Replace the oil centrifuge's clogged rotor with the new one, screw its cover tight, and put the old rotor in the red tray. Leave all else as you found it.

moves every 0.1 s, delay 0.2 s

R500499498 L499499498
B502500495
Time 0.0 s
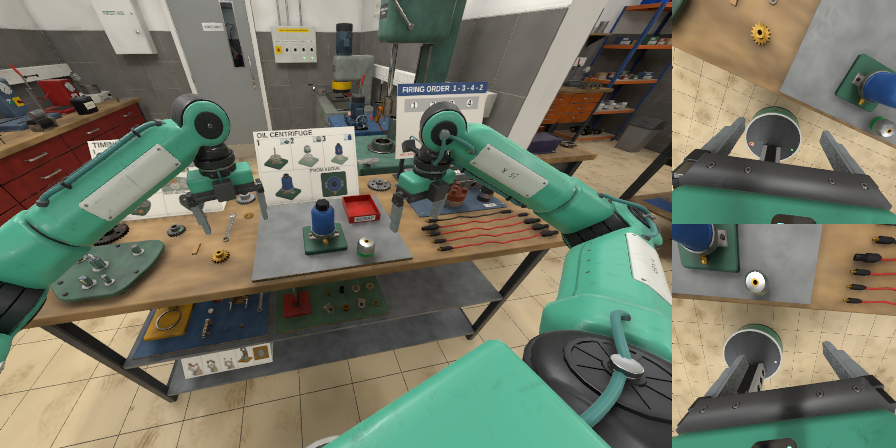C538 R548586356500600500590500543110e627570329 L446581350500600499590500543110e386565290

B509500481
B517500464
B524499449
B528498440
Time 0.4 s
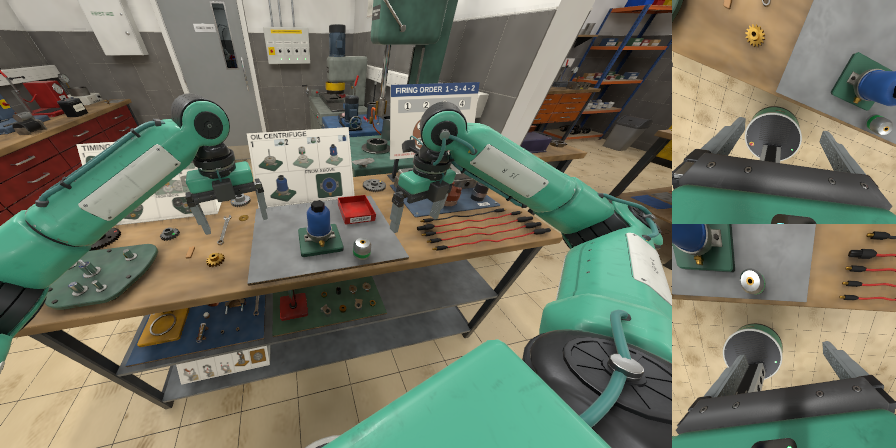C538 R548586356500600500590500543110e628570330 L446581351500600500590500543110e386565291

B529498437
R500498498 L501498497 B527498440
B523499450
B516500464
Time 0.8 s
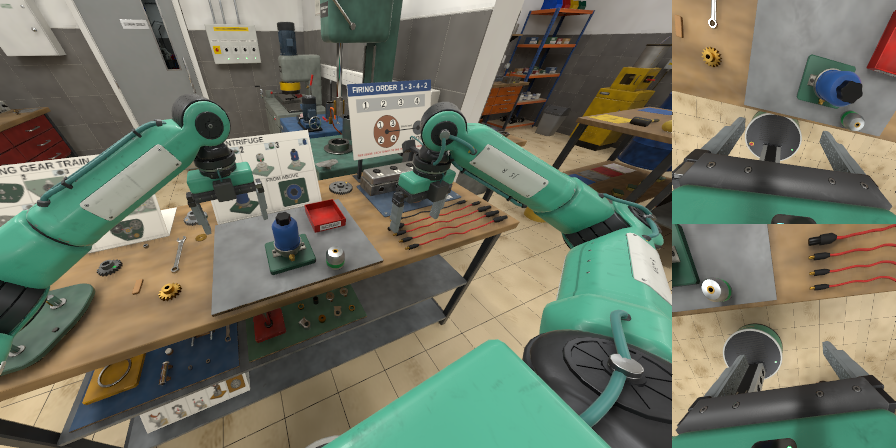C539 R548586356500600499591501543110e628570328 L446581350500600499590500543110e386565290

B508500482
hold
hold
hold
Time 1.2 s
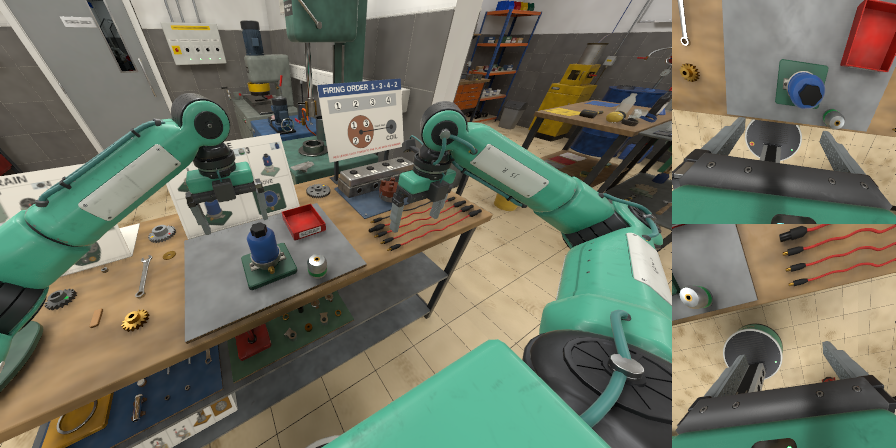C539 R548586356500600500590500543110e627570329 L446581350500600499590500543110e386565290

hold
L502501507500505500488e503493502
Re501498500 L504502514500510500470e505483504
L506504521500513500500e510476506
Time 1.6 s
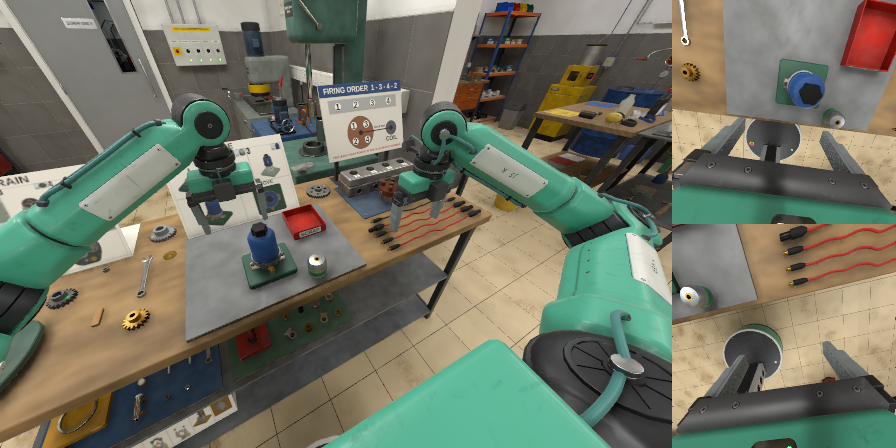C539 R548586356500600500590500543110e627570329 L446582351500600499592500540109e387564290

R500498498 L507506525501515500479e513477507
L507505525501515499500e514478507
L506504520501515499500e514482508
Re498503501 L503503511501521500500
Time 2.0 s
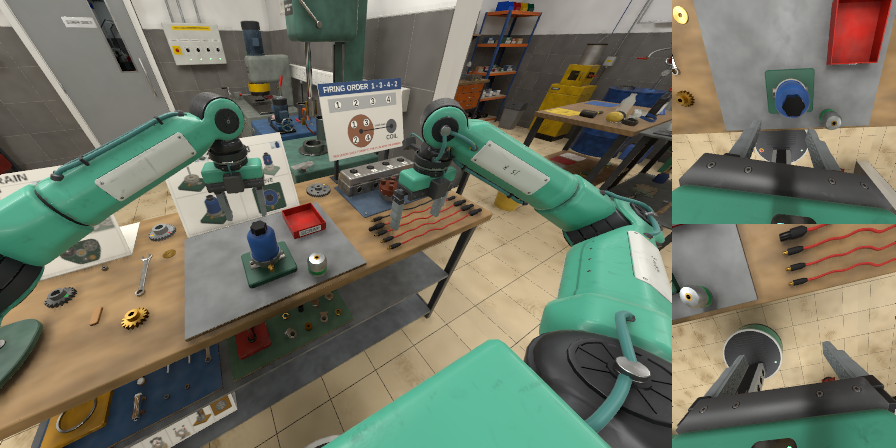C539 R548585356500600500591500543110e627569329 L450584363501600499598500518066e391553293

L500501503501530500500
L499501499500542500500
L500500499500550500500e502499500
Re499500501 L501501498501555500500
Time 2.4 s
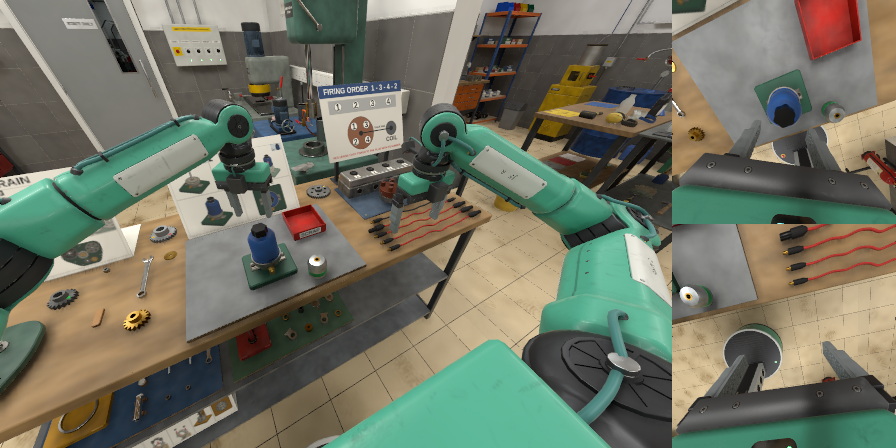C539 R548586356500600500590500543110e627571329 L450586365500600499597500476066e393553294

L500500498501556500500
L499500498500556500500
L499501499500556500500
L500501499500556500500
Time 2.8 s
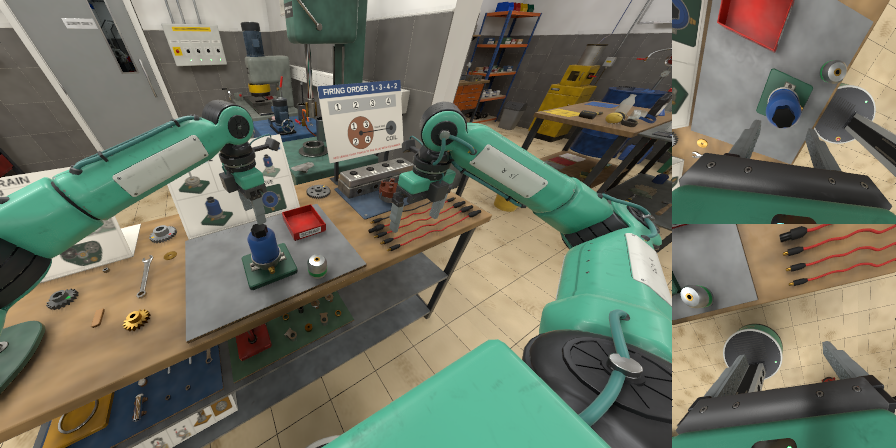C538 R548586356500600500590500543110e627570329 L450586365500600500549500413066e393553294

L500501498500556500500e502501501
L500501498500556500500
L499501499501556500500
L499501499501556500500e501501501
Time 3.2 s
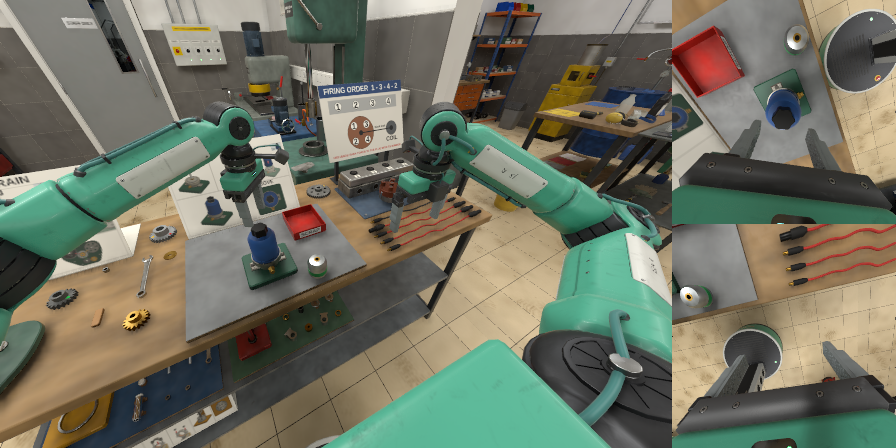C539 R548586356500600500590500543110e627570329 L450587365500600500468500405066e393553294

L499501498500556500500
L500501498500556500500
L500502498500554500500
L499501498500541500500e500500499
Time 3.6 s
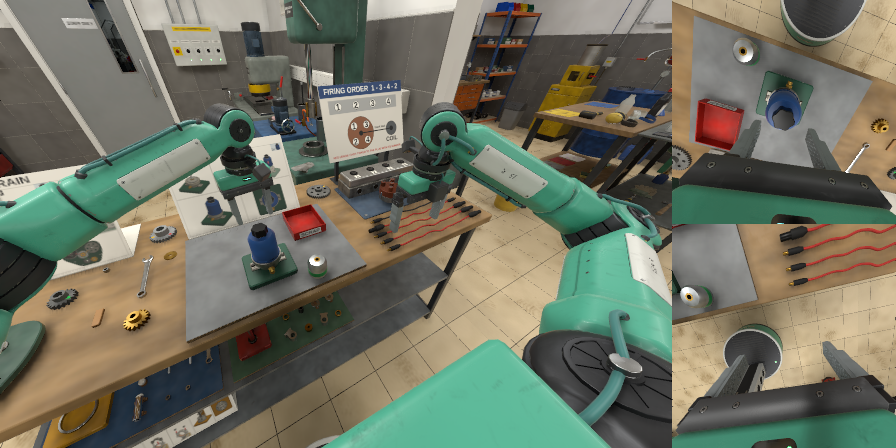C538 R548586356500600500590500543110e627570329 L450588365500600500408500460066e393554294

L499500498501527500500
L500499499501513500500
L500499499500504499500
hold
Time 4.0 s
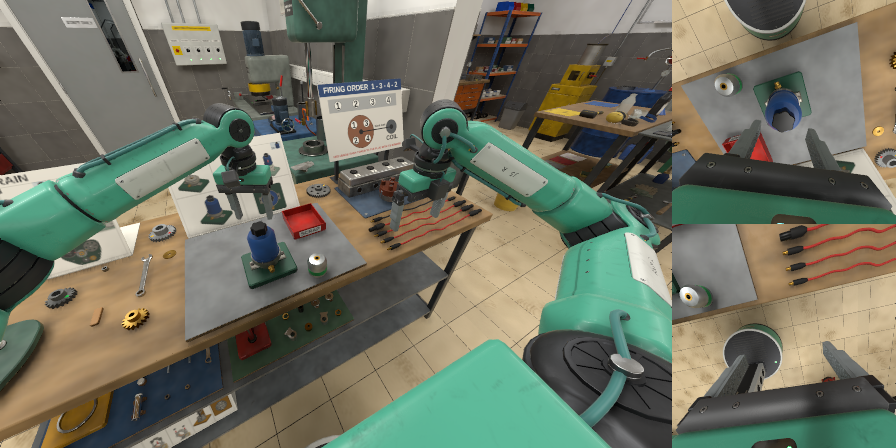C539 R548585356500600500591500543110e627570330 L450587365500600501400500504066e393553294

hold
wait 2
L500498497
hold
hold
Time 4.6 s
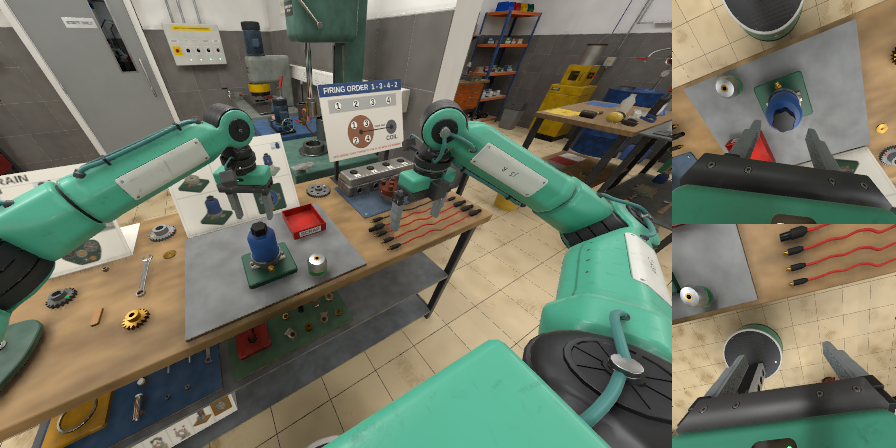C539 R548585356500600500590500543110e627570330 L450587365501600500400501504066e393553294

hold
L499508498500502500497
L499517498500503500507
L499522499
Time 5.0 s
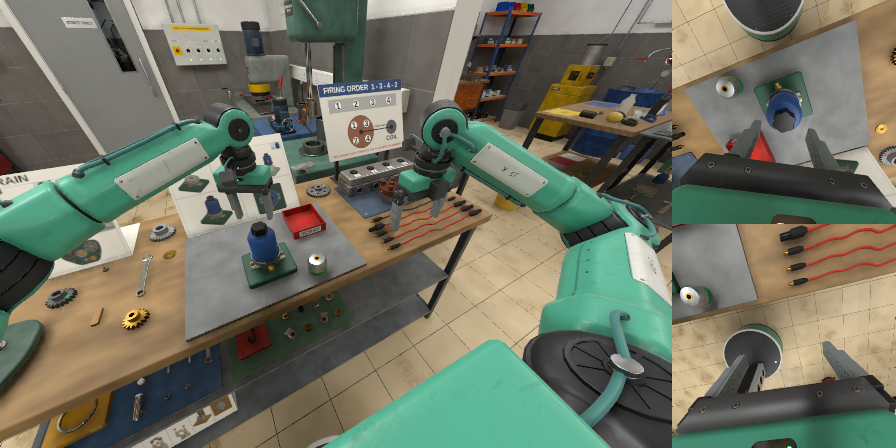C538 R548585356500600500590500543110e627570330 L450588364500600500400500505063e392554294

L500520500
L500515499
L501508498501501500460
L500503498501501500460
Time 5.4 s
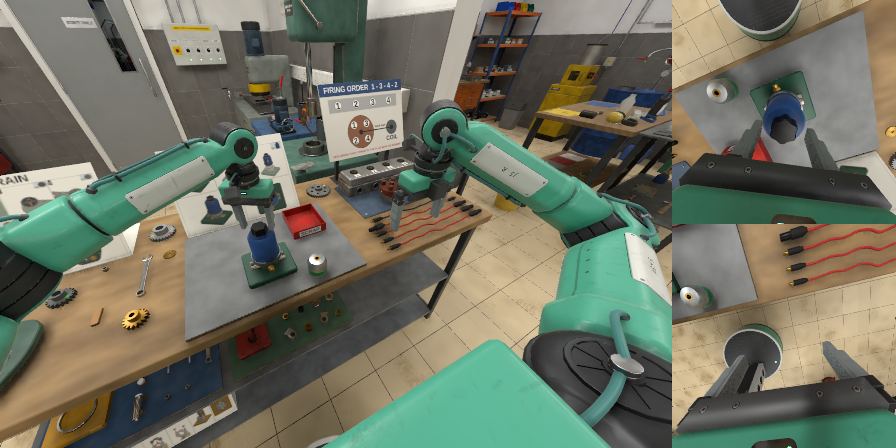C539 R548585356500600500590500543110e627570330 L450597365500600500400500506063e392559294

L499501498500500500460
L499500498500500500460
L500500498500500500500
hold
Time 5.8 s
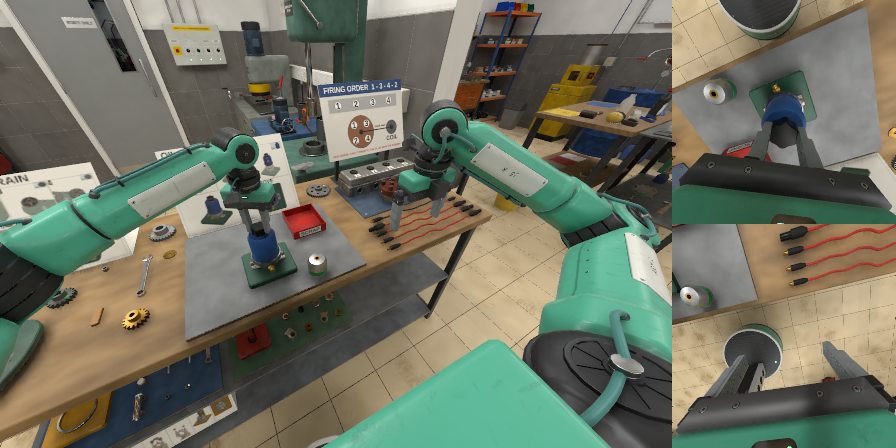C539 R548585356500600500590500543110e627570330 L450598365500600501400500506036e392560294

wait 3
L500500499500481500500e502498501
Re500498500 L499500499500461500500
L499500499500449500500
L499500498500445500500
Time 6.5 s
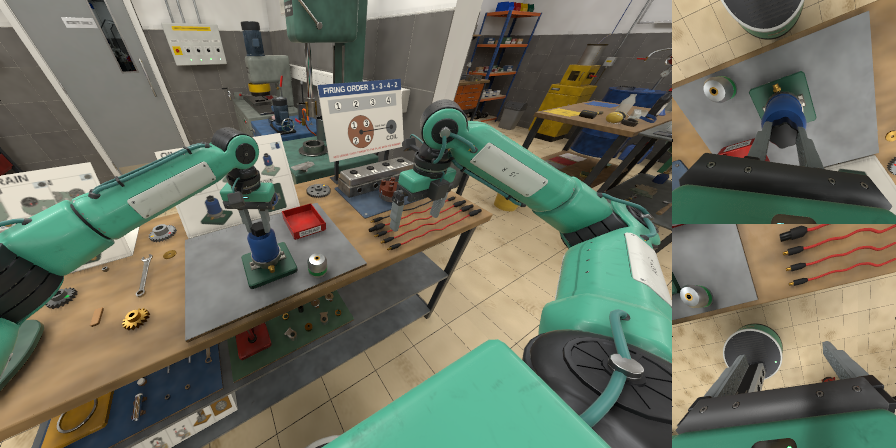C538 R548585356500600500590500543110e627570330 L450598365500600501401500488036e392559294

L499500498500444500500
L498500498500444500500
L498500498500444500500e502501501
L498500497500443500500
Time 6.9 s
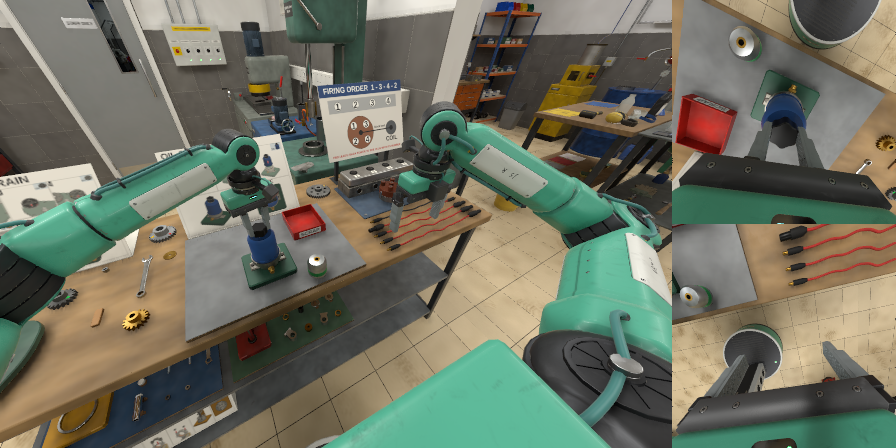C539 R548586356500600500590500543110e627570329 L450599364500600501440500420035e392561294

L498500497500443500500
L498500497500444499500
L498500496500444499500e501501501
L498499496500444500500
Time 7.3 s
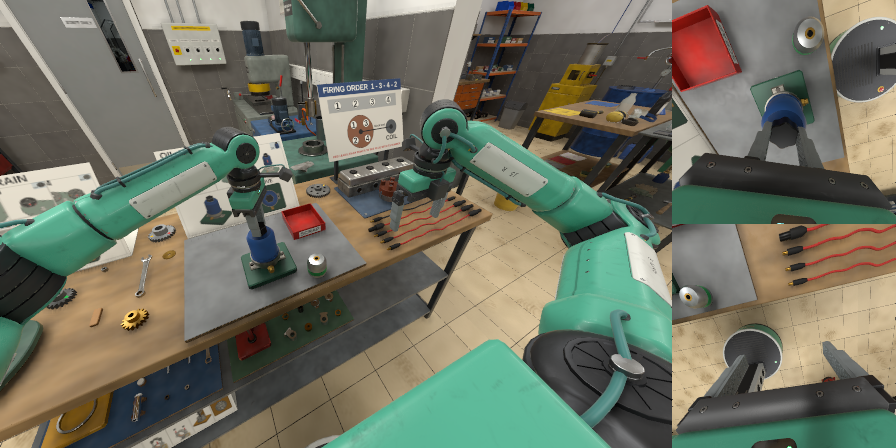C539 R548585356500600500591500542110e627570329 L451598365499600500520500402035e392561293

L499500495499444500500
L499500495499444500500
L499500495499444500500e501502501
L499500494499444500500
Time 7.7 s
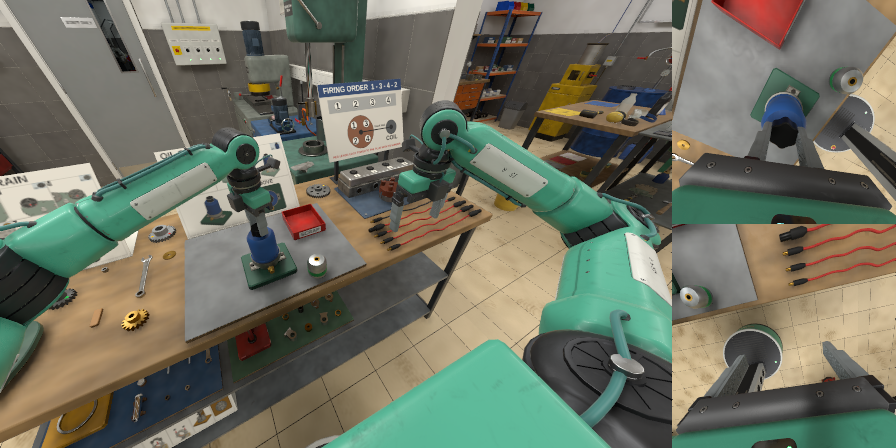C539 R548586356500600500590500543110e627570329 L451598365500600500586500449035e392562293

L499500494499444499500
L500499495500444499500
L500499495500444499500e501503501
Re500499500 L501499495499444499500
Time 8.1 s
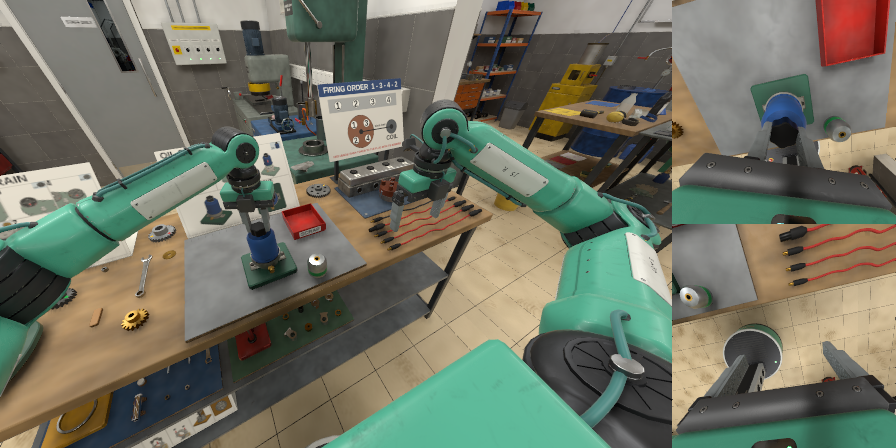C539 R548585356500600500591500543110e627570329 L450598365500600500596500529035e392563293

L501499495499444499500
L502500495500445499500
L502500495500450499500e500495501
L502500496500457499523
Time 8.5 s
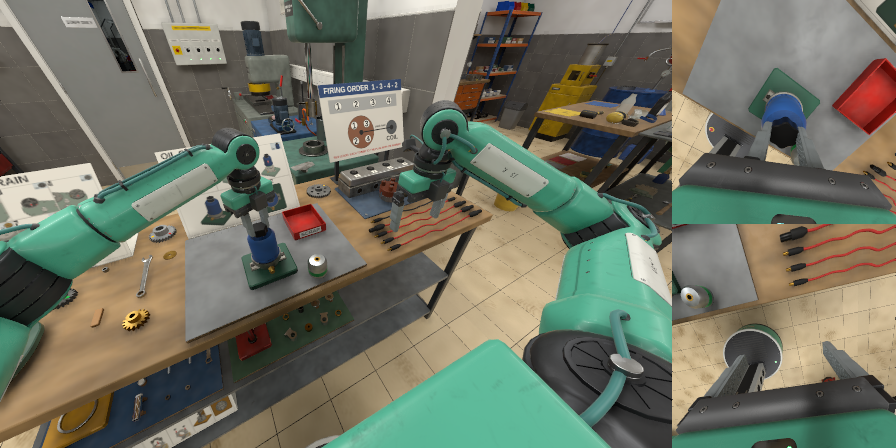C539 R548586356500600500590500543110e627570329 L450599365500600500542500591035e393564294

L502500496500474499500e500497500
hold
hold
hold
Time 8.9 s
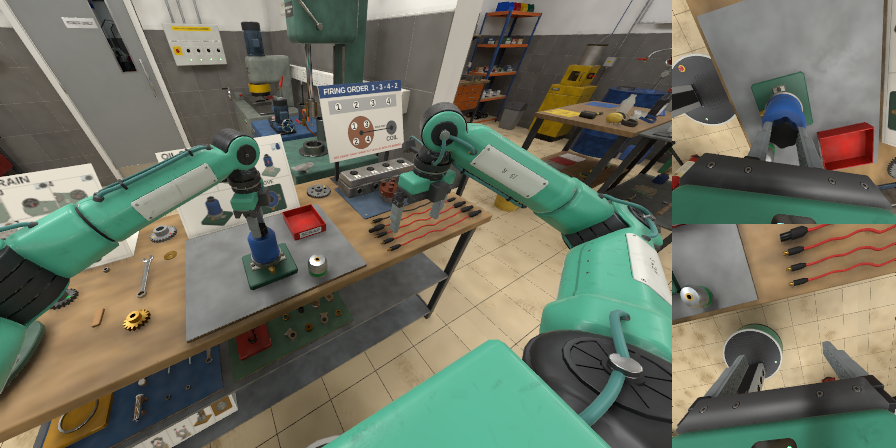C539 R548586356500600500590500543110e628570329 L450599365500600500492500600035e392561294

hold
hold
hold
hold
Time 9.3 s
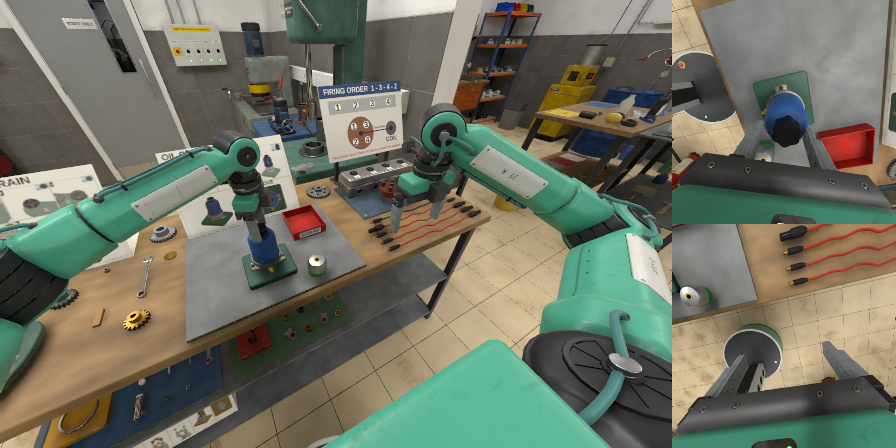C538 R548587356500600500590500543110e627570329 L450600365501600500492500600058e392562294

hold
L499498499500519500500
L499498499500538500500
L500499498500549500500
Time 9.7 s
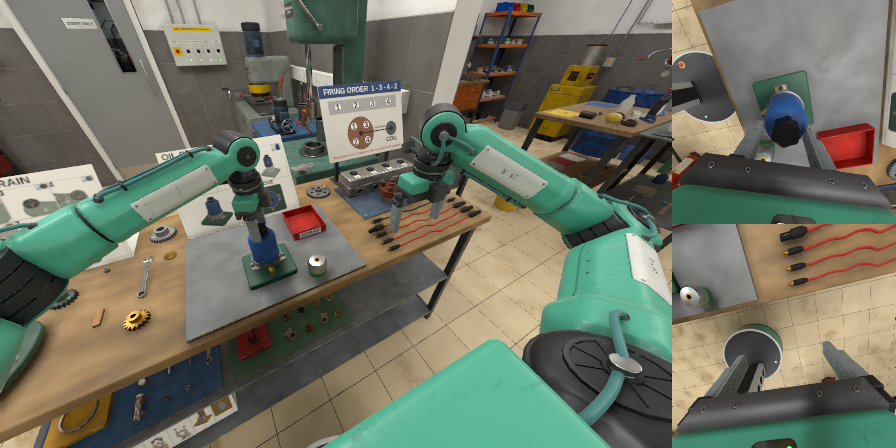C538 R548587356500600500590500543110e627570329 L450599365501600500503500600058e392562294

Re500501501 L500500498500554500500e501497500
L500499498500556500500
L499498499500556500500
L499499499500556500500
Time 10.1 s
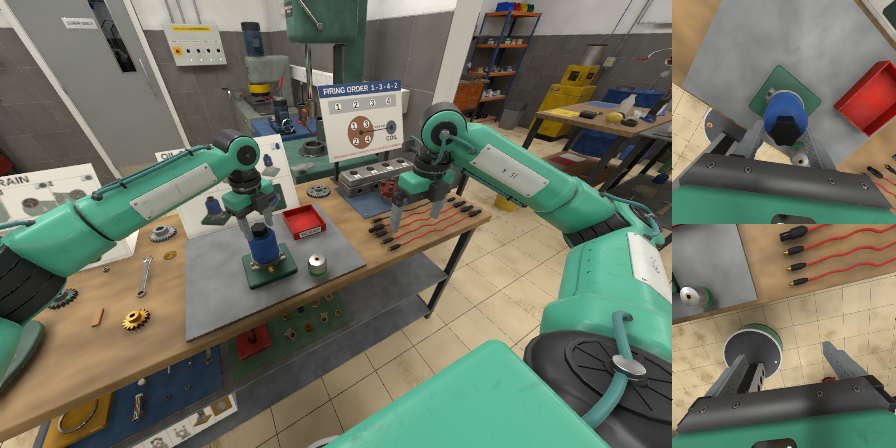C539 R548585356500600500591500542110e628569329 L451598365500600500572500570058e392559294

L499500499500556500500e501498500
L500500499500556500500
L499499500500556500500
L499499499500556500500e501499501
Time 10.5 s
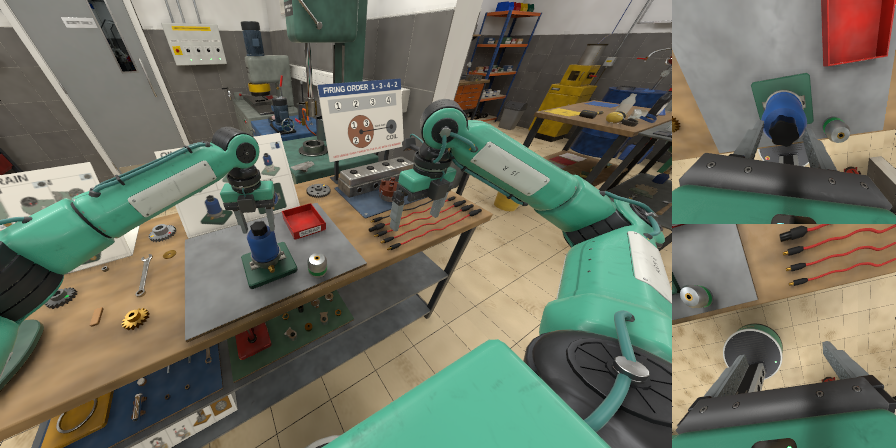C539 R548585356500600500591500543110e627569329 L451598365500600499600500493058e392558294

Re499500500 L499499498501556500500
L499499498501556500500
L499500499500556500500
Re498501502 L500498500500556500500e502497501
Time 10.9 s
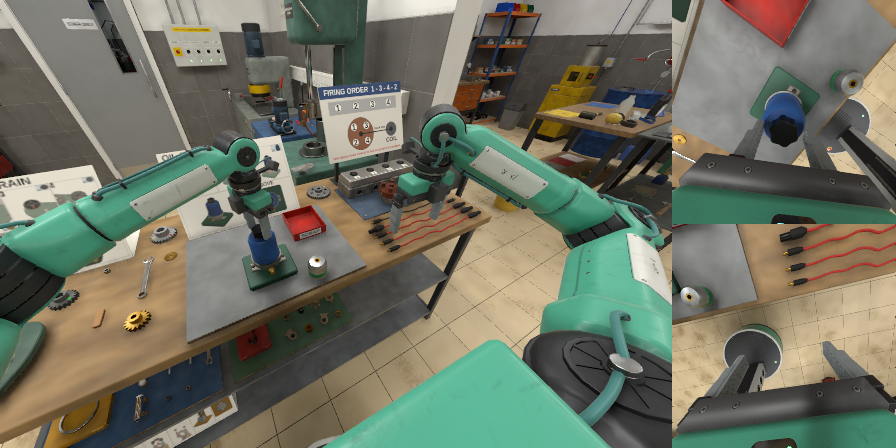C538 R548587356500600500590500543110e627571329 L450600365500600500553500415058e392560294

L500499498500556500500
L500498497500556500500
L500498498500556500500
L500499498500556500500e501498500
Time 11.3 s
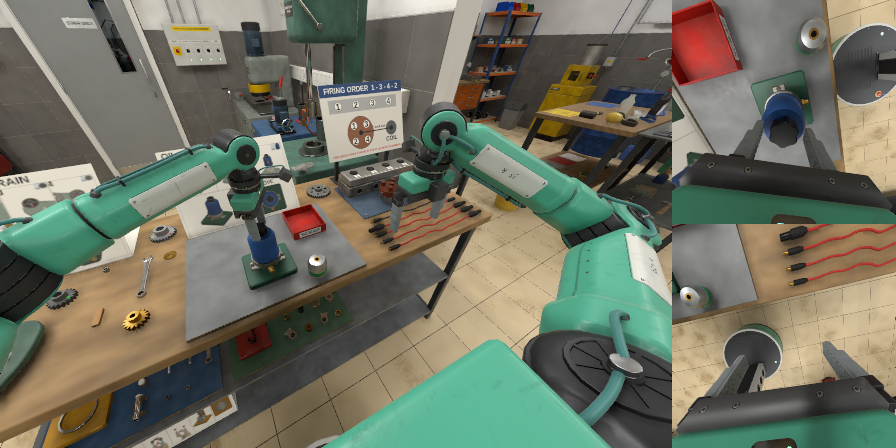C539 R548586356500600500590500543110e627570329 L450599365500600500483500401058e392559294

L499499498500556500500
L499498498501556500500
L499499499501556500500
L499500499500556500500e501499500
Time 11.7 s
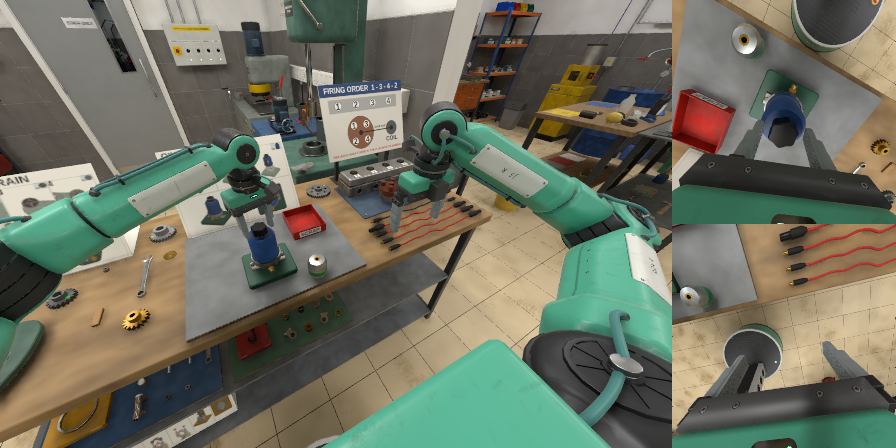C539 R548586356500600500591500543110e627570329 L450598364500600500416500446058e392559294

L499499498500555500500
L499499498500547500500
L499500499500536500460
L499500499500523499460
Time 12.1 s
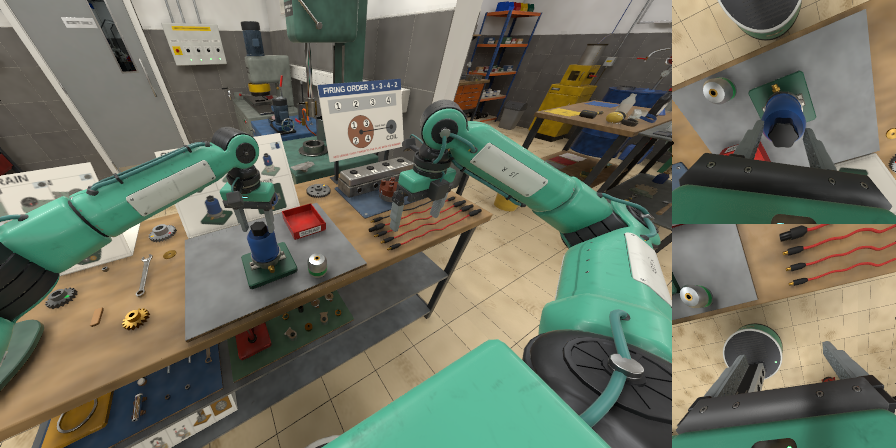C539 R548585356500600500591500543110e627570330 L450598365500600500402500521058e392558293

L500498499500512499460
L499498499500504500464
hold
hold
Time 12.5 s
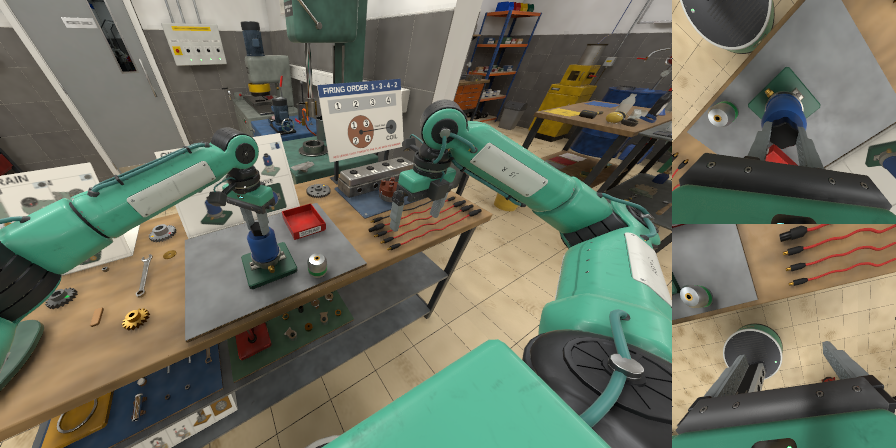C538 R548585356500600500590500543110e627570330 L450598365501600500410500543035e392559294

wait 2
L499498498500481500500e501497501
Re500498500 L499498498500462500500
L499498499500451500500e502498501
L499497499500446500500
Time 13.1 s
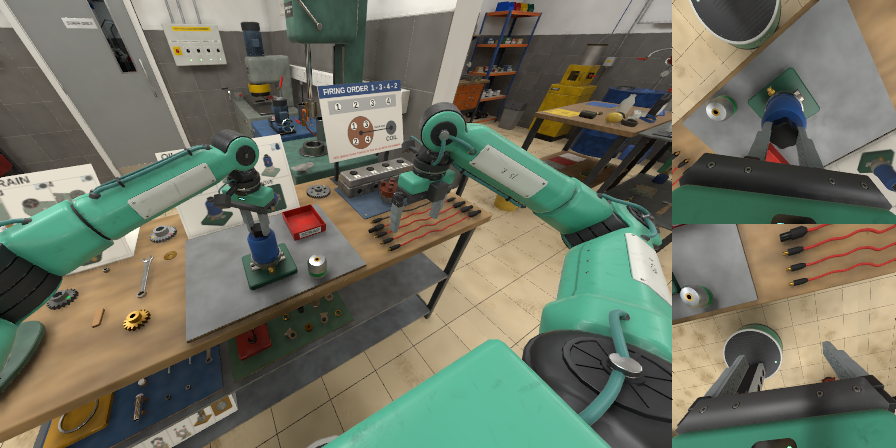C538 R548587356500600500590500543110e627570329 L450600365501600500402500517035e391560293

L499498499500444500500
L498498499500444500500
L498498498500444500500e502499502
Re499500501 L498498498500443500500
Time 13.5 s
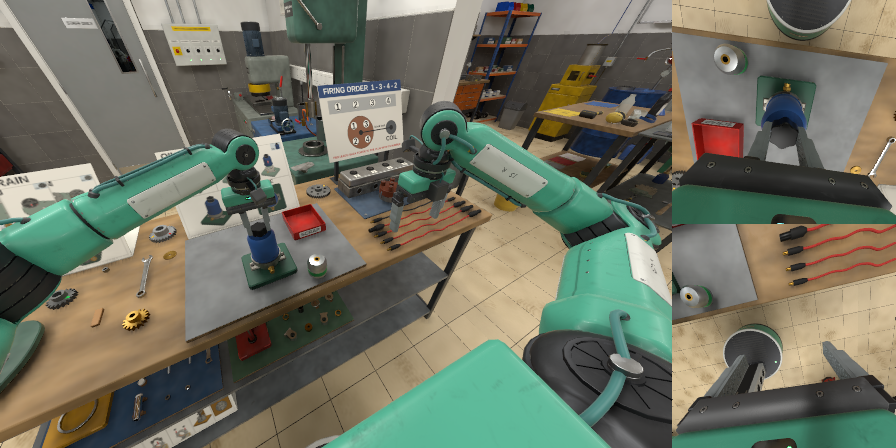C539 R548586356500600500591500543110e627570329 L450599364500600500420500441035e391559293

L498498498500443500500e502500501
L498498498499443500500
L498498498499443500500e502498501
L498499497499443500500
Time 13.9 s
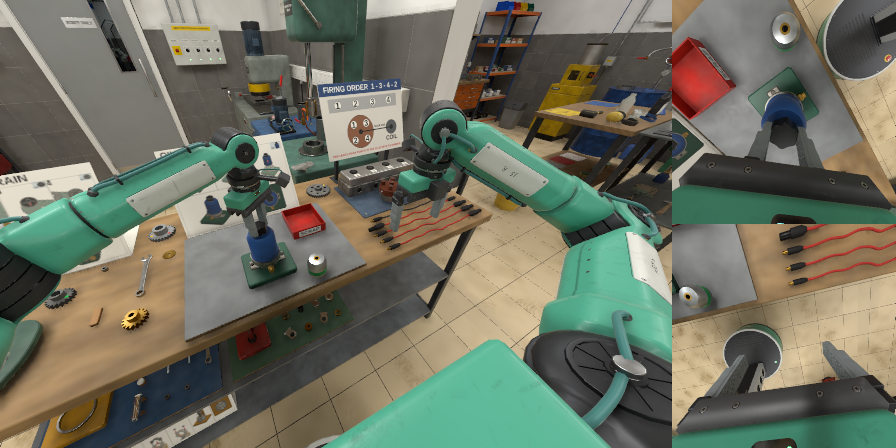C539 R548585356500600500591500542110e627569329 L450598365500600500491500400035e391558293

L498499497499443500500
L498498497499444500500e502500501
L498498497499444500500
L498498496499444500500
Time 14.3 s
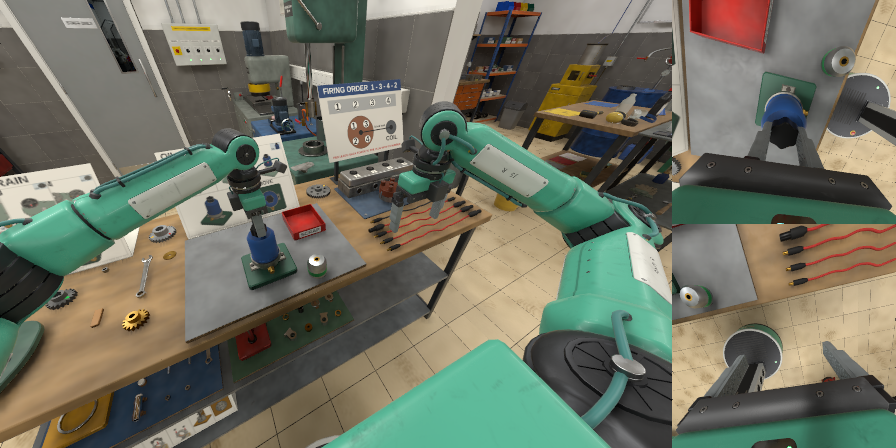C539 R548586356500600500590500543110e627570329 L451599365500600500568500426035e391559293

L499498496499443500500e502500501
Re498503502 L499498496499444500500
L499498496499444499500
L500499497499443499500e502502501
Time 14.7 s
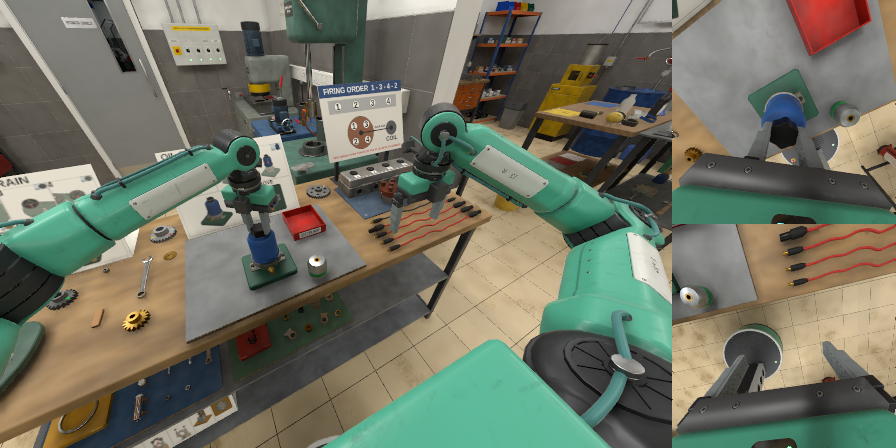C539 R548586356500600500590500543110e628570329 L451599365500600500600500500035e392560293

Re499501501 L500498497500443499500
L500498497500444499500
L500498496500444499500e501502501
L500498496500445499500
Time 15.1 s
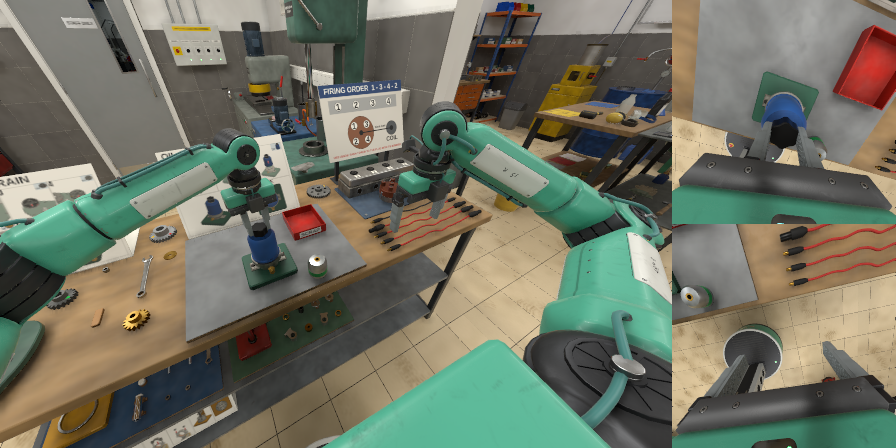C539 R548586356500600500590500543110e627570329 L450598365500600500558500581035e392560294

L500498497500450499500
L500498497500459499523
L500498497500476499500
L500499498
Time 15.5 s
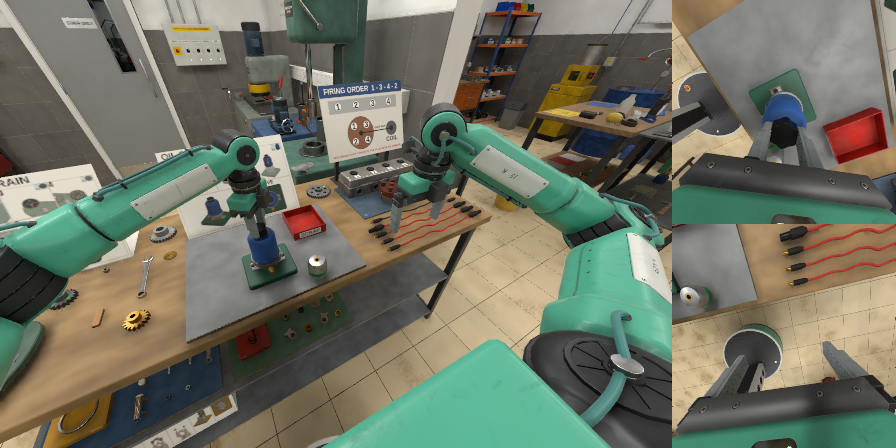C539 R548586356500600500590500543110e628570329 L450599365500600500499500600048e392561294

hold
L500500499500500500500
hold
hold
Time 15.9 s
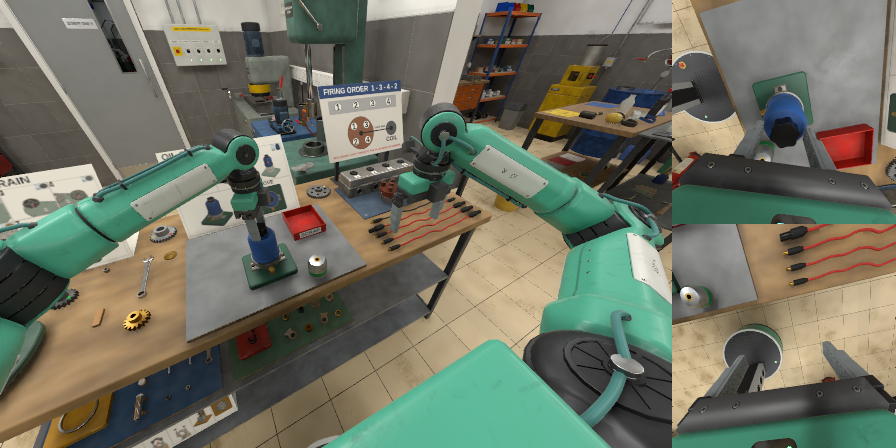C539 R548586356500600500590500543110e628570329 L450599365501600500492500600058e392562294

L500499498500519500500e501496500
Re498504502 L500498498500539500500
L500498499501549500500
L500500499500553500500
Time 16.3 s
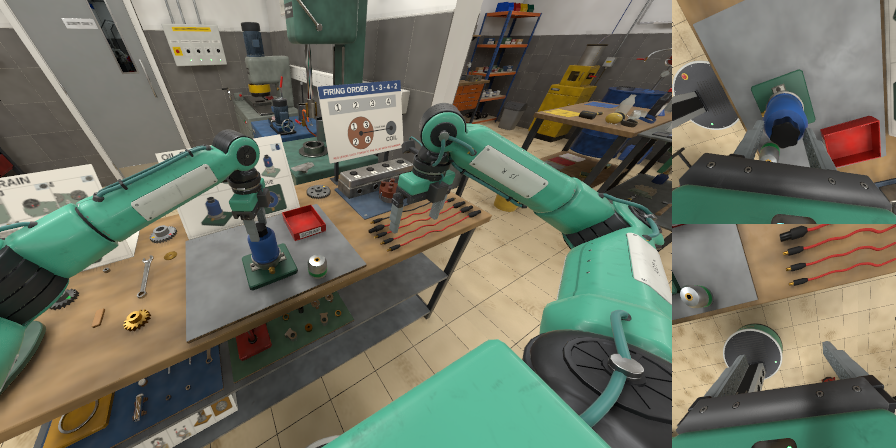C538 R548586356500600500590500543110e627570329 L450599365500600500529500596058e392560294

L500499499500555500500e502498501
L500499498500556499500
L500499498500557500500
L499500498500556500500e501499500
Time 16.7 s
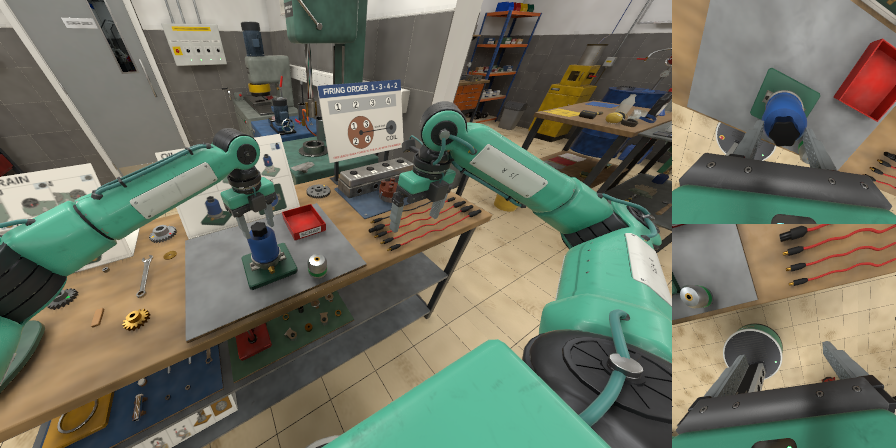C539 R548586356500600500591500543110e627570329 L451598365501600500585500553058e392560294

Re499500501 L499499499500556500500
L499498499500556500500
L500497499501556500500
L500500498500556500500
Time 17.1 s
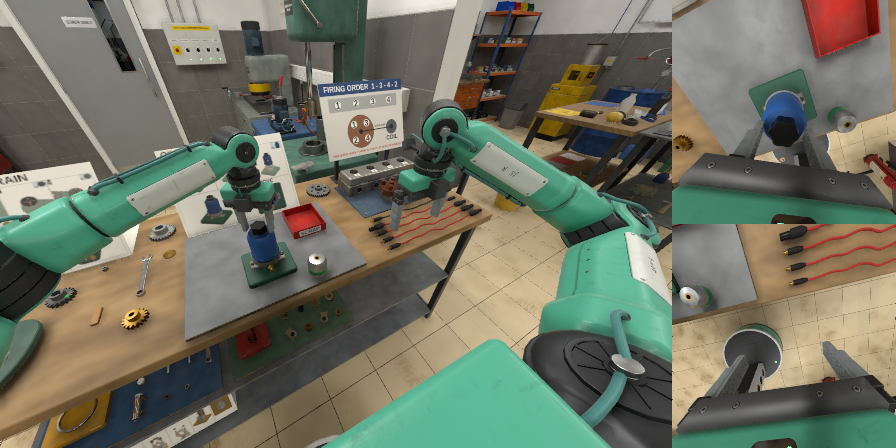C538 R548586356500600500590500543110e627570329 L451598365500600499593500463058e392559294

L499499499500556500500
L500500499500556500500e502499501
L500499498500556500500
L500498498500557500500
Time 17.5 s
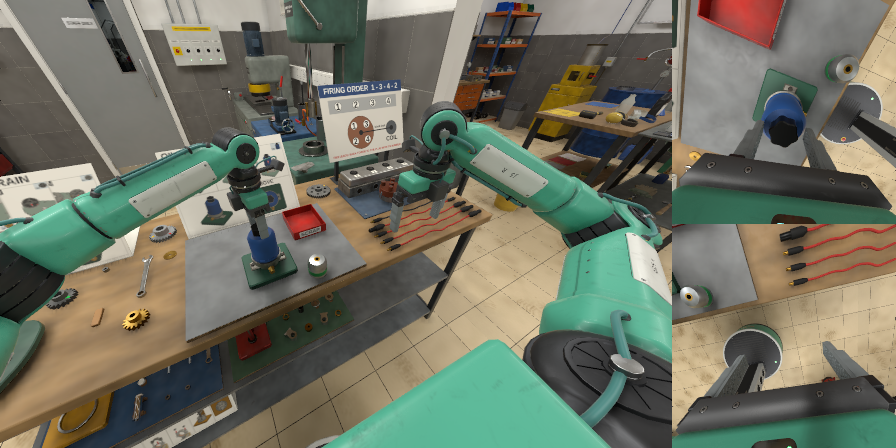C539 R548586356500600500590500543110e627570329 L451599365500600499535500406058e392559294

L499499498501556500500
L499500499501556500500e500497500
Re499501501 L499499499500556500500
L500498499500556500500
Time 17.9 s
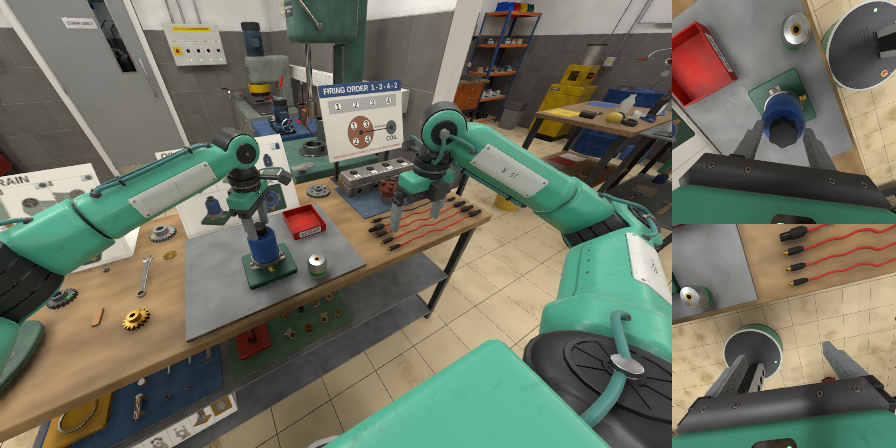C539 R548586356500600500590500543110e627570329 L450599365500600500463500407058e392559294

L500499499500556500500
L499498499500556500500e502499501
L499499498500556500500
L499499498501555499500
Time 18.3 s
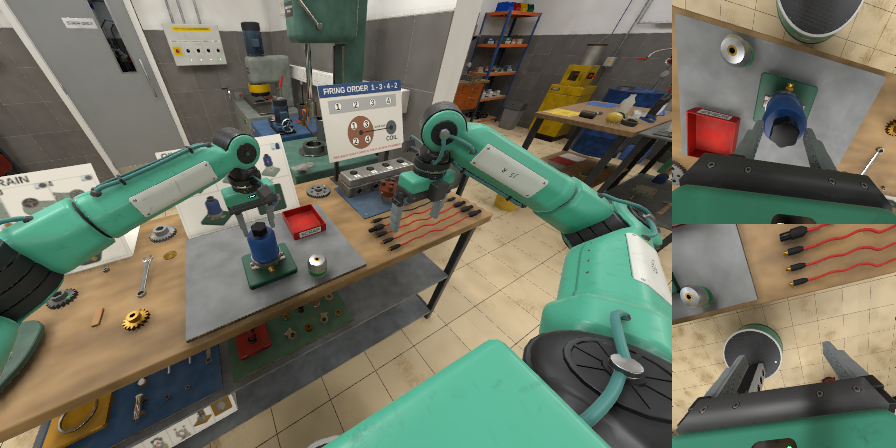C539 R548586356500600500591500543110e627570329 L450598365500600500406500465058e392558294

L500499499501547499500e501499501
L499499499500536500460
L499499499500523500460
L500500498500512500460
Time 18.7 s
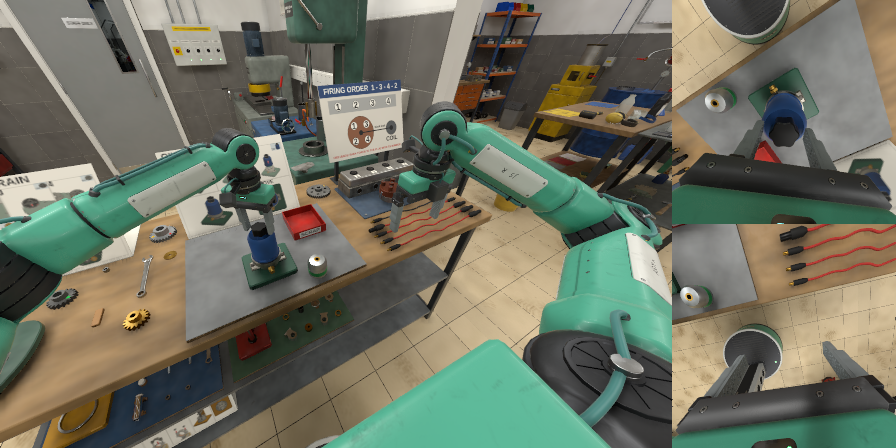C538 R548586356500600500590500543110e628570329 L450599365500600500406500533050e392558294

L500499498500505500490
L500499499500501500490
L500499498500499500490
L500499498500499500490
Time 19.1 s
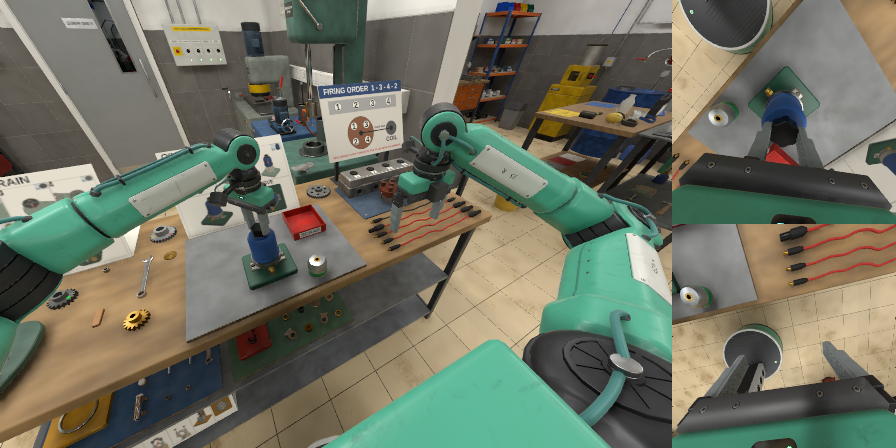C539 R548586356500600500590500543110e627570329 L450599365500600500410500544036e392559294

L500499498500500500490
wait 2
L499499498500481500500
L499499498500462500500
L499499499500451500500e501500500
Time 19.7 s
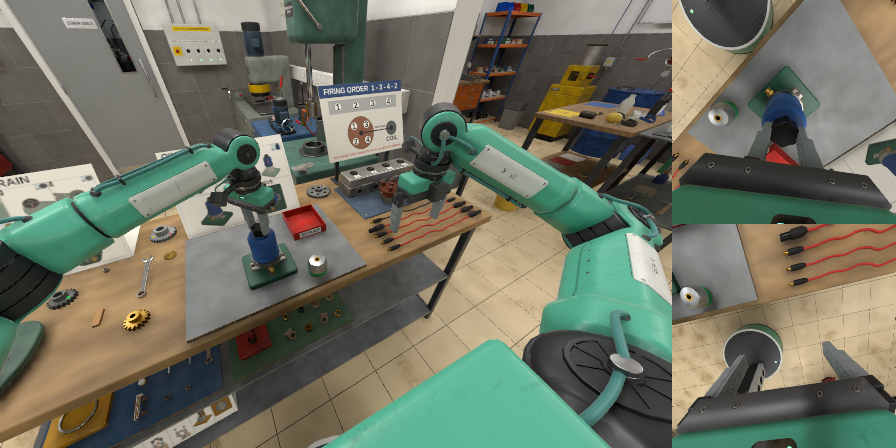C539 R548586356500600500590500543110e628570329 L450599365500600500408500540035e392559294

L499499499500446500500
L499499499500444500500
L500499499500444500500e502500501
L500499499500444500500
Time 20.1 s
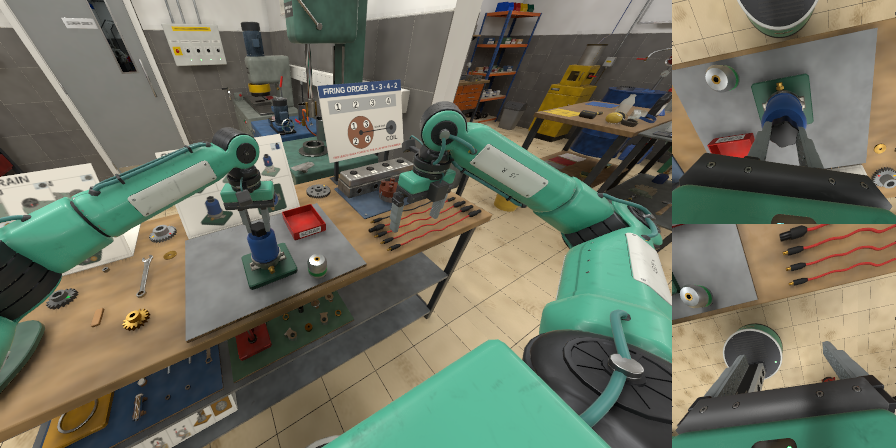C538 R548586356500600500591500543110e627570329 L450598365500600500409500458035e392559294

L500499498500444500500
L500499498500444500500e501501500
Re499501501 L500499498500444500500
L500499499500444500500
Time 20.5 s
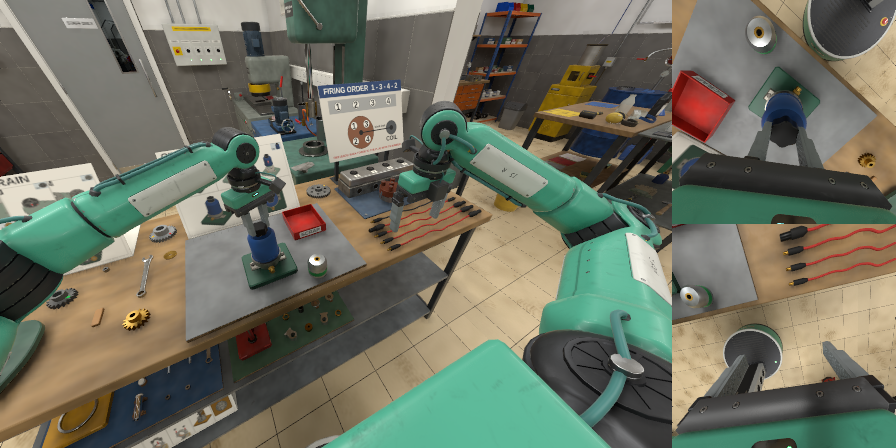C538 R548586356500600500590500543110e627571330 L450598365500600500461500408035e392558294

L500500499500444500500
L500500499500444500500
L499500499500444500500
L499499498500444500500
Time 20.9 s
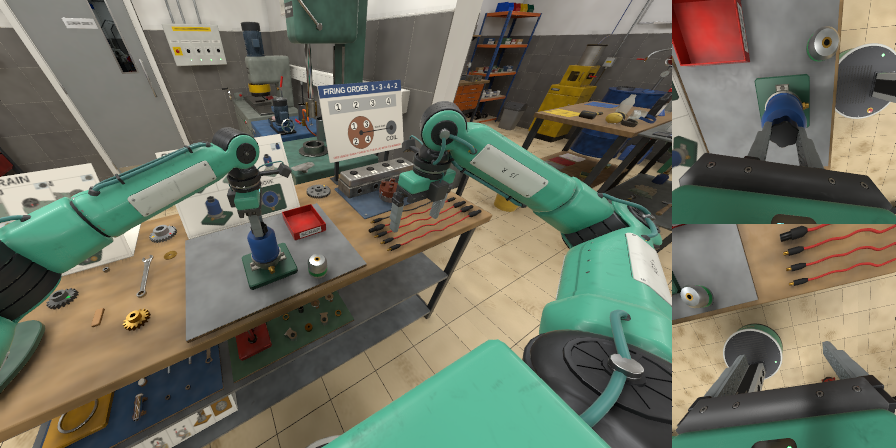C538 R548586356500600500590500543110e627570329 L451598365500600500542500409035e392559294

L499499498500444500500e501501501
Re499500501 L499500498500444500500
L499500498500444500500e502500501
L500500498500444500500
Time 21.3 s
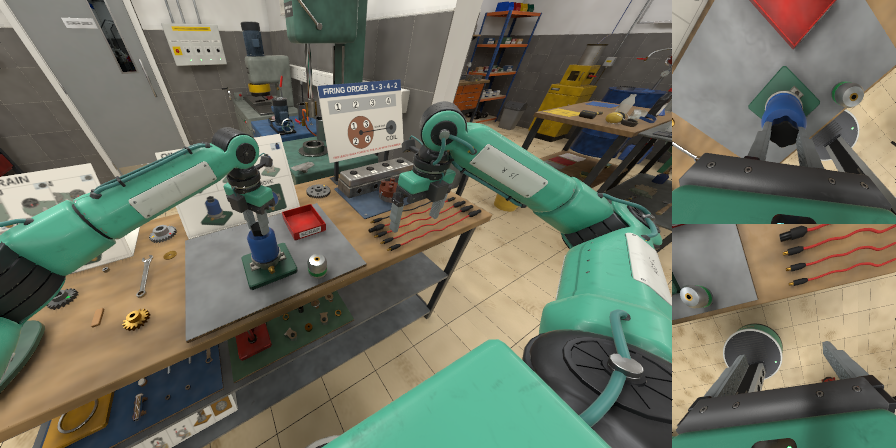C539 R548587356500600500591500543110e628571329 L451600365500600500595500470035e392561294

L500500498500444500500
L500500498500444500500e502499501
Re500498500 L500499498500444500500
L499499498500444499500
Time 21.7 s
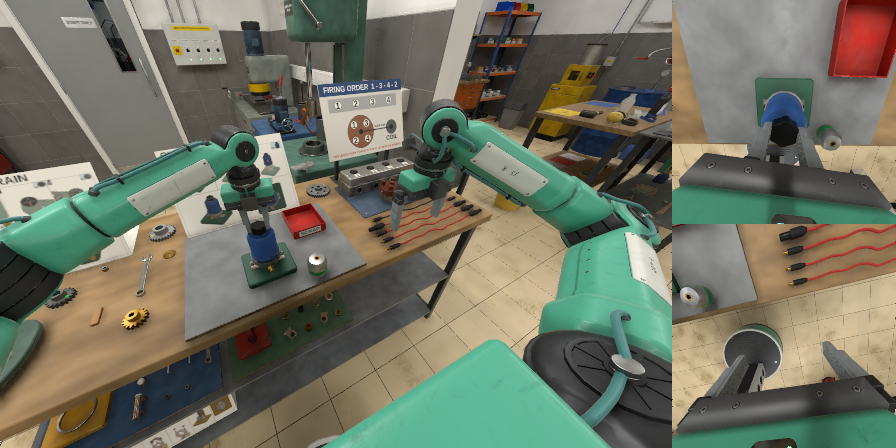C539 R548585356500600500591500543110e627570330 L450597365500600500580500560035e392559294

L499499499500445499500
L499499498500450499500
L499499498500459499523
L499499498500476500500
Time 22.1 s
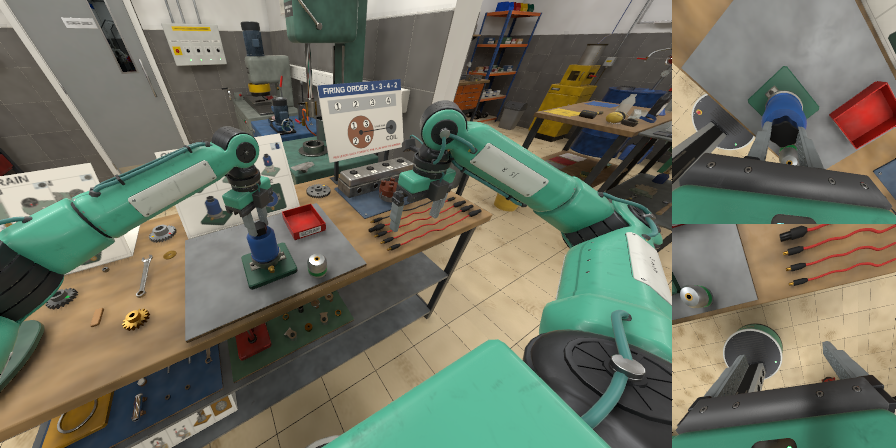C538 R548586356500600500590500543110e627570329 L450598365500600500522500598035e392560294

hold
L500499498500499499500
hold
hold
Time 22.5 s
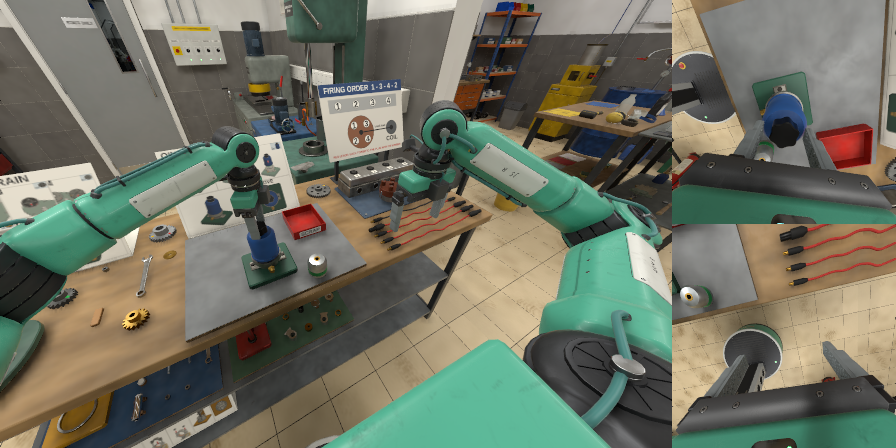C538 R548585356500600500590500543110e627570329 L450598365500600500492500600058e392560294

hold
L500499499500519500500
L500499499501538500500e502497502
Re499501501 L500499499501549500500
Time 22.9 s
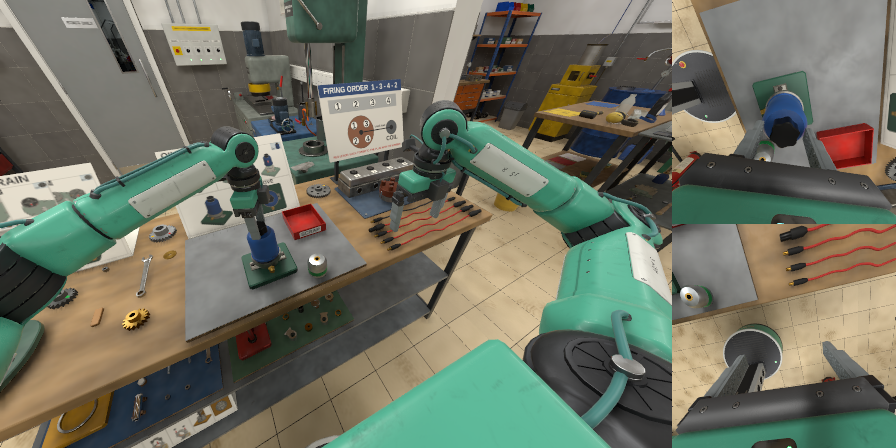C539 R548585356500600500590500543110e627570329 L450598365501600500503500600058e392560294

L499499498500554500500
L499500498500556500500e502498501
L500497499500556500500
L499499498500556500500
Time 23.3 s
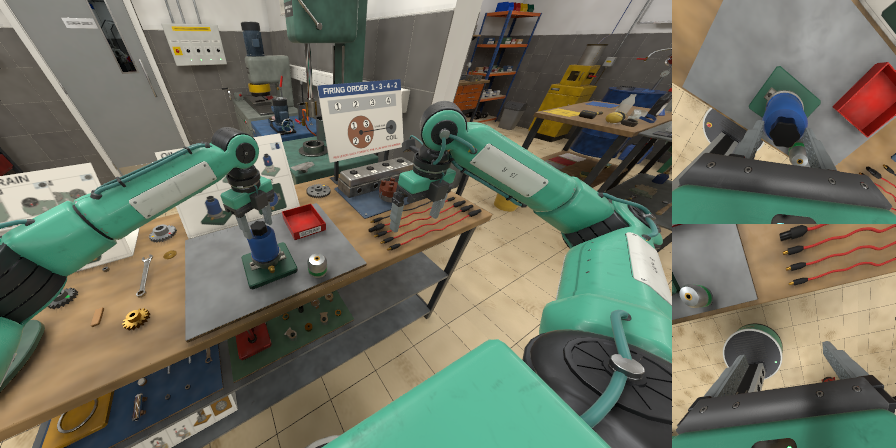C539 R548586356500600500591500543110e627570329 L450598365501600500579500562058e392559294

L499499498500556500500
L499499499501556500500e501497501
Re499501501 L500499499500556500500
L500499498500556500500
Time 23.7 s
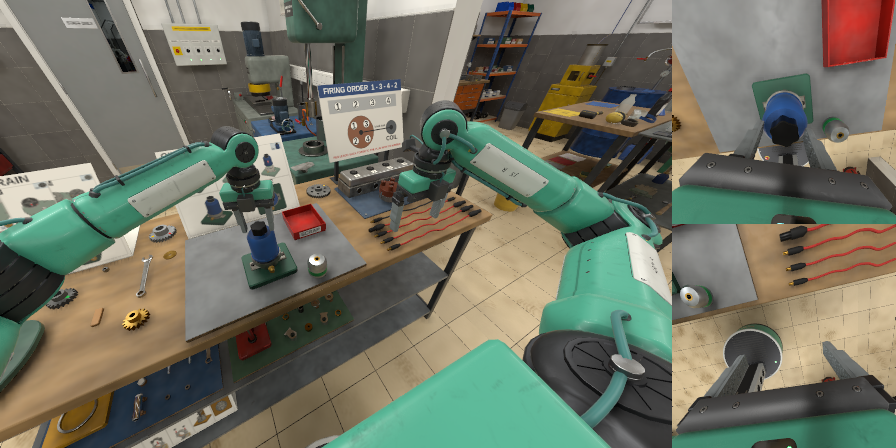C539 R548586356500600500590500543110e627570329 L450598365500600500600500494058e392560294

L500500498500556500500
L500498499501556500500e501498500
Re499500501 L500499498500557500500
L500499498500556500500
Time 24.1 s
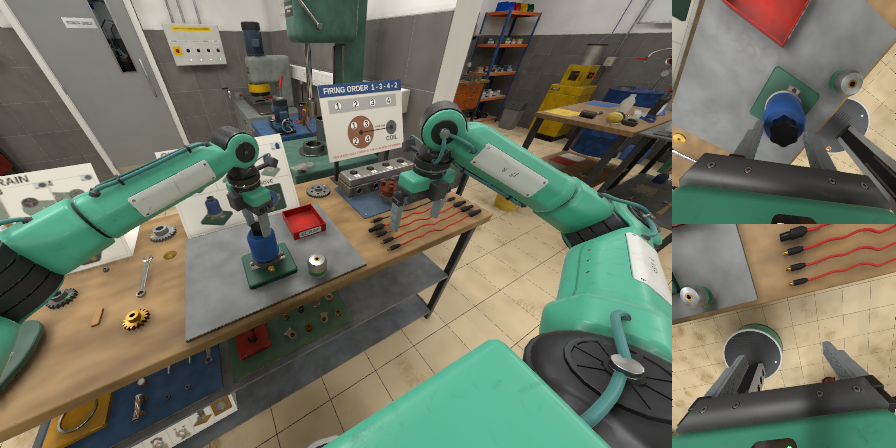C538 R548585356500600500591500543110e627570330 L451597365500600500562500422058e392558294

L500499498500556500500
L499501498501556500500
L499498499501556500500
L499499499500556500500e502498501
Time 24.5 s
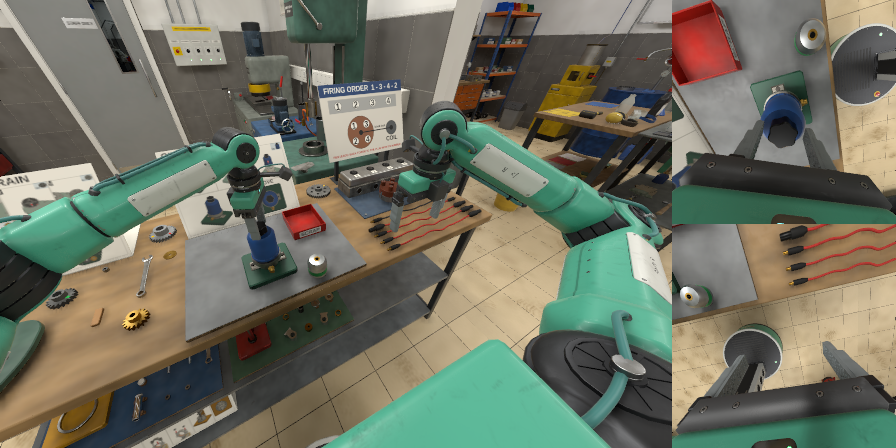C538 R548586356500600500590500543110e627570329 L450598365500600500484500401058e392559294

L500499498500556500500
L500499499500557500500
L500499499500556500500
L500499499501556500500e501498501
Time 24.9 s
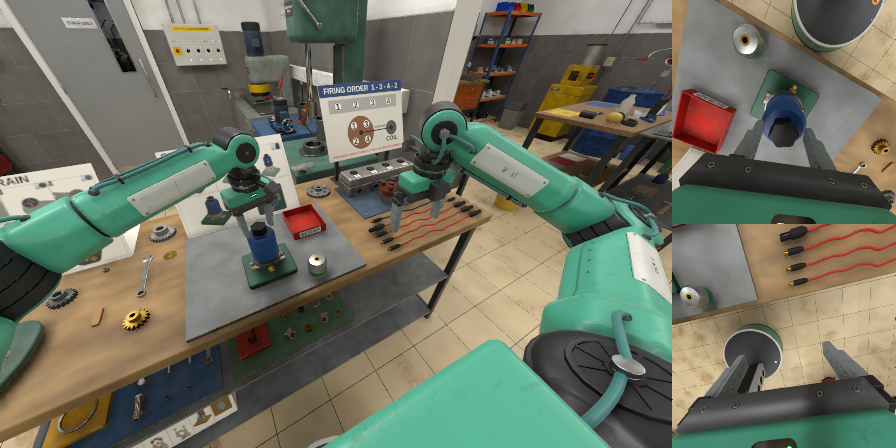C538 R548586356500600500590500543110e627570329 L450598365500600500415500447058e392559294

Re499502501 L500499499501554499500
L500499498500546500500
L499500498500536500460
L499498499500523500460e501498500
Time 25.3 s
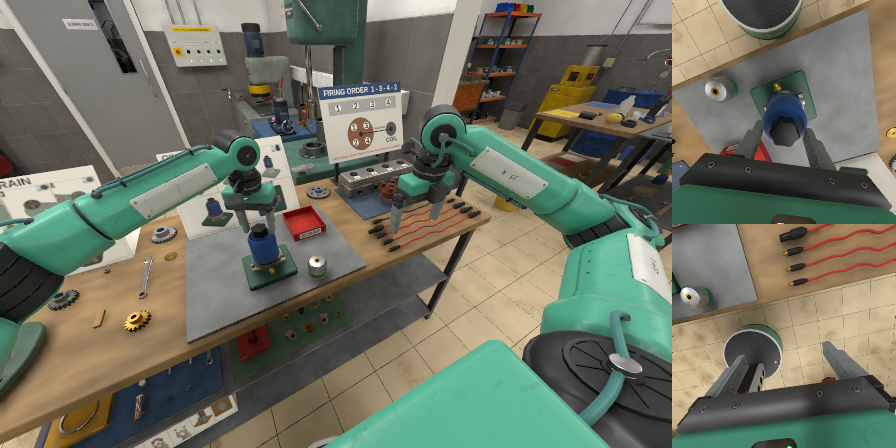C538 R548586356500600500590500543110e627570329 L450599365500600500402500521058e392559294

Re499501501 L499500498500512500460
L500499498500505500500
hold
L499500498500500500461
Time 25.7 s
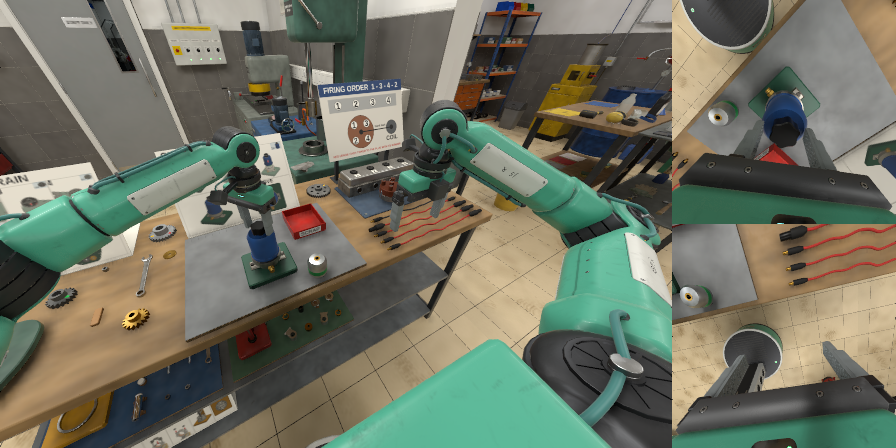C539 R548586356500600500591500543110e627570329 L450598365500600500410500543040e392558294

hold
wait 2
L500500499500481500500
L500500499500462500500
L500500499500450500500
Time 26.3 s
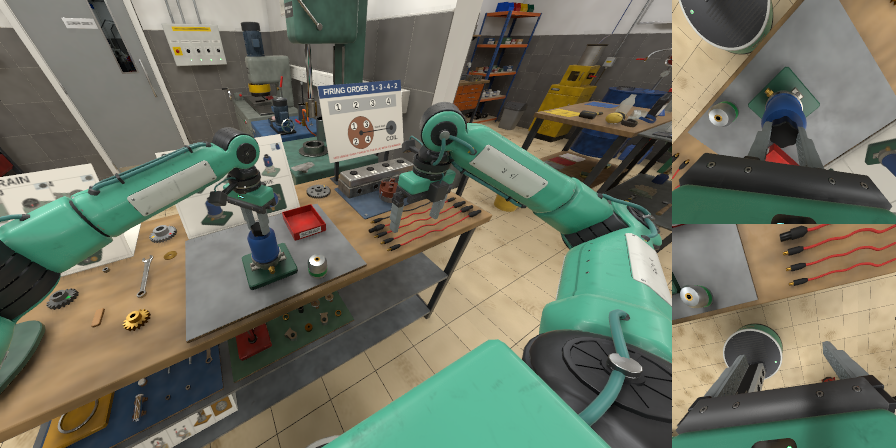C539 R548586356500600500590500543110e627570329 L450598365500600500409500541035e392558294

L500500499500446500500e502501501
L500500499500443500500
L500500499500443500500
L500499499500443500500e502501501
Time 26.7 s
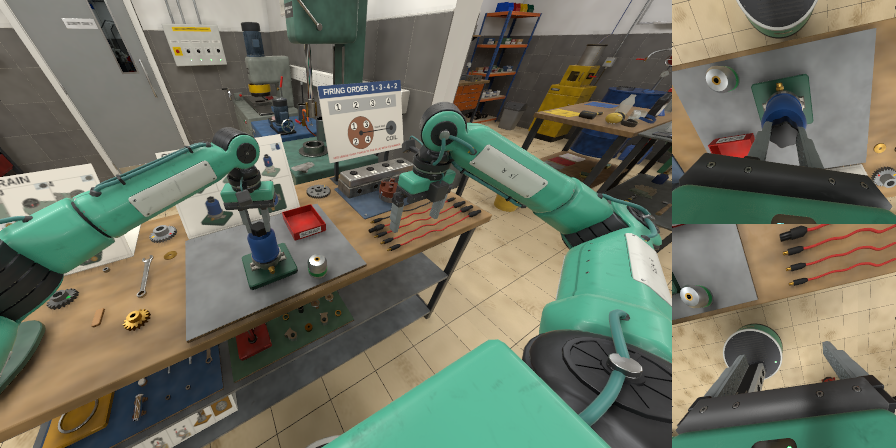C538 R548586356500600500590500543110e627570330 L450598365500600500405500468035e392558294

Re500499500 L500499498500444500500
L500499498500444500500
L500500498500444500500
L500499498500444500500
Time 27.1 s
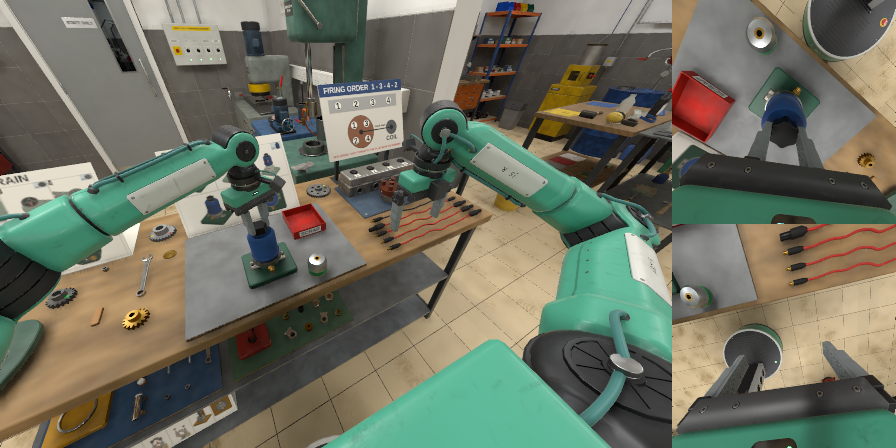C539 R548586356500600500590500543110e627571329 L451599365500600500470500404035e392559294

L500499499500444500500
L500499499500444500500e502499501
L500499498500444500500
L499499498500443500500
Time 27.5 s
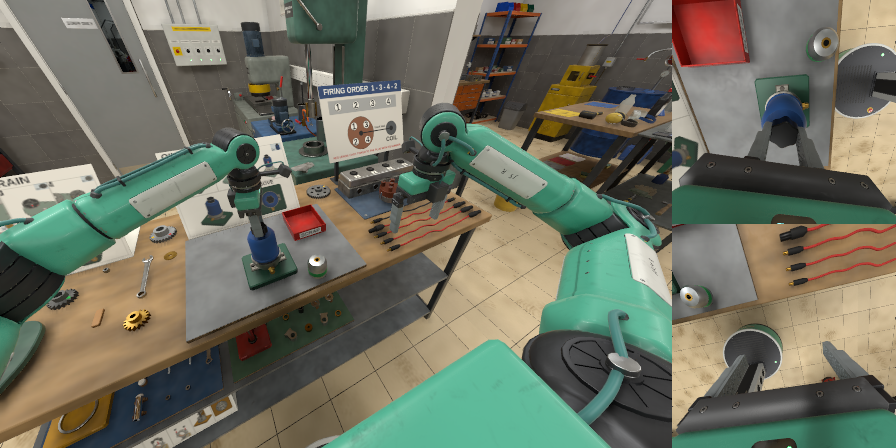C539 R548586356500600500590500543110e627570329 L451598365500600500541500409035e392559294

L499499498500444500500
L499499498500444500500e502500501
L499499498500444500500
L500499498500444500500
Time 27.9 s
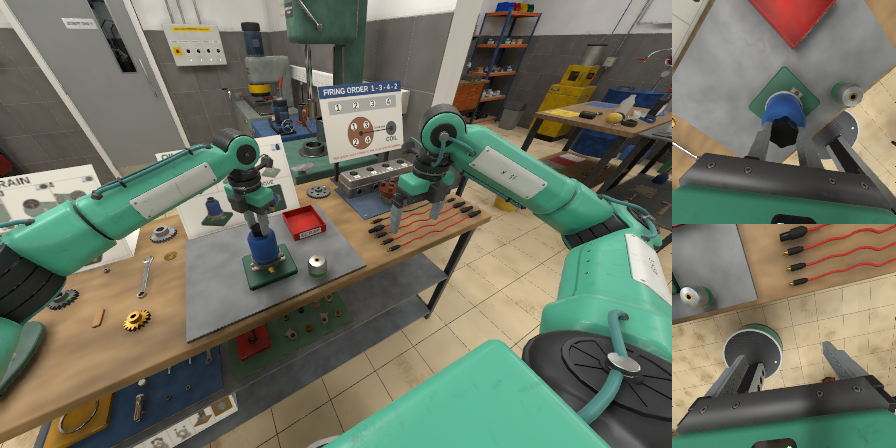C539 R548587356500600500591500543110e627571329 L451599365500600500595500470035e392560294

L500499498500444500500e502501501
L500499498500443500500
L500499498500443499500
L500499498500444499500e502501502
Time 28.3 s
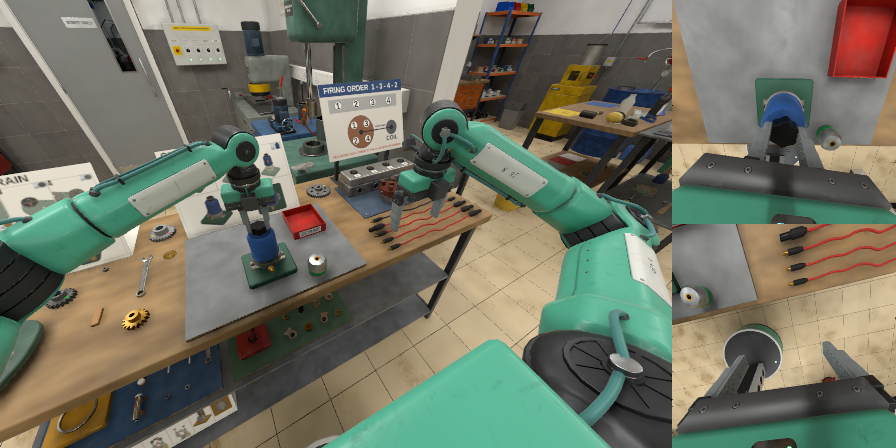C539 R548585356500600500591500543110e627570329 L450597365500600500586500551035e392559294

L500499498500446499500
L500499498500451499500
L500499498500459499523e502501501
L500499499500475499500
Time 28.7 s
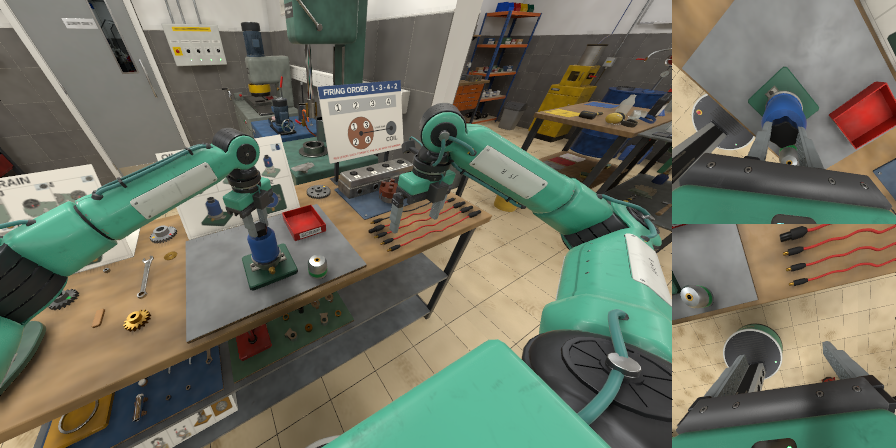C538 R548587356500600500590500543110e628571329 L450599365500600500522500598035e392561294

hold
hold
L499499498
hold
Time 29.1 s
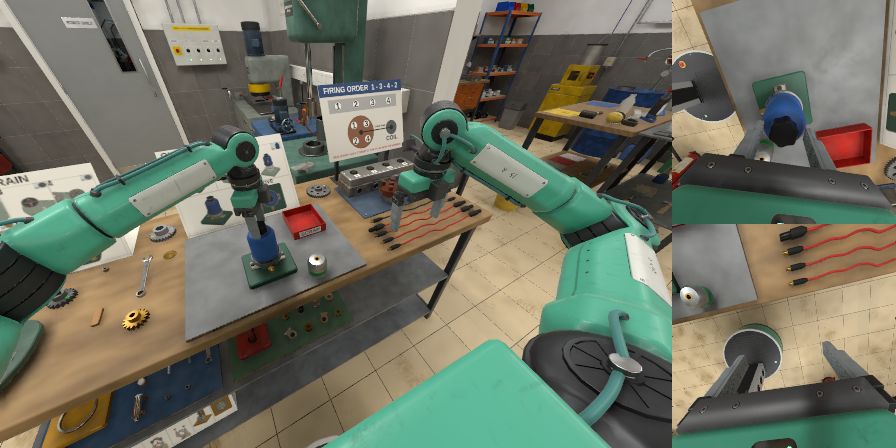C539 R548586356500600500591500543110e627570329 L450597365501600500492500600058e392560294

hold
hold
L500499498500519500500
L500499498500538500500
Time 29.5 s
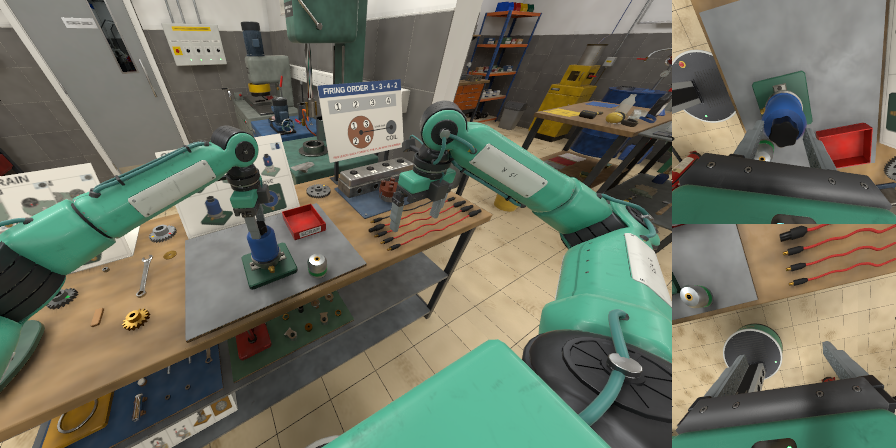C539 R548586356500600500590500543110e627570329 L450597365501600500492500600058e392560294

L500499498500549500500
L500499499501554500500e502498501
Re500498500 L500499499501556500500
L499499498500556500500
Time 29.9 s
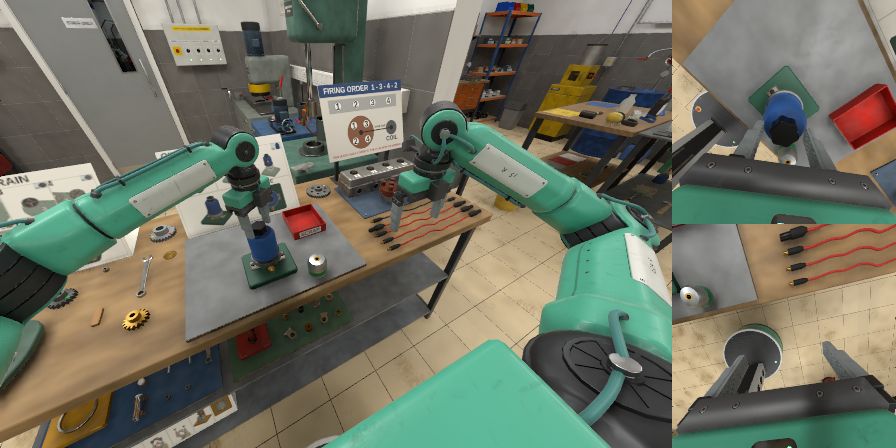C539 R548585356500600500591500543110e627570330 L450597366501600500564500577058e392558294

L499498498500556500500
L499500498500557500500
L499499499500556500500
L499500498500556500500e501499500
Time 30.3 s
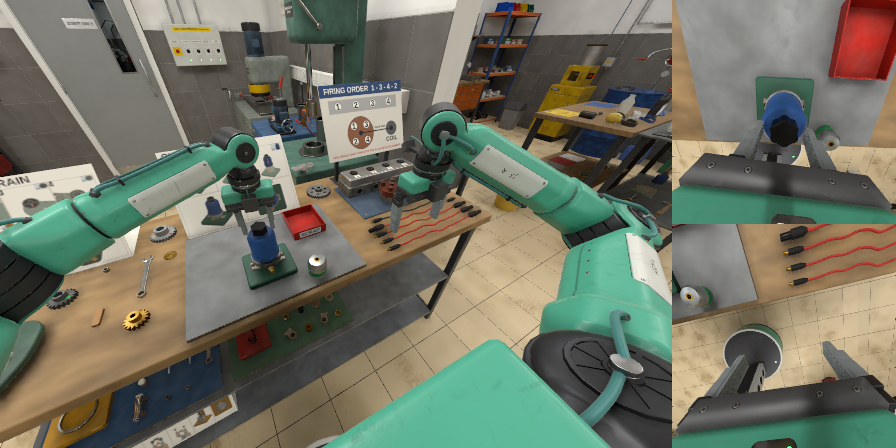C538 R548586356500600500590500543110e627570329 L450598365500600499600500504058e392559294

Re499501501 L499500498501556500500
L499499498501556500500
L500498498500556500500
L501500499500556500500
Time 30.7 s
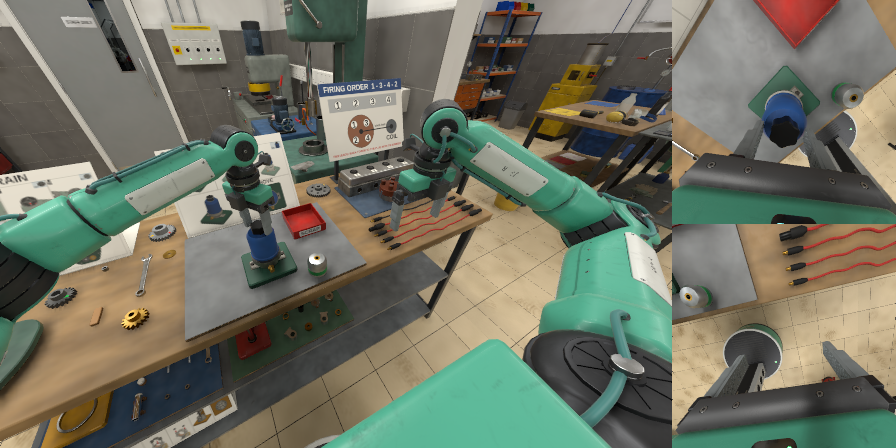C539 R548586356500600500590500543110e627570329 L450598365500600500577500436058e391558293

L500498500500556500500
L499499499500556500500
L499499498501556500500e501497501
L500499498501556500500
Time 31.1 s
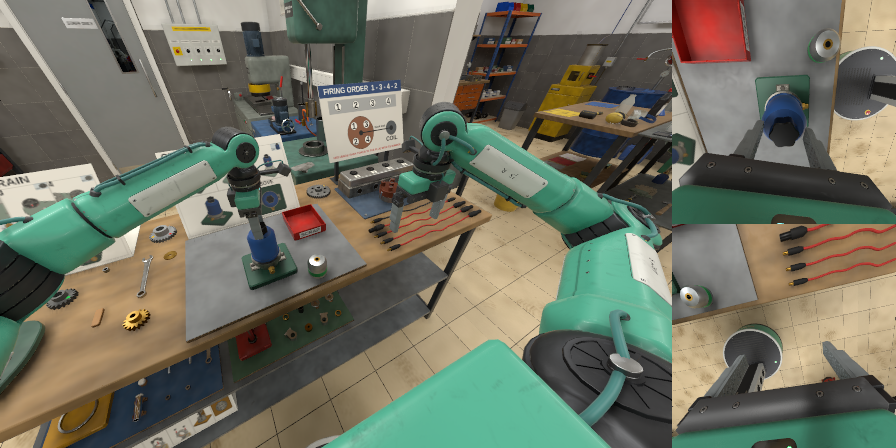C539 R548586356500600500590500543110e627570329 L450598365500600499504499400058e392559294

L500499498501557500500
L500500499500556500500
L499499499500556500500
L499499498500556500500e501499500
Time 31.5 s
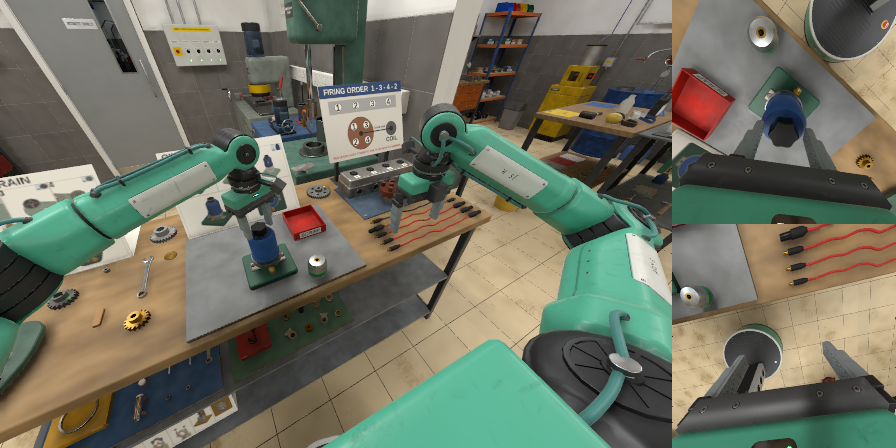C538 R548587356500600500590500543110e627570329 L450599365500600500429500430058e392559294

Re498503502 L499499498501556500500
L499498499501555500500
L500498499500547500500
L500501498500536500460
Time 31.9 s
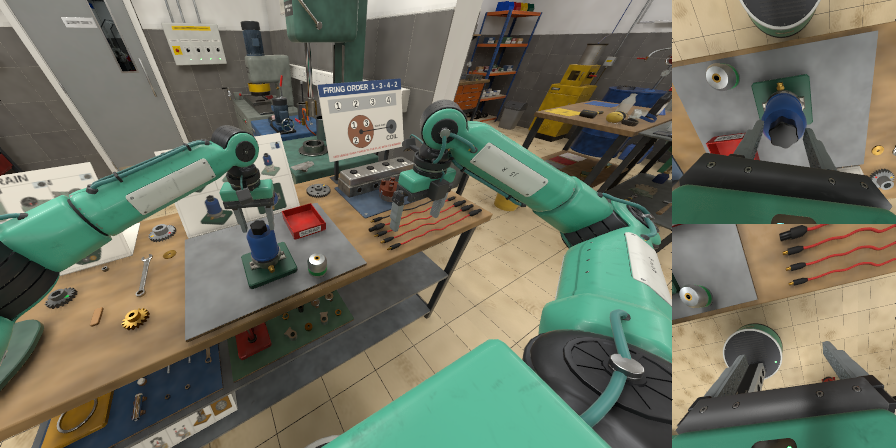C539 R548586356500600500591500543110e627570329 L450598365500600501400500505058e392558293

L500499499500523500460
L500499499500512500460
L500498499500505500490
L500498498500501500490
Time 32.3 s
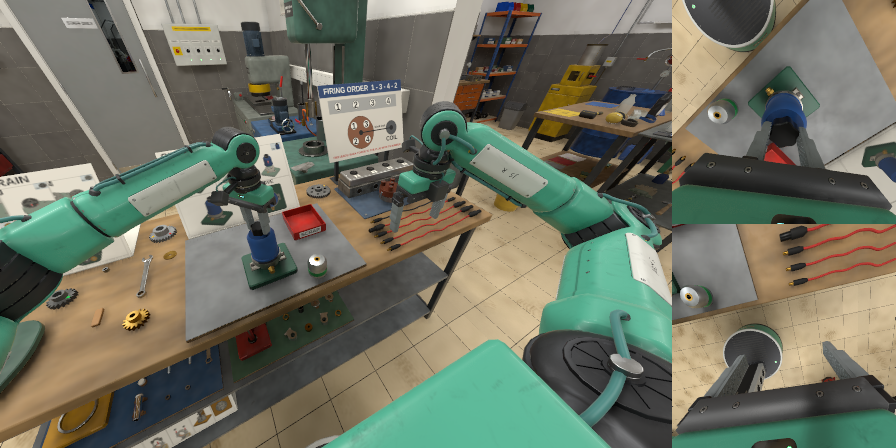C539 R548586356500600500590500543110e627570329 L450598365500600500409500542035e392558294

L500498498500500500490
L500498498500500500490
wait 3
L500499498500481500500
L500499498500461500500e501499500
L500499498500451500500
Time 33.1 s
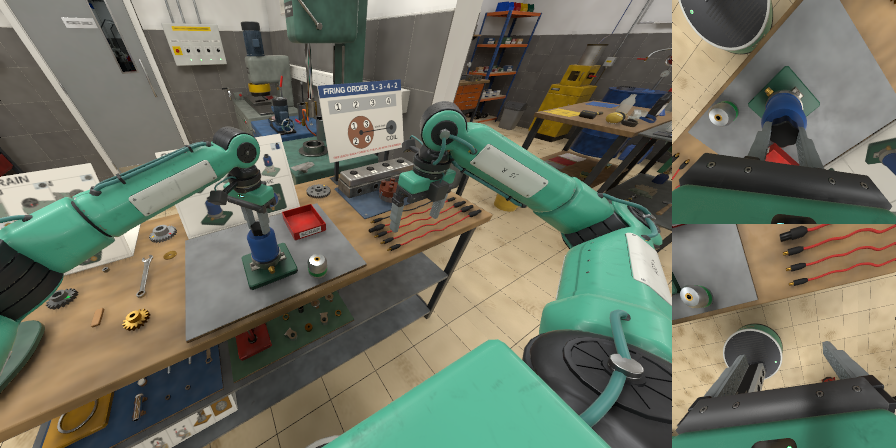C539 R548586356500600500590500543110e627570329 L450598365500600500409500540035e392559294

L500498498500446500500
L500498498500444500500e502500501
L501498498500443500500
L501498498500444500500
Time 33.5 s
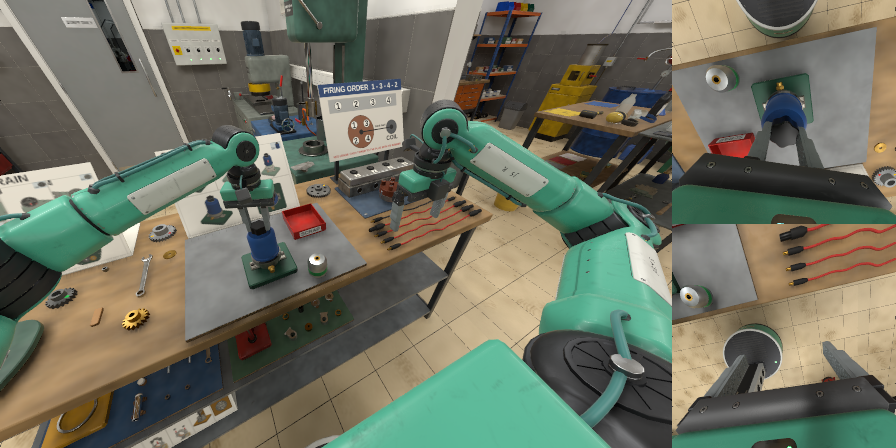C539 R548585356500600500591500543110e627570329 L450597365500600500405500468035e392558294

L501498498500445500500e502501501
Re500498500 L501498498500444500500
L501498498500444500500
L501498498500444500500
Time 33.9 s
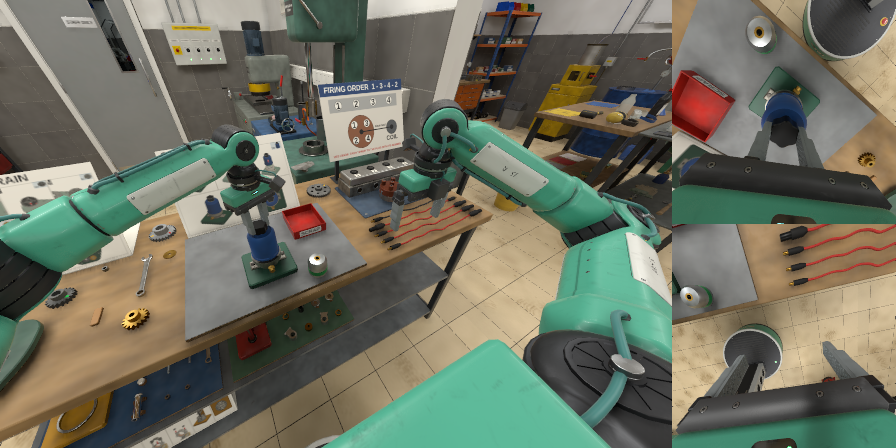C539 R548585356500600500590500543110e628570329 L451597365500600500471500404035e392558294

L501498499500444500500
L501498499500444500500e503499502
L501498499500443500500
L501498499500444500500
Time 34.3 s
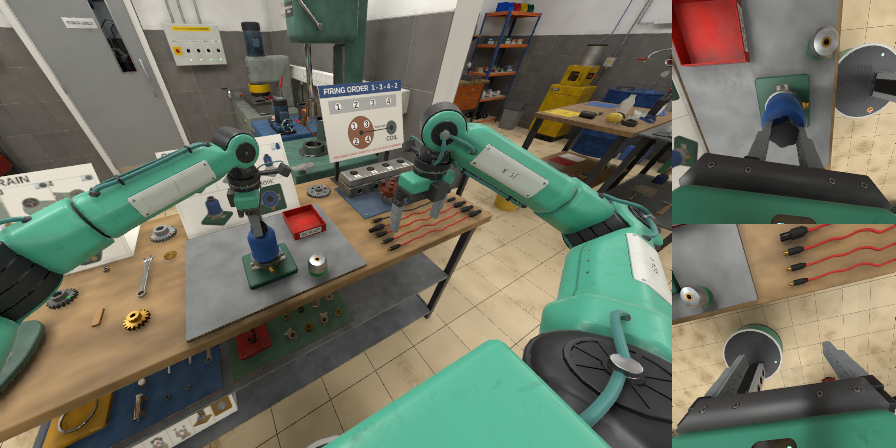C539 R548586356500600500590500543110e628570329 L451598365500600500542500409035e392559294

L501498499500444500500
Re498501502 L501498499500444500500e503499501
L500498499500444500500
L500497499500444500500
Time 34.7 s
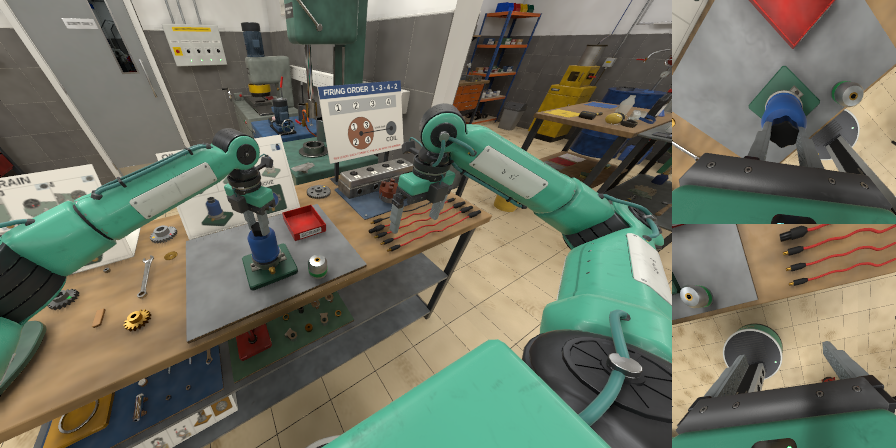C538 R548586356500600500590500543110e628570329 L451598365500600500598500481035e392559294

L500496499500444500500e503499502
Re498504502 L500496499500444500500
L500495500500444500500
L500494500500444500500e504498502
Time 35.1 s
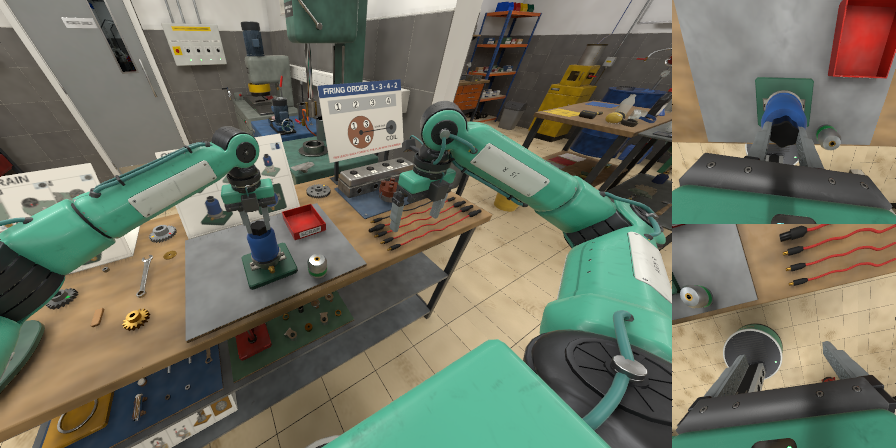C539 R548586356500600500591500543110e628570329 L451598365500600500586500551035e392559294

L500494500500446499500
L499493499500451499500
L499496498500459500500
L499498498500476500500
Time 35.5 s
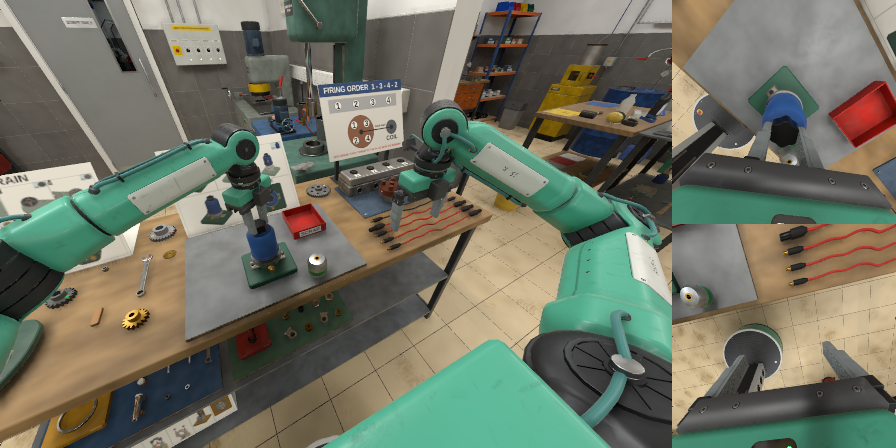C539 R548585356500600500591500543110e627570329 L450596366501600500522500598035e392559294

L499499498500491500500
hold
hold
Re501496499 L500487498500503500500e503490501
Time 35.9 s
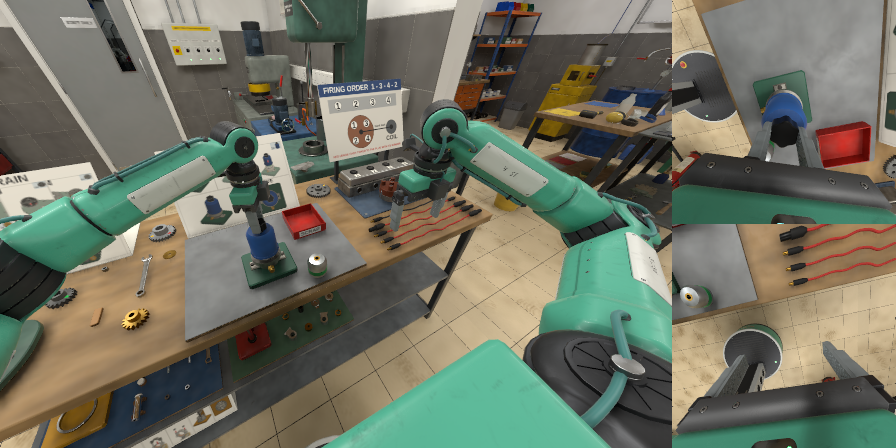C539 R548585356500600500591500543110e627570329 L450595365501600500492500600035e392559294

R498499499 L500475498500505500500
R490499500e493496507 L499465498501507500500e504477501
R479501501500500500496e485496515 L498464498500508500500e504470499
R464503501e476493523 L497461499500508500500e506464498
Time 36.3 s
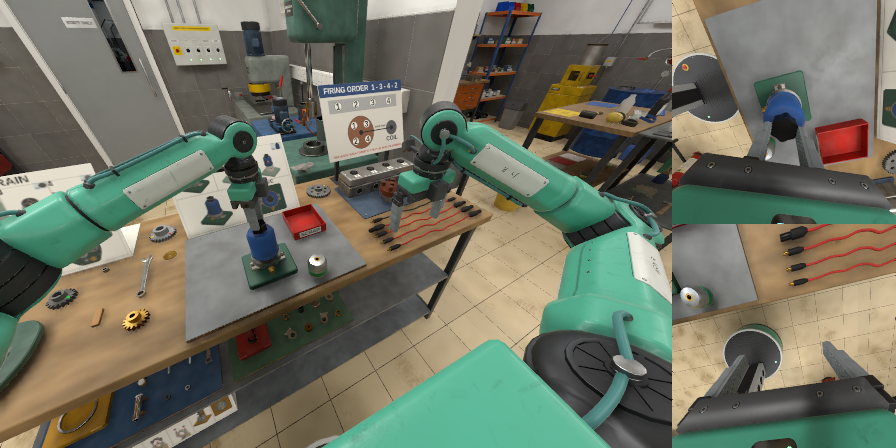C538 R547586356500600500591500543110e626569330 L450590365501600500497500600036e393554294

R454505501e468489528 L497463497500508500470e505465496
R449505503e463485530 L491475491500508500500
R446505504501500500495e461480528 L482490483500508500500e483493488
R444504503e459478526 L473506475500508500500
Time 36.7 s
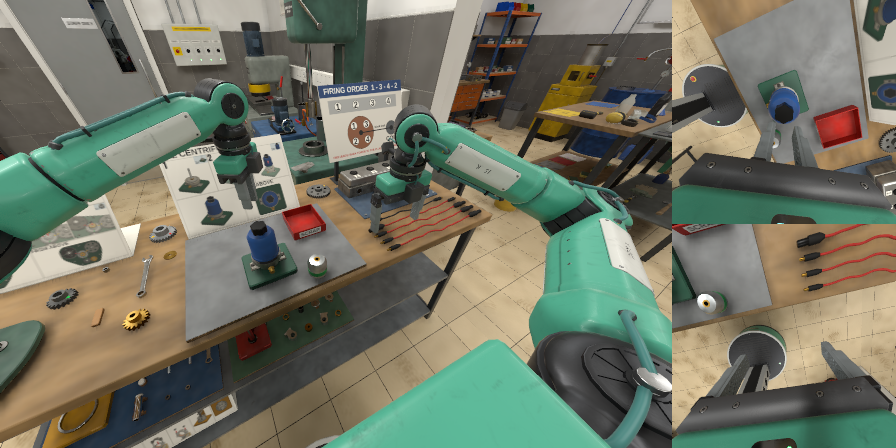C539 R531588357500600499590500543106e614564341 L449574365500600500509500600007e393540292

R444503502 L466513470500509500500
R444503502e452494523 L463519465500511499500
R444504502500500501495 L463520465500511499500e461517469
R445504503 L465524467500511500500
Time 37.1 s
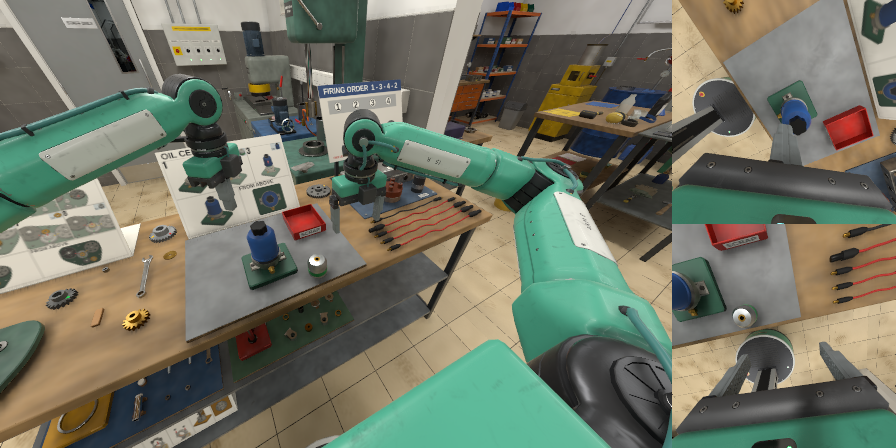C538 R508590359501600500590499543101e594557352 L437577354500600500522500598000e378544281

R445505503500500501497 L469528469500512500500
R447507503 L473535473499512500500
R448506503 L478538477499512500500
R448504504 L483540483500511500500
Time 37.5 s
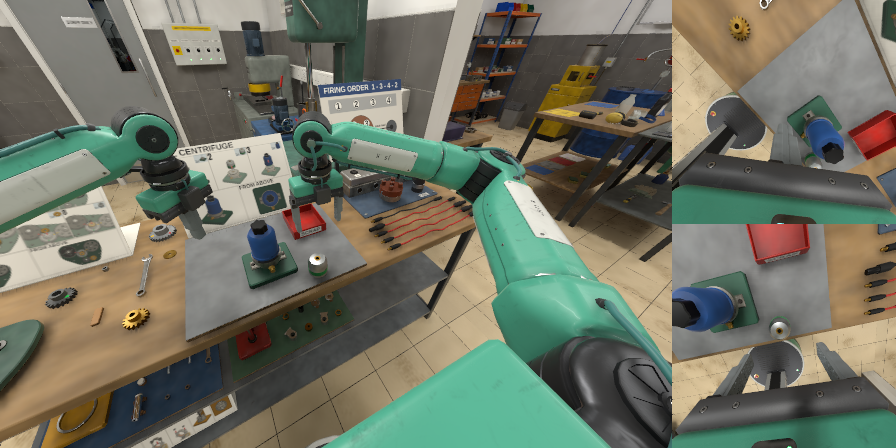C538 R485592361500600499591500542093e572556359 L423588341501600501539499592000e364552268

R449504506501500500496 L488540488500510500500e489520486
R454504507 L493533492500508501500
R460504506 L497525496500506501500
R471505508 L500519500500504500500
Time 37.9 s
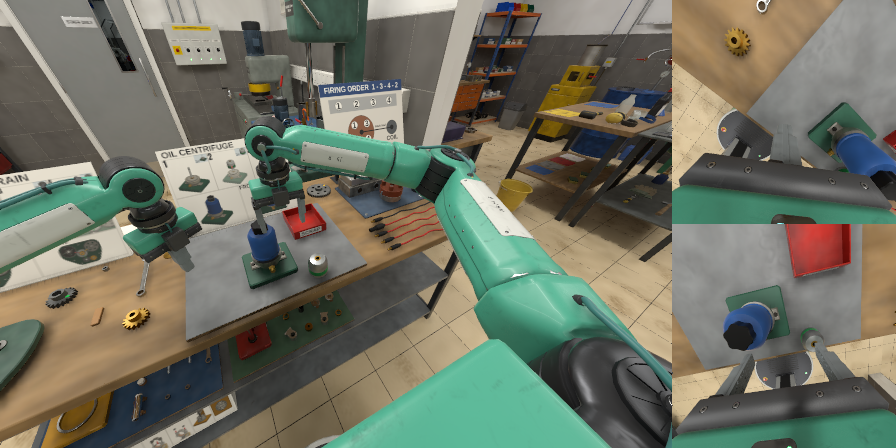C538 R463595363501600499590499543090e551557360 L417606335501600500553500585000e359561262

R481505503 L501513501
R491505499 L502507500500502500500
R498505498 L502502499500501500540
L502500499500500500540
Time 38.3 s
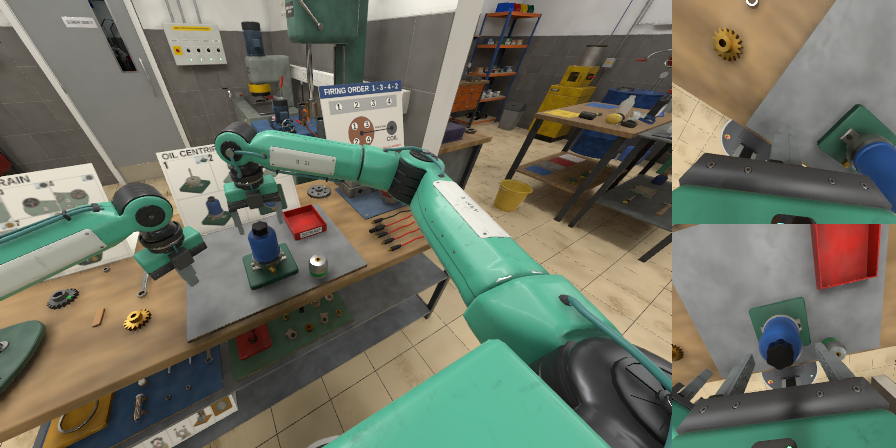C539 R451598365501600500591499542089e542557359 L416614334501600500557500582000e359565261

L501500500500500500540
L500499500500500500539
hold
hold
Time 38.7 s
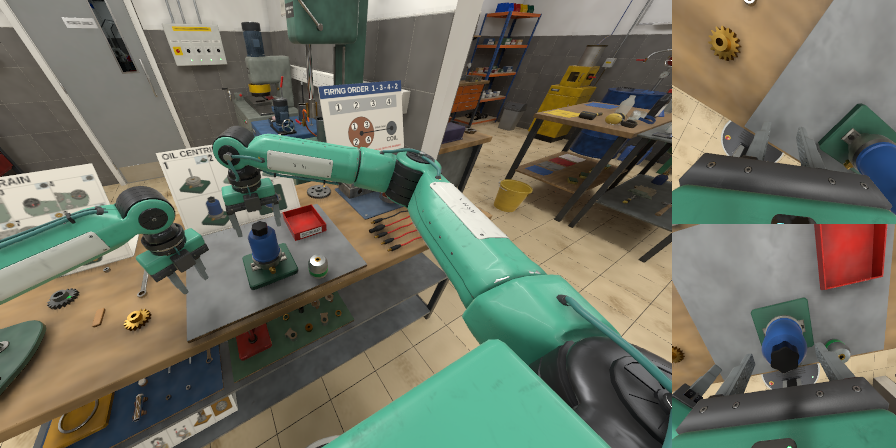C538 R451599365500600500591500542089e542558359 L416615335501600500558500581056e359565261

L501499499
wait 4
R502498498 L502499500
hold
hold
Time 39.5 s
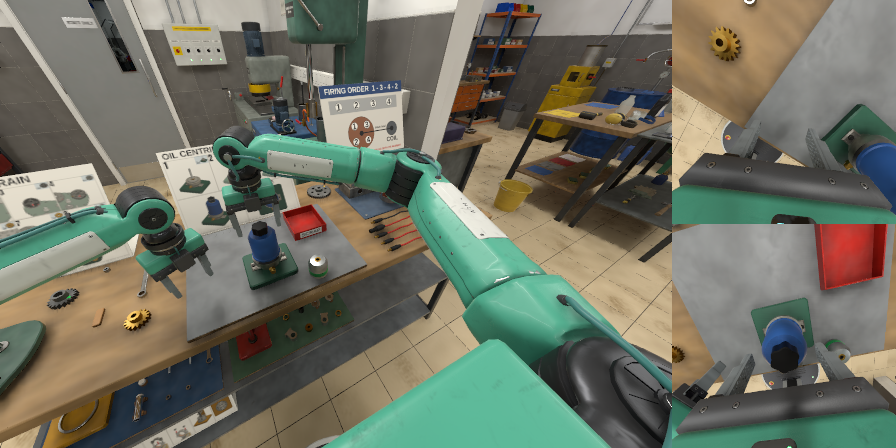C538 R451599365500600500591500542089e543558359 L417615335501600500558500582067e359565261

hold
R501499499500507501485
R501499499500513501473
R502499498500513500500
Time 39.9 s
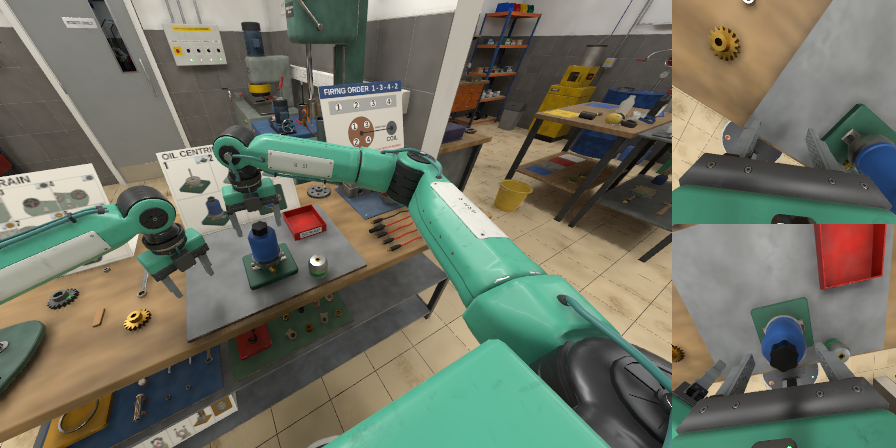C538 R451599365500600500592500539079e543558359 L417615335501600500558500582067e359565261

R502499498500511500460
R502499499500508500460
R502500499500506500460
R502500499500504500500
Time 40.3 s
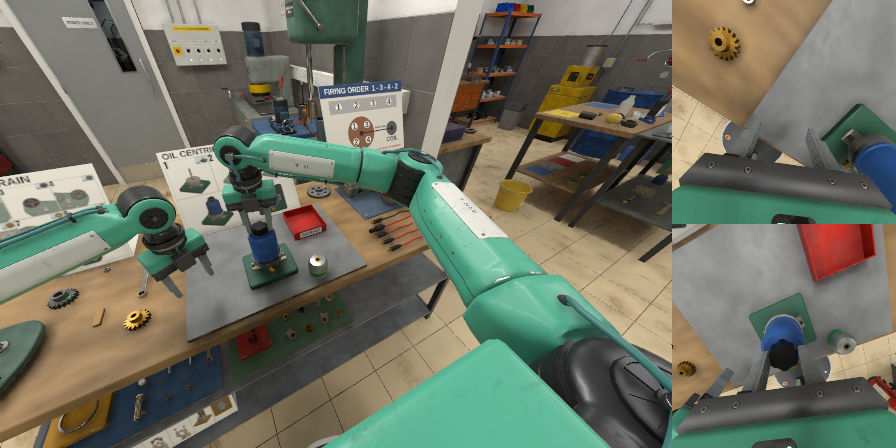C538 R451599365500600500597500523035e543558360 L417615335501600500558500582067e359565262

hold
hold
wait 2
R502499499500482500500
R502498499500464500500
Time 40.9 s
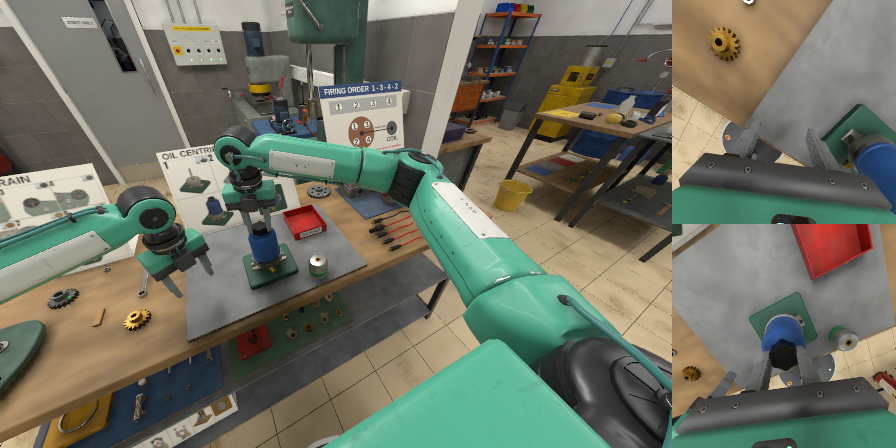C538 R451599365500600500598500520035e543558360 L417615335501600500558500582067e359565261

R502497499500454500500
R502496499500450500500
R502496499500454500500
R501496499500462499500
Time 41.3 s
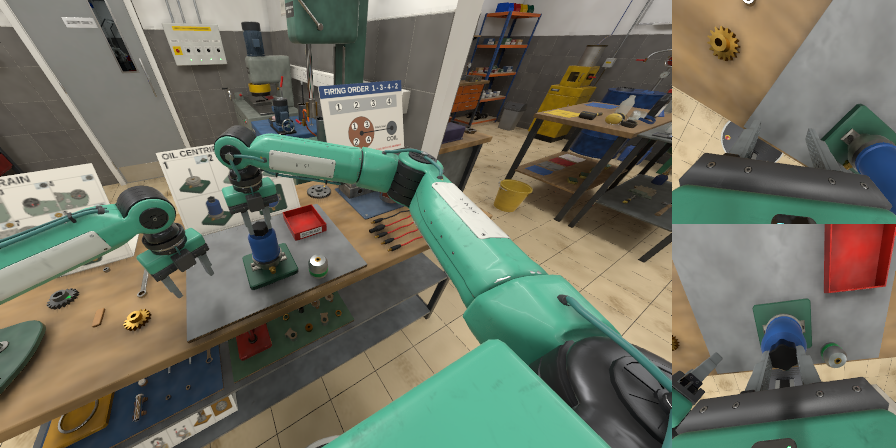C539 R452598364499600500574501567035e544558359 L417615335501600500558500582067e359565261

R500496499500473499500
R500497499500483500500
R500498499500491500500
hold
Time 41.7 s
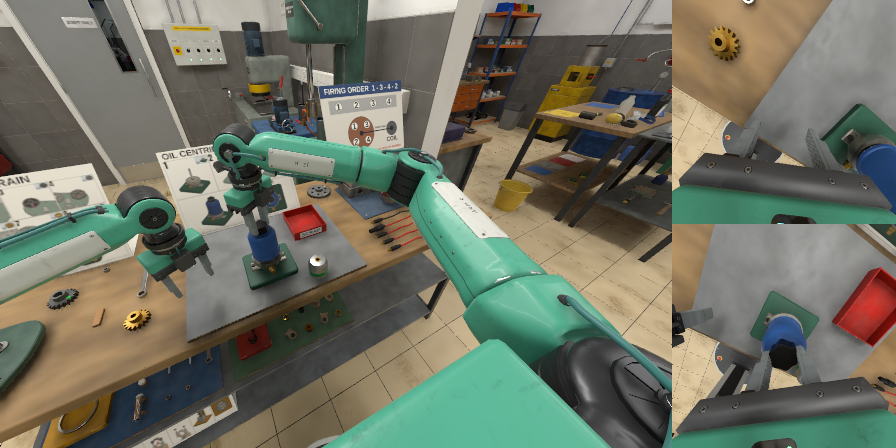C539 R452597365500600500533500594035e543558359 L417615335501600500558500582067e359565261

hold
hold
R502488499
R502476499
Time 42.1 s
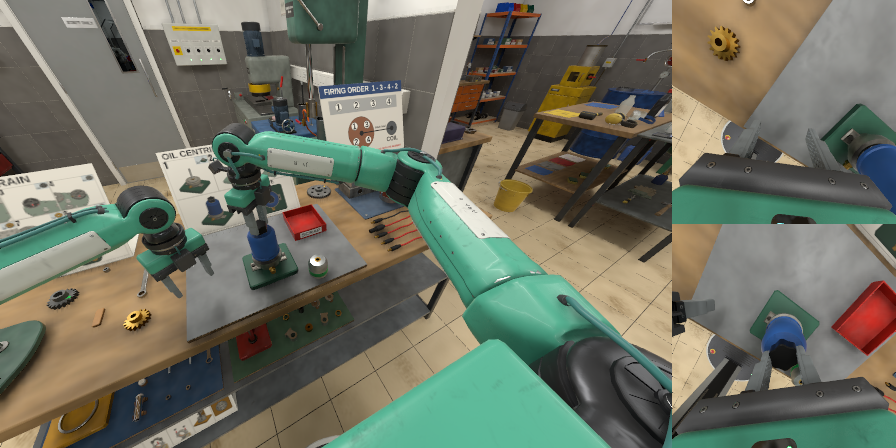C539 R451597365500600499528500596035e543558359 L417615335501600500558500582067e359565261

R501463499e497476497
R500457498e497467496 Le500499502
R500460499
R501469499
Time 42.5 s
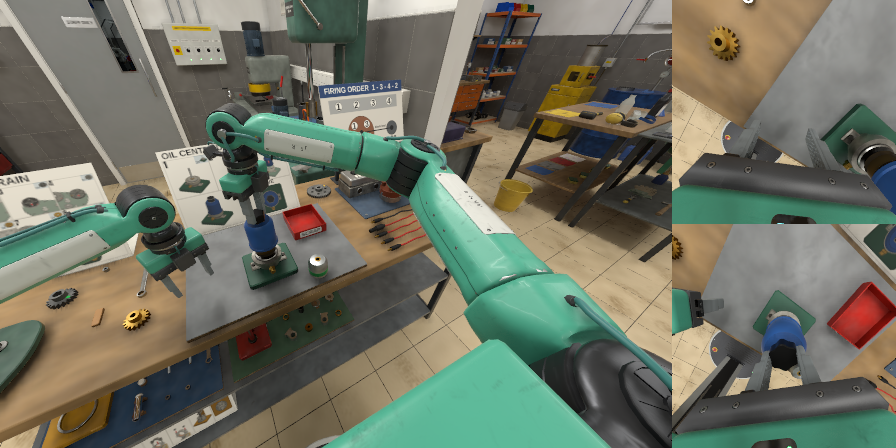C539 R452582365500600500528500596035e542548358 L417615335501600500558500582067e359565261

R501483499
hold
hold
hold
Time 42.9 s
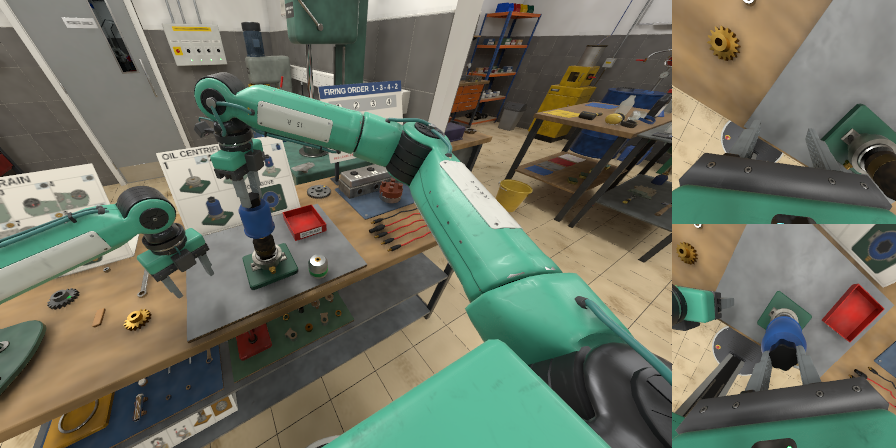C539 R452576365500600499528500596035e541543357 L417615335501600500558500582067e359565261

R494499506501503501500
R485499513501507501500
R475499521500510500500
R469499527500513500500
R465500530501515500500
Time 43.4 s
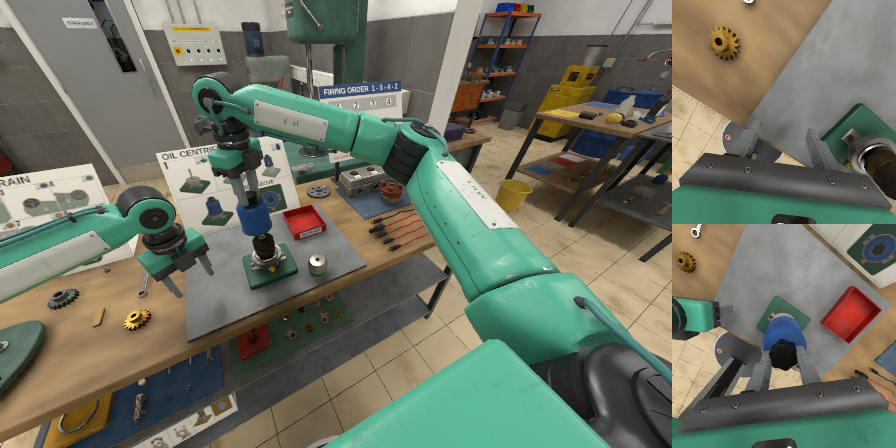C538 R447576369500600500535500594035e534543356 L416615335501600500558500582067e359565261

R465502530501516500500
R469509527501517500500
R474518523501517501500
R482529518501517501500
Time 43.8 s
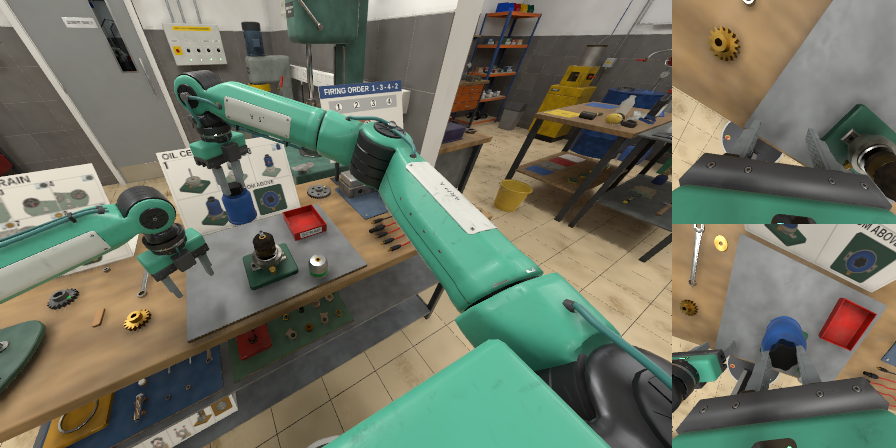C539 R432577382501600499555500584035e515542349 L417615335501600500558500582067e359565261

R490535512501517500500
R497540506501516500500
R501542502501514501500
R503540500500512501500
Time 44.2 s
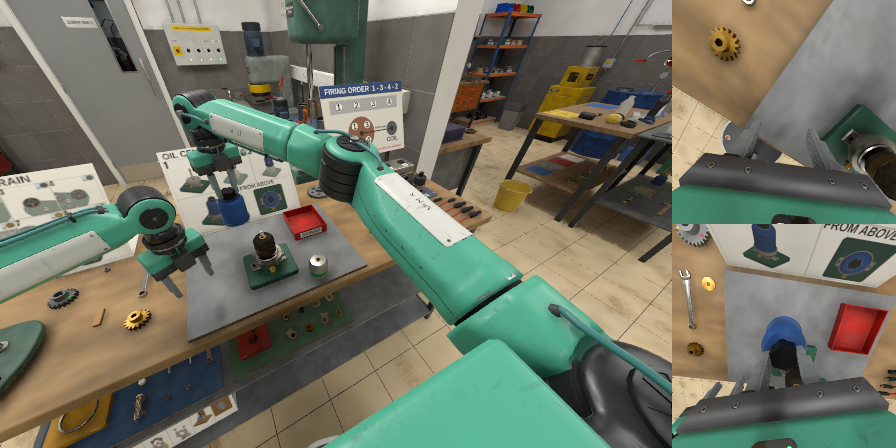C539 R425590389500600500574500567035e507549346 L417615335501600500558500582067e359565261

R502537499500512500500
R502530499500510500500
R501521498500507500500
R502513498500504500500
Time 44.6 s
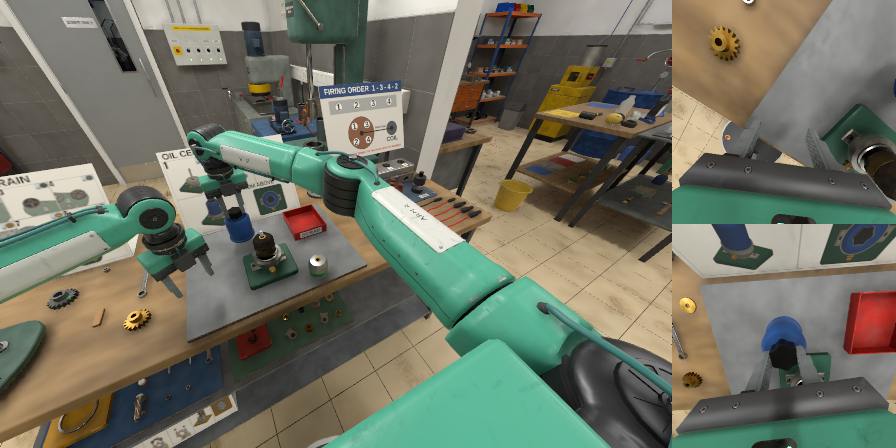C539 R425608389500600500585500552035e509558348 L417615335501600500558500582067e359565261

R501509497500503500500
R501505498
R501504499500501501531
hold
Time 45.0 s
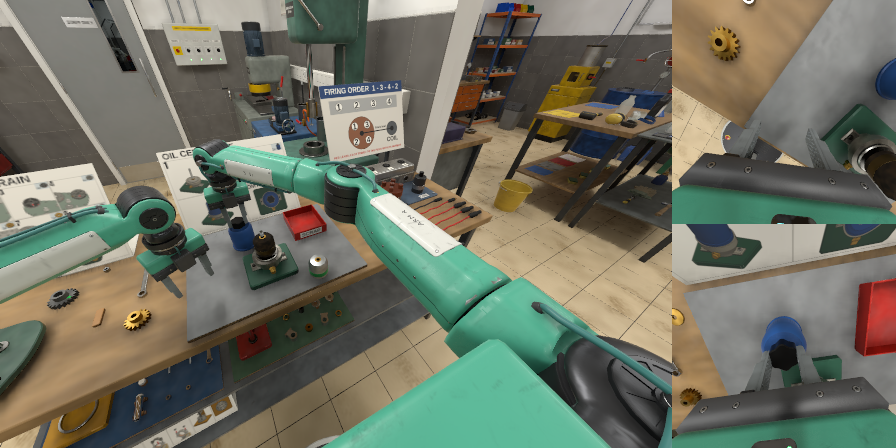C539 R425614389500600500588500547035e509561348 L417615335501600500558500582067e359565261

hold
hold
hold
hold
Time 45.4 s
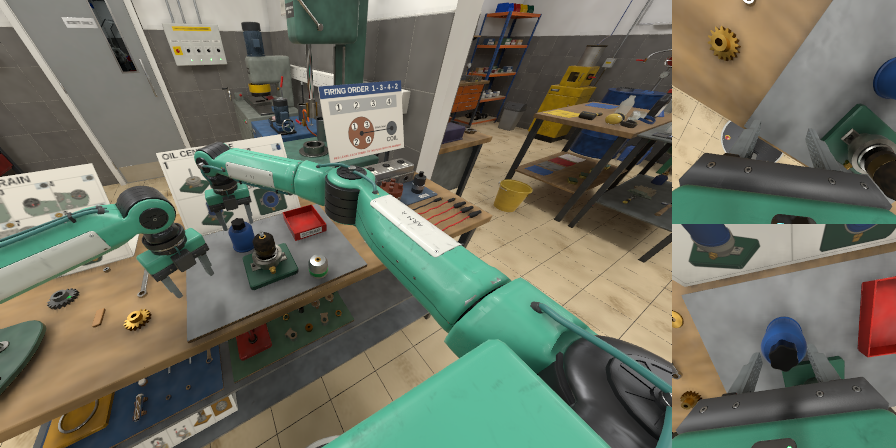C539 R425615389500600500589500546066e509561349 L417615335501600500558500582067e359565261

R502489498
R502477498500501500500
R507466494500501500505
R514462487500501500508
R525467479500501500500
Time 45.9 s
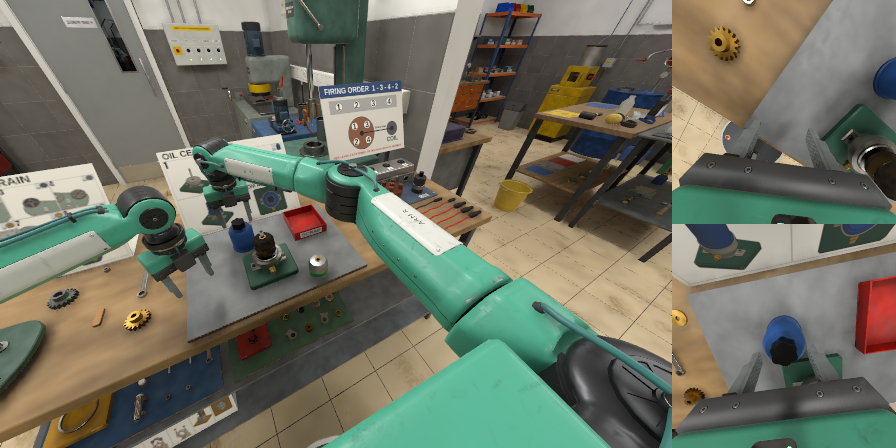C539 R425609388500600500589500546066e511557349 L417615335501600500558500582067e359565261

R533477471500501500507
R538487466500502500500
R537493465499502500505
R533497470
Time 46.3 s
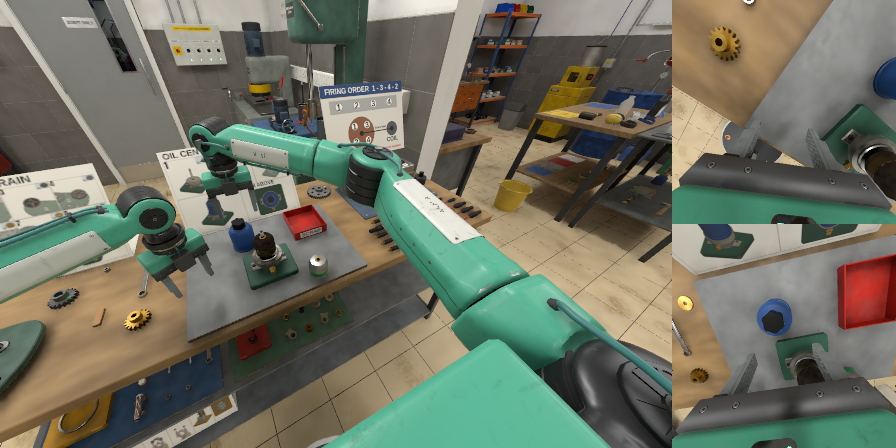C538 R435597379499600501590500544081e528552356 L417615335501600500558500582067e359565261

R528500476
R521502482
R515503487
R508504493
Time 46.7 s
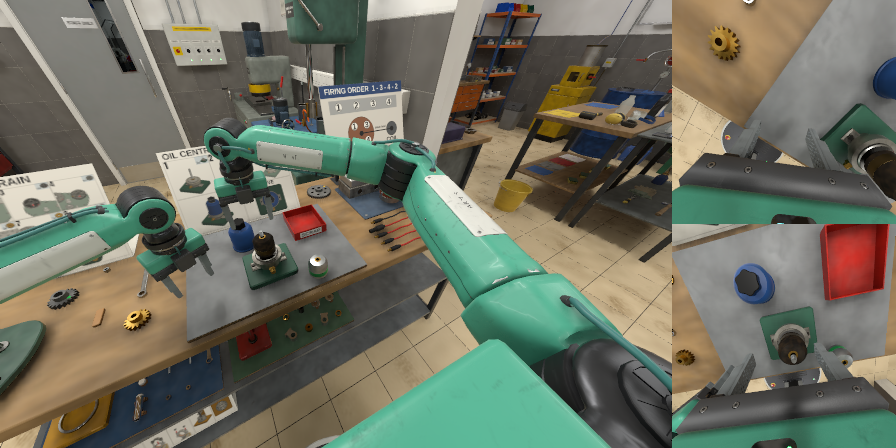C538 R448596367499600501590500543086e541553359 L417615335501600500558500582067e359565261

R503505497500501500505
R502504499
hold
R501499499500500500497
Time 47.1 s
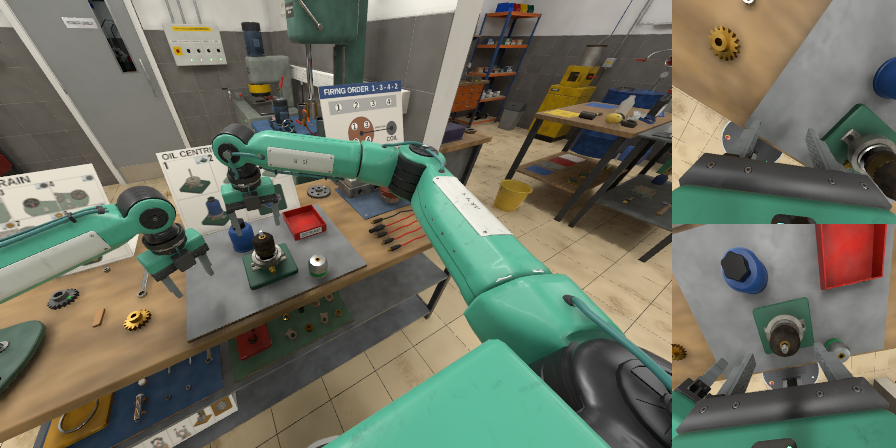C538 R451598365499600501591500542091e543554359 L416615335501600500558500582067e359565261

hold
hold
hold
hold
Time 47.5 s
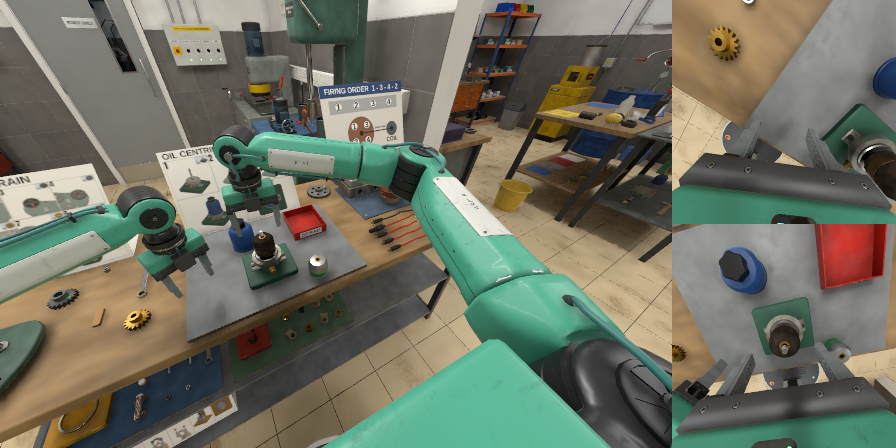C538 R451598365499600500591500542088e543554359 L417615335501600500558500582067e359565261

R501509500
R500519500500500500503
R500527499
R500528497500500500497
R501525498
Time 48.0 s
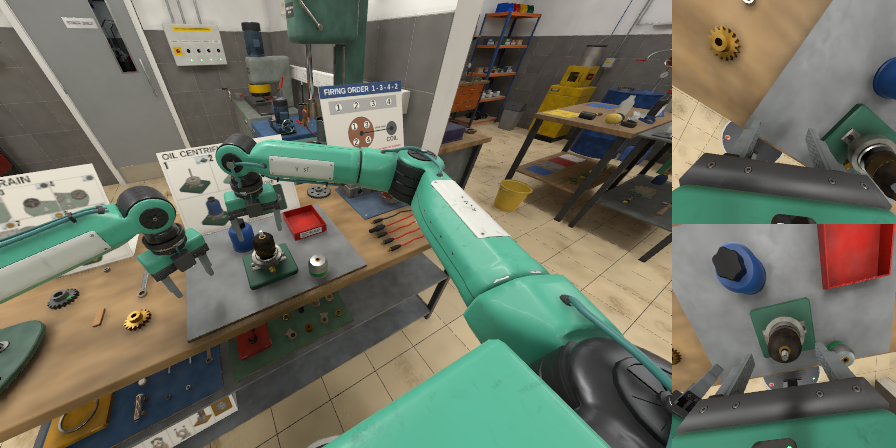C538 R451606365500600500591500542091e543558360 L417615335501600500558500582067e359565261

R502520499
R503514499
R502509500500500500460
R501505500500500500460
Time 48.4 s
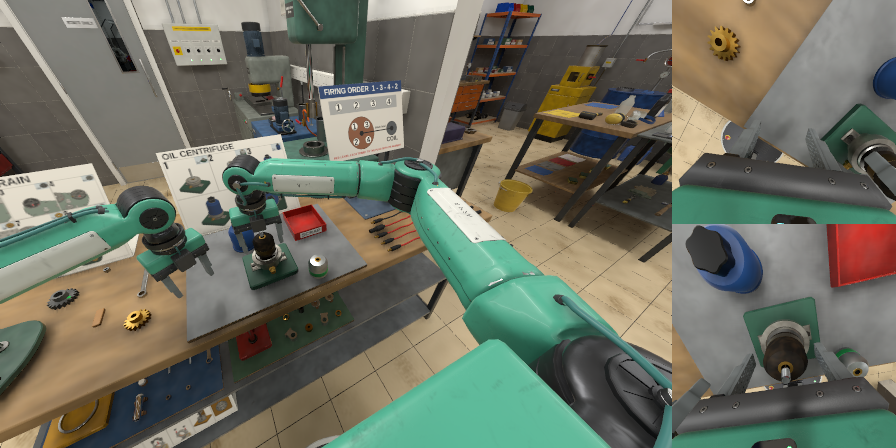C538 R451615365500600500591500542086e544563360 L417615335501600500558500582067e359565261

R500503499500500500460
R501502498500500500490
R501502499500500500490
R501502499500500500490
hold
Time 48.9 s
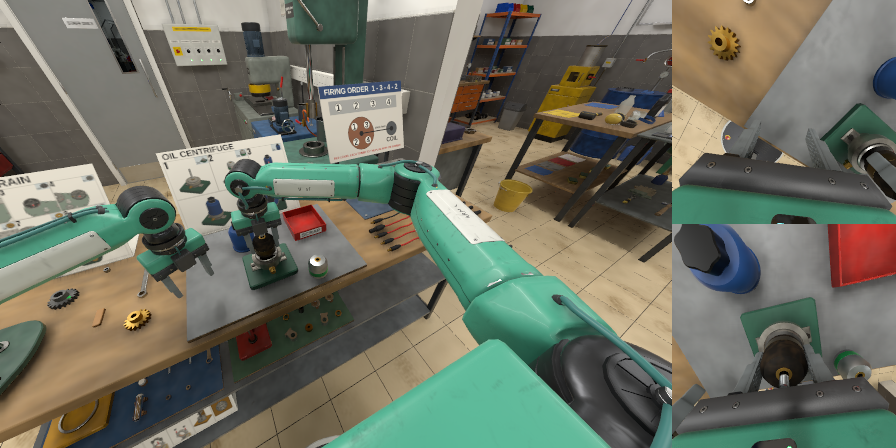C538 R451616365500600500591500542057e544563360 L416615335501600500558500582067e359565262

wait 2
R500491498500501500500
R500479498500502500500
R499468499500503500500
R499464499500504500500
R499461499500505500500e496479498
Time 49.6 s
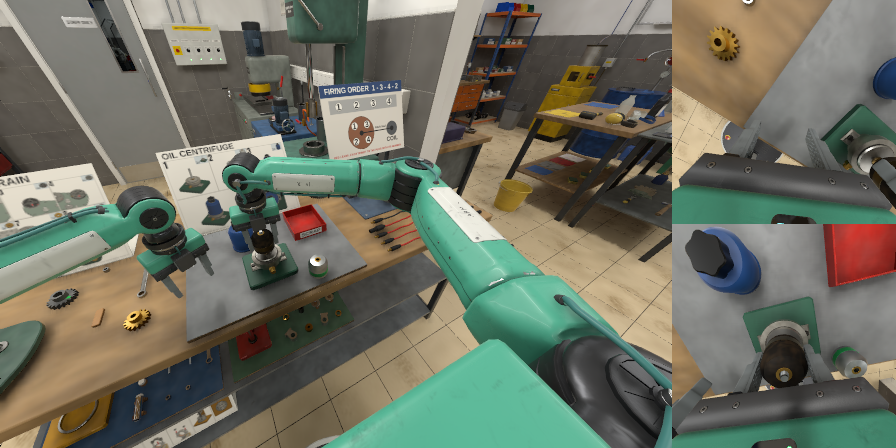C539 R451609365500600500592500540057e544560359 L417615335501600500558500582067e359565261

R501462501500505501500 L501497499
R507470509500505501500 L501488500500498500500
R515480520500506500500 L503478501500496500504
R524495532500506500500 L512472504500492500500
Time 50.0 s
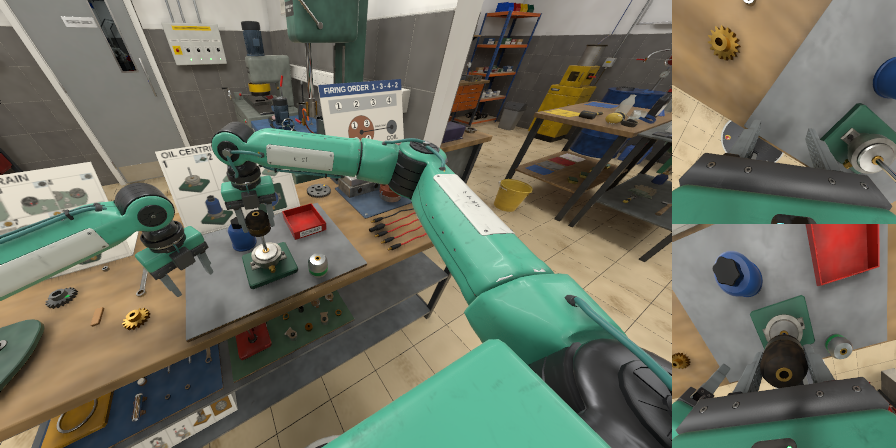C538 R452594366500600500594500533057e544551359 L417612335501600500557500582067e359563262

R530506539500506500500 L524471509500490500500e514484520
R534512542500507500500 L537477513500489501500
R535514541501507500500 L547487515500489501504
R534516541501507500500 L551495515500490500500
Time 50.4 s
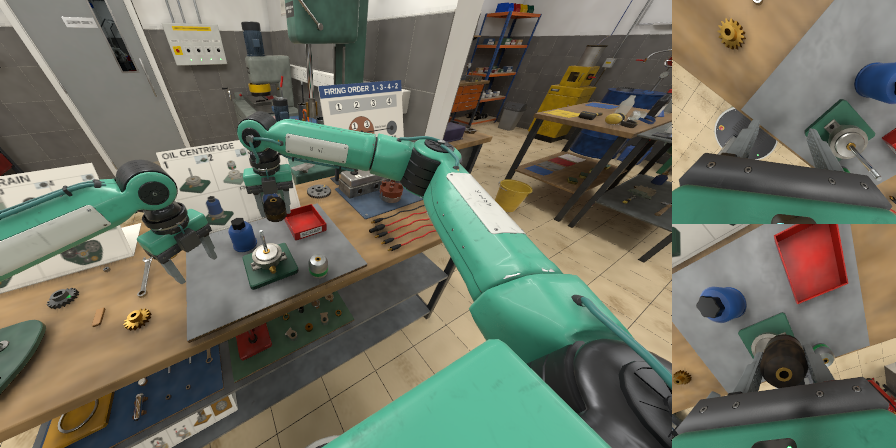C538 R463597382500600500597500524057e553553360 L426602339501600500545500589071e364559269

R533515542501506500500 L551498516500490500503e534496534
R534514541500506500500 L551500516500490500500
R535514541500507500500 L552500517501490500504
R531512538501506500500 L552498517501490499500
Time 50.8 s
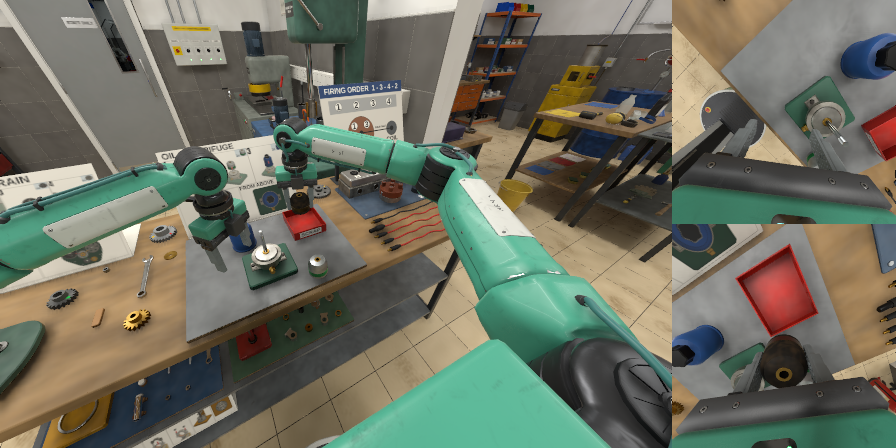C539 R478603400500600500599500514057e561556360 L447600346500600499531501595078e379555284

R525512532501505500500 L552498516501490499503
R517509522501504500500 L552499516501490500500e546496526
R512505514 L550502516501490500503
R508502509500501500500 L545511514500489500500
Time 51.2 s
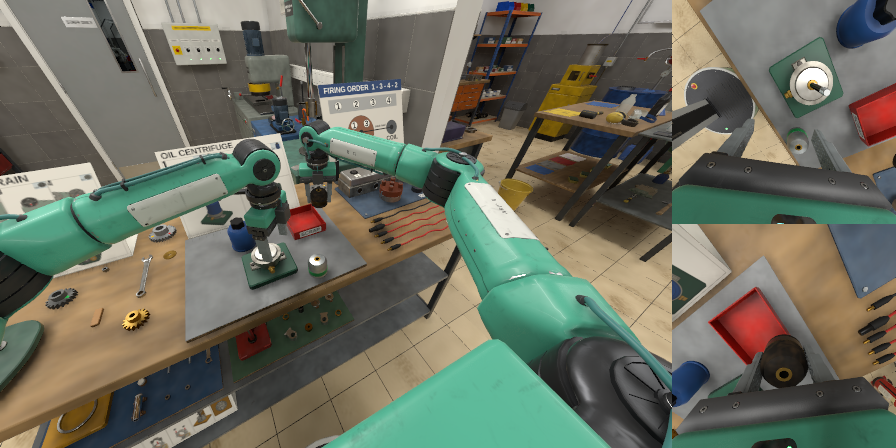C539 R489609415500600500600500506057e564559359 L470600353500600500516500599085e397554296

R505500506500501500500 L538521512500489499500
R501500502 L526529508501490499500
L515531503501491500500
L506526500501493500500e507512503
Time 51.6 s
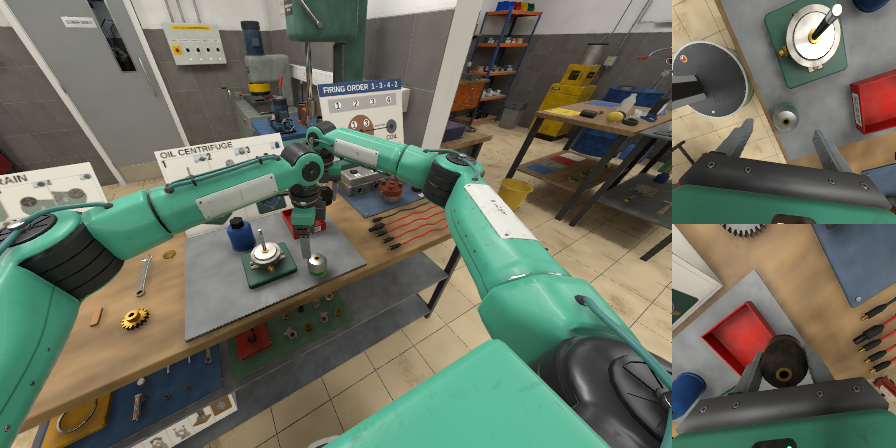C539 R491610418499600500600501505057e564559359 L486607359501600499500501600088e412558302

L502517499501496500500
L500510499
L500506499500499499500
L500502499
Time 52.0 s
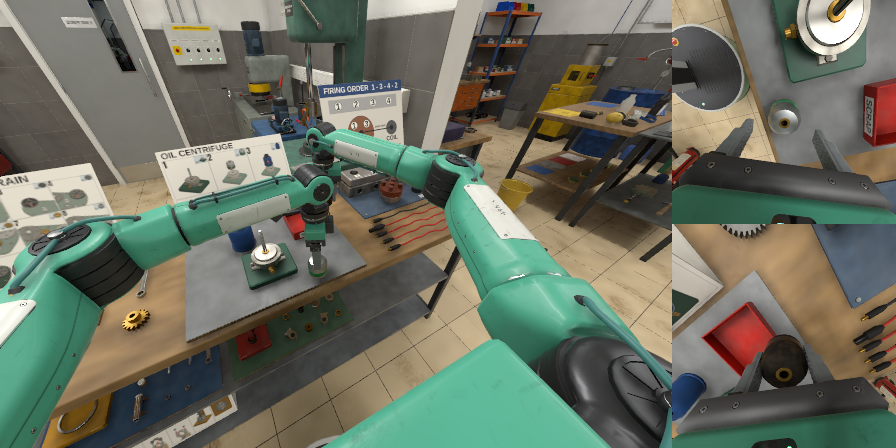C539 R491611418500600500600500505057e564560360 L488617360500600500493500600088e414562303

hold
L499499498
hold
hold
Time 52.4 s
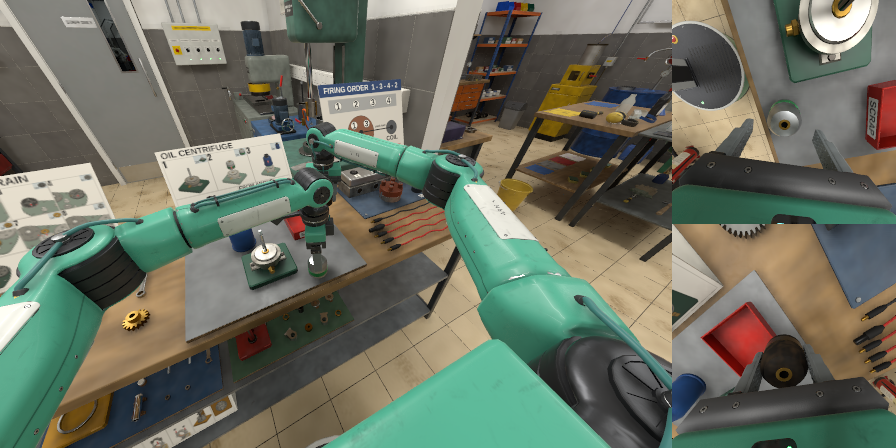C539 R491611418500600500600500505057e564560360 L488618360501600500492500600088e414563303

hold
R499497498 L499499498
R498497497
hold
L499498498
hold
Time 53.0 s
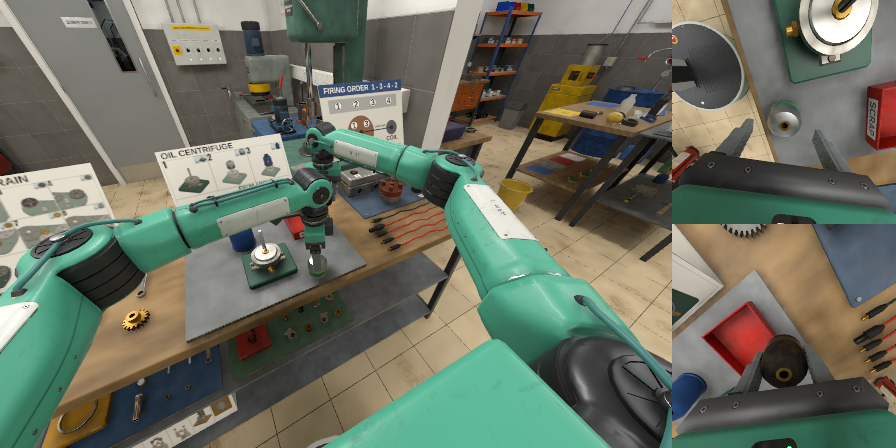C539 R491611418500600500600500505057e564560360 L488618360501600500492500600088e414563303

hold
L499511499500500500503
L498524500
L498529499500500500496
L499525499
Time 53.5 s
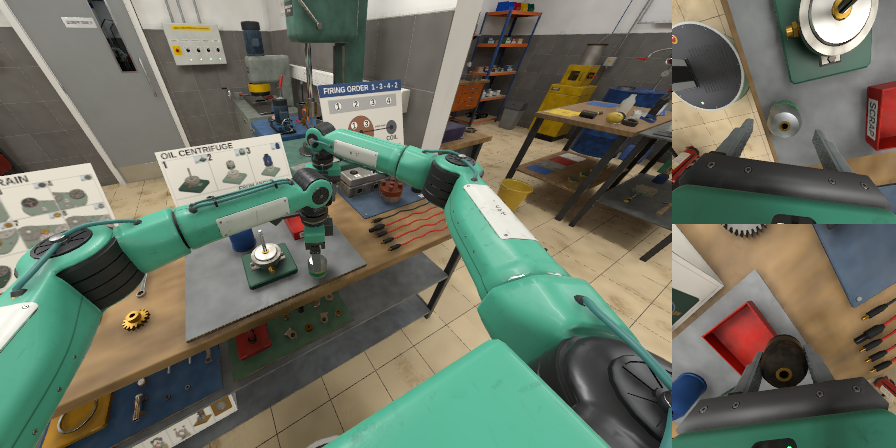C539 R491610418500600500600500505057e564560360 L488621360501600500492500600091e414566303

L499518498
L500510499501500500460
L499504499501500500460
L500501499500500500460
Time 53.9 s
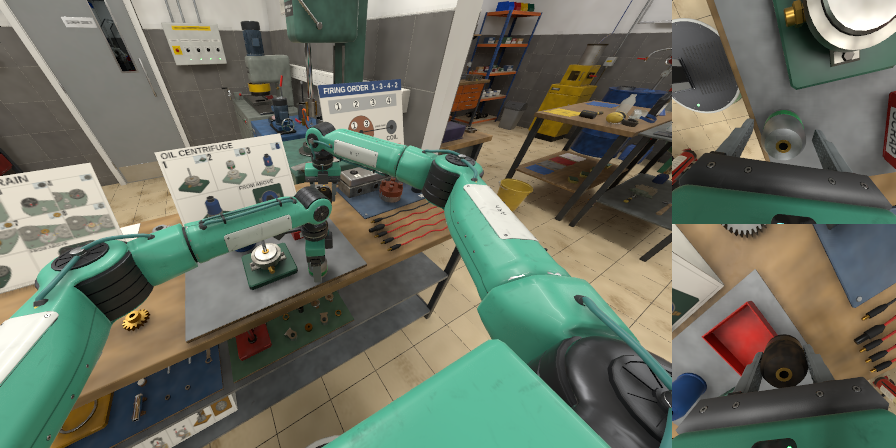C539 R491611418500600500600500505057e564560360 L487631360501600500492500600077e414571302

L499500499500500500490
L499500499500500500490
L499500499500500500490
hold
hold
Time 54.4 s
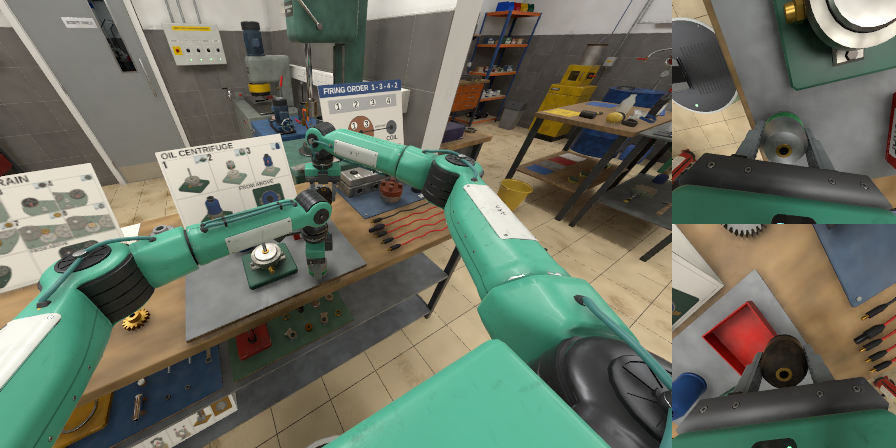C539 R491611418500600500600500505057e564560360 L488632360501600500492500600055e414571302

hold
L499491499500501500500
L498479499500502500500e500487501
L499466499500503500500
L499457499500504500500
L494453499500505500500
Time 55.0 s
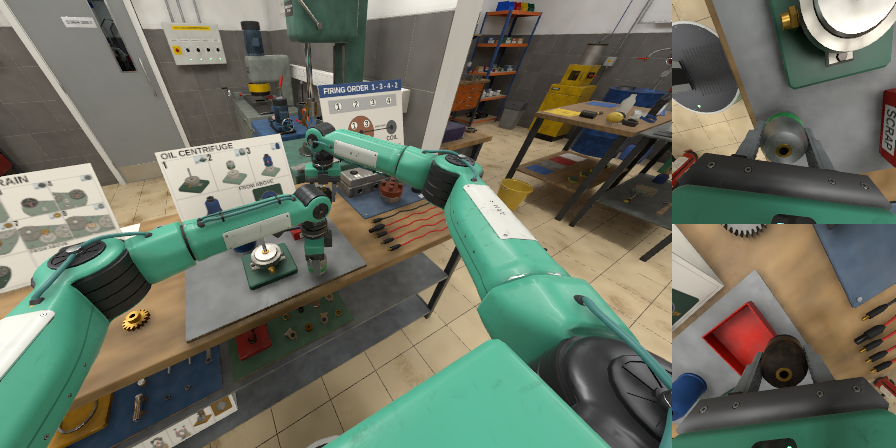C539 R491611418500600500600500505057e564560359 L487625360501600500495500600055e414567302

L487452501500506500500
L477456502500506500500e488475495
L467461504500506500500
L460470504500506500500
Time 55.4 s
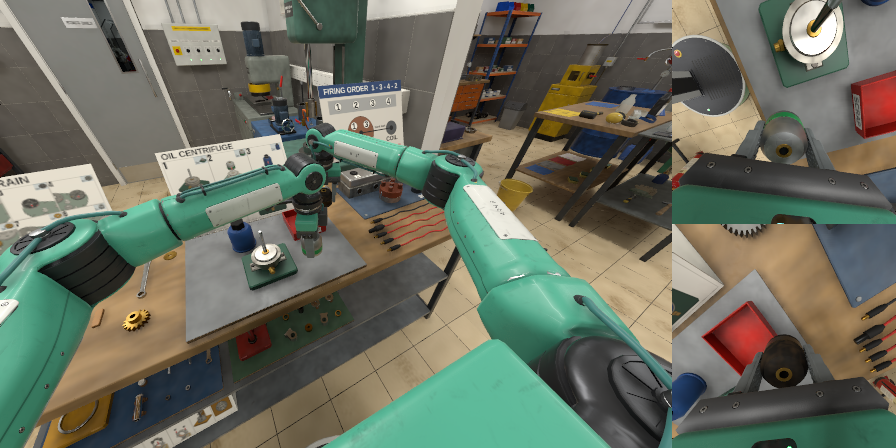C539 R491611418500600500600500505057e564560360 L482605361501600500503500600055e410556301

L456477503500506500500
L455481502500505500500
L456483503500505500500
L465487502500504501500
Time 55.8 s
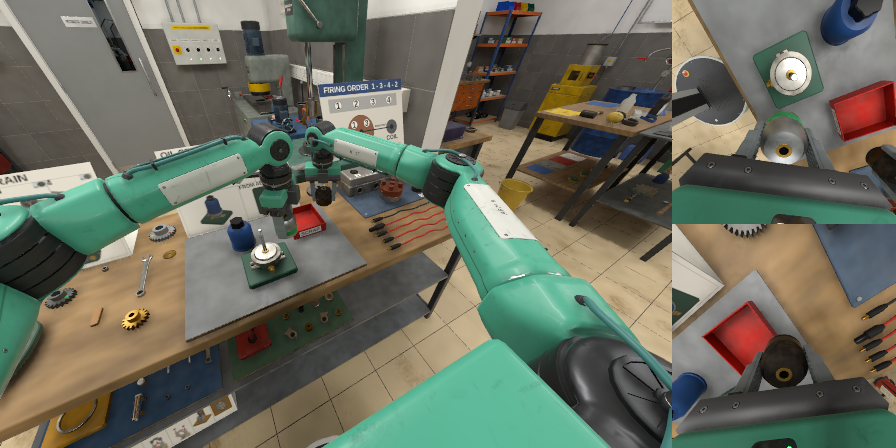C539 R491610418500600500600500505057e564559360 L464594363501600500512500599055e399551296

L473491501500503501500
L483496500
L488501500500501500500
L495503499500501500500e498500499
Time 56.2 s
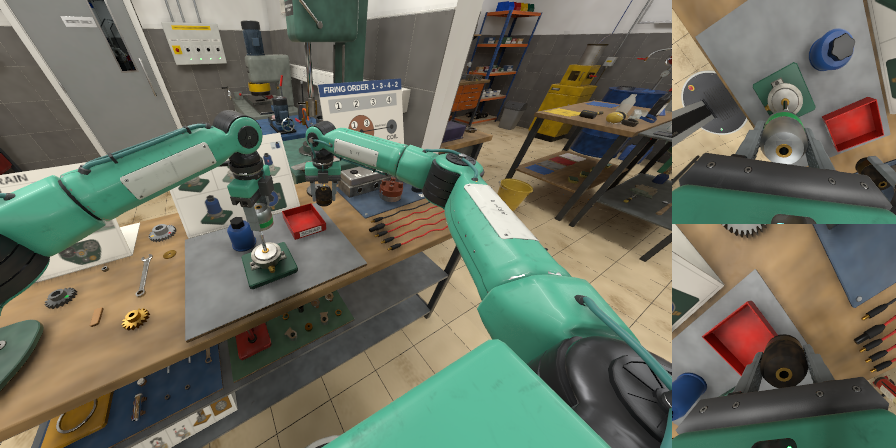C539 R491610418500600500600500505057e564559360 L452590365501600500517500599055e393550293

L498503499500501500500
L500501498
hold
hold
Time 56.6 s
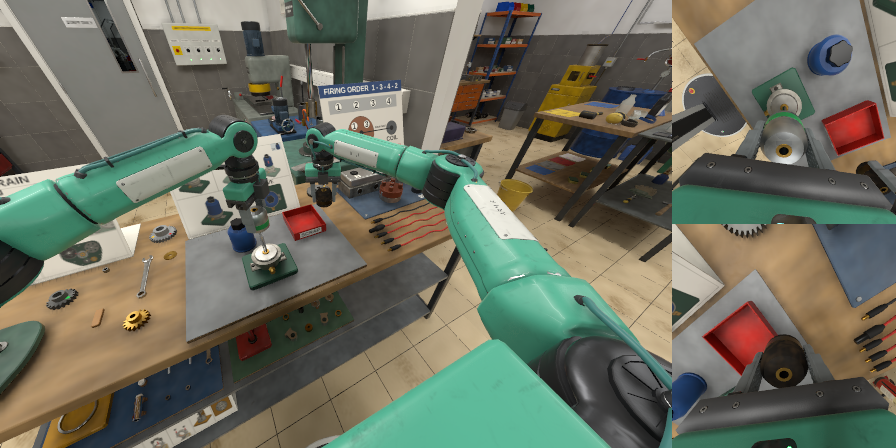C539 R491611418500600500600500505057e564560360 L451593365500600499518500598055e392551293

L499503498
L499506498
L500505499
L500500499
hold
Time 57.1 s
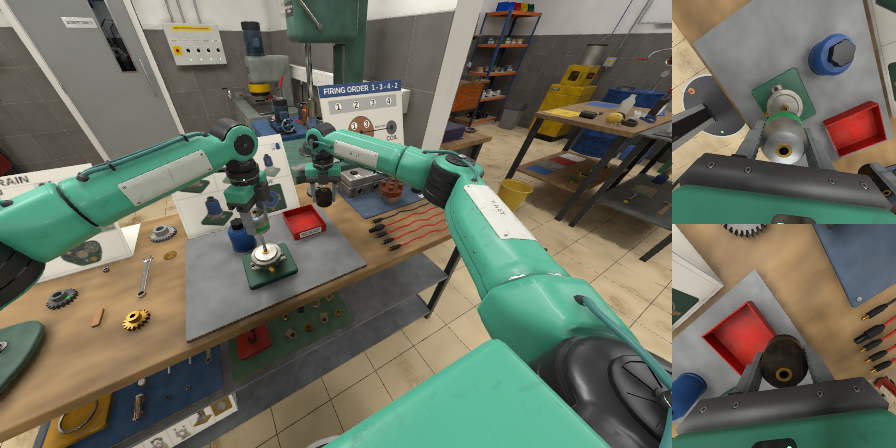C539 R491611418500600500600500505057e564560360 L451595365501600499518501598055e392552293

hold
hold
L499499499
L499500499
L500502499
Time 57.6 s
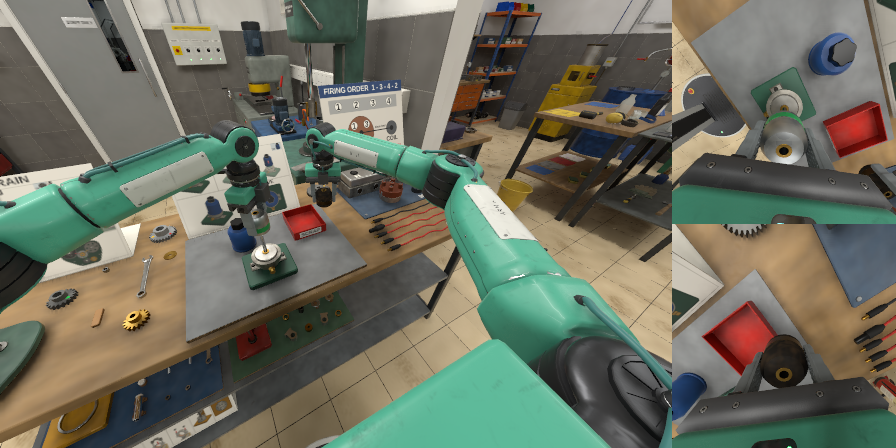C539 R491611418500600500600500505057e564560360 L451595365501600499518500598055e392552293

L500503499
L500505499
L500506498
L500505499
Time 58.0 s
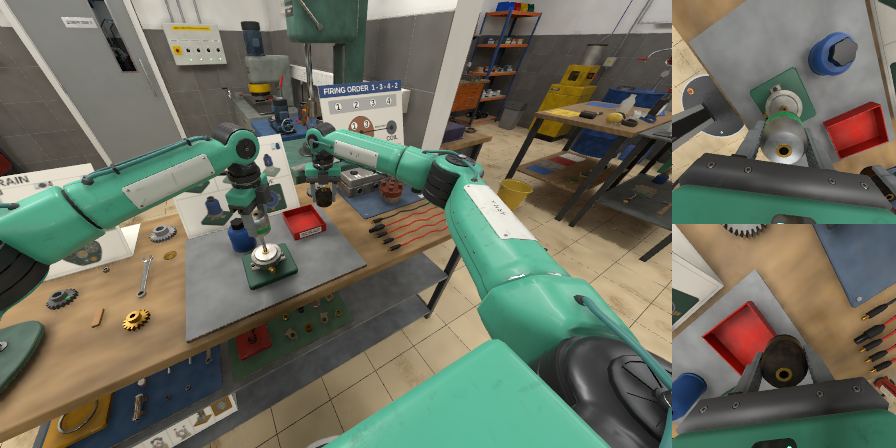C539 R491611418500600500600500505057e564560360 L451597365500600499518501598055e392553293

hold
hold
L500507498
L500516498
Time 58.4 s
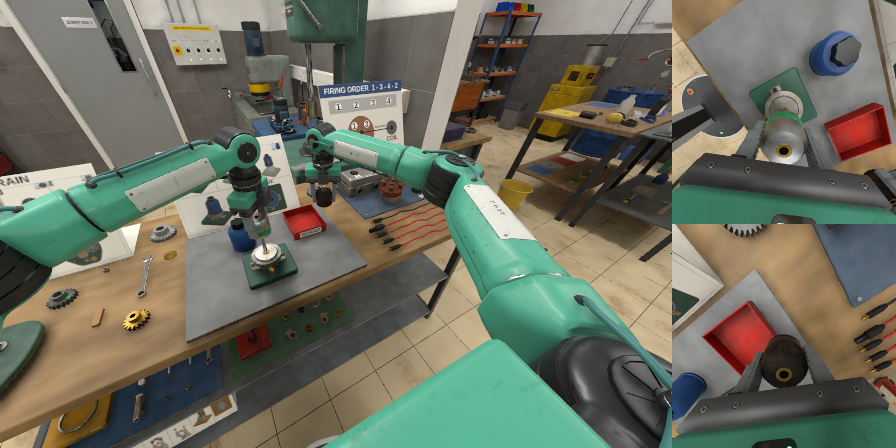C539 R491611418500600500600500505057e564560360 L451598365500600499518501598055e392554293

L499523498
L499524497
L500522497
L500517497
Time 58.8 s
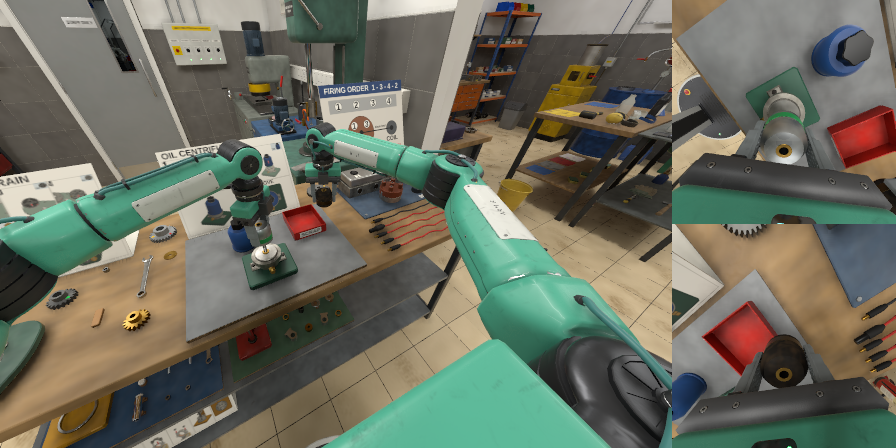C539 R491611418500600500600500505057e564560359 L451608365500600499518501598055e391559293

L500512498e501505501
L500509498
L500505498
L500504498501500500521
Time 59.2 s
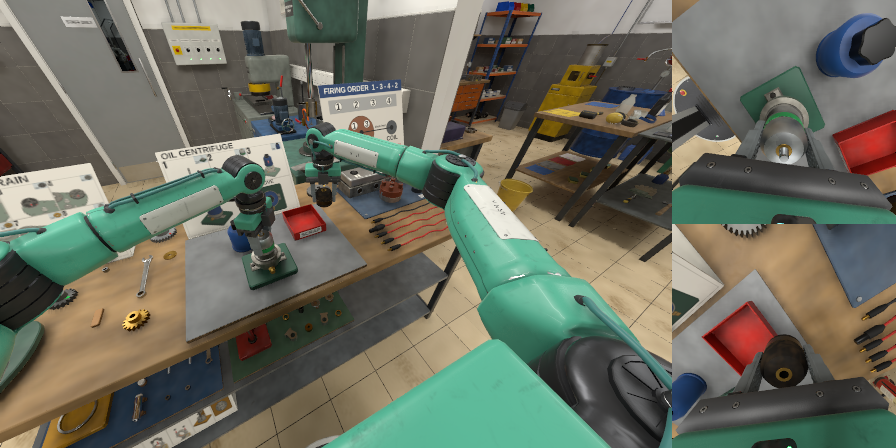C539 R491611418500600500600500505057e564560359 L451614365501600500518500598055e391562293

hold
L500500498
hold
hold
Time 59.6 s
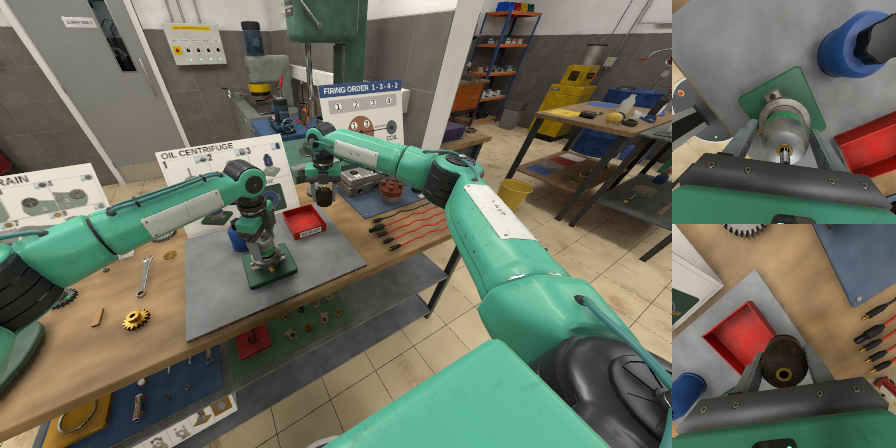C539 R491611418500600500600500505057e564560360 L451615365500600500518500598076e391563293

hold
L500489498
L500477498500499500506
L500466500500497500500
L498462502500497500500
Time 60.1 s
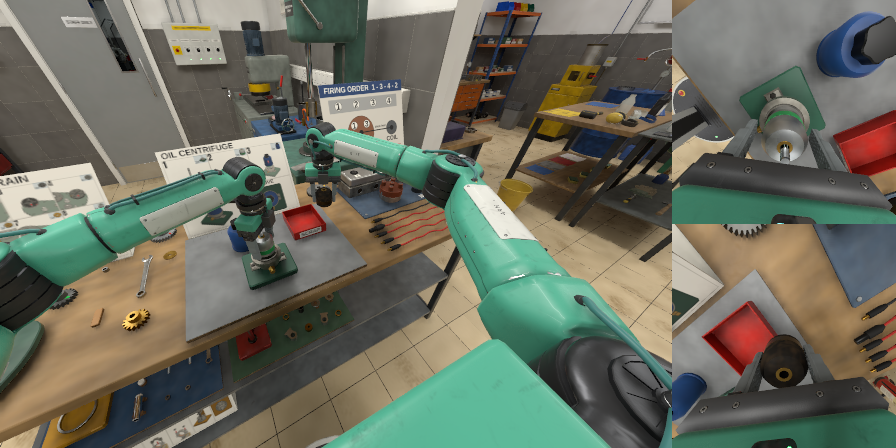C539 R491611418500600500600500505057e564560360 L451611365501600500517500598082e391560292

L492470506500497500500
L484484511500497500495
L475497520500496500500e506496503
L468506528500496500491
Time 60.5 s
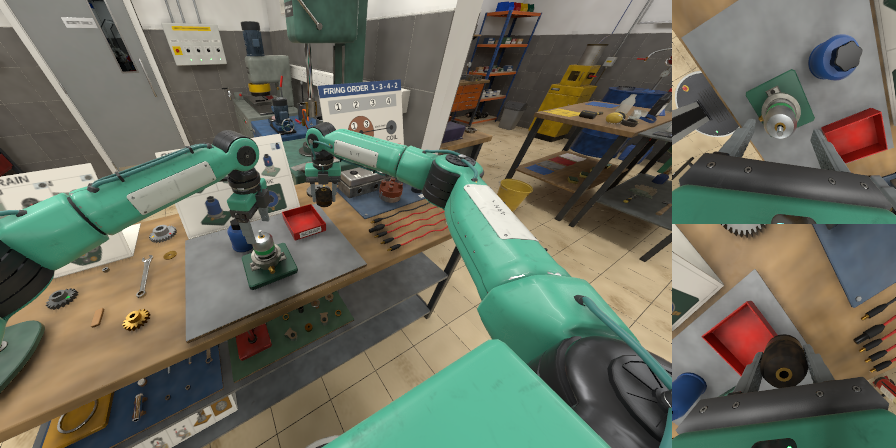C539 R491611418500600500600500505057e564560360 L447599368501600500513500599081e392555293

L464510532500497500500
L463511531500497500500
L467510526501497500500
R500498498 L473508521501497500496
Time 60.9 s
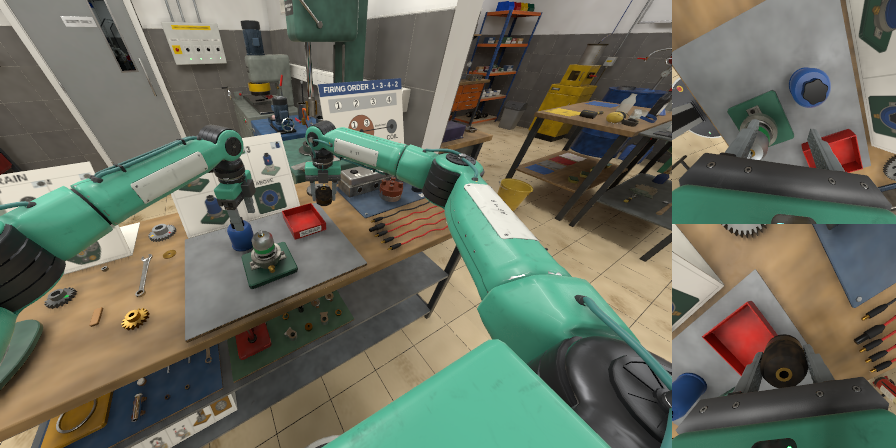C539 R491610418500600500600500505057e564559359 L433602381501600499507501600072e397555295

L481505515
L488503510501498501500
L493503504
L497504500e505500502
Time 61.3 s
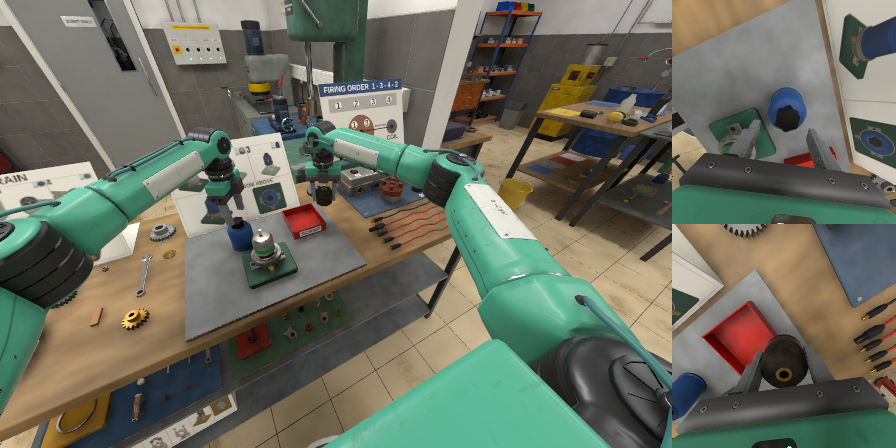C539 R491610418500600500600500505057e564559359 L424605390501600500503500600068e402557298

L498503498
hold
hold
hold
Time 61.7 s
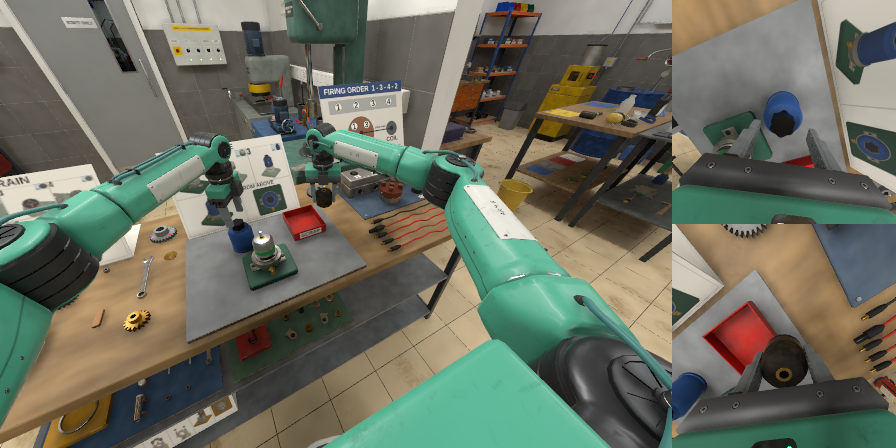C539 R491611418500600500600500505057e564560360 L423608390500600500503500600068e402558298

L501505498500500500497
L502510497500500500496
L502512497
L500510498
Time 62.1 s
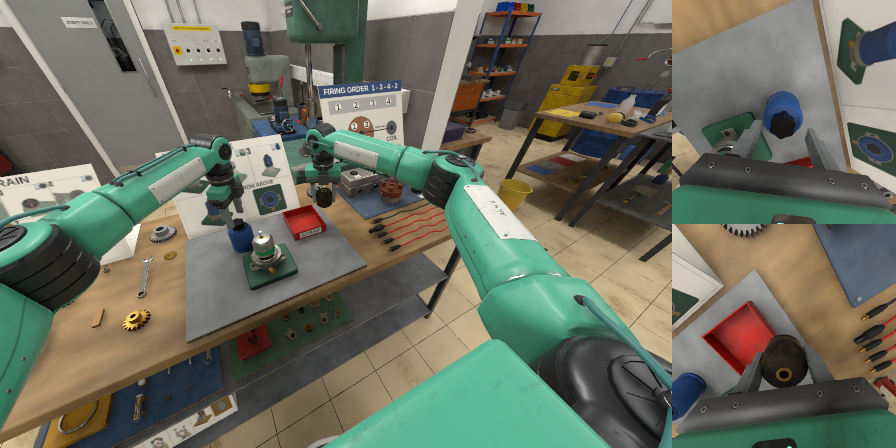C539 R491611418500600500600500505057e564560360 L424611390500600500503500600064e402559298

L499508498
L499505498500500500460
L499503497500500500460
L500501497501500500460
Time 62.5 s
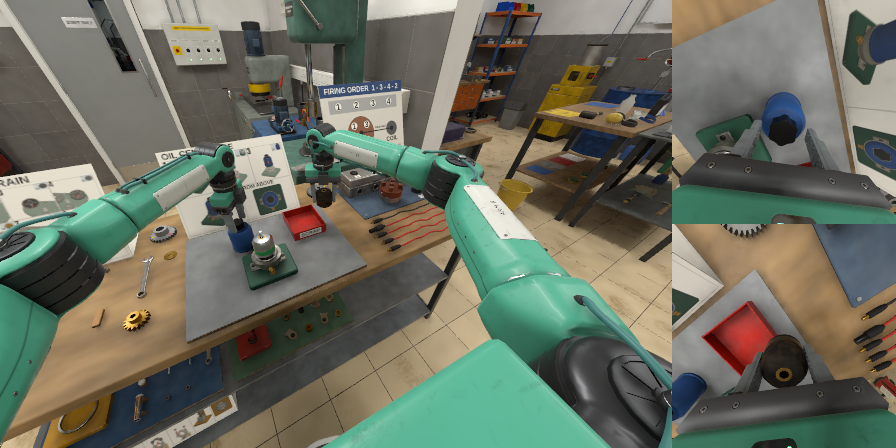C539 R491611418500600500600500505057e564560359 L424614390500600500503500600043e402561298

L500500498500500500490
L500500498500500499490
L500500498500500500490
hold
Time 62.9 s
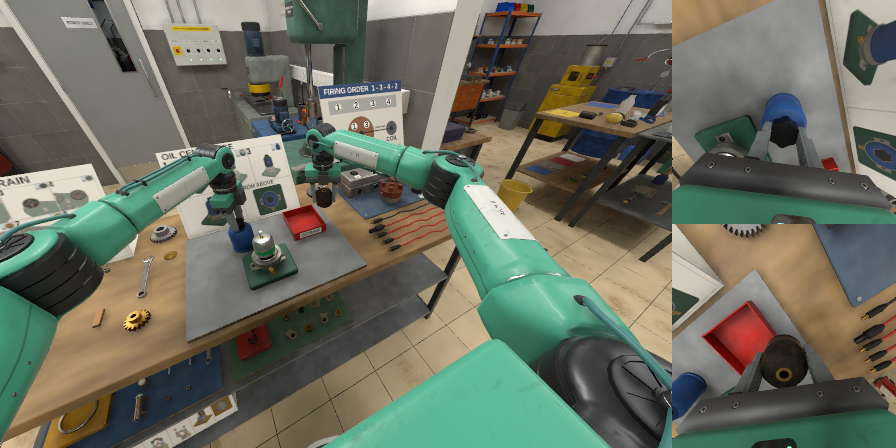C539 R491611418500600500600500505057e564560360 L424614390501600500503500600035e401562298

hold
hold
L500489498
L501477497
L503464495500499500500
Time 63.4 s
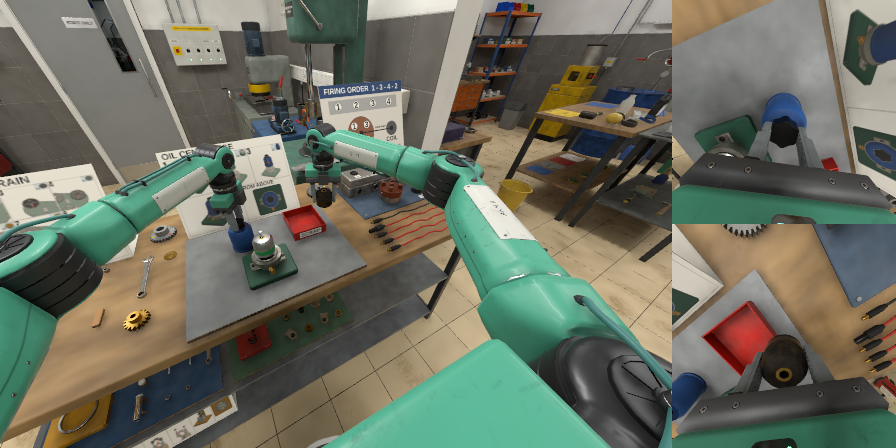C539 R491611418500600500600500505057e564560360 L424614389500600500503500600035e401561298

L505456492500498500500
L510452488500498500500e502475498
L516453483500498499500
L521456477500498500500
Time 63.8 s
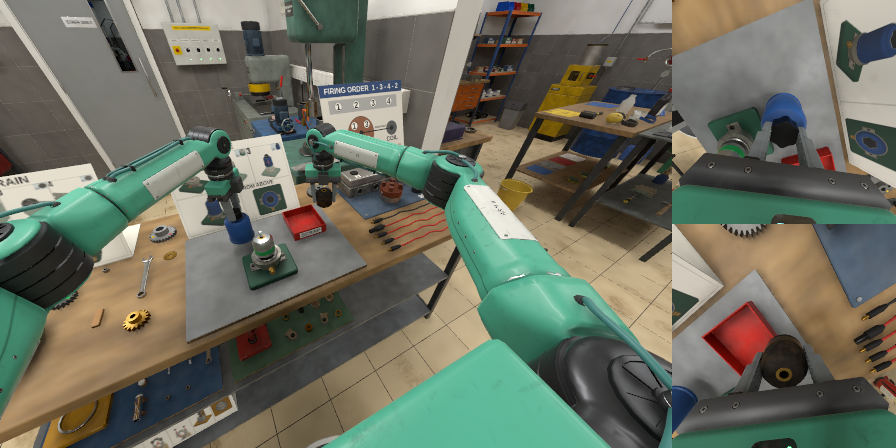C539 R491611418500600500600500505057e564560359 L426599388500600500502500600035e401552297

L525460472500498500500
L529466469500498500500e494485494
L531470468500498499500
L531474470499498499500
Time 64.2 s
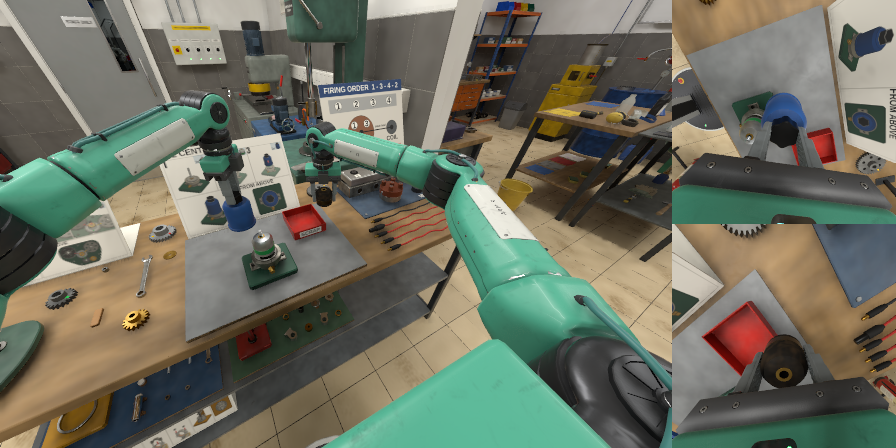C539 R491610418500600500600500505057e564560359 L435581378500600501499499600035e397544294

L528478474499498500500
L522491479e501495499
L515505485500499500500
L506519491500498499500
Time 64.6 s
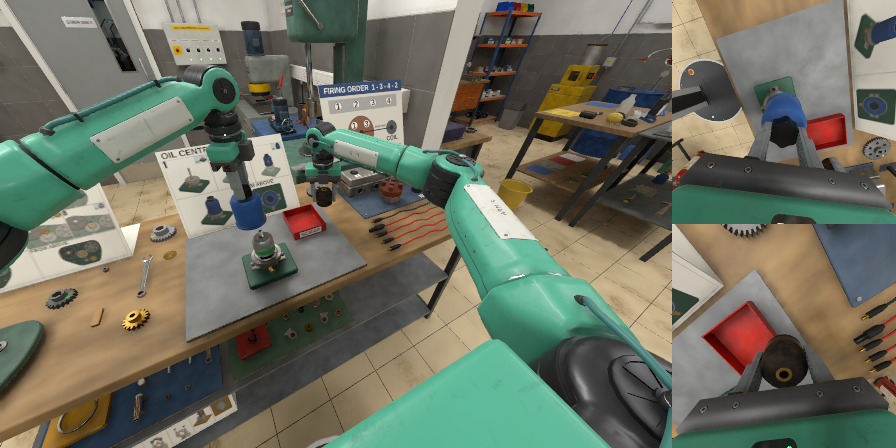C539 R491611418500600500600500505057e564560360 L448571367500600500496500600035e396540293

L501529496
L498532499
L499529500500499500500
L501523499
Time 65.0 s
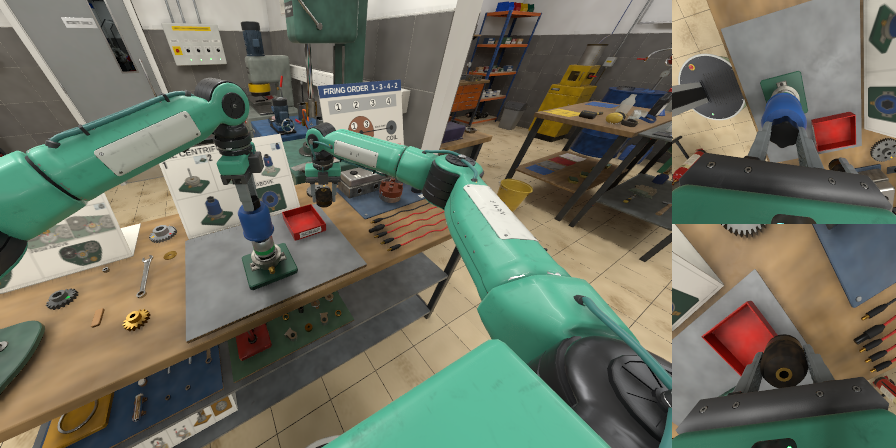C539 R491611418500600500600500505057e564560360 L450581364501600500494500600035e393546292

L501517499e500508501
L500511498501499500500
L499507498
L499505498
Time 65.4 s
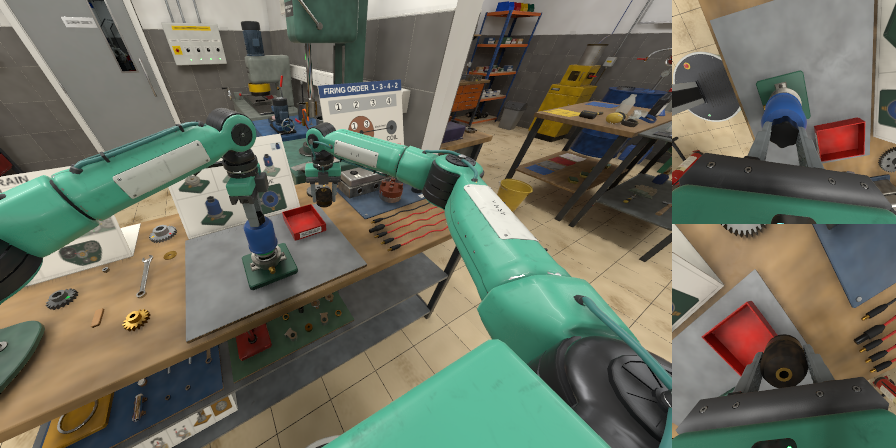C539 R491611418500600500600500505057e564560359 L451591365501600500493500600035e392550292

L499503499
L500501499
L500499498
hold
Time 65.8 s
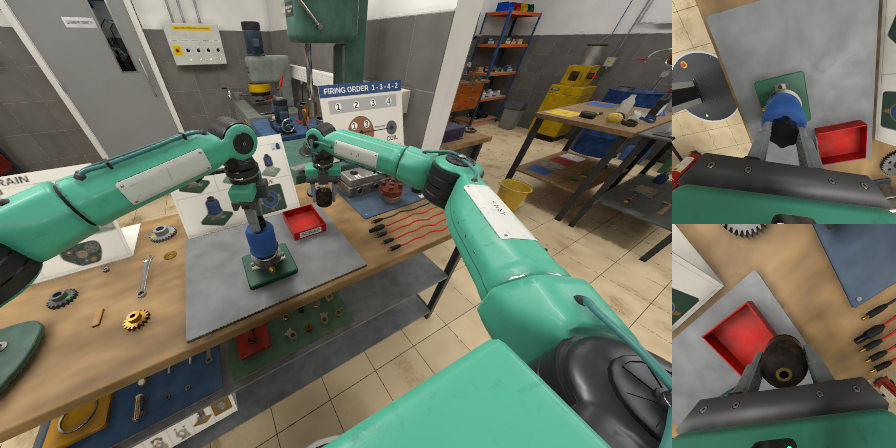C539 R491611418500600500600500505057e564560360 L450594365501600500492500600035e392551293

hold
L500501498
L500504498
L500504499
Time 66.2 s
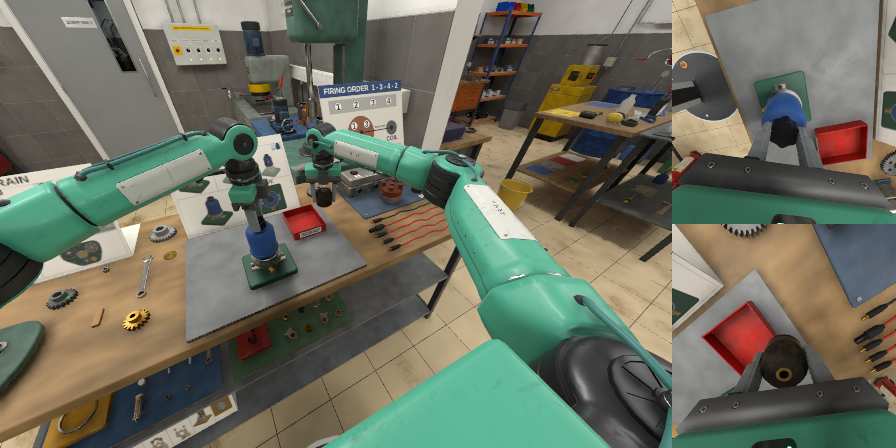C539 R491611418500600500600500505057e564560360 L451594365501600500492500600035e392552293

L500503499500500500500
L500503499
L500504498
L500504498
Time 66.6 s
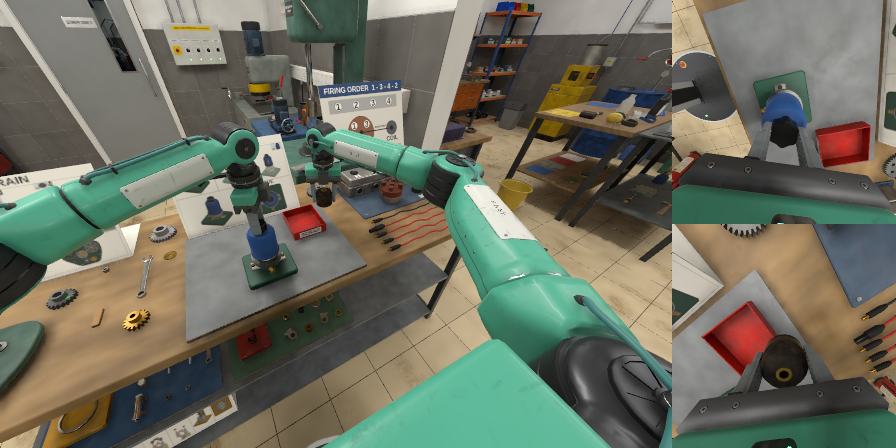C539 R491611418500600500600500505057e564560360 L451597365501600500492500600035e392553293

L500505498
L500503498
hold
hold
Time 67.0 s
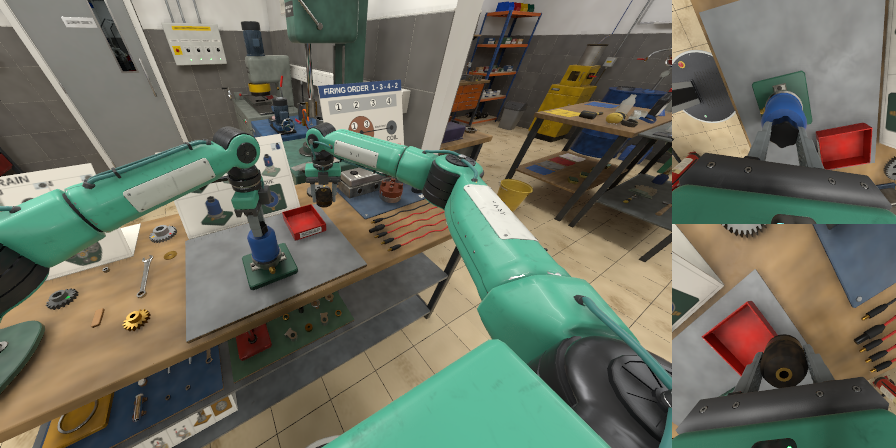C539 R491611418500600500600500505057e564560360 L451598365500600500492500600035e392554293

L501502498500519500500
L501502498500538500500
L501502498500550500500e502503501
L501502498500554500500
L500502498500557500500e501503501
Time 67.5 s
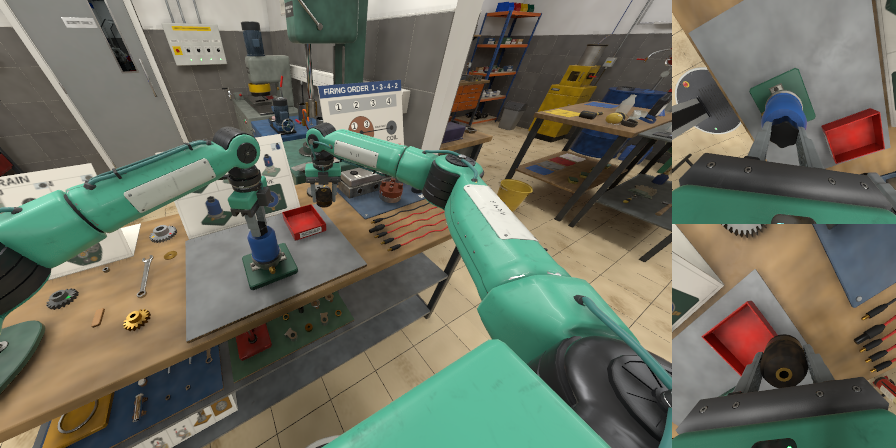C539 R491611418500600500600500505057e564560360 L451598365500600500527500596035e392554293

L500502498500557500500
L500502498500557500500
L500503498500557500500e502502501
L501503498500556500500
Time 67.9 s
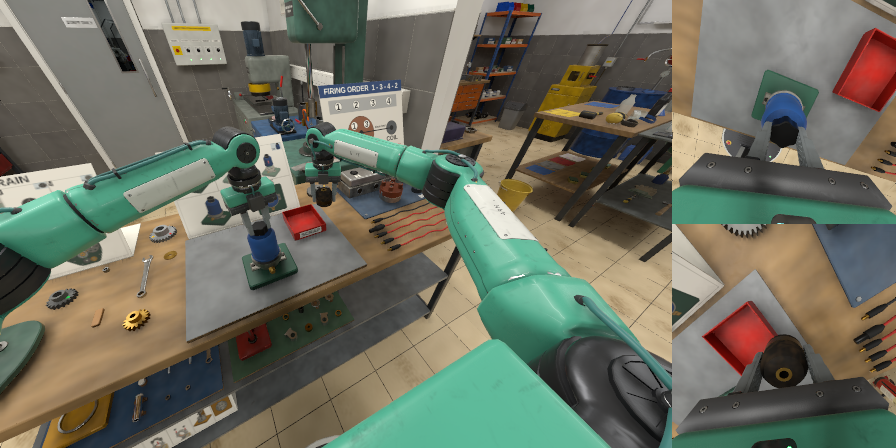C539 R491611418500600500600500505057e564560360 L451598365500600500590500544035e392555293

L501503498500557500500
L501502498500557500500
L501502498500557500500e501503501
L501502497500557500500
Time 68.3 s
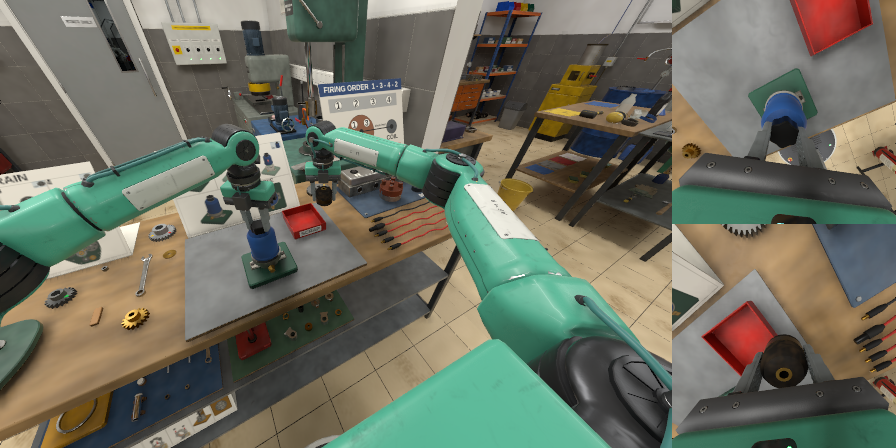C539 R491610418500600500600500505057e564559360 L451597365500600499593500464035e392554293

L501502497500557500500
L500502498500557500500e501503500
L500502498500557500500
L500501498500557500500
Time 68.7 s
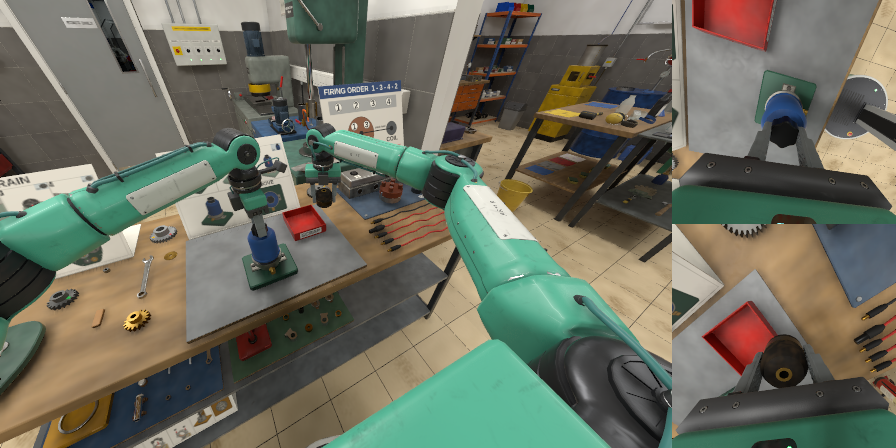C539 R491611418500600500600500505057e564560360 L451598365500600500535500406035e392556293

L500501498500557500500e501502501
L500501497500557500500
L500501497500557500500
L501501497500556500500e501502500
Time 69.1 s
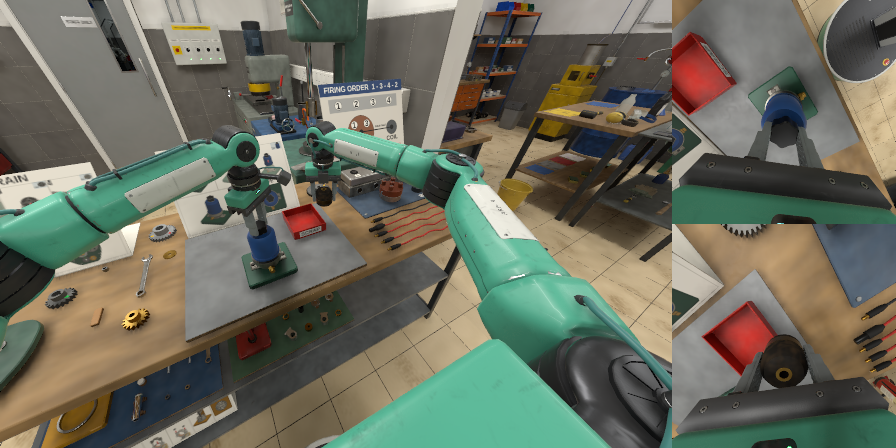C539 R491611418500600500600500505057e564560360 L451599364499600500454500411035e392556293

L501500497500556500500
L501500497500557500500
L501500497500556499500e501501501
L501500497500550499500
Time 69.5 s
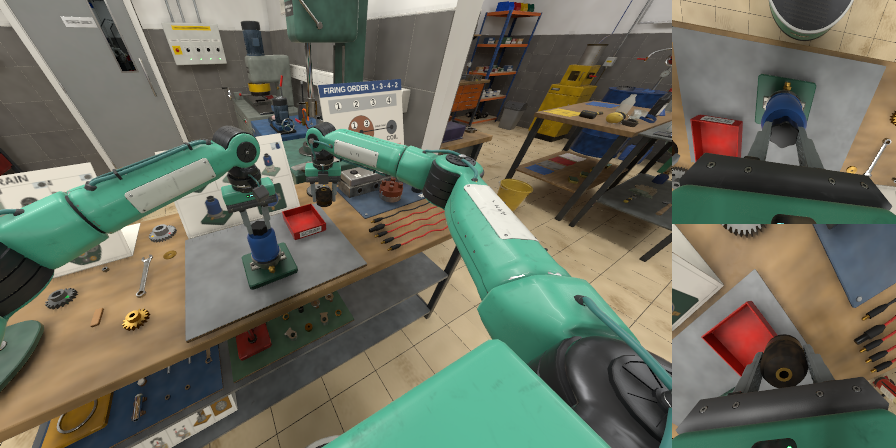C539 R491610418500600500600500505057e564559359 L451597364500600500403500475035e392556293

L501500497500541500523
L501500497500524500500
L501500497500509499500
hold
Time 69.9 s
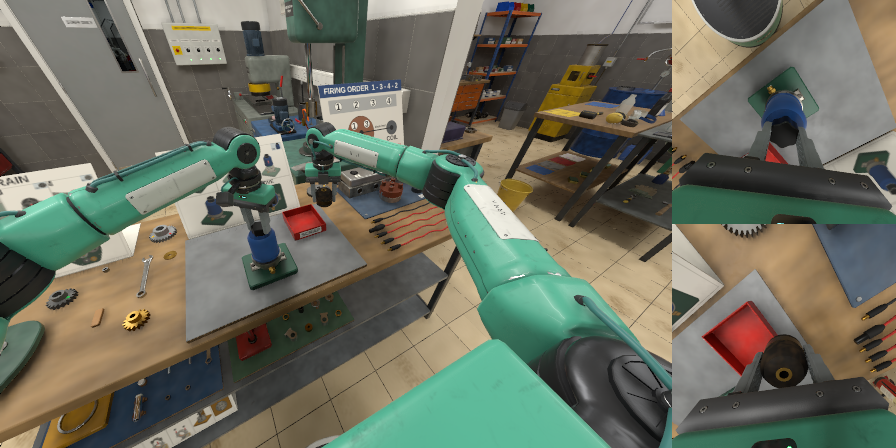C539 R491611418500600500600500505057e564560360 L451598364500600500409500542059e392556293

hold
hold
L499499499500481500500
L499499499500461500500e502499501
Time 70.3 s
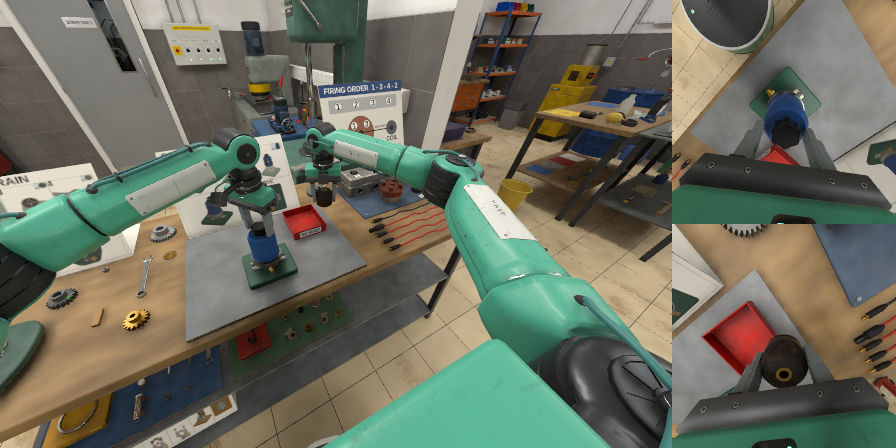C539 R491611418500600500600500505057e564560360 L451598364501600500410500543058e392557293

L500499499500451500500
L499498498500447500500
L499498498500444500500e502499502
L499499498500443500500
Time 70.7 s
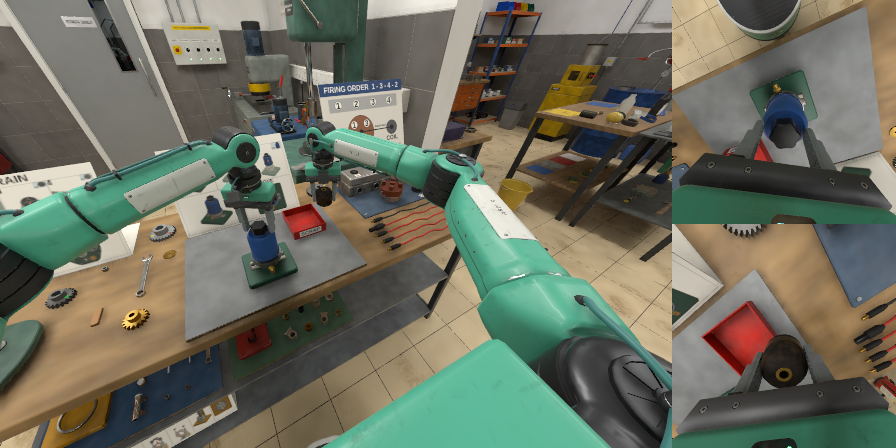C539 R491610418500600500600500505057e564559360 L451597364500600500402501478058e392556293

L500499498500444500500
L500500498500444500500e502500501
L499499499500444500500
L499499499500444500500
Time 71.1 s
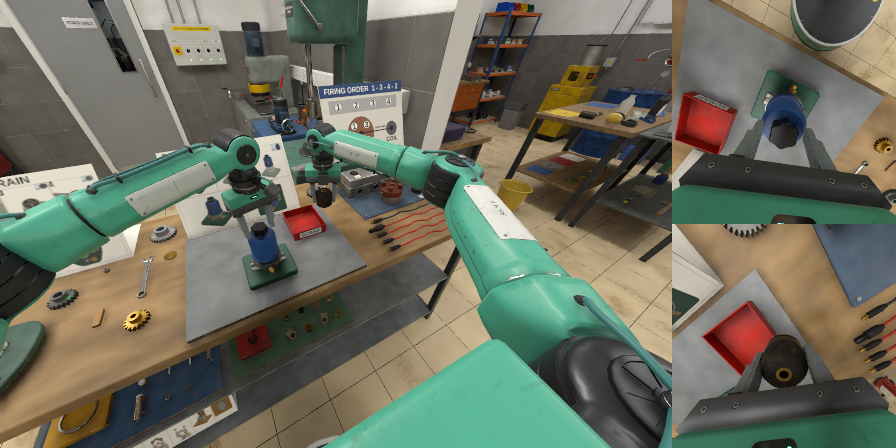C539 R491611418500600500600500505057e564560360 L451599364500600500442500418058e392556293

L499499498500444500500e502499501
Re496499500 L499499498500444500500
L499498499500444500500
L500499498500443499500
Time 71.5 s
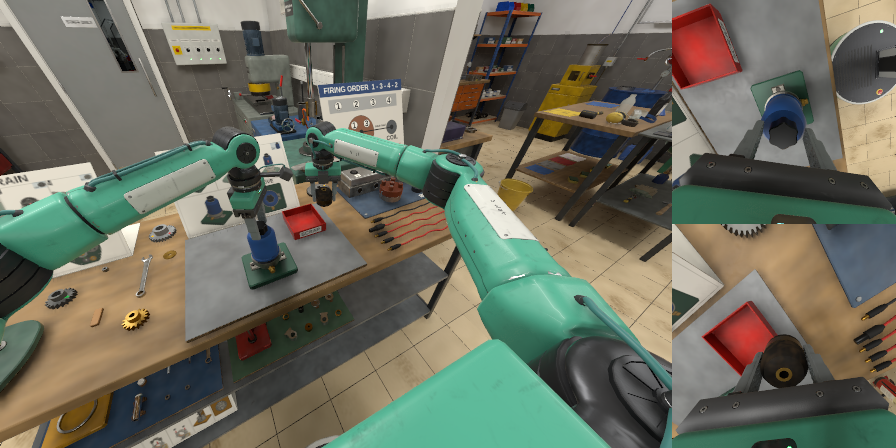C539 R491610418500600500600500505057e564559360 L451597364499600500522500402058e392554293

L500500498500443499500
L499499499500444500500
L500498499499444500500e503498501
L500499498500444500500
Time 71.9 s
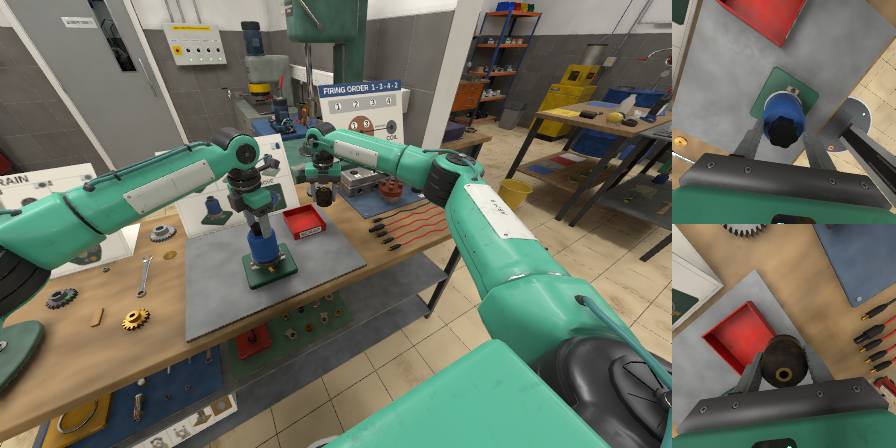C539 R491611418500600500600500505057e564559360 L451598365500600500587500451058e392555293

L500498498500445500500
L499499498500444500500e501501501
L499499498500444500500
L499499498500444500500e501499500
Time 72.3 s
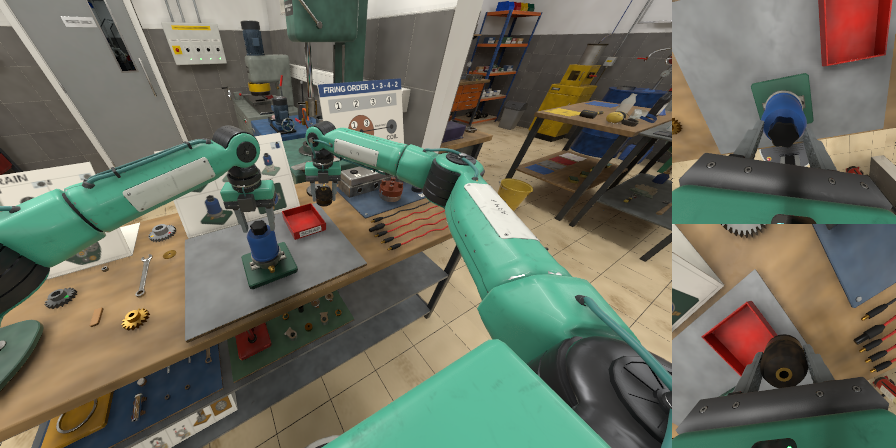C539 R491610418500600500600500505057e564559360 L451598365500600499595500532058e392554293

L499499499500444500500
L499498499500445500500
L500498499501453500500e501498501
L499499498501464500460
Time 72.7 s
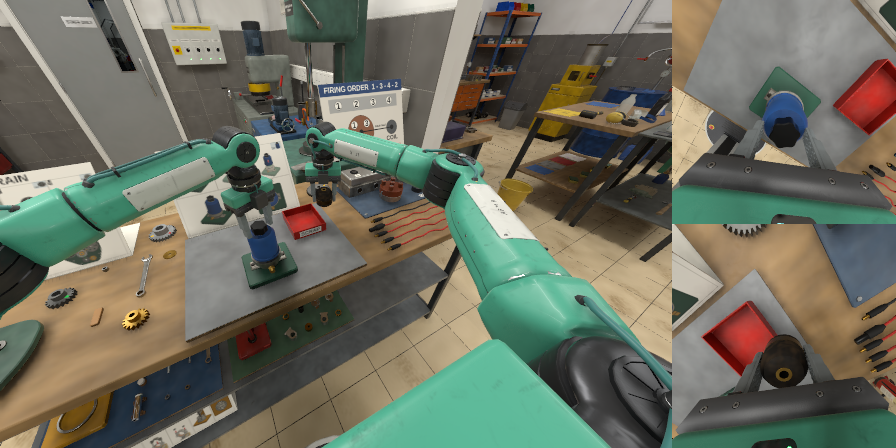C539 R491610418500600500600500505057e564559359 L450597365500600499531501595058e392553293

L499499498500477500460
L500500497500488500460
L500499498500495500462
hold
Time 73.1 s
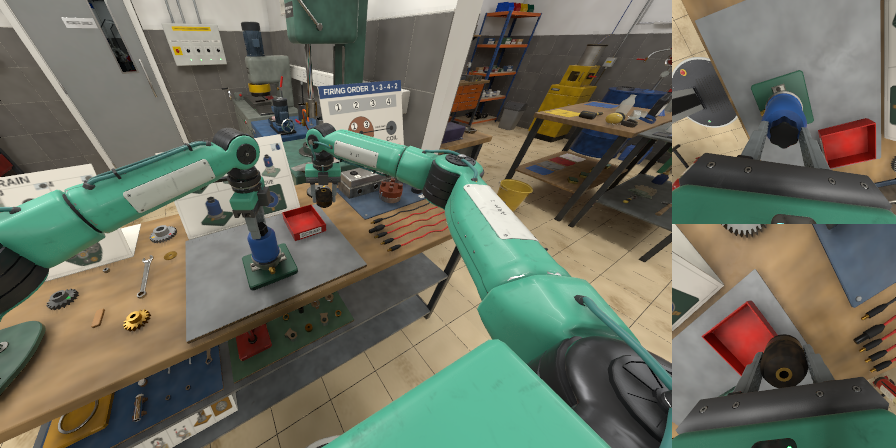C539 R491611418500600500600500505057e564560360 L450599365500600500494500600036e392554293

hold
hold
hold
L499499498500519500500
L499500498500539500500
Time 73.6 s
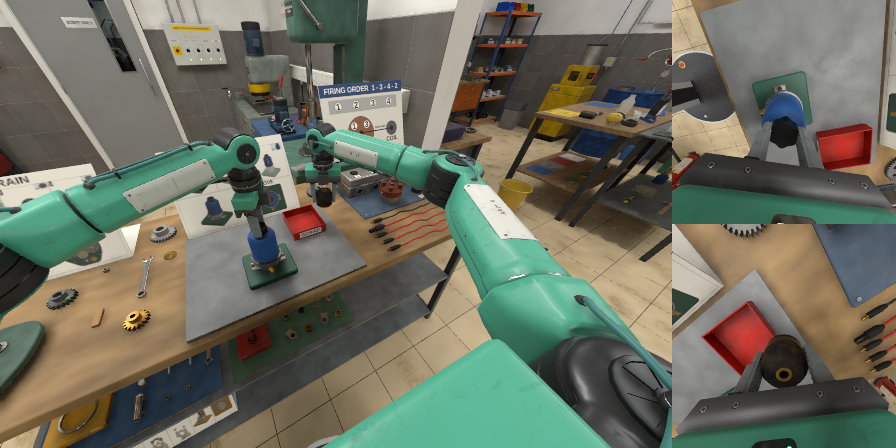C539 R491611418500600500600500505057e564560360 L450599365500600500492500600035e392554293

L500500498500549500500e502501501
L500500498500553500500
L500500497500556500500
L500500497500557500500e501503501
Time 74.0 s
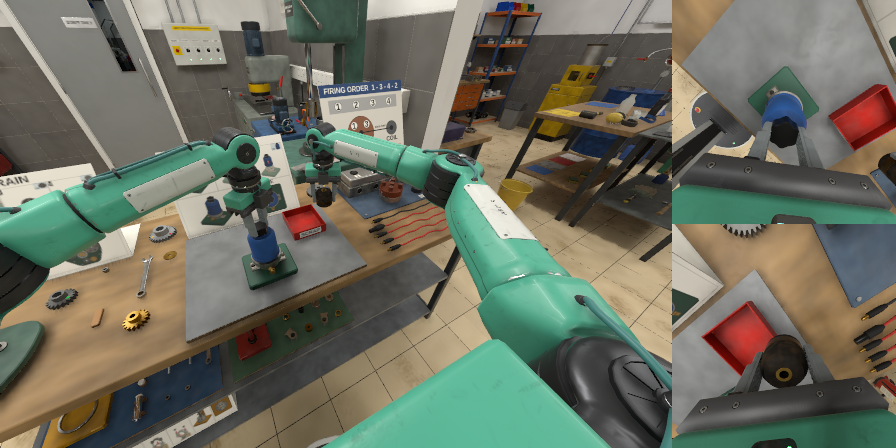C539 R491611418500600500600500505057e564559360 L451598365500600500555500583035e392554293

L500500497500556500500
L500499497500556500500
L500499497500556500500e502502501
L499499497500556500500
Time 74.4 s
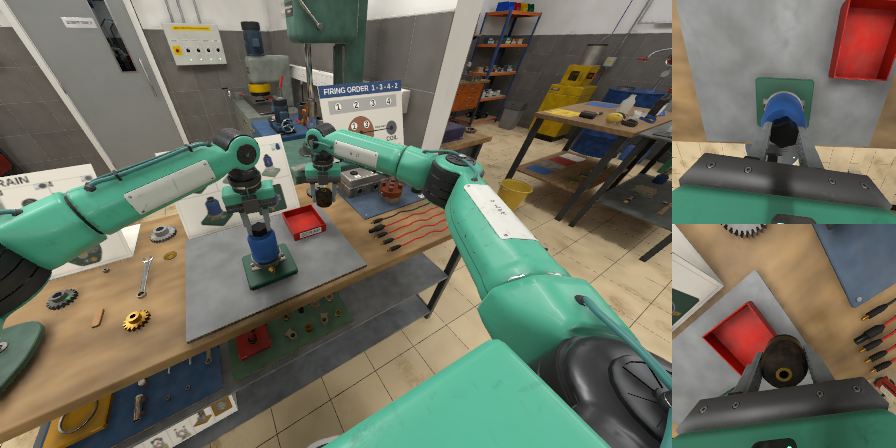C539 R491611418500600500600500505057e564560359 L451599365500600500599500514035e392555293

L499499497500556500500
L499500497500556500500e501501501
L500500497500556500500
L500500497500556500500
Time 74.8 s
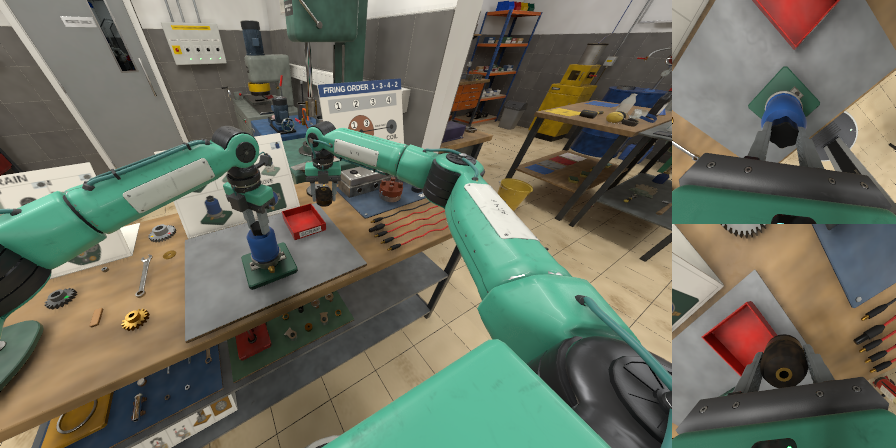C539 R491611418500600500600500505057e564559359 L451598364500600500577500436035e392555292

L500500498500556500500
L499500498500556500500e502501501
L499500497500556500500
L499500497500556500500
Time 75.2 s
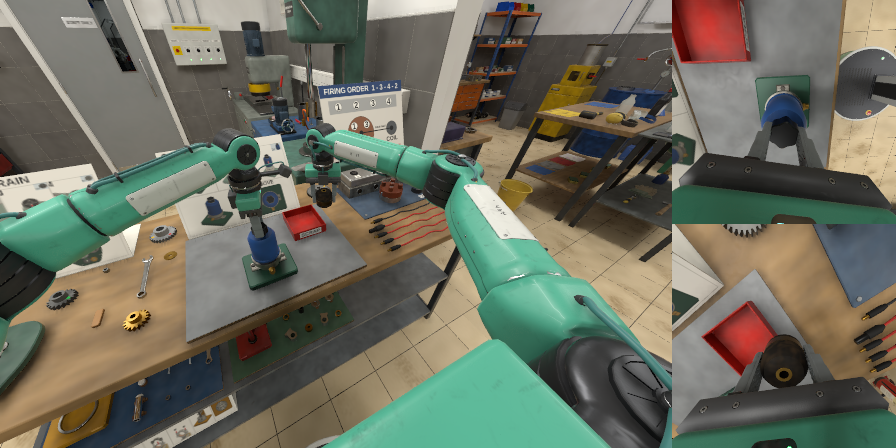C539 R491611418500600500600500505057e564560360 L451599364500600500504500400035e392556293

L499500498500556500500e502501501
L500499498500556500500
L500500498500556500500
L500500498500557500500e501502500
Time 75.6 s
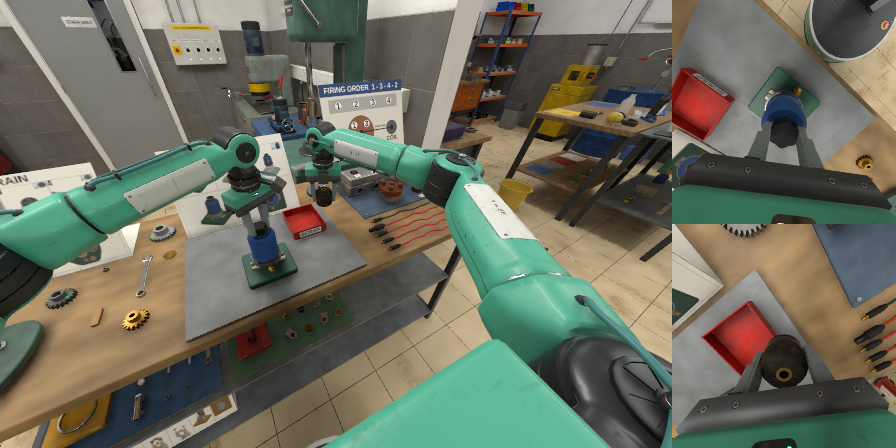C539 R491610418500600500600500505057e564559360 L451598364500600500429500430035e392555293

L500499498500556500500
L499499498500555500500
L500499498500550500500e501501500
L500499498500541500523
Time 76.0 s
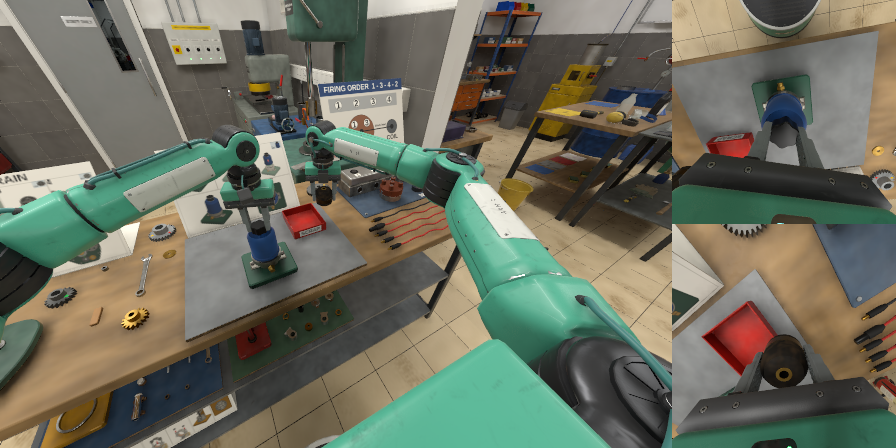C539 R491609418500600500600500505057e564559360 L450597364500600500400500505035e392555293

L500499499500524500500
hold
hold
L499499498
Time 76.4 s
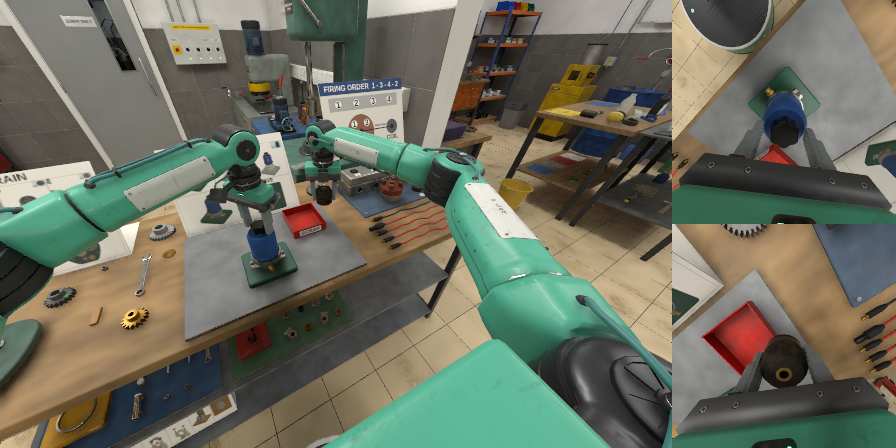C539 R491609418500600500600500505057e564559360 L450597365500600500410500543058e392555293

hold
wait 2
L500499498501482500500
L500499498501462500500
L499499498500451500500e501500500
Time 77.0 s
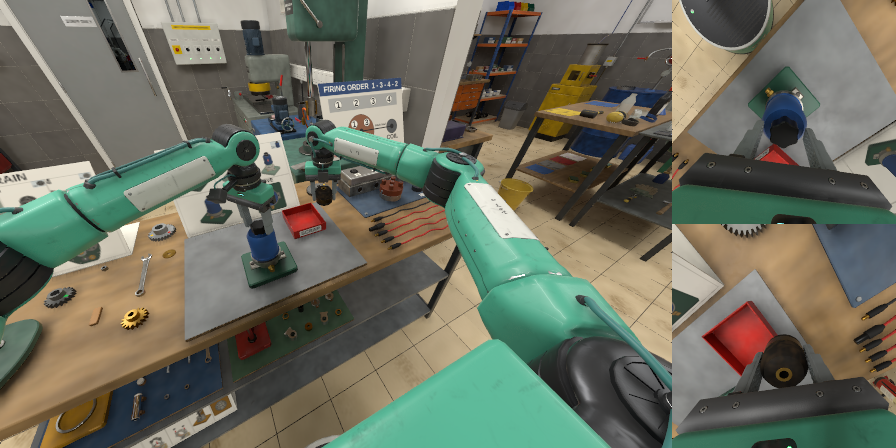C539 R491609418500600500600500505057e564559360 L450597365500600500406500533058e392555293

L499499498500446500500
L499498498500444500500
L500499498500444499500e501500501
L500499499500444500500
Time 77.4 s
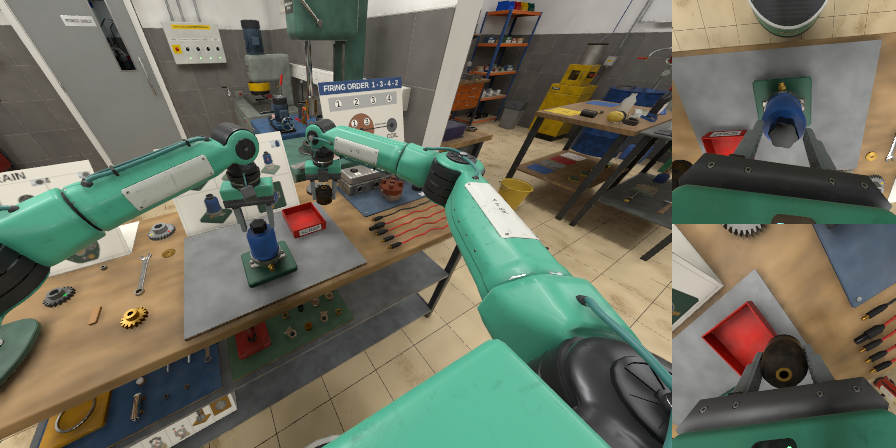C539 R491608418500600500600500505057e564558360 L450596364500600500409500458058e392554293

L500499499500444500500
L500499499500444500500e502500501
L499499498500444500500
L499499498500444500500
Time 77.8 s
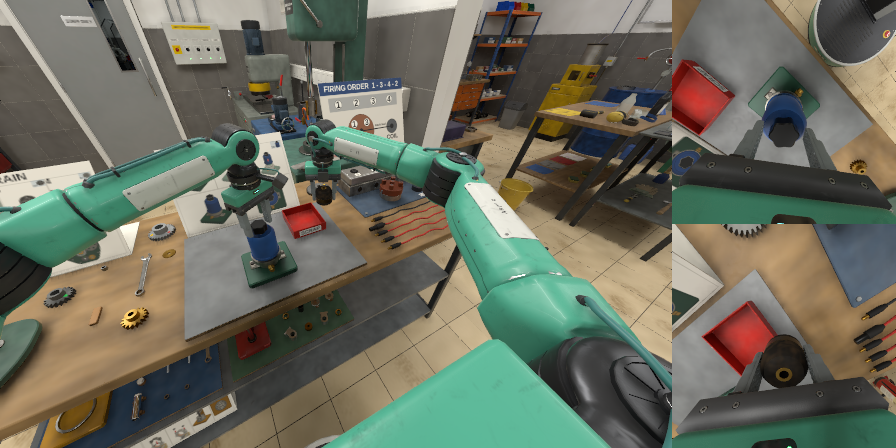C539 R491609418500600500600500505057e564559360 L451597364500600500471500404058e392554293

L500499498500444500500e502499501
L500499499500444500500
L499499499500444500500
L499499498500444500500e501499500
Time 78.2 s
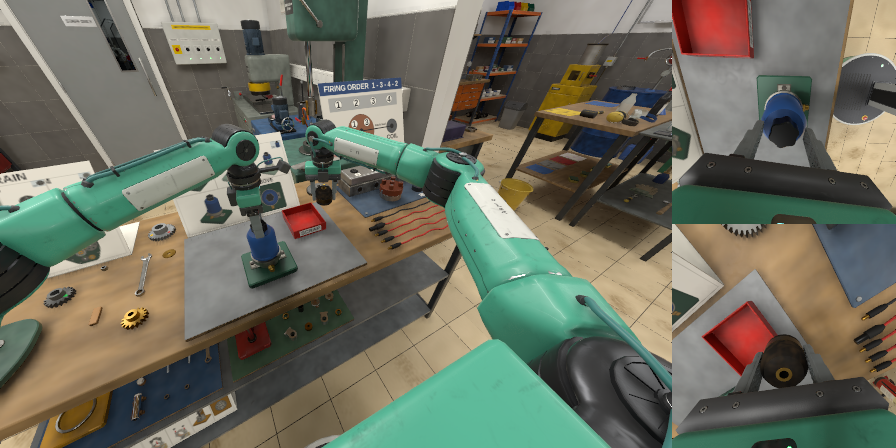C539 R491609418500600500600500505057e564559360 L451597365500600500551500414058e392553293

L500499498500443500500
L500498498500444500500
L500499498500444500500e501500501
L499499499500444500500
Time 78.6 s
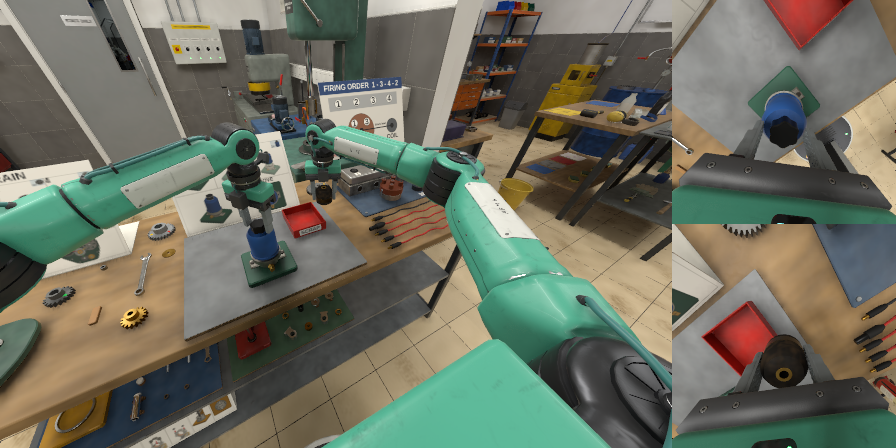C539 R491608418500600500600500505057e564558360 L451596365500600499598500481058e392552293

L499499499501444500500e501498500
L500500498500444500500
L500498498500444500500
L500497498500444499500e501497501
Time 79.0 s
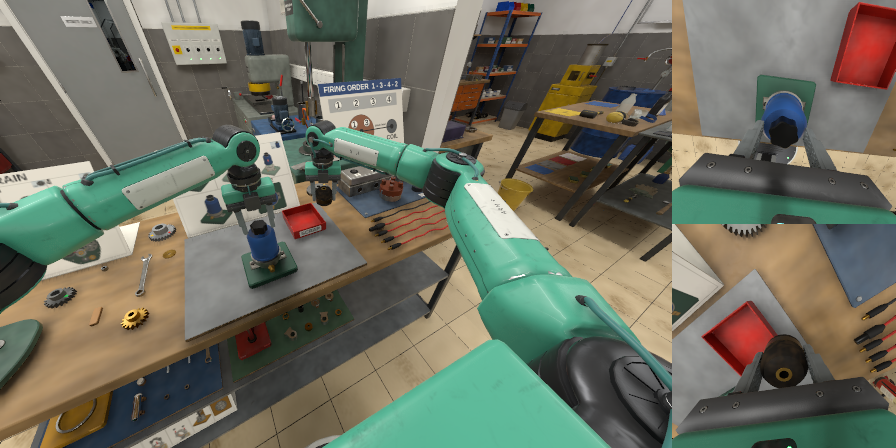C539 R491609418500600500600500505057e564558360 L451596365500600499580500560058e392551293

L500499498500446500500
L499499498500453500500
L500500498501464500460
L499499499501477500460
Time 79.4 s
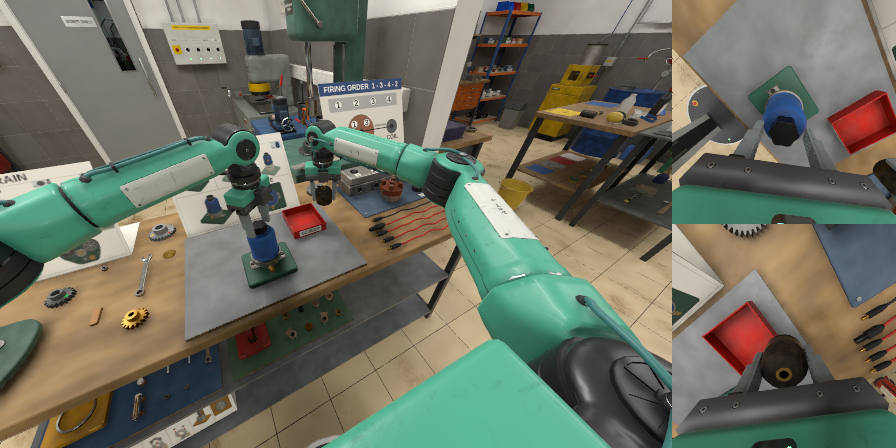C539 R491609418500600500600500505057e564559360 L451597365501600499515501599058e392551293

L500499498500488500460
L500499498500495500462
hold
L499499498
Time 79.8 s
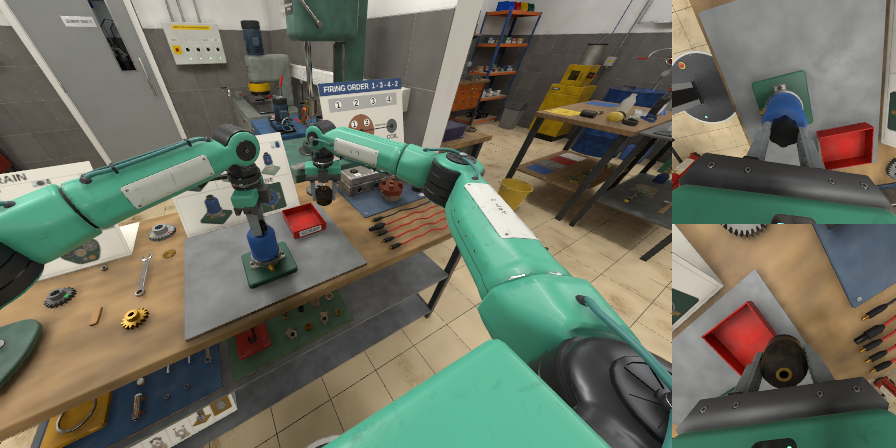C539 R491609418500600500600500505057e564559360 L451597365500600500492500600035e392552293

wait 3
L499499497500519500500e501499500
L499499497500539500500
L499499497500550500500
L499499498500554500500e501503501
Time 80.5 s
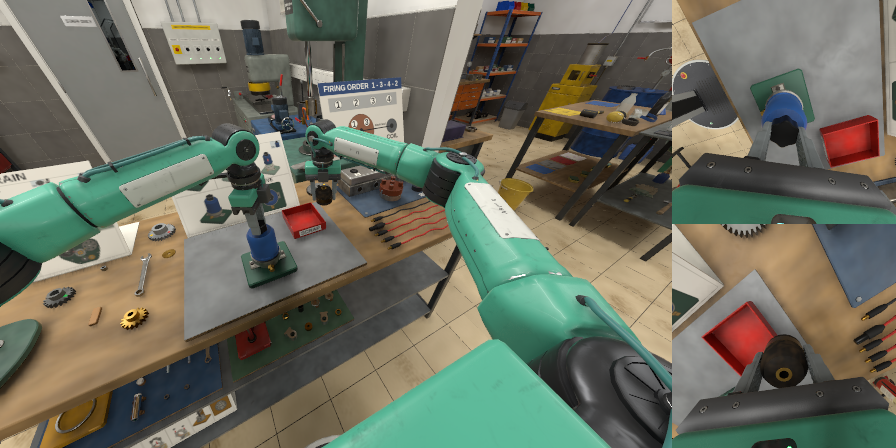C539 R491609418500600500600500505057e564558359 L451596365500600500519500598035e392550292

L499499498500556500500
L499499498500556500500
L499499498500556500500e502503501
L499499498500556500500
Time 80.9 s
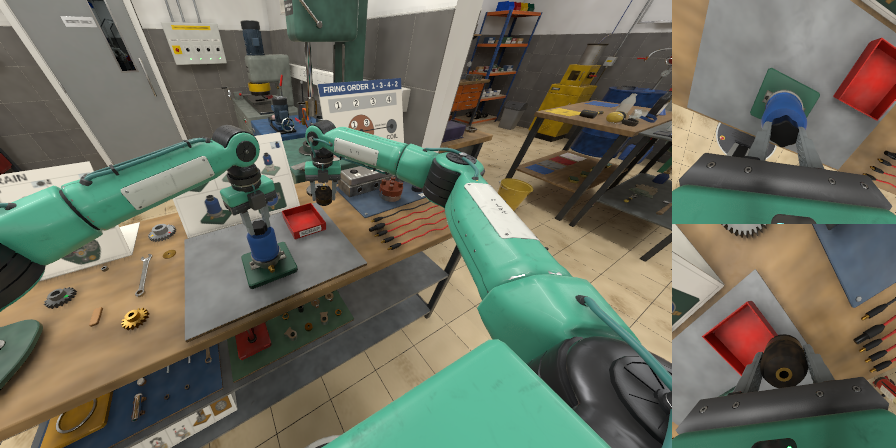C539 R491609418500600500600500505057e564559360 L451597365500600500585500553035e392553293

L499499499500556500500
L499499499500556500500e502502502
L499499499500556500500
L500499499500556500500
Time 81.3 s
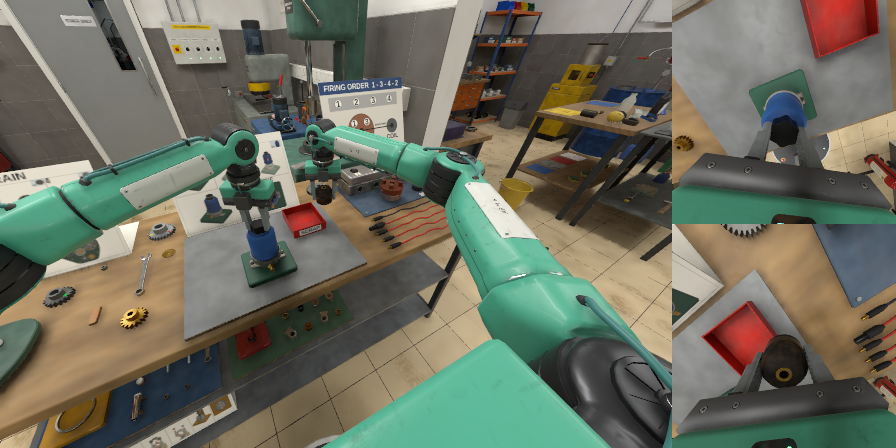C539 R491609418500600500600500505057e564559360 L451597365500600500596500472035e392553293

L500499499500556500500e502502501
L500499499500556500500
L500499499500556500500
L500499499500556500500e502502501
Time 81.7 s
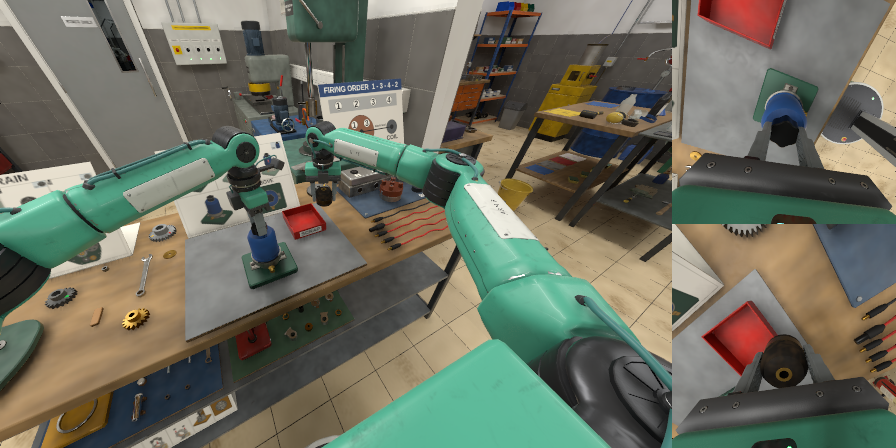C539 R491610418500600500600500505057e564559360 L451598365500600500544500410035e392554293

L501499498500556500500
L501499498500556500500
L501499498500557500500e502501501
L502499497500556500500
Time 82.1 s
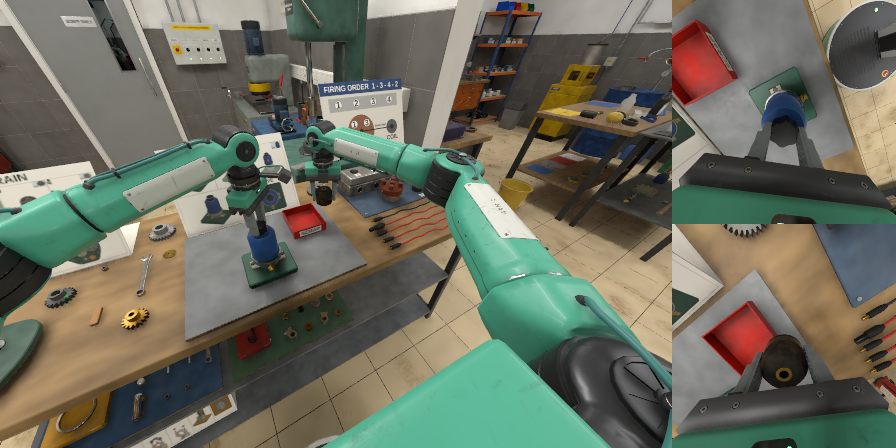C539 R491610418500600500600500505057e564559359 L451597364500600500463500407035e392555293

L502499497500556500500
L502499497500557500500e502502501
L502499497500557500500
L501499497500555500500
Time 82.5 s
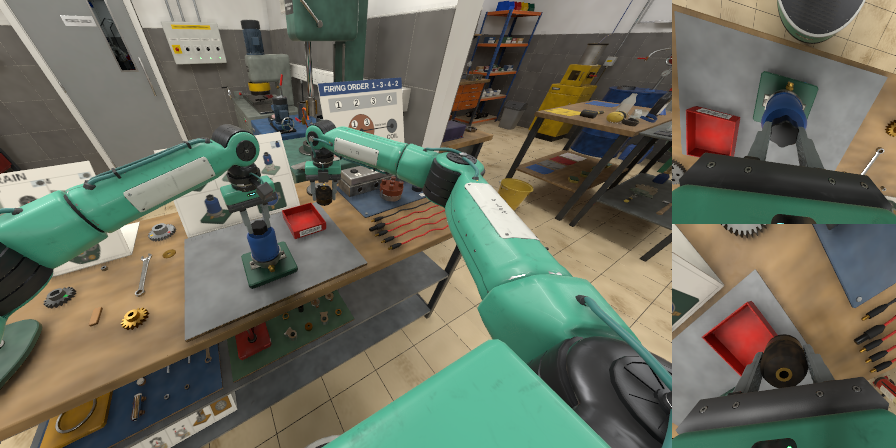C539 R491609418500600500600500505057e565559359 L451597364500600500406500465035e392555293

L501499497500549500500e502500501
L501499497500541500523
L501499497500524500500
L500499497500509500500
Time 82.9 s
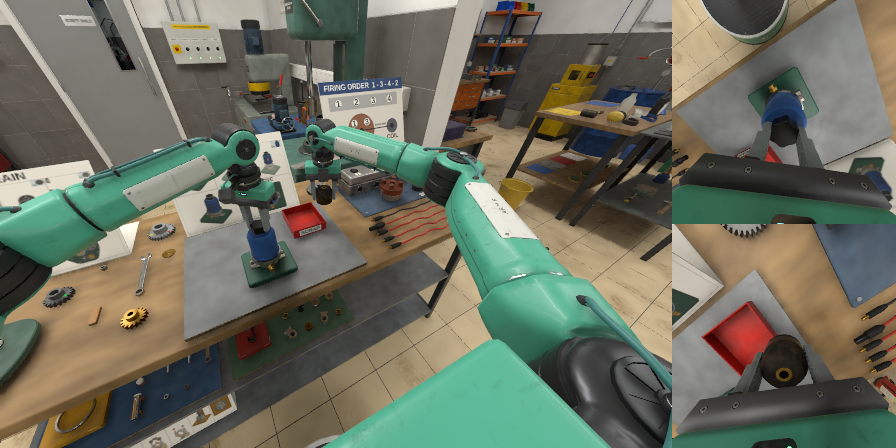C539 R491608418500600500600500505057e564558359 L451596365500600500407500536039e392554293

hold
hold
hold
L500499499500481500500
L500499499500461500500
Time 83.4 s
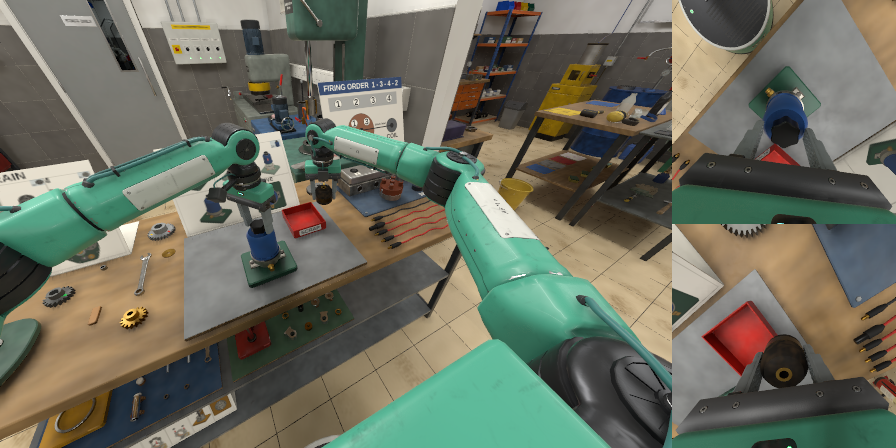C539 R491608418500600500600500505057e564558360 L451596365500600500410500543058e392554293

L499499498500451500500e501500501
L499499498500446500500
L499499498500445500500
L500499498500444500500e501499500
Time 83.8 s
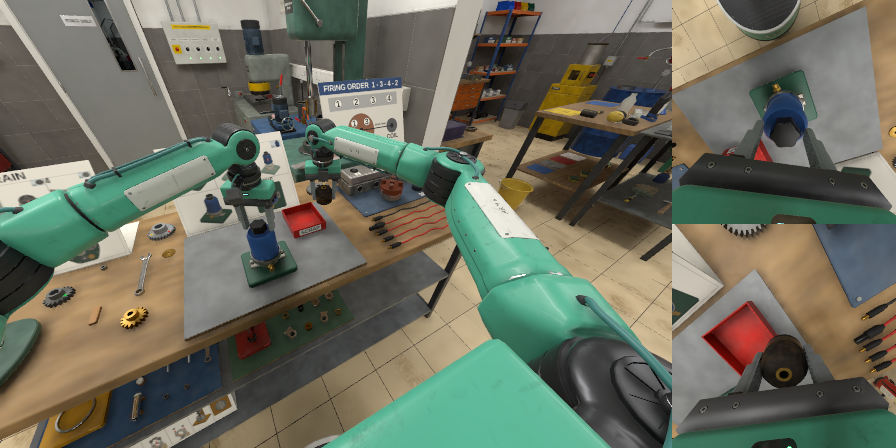C539 R491609418500600500600500505057e564559359 L451597364500600500401500488058e392555293

L499498499500443500500
L499498498500444500500
L499499498500444500500e501501501
L499500498500444500500
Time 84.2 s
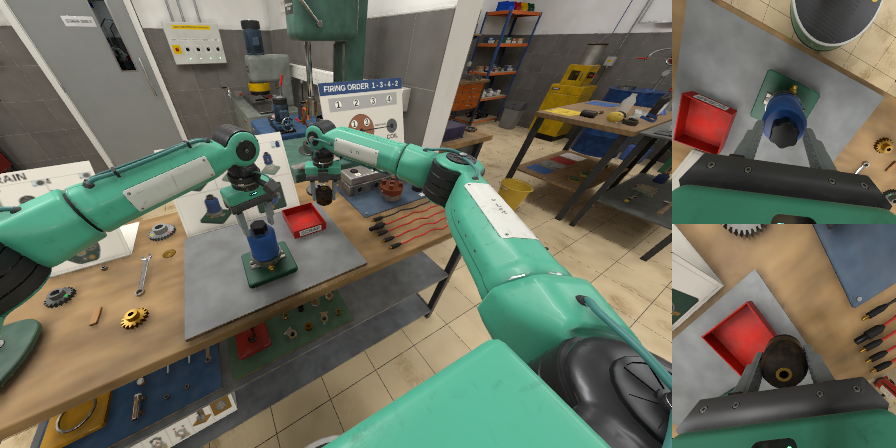C539 R491609418500600500600500505057e564559360 L451597364500600500443500418058e392554293

L500500499500444500500e502498501
L500499499500444500500
L500498499500444500500
L500499498500444500500e502500501
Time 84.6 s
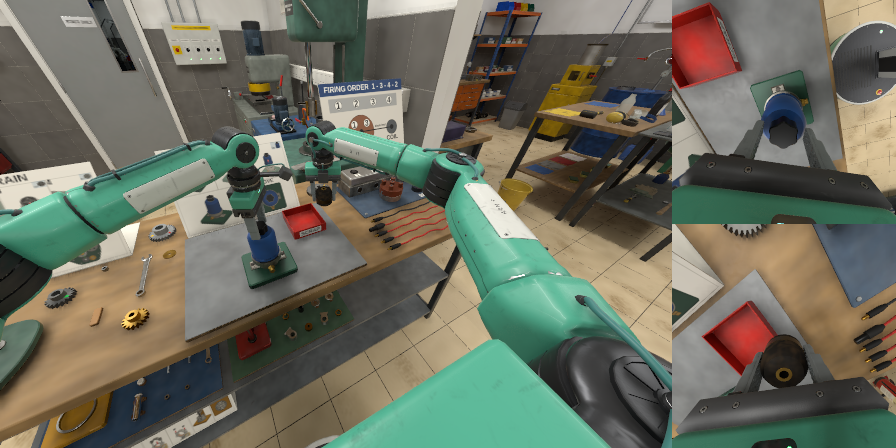C539 R491610418500600500600500505057e564559360 L451598365500600500522500402058e392554293

L500499498500444500500
L500498498500444500500
L500499498500443500500e502499501
L500499498500444500500
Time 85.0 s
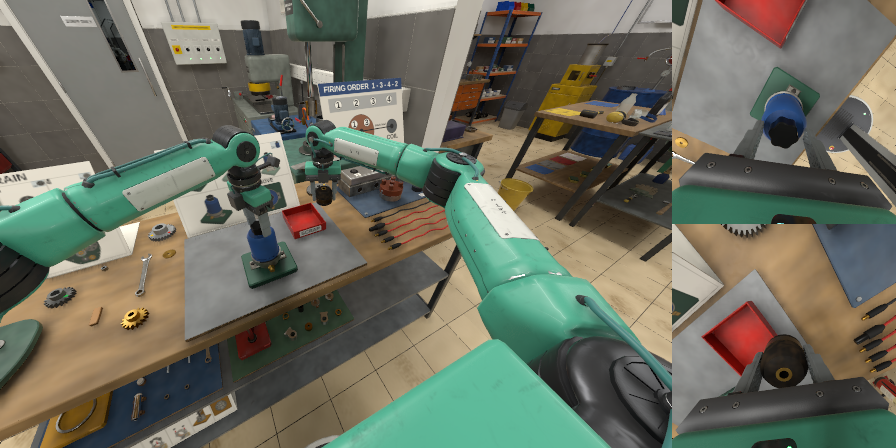C539 R491609418500600500600500505057e564559360 L451597365500600500587500451058e392554293

L500499499500445499500
L500499499500444499500e502499501
L499499499500444500500
L499498498500444500500
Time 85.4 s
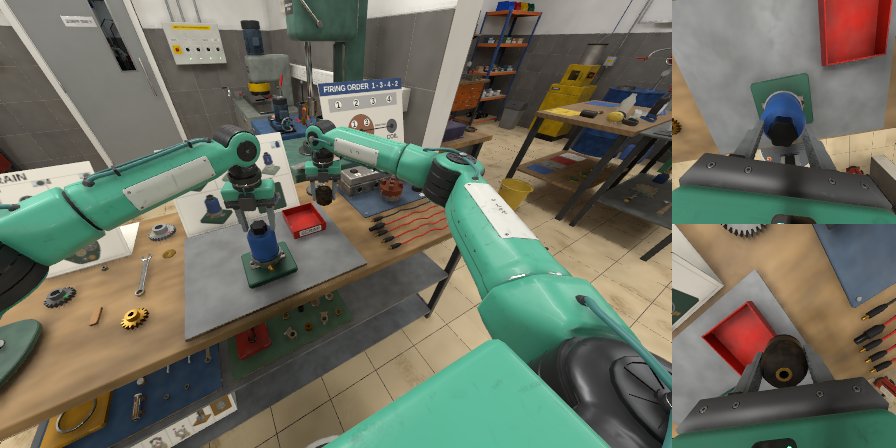C539 R491609418500600500600500505057e564559360 L451597365501600499595500532058e392553293

L500498498500444500500e501498500
L499498498500446500500
L499498498500453500500
L499500497500464500460
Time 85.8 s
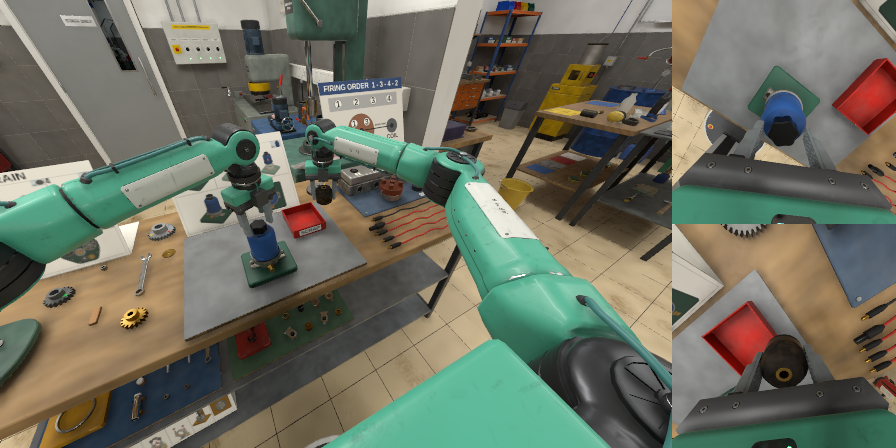C539 R491608418500600500600500505057e564558360 L451596365500600500540500592058e392551293

L499500498500477500460
L499499498500488500460
L500499498500495500462
L500499498
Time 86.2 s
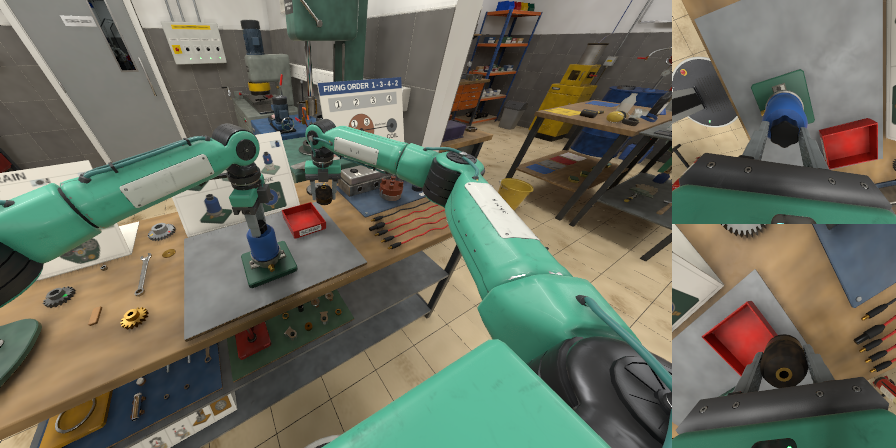C539 R491609418500600500600500505057e564558359 L451597365501600500494500600036e392551293

hold
hold
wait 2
L500499498501519500500e501499501
L500499498501539500500
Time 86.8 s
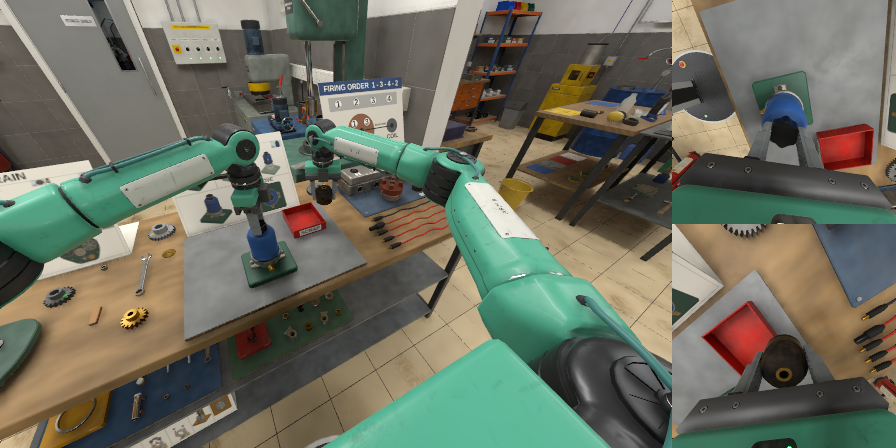C539 R491609418500600500600500505057e564558359 L451597365500600500492500600035e392551293

L500499498500550500500
L499499498500554500500e501504501
L499499498500555500500
L499499498500556500500
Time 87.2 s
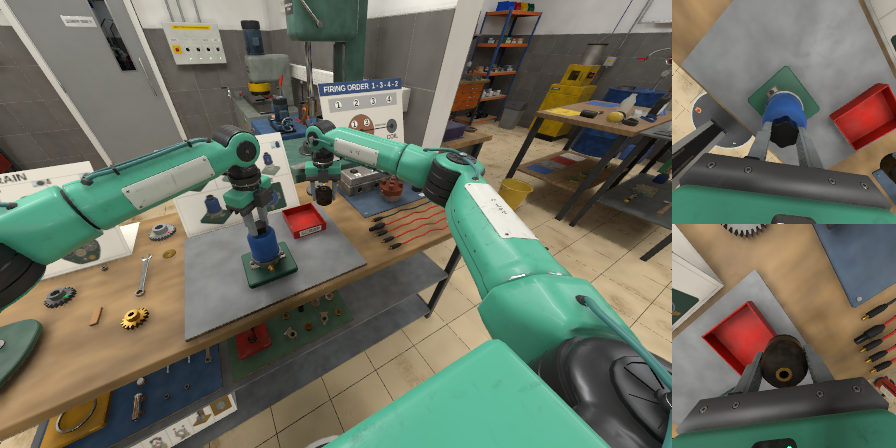C539 R491610418500600500600500505057e564559359 L451598365500600500556500583035e392553293

L499499498500556500500e501502500
L500498498500556499500
L500498499500556499500
L500498499500556500500e502501501
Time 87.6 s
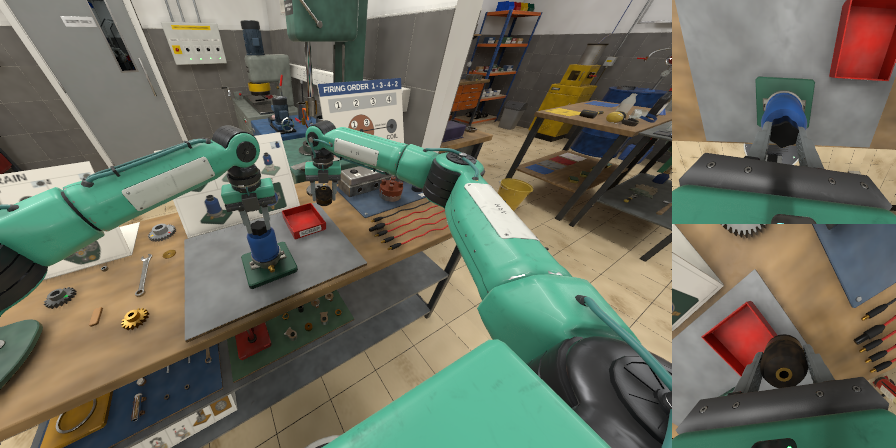C539 R491609418500600500600500505057e564559359 L451597365500600499600500504035e392553293

L500498498500556500500
L500498498500556499500
L500498498500556499500e502502502
L500498498500557499500
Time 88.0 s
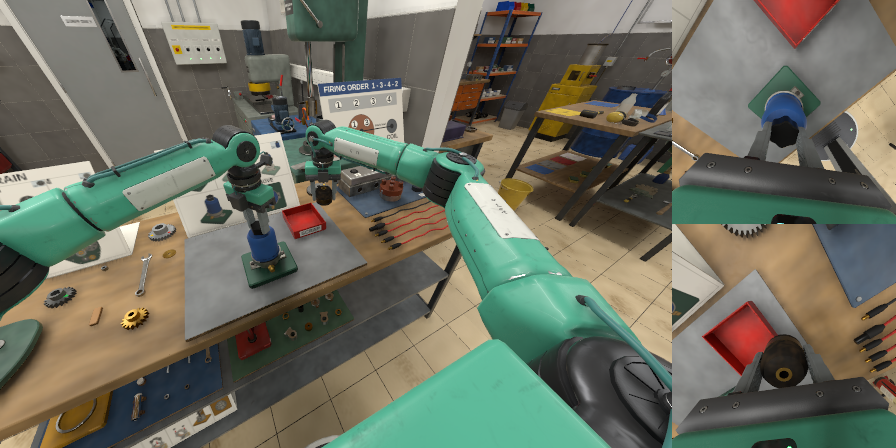C539 R491609418500600500600500505057e564559359 L451597365499600499577500436035e392554293

L501498498500556499500
L501498498500556499500e502502501
L501498498500557499500
L500498498500556500500
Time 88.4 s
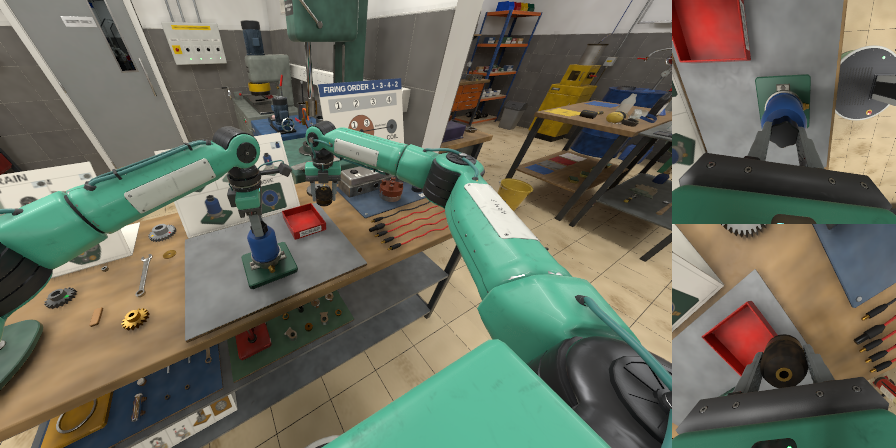C539 R491609418500600500600500505057e564559359 L451598364499600500504500400035e392554293

L500498498500555500500e501502500
L500499497500556500500
L500499497500557500500
L500499497500556500500e501501501
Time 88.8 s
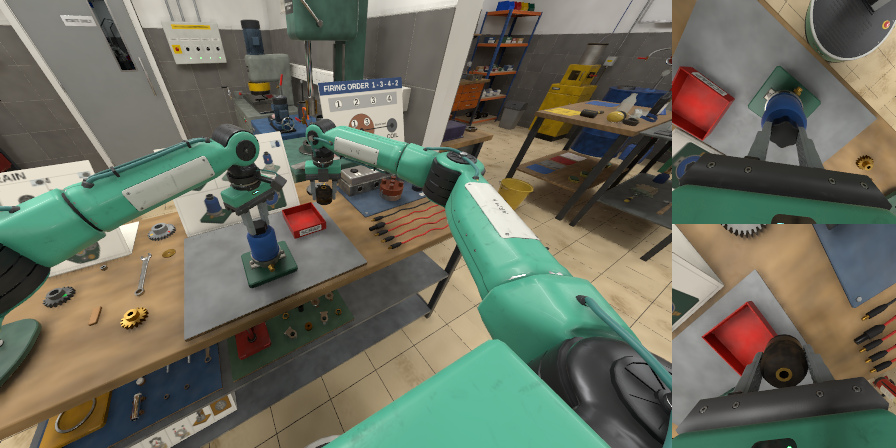C539 R491608418500600500600500505057e564558359 L451596364500600501429500430035e392554293

L500499497500556500500
L500499498500555500500
L500499498500550500500e502502501
L499499497500541500523
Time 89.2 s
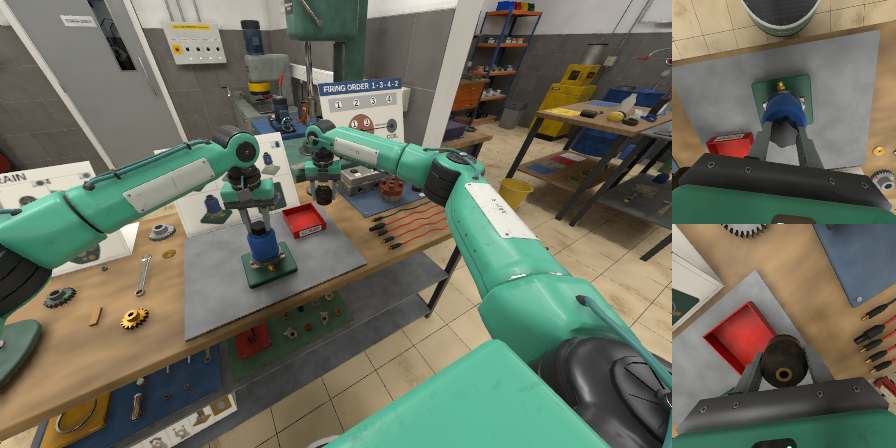C539 R491609418500600500600500505057e564559359 L450597364500600501400500505035e392555293

L499499497500524500500
hold
L499499497500501500500
hold
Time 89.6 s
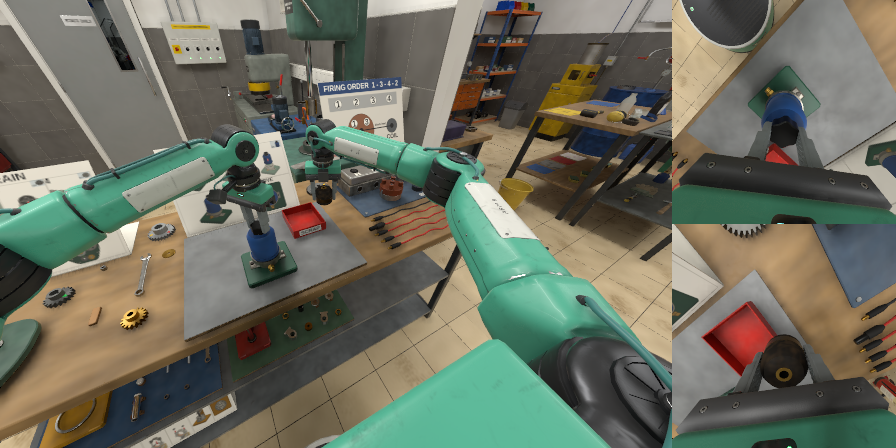C539 R491609418500600500600500505057e564558359 L450597365500600501410500543035e392555293

hold
L499499499
hold
hold
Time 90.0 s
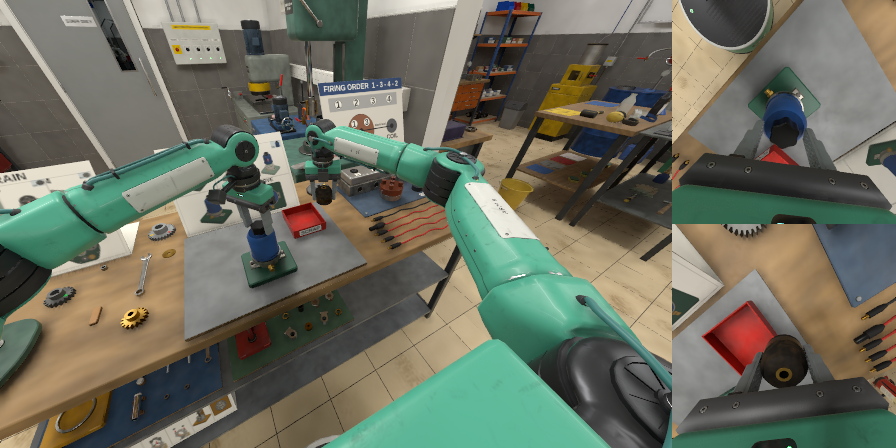C539 R491609418500600500600500505057e564558360 L450597365500600501410500543058e392555293

hold
hold
L500499498500481500500
L500498498500462500500
L500499498500451500500e502497501
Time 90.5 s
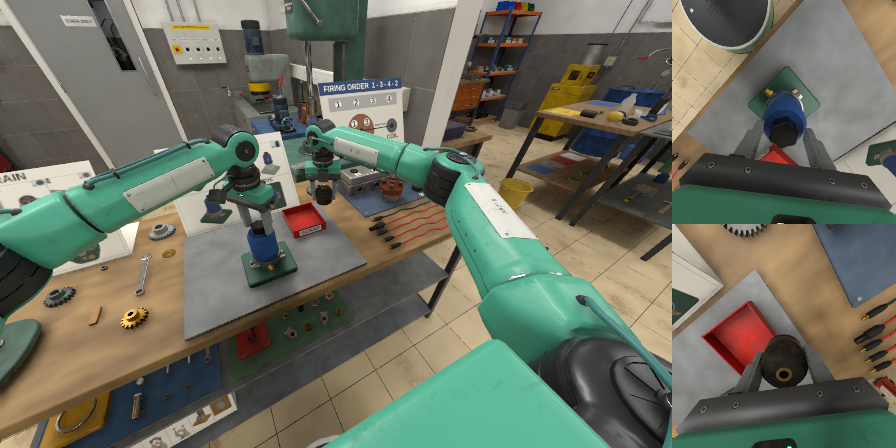C539 R491609418500600500600500505057e564558360 L450597365500600500408500540058e392555293

L500499498500446500500
L499499498500444500500
L499499498500444500500
L499499499500444500500e502500501
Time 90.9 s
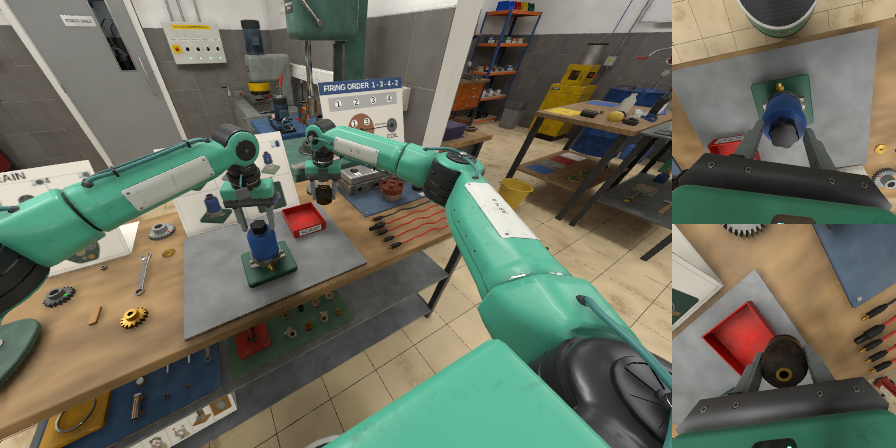C539 R491608418500600500600500505057e564558360 L451597364500600500405500467058e392554293

L499499499500444500500
L500498498500444500500
L500498498500444500500e501500501
L500499498500444500500
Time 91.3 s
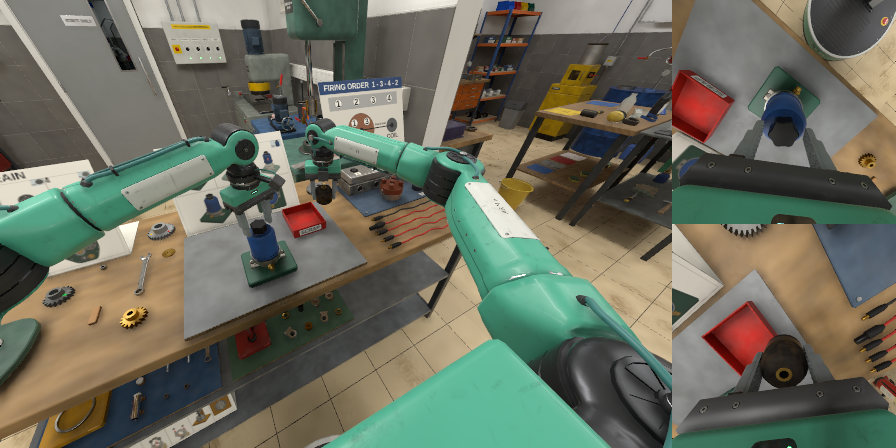C539 R491608418500600500600500505057e564558360 L451596364500600500461500408058e392554293

L500500498500444500500e502498501
L500500499500444500500
L499497500500444500500
L500498498500444500500e502498501
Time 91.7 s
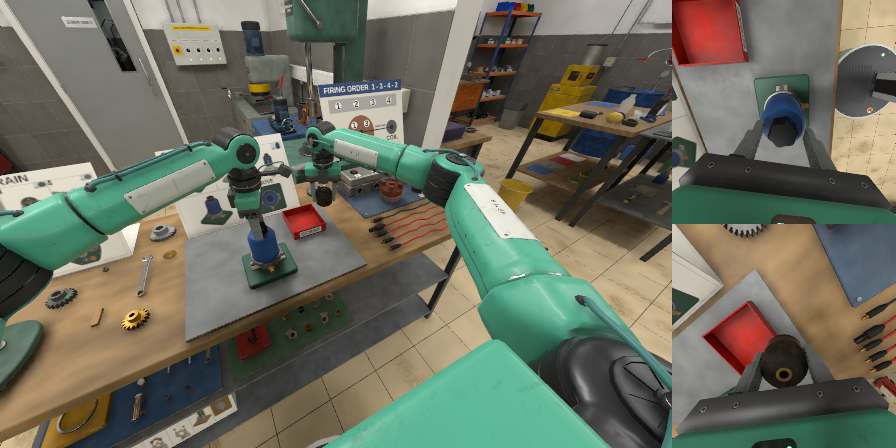C539 R491609418500600500600500505057e564559360 L451597364500600500542500409058e392554293

L500499497500444500500
L500499498500444500500
L500499499500444500500e501500500
L500499499500444500500
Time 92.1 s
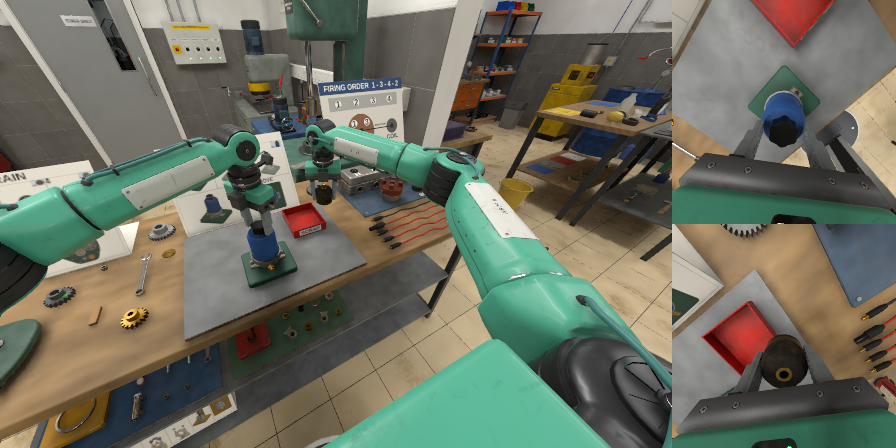C539 R491609418500600500600500505057e564558360 L451597365500600499596500470058e392553293

L499499498500444500500
L499499498500444500500e500499499
L499498498501444500500
L499498498501444500500
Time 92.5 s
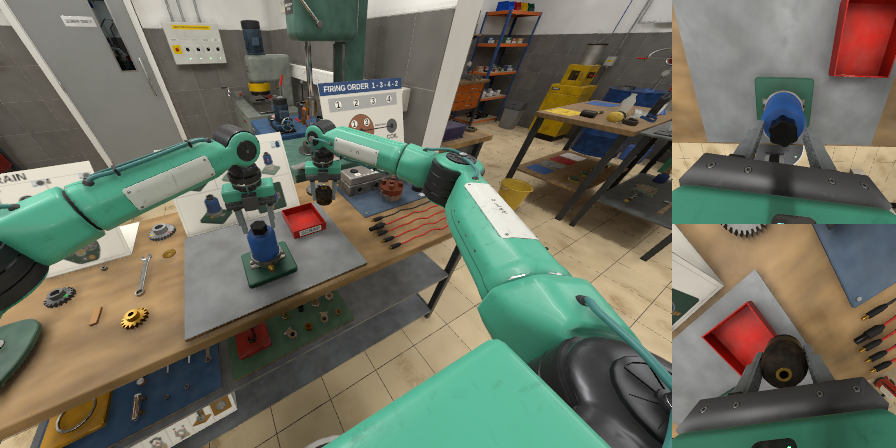C539 R491609418500600500600500505057e564558360 L451597365500600499580500560058e392552293

L500499498500446499500e501499501
L500500499500454499500
L500499499500464500460
L499500498500477500460
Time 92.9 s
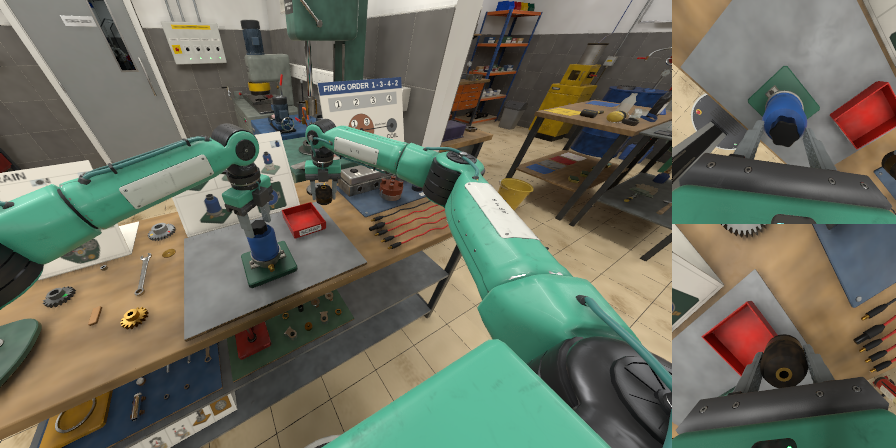C539 R491609418500600500600500505057e564558360 L451597365501600500523500597058e392551292

L499499498500488500460
L499499498500495500464
hold
hold
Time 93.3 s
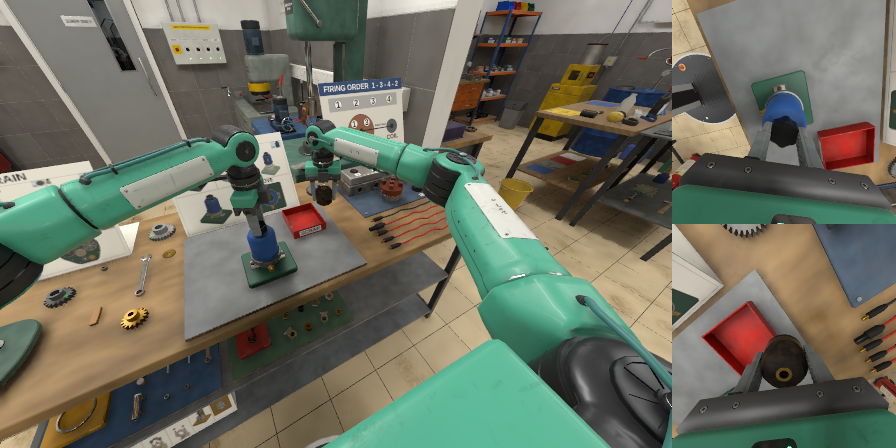C539 R491609418500600500600500505057e564559360 L451597365501600500492500600035e392552292

hold
hold
L499499498500519500500
L499499498500538500500e502501501
L499499498500549500500
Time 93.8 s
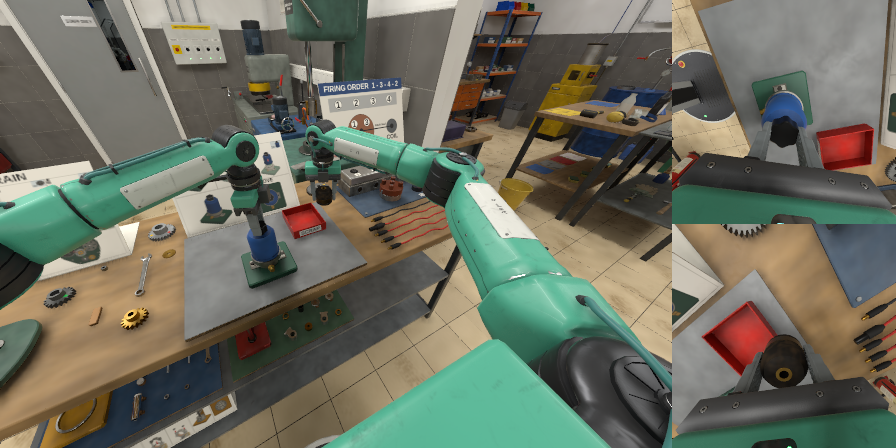C539 R491609418500600500600500505057e564559360 L450597365501600500503500600035e392552293

L499499497500553500500
L499499497500555500500e501502501
L499499497500556500500
L499499497500556500500
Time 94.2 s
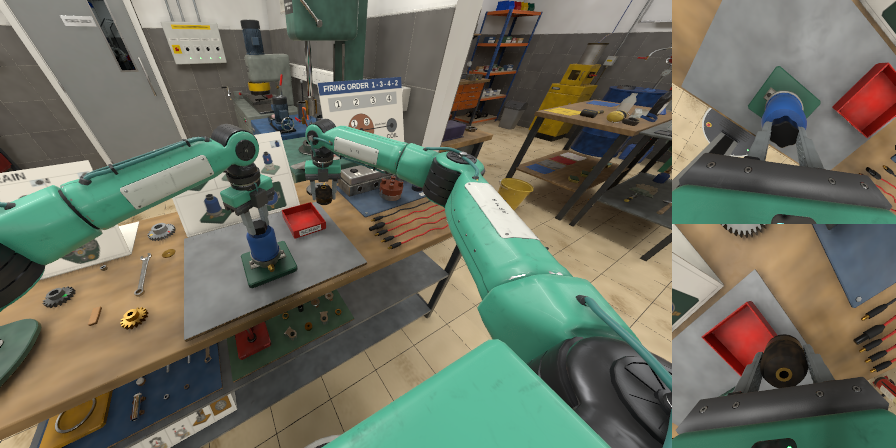C539 R491609418500600500600500505057e564558359 L451597365500600499571500570035e392552292

L499500497500556500500e501503501
L499500498500556500500
L499500498500556500500
L499499498500556500500e501503500
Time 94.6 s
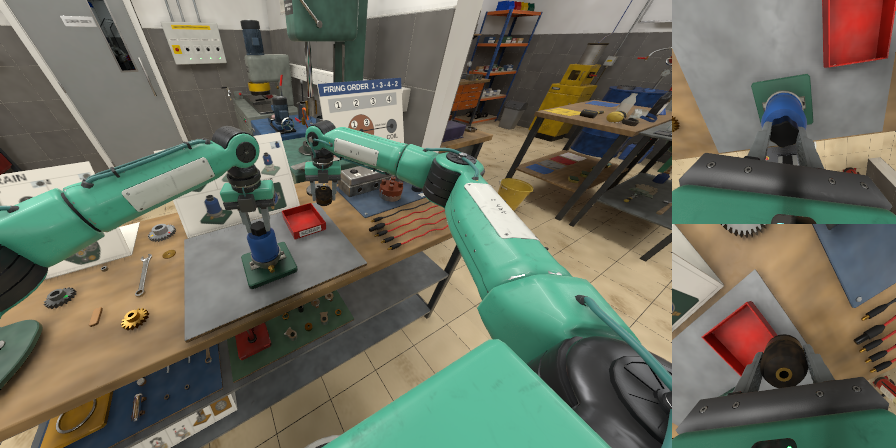C539 R491610418500600500600500505057e564559359 L451598365500600499600500494035e392554293

L499499498500556500500
L499500498500556500500
L499500498500556499500e501502501
L499500498500556499500
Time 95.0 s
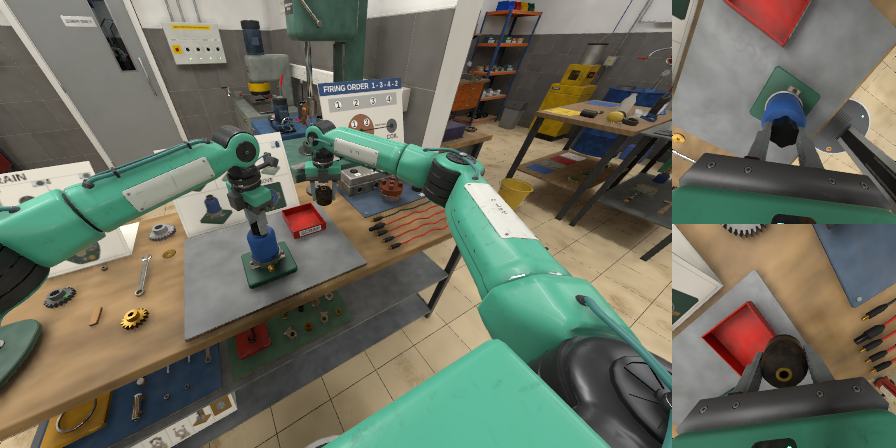C539 R491609418500600500600500505057e564559359 L451598364499600500562500422035e392554293

L499500498500556500500
L499500498500557500500
L499500498500556500500e501501500
L500500498500556500500
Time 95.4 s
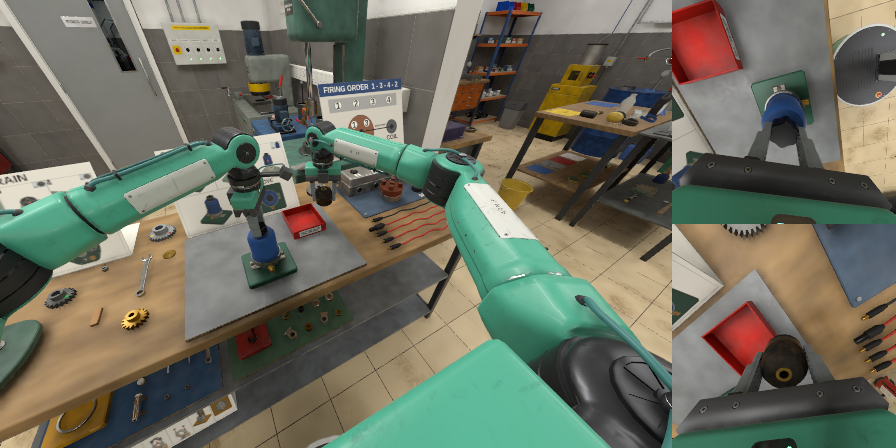C539 R491610418500600500600500505057e564559360 L451598364499600500484500401035e392556293

L500500498500555500500
L500500497500549500500e501502501
L499500497500540500500
L499500497500524500500
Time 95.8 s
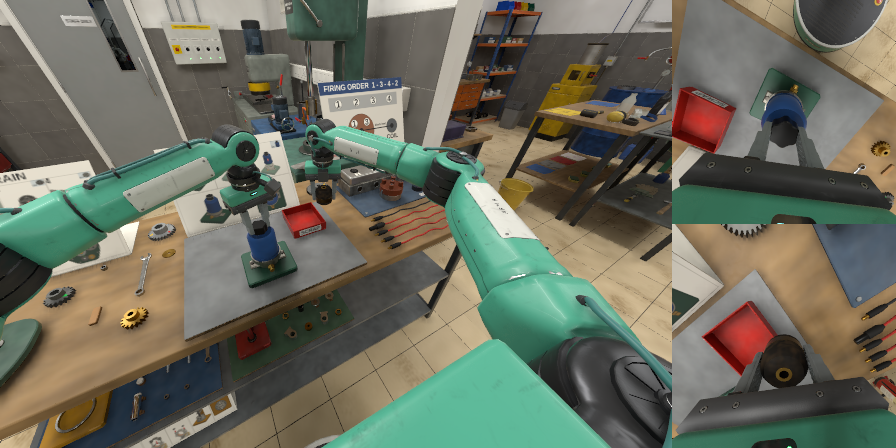C539 R491609418500600500600500505057e564559359 L451598364500600501419500441035e392555293

L500500497500511500500
hold
hold
L500500496499504500526
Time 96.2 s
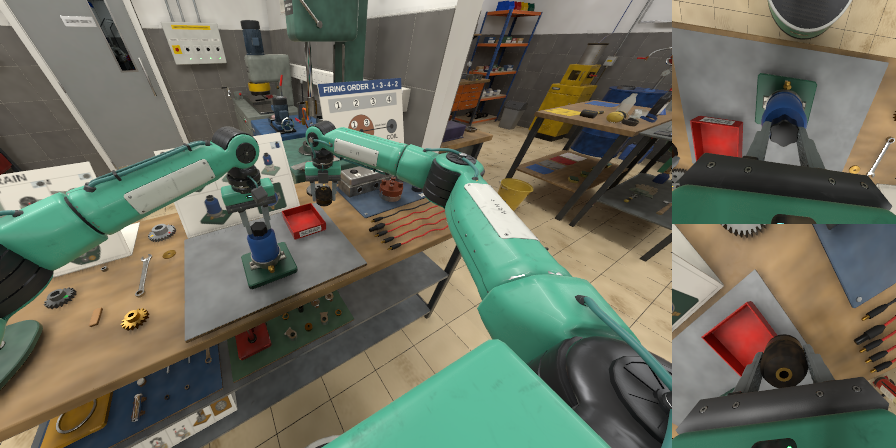C539 R491610418500600500600500505057e564559359 L450598365500600501410500457038e392556293

hold
hold
hold
hold
hold
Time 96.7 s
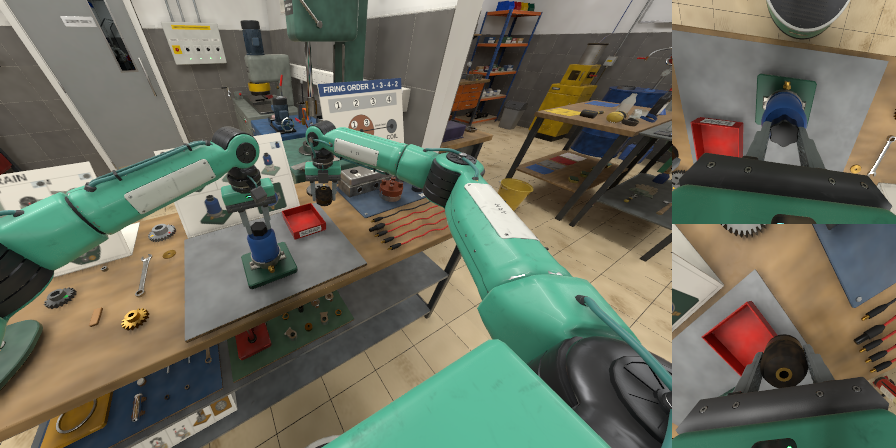C539 R491610418500600500600500505057e564559359 L450598365500600501409500458038e392556293

hold
hold
R498499498500501500500 L500497498
R491502497500505500500 L500488497
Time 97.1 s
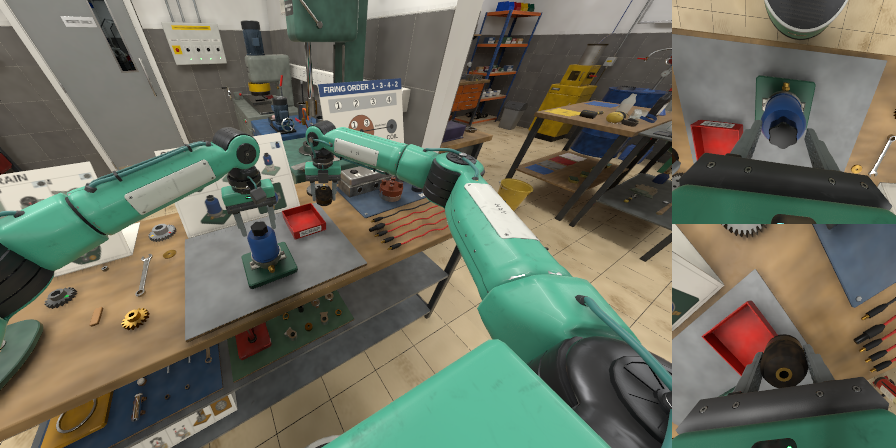C539 R491610418500600500600500505057e564559360 L450598364500600500408500460064e392556293

R483504495500509500500 L500477495500500500504
R475507494501513500500 L497468486
R471509494501515500500 L495464474500500499506e486483489
R471510493500515500500 L493474461
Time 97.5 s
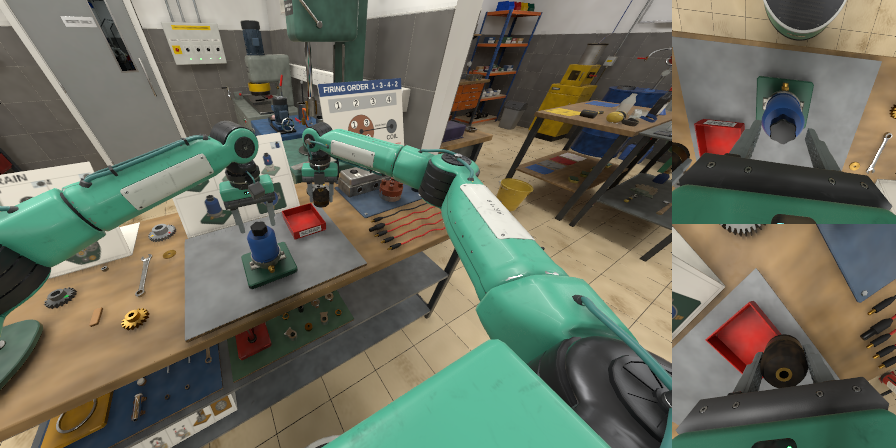C539 R486612417500600500600500495057e559560360 L450592363499600500408500460068e391552292

R475508493500514500500 L492487451500500500504e471483476
R482508494501512500500 L493496451
R489507496501509500500 L495498457e477494479
R495506498500506500500 L498501468
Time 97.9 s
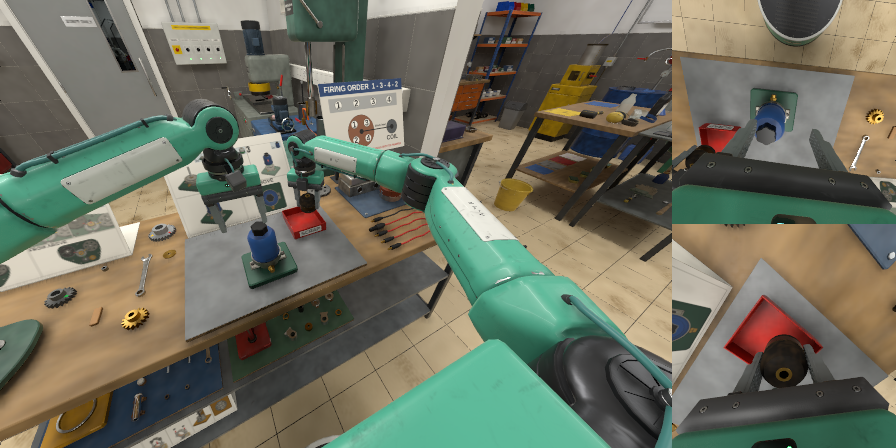C539 R475616415500600500597500474057e550562360 L448583346500600501408500460078e380545283

R499504499 L499501477
R500501499500501500500 L500500484
L499499489500500500505
hold
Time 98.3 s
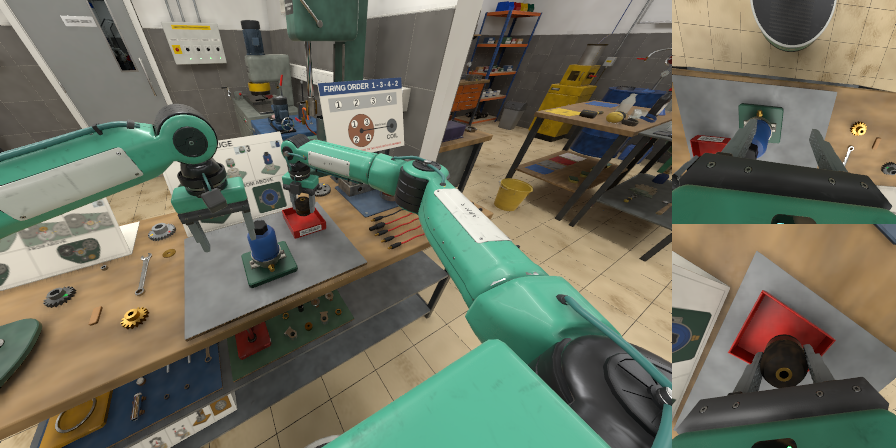C539 R473618415500600500594500467057e549563360 L447582334500600501408500460078e374544278

L500500497500500500497
hold
hold
L500499499
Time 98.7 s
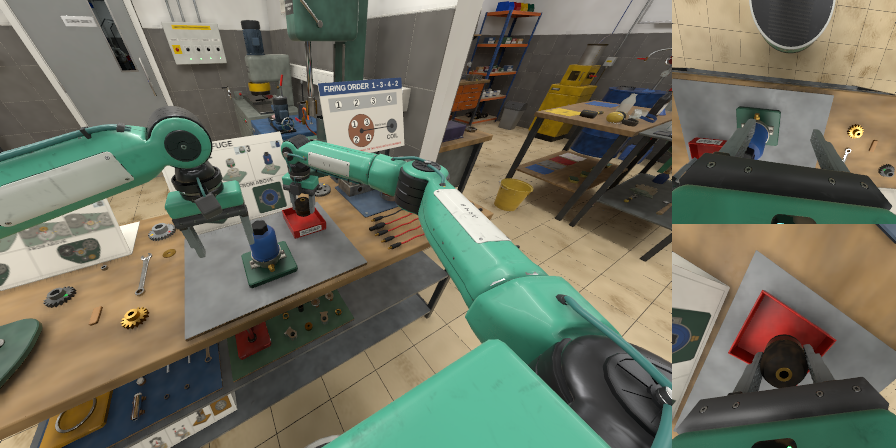C539 R473619415500600500594500466057e548563360 L446583332500600501408500460080e374544277

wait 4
R501498499
hold
hold
hold
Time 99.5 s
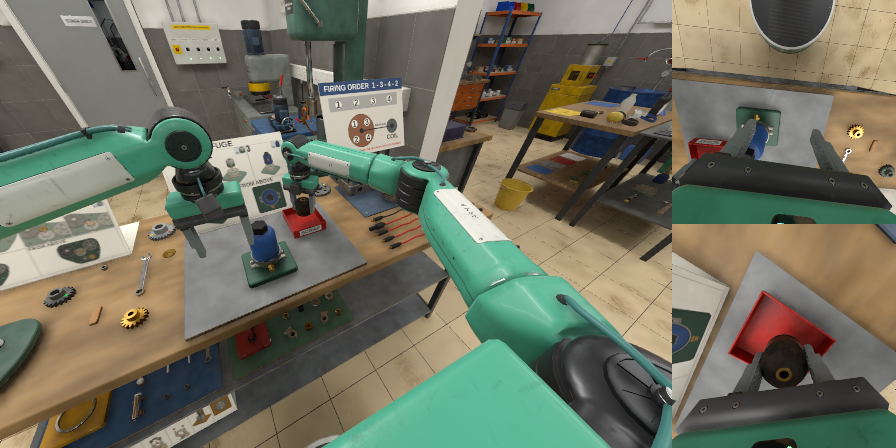C539 R473619415500600500594500467057e549563360 L446583332500600501408500460080e374544277

R499507499
R498516500
R498521500
R498520499
R499515498
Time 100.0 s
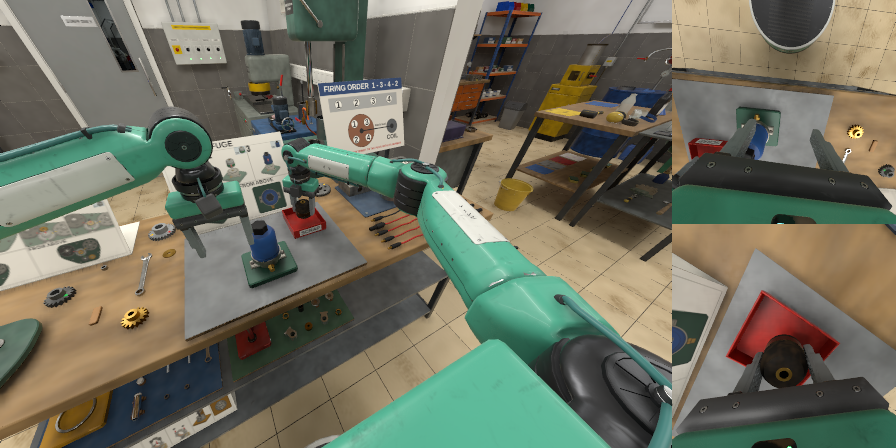C539 R472625415500600500594500467057e547566360 L446583332500600501408500460080e374544277

R500510498500500500514
R501504499500501500513
R501501499
R501501499500500500500
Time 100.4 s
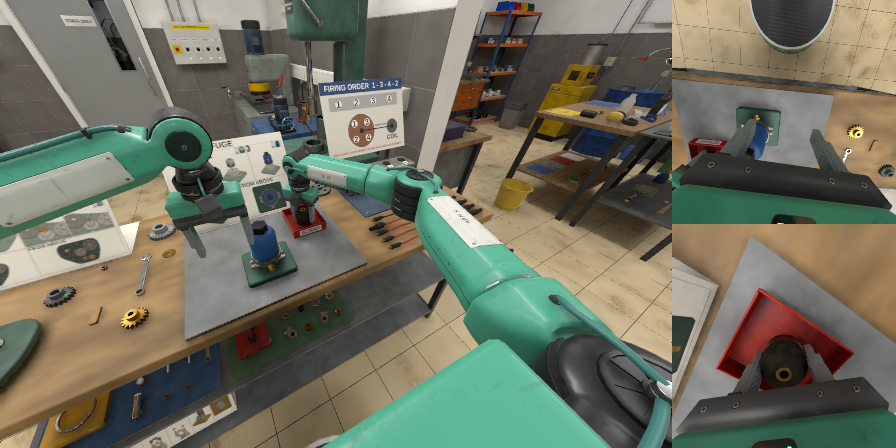C539 R472630415500600500594500466057e547569360 L446583332500600501408500460080e374544277

hold
hold
hold
hold
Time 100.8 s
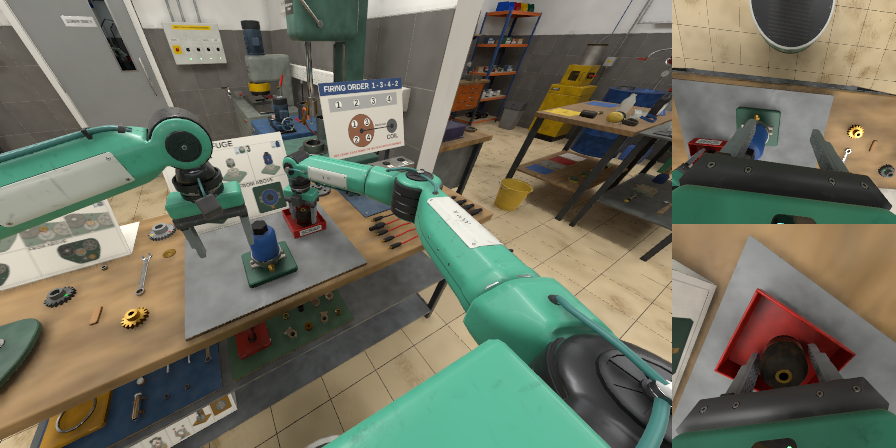C539 R472630415500600500594500466070e547569359 L446583333500600501408500460080e374544277

hold
R500487499
R500474499
R500462499
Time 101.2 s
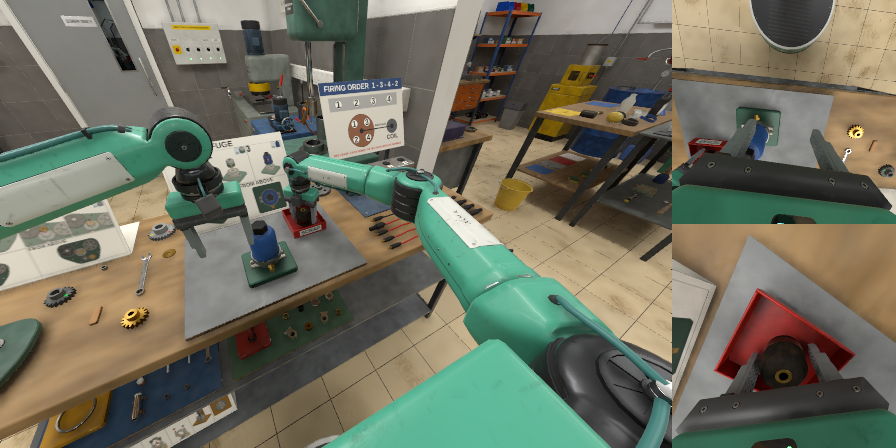C539 R472630415500600500594500466070e547568360 L446583332500600501408500460080e374544277

R502457498500500500505
R510454500
R520455503500500500503
R532458504
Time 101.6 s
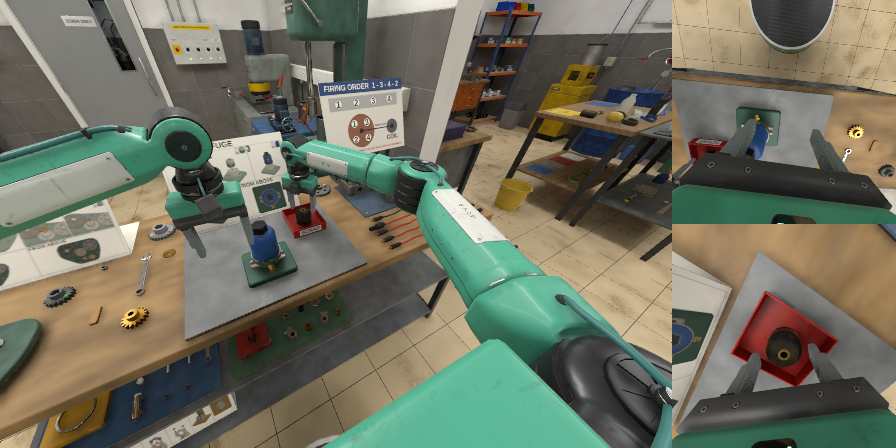C539 R473611415500600500594500466075e549560360 L446583332500600501408500460080e374544277

R540462503
R539468502
R531475501500500500503
R522481501
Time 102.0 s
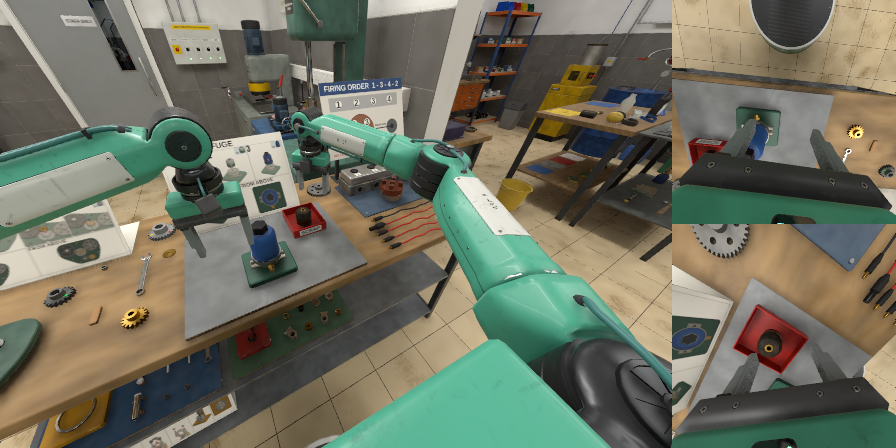C539 R487597417500600500594500466076e561553360 L446583332500600501408500460080e373544277

R515486501
R510490500
R507494500
R504496499
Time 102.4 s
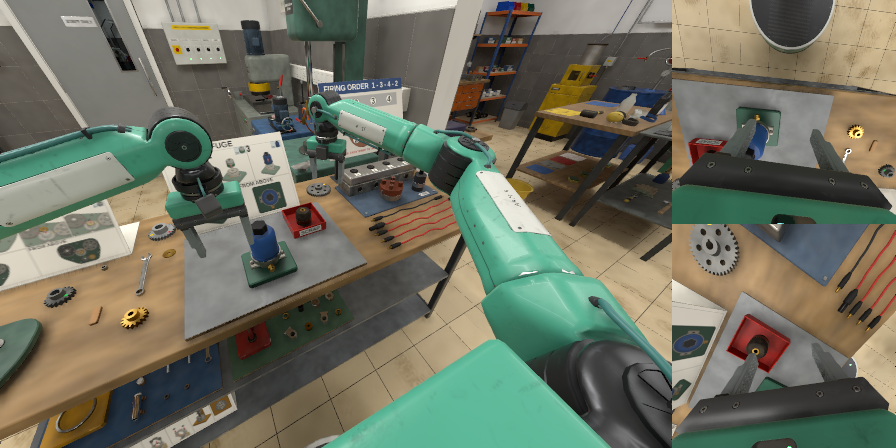C539 R496589418500600500594501466079e567550359 L446583333500600501408500460080e373544277

hold
hold
hold
hold
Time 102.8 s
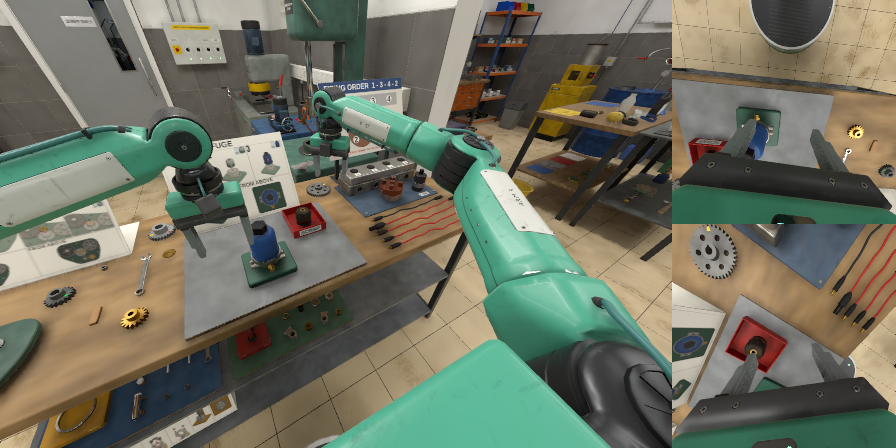C539 R497588418500600500594500466079e567550359 L446583333500600501408500460080e373544277

hold
R499499498
hold
hold
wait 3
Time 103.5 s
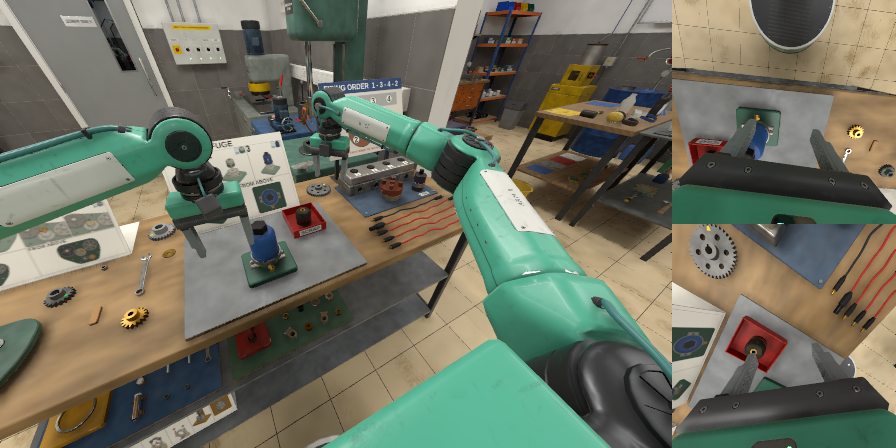C539 R497589418500600500594500466079e567550359 L446583333500600501408500460080e373544277

hold
hold
hold
hold
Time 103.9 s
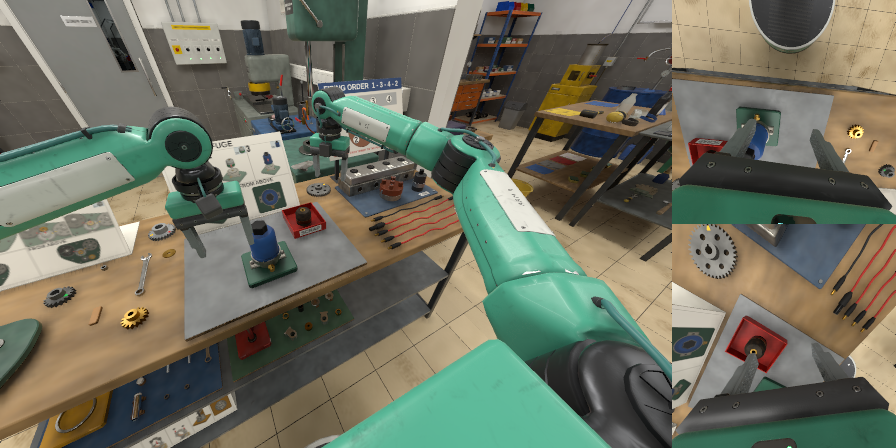C539 R497589418500600500594500466079e567550359 L446583333500600501408500460080e373544277

hold
hold
hold
hold
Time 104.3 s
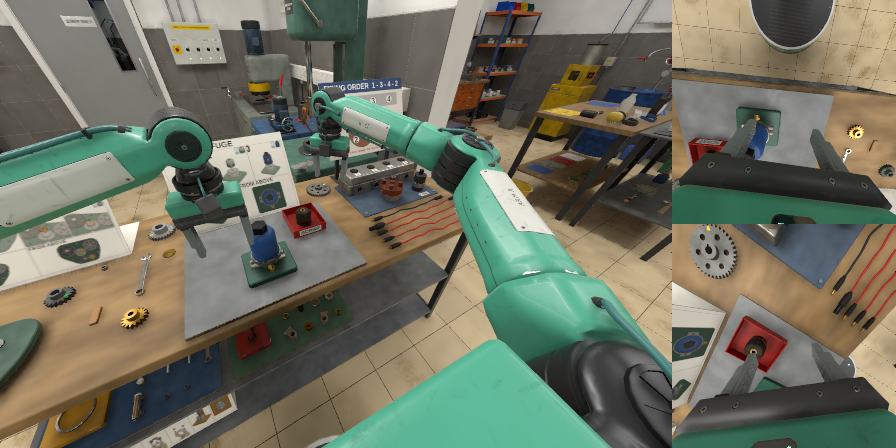C539 R497589418500600500594500466079e567550359 L446583333500600501408500460080e373544277

done
